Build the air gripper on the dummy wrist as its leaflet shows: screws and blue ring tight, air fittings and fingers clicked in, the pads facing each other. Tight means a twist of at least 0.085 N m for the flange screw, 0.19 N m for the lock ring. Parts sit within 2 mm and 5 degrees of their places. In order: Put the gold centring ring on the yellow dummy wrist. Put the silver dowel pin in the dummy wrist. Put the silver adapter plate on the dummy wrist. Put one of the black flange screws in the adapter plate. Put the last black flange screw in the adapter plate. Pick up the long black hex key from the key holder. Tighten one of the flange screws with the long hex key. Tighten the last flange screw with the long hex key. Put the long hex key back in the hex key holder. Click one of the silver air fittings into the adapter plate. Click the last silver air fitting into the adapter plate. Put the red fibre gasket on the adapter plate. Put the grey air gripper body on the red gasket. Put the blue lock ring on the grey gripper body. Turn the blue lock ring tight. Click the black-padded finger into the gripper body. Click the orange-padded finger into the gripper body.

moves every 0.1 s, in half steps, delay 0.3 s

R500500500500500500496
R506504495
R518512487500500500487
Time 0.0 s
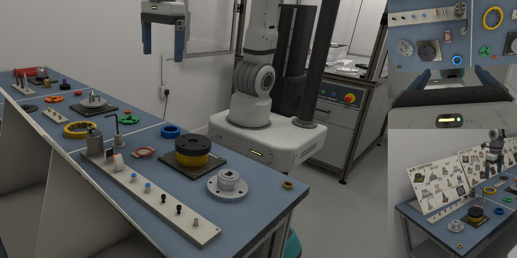C524 R479534439500600500428500569110e551457496

R541522473
R561532460500500500487
R576540449
R580544444500500500487
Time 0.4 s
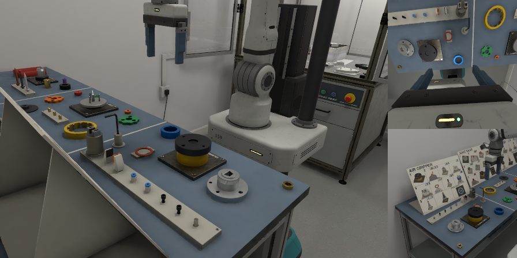C524 R483536437500600500428500569097e551457496

R584544443
R583546441497500499487
R584548443
R582550448499500498487
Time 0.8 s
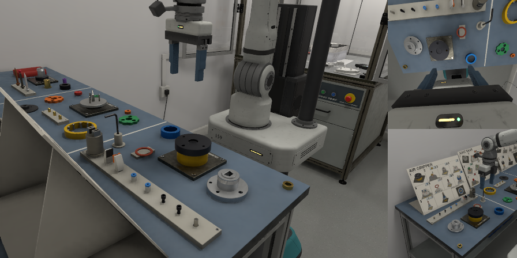C524 R499545426499600501428499569075e552457496

R584550452
R584550452499500498487
R583552450
R580554449499500498494
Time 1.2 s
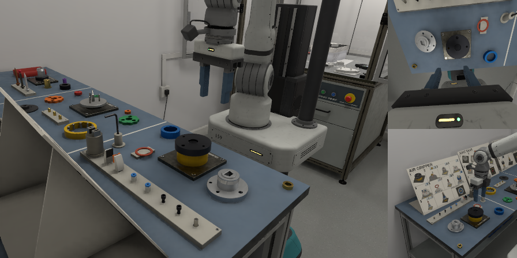C524 R516555415499600500428499569053e550457492

R579556447
R578556443
R576558444
R576560449
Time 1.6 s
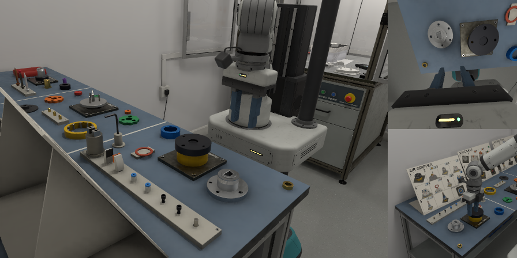C524 R533567404500600500428499569038e549458481

R572560455
R563562459
R548556470
R529544483
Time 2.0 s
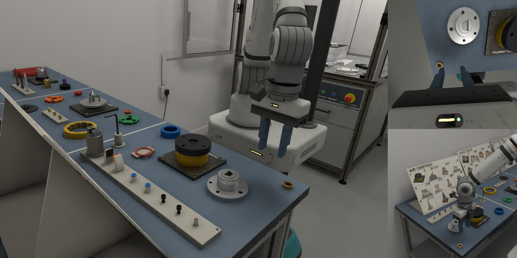C524 R547577395500600500428499569038e550460470

R513526494
R504512498
hold
hold
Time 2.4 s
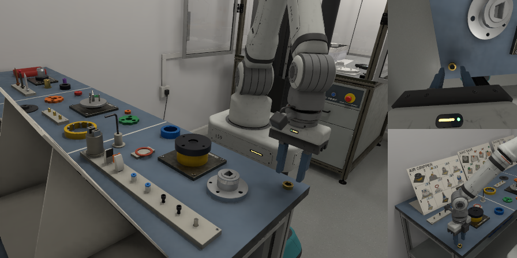C524 R556588390500600500428500569038e553464458

hold
R499508503
R500518504
R500526504
R500524504
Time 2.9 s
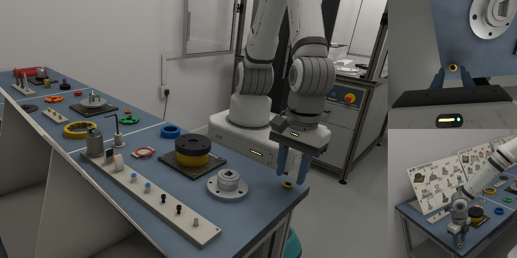C524 R556589390500600500428500569038e553465456

R499516503
hold
hold
R500498500500500500482
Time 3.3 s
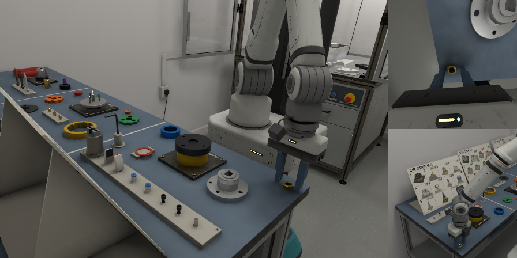C524 R556594391500600500428500569038e553466454

hold
hold
hold
hold
hold
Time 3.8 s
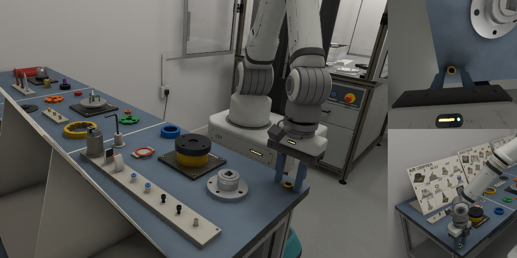C524 R556594391500600500428500569032e553466454

R500500500500500500496
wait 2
R495488502
R483476506
R461464515
R440460522
R423456530
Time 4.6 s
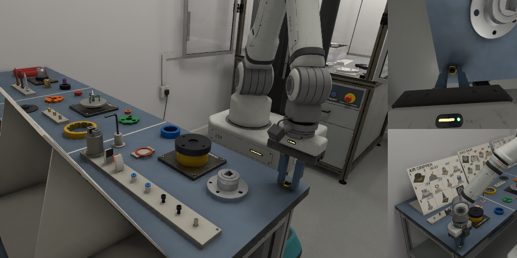C524 R555592391500600500428500569023e553465456

R417456535
R415460540
R415464540
R412466539
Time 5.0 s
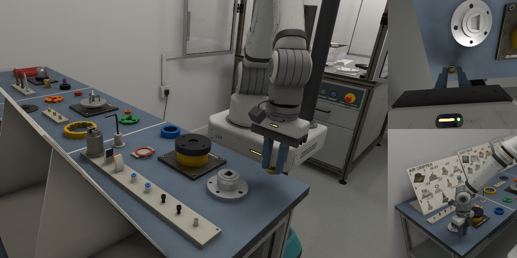C524 R542584396501600500428501569023e548462466

R408468539
R405472542
R404478545
R412490539
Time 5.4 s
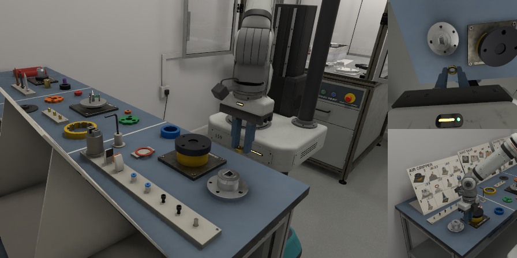C524 R524576404501600500428501569023e544459475

R425504533
R451518522
R475524513
R493516503
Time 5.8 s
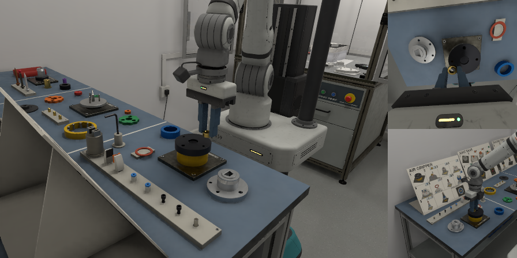C524 R506573412501600500428501569023e541459478

R498506501
hold
hold
hold
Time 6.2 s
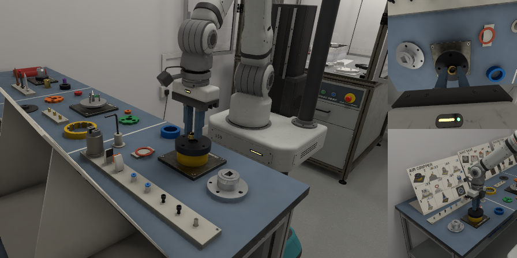C524 R501576415500600500428500569023e539460476

R503506501
R505512502
R504510500
R502504499
R502502499
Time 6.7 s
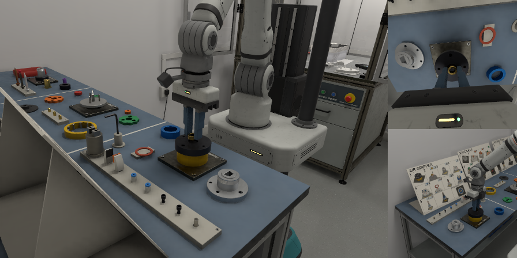C524 R501578415500600500428500569023e539460476

R502504499
hold
R500504500
R500506500
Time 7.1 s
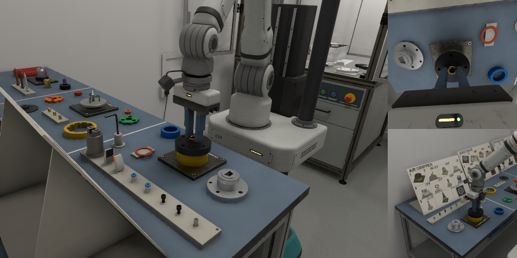C524 R501579415500600500428500569023e539460475

R501508502
hold
R503504501500500500500
R503504501
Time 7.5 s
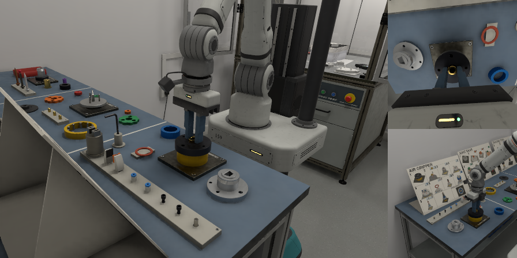C524 R501579415500600500428500569023e538460475

hold
R503504501500500500515
R503504501500500500511
hold
hold
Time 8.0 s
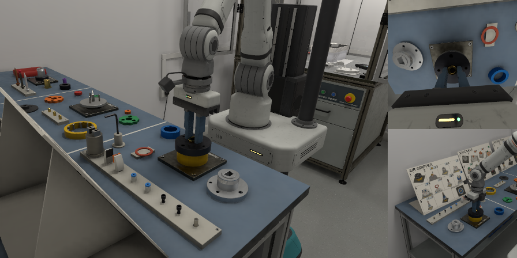C524 R501579415500600500428500569023e538460475

hold
hold
R499486498
R500472489
R500470461500500500503
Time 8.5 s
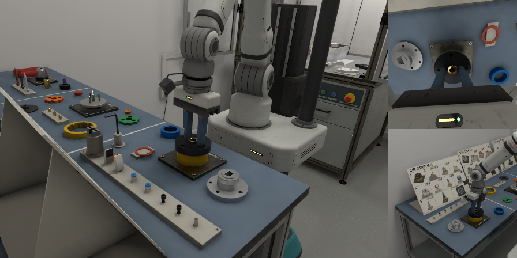C524 R501580415500600500428500569034e538460475

R500478432500500500495
R501486408
R501490399500500500490
R502498396
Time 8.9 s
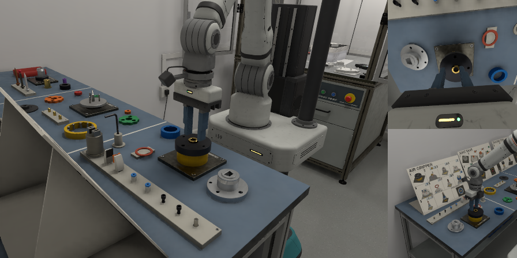C524 R501575407500600500428500569035e538460473

R502506396
R503510398
R505512397499500498497
R505518397
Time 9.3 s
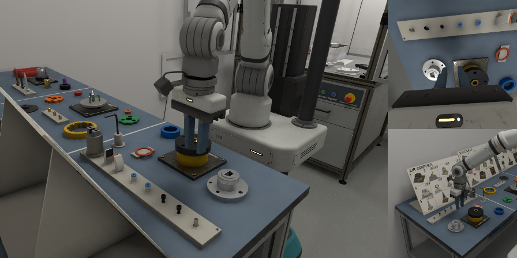C524 R502574386500600500428499569025e534466458

R504524402
R503532413498500501500
R503540429
R499540454
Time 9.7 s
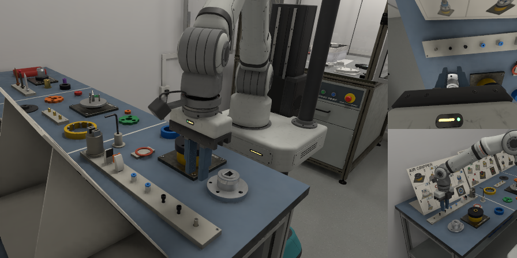C524 R503577367500600501428500569022e532473446

R499534478
R499518494
hold
hold
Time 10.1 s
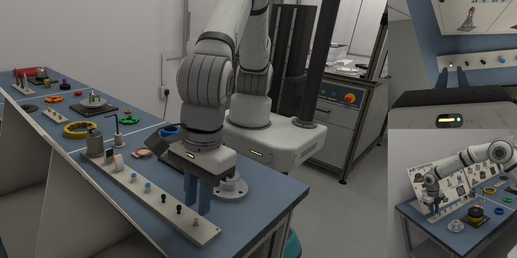C524 R503585354500600500428500569022e530483432

hold
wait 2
R499510498
R498520496
R498524496
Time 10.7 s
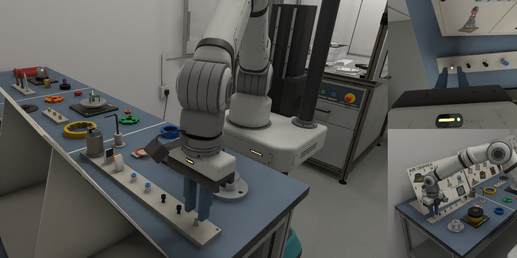C524 R503586354500600500428500569022e530484432

R500520500
R501512502
hold
R500500500
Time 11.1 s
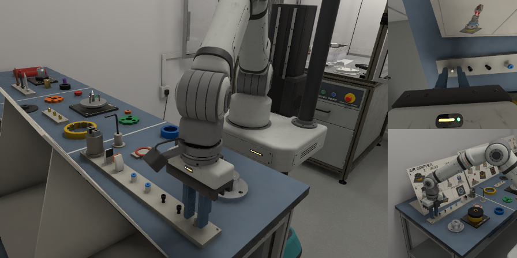C524 R503590353500600500428500569022e529485430

R500500500500500500485
hold
hold
hold
R500498500500500500497
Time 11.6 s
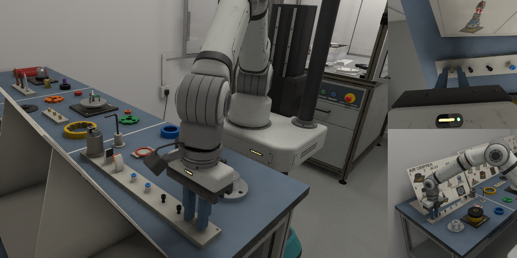C524 R503591354500600500428500569020e529486430

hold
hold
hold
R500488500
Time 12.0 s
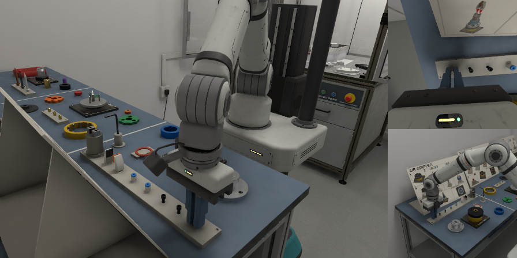C524 R503591353500600500428500569007e529486430

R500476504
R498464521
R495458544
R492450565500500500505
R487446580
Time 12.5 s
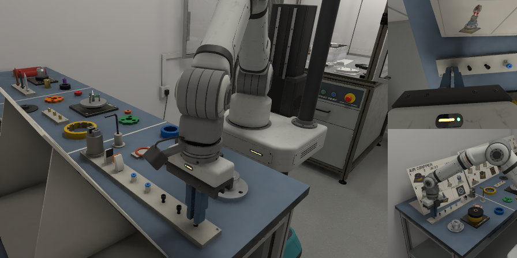C524 R502587355500600500428500569008e529483432

R484450588
R485456594
R487462598
R488466600
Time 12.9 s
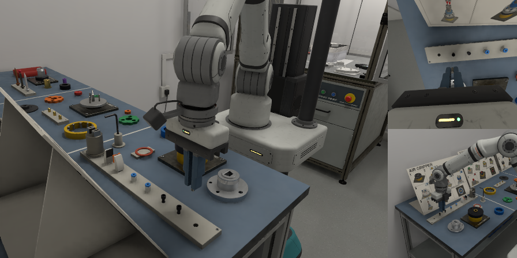C524 R500577370500600499428501569007e531473446

R485476599
R484486597
R485498590
R491508578
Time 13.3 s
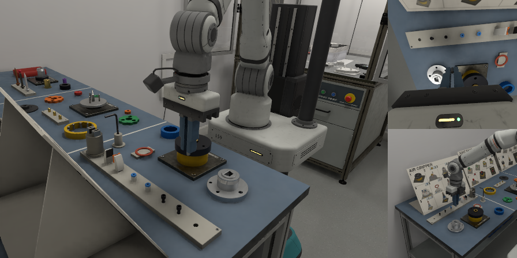C524 R497570391500600499428501569007e534464463

R495522553
R497528528
R498520510
hold
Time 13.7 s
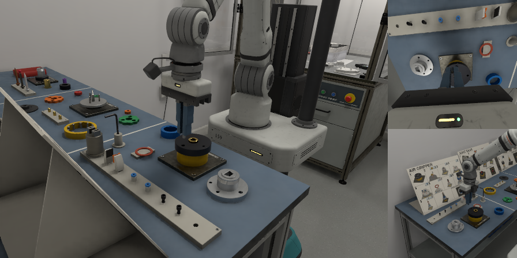C524 R495571406500600499428501569007e536461471

hold
hold
R499500498
hold
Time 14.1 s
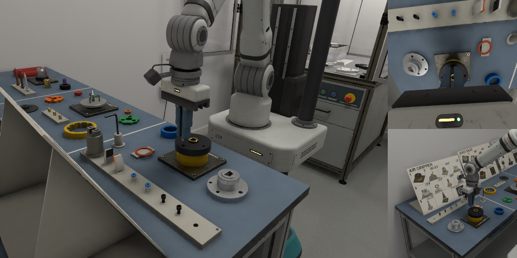C524 R495574408500600500428500569007e536461472

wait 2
R500508500
R500514500
R500514500
R500508500
R498506501
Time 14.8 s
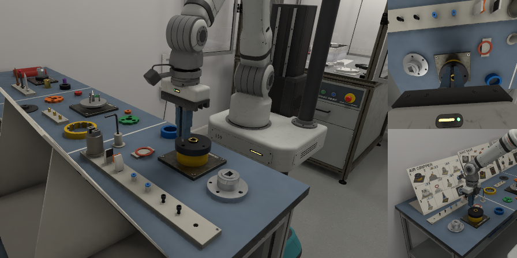C524 R495575408500600500428500569007e535461471

R499506503
R499506503
R501506502
R500512500
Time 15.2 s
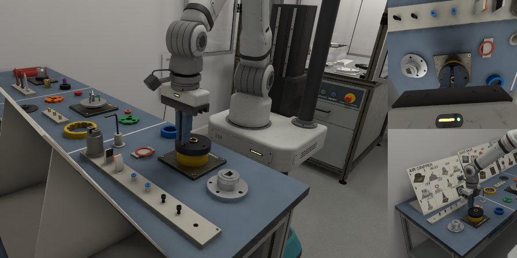C524 R494577408500600500428500569007e535462470

R500516500
R500512500
R500504500
hold
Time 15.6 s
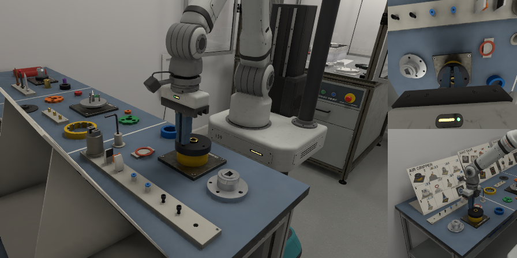C524 R495579408500600500428500569007e534462469

hold
R500502500500500500515
R500502500500500500512
hold
hold
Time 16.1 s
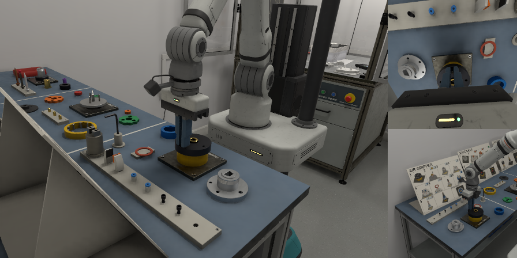C524 R495580408500600500428500569007e534462469

hold
hold
hold
hold
R500484500
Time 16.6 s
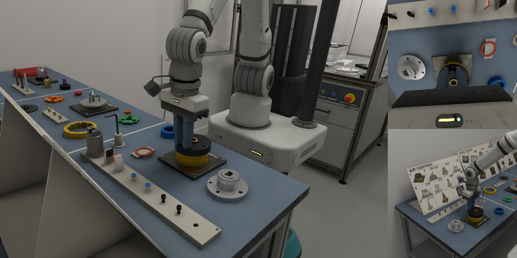C524 R495580408500600500428500569019e534462469

R503468497500498500514
R521462484500496500500
R540466467500492500530
R557480451500488500500
R564498443500484500533
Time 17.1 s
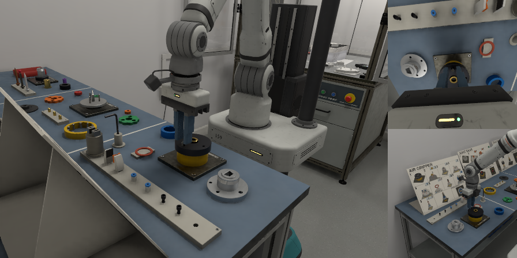C524 R496575407500600500427500568021e536461471

R572512440500482500500
R573520439500484500500
R565528445499486498500
R552536455499488498500
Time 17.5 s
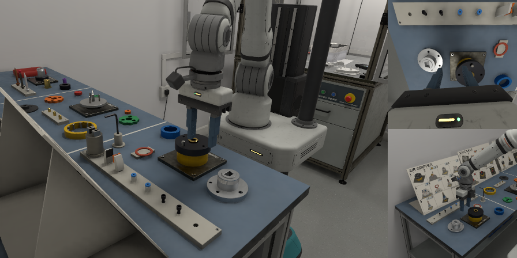C524 R507573397499600500421500562053e538462468

R533538472
R516530486
R505518496
hold
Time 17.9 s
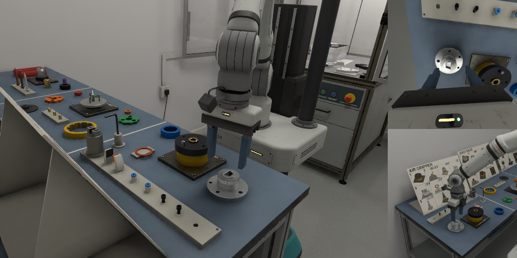C524 R520580386500600500416500554063e541465458

hold
R500498500
hold
hold
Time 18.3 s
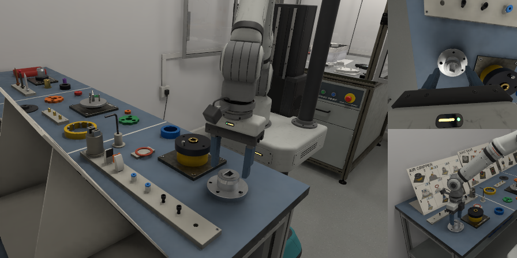C524 R521583386500600500416500554063e540466456

R498508501
R496518502
R497528499
R499530498
R500528500
R498522501
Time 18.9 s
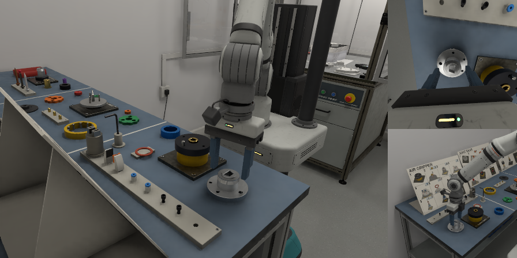C524 R520585386500600500416500554063e540467454

R498512501
R500504500
hold
R500500500500500500478
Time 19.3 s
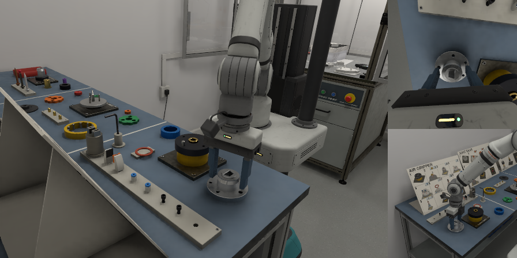C524 R520590386500600500416500554063e539468452

R500500500
hold
hold
hold
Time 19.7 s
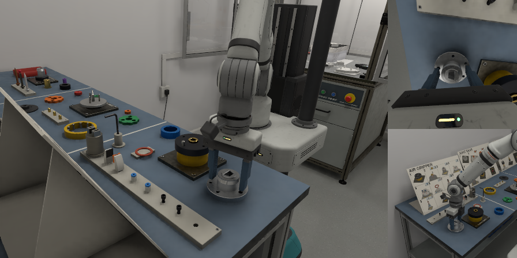C524 R520591386500600500416500554059e539468451

hold
R500500500500500500491
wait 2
R501486502500506500500
R502468504500518500500
R495442509500538500500
R488424516500560500500
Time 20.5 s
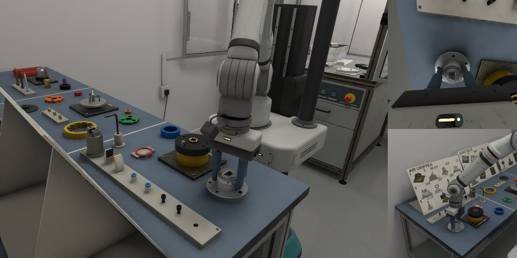C524 R520590386500600500417500555047e539468452

R478420529500580500500
R469424542500592500500
R463436554500596500500
R458448563500598500500
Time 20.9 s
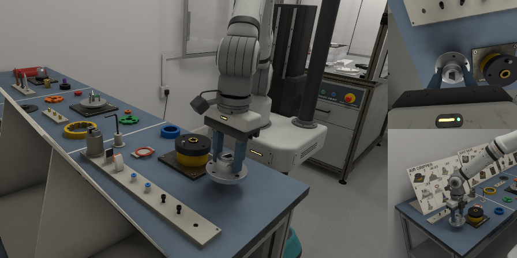C524 R518576389500600500445500583047e541464461

R457464570500598500500
R454478573501594502500
R454500573503582501500
R459518564502564499500
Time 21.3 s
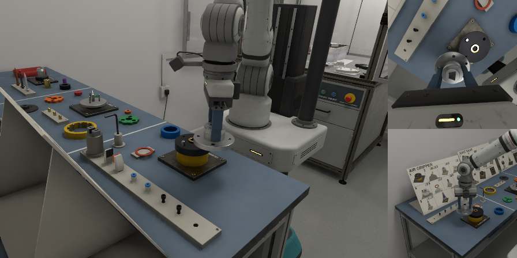C524 R511566400500600499503501600047e542460472

R471528543500538500500
R486528522
R497516508
R501506502
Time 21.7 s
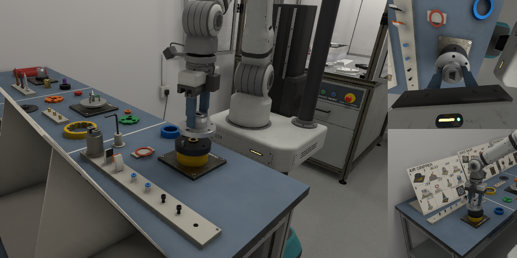C524 R501568414500600500555500583047e542458481

R500498500500500500500
hold
hold
R501504497
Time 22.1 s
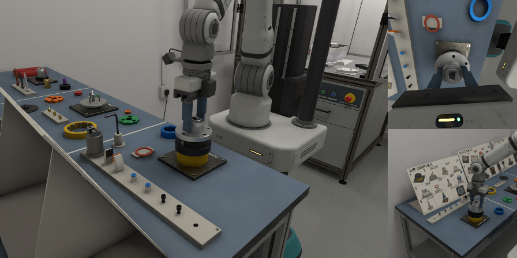C524 R501571415500600500556500583047e541459480

R500508496
R501508497
R500502500
R500500500
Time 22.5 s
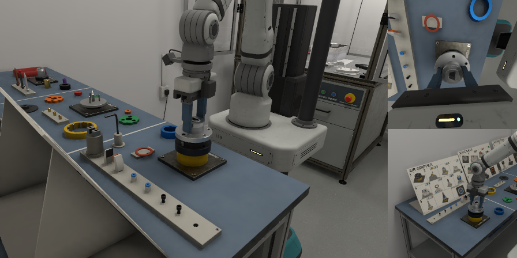C524 R501572415500600500556500583047e541459479

R500502500
R500504500
R500504500
R500506500
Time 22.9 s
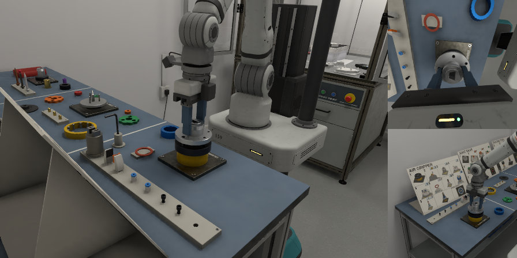C524 R501573414500600500556500583047e540459478

R500508500
R500508500
R500506500
R500504500
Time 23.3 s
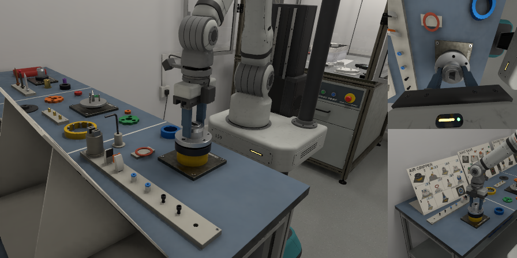C524 R501575415500600500556500583047e540459477

hold
hold
R500504500500500500515
R500504500500500500512
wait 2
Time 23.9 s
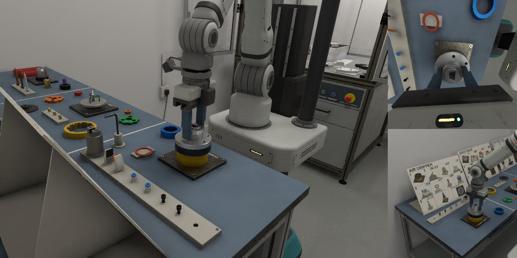C524 R501576415500600500556500583047e539459477

hold
hold
hold
hold
R501486502
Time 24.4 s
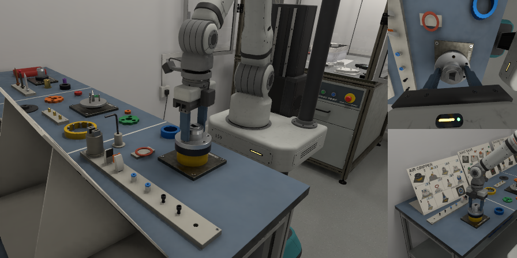C524 R501576414500600500556500583059e539459476

R501470502500500500497
R499450494500500500507
R494440476500498500490
R486454445500496500491
R478476416500494500483
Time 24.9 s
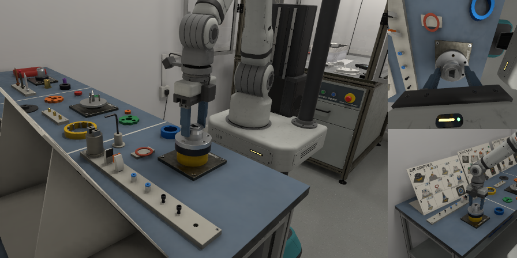C524 R501572415500600500556500583056e540459478

R471502401502494499500
R469516400500492500490
R466528404500492500500
R463534407498492501496
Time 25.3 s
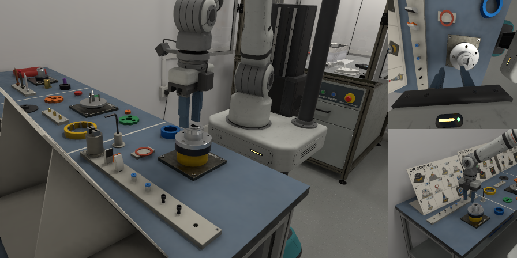C524 R497564399500600500553500585037e537461470

R467546412498492501500
R474554422498494501500
R481564438500496500500
R485568456498496501500
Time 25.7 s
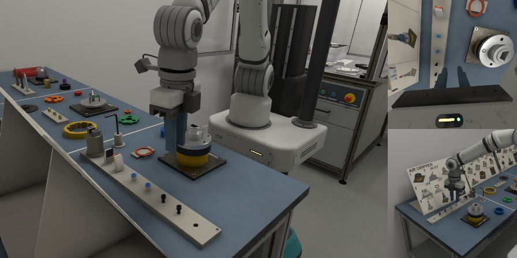C524 R490571380500600501548500588024e528470453

R489556476
R493538490
R497518497
hold
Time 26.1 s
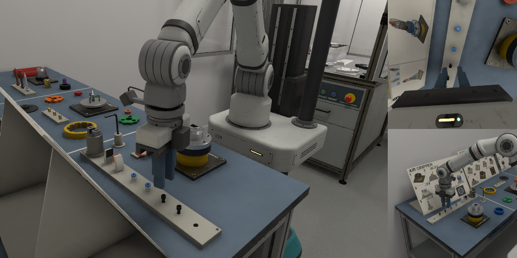C524 R487584370500600500545500589024e523478441

R500500500
hold
hold
R500504500500520500500
R499506503500540500500
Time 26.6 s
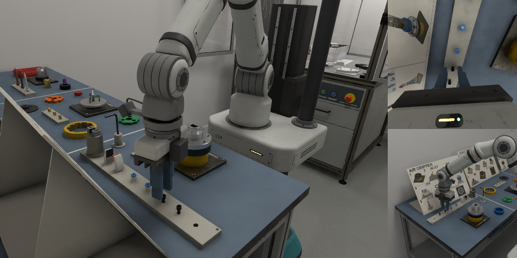C524 R486587369499600500546500589024e523479440

R500512504500548500500
R502514504500542500484
R503512501500526500500
hold
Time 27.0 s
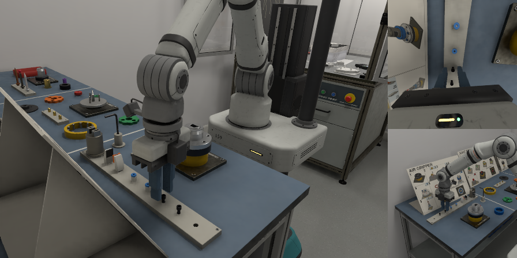C524 R486588370499600500564500577024e522480440

hold
hold
R500500500500500500497
hold
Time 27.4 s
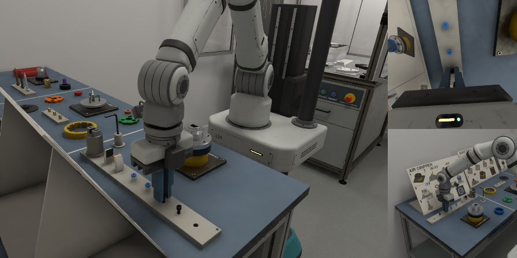C524 R486590370499600500573500569009e522480439

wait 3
R499486503
R499470507500498500500
R501450517500494500500
R506438532500492500500
R511430550500488500500
R514426566502484499500
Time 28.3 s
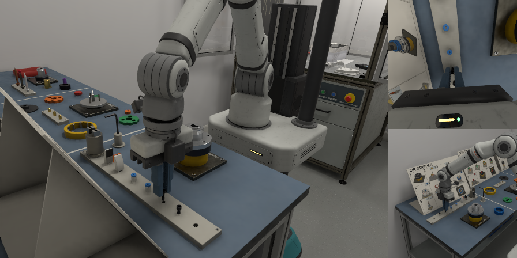C524 R486586371499600500572500570009e523479440

R516432580502482499500
R516440589500482500500
R515448596500482500500
R514456601502480499500
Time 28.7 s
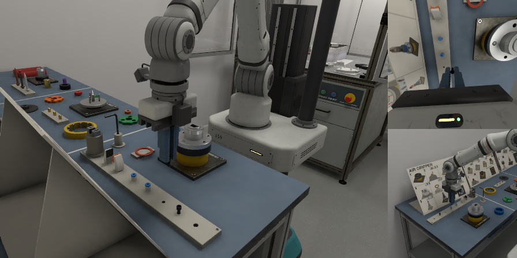C524 R489570384499600500564500577009e529468456

R512472606502480499500
R514488605502482499500
R514514595502486499500
R511538574502490499500
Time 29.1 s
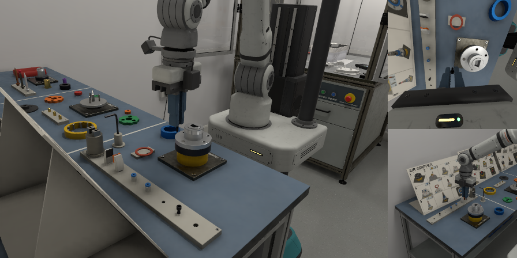C524 R492561405499600500552501585009e537460474

R506546543
R504540518500498500500
R502524504
hold
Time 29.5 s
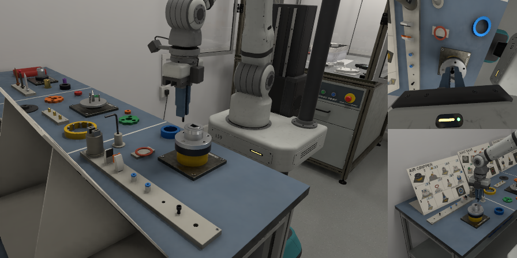C524 R494567420500600500546500589009e541458483

hold
hold
hold
R500506500
R500514500
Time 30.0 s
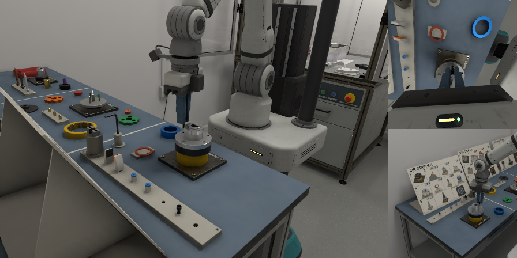C524 R494570421500600500545500589009e541458482

R500514500
R502510499
R503506501
R501504502
R500504500
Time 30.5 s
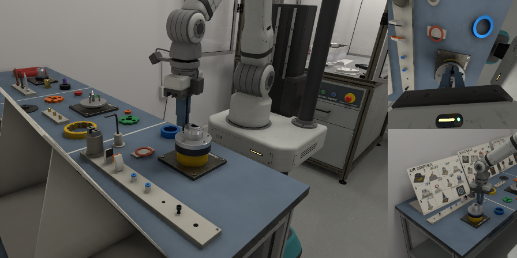C524 R494572421500600500545500589009e540459481

R502506499
R502510499
R500512500
R500514500
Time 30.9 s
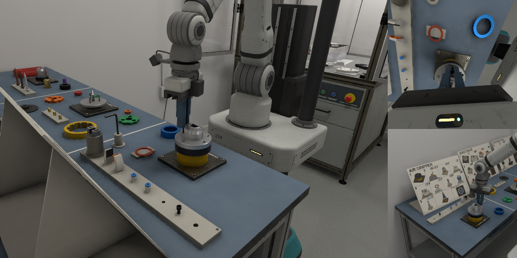C524 R494573421500600500545500589009e539459480

R501514502
R501508502500500500505
hold
hold
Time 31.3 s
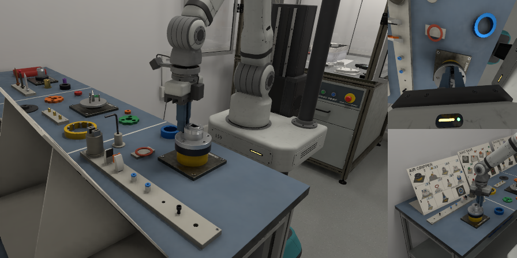C524 R494576421500600500545500589009e538459479

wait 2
R501504502500532500500
R501504502500566500500
R503504501502582499500
R503504501502578499514
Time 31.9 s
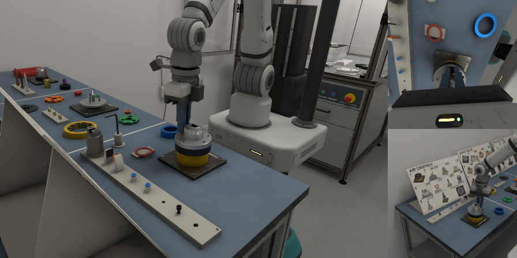C524 R494576421500600500545500589009e538459479

R503504501500550500510
R502504499500520500500
hold
hold
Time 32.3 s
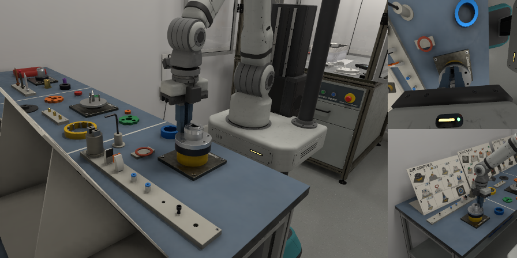C524 R495576421500600500585500552014e538459479

hold
R500486500
R500470500
R499450492500498500500
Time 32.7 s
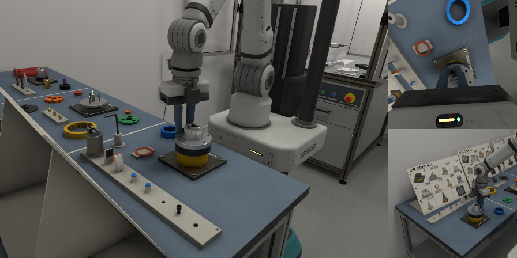C524 R495577421500600500587500549019e538459479

R497444477500494500504
R499456444500486500500
R501474414500478500500
R503494398500474500500
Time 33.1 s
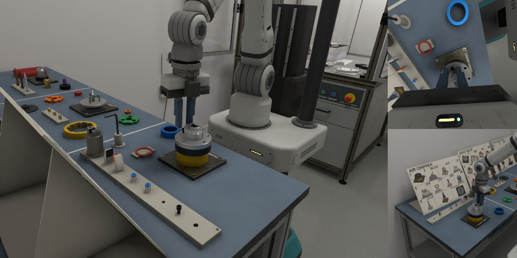C524 R495569420500600500587500550019e541458482

R503504398500472500500
R503514398500470500500
R502524396499468498500
R506530396499468498500
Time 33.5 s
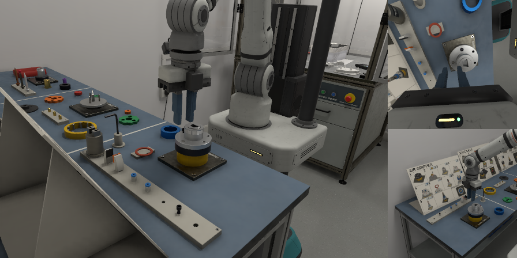C524 R495565402499600500578500563023e536461470

R508532400498470501500
R505540404498472501500
R499550410498474501500
R498558426497478499500
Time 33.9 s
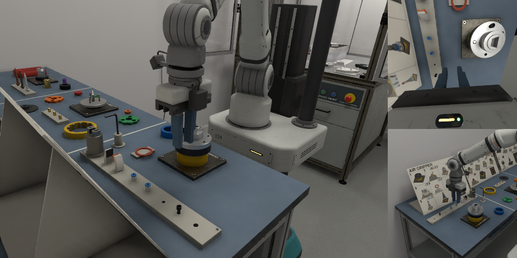C524 R496569381500600501562499578023e531469453

R499558448497484499500
R500548471
R502536486
R502518495500500500500
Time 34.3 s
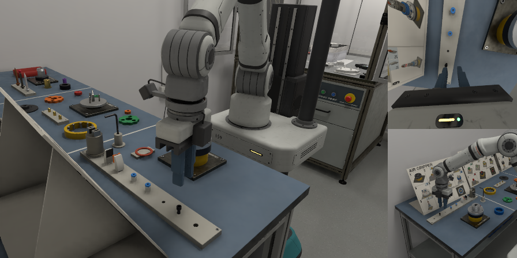C524 R496578365500600501549500587023e528477441

R500506500
hold
hold
hold
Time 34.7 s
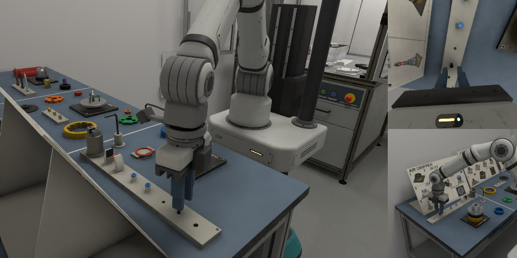C524 R497586361500600500545500589023e527481435

R500500500
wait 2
R500502500500514500500
R498506501500532500500
R496508502500550500500
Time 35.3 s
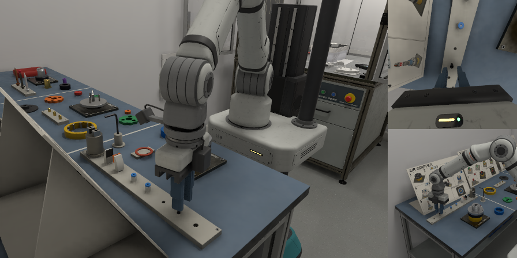C524 R496586361500600500546500589023e527481436

R496510500500560500500
R496512500500552500500
R497514499500536500485
R498510501501518502500
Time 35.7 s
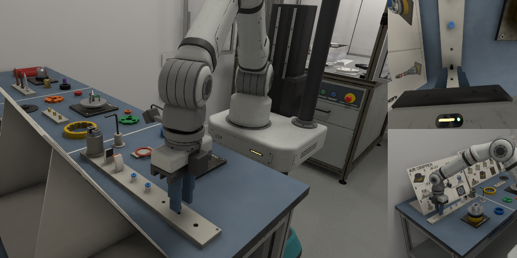C524 R496588361500600500567500574023e526482435

hold
hold
hold
R500500500500500500497
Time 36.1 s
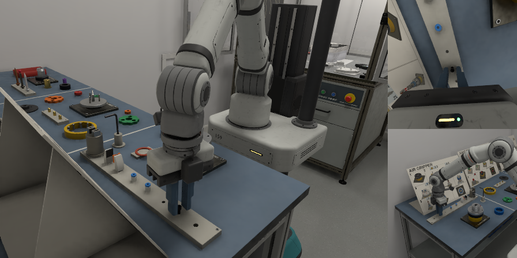C524 R495590361500600501582500557010e526483434

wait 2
R501486502
R501472508500496500500
R508460527500492500500
R513456549500486500500
R519450568500478500500
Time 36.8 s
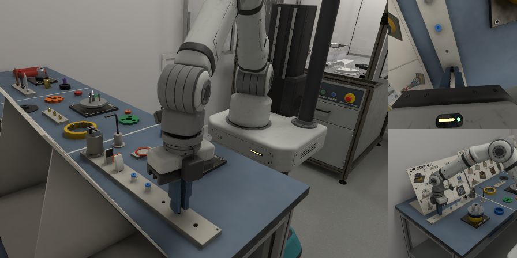C524 R495587361500600501581500558009e526481435

R521446582500472500500
R522448593500468500500
R522454598500466500500
R525462600502466499500
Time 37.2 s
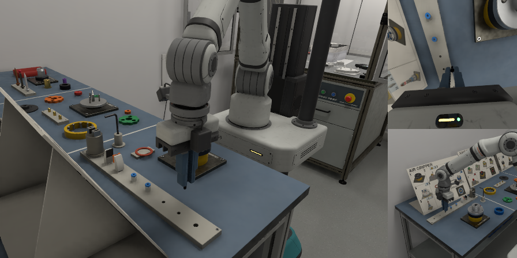C524 R499578374499600500572500569009e531472448

R530468601502468499500
R532478595502474499500
R527490584502480499500
R516510556502488499500
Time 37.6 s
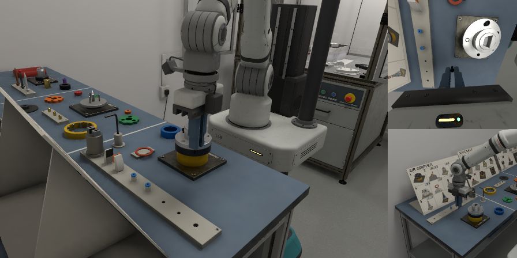C524 R503570392499600500556501583009e536464462

R507522530
R502518510
hold
hold
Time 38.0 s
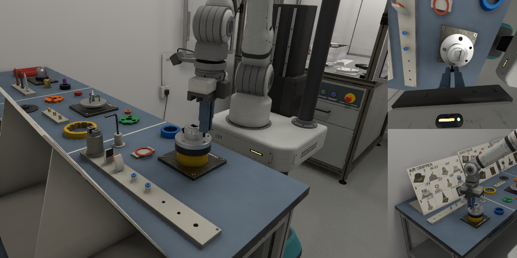C524 R508570407499600500545500589009e542459477

hold
R500500500
hold
hold
R500506500
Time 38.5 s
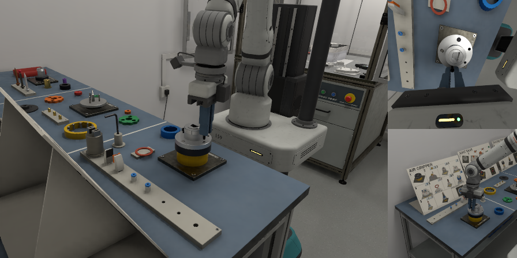C524 R508571408500600500545500589009e542459476

R498510501
R500510500
hold
R501502502
R501502502
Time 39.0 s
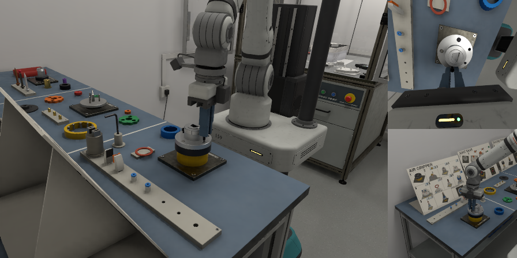C524 R508572408500600500545500589009e541459476

R500504500
R500506500
R500508500
R500512500
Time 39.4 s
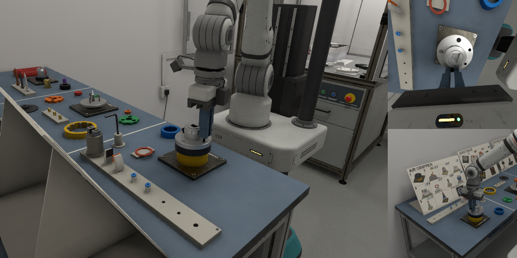C524 R508573408500600500545500589009e541460475

R502514499
R502512499
R502506499
hold
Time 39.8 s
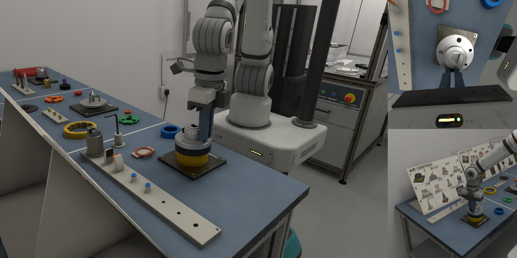C524 R508575408500600500545500589009e541460474

hold
R500504500500532500500
R499504498499566498500
R499504498499582498500
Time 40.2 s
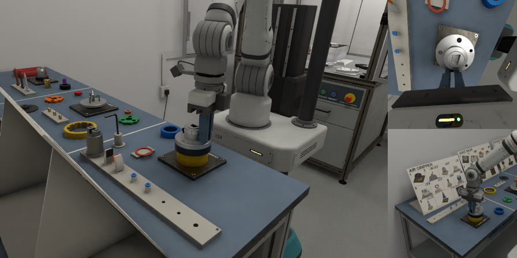C524 R508576408499600500545500589009e541460474

R499502498500578500510
R499502498500550500500
R500502500500520500500
hold
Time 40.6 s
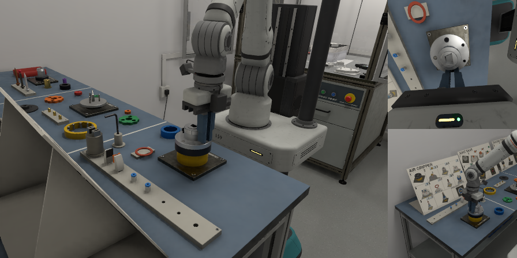C524 R508576408500600500579500561009e540460474

hold
hold
R500484500
R497466499500498500500
R486448504500490500500
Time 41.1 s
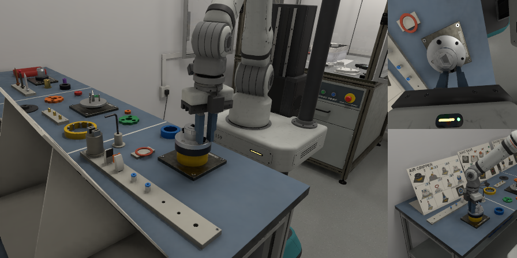C524 R508576408500600500587500549019e540460473

R473442512500476500505
R445448524500452500500
R423458534500430500503
R410474540502416499500
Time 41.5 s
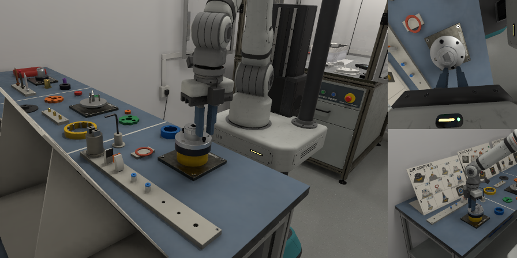C524 R506569408500600500585500553019e542459478

R410486538502410499500
R410494538502408499500
R408496539502408499500
R410494538502408499500
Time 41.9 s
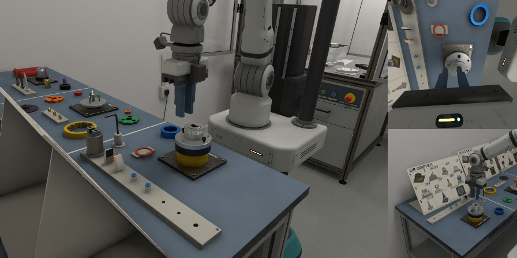C524 R493561414500600500555500583022e540459481

R413494536499410498500
R412502537499410498505
R409512541500414500500
R416526537500428500500
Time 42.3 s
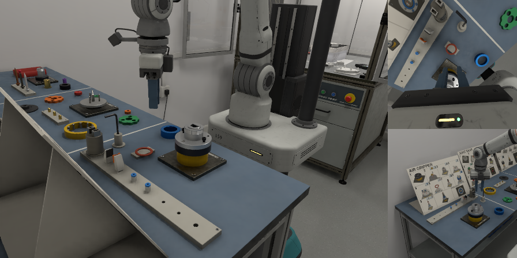C524 R472560423501600501484499599022e531460479

R428534530500446500500
R454536519500470500497
R475532509
R493520503501498502500
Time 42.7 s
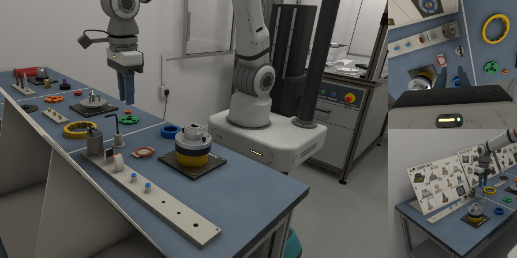C524 R456562430502600501438500578027e523463477

hold
hold
hold
hold
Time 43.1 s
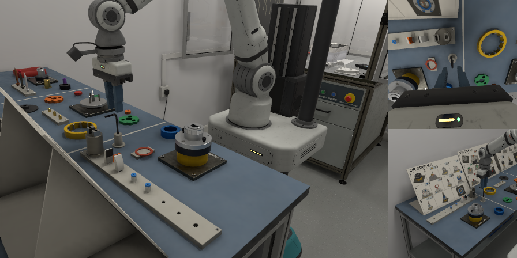C524 R449569433502600501428500569024e517465475

R500516500
R503534501
R503544501
R504544500
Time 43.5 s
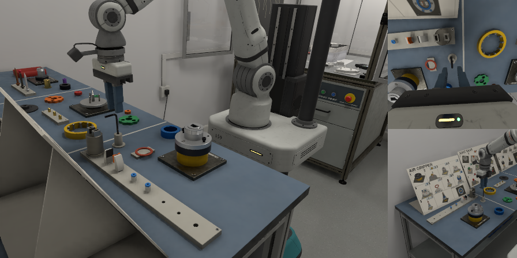C524 R449569432502600502428500569024e517465475

R503538501
R503534501
R501520502
hold
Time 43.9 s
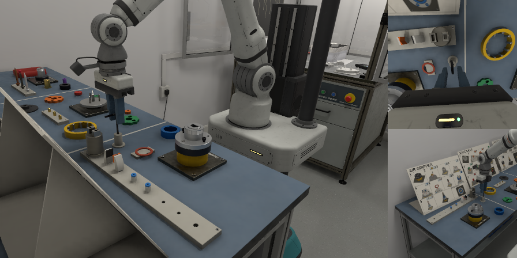C524 R449578433502600502428500569024e514467473

hold
R500498500500500500476
hold
hold
hold
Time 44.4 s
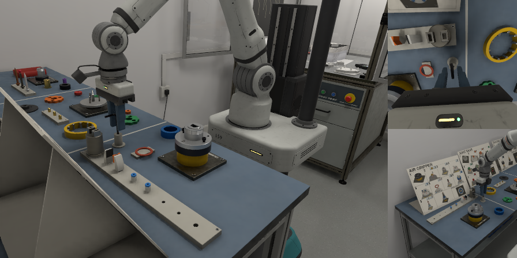C524 R450581433502600502428500569024e513468472

R500500500
hold
hold
hold
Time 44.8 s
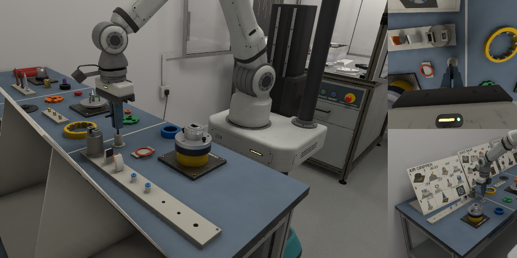C524 R449581433502600502428500569005e513468472

R500484500
R500466500500498500500
R508452499500490500500
R518450496500474500500
R539456489499440498500
R563462483498410495500
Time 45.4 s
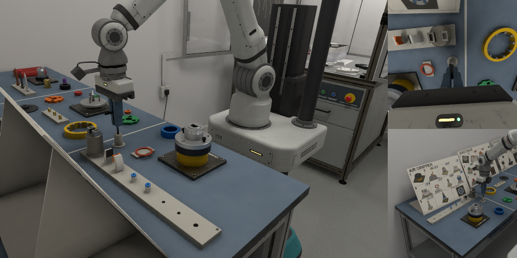C524 R449577433501600502427500568004e515466473

R559468485497396497500
R553470487497394497500
R551472486499394498500
R551476486499394498500
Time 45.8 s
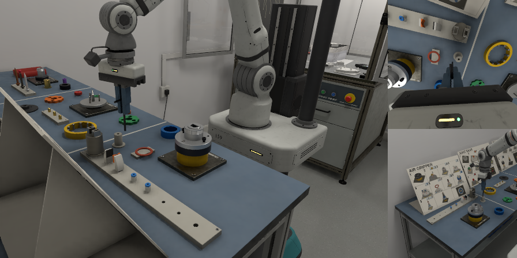C524 R458568430501600501404500527004e525462477

R549478487497394499500
R548480490497394499500
R549482487497392499500
R550482484498392501500
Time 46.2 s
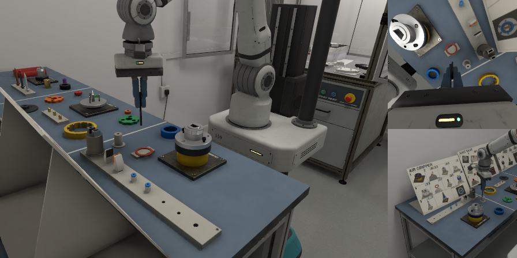C524 R469563427501600501412502453004e532460480

R554482483498394501500
R560482482500394500500
R565488480499396498500
R565496480499404498500
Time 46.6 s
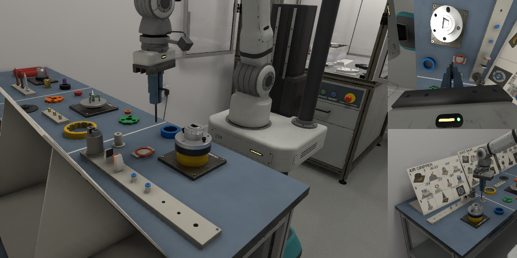C524 R479559425500600500470500405004e539458484

R550508484499438498500
R533518490500474500500
R515514493
hold
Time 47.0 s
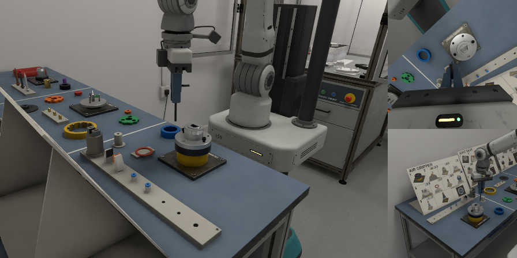C524 R492557421500600501539500408004e544457486

R501500502
hold
hold
hold
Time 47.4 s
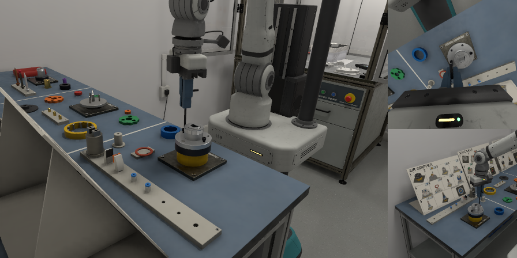C524 R495559420500600501544500410004e544458486

R497504503
R495508504
R497508503
R499506503
R498504501
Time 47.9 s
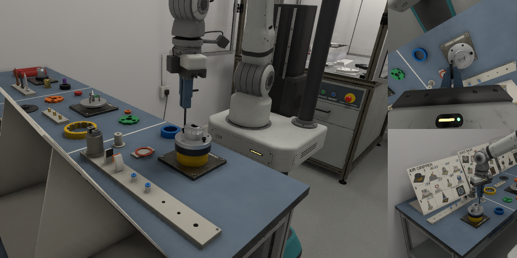C524 R495560420500600501543500410004e544458486

R497504499
R499502498
R503504501
R501504502
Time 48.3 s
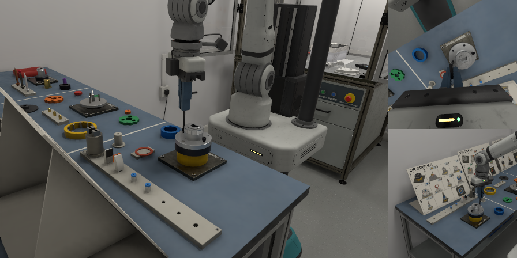C524 R494561421500600500543500410004e543458486

R499504503
R499506503
hold
R500508500
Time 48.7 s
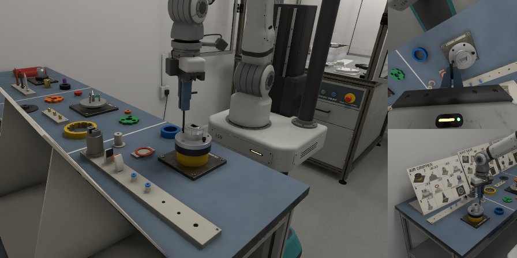C524 R494561421500600500543500410004e544458486

hold
hold
R500500500
R501494502
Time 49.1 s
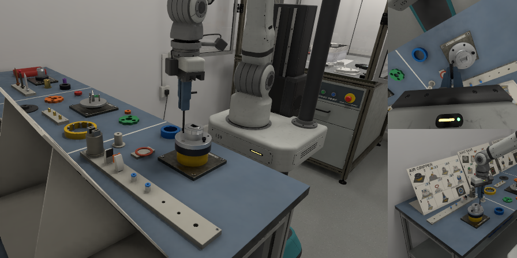C524 R494561421500600500543500410004e543458486

R501492502
R500494500
hold
hold
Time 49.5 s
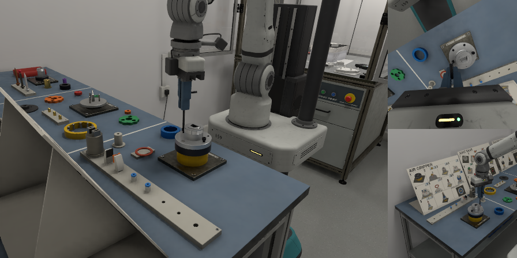C524 R495560421500600501543500410004e544458486

hold
R502500499
R503500497
R501502497
R500504500
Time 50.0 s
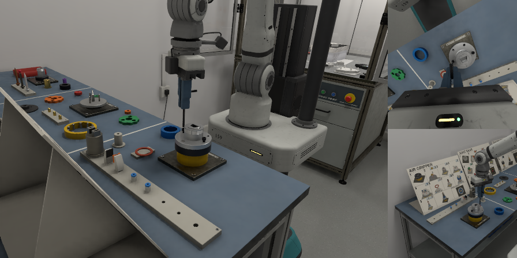C524 R494560421500600501543500410004e544458486

R500506500
hold
R502502499
hold
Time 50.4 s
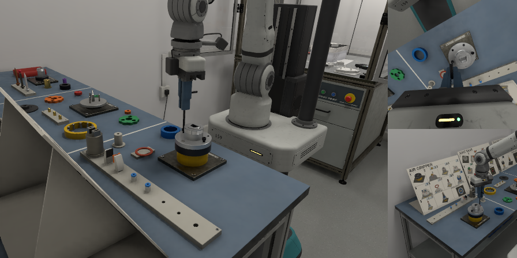C524 R495561420500600500543500410004e544458486

R501502502
R500502504
R501504502
R502506499
hold
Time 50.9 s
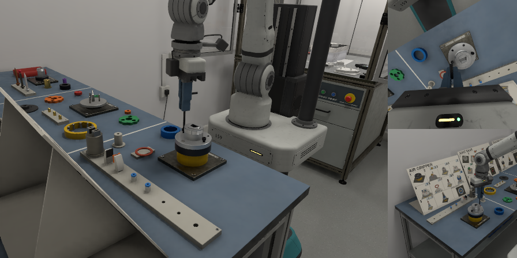C524 R495561420500600500543500410004e544458486

R502504499
hold
hold
R500502500499544498500
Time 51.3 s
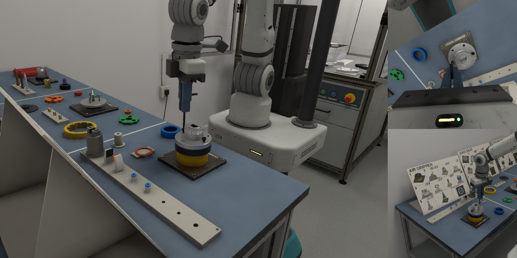C524 R495562420500600500543501410004e543458485

R500502500499588498500
R500502500499610498500
R502502499500614500500
R502502499500614500500
R502502499500612500500
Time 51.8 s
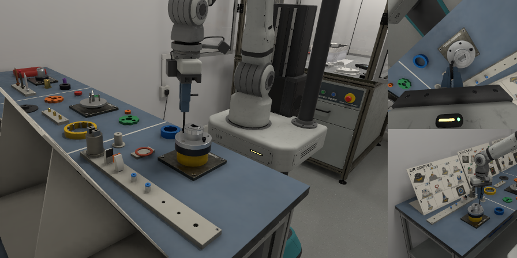C524 R495562420500600500515500401004e543458485

R502502499499612498500
R502502499499614498500
R502502499499614498500
R502502499500612500500
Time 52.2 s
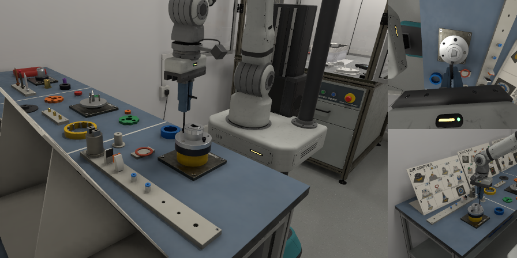C524 R495562420500600500432500427004e543458485

R502502499498612501500
R502502499498614501500
R501502497497614499500
R501502497499612498500
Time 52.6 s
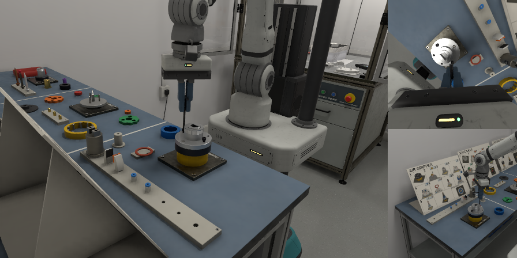C524 R495562421500600500400500498004e544458485

R499502498499612498500
R500502500499612498500
R500502500498614501500
R500502500500614500500
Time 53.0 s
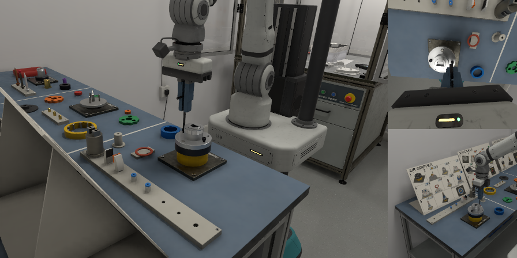C524 R495562421499600500429499571004e543458485

R500502500500612500500
R498502501500612500500
R498502501500612500500
R498502501500612500500
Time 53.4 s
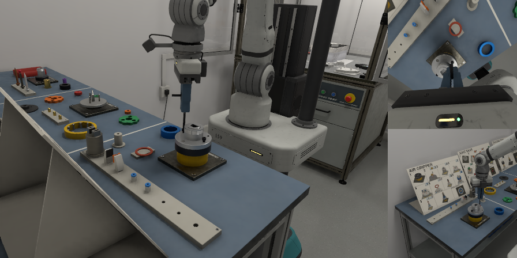C524 R495562421500600500502500600004e543458485

R498502501500612500500
R500502500501612502500
R500502500501612502500
R500502500500612500500
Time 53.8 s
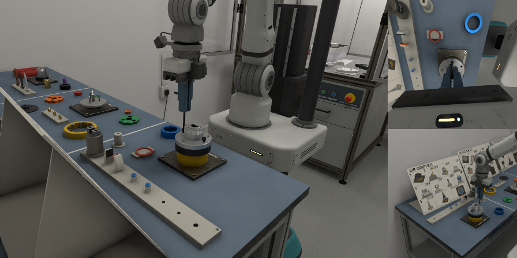C524 R495562420500600500566500575004e543458485

R498502501499612498500
R498502501500604500500
R500502500502568499500
hold
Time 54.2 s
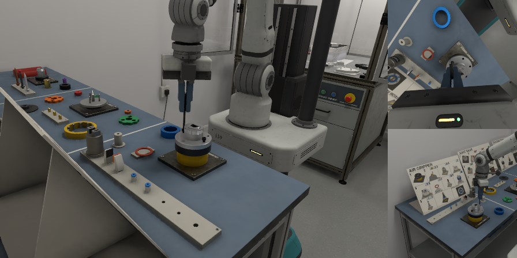C524 R495562420500600500600500504004e543458485

R500502500500504500500
hold
R500502500500500500500
R500500500
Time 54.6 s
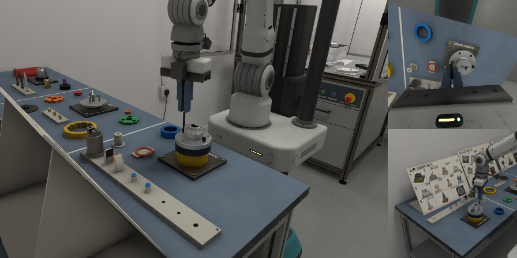C524 R495562420500600500590500455004e543458485

R500494500
R500486500500492500500
R500486500500454500500
R501494502500412500500
R500500500500390500500
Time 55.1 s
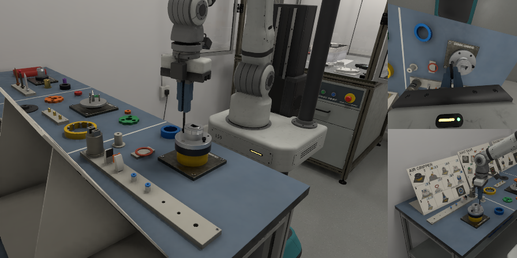C524 R495562420500600500590500456004e544458486

R500500500500388500500
R502498499500386500500
R502498499500386500500
R500498500500386500500
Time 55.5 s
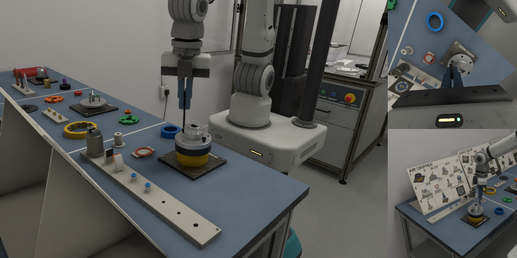C524 R495561421500600500599500516004e544458486

R500500500500386500500
R500500500500386500500
R503500501500386500500
R501500502500386500500
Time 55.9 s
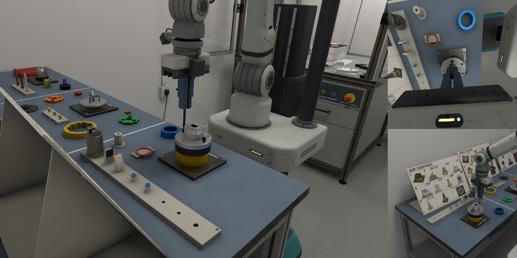C524 R495560420500600500564500577004e544458486

R500500500500386500500
R500500500500386500500
R500500500500386500500
R498500501500386500500
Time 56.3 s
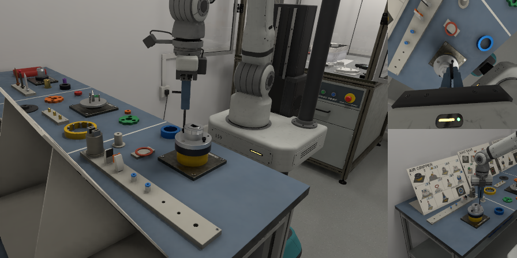C524 R495560421500600500478500597004e544457486

R498500501500386500500
R500500500501386502500
R501500502501386502500
R501500502500386500500
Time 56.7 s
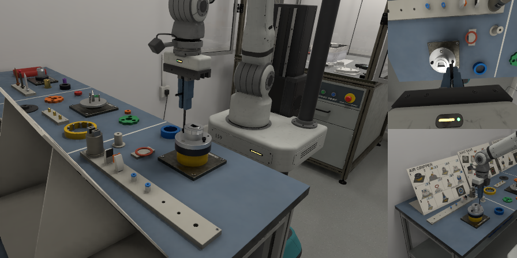C524 R495561420500600499414500550004e544458486

R498498501500386500500
R497498499500386500500
R499500498500386500500
R500500500500386500500
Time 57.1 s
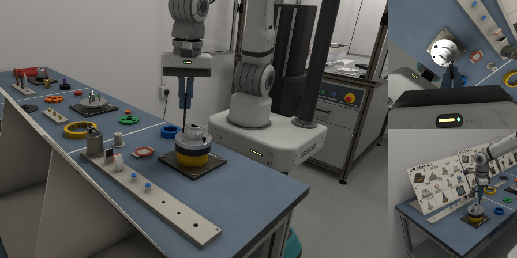C524 R495561421500600500402500481004e544457486

R500500500500386500500
R500500500500386500500
R500500500500394500500
R500500500498432501500
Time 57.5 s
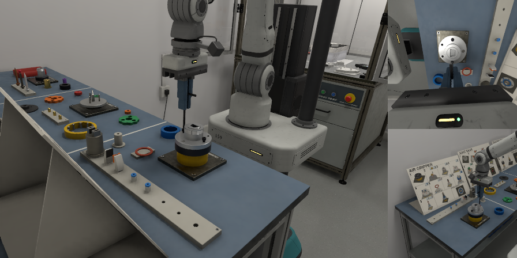C524 R495560420501600500456500410004e544458486

R500498500498472501500
hold
hold
hold
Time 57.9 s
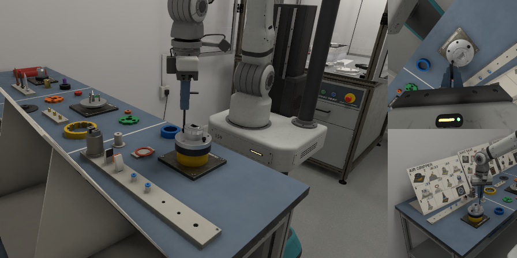C524 R495561420500600500515500401004e544458486

R500504500
R499506498
R499506498
R499504498
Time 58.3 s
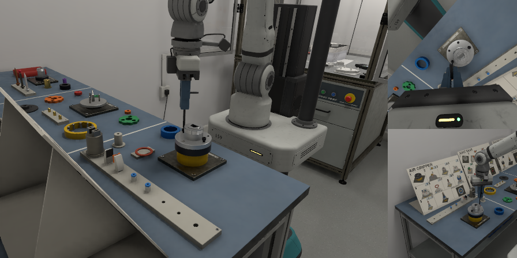C524 R495560420500600500516500401004e544458486

R502502499
R504502500
R503502501
R499504503
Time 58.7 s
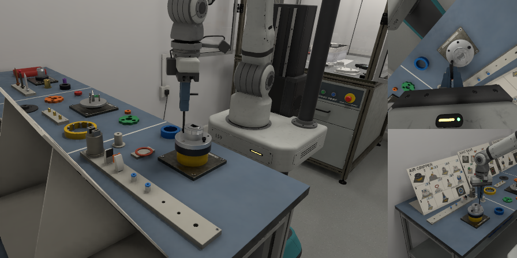C524 R495561420500600500516500401004e544458486

R499506503502500499500
R500508500
hold
hold
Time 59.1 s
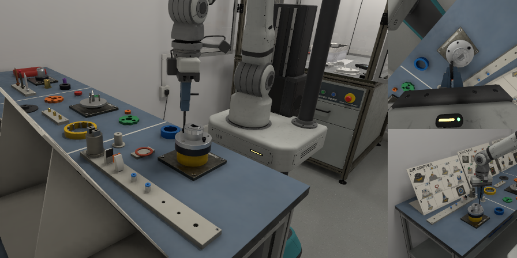C524 R495561420500600499516499401004e544458486

hold
R498500501
R498494501
hold
R500494500
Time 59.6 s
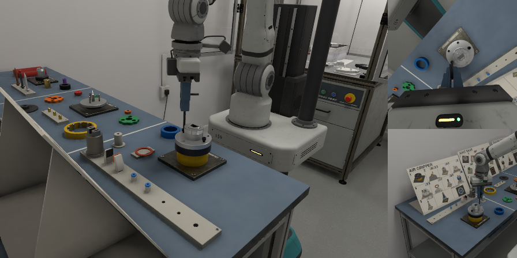C524 R495561420500600500516500401004e543458485

hold
hold
R500500500
hold
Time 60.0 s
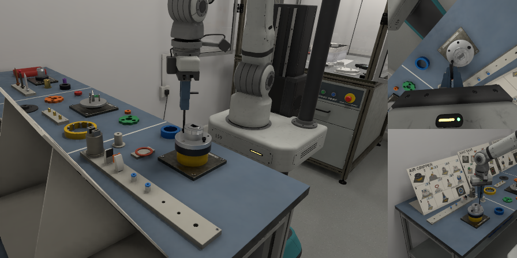C524 R495560420500600500516500401004e544458486

hold
R501504502
R501506502
R498506501
R498504501
R500502500
R503502501
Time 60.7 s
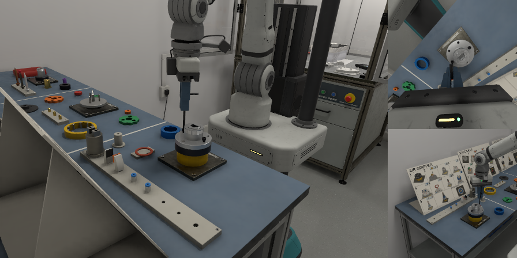C524 R495561420500600500516500401004e544458486

R501502502
R500504504
R499504503
R500506500
hold
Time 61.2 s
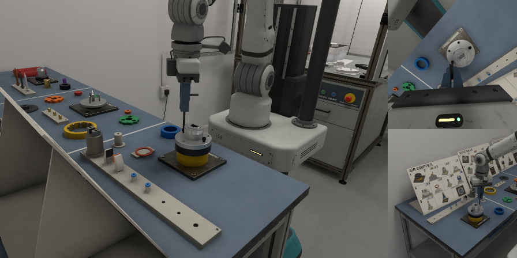C524 R495562420500600500516500401004e543458486

hold
R500502500500546500500
R501502502500592500500
R501502502500612500500
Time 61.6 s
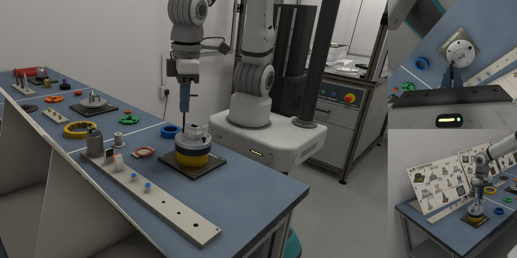C524 R495562420500600500516500401004e543458485

R501502502500614500500
R501502502500614500500
R501502502502614499500
R501502502502614499500
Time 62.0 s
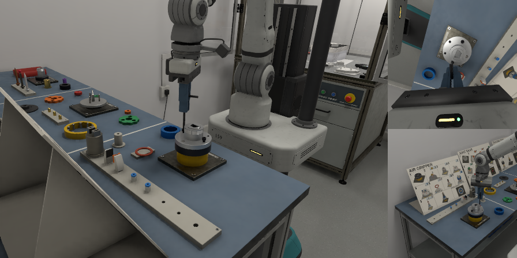C524 R495562421500600500456500410004e544458486

R500502500502616499500
R500502500500616500500
R500502500500614500500
R500502500500614500500
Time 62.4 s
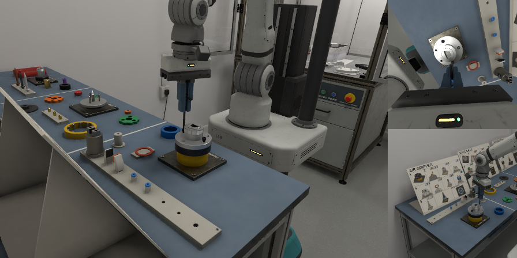C524 R495562421500600500404500471004e543458485

R500502500500614500500
R500502500500614500500
R500502500500614500500
R499502498500614500500
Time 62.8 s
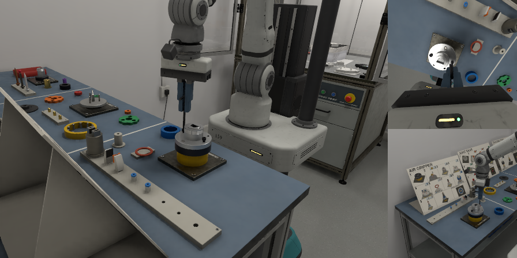C524 R495562421500600500409500541004e543458485

R499502498500614500500
R499502498500614500500
R500502500500614500500
R500502500500614500500
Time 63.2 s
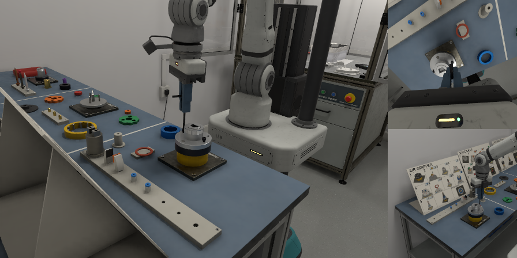C524 R495562421500600500478500598004e543458485

R500502500500614500500
R500500500500614500500
R500500500500614500500
R500500500500614500500
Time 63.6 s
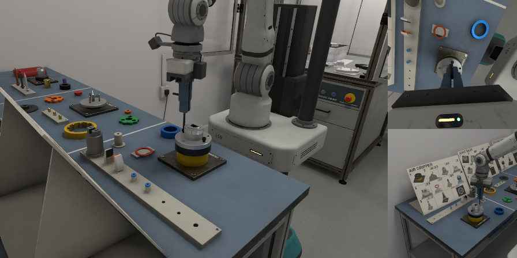C524 R495562421500600500556500583004e543458485

R500500500500614500500
R500500500502614499500
R498500501502606499500
R498500501500568500500
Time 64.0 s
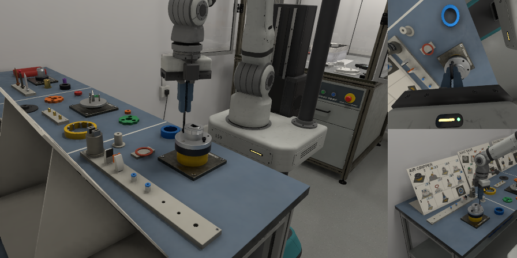C524 R495562420500600500599500515004e543458485

R500500500500528500500
R500500500
hold
hold
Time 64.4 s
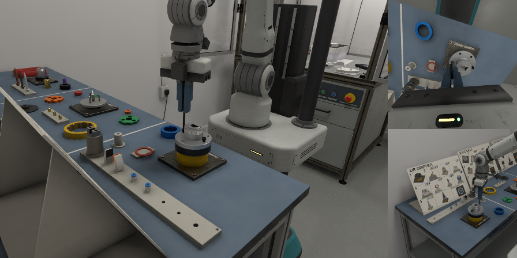C524 R495563420500600500590500456004e543458485

R500494500
R500488500500492500500
R503486501500454500500
R503494501500412500500
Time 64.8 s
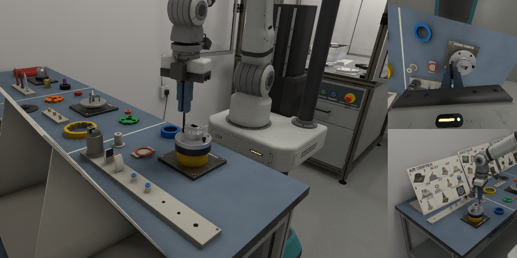C524 R495562420500600500589500455004e543458485

R500498500500392500500
R499500498500388500500
R500500500500386500500
R501500502500386500500
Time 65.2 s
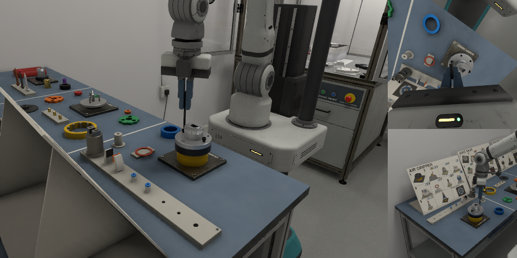C524 R495561420500600501600500495004e544458486

R501500502499386498500
R501500502499386498500
R500500500500386500500
R500498500500386500500
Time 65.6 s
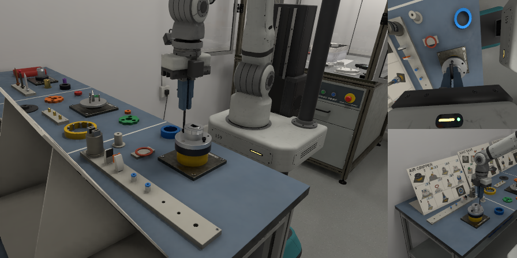C524 R495561421500600500572500569004e544458486

R500498500500386500500
R498498501500386500500
R499500503500386500500
R501500502500386500500
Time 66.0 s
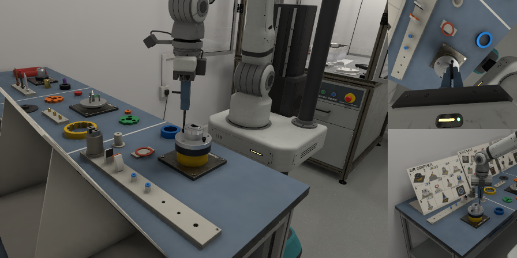C524 R495561421500600500488500599004e544458486

R500500500500386500500
R500500500500386500500
R500500500500386500500
R500500500500386500500
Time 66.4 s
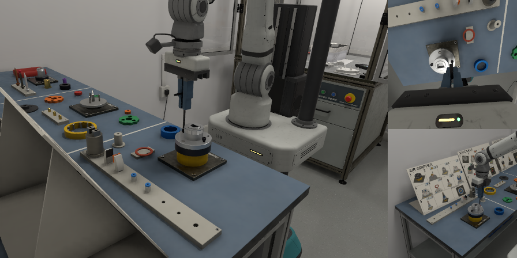C524 R495561421500600500419500559004e544458486

R498500501500386500500
R498500501500386500500
R498498501500386500500
R499498498500386500500
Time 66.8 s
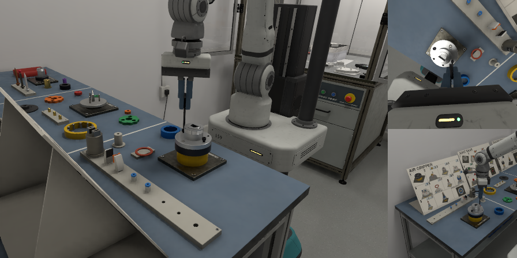C524 R495561421500600500402500481004e544458486

R499498498500386500500
R500500500500386500500
R502500499498386501500
R502500499498394501500
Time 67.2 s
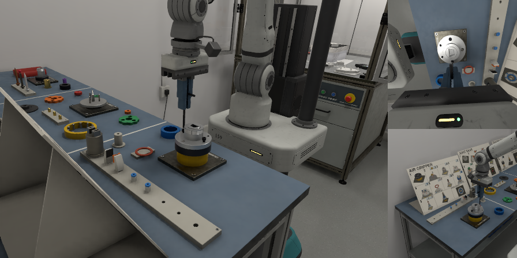C524 R494561420500600500447500415004e544458486

R500502500500432500500
R500506500500472500500
R500506500
R500504500
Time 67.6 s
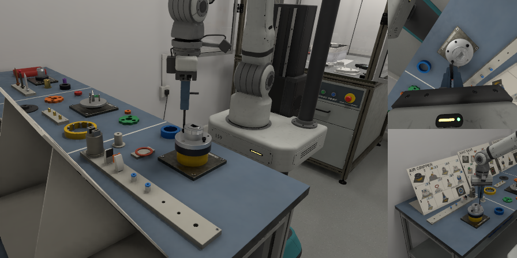C524 R495561420500600500510500401004e544458486

R500502500
R501502502
R502502504
R499502503
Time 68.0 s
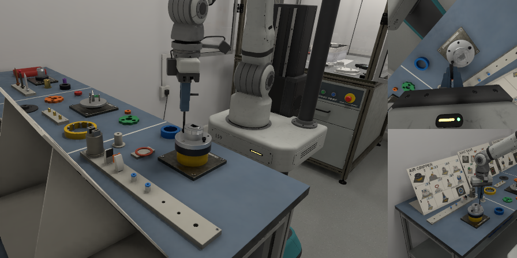C524 R495562420500600500516500401004e544458486

R499504503
R498506501
R498504501502500499500
hold
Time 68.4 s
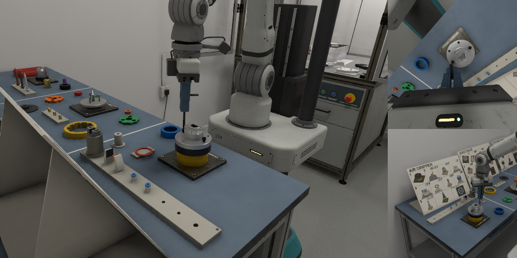C524 R495562420500600499516499401004e544458486

hold
hold
R498502501501546502500
R500502500503590501500
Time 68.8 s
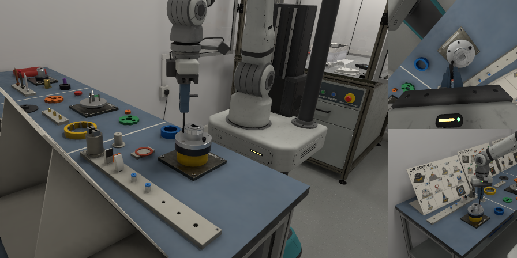C524 R495563420501600500516499401004e543458485

R500502500502612499500
R501502502500614500500
R501502502500616500500
R500502500500616500500
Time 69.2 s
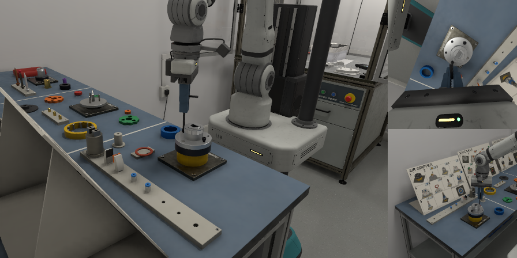C524 R495563420501600500466500406004e543458485

R500502500502614499500
R500502500502614499500
R500502500500614500500
R500502500500614500500
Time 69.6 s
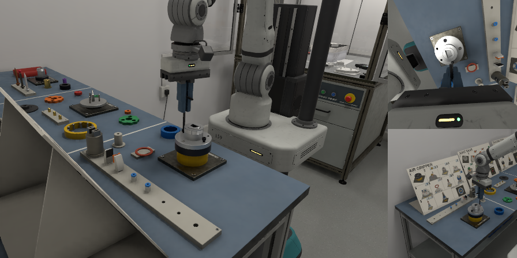C524 R495563421500600499408500461004e543458485

R500502500500614500500
R502502499502614499500
R500502500500614500500
R500502500500614500500
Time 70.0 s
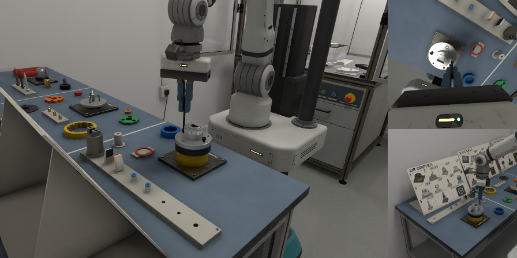C524 R495563421500600499409501541004e543458485

R499502498500616500500
R499502498502614499500
R499500498500614500500
R500500500501614502500
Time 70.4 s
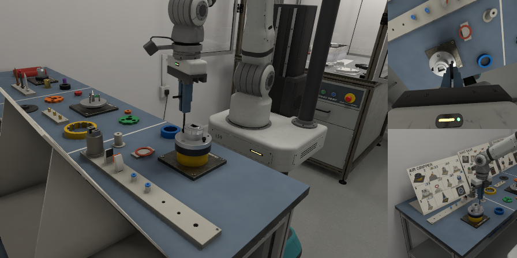C524 R495563421500600500468500595004e543458485

R500500500501614502500
R499500498500614500500
R498500501500614500500
R500502500500614500500
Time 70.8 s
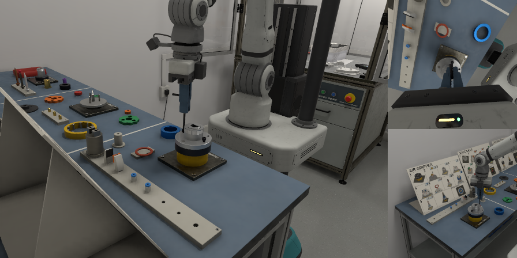C524 R495563420500600500547500588004e543458485

R500502500500614500500
R501502502500614500500
R501502502500614500500
R501500502500606500500
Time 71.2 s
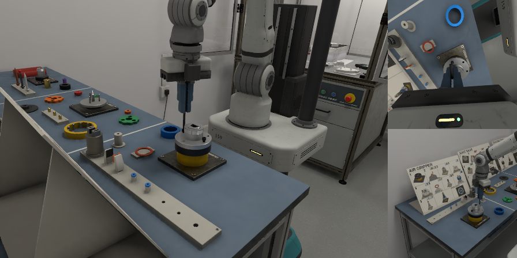C524 R495563420500600500594500535004e543458485

R501500502502568499500
R503500501502528499500
hold
hold
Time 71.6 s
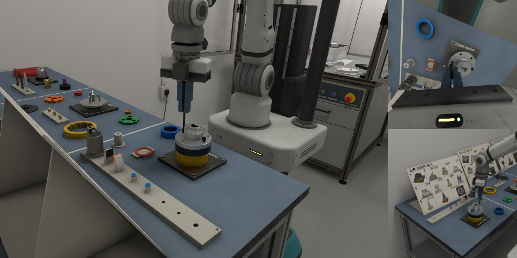C524 R495563420500600500590500457004e543458485

R501494502
R501486502502492499500
R501486502502454499500
R500494500500412500500
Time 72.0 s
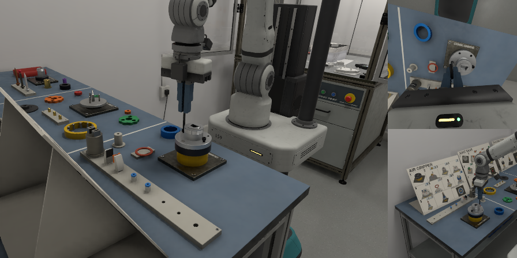C524 R495563420500600500589500455004e544458485

R500500500500390500500
R500500500500386500500
R503500501500386500500
R500500500499386498500
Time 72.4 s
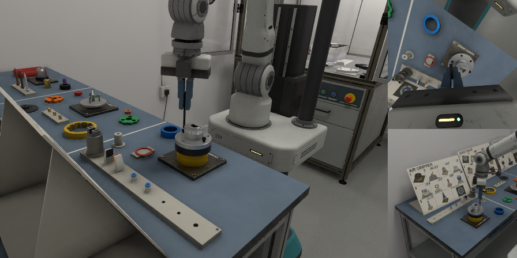C524 R495561421500600500600500495004e544458486

R500500500499386498500
R498498501500386500500
R501500502500386500500
R501500502500386500500
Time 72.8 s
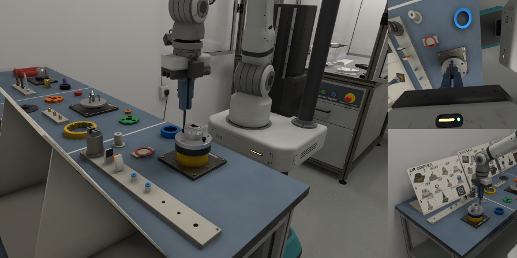C524 R495561421500600500572500570004e544458486

R501500502500386500500
R500498500500386500500
R500498500500386500500
R500498500500386500500
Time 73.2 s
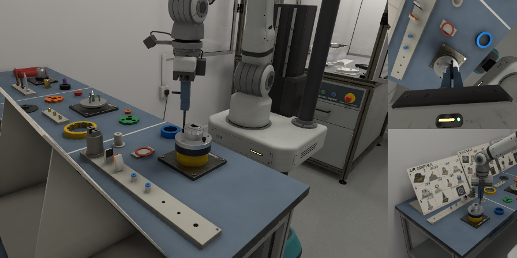C524 R495561421500600500498500600004e544458486

R500500500500386500500
R500500500500386500500
R499500498500386500500
R500500500500386500500
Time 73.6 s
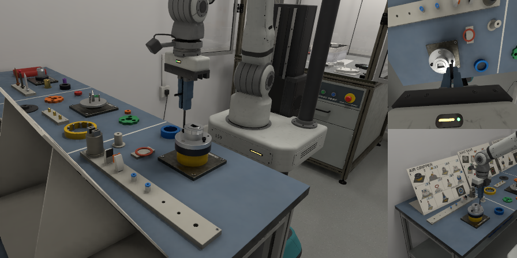C524 R495561421500600500419500559004e544458486

R500500500500386500500
R498500501500386500500
R498500501500386500500
R500500500500386500500
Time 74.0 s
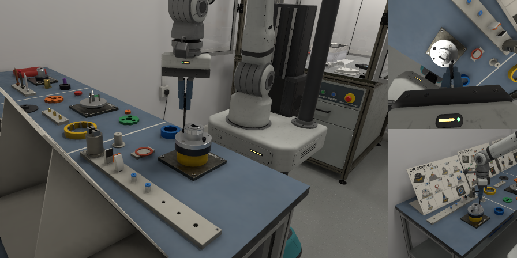C524 R495561421500600500402500481004e544458486

R500500500498386501500
R500498500498386501500
R500498500500386500500
R502500499500394500500
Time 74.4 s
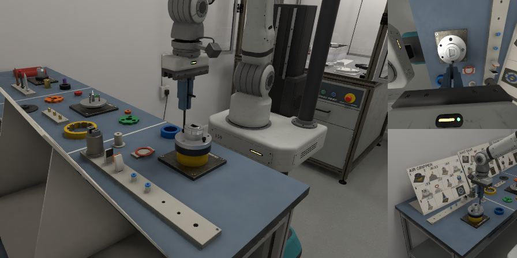C524 R495561421500600500447500415004e544458486

R499502498500432500500
R500504500500474500500
R499506498
R499506498500500500500
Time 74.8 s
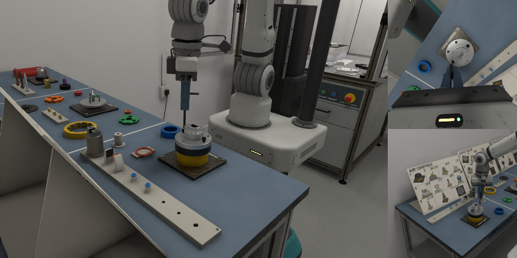C524 R495561420500600500513500401004e544458486

hold
R503502501
R501502502
hold
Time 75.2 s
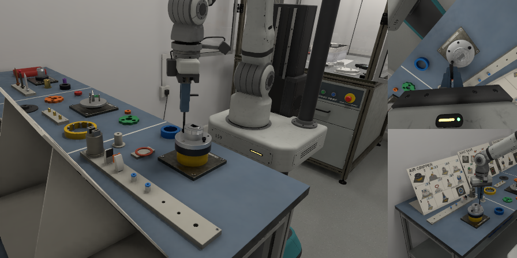C524 R495562420500600500515500401004e543458485

R501504502
R500504500
hold
hold
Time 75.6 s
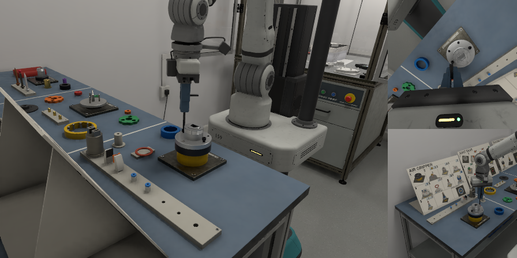C524 R495562420500600500515500401004e544458486

R500502500500544500500
R500502500500590500500
R501502502500612500500
R501500502500614500500
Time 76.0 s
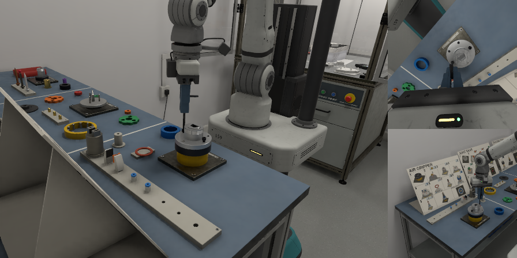C524 R495563420500600500513500401004e543458485

R500500500500614500500
R500500500499614498500
R500502500499614498500
R500502500500614500500
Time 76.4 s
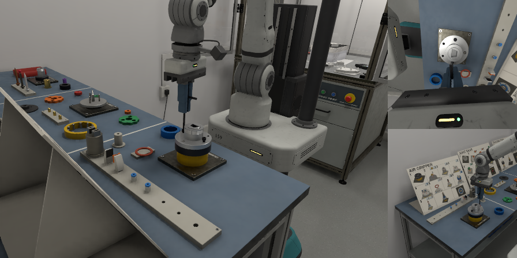C524 R495563420500600500431500428004e543458485

R502500499500614500500
R502500499500614500500
R500502500500614500500
R500502500500614500500
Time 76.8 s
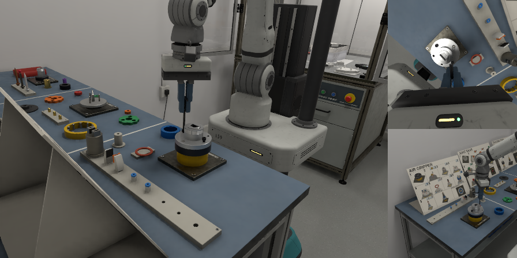C524 R495563421500600500400500501004e543458485

R499502498499614498500
R499502498500614500500
R500502500500614500500
R500502500500614500500
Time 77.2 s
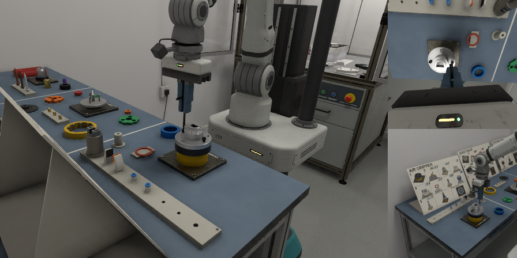C524 R495563421500600500433500574004e543458485

R500502500500614500500
R500502500500614500500
R500502500500614500500
R500502500500614500500
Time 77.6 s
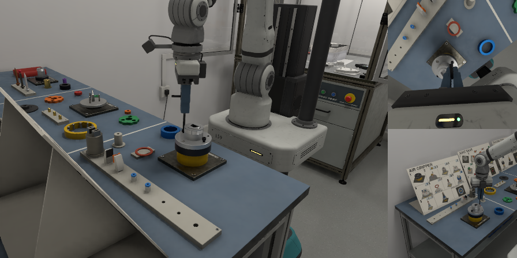C524 R495563421500600500498500600004e543458485

R500502500500614500500
R501502502500614500500
R501502502500614500500
R501502502502614499500
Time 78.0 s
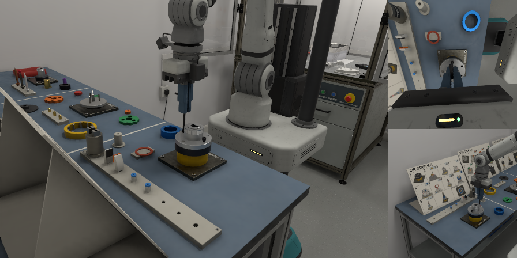C524 R495563420500600500572500570004e543458485

R500502500502614499500
R500502500502608499500
R501502502500570500500
hold
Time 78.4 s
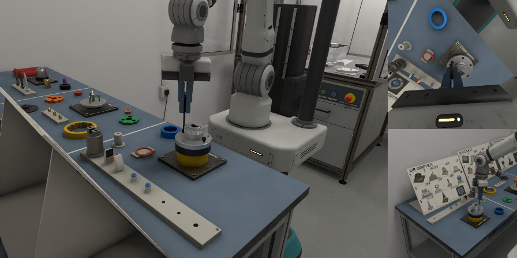C524 R495563420500600500599500485004e543458485

hold
hold
R499494503
R499488503501492497500
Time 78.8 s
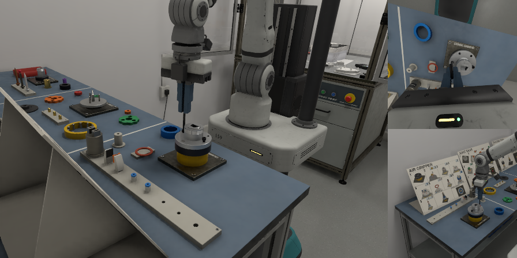C524 R495563420500600500589500455004e543458485

R499486503502454499500
R500492500500412500500
R499498498500390500500
R500500500500388500500
R501500502500388500500
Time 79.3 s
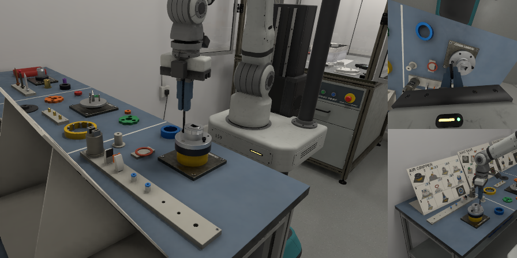C524 R495561421500600500597500475004e544458486

R501498502500386500500
R501498502500386500500
R502500499500386500500
R502500499500386500500
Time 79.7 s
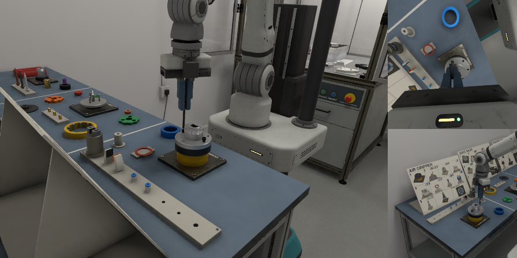C524 R495561421500600500585500553004e544458486

R502500499500386500500
R501500502499386498500
R501500502500386500500
R498500501500386500500
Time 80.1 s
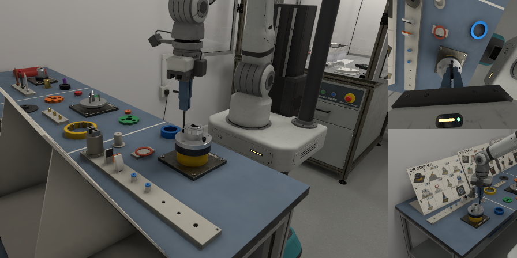C524 R495561421500600500529500596004e544458486

R500498500500386500500
R500498500500386500500
R500500500500386500500
R499500498500386500500
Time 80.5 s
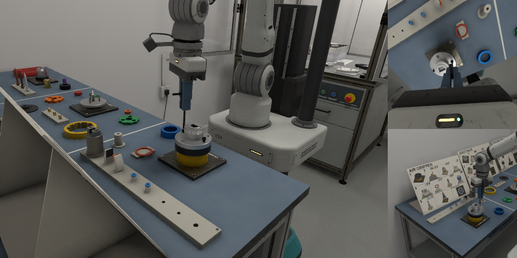C524 R495561421500600500441500581004e544458486

R497500499500386500500
R500500500500386500500
R500500500500386500500
R500500500500386500500
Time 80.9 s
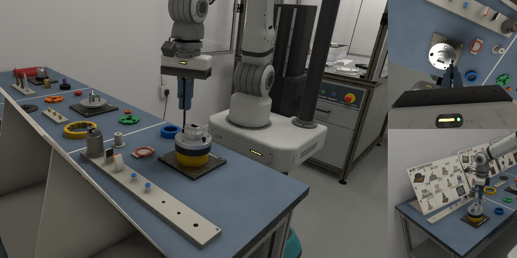C524 R495561421500600500401500512004e544458486

R500498500500386500500
R500498500498386501500
R500500500498386501500
R500500500500386500500
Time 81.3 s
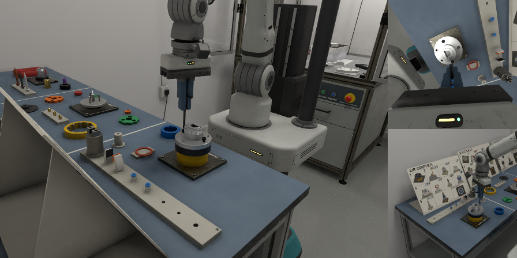C524 R495561420501600500417501444004e544458486

R500500500500394500500
R499502498500432500500
R500504500500472500500
R499506498
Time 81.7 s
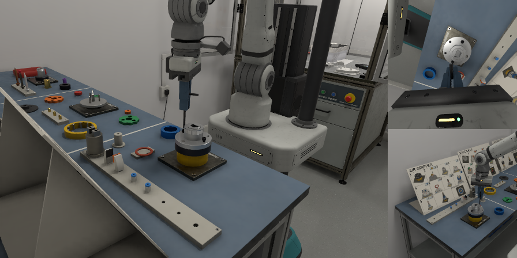C524 R495561421500600500485500401004e544458486

R500506500
R500504500
R503502501
R501502502
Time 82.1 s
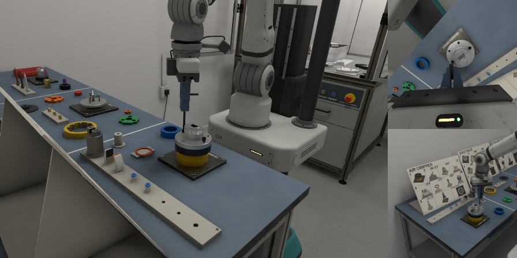C524 R495562420500600500516500401004e543458485

hold
R501504502
R503506501
hold
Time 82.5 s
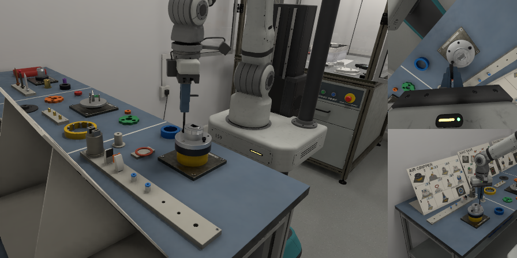C524 R495562420500600500516500401004e543458485

hold
R503502501501546497500
R503502501499590498500
R501502502499612498500
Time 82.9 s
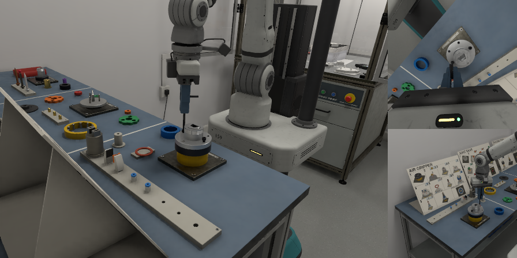C524 R495563420500600500516500401004e543458485

R501502502501614497500
R501502502501616497500
R500502500502616499500
R500502500502616499500
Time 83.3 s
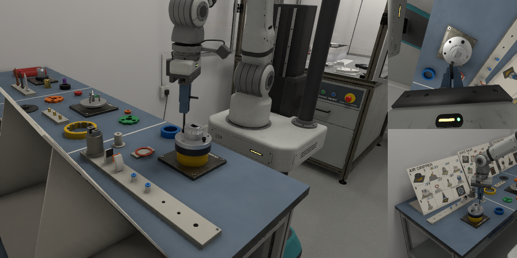C524 R495563421500600499456499410004e543458485

R500502500502616499500
R500502500500616500500
R500500500500614500500
R500500500500614500500
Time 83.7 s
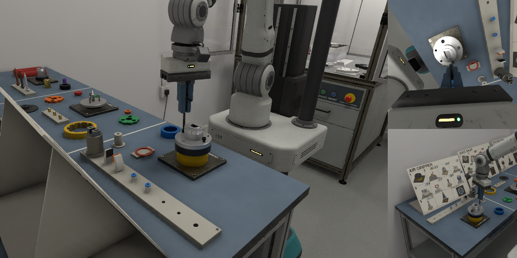C524 R495563421500600500404500471004e543458485

R500500500500614500500
R500500500500614500500
R500500500500614500500
R500500500500614500500
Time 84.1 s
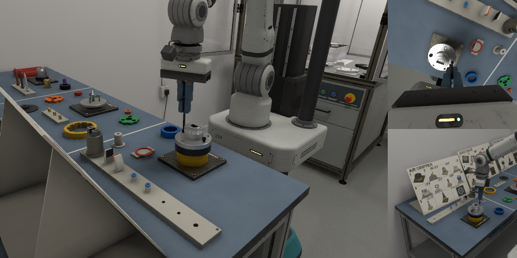C524 R495563421500600500409500541004e543458485

R500500500500614500500
R500500500500614500500
R500500500500614500500
R500500500502614499500
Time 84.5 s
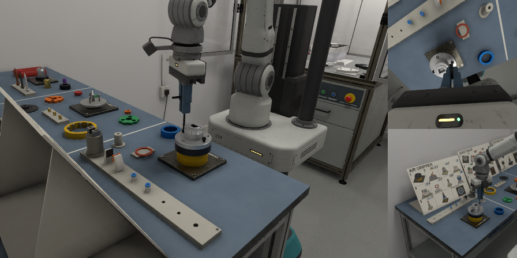C524 R495563421500600500478500598004e543458485

R498500501502614499500
R498502501500614500500
R499502503501614502500
R499502503501614502500
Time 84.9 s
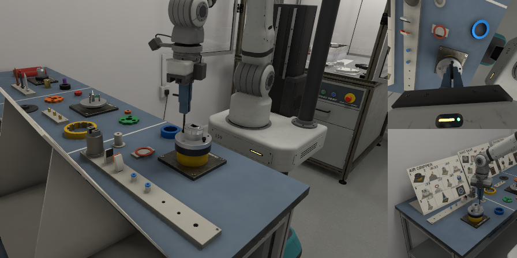C524 R495563421500600500556500583004e543458485

R498502501502614499500
R499502503502614499500
R499502503503606501500
R499502503501568502500
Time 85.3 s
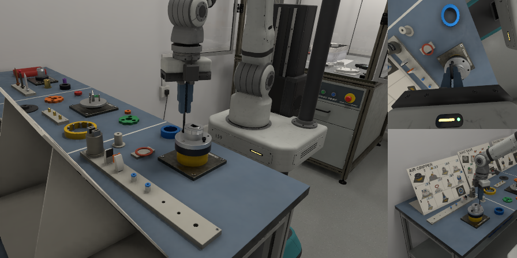C524 R495563420500600500599500515004e543458485

R499502503501528502500
hold
hold
R499494503502498499500
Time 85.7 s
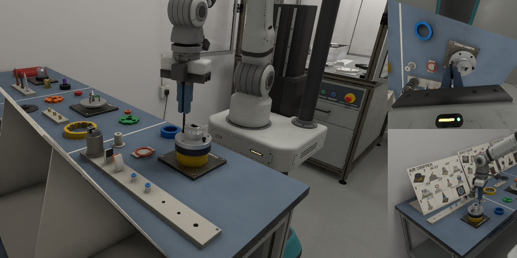C524 R495563420500600499590500456004e543458485

R499486503502490499500
R501486502503452501500
R502494499501412502500
R501500497500390500500
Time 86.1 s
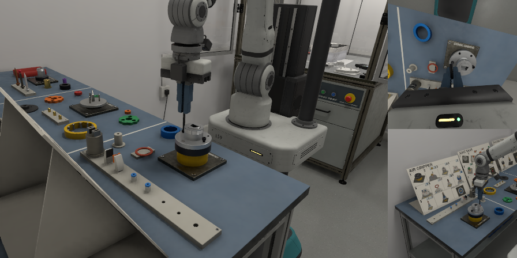C524 R495563420501600500589499455004e543458486

R500500500499388498500
R501500502499388498500
R503500501500386500500
R503500501500386500500
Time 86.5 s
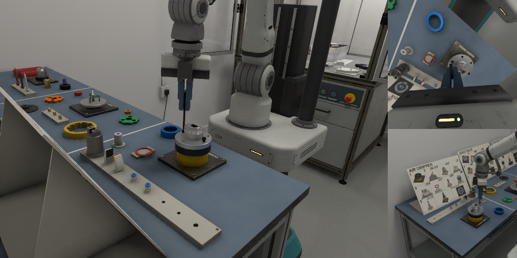C524 R495561421500600501599500516004e544458486

R502498499500386500500
R500500500500386500500
R500500500500386500500
R501500502500386500500
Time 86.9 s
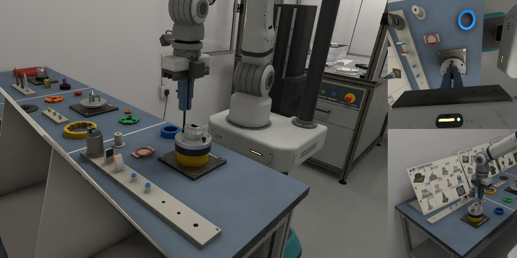C524 R495561421500600500556500583004e544458486

R499498503500386500500
R499500503500386500500
R500500500500386500500
R500500500500386500500
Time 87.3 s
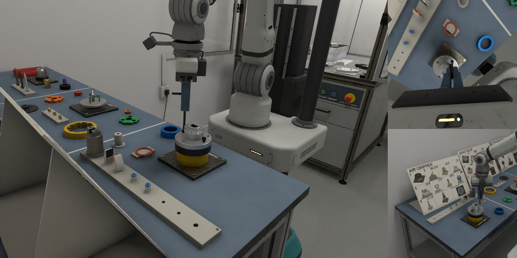C524 R495561421500600500478500598004e544458486

R500498500500386500500
R500498500500386500500
R500500500500386500500
R499500498500386500500
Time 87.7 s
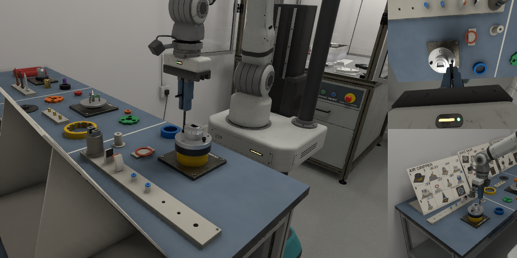C524 R495561421500600500419500559004e544458486

R499500498500386500500
R499498498500386500500
R498498501500386500500
R498500501500386500500
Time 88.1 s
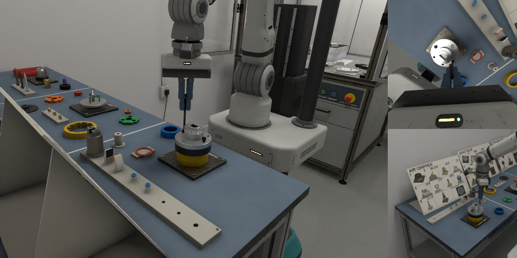C524 R495561421500600500402500481004e544458486

R500500500500386500500
R499500498498386501500
R500500500498394501500
R500502500500432500500
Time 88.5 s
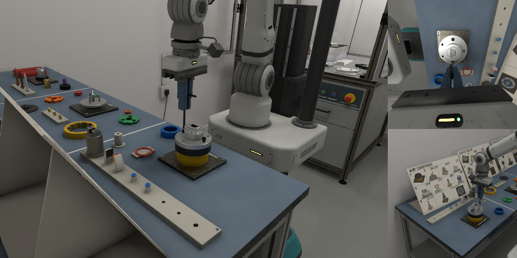C524 R495561421501600500447501415004e544458486

R501504497500472500500
R499506498
hold
R500502500
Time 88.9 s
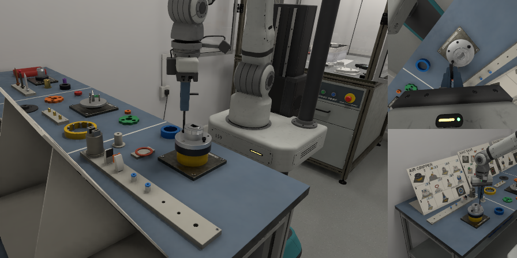C524 R495562420500600500515500401004e543458485

R502502499
R501504502
hold
R501504502
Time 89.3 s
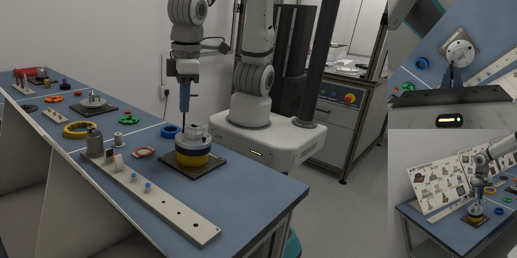C524 R495562420500600500516500401004e543458485

R502504499
hold
hold
hold
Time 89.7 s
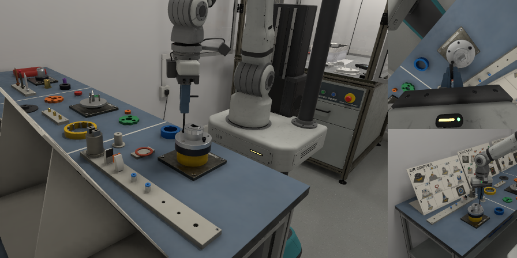C524 R495563420500600500515500401004e543458485

R502502499499544498500
R502502499499588498500
R502502499499610498500
R502502499500612500500
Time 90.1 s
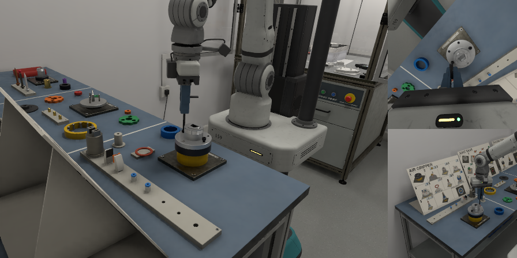C524 R495563420500600500515500401004e543458485

R502502499500612500500
R502502499499612498500
R502502499499612498500
R502502499499612498500
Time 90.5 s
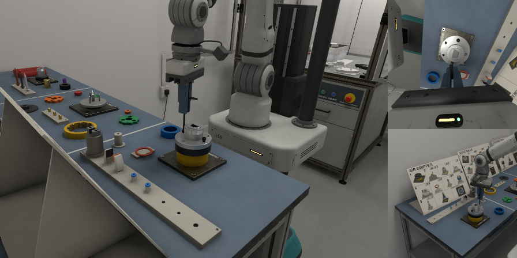C524 R495563420499600500440500420004e543458485

R502502499499612498500
R503502501499612498500
R502502499499612498500
R502502499500612500500
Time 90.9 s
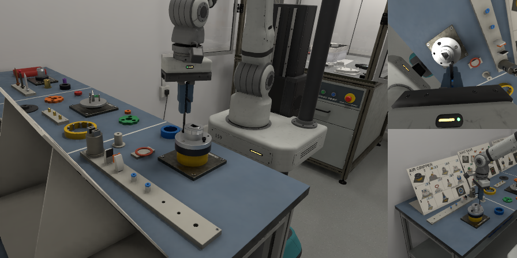C524 R495563420500600500401500486004e543458485

R502500499500612500500
R502500499499612498500
R501500502499612498500
R501500502499610498500
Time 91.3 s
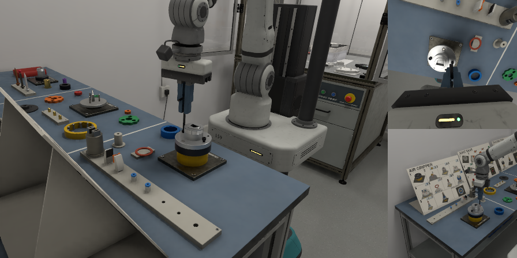C524 R495563421499600500421499561004e543458485

R500500500500610500500
R500500500500610500500
R500500500502610499500
R500500500500610500500
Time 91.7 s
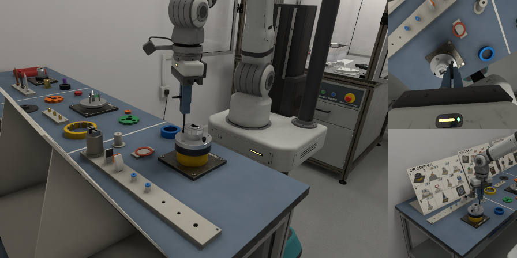C524 R495563421500600500489500599004e543458485

R498500501500612500500
R498498501500612500500
R498498501500610500500
R499498503501610502500
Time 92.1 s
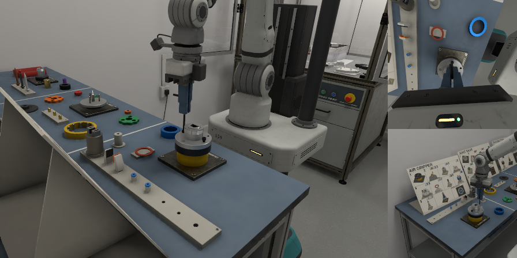C524 R495563421500600500555500584004e543458485

R501500502501612502500
R501500502502604499500
R500500500502568499500
hold
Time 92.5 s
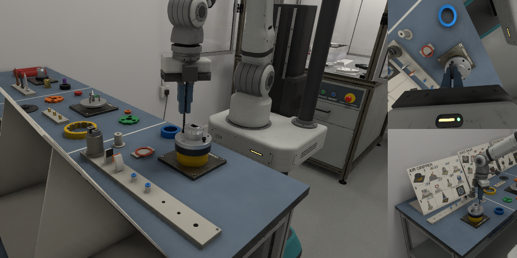C524 R495563420500600500600500509004e543458485

hold
R500500500499504503500
hold
R498500501
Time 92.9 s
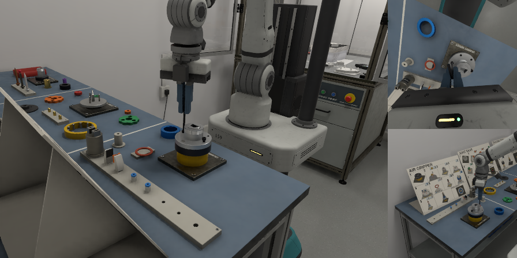C524 R495563420501600501596499471005e543458484

hold
hold
R498500501499488503500
R498500501499474503500
R498500501501466502500
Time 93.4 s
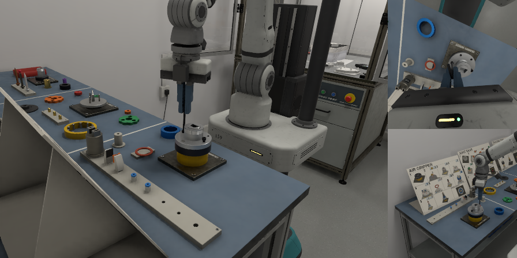C524 R495563420501600501595499470005e543458485

R501500502500468500500
R500498500500480500500
R502492499500490500500
R501484497501484502500
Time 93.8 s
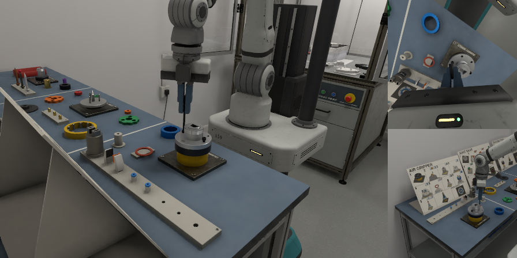C524 R495563420500600500599500488005e543458485

R501476497500466500500
R500472500500436500500
R498470501500412500500
R499470498500398500500
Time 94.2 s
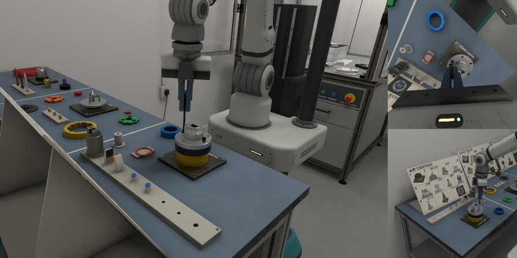C524 R495561420499600500600501501004e544458486

R502472495502392499500
R504474494502392499500
R506474493500392500500
R507476497499392498500
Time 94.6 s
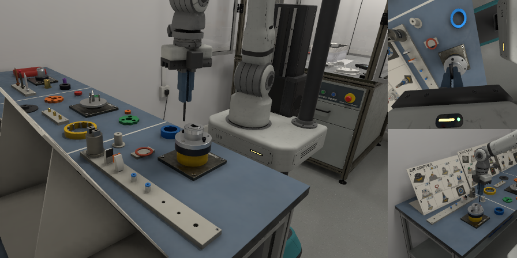C524 R495555420499600500579501561004e545457488

R509478496500390500500
R508480494500392500500
R510480493500392500500
R509482491502392499500
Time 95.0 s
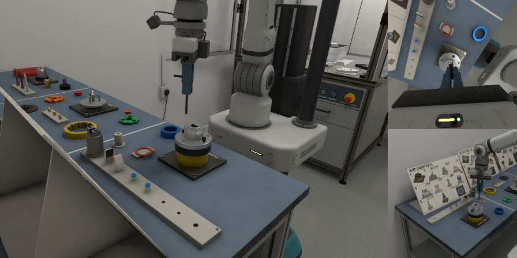C524 R496549419500600500504500600004e547457490

R511484491502390499500
R510486489500390500500
R510488489500392500500
R512490488500392500500
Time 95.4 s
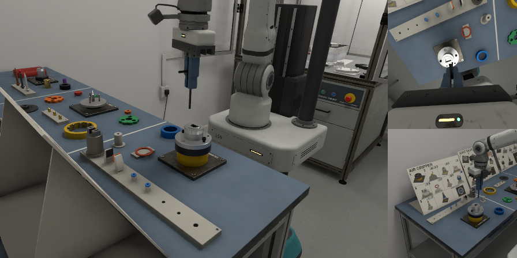C524 R498546417500600500440500580004e547457490

R514492487500392500500
R515496485499392498500
R515500485500392500500
R513504485500392500500
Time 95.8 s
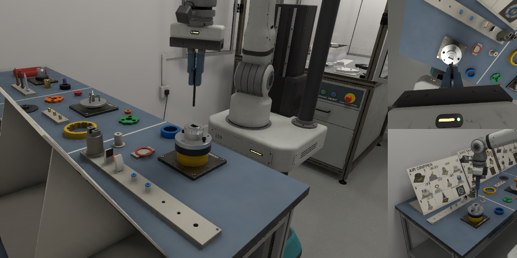C524 R500544415500600500401500514004e548457490

R514508487500392500500
R513512490500390500500
R511516491500390500500
R509520491499392498500
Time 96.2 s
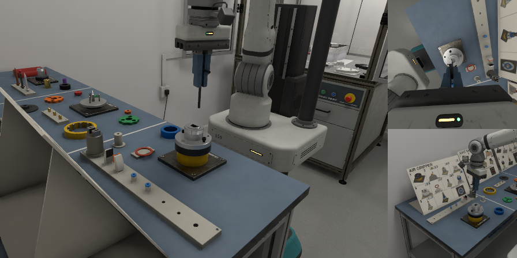C524 R504544411500600500426500433004e547457489

R509522491499392498500
R508524492498392501500
R506526495498392501500
R503530497500392500500
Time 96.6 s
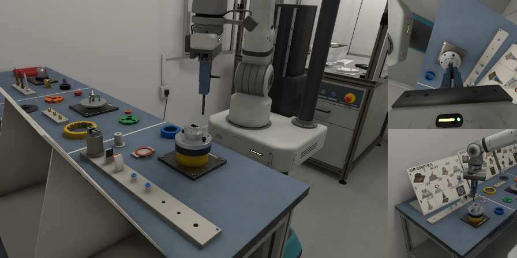C524 R506548410501600500485500401004e547457487

R503532497500400500500
R502534495500428500500
R503532497500460500500
R501522497500484500500
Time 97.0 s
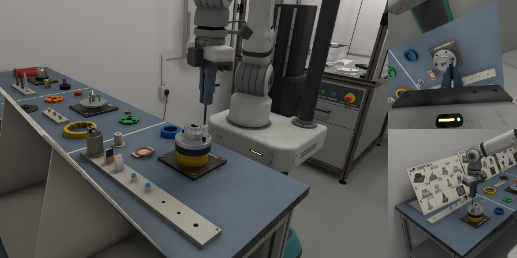C524 R507554408500600500559500419004e546458485

hold
hold
R500498500500500500500
hold
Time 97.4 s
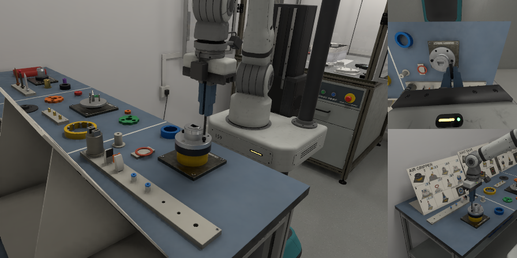C524 R507559408500600500578500437004e544458482

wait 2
R501506502
R501510502500498500500
R501510502
R500508500
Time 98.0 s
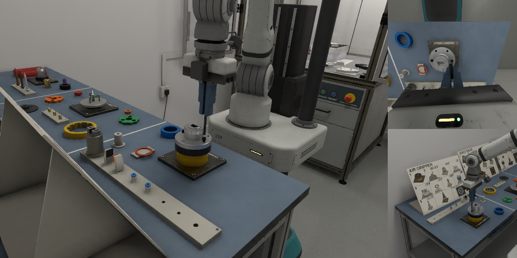C524 R508559408500600500578500437004e544458482

R497504499
R497502497
R500502500
R503502501
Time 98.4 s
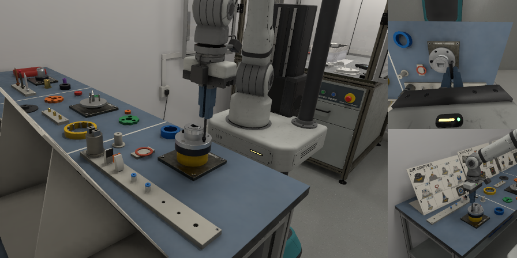C524 R507561408500600500578500438004e544458481

R502502504
R499502503
hold
R500504500
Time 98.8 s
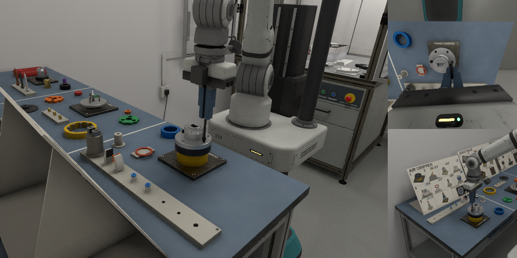C524 R508561408500600501578500438004e544458481

hold
hold
hold
R500502500500544500500
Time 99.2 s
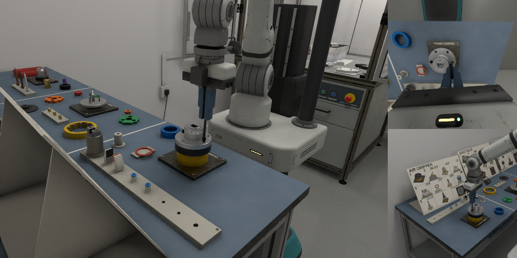C524 R507562408500600500578500438004e544458481

R500502500500588500500
R500502500500608500500
R498502501500610500500
R498502501500610500500
R499502503500610500500
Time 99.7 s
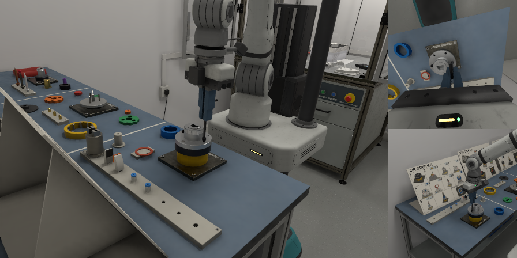C524 R507562408500600500548500413004e544458481

R499502503500610500500
R499502503500610500500
R499502503502610499500
R498502501502610499500
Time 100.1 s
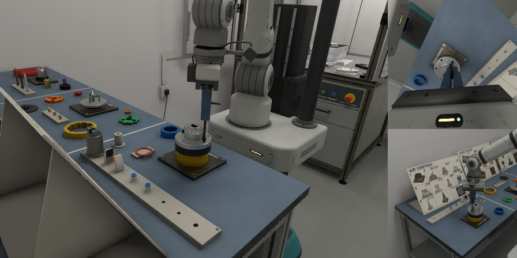C524 R507562408500600499472500404004e544458481

R498502501502610499500
R499502503503610501500
R499502503503610501500
R499500503501610502500
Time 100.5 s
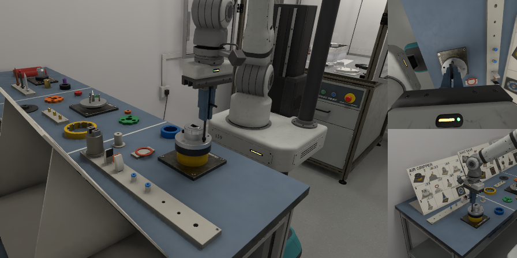C524 R507562408501600499418500443004e544458481

R499500503500610500500
R498500501502610499500
R498500501502610499500
R498500501503608501500
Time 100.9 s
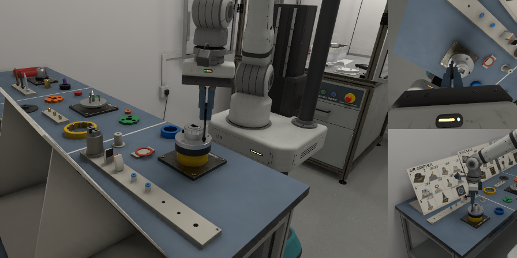C524 R507562408500600499402500518004e544458481

R500500500501608502500
R500500500501610502500
R500500500500610500500
R500500500500610500500
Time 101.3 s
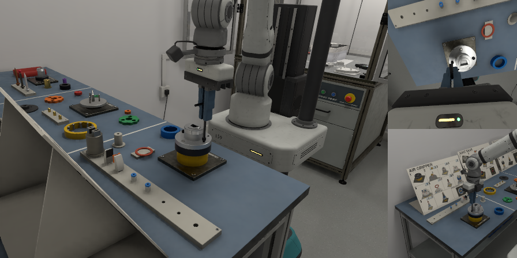C524 R507562408500600500444500583004e544458481

R501500502500610500500
R503500501501608502500
R500500500500608500500
R500500500500610500500
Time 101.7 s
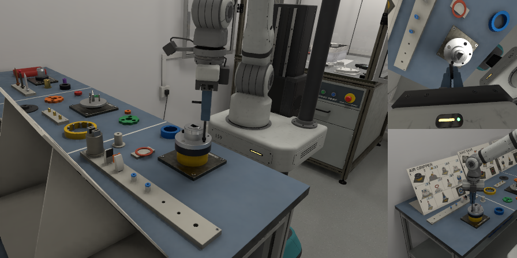C524 R507562408500600500529500596004e544458481

R500500500500610500500
R500500500500608500500
R500500500500608500500
R500500500500602500500
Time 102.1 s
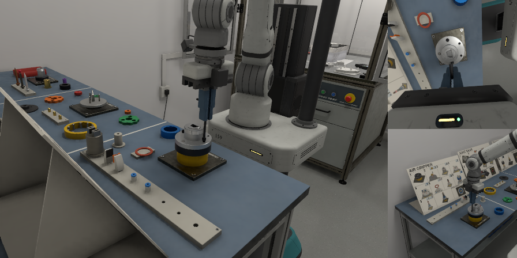C524 R508562408500600500588500548004e544458481

R500500500500566500500
R501500502500526500500
hold
hold
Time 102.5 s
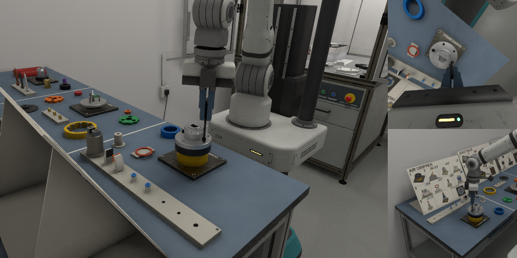C524 R508562408500600500597500477004e544458481

R500492500
R500486500502492499500
R500488500502454499500
R500494500500414500500
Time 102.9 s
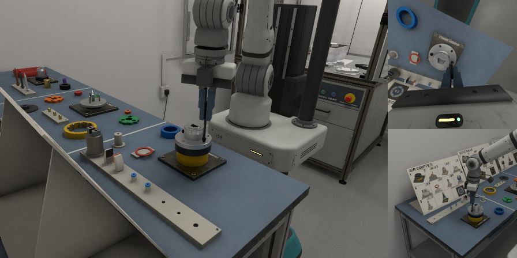C524 R508562408500600500596500472004e544458481

R500498500500392500500
R503500501500388500500
R502500499500386500500
R500500500499386498500
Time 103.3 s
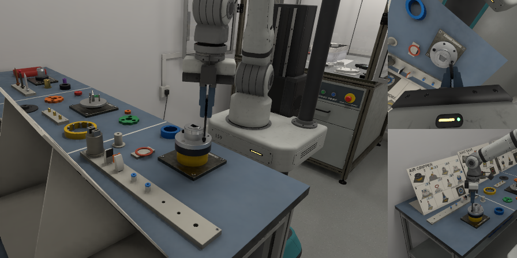C524 R508560408500600501599500513004e544458482

R498498501499386498500
R498500501500386500500
R498500501500386500500
R500500500500386500500
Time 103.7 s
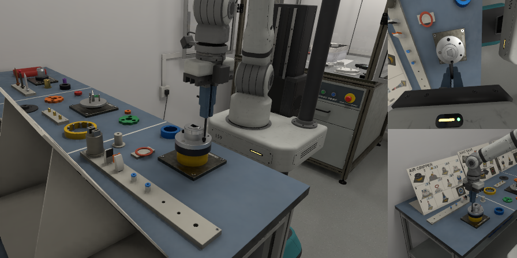C524 R508560409500600500559500581004e544458482

R500500500500386500500
R502500499500386500500
R500502500500386500500
R500500500500386500500
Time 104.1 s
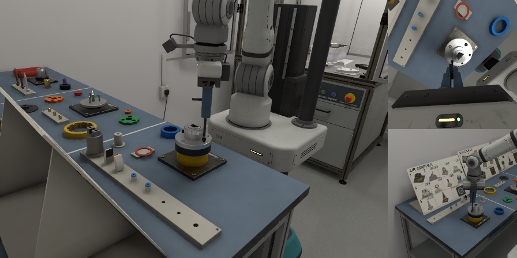C524 R507560409500600500491500600004e544458482

R498500501500386500500
R498500501500386500500
R498500501500386500500
R498498501500386500500
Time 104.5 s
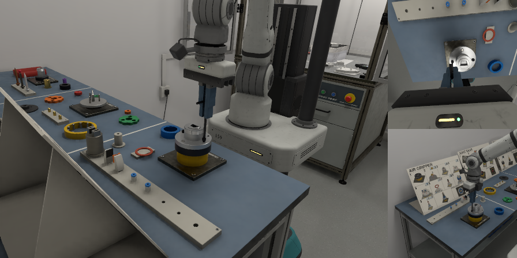C524 R507561408500600500421500561004e544458482

R500498500500386500500
R501500502500386500500
R501500502500386500500
R500500500498386501500
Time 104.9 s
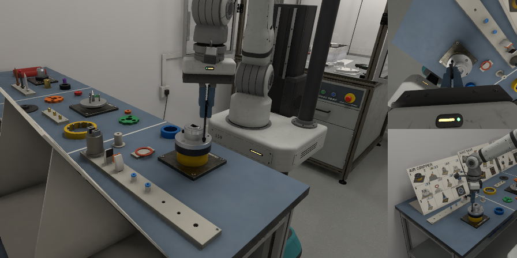C524 R507561408500600500401500484004e544458482

R499498498498386501500
R502500499500386500500
R502500499500386500500
R499500498500394500500
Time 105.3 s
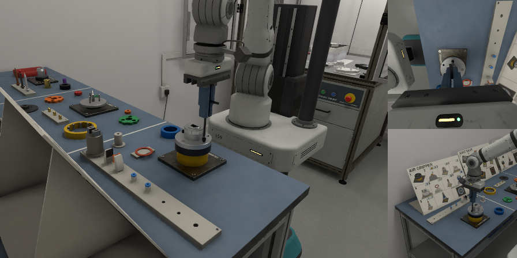C524 R507561408500600500453500412004e544458482

R499498498500432500500
R500498500500472500500
hold
hold
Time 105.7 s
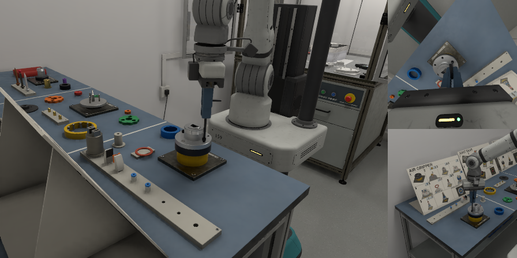C524 R507561408500600500528500404004e544458482

hold
R500504500
R498506501
R498506501
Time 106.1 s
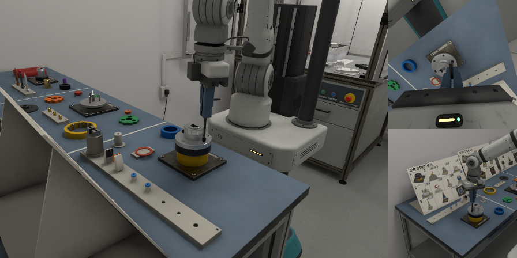C524 R507560408500600500533500406004e544458482

R498504501
R500502500
R503502501
hold
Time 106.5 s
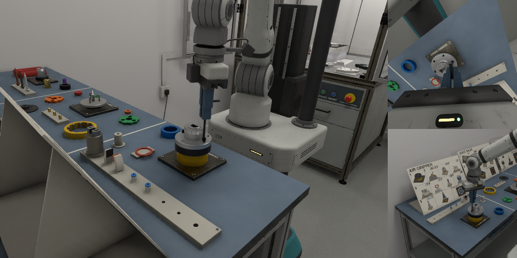C524 R507562408500600500533500406004e544458481

R500502504
R499504503
R498506501
R500504500
hold
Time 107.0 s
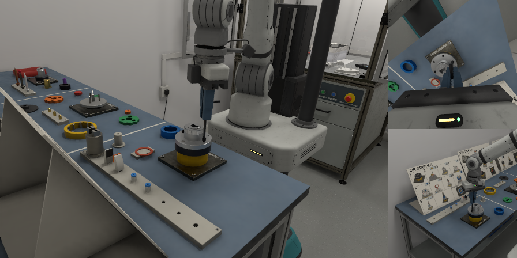C524 R507562408500600499533499406004e544458482

hold
R500502500500546500500
R500504500500592500500
R500504500500612500500
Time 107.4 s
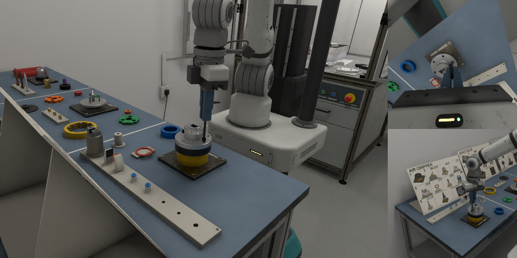C524 R507562408500600500533500405004e544458481

R500502500500614500500
R500502500500616500500
R500502500500616500500
R500502500500614500500
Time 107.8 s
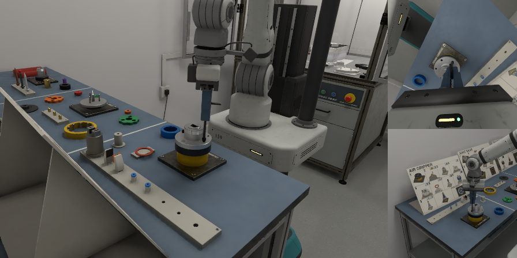C524 R507562408500600500473500404004e544458481

R500504500500614500500
R500504500500616500500
R500504500500616500500
R500504500499614498500
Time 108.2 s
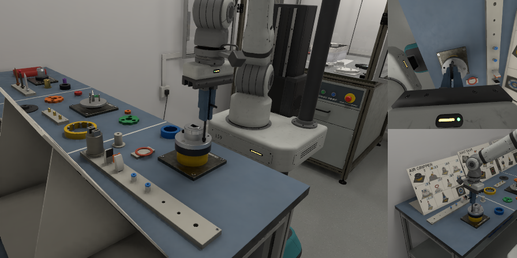C524 R507562408500600499411500455004e544458481

R500502500499614498500
R500502500500614500500
R500502500500616500500
R500502500500616500500
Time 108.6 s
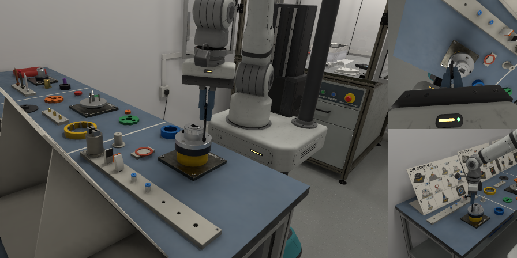C524 R507562408500600499403500524004e544458481

R500502500500614500500
R500502500500614500500
R500502500500614500500
R499502503499614498500
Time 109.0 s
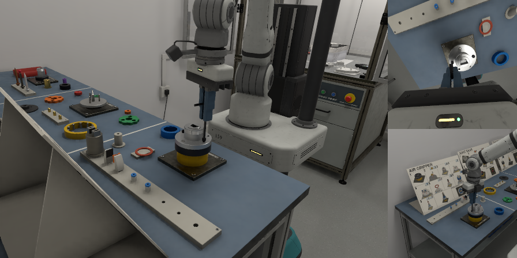C524 R507562409499600500461500592004e544458481

R498502501500614500500
R498502501500616500500
R498502501502614499500
R498502501500614500500
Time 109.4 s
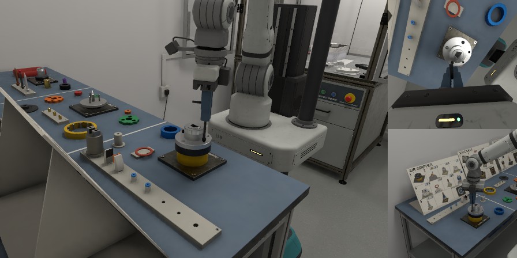C524 R507562409500600500531500595004e544458481

R499502503501614502500
R499502503501614502500
R498502501502606499500
R498502501502570499500
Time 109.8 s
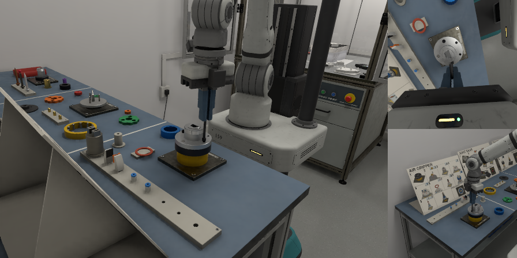C524 R507562408500600500595500532004e544458481

hold
hold
hold
R500494500
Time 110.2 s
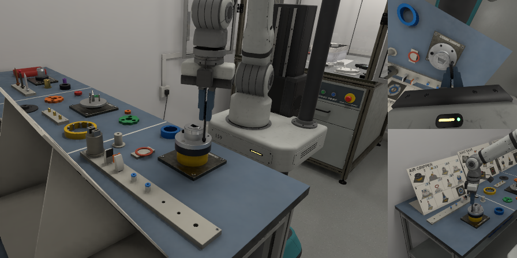C524 R507563408501600500596499472004e544458481

R500488500501492502500
R501486502500454500500
R501494502500412500500
R498498501500390500500
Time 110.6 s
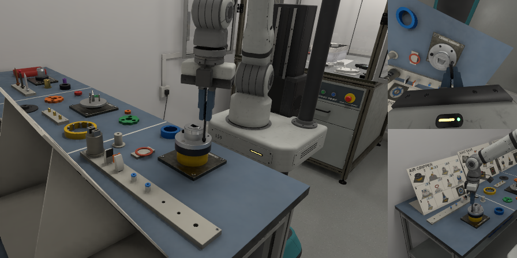C524 R507562408500600500596500473004e544458481

R500500500500388500500
R500500500500388500500
R502500499500386500500
R500498500500386500500
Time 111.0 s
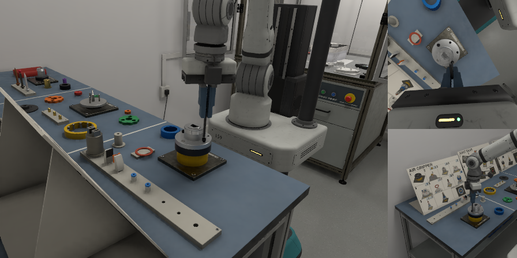C524 R507561409500600500591500542004e544458482

R500498500500386500500
R500500500500386500500
R500500500500386500500
R500500500500386500500
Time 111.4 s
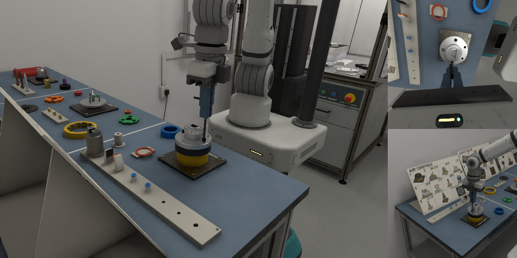C524 R507561409500600500532500595004e544458482

R498500501500386500500
R500500500500386500500
R500500500500386500500
R500500500500386500500
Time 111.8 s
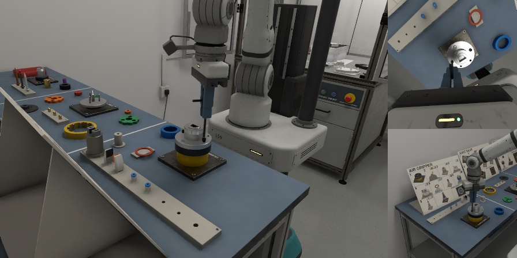C524 R507561409500600499461500592004e544458482

R498500501501386502500
R500498500501386502500
R501498502500386500500
R502498499500386500500
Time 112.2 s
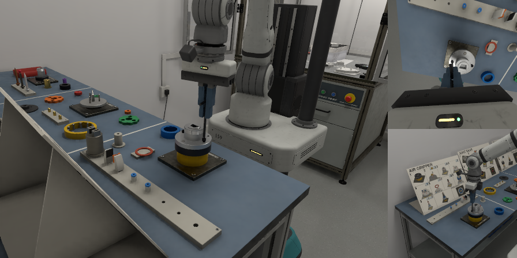C524 R507561408500600499406500535004e544458482

R502500499500386500500
R502500499500386500500
R500500500500386500500
R500500500500386500500
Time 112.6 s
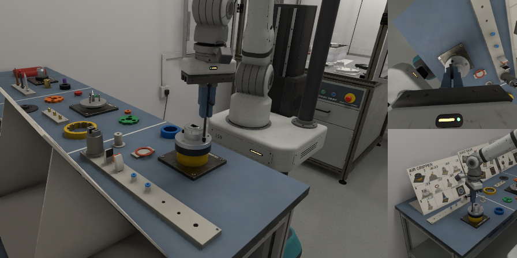C524 R507561408500600500411500455004e544458482

R500500500500386500500
R500500500500386500500
R497500499500394500500
R498502501500432500500
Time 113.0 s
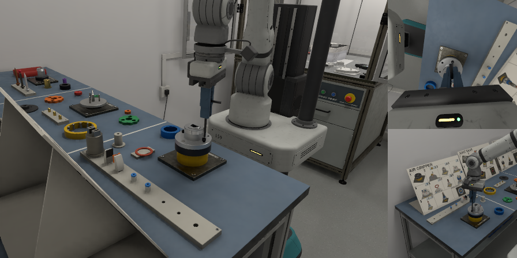C524 R508561408500600500472500404004e544458482

R498506501500472500500
R498506501
R497504499
R500502500
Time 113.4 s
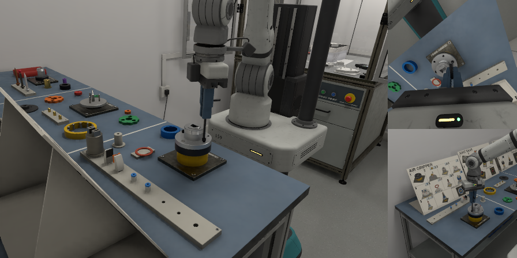C524 R507561408500600500533500405004e544458481

R503502501
R501504502
R499502503
R497504503500500500500
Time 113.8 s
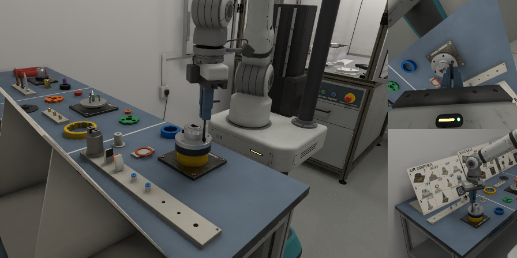C524 R507562408500600500533500405004e544458481

R498506501
hold
hold
R498502501501546502500
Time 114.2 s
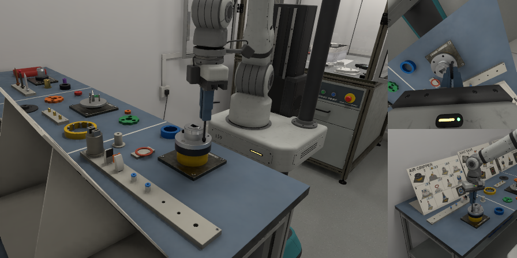C524 R507563408501600499533499405004e544458481

R500502500501592502500
R500502500500612500500
R499502498500614500500
R500502500500616500500
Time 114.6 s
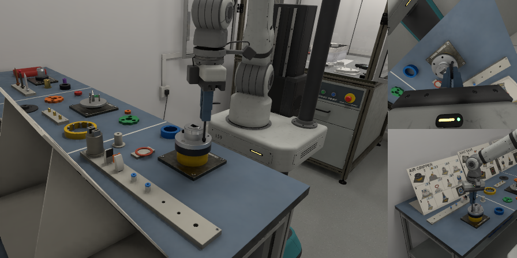C524 R507563408500600500502500400004e544458481

R500502500500616500500
R500502500500614500500
R498502501500614500500
R500502500500616500500
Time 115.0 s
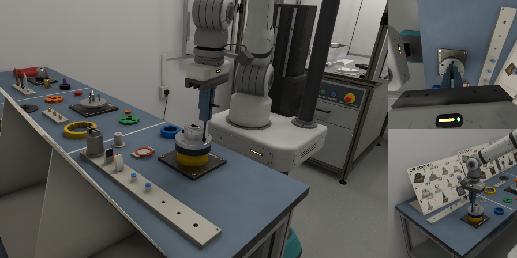C524 R507563408500600499429500430004e544458481

R501502502500616500500
R498502501500614500500
R498502501500614500500
R498502501502614499500
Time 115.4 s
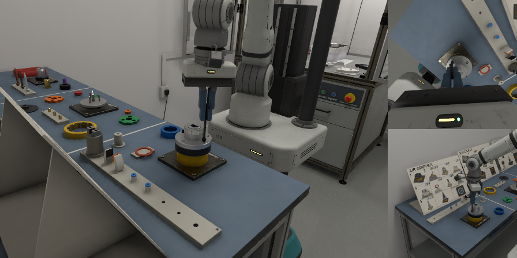C524 R507563408500600499400500505004e544458481

R498502501500614500500
R500500500500614500500
R500500500500616500500
R500500500500614500500
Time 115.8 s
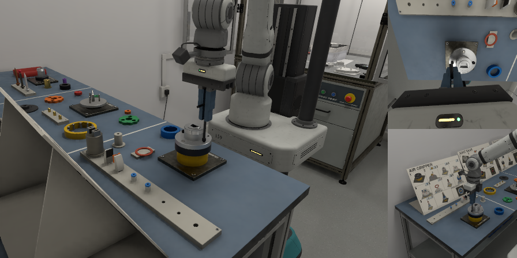C524 R507563408500600500435500576004e544458481

R500500500500614500500
R498500501500614500500
R498500501502614499500
R498500501500614500500
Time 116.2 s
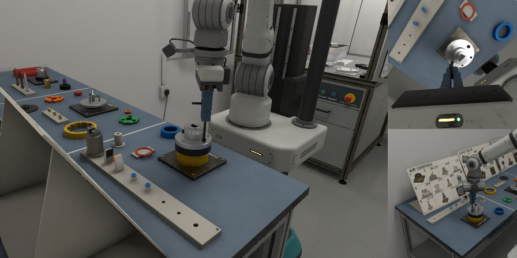C524 R507563409500600499511501599004e544458481

R499500503501614502500
R499500503501614502500
R498500501503614501500
R499500503502614499500
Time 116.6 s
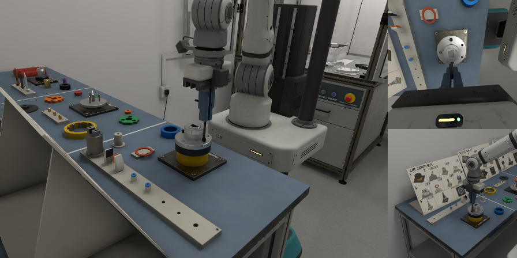C524 R507563408500600499581500559004e544458481

R501500502500606500500
R501500502501570502500
hold
hold
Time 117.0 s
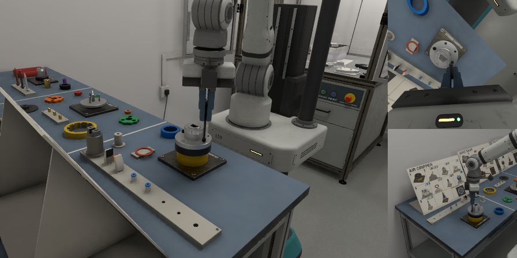C524 R507563408501600500600499492004e544458481

hold
R501492502
R501486502502492499500
R501488502500454500500
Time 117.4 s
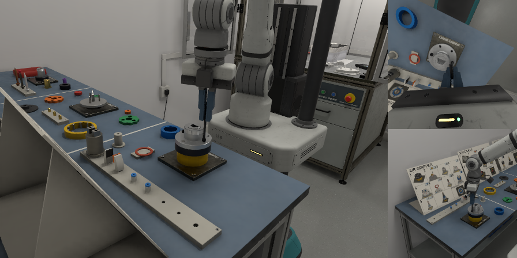C524 R508563408500600500596500472004e544458481

R500496500500414500500
R500500500500392500500
R500498500500386500500
R500498500500386500500
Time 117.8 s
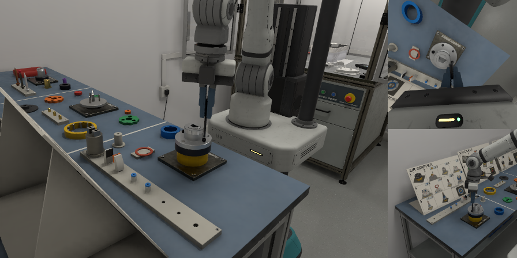C524 R508561409500600500600500493004e544458482

R500498500500386500500
R500500500500386500500
R500500500500386500500
R500500500500386500500
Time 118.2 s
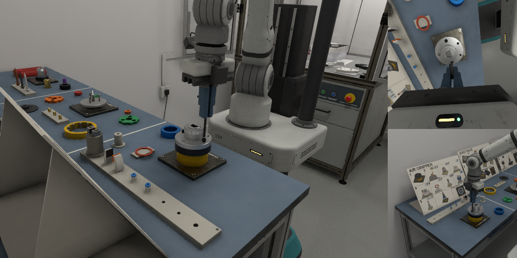C524 R508561409500600500574500567004e544458482

R500500500500386500500
R500500500500386500500
R500500500500386500500
R500500500500386500500
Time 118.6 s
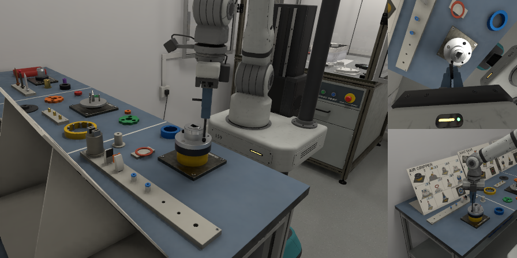C524 R507561409500600500491500600004e544458482

R498498501500386500500
R498498501501386502500
R500498500501386502500
R500500500500386500500
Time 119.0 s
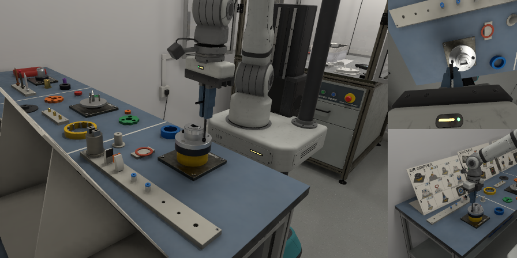C524 R507561409500600499421501561004e544458482

R500500500500386500500
R499500498500386500500
R499500498500386500500
R498500501500386500500
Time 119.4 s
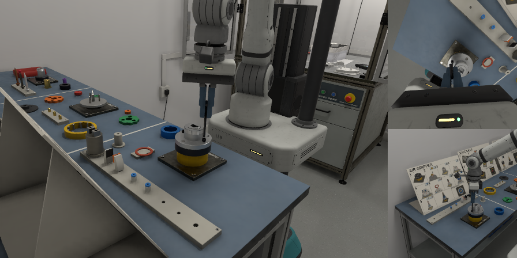C524 R507561409500600499400500494004e544458482

R498500501500386500500
R500500500500386500500
R502500499500386500500
R500500500500386500500
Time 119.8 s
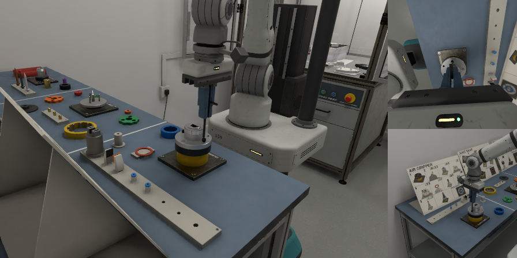C524 R507561408501600500444500417004e544458482

R500498500498394501500
R500500500498432501500
R502504499500474500500
R500506500
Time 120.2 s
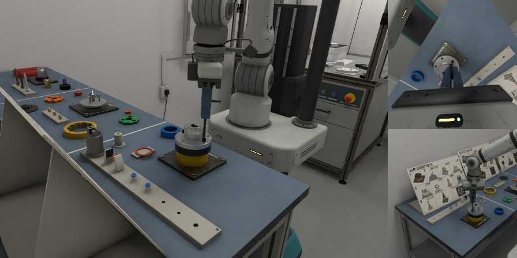C524 R507561408500600500521500402004e544458482

R497504499500500500500
R500502500
R503502501
R501502502
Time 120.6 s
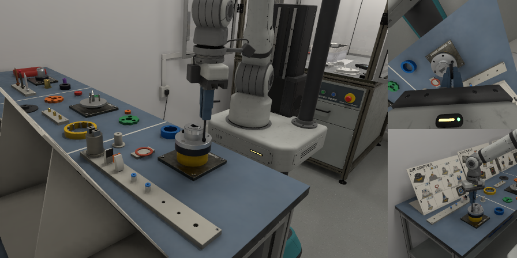C524 R507562408500600500532500405004e544458481

R499502503
R498504501
R500506500
hold
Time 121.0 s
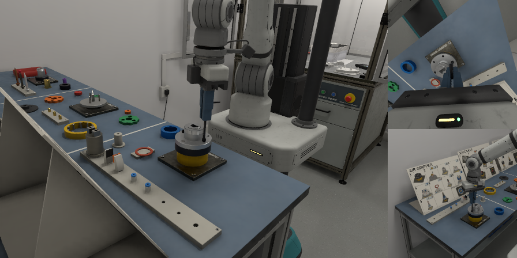C524 R507562408501600500532499405004e544458481

hold
R500502500500544500500
R500502500500590500500
R498502501500612500500
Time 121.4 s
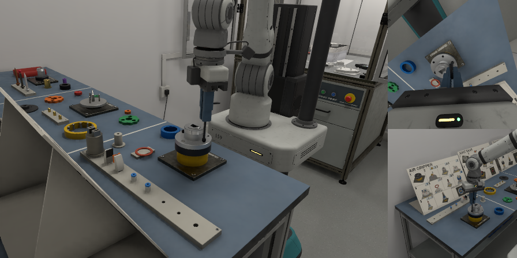C524 R507563408500600500532500405004e544458481

R498502501500614500500
R498502501500616500500
R500502500500616500500
R500502500502616499500
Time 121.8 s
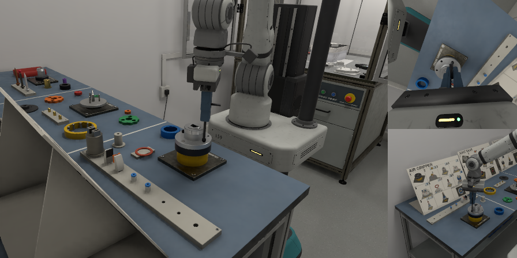C524 R507563408501600499463500407004e544458481

R500502500502614499500
R500502500500614500500
R501502502500614500500
R501502502500616500500
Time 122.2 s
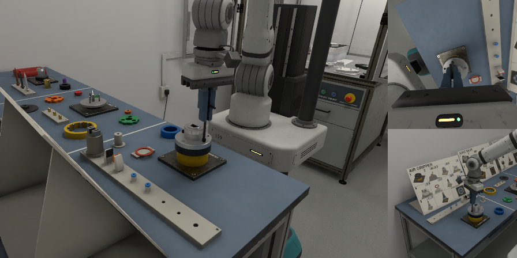C524 R507563408501600500407500464004e544458481

R501502502502614499500
R501502502502614499500
R501500502502614499500
R500500500500614500500
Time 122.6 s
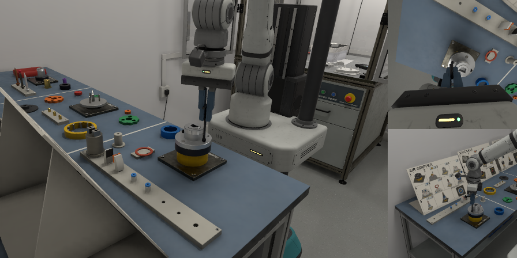C524 R507563408500600499406500535004e544458481

R500500500500614500500
R500500500500614500500
R500500500500614500500
R500500500500614500500
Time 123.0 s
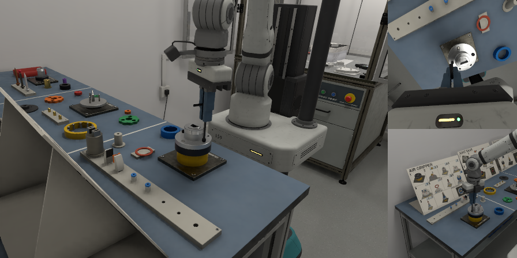C524 R507563409500600499471500596004e544458481

R500500500500614500500
R499500503500614500500
R499500503500614500500
R499502503500614500500
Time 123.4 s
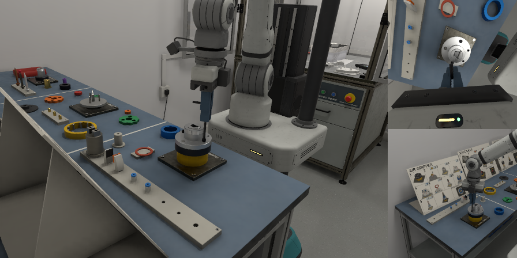C524 R507563408500600500541500591004e544458481

R498502501502614499500
R498502501502614499500
R498502501502608499500
R501502502501570502500
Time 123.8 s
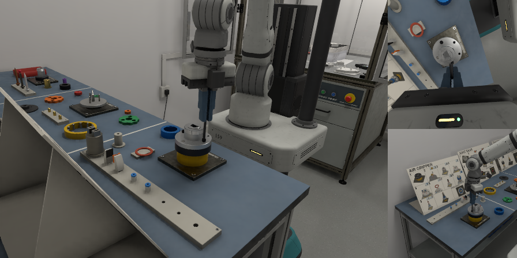C524 R507563408500600500597500522004e544458481

hold
hold
hold
R500494500
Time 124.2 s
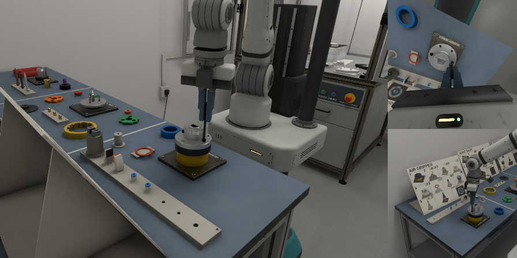C524 R508563408500600500596500471004e544458481

R500488500502492499500
R500488500500454500500
R500494500500412500500
R500498500500390500500
R500498500500386500500
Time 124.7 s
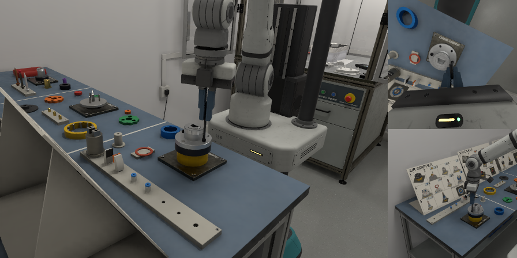C524 R508562408500600501597500476004e544458481

R501498502500388500500
R503498501500388500500
R500500500500386500500
R498500501500386500500
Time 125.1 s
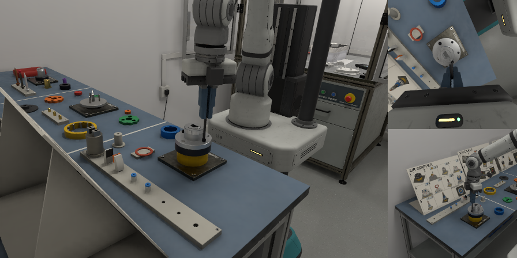C524 R507561408500600500591500542004e544458482

R498500501500386500500
R500500500500386500500
R500500500502386499500
R501500502502386499500
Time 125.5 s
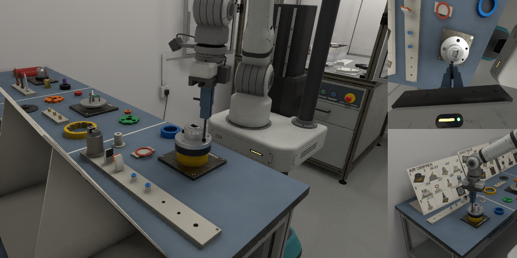C524 R507561409499600500532500595004e544458482

R500498500500386500500
R500498500500386500500
R500498500500386500500
R500500500500386500500
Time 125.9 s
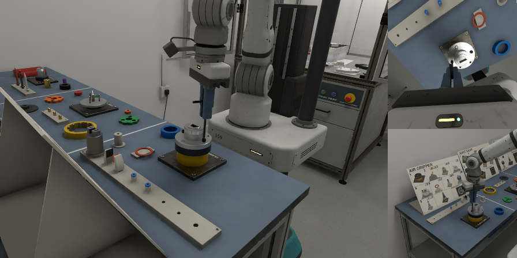C524 R507561409500600500443500582004e544458482

R500500500500386500500
R500500500500386500500
R500500500500386500500
R498500501500386500500
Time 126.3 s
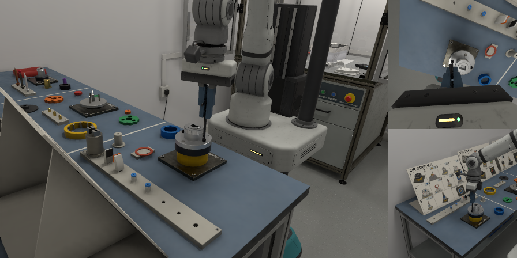C524 R507561409500600500403500525004e544458482

R498500501500386500500
R499500498500386500500
R499500498500386500500
R500498500500386500500
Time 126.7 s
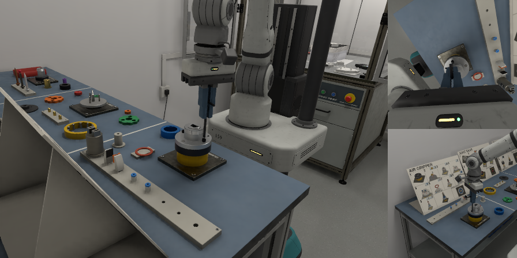C524 R507561408500600500416500446004e544458482

R500498500500386500500
R500500500498394501500
R500504500498430501500
R500506500
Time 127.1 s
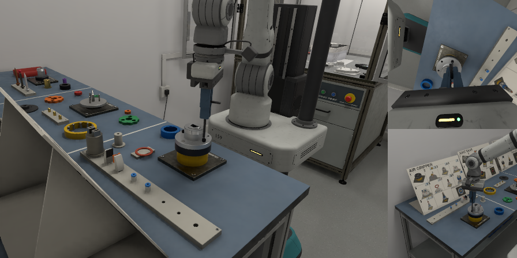C524 R507561408500600500492500400004e544458481

R500506500
R500504500502500499500
R501502502
R503502501
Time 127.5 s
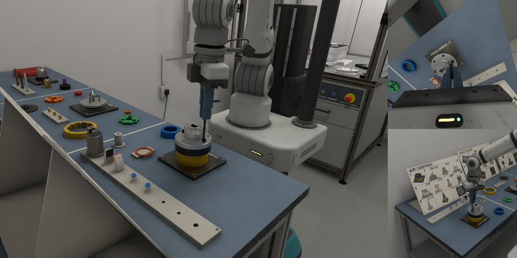C524 R507562408500600500533500405004e544458481

R502502504
R500502504500500500500
R499504503
R500506500
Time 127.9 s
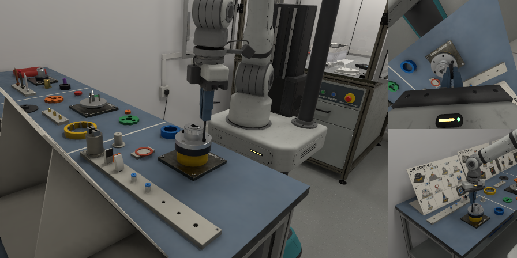C524 R507562408500600500533500405004e544458481

hold
hold
hold
R500500500500546500500
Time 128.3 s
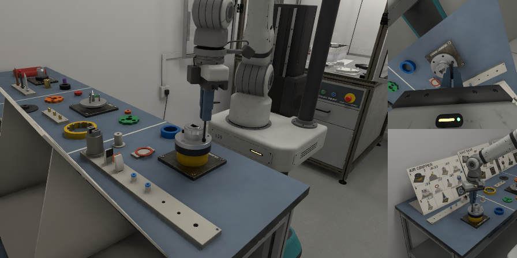C524 R507563408500600500533500405004e544458481

R500500500500592500500
R500500500500612500500
R501500502500612500500
R501502502500614500500
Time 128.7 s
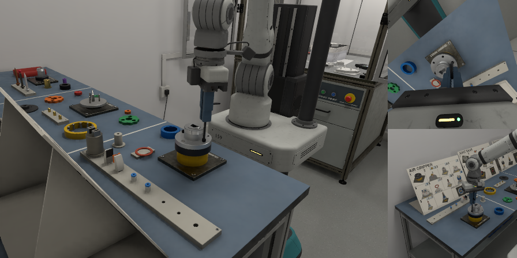C524 R507563408500600500512500401004e544458481

R499502503500614500500
R499502503502614499500
R499502503502614499500
R499502503502614499500
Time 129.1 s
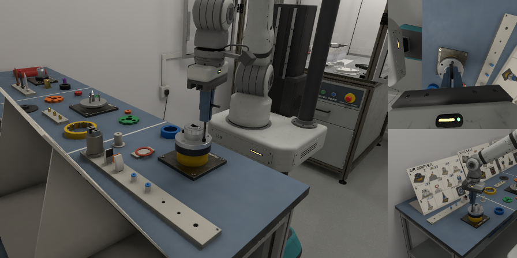C524 R507563408500600499436499423004e544458481

R499502503502614499500
R501502502502614499500
R501502502502614499500
R501502502500614500500
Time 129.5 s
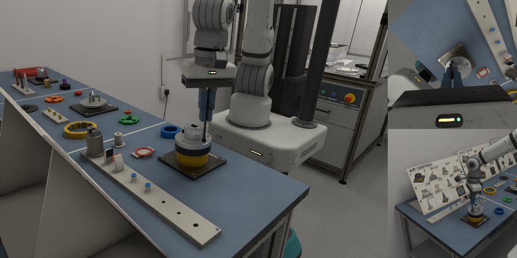C524 R507563408500600499400500494004e544458481

R498502501502614499500
R500502500502614499500
R500502500502614499500
R501502502500614500500
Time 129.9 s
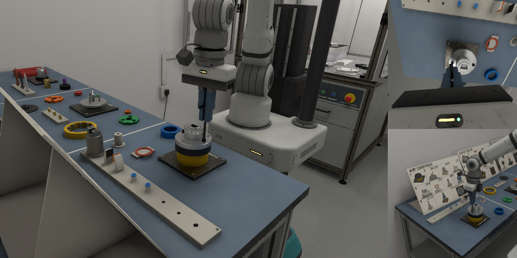C524 R507563408500600499421500561004e544458481

R500502500500614500500
R500502500500614500500
R500502500502614499500
R501502502500614500500
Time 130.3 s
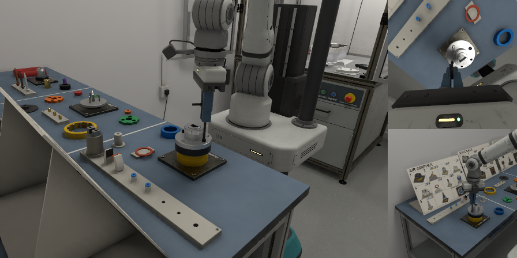C524 R507563409500600500501500600004e544458481

R501502502500614500500
R501502502500614500500
R500502500502614499500
R498502501502614499500
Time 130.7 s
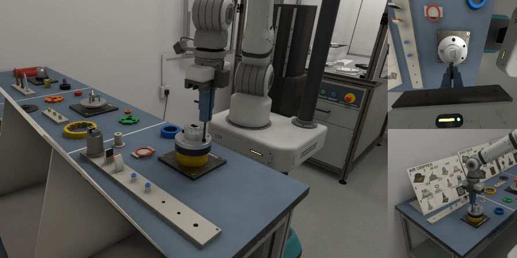C524 R508563408500600500574500567004e544458481

R498502501502606499500
R498502501500570500500
hold
hold
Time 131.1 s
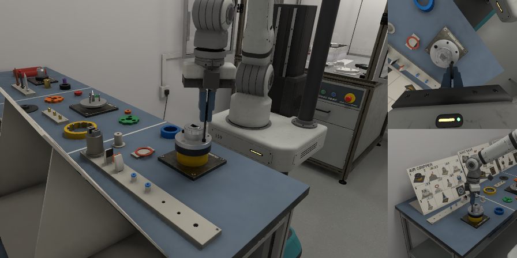C524 R508563408500600500600500502004e544458481

hold
R501494502
R501488502501492502500
R501486502501454502500
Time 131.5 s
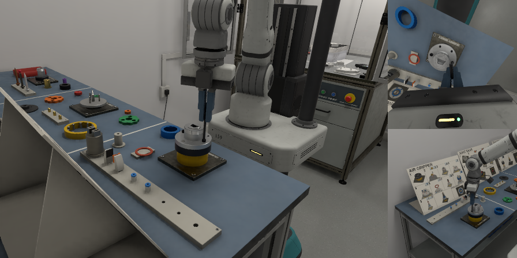C524 R507563408500600500596500472004e544458481

R500492500500412500500
R499498498502390499500
R500498500500388500500
R502498499500388500500
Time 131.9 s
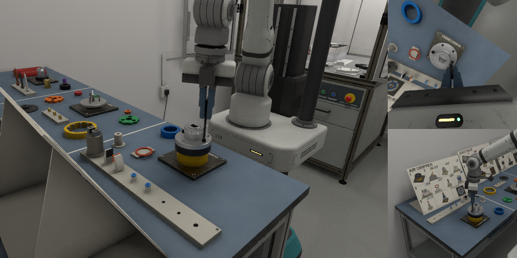C524 R508561409500600500600500503004e544458482

R500498500499386498500
R500500500500386500500
R500500500500386500500
R500498500500386500500
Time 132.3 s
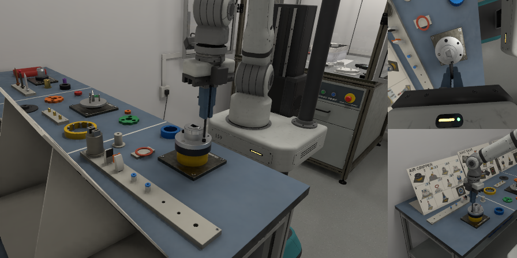C524 R508561409500600500567500575004e544458482

R500500500500386500500
R500502500500386500500
R500500500500386500500
R500500500500386500500
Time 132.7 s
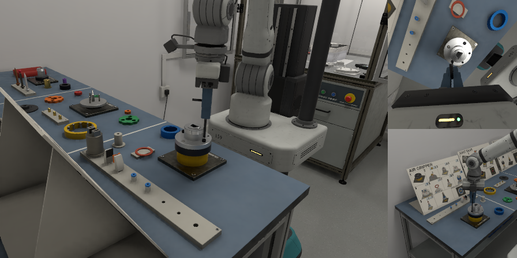C524 R507561408500600500491500600004e544458482

R500500500500386500500
R500498500501386502500
R498498501501386502500
R498500501500386500500
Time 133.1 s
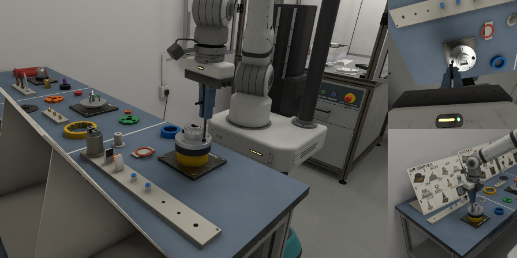C524 R507561408500600499421501561004e544458482

R498500501500386500500
R500500500500386500500
R500500500500386500500
R500500500500386500500
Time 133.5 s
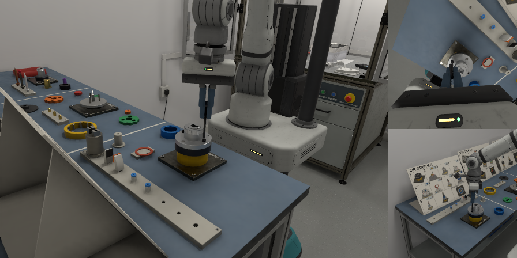C524 R507561408500600500400500494004e544458482

R500500500500386500500
R500500500500386500500
R500500500500386500500
R500500500500386500500
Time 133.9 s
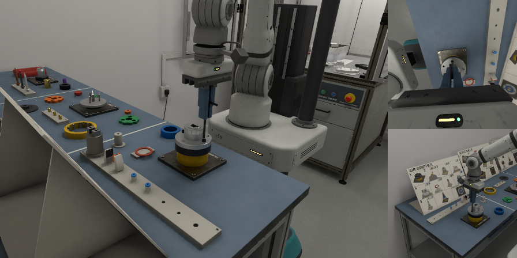C524 R507561408500600500436500423004e544458481

R500500500500394500500
R500502500498432501500
R500506500498472501500
R500506500
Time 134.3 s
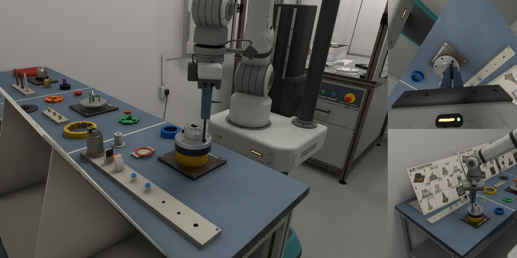C524 R507561408500600500521500402004e544458481

R499506498
hold
R500504500
R501504502
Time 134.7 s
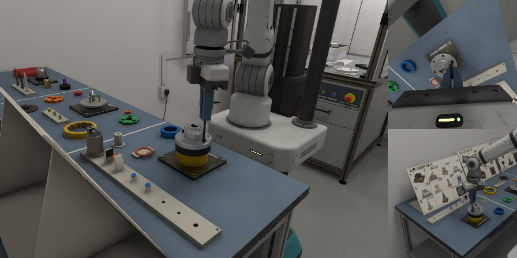C524 R507562408500600500533500406004e544458481

R499504503
R498502501
R500502500
hold
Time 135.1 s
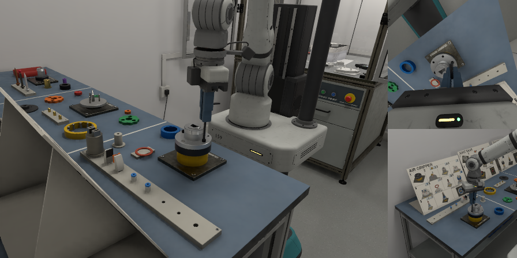C524 R507563408500600499533499405004e544458481

R500502500
hold
hold
R500502500502546499500
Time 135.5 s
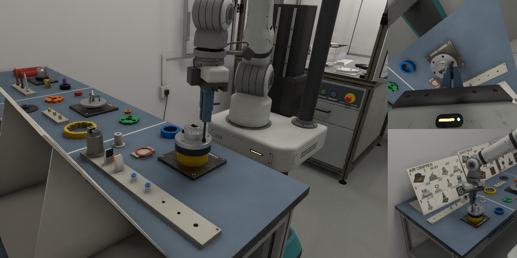C524 R507563408500600500533500405004e544458481

R498502501500590500500
R498502501500612500500
R497502499500614500500
R497502499502614499500
R498502501500614500500
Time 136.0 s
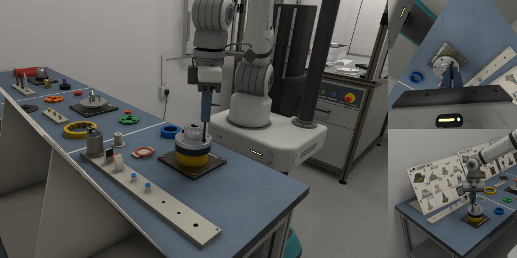C524 R507563408500600499482499402004e544458481

R498502501501614502500
R498502501501614502500
R498502501501614502500
R499502503500616500500
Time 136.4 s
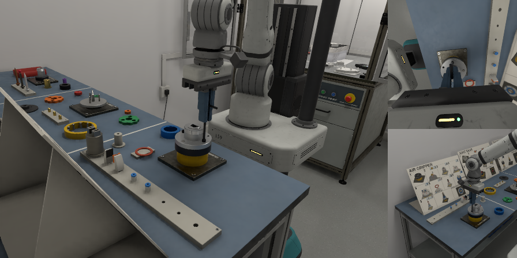C524 R507563408501600499422500437004e544458481

R501502502500614500500
R501500502500614500500
R501500502503614501500
R500500500502614499500
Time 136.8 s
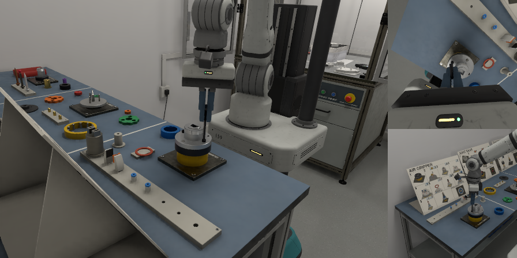C524 R507563408500600499403501524004e544458481

R500500500502614499500
R501500502500614500500
R501500502500614500500
R501500502500614500500
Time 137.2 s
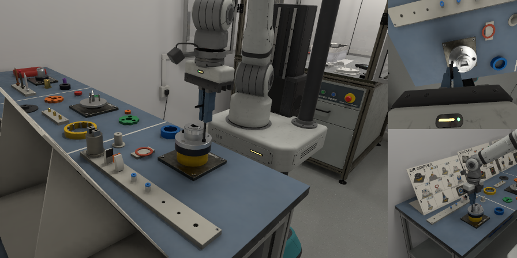C524 R507563408500600500451500587004e544458481

R500500500502614499500
R500500500502612499500
R500500500500614500500
R501500502500614500500
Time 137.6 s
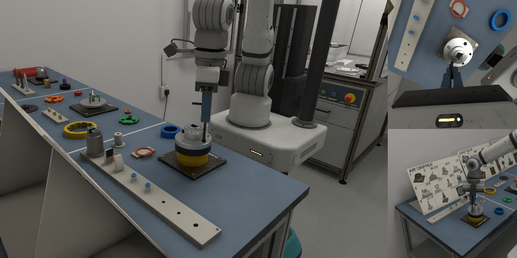C524 R507563409500600500531500595004e544458481

R501500502500614500500
R500500500500606500500
R500500500500570500500
hold
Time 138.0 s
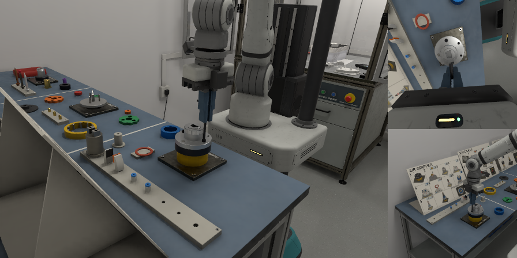C524 R508563408500600500590500543004e544458481

hold
hold
R501500502500512500500
R501500502500520500500
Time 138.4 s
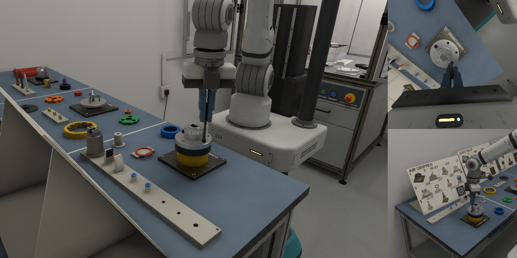C524 R508563408500600500599500515005e544458481

R501500502501518502500
hold
hold
hold
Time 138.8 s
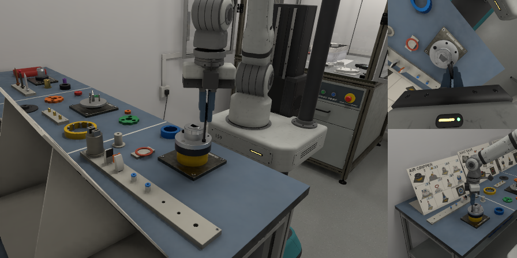C524 R508563408501600500600499506005e544458481

R498500501498486501500
R498500501498472501500
R498500501501468502500
R500500500501470502500
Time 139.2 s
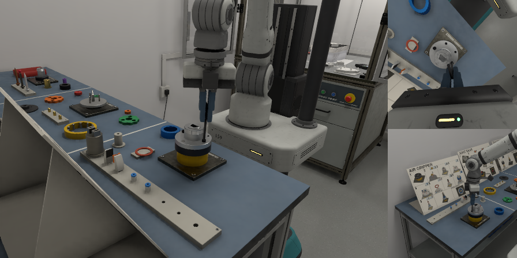C524 R508563409500600500600500510005e544458481

R498496501500480500500
R498488501
R498472501500492500500
R495456502501482502500
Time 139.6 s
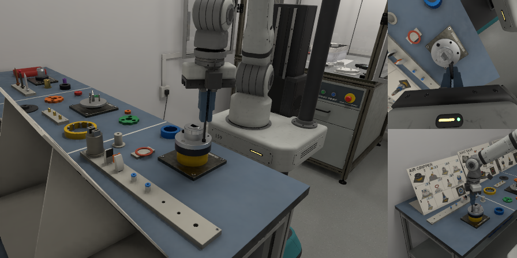C524 R507563409500600500596500529004e544458481

R484432507500462500500
R467416515502442499500
R443426523502426499500
R422450532500416500500
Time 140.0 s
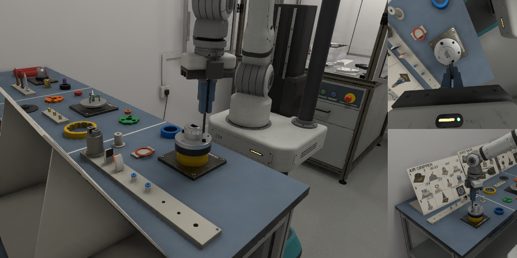C524 R507556409499600500592501538004e545458483

R410480538500412500500
R407500542501410502500
R409518541501408502500
R410530538501408502500
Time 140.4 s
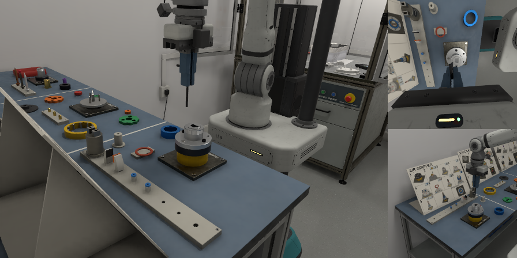C524 R491543415500600500553500585004e544457487

R410542538501408502500
R412552539501410502500
R413560541501412502500
R415566540501418502500
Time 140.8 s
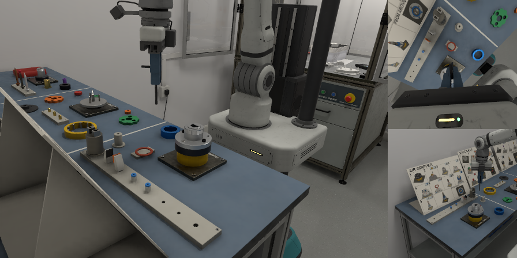C524 R475547423500600500498500600004e539458484

R423568534501432502500
R438566528501448502500
R463554516501470502500
R484542507
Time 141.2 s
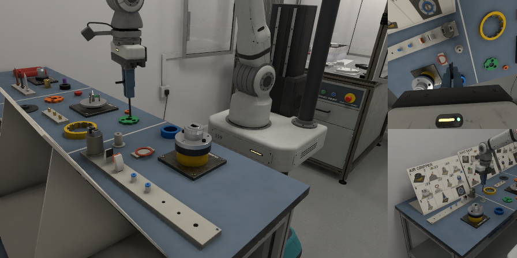C524 R455561431500600500438500578004e525462478

R497522503
R501508502
hold
hold
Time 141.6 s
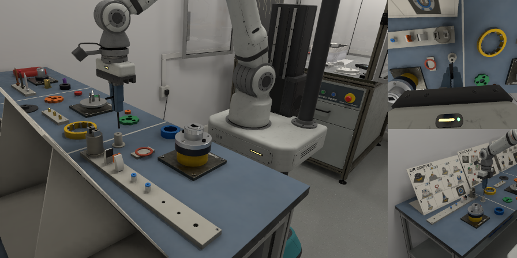C524 R450570434500600500428500569004e519464476

hold
R498506496
R498512495
R496512495
R497508499
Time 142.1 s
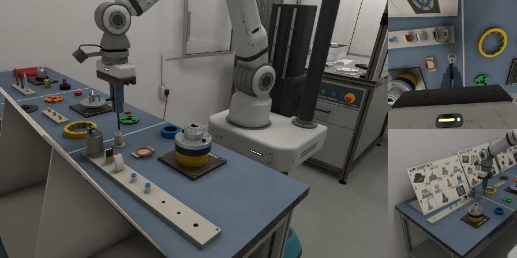C524 R450570434499600500428500569004e518465476

R500506500
R500506500
R500508500
R500512500
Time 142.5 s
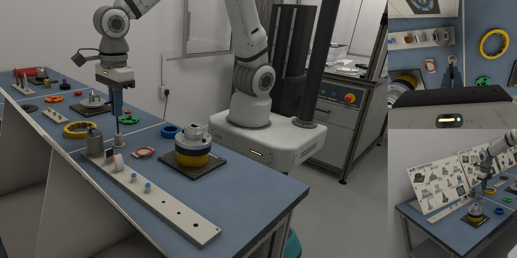C524 R449573433500600500428500569004e517465475

hold
hold
hold
R500514500
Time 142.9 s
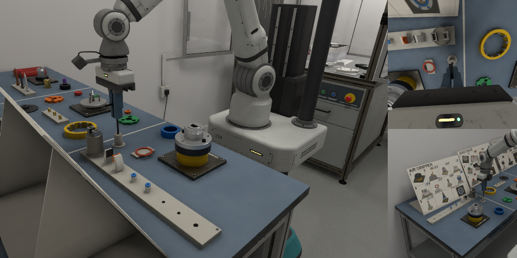C524 R449574433499600500428500569004e516466474

R500528500
R500534500
R500526500500500500518
R500514500
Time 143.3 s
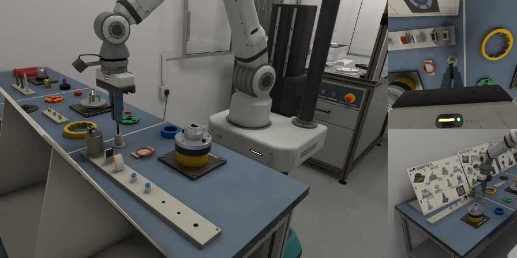C524 R449578433499600500428500569004e515466474

hold
R500500500
hold
hold
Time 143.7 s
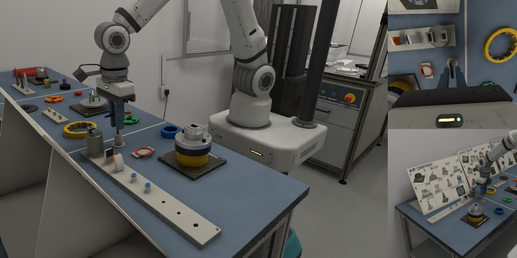C524 R449581433500600500428500569022e513467473

R500482500
R499464498
R498442496
R500432491499496498500
R513440466500484500500
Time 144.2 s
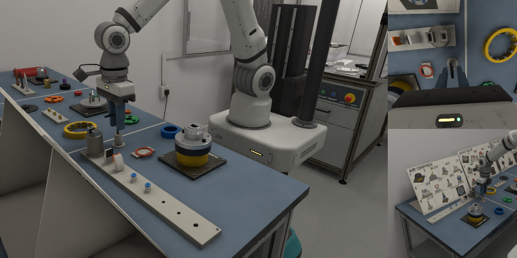C524 R449579433499600500428500569022e515467473

R531458436500472500505
R537478416500464500500
R535492412500462500500
R535506416500462500497
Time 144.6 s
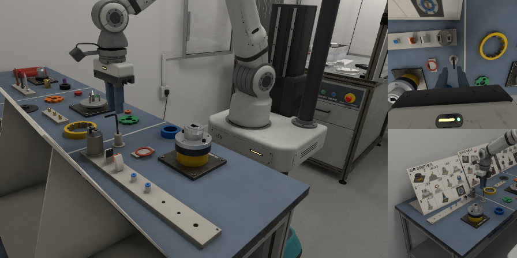C524 R450568430500600500425500566022e519465475

R534512419500462500500
R533520426499462498500
R530526430499460498500
R529536432499462498500
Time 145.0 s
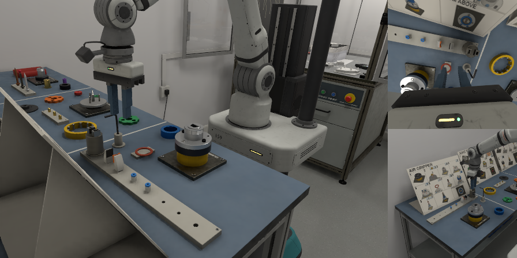C524 R459566410499600500409499541025e520467466

R528548435498462501500
R523558444498466501500
R519564454498472501504
R512558473500484500500
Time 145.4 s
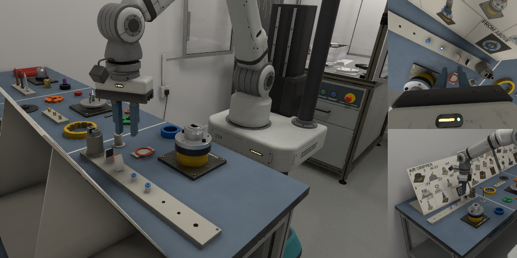C524 R464571397500600500401500517024e519470459

R508544488500494500500
R503522497500498500497
hold
hold
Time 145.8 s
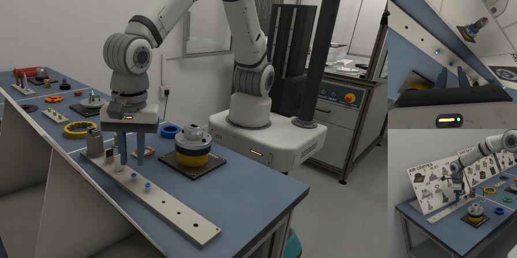C524 R468584387500600500400500497028e516476449

hold
hold
R500510500
R499520498
R499524498
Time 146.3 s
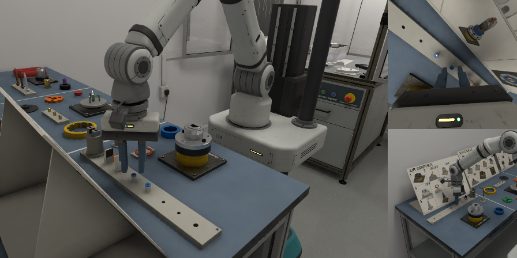C524 R468586387500600500400500496025e516476449

R500520500
R501512502
R500504500
hold
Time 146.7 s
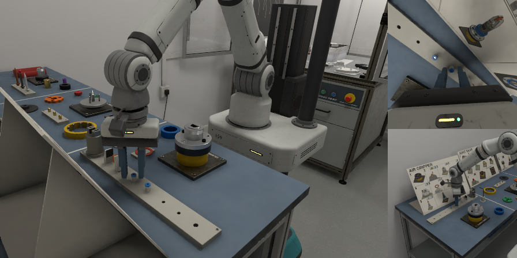C524 R468591387500600500400500497025e514478447

R500500500500500500483
hold
hold
hold
hold
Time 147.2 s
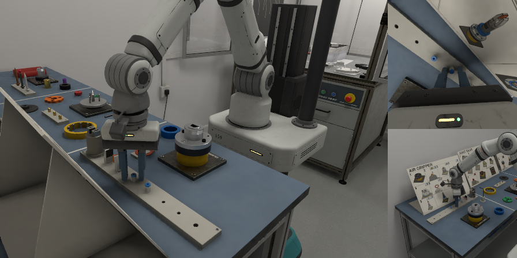C524 R468591387500600500400500497024e514478447

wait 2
R498498501498500501497
R498498501498500501497
R498498501500500500497
R498500501500500500497
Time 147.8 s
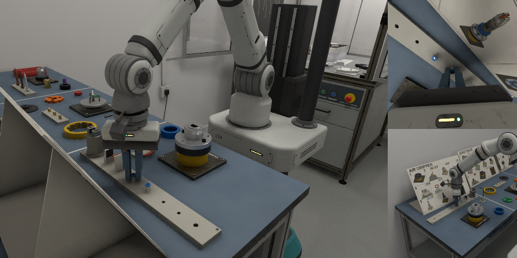C524 R469591387500600500400500496011e514478447

R498500501500500500497
R498500501500500500497
R498500501500500500497
R498500501501500502497
R498500501501500502497
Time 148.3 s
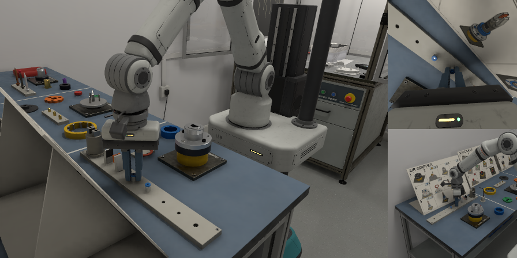C524 R469591387500600500400500496011e514478447

R498500501500500500497
hold
hold
R501486502
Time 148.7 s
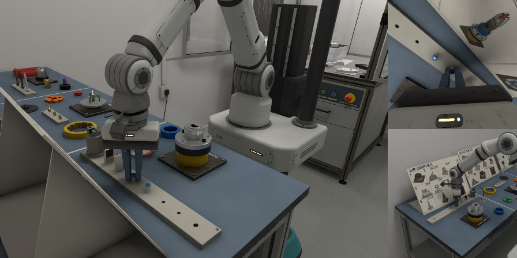C524 R469591387500600500400500497011e514478447

R505472506501502502500
R517456519501506502500
R529448531500510500500
R539432544500514500500
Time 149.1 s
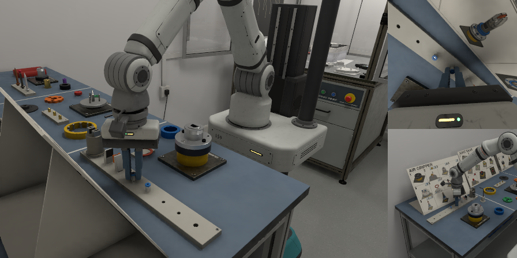C524 R469589387500600500400500497011e515477449

R544422550500518500500
R550416552500522500500
R551418552502524499500
R554422553501524497500
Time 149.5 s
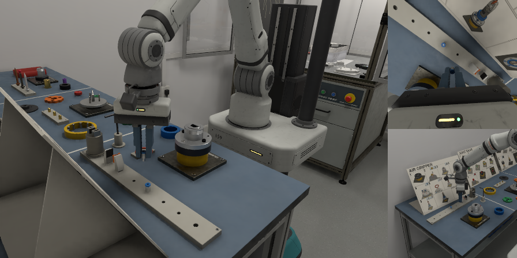C524 R475578394500600499400500505011e521471456

R559428555501526497500
R568438564502526499500
R573456570502524499500
R569496570500522500500
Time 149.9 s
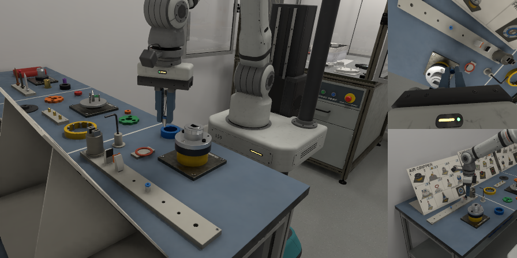C524 R487559406500600499403500524011e536460475

R556534561500520500500
R538564540502518499500
R521574523501512497500
R508566512501506497500
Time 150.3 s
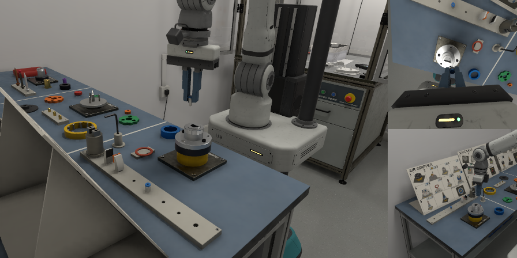C524 R500556419499600499407500538011e546457488

R501546506500502500500
R499524503
hold
hold
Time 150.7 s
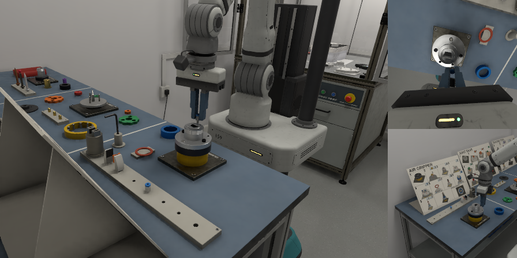C524 R503570424500600500411500545011e545457487

hold
hold
R500506500
R501512502
R501512502
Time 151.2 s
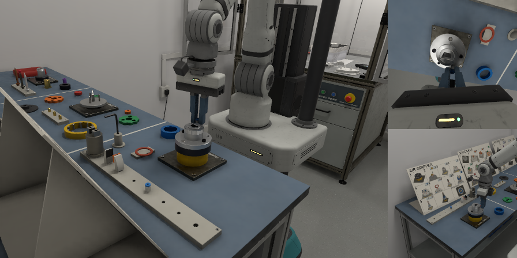C524 R503571424500600500411500545011e545457487

R500506500
R500504500
R501504502
R501506502
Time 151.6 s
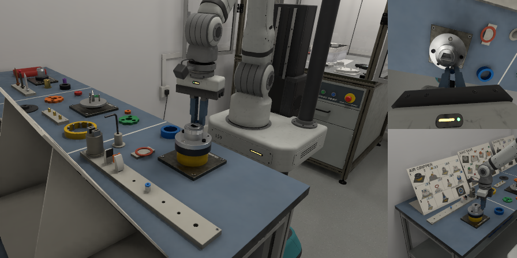C524 R504573424500600500411500545011e545458486

R501506502
R500508500
R498512501
R499516503
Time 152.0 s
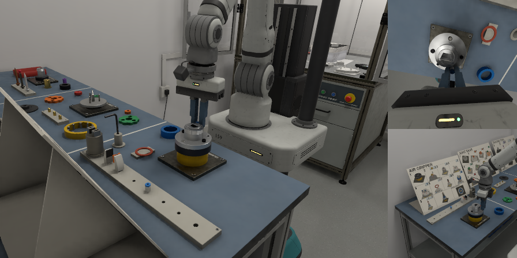C524 R504574424500600500411500545011e544458485

R499514503
R500510504
R500508504
hold
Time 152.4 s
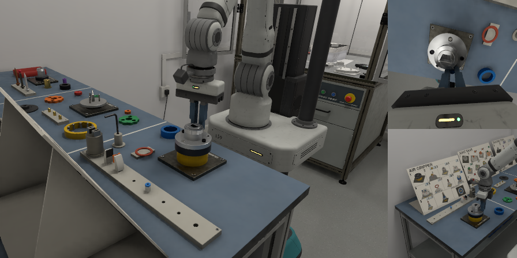C524 R504576424500600499411500545011e543458484

hold
R500508504502500499515
R500508504502500499510
hold
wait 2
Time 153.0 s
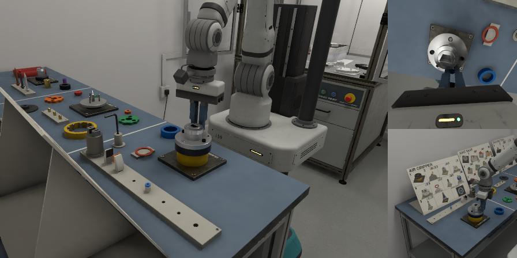C524 R504576424500600499411500545011e543458484

hold
hold
hold
R499486498
R499466498500502500500
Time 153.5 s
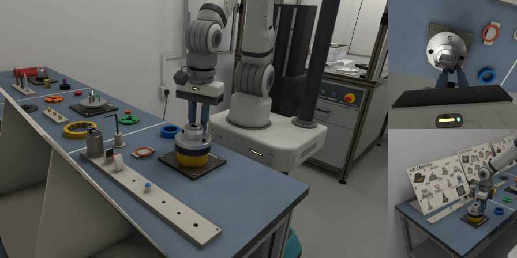C524 R504577425500600500411500545021e543458484

R498438495500504500500
R494426483500510500505
R476438451500518500500
R459462422500526500503
R446496404500532500500
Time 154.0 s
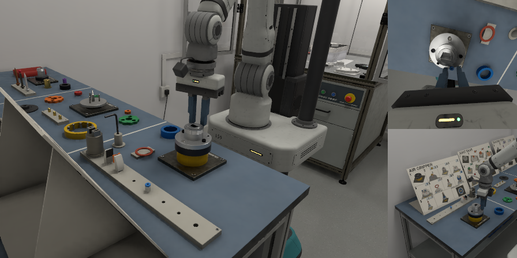C524 R503568424500600500412500547021e546457488

R444520400500534500504
R447534401500536500500
R448540403500536500500
R451550410498536501500
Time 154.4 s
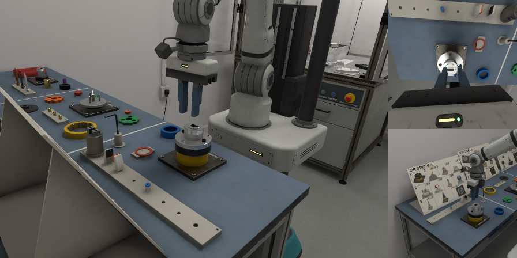C524 R495562408500600500422500563024e538460474

R453558418498534501500
R458566431498528501500
R466570443498520501500
R478560466498512501500
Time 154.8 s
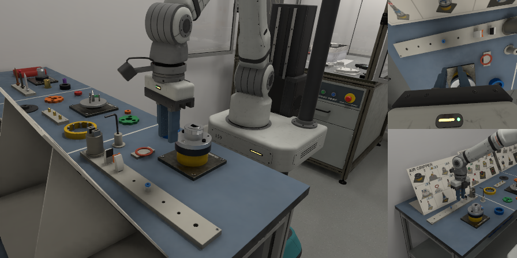C524 R486570391500600501438500579026e529467460

R490544483
R496522495
hold
hold
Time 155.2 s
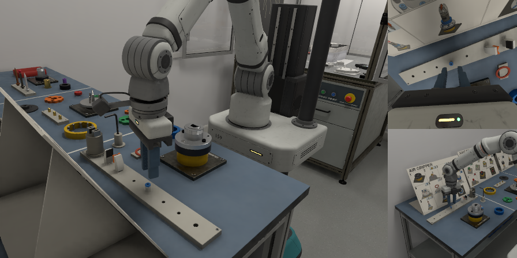C524 R478584378500600500452500588026e520477445

hold
hold
R503510501
R503520503
R503526501
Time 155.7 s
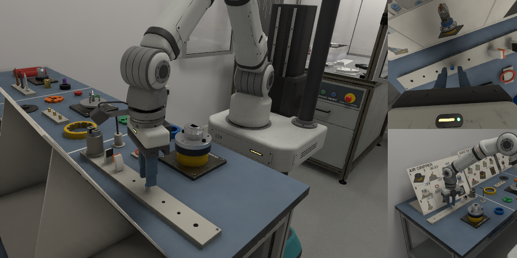C524 R478586378500600500452500588026e520477445

R502522499
R502514499
hold
hold
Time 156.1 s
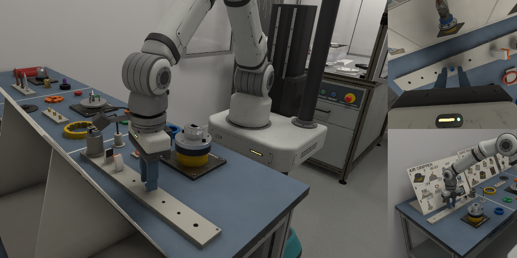C524 R478589378500600500452500588026e519478444

R500500500500500500483
hold
hold
hold
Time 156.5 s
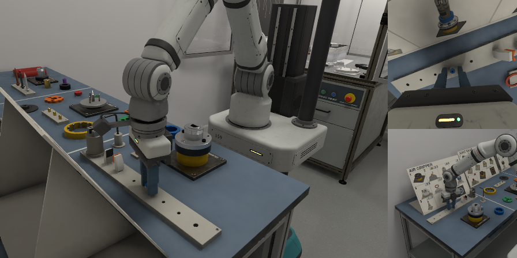C524 R478591378500600500452500588025e519479443

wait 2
R500500500500500500497
R500500500500500500497
R500498500500500500497
R500498500500500500497
R500500500500500500497
R500500500500500500497
R500500500500500500497
R500500500500500500497
R500500500500500500497
hold
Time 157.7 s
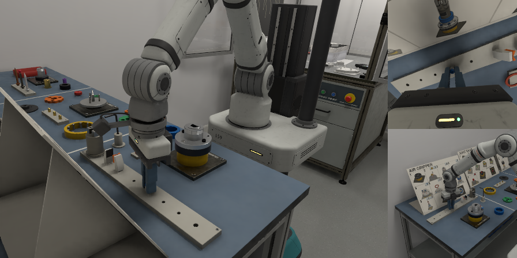C524 R478591378500600500452500588011e519479443

R501496502
R503486503
R506472508
R519458522
R533444540
R547432556
R553424566
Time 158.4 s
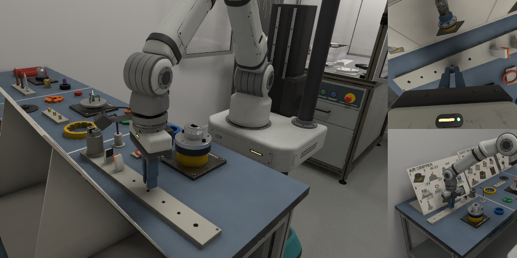C524 R480586380500600500452500588011e521476446

R559424568
R561426567
R561432569
R562442575
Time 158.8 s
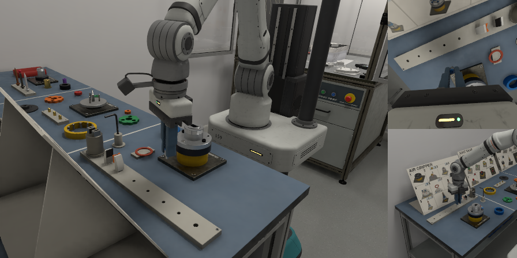C524 R489573391499600500452500588011e528468457

R565462583
R565486583
R553528564
R534560537
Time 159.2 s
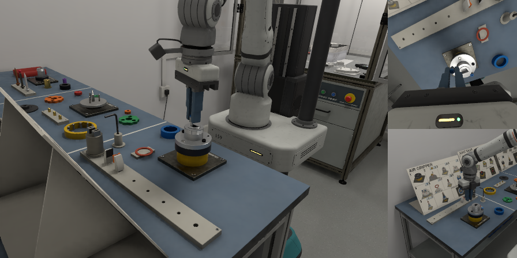C524 R502560406499600499452500588011e540459476

R515566515
R504548505
R501526502
hold
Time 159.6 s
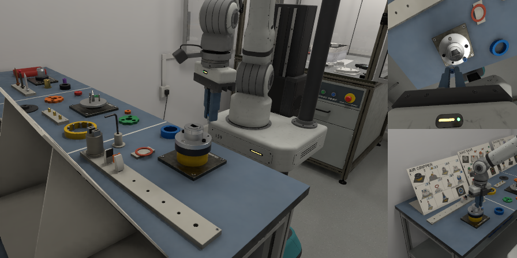C524 R511569417500600500452500588011e546457486

hold
hold
hold
R497504499
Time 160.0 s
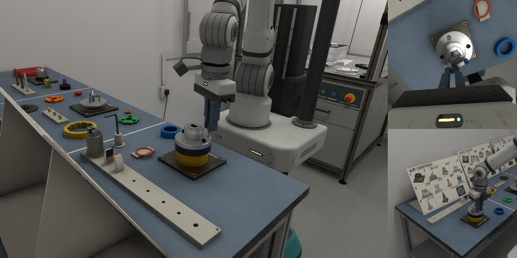C524 R512572418500600500452500588011e545458484

R496508500
R497508499
R500506500
R501504502
R498504501
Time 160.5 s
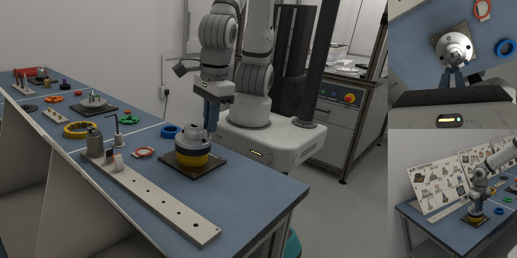C524 R511573417500600500452500588011e545458483

hold
R500502500
R500506500
R500510500
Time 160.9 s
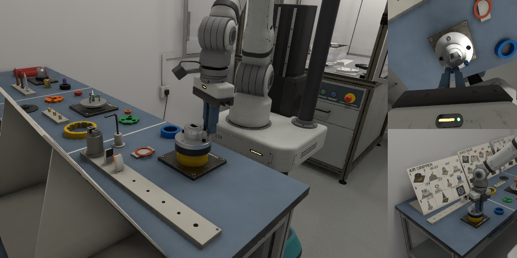C524 R511574417500600500452500588011e544458482

R499512498
R499512498
hold
hold
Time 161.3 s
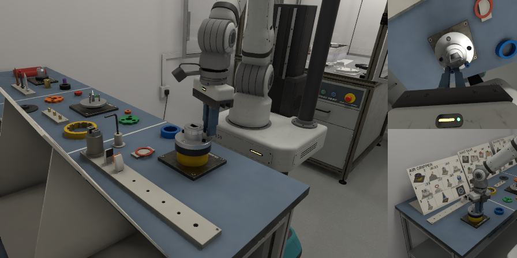C524 R511576417500600500452500588011e544458482

R500506500500500500514
R500506500500500500510
hold
hold
hold
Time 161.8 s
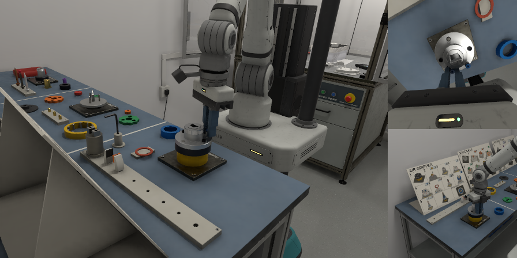C524 R511576417500600500452500588012e544458481

hold
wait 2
R498484501
R496464500500500500504
R489442500500498500500
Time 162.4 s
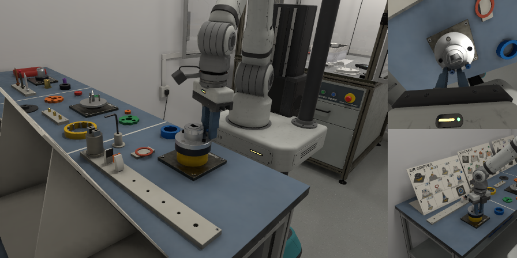C524 R511577417500600500452500588021e544458481

R478432501500496500515
R448436506500492500500
R417452511500488500514
R398478513500484500500
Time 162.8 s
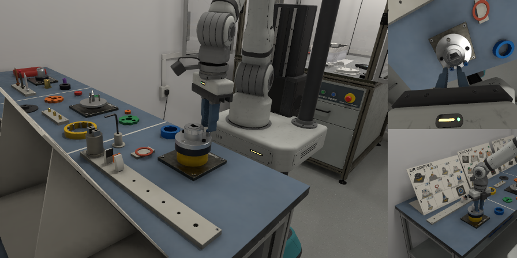C524 R509568417500600500451500587027e546457486

R394504512500482500511
R398530513501480502500
R406552511501482502506
R422574506501482502500
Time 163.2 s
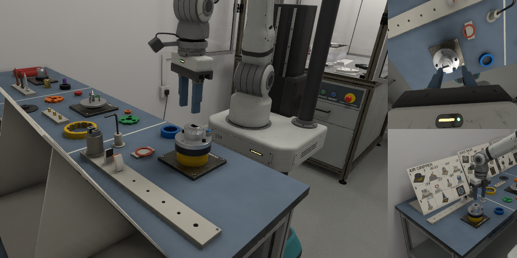C524 R495560419500600499444501583046e544458485

R437588502501484502500
R458594503501486502500
R474590505500488500500
R486572504
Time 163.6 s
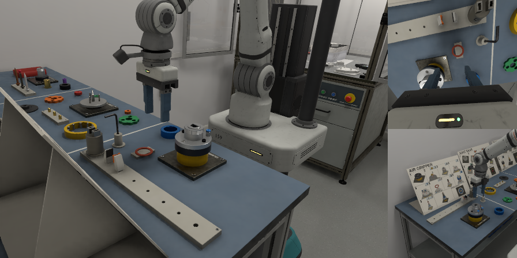C524 R474572421500600500433500574061e528462474

R495550502
R500524500
R500508500
hold
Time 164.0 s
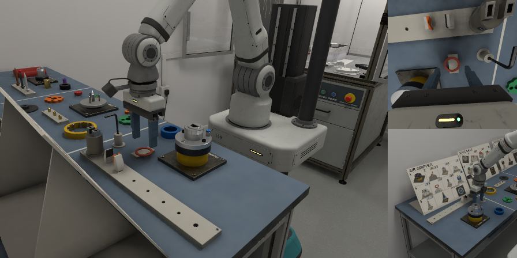C524 R469587422501600500428501569061e520466468

hold
hold
R502510499
R502518499
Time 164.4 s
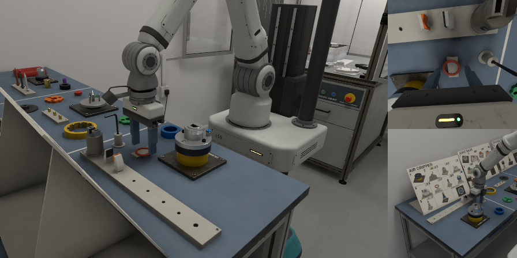C524 R469591422500600500428500569061e519467467

R501514497
R500504500
hold
R500500500500500500483
R500500500
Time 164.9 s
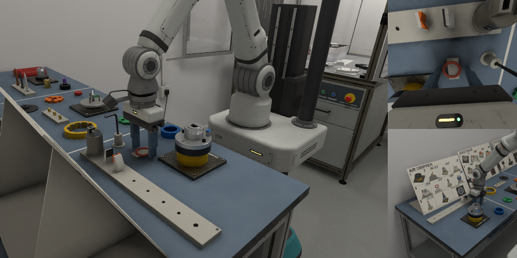C524 R469593421500600500428500569061e517468465

hold
hold
R500500500500500500495
hold
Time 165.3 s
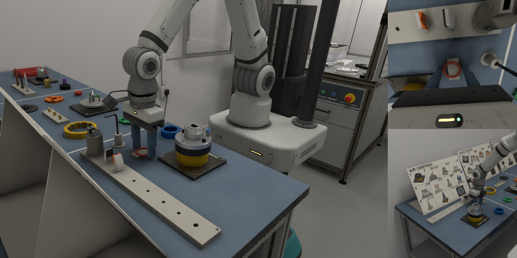C524 R469593421500600500428500569047e517468465

hold
R500484500
R500468500
R506444499
R514428498
R527414492
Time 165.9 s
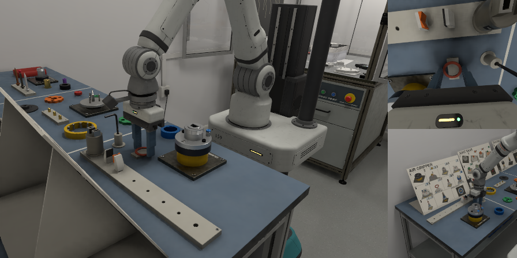C524 R469591421500600500428500569046e519467467

R539412489
R553416487500500500500
R567424483
R581440479
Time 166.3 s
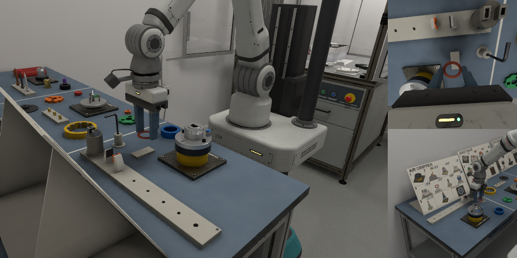C524 R473576421500600500428500569046e529462474

R587462479
R584496482
R575522486
R548536494
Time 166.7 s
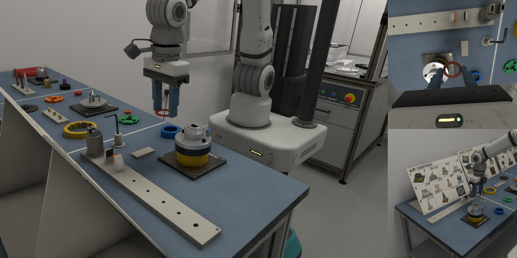C524 R485562417499600500428500569046e538459480

R522532499
R505520502
hold
hold
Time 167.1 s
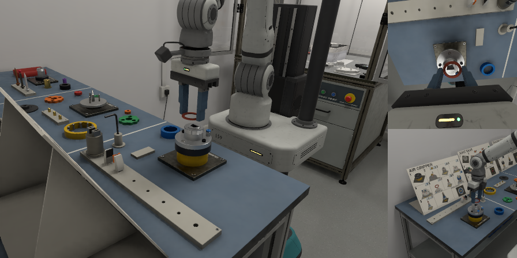C524 R500566415500600500428500569046e543458482

hold
hold
R502506499
R504512498
R504510498
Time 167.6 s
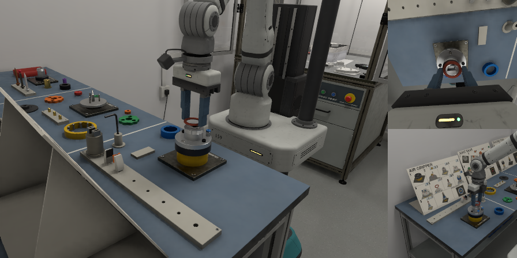C524 R501567415500600500428500569046e542458481

R502506499
R500504500
R500504500
R500504500
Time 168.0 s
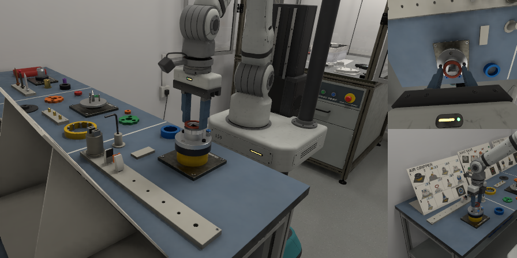C524 R501569415500600500428500569046e542458481

R500504500
hold
R500502500
hold
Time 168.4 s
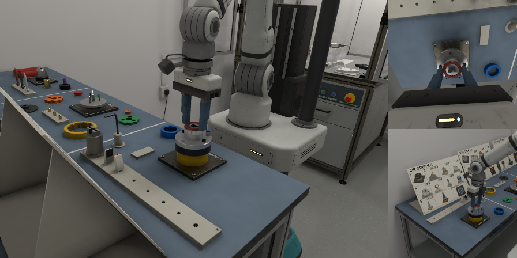C524 R501570415500600500428500569046e542459480

hold
R500502500500500500515
R500502500500500500510
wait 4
R496484500500498500500
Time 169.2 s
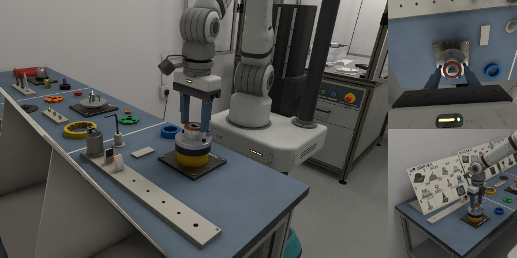C524 R501570415500600500428500569056e541459480

R487470501500494500500
R461464502500488500500
R432468500500480500500
R410478499500472500500
R400486501500466500500
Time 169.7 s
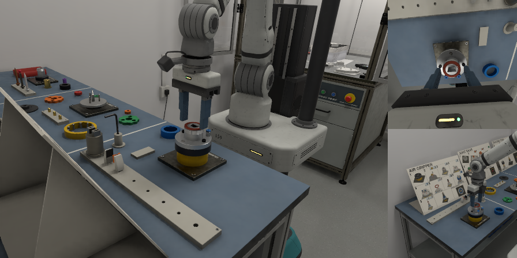C524 R500567415500600500427500568056e542458481

R396492503500464500500
R396494503501464502500
R399498504501464502500
R399504504501462502500
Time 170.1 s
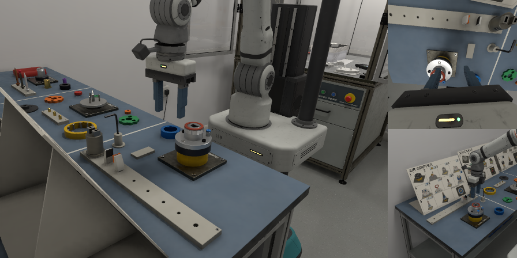C524 R481562415501600499414501550056e533460476

R397512500501464502500
R398522497501466502500
R407534498500472500500
R419544501498478501500
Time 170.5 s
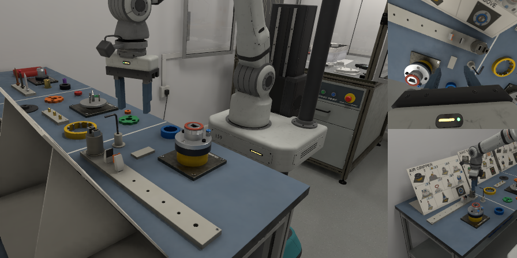C524 R459562415501600500403501526056e521465470

R448544501
R474536501499496503500
R491520500
hold
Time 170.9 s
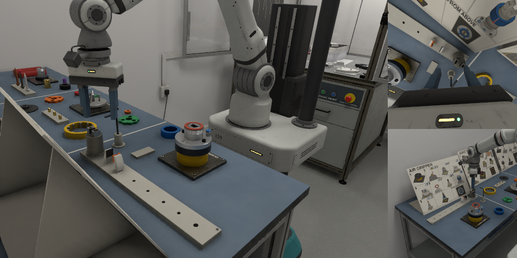C524 R441570415501600500400501507056e508472465

hold
hold
hold
R502512499
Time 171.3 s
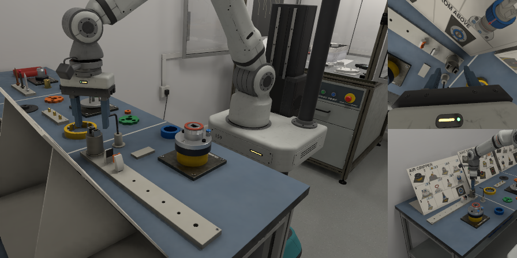C524 R439573415500600499400500506056e507473464

R502526499
R502538499
R502540499
R503534501
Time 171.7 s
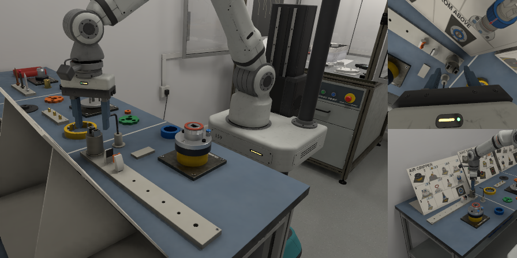C524 R439575415500600499400500507056e507473464

R500528500
R498516501
hold
hold
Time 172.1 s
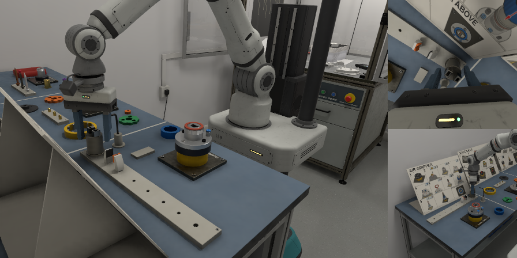C524 R439583415500600499400500507056e504476462

R500498500500500500477
hold
hold
hold
hold
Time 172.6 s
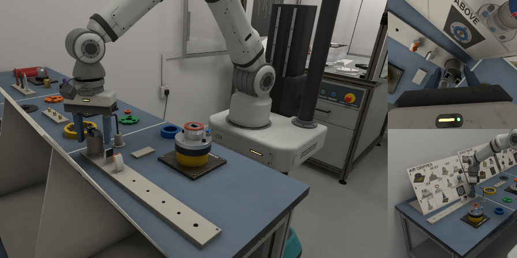C524 R439584415500600499400500507055e503476462

R500500500
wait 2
R500488500500500500490
R503474501
R505454502
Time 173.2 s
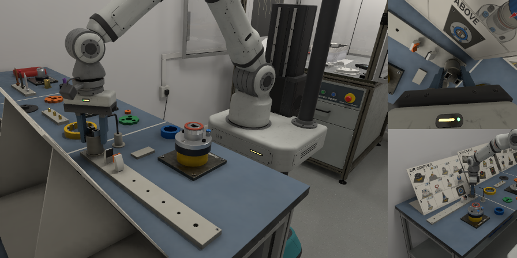C524 R439584415500600499400500507039e503476461

R511438504
R519422504
R534412502
R554414502
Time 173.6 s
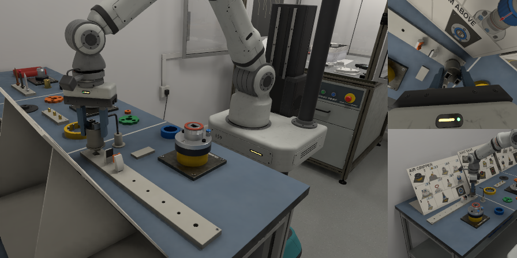C524 R440576415500600499400500507039e507473464

R570422500
R581434499
R587444498
R593456498
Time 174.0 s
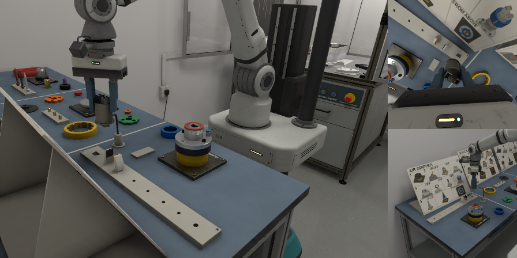C524 R448561415500600499400500507039e515468468

R597468496
R601480496
R603490496
R603500496
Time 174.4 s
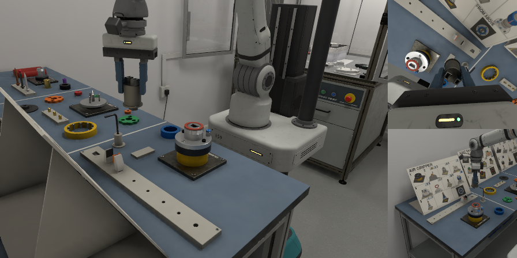C524 R469549415499600499400499507039e532461477

R599510495
R591524497
R575532497
R549534498
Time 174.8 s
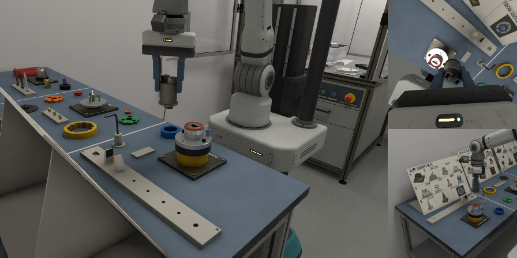C524 R490549414499600500400499507039e543458484

R523528498
R508516499
hold
R500498500500502500500
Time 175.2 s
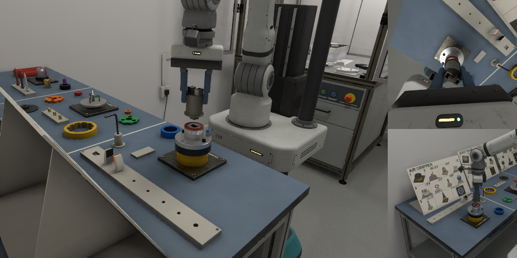C524 R501556414500600499400500507039e545457486

hold
hold
hold
R498506501500498500500
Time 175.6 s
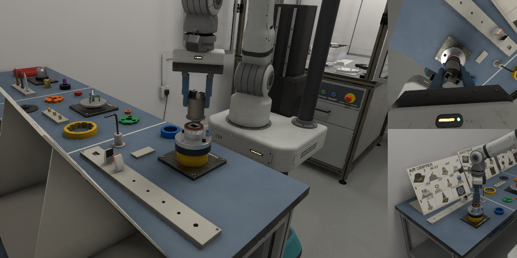C524 R501557414500600500400500508039e545457486

R496512502
R496512502
R498506501
R498502501
hold
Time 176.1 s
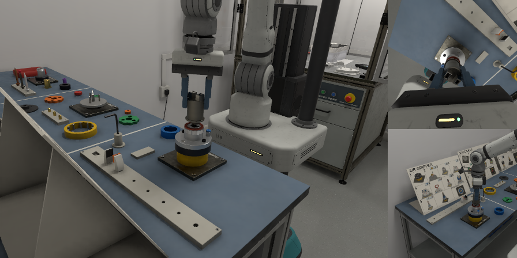C524 R501558414500600500400500507039e545458485

R500502500
R500504500
R498508501
R498510501
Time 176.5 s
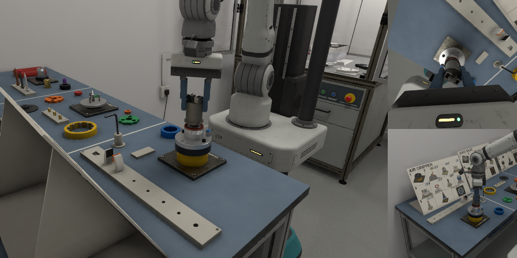C524 R501559414500600500400500507039e544458484

R498510501
R498510501
hold
hold
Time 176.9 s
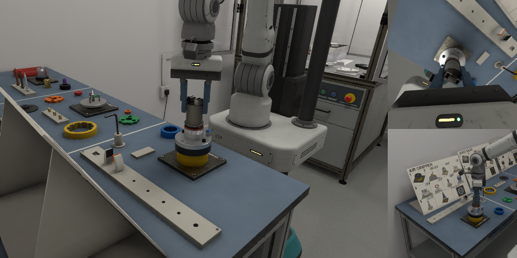C524 R501561414501600499400501507039e544458484

R496502502501500502514
R496502502501500502513
R498502501
R500500500500500500500
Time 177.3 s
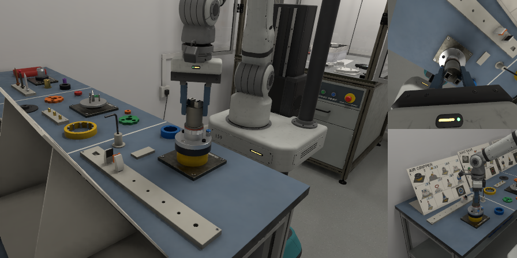C524 R501562414500600499400501507039e544458483

hold
hold
R500482500
R501464502
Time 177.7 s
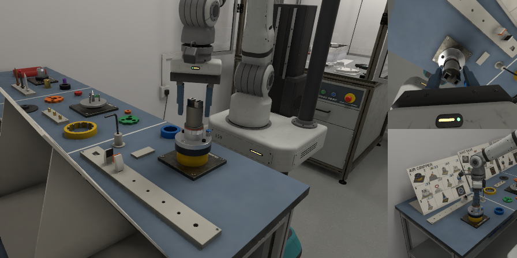C524 R500562414500600500400500507052e543458483

R503444503500496500504
R501434508500490500506
R489444534500476500500
R475466562500460500505
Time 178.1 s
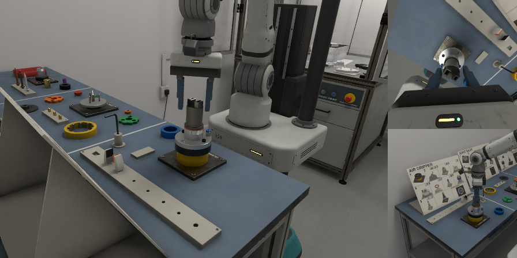C524 R500557414500600500400500507052e544458485

R466506576500448500500
R464538575500442500505
R465558575502440499500
R470564575503440501505
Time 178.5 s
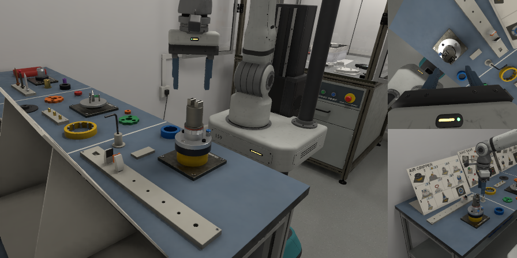C524 R496549425500600499402500480063e550457494

R474568570501438502500
R475572566501438502500
R472576561501440502500
R473578553501442502500
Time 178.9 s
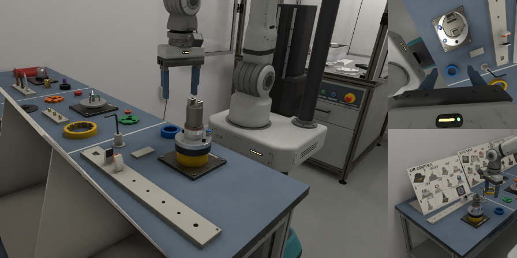C524 R490562440501600500420500441073e550457494

R479578542500452500500
R485576531500464500505
R492562517501480502500
R497544508501492502500
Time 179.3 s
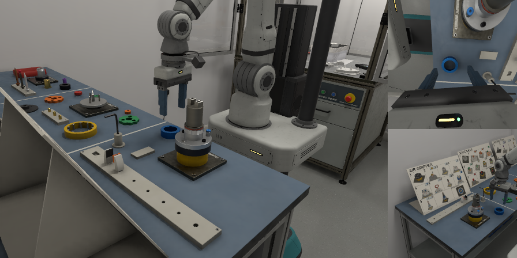C524 R485578451501600500449500414073e543457490

R499522503501498502497
hold
R500500500
hold
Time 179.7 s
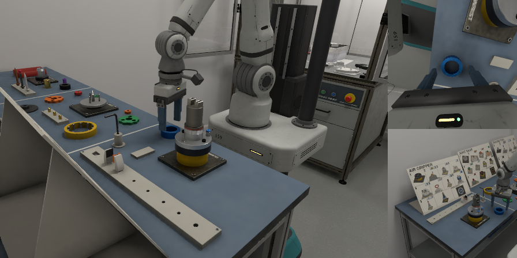C524 R484588453500600500458500409076e535459486

hold
R502510499
R503522501
R502526499
R502522499
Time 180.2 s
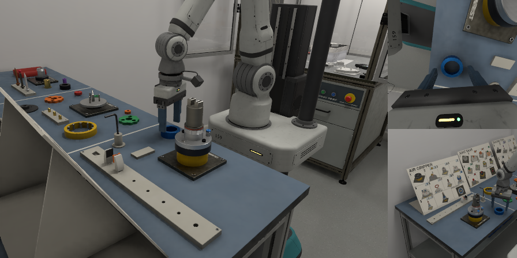C524 R484588453500600500457500409075e535459486

R502512499
hold
hold
R500500500500500500479
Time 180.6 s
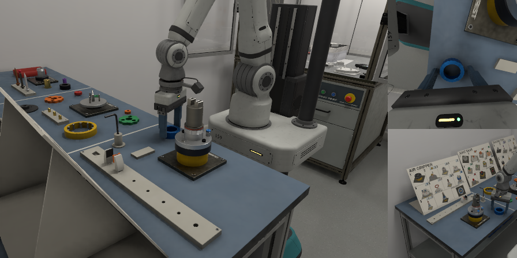C524 R484593453500600500457500409075e532460483

hold
hold
hold
hold
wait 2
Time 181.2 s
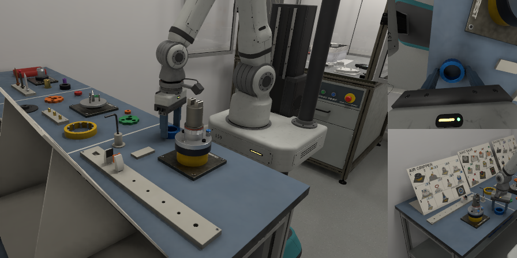C524 R484593453500600500457500409059e531460483

R500500500500500500493
R500500500500500500504
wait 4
R500486500500496500500
R500468500500490500500
R502442499500480500500
R505424496500470500500
R510412489500460500500
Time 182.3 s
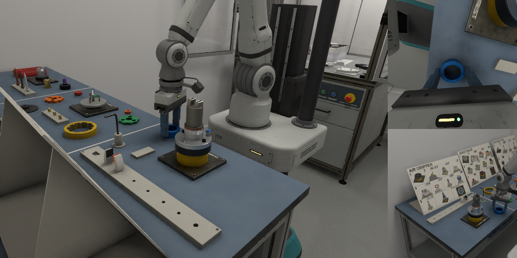C524 R484591453500600500459500409059e532459484

R512408484500452500500
R510406474499448498500
R510408463499446498500
R513416455500446500500
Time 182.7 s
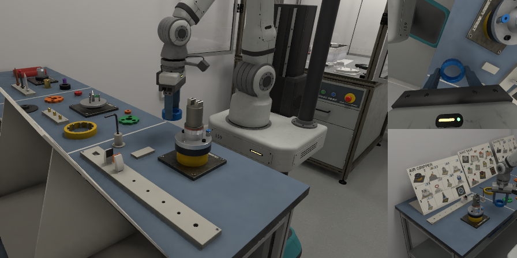C524 R486573451500600500487500401059e547457493

R519424450500448500500
R526430440499448498500
R531438432499448498500
R537450420500448500500
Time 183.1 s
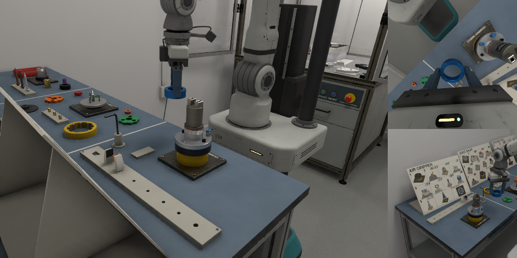C524 R489555442500600500525500403059e553457498

R540464412500452500500
R537490416499460498500
R529512428499472498500
R517528451499486498500
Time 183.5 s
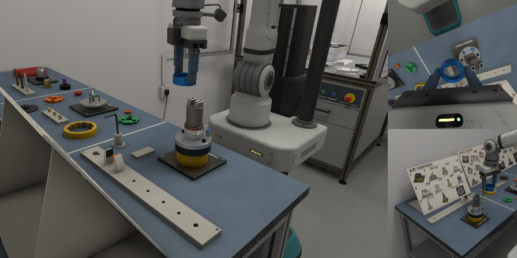C524 R495545429499600500555501417059e553457497

R509532472
R502522490
hold
hold
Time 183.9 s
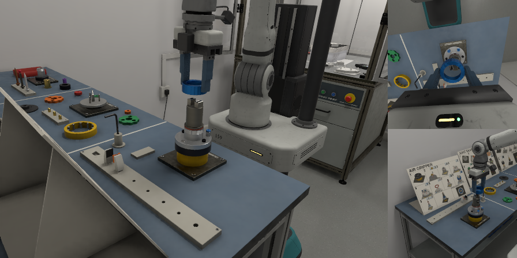C524 R501548415500600501569500428059e547457489

hold
hold
R501510497
R502520495
R502524495
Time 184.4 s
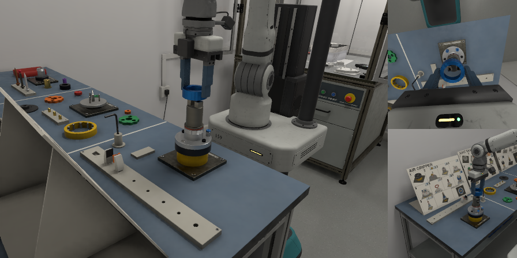C524 R501549415500600500569500427059e547457489

R502520499
R503516501
R502512499
R499514498
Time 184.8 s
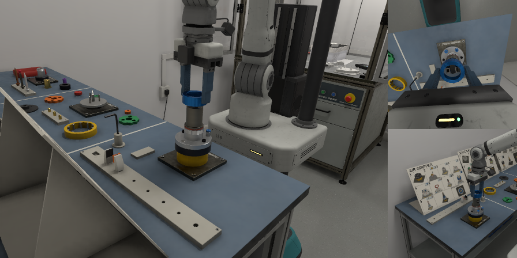C524 R501553414500600500569500427059e546457487

R499516498
R499512498
R500504500
hold
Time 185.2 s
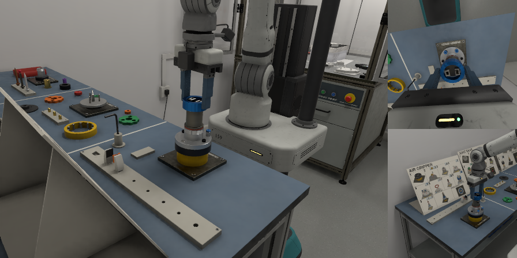C524 R501556414500600500569500427059e545457486

hold
R500516500
R502532499
R501542497
R499540498
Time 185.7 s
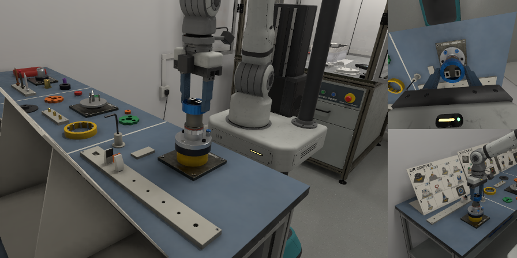C524 R501557414500600500569500427059e545458485

R500530500
R500520500
R500514500
R498512501
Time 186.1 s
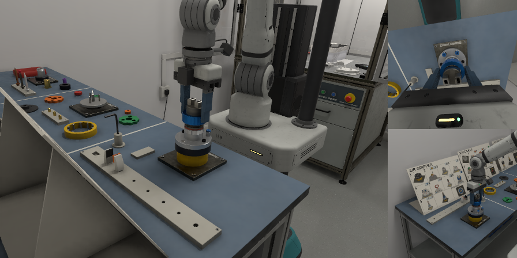C524 R501566414501600501569500427059e542458481

R500510500
R499508498
hold
hold
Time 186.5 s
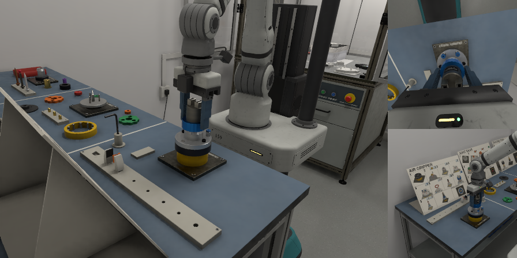C524 R501569414501600500569500427059e542459480

R499506498500542500500
R499504498500586500500
R499504498500608500500
R499504498500608500500
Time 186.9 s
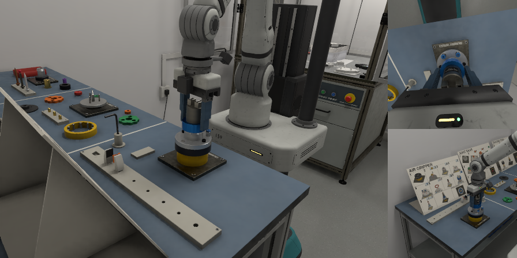C524 R501569414501600500567500426059e541459480

R499504498500608500500
R499504498500610500500
R499504498500610500500
R499504498500610500500
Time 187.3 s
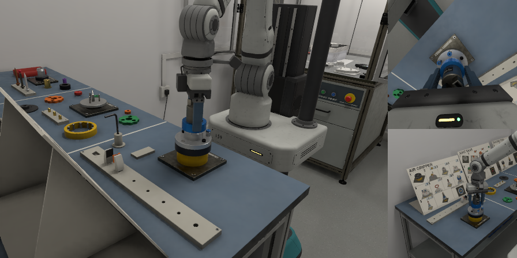C524 R501569414501600500508500400059e542459480

R499504498500610500500
R499504498500610500500
R499504498500608500500
R499504498500608500500
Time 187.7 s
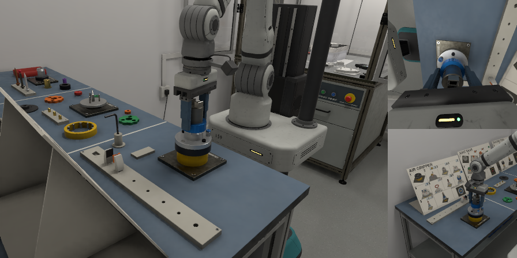C524 R501569414500600499429500430059e542459480

R500504500500610500500
R500504500500610500500
R500504500500610500500
R500504500500610500500
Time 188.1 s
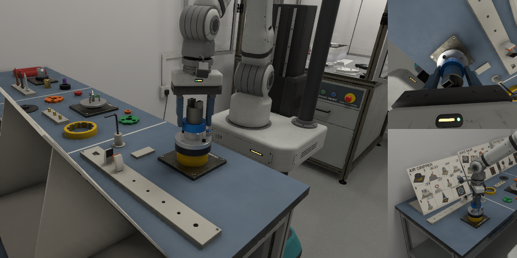C524 R501569414500600499401500490059e542459480

R500504500500610500500
R500506500500608500500
R500504500500608500500
R500504500500610500500
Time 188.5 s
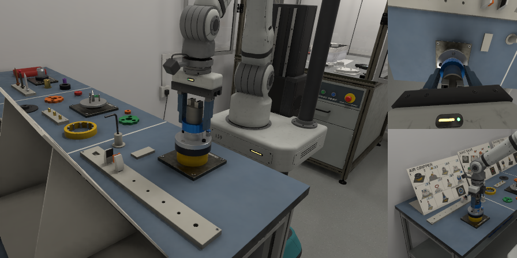C524 R501569414499600500422500563059e542459480

R500504500500610500500
R500504500499610498500
R500504500500610500500
R500504500500610500500
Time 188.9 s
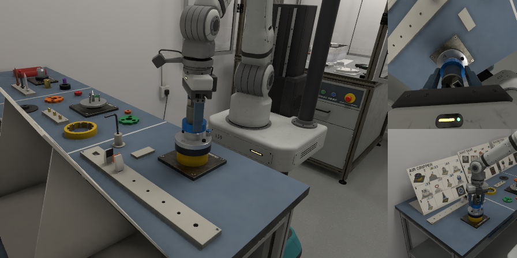C524 R501569414499600500498500600059e542459480

R500504500500608500500
R500502500500608500500
R500504500500610500500
R502504499500610500500
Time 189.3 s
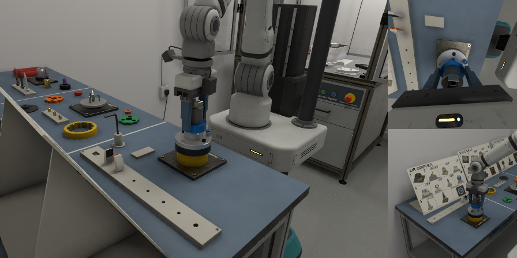C524 R501569414500600500569500572059e542459480

R502504499500610500500
R500504500500602500500
R500504500500566500500
hold
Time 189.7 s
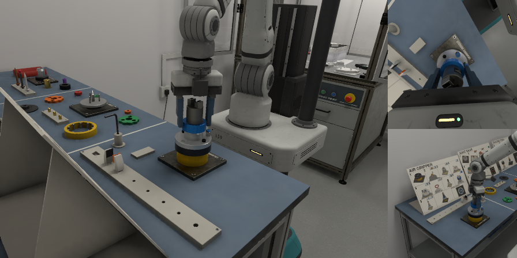C524 R501569414500600501599500513059e542459480

R500504500500506500500
hold
hold
R500504500500500500514
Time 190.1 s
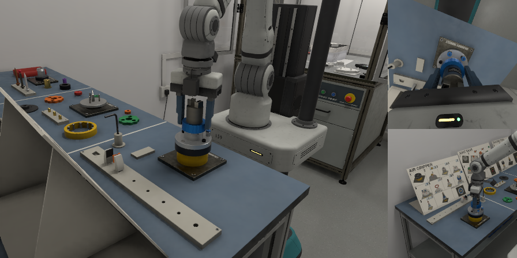C524 R501569414500600500594500466059e542459480

R500504500500500500509
hold
hold
hold
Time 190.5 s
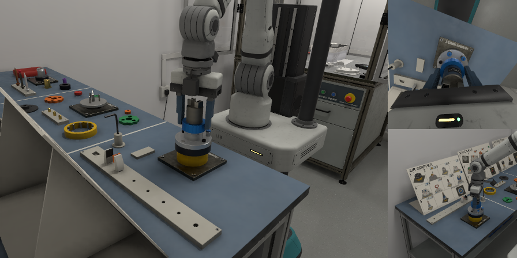C524 R501570414500600500594500465067e541459480

hold
R501500502500456500500
R501500502500412500500
R500500500500392500500
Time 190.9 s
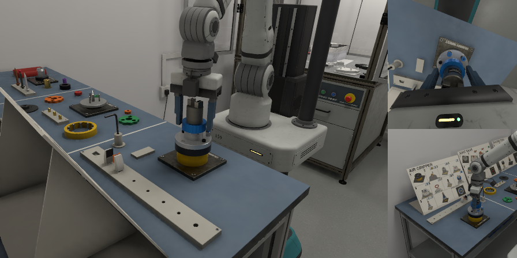C524 R501570414500600500594500465068e541459480

R500500500500392500500
R500500500500392500500
R500500500500392500500
R499500498500392500500
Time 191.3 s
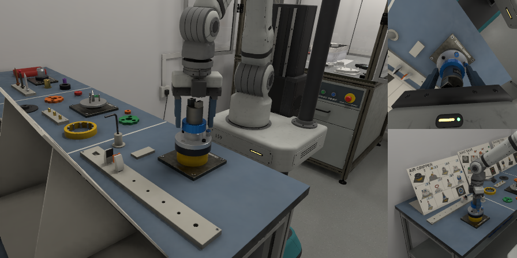C524 R501570414500600500597500523068e541459480

R499500498500392500500
R500500500500392500500
R500498500500392500500
R500498500500392500500
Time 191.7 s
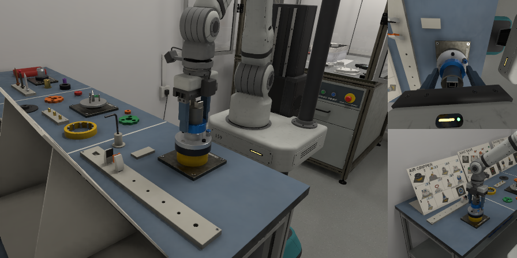C524 R501570414499600500553500585068e541459480

R500500500500392500500
R500500500502392499500
R500500500502392499500
R502500499500392500500
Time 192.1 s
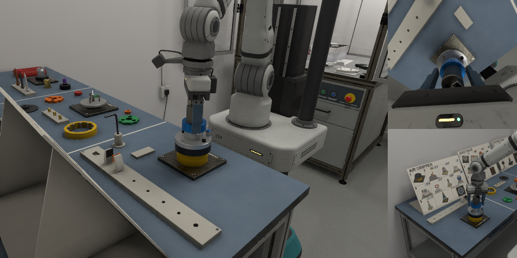C524 R501570414499600500469500595068e542459480

R502498499500392500500
R502498499500392500500
R500498500500392500500
R500500500500390500500
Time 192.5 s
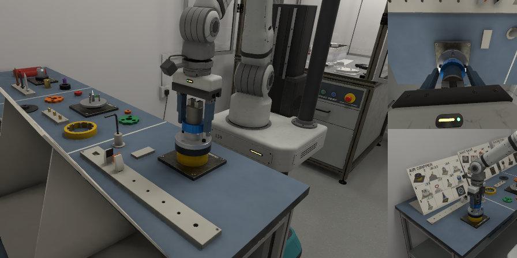C524 R501570414500600500416500554068e541459480

R500500500500390500500
R500500500500392500500
R500500500500392500500
R501500502500392500500
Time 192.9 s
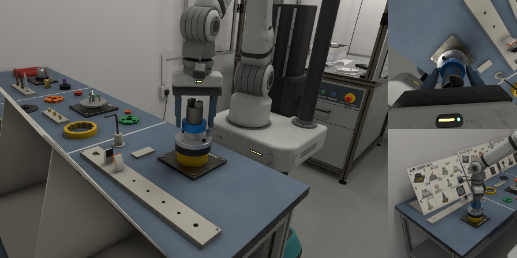C524 R501570414500600500402500479068e542459480

R501500502500392500500
R498498501500392500500
R498498501500392500500
R500500500500392500500
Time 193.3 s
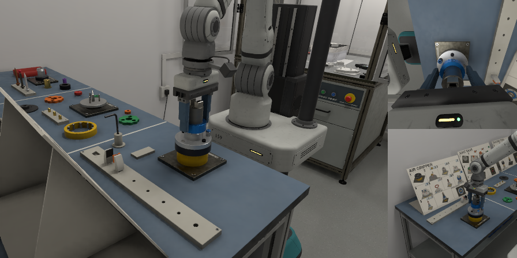C524 R501570414500600500453500411068e542459480

R501502502500392500500
R500500500500392500500
R500500500500398500500
R502500499500434500500
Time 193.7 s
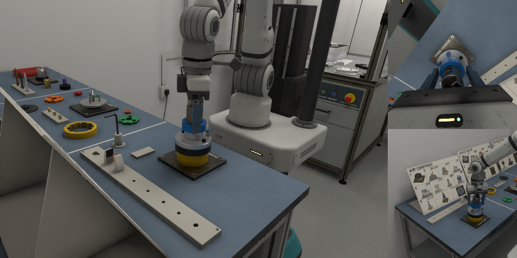C524 R501570414500600500529500404068e541459480

hold
hold
R500500500500500500487
hold
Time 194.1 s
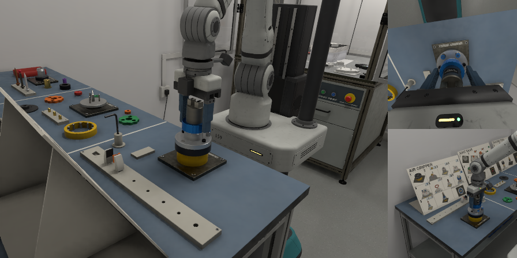C524 R502570414500600501571500429068e542459480

hold
hold
hold
R501500497500500500494
hold
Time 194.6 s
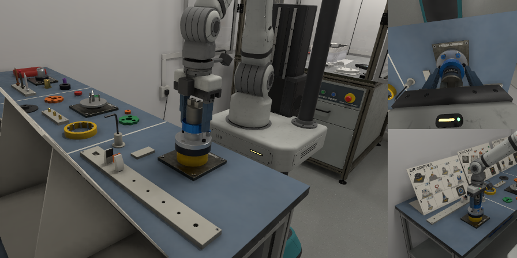C524 R501570414500600501571501429058e542459480

hold
R499500498500544500500
R499500498498588501500
R499500498498608501500
R501500497500608500500
R500500500500608500500
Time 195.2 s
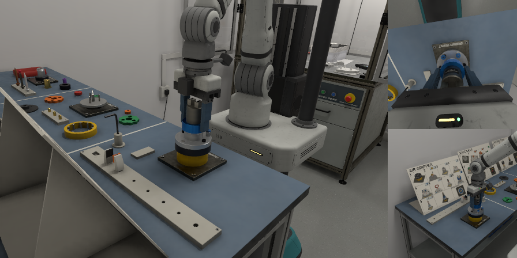C524 R501570414500600501563501422058e541459480

R500500500498610501500
R500500500500610500500
R498500501500608500500
R498498501498608501500
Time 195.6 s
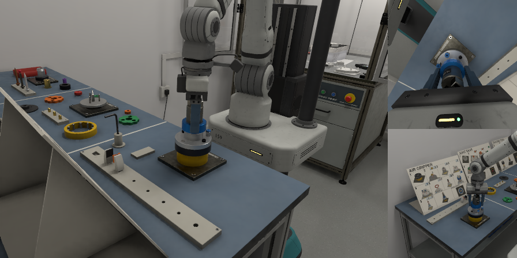C524 R501570414500600500481501402058e541459480

R498498501500608500500
R498498501500608500500
R498500501500608500500
R498500501500610500500
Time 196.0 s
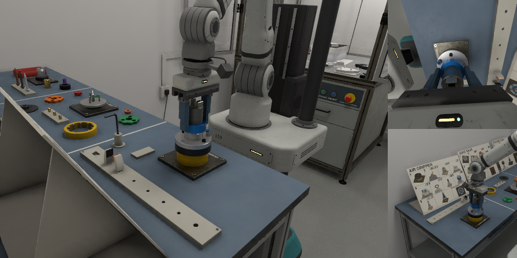C524 R501570414500600500423500436058e541459480

R498500501500610500500
R500498500500608500500
R500498500500608500500
R500500500500608500500
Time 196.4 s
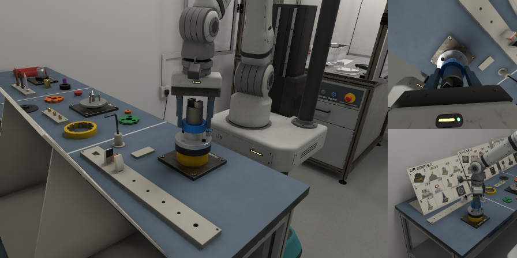C524 R501570414500600500402500519058e541459480

R500500500500608500500
R500500500500608500500
R500500500500608500500
R500500500500608500500
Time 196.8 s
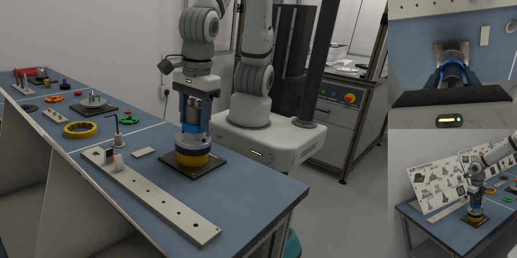C524 R501570414500600500443500582058e541459480

R500500500500608500500
R502500499500610500500
R502500499500610500500
R502500499500608500500
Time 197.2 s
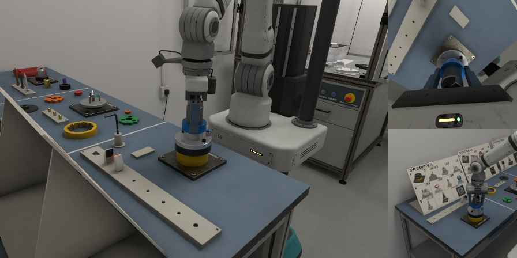C524 R501570414500600500507500600058e541459480

R502500499500608500500
R501500497500608500500
R501500497500608500500
R501500497500608500500
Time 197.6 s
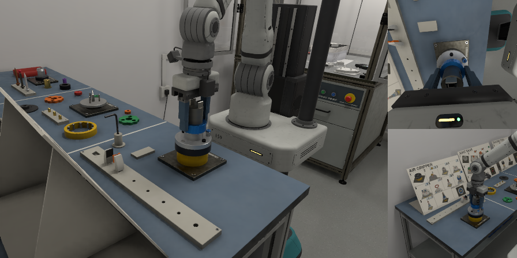C524 R501570415499600500576500565058e541459480

R501500497500602500500
R501500497500566500500
hold
R501498497498504501500
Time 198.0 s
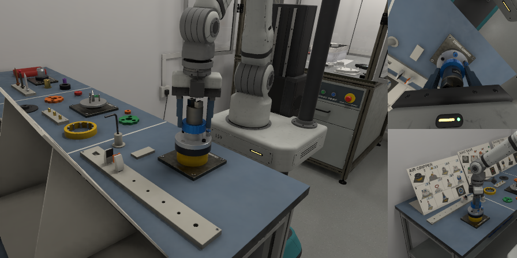C524 R501570415500600501599500484058e541459480

hold
hold
R501498497500500500514
R501498497500500500510
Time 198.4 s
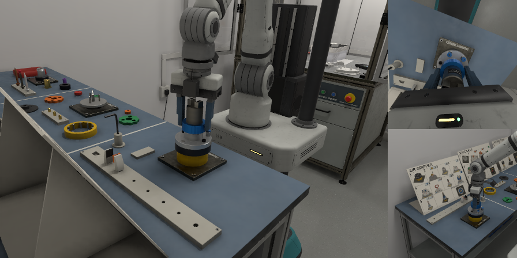C524 R501570414500600501594500465058e541459480

hold
hold
R500500500500498500500
hold
hold
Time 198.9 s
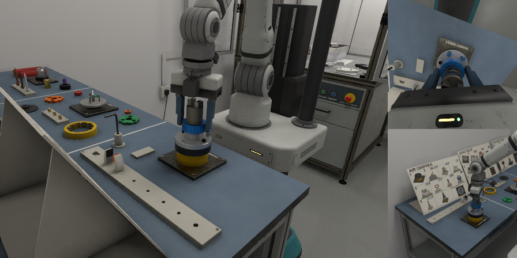C524 R501570414500600501593500464068e541459480

hold
R500500500500456500500
R500500500500414500500
R501500502500394500500
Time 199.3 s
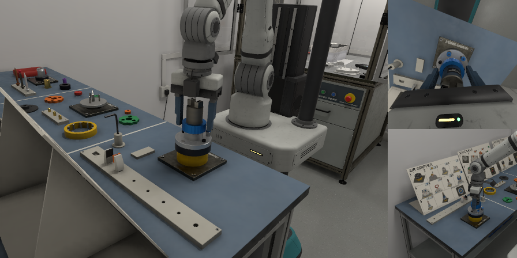C524 R501570414500600500594500465068e541459480

R501500502500392500500
R499498503500390500500
R498498501500392500500
R498500501502392499500
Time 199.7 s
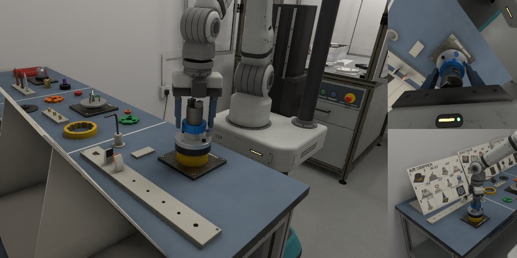C524 R501570414499600500595500532068e542459480

R499500498502392499500
R499500498500392500500
R500500500499392498500
R500500500500392500500
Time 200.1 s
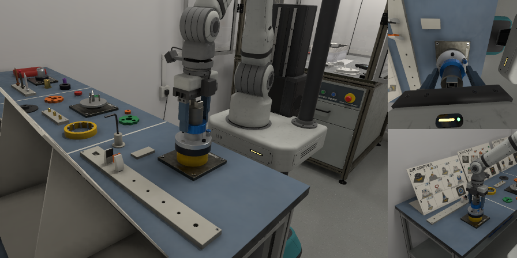C524 R501570414499600501545500589068e541459480

R499500498500392500500
R500500500500390500500
R500500500500390500500
R500500500500392500500
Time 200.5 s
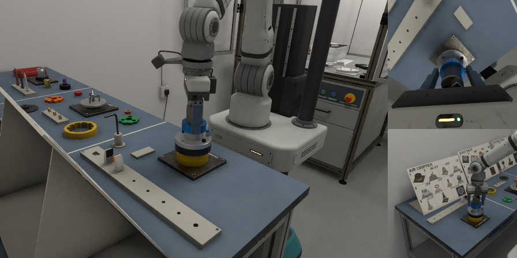C524 R501570414500600500469500595068e541459480

R502500499500392500500
R502500499500392500500
R502500499500392500500
R502500499500392500500
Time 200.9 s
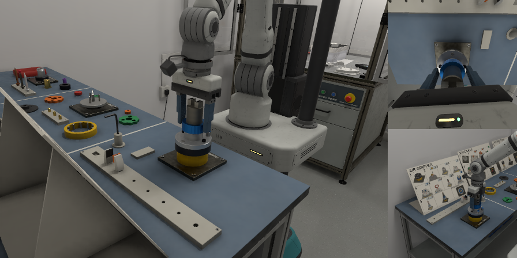C524 R501570414500600499411500546068e541459480

R500500500500392500500
R500498500501392502500
R500498500501392502500
R500498500500392500500
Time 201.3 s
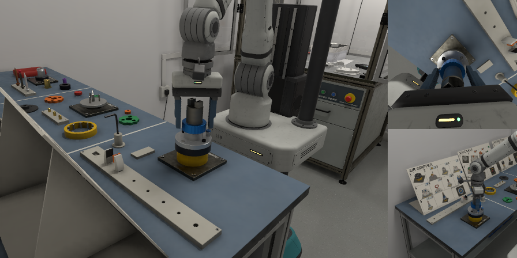C524 R501570414500600500405500470068e541459479

R498500501500392500500
R498500501500392500500
R501500502500392500500
R501498502500392500500
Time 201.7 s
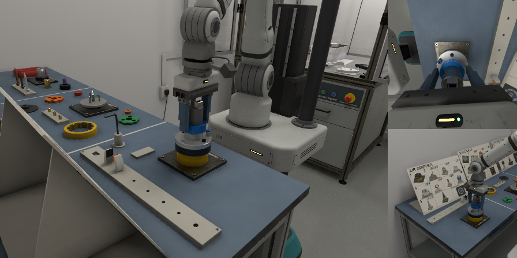C524 R501570414500600500445500417068e541459480

R501500502500392500500
R501500502500390500500
R500502500500398500500
R500500500500436500500
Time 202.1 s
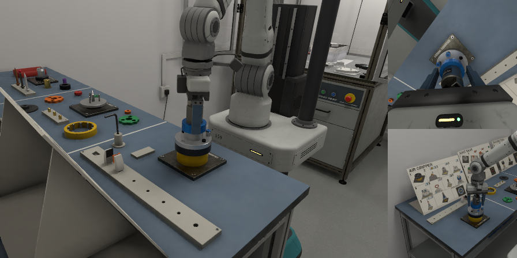C524 R501570414500600500529500404068e541459480

R500500500500474500500
hold
R500500500500500500486
hold
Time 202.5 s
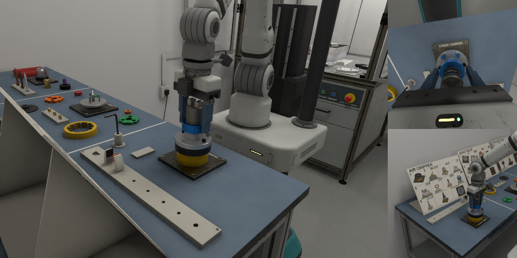C524 R501570414500600500571500429068e541459480

hold
hold
hold
hold
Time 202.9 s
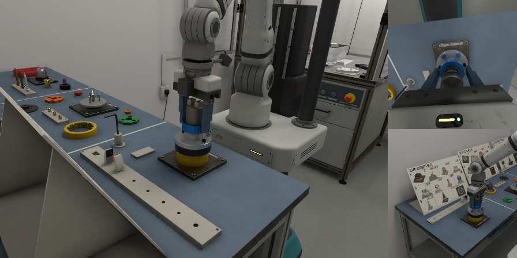C524 R501570414500600500571500429058e541459480

R502500499500500500495
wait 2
R502500499500544500500
R502500499500588500500
R502500499500608500500
R502500499500610500500
R502500499500610500500
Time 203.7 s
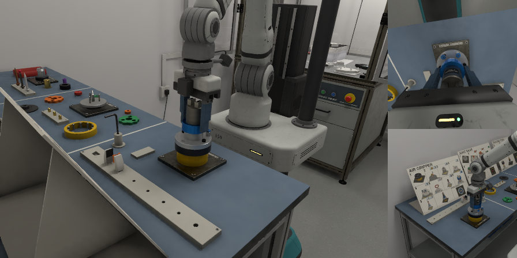C524 R501570414500600500555500417058e541459480

R502500499500610500500
R502500499500610500500
R502500499500610500500
R502498499500610500500
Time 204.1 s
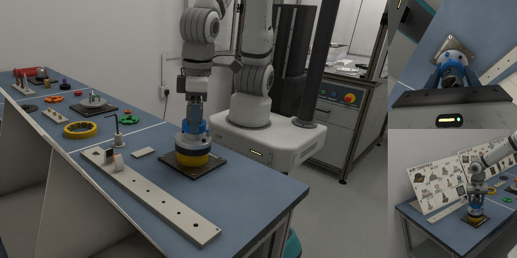C524 R501570414500600500491500400058e541459480

R502498499500610500500
R502498499500610500500
R502500499500608500500
R500500500498610501500
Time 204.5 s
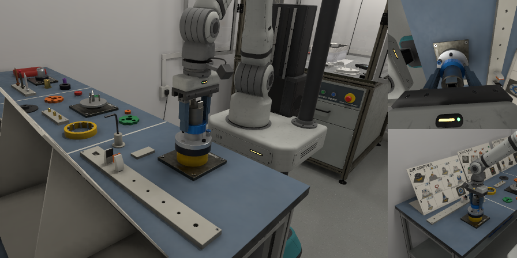C524 R501570414500600500417500444058e541459479

R500500500498610501500
R500500500500610500500
R500500500500608500500
R500500500500608500500
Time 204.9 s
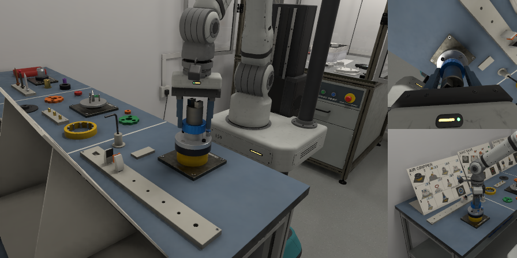C524 R501570414500600500400500508058e541459479

R500498500500608500500
R500498500500608500500
R500498500500608500500
R500498500500610500500
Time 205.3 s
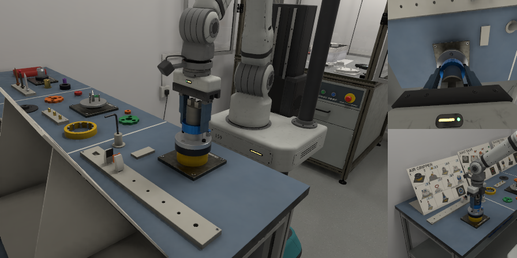C524 R501570414500600500435500576057e541459479

R500500500500610500500
R500500500500608500500
R500500500500608500500
R500500500500608500500
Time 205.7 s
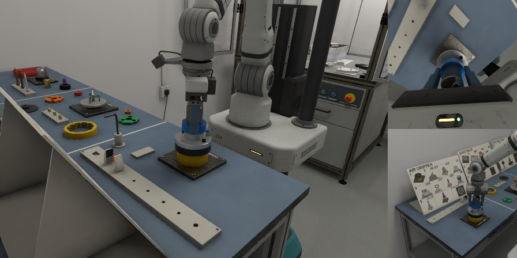C524 R501570414500600500518500598057e541459479

R500500500500608500500
R500500500500608500500
R500500500500610500500
R500500500500610500500
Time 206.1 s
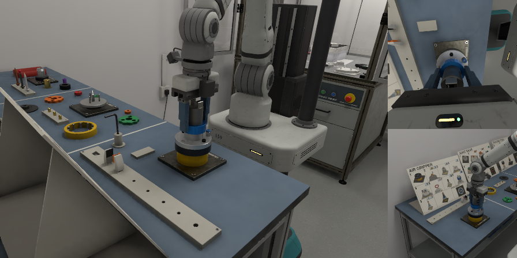C524 R501570414500600500581500558057e541459480

R500500500500602500500
R500500500500564500500
R500500500500524500500
R500500500500504500500
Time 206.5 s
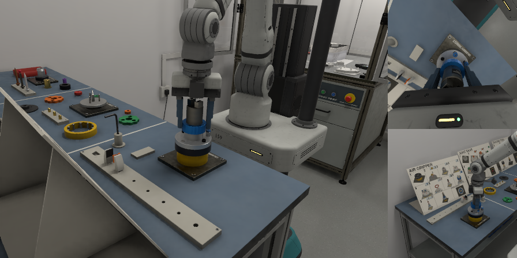C524 R501571414500600500599500484057e541459480

hold
R500500500500500500515
R500500500500500500511
hold
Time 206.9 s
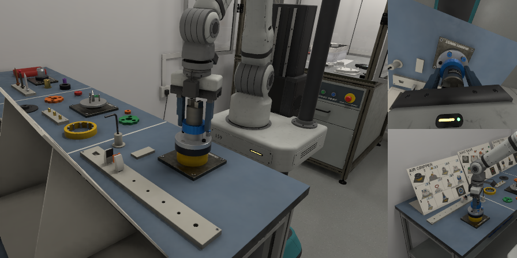C524 R501571414500600500594500465057e541459480

hold
hold
hold
hold
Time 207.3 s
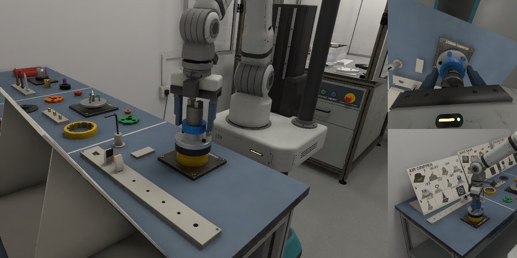C524 R501571414500600500594500465068e541459480

hold
R501500502500464500500
R500500500500426500500
R500498500500408500500
R502498499500408500500
R500498500500408500500
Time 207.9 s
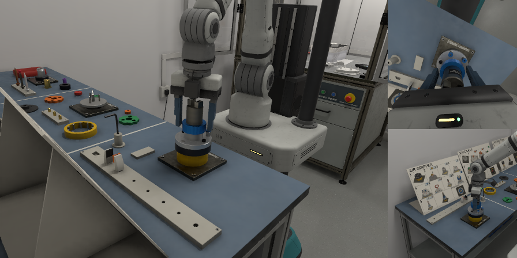C524 R501571415500600500598500481068e541459480

R500500500500406500500
R497500499500406500500
R500500500500408500500
R500500500500408500500
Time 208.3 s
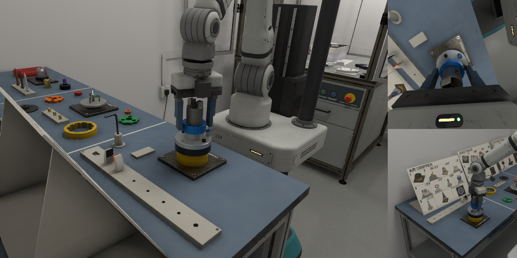C524 R501570414500600500585500553068e541459480

R500500500500414500500
R500500500500444500500
hold
hold
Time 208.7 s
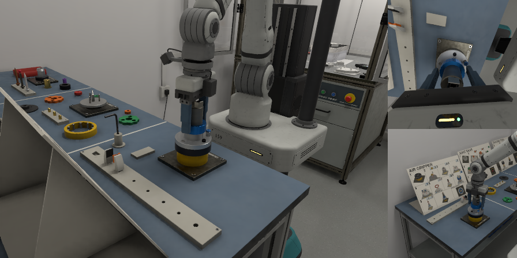C524 R501570414500600500541500591068e541459480

R500500500500500500486
hold
hold
hold
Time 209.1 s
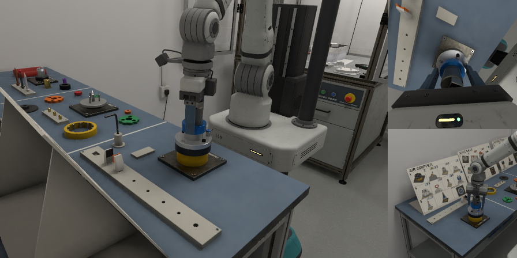C524 R501570414500600500525500597066e541459480

hold
R500500500502500499494
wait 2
R498500501500546500500
R498500501500592500500
R498500501502612499500
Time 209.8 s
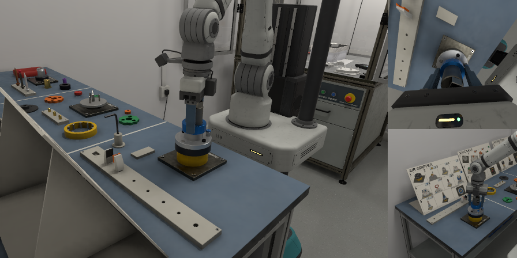C524 R501571414500600500525500597058e541459479

R498500501500614500500
R499500503500614500500
R501500502502614499500
R500498500502614499500
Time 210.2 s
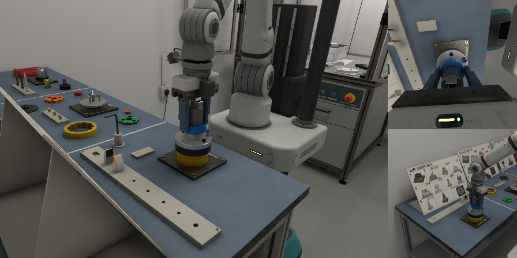C524 R501571414500600500576500565058e541459479

R500498500500608500500
R500498500501570502500
R499498498500530500500
hold
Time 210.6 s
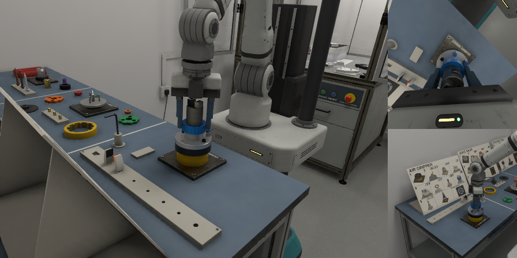C524 R501571414500600500598500481059e541459480

R500498500500504500493
R500498500500502500504
R500498500500502500515
R500498500500502500509
hold
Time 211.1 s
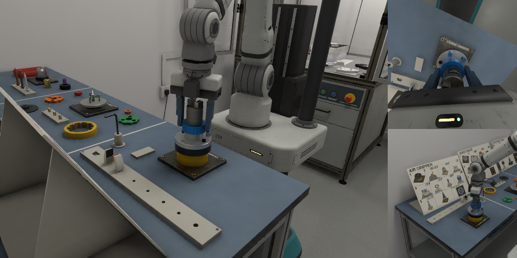C524 R501570414500600501595500470059e541459479

R500500500500502500500
hold
hold
hold
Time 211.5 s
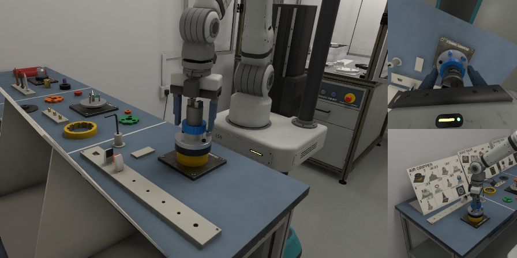C524 R501570414500600501595500469068e541459479

hold
R500484500
R500466500
R500442500
R499424498500498500503
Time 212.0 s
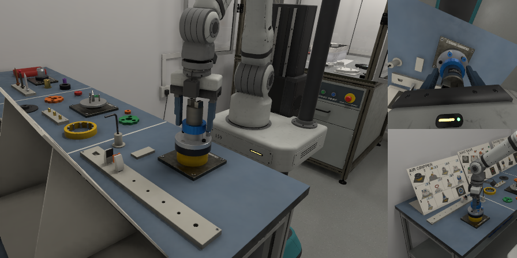C524 R501569414500600501595500468068e542459480

R495414498500494500500
R484416498500488500489
R452442495502474499500
R420474487503460501479
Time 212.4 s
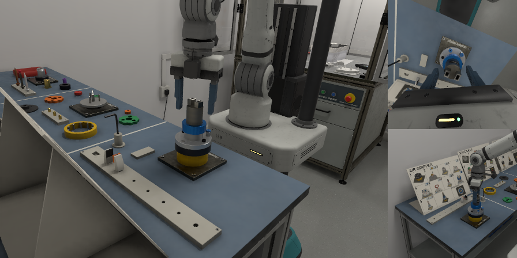C524 R501555414500600500595500470069e545457486

R401506479503450501500
R402522476503446501481
R406534481503444503500
R409542482503444503491
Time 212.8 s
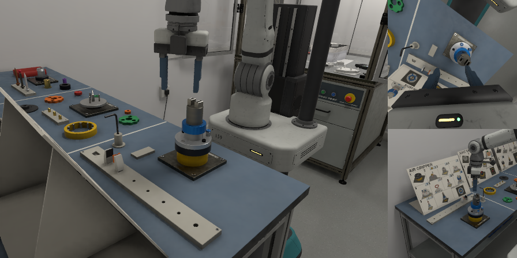C524 R487548411500600501600501495053e540459481

R414550484503444501500
R420558483503444501500
R425568483501446502500
R427574484501448502500
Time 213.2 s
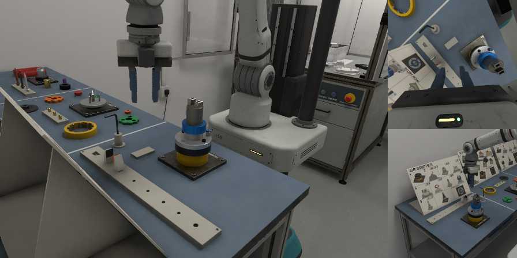C524 R468556408498600503594500535035e527463470

R440576489503456501500
R456574494503466501503
R479560496501482502500
R493542499
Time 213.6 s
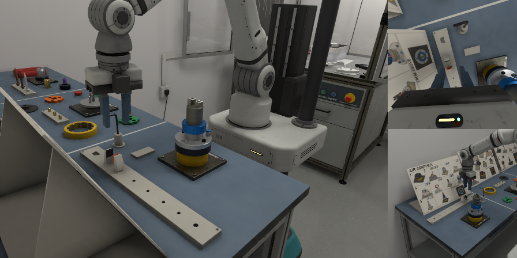C524 R453571405497600504575500566035e515471461

R502522499501498502495
hold
R500500500500500500500
hold
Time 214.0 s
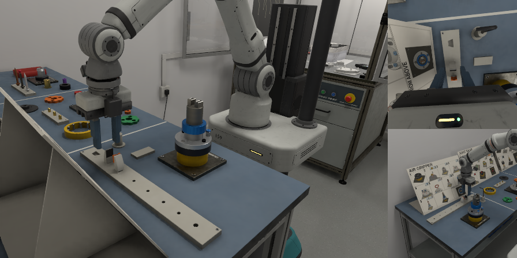C524 R450580404496600504569500572038e511474457

hold
hold
R501516502
R502530504
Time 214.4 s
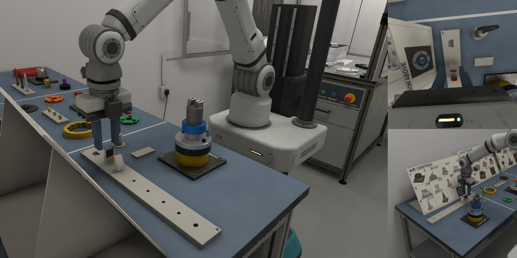C524 R450580404496600504569500572033e510474457

R500538504499502498500
R500534504
R499520503
hold
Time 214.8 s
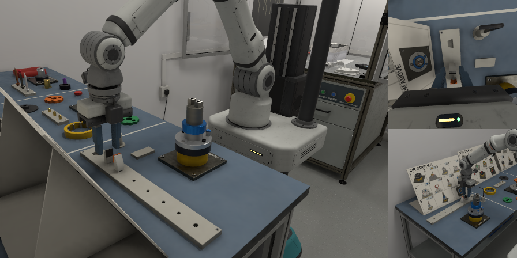C524 R450584404496600504569500572033e510475456

hold
R501500502500500500478
hold
hold
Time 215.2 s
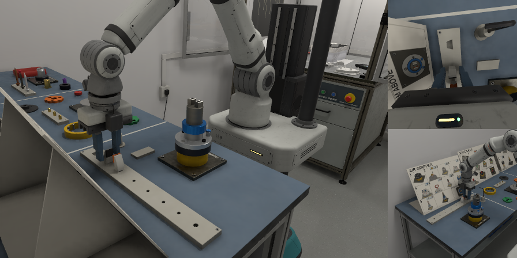C524 R450588405497600504570499572033e508477455

hold
hold
hold
hold
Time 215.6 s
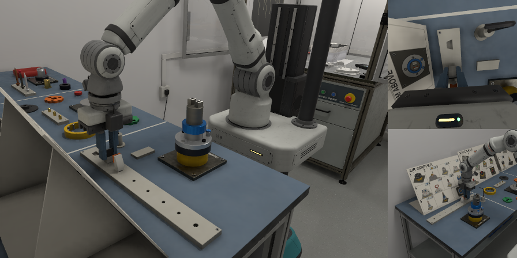C524 R450588405497600504570500572017e508477455

R500498500500500500490
hold
hold
R500500500
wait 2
R500488500
R503474501
R509454505
R514440507
R530424508
R544414506499500498500
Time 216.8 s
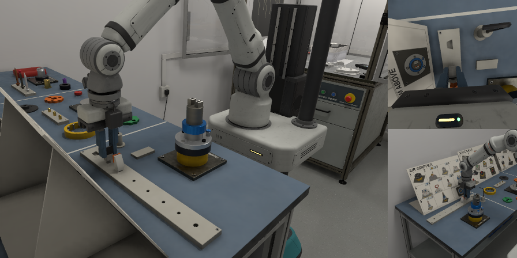C524 R451585405497600504570500572017e510475457

R557414510
R563420514498500496500
R568424516
R570424515497500497500
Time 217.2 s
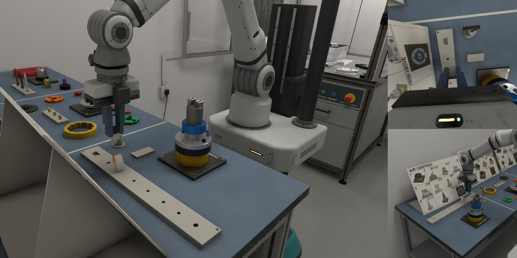C524 R458568406497600503570500572017e520467464

R575430515
R577436516
R583446520499500498500
R587454523498500496500
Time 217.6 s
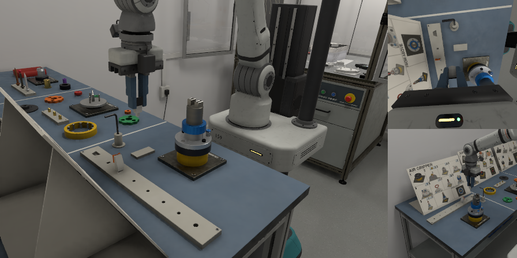C524 R472553410498600501570501572017e533461475

R585470523
R578488518
R555510510
R528522505
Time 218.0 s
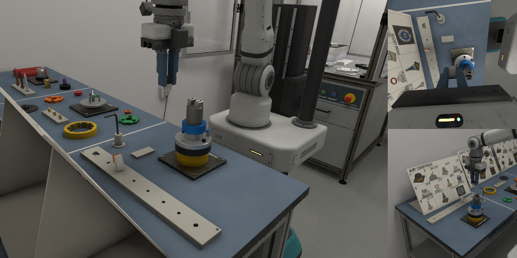C524 R489542414499600500570501572017e544457487

R507520501
hold
hold
hold
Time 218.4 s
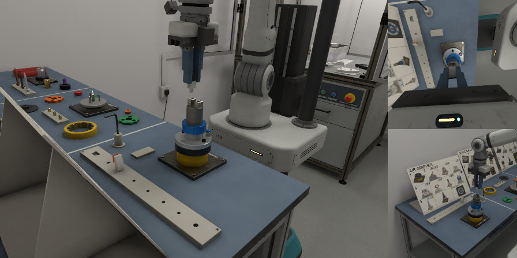C524 R499544416500600500570500572017e547457490

hold
R501506502
R501510502
R501510502
R501508502
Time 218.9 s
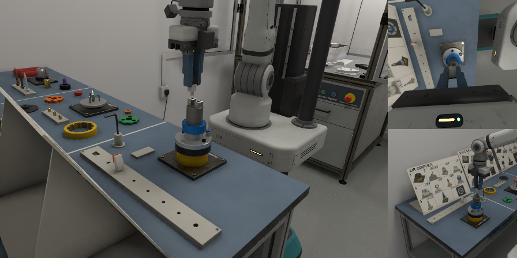C524 R499545416500600500570500572017e547457490

R501506502
R500506500
R500504500
R500506500
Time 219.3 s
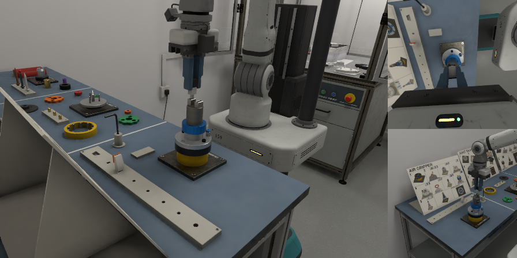C524 R499547416500600500570500572017e547457490

R500508500
R501510502
R500510500
R500510500
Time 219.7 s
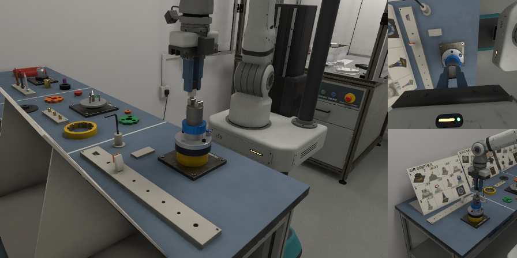C524 R499548416500600500570500572017e547457489

R500508500
hold
hold
R500506500500500500515
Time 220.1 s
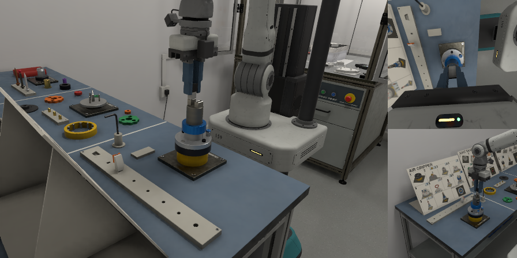C524 R499549417500600500570500572017e547457489

R500506500500500500512
hold
hold
hold
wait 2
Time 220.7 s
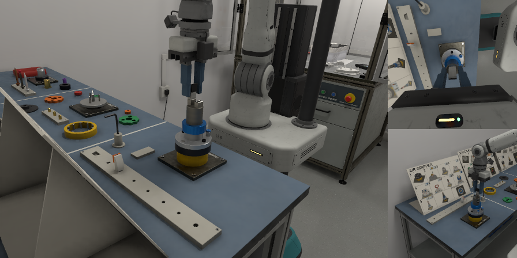C524 R499550416500600500570500572029e546457489

hold
R500484500
R500466500
R497442499
R491430495500500500504
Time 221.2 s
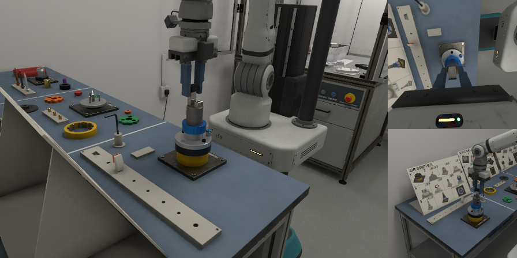C524 R499549417500600500570500572029e547457489

R462446484499500498500
R432476469
R414516459499500498500
R416546459499500498500
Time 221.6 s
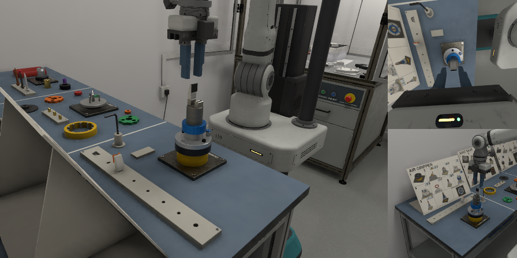C524 R496537415500600500570500572031e547457490

R425566464497500499500
R429576464497500499500
R434582464497500499500
R438584464497500499500
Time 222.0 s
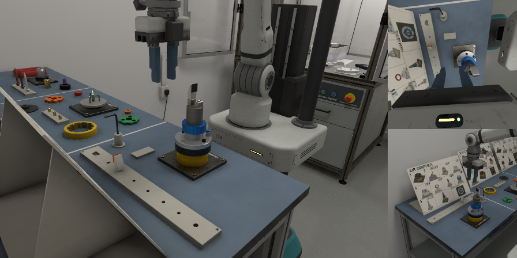C524 R479544407502600499570499572033e535460477

R442586469497498499500
R449590474
R459588481497500499500
R467582486
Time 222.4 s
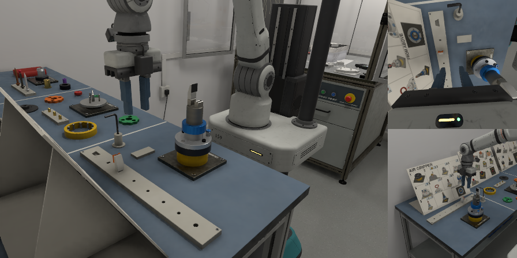C524 R468559401503600498570499572033e525465467

R480564494
R491544495
R497520499
R500506500
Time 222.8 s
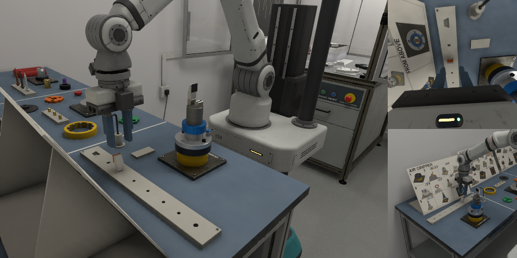C524 R459578397505600497569499572033e513473457

hold
hold
hold
R501514502
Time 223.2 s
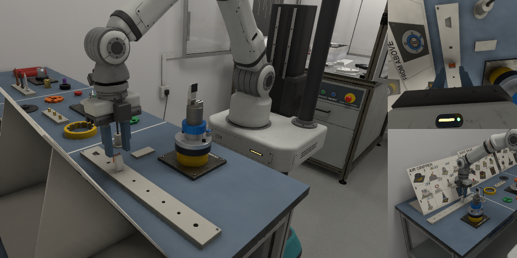C524 R459581397504600497569500572033e512474456

R502530504
R503538503
R502532499
R502518499
R500506500
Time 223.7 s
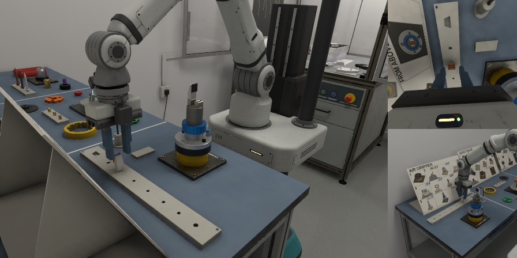C524 R459583397504600497569500572033e511475455

hold
R500500500498500501478
hold
hold
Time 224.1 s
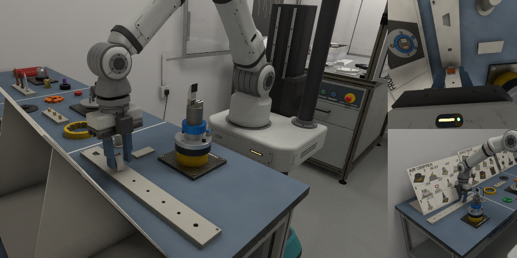C524 R459588397504600497569500572033e510476454

hold
hold
hold
hold
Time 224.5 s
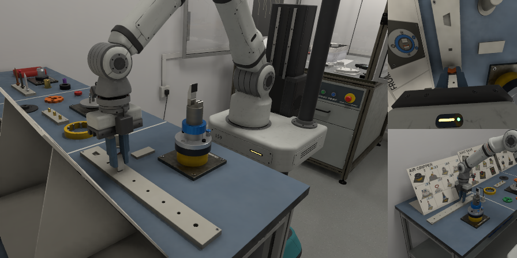C524 R459588397504600496569501572018e510476454

R502498504502500499490
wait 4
R503486503
R504472505
R515452509
R526440510501500502500
R539424513
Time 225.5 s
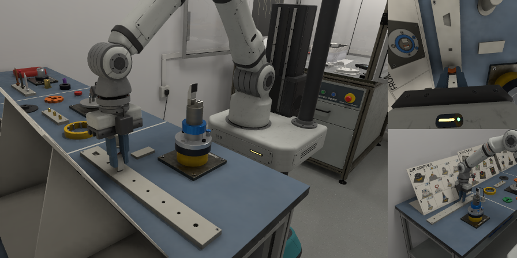C524 R459587397503600496569501572017e510476454

R546410515
R549404516503500501500
R548406514
R550410515
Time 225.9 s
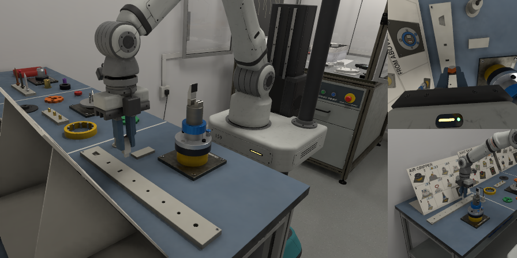C524 R465573399503600496569501572017e520468462

R554410518503500501500
R560412521
R564414522503500501500
R570418526
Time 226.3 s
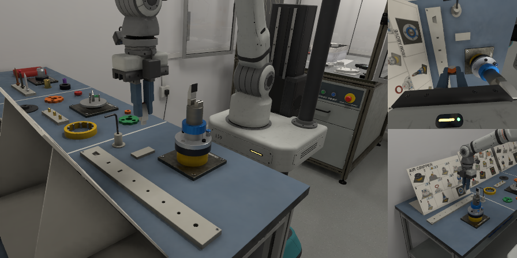C524 R475554402502600498569500572017e532462472

R577428525503500501500
R582458527
R581494525
R558536518502500499500
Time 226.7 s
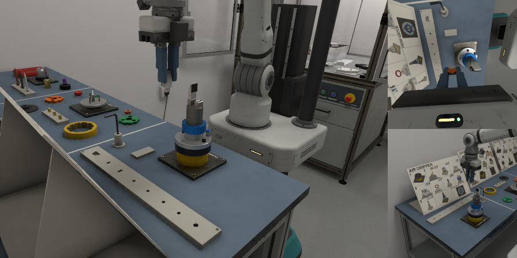C524 R489536407500600499569501572017e543458484

R530564508
R509564500
R503544501
R501520502
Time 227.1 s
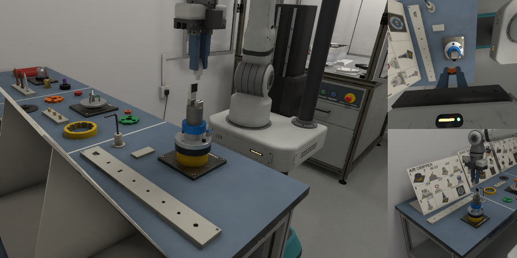C524 R503537412500600500569500572017e548457490

hold
hold
hold
hold
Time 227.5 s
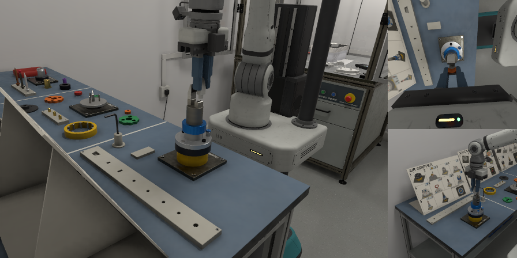C524 R504545412500600500569500572017e547457488

R498504501501502502500
R496508500
R496508502
R496504502
R498502501
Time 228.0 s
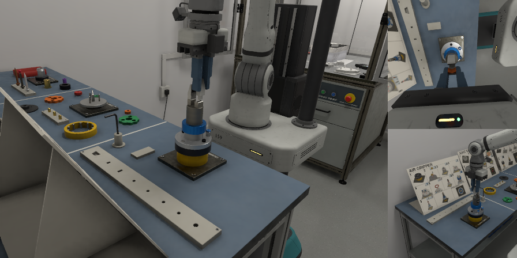C524 R504546412499600501570500571017e547457488

R500504500
R500504500
R500506500
R500510500
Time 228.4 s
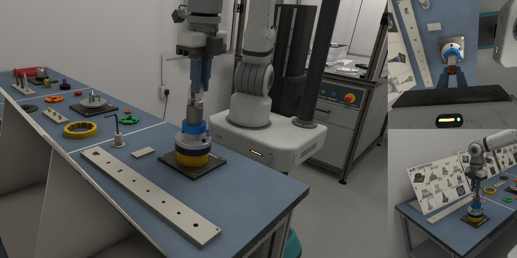C524 R503547412499600501570500571017e547457488

R500514500
R500518500
R500522500
R499512498
hold
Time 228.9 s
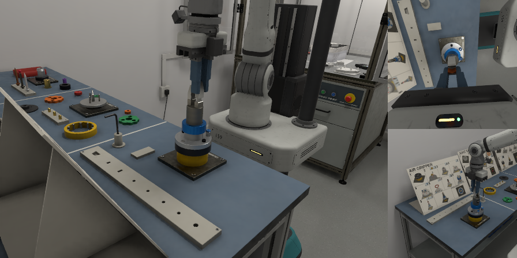C524 R503548412499600500570500571017e546457487

R499506498501500502500
hold
hold
hold
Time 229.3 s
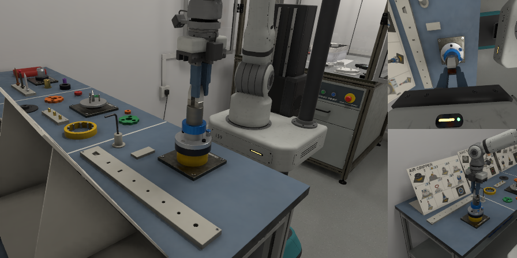C524 R503549412500600501570500571017e546457487

R497506499500500500514
R497506499500500500512
hold
hold
hold
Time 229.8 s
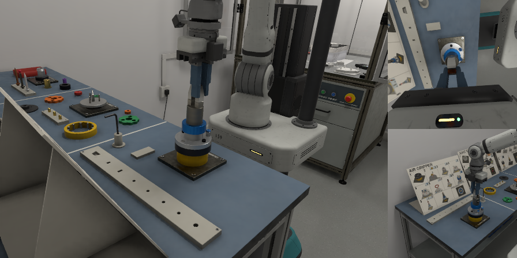C524 R503549412499600501570500571017e546457487

hold
hold
hold
R500486500
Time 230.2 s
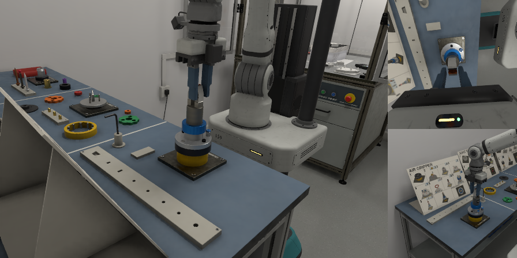C524 R503550412499600501570500571029e546457487

R500470500
R503448501
R504432505500500500511
R507420510
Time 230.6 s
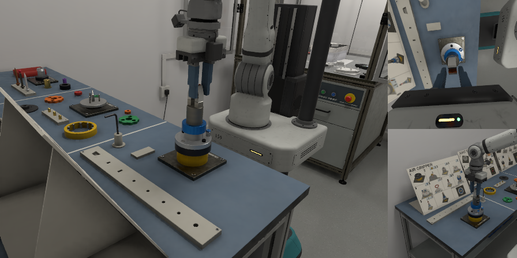C524 R503548412499600501570500571029e546457487

R510420517500500500524
R515430524
R517440529500500500522
R516450532
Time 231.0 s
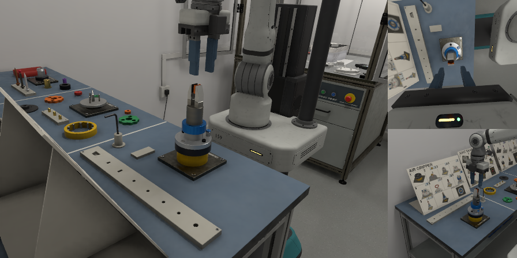C524 R504534413499600501570500571044e549457491

R514456531502500499515
R513464525
R510470517
R507484510
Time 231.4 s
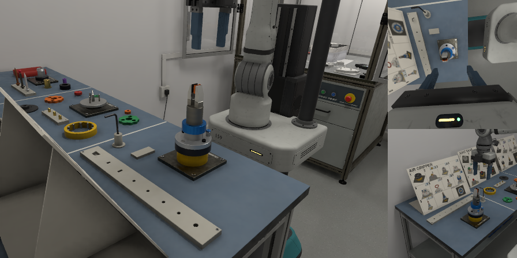C524 R508521420499600501570500571079e554457500

R502494504
hold
hold
hold
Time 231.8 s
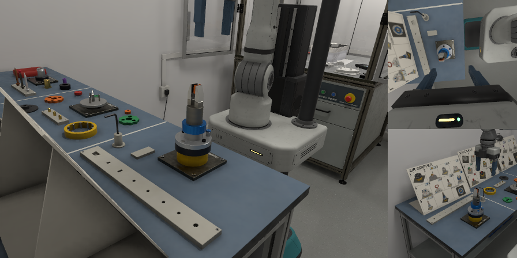C524 R509517423499600501570500571080e555457503

hold
hold
hold
hold
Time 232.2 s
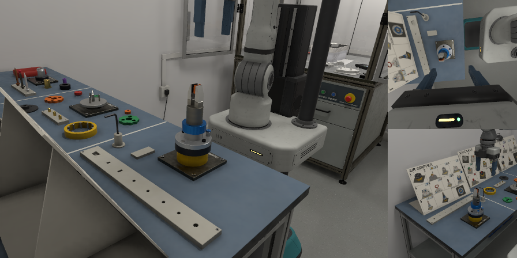C524 R509517423499600501570500571080e555457503

hold
hold
hold
hold
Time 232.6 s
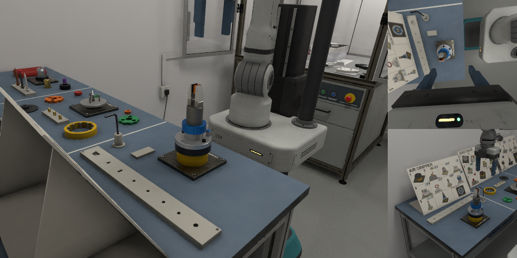C524 R509517423499600501570500571080e555457503

done
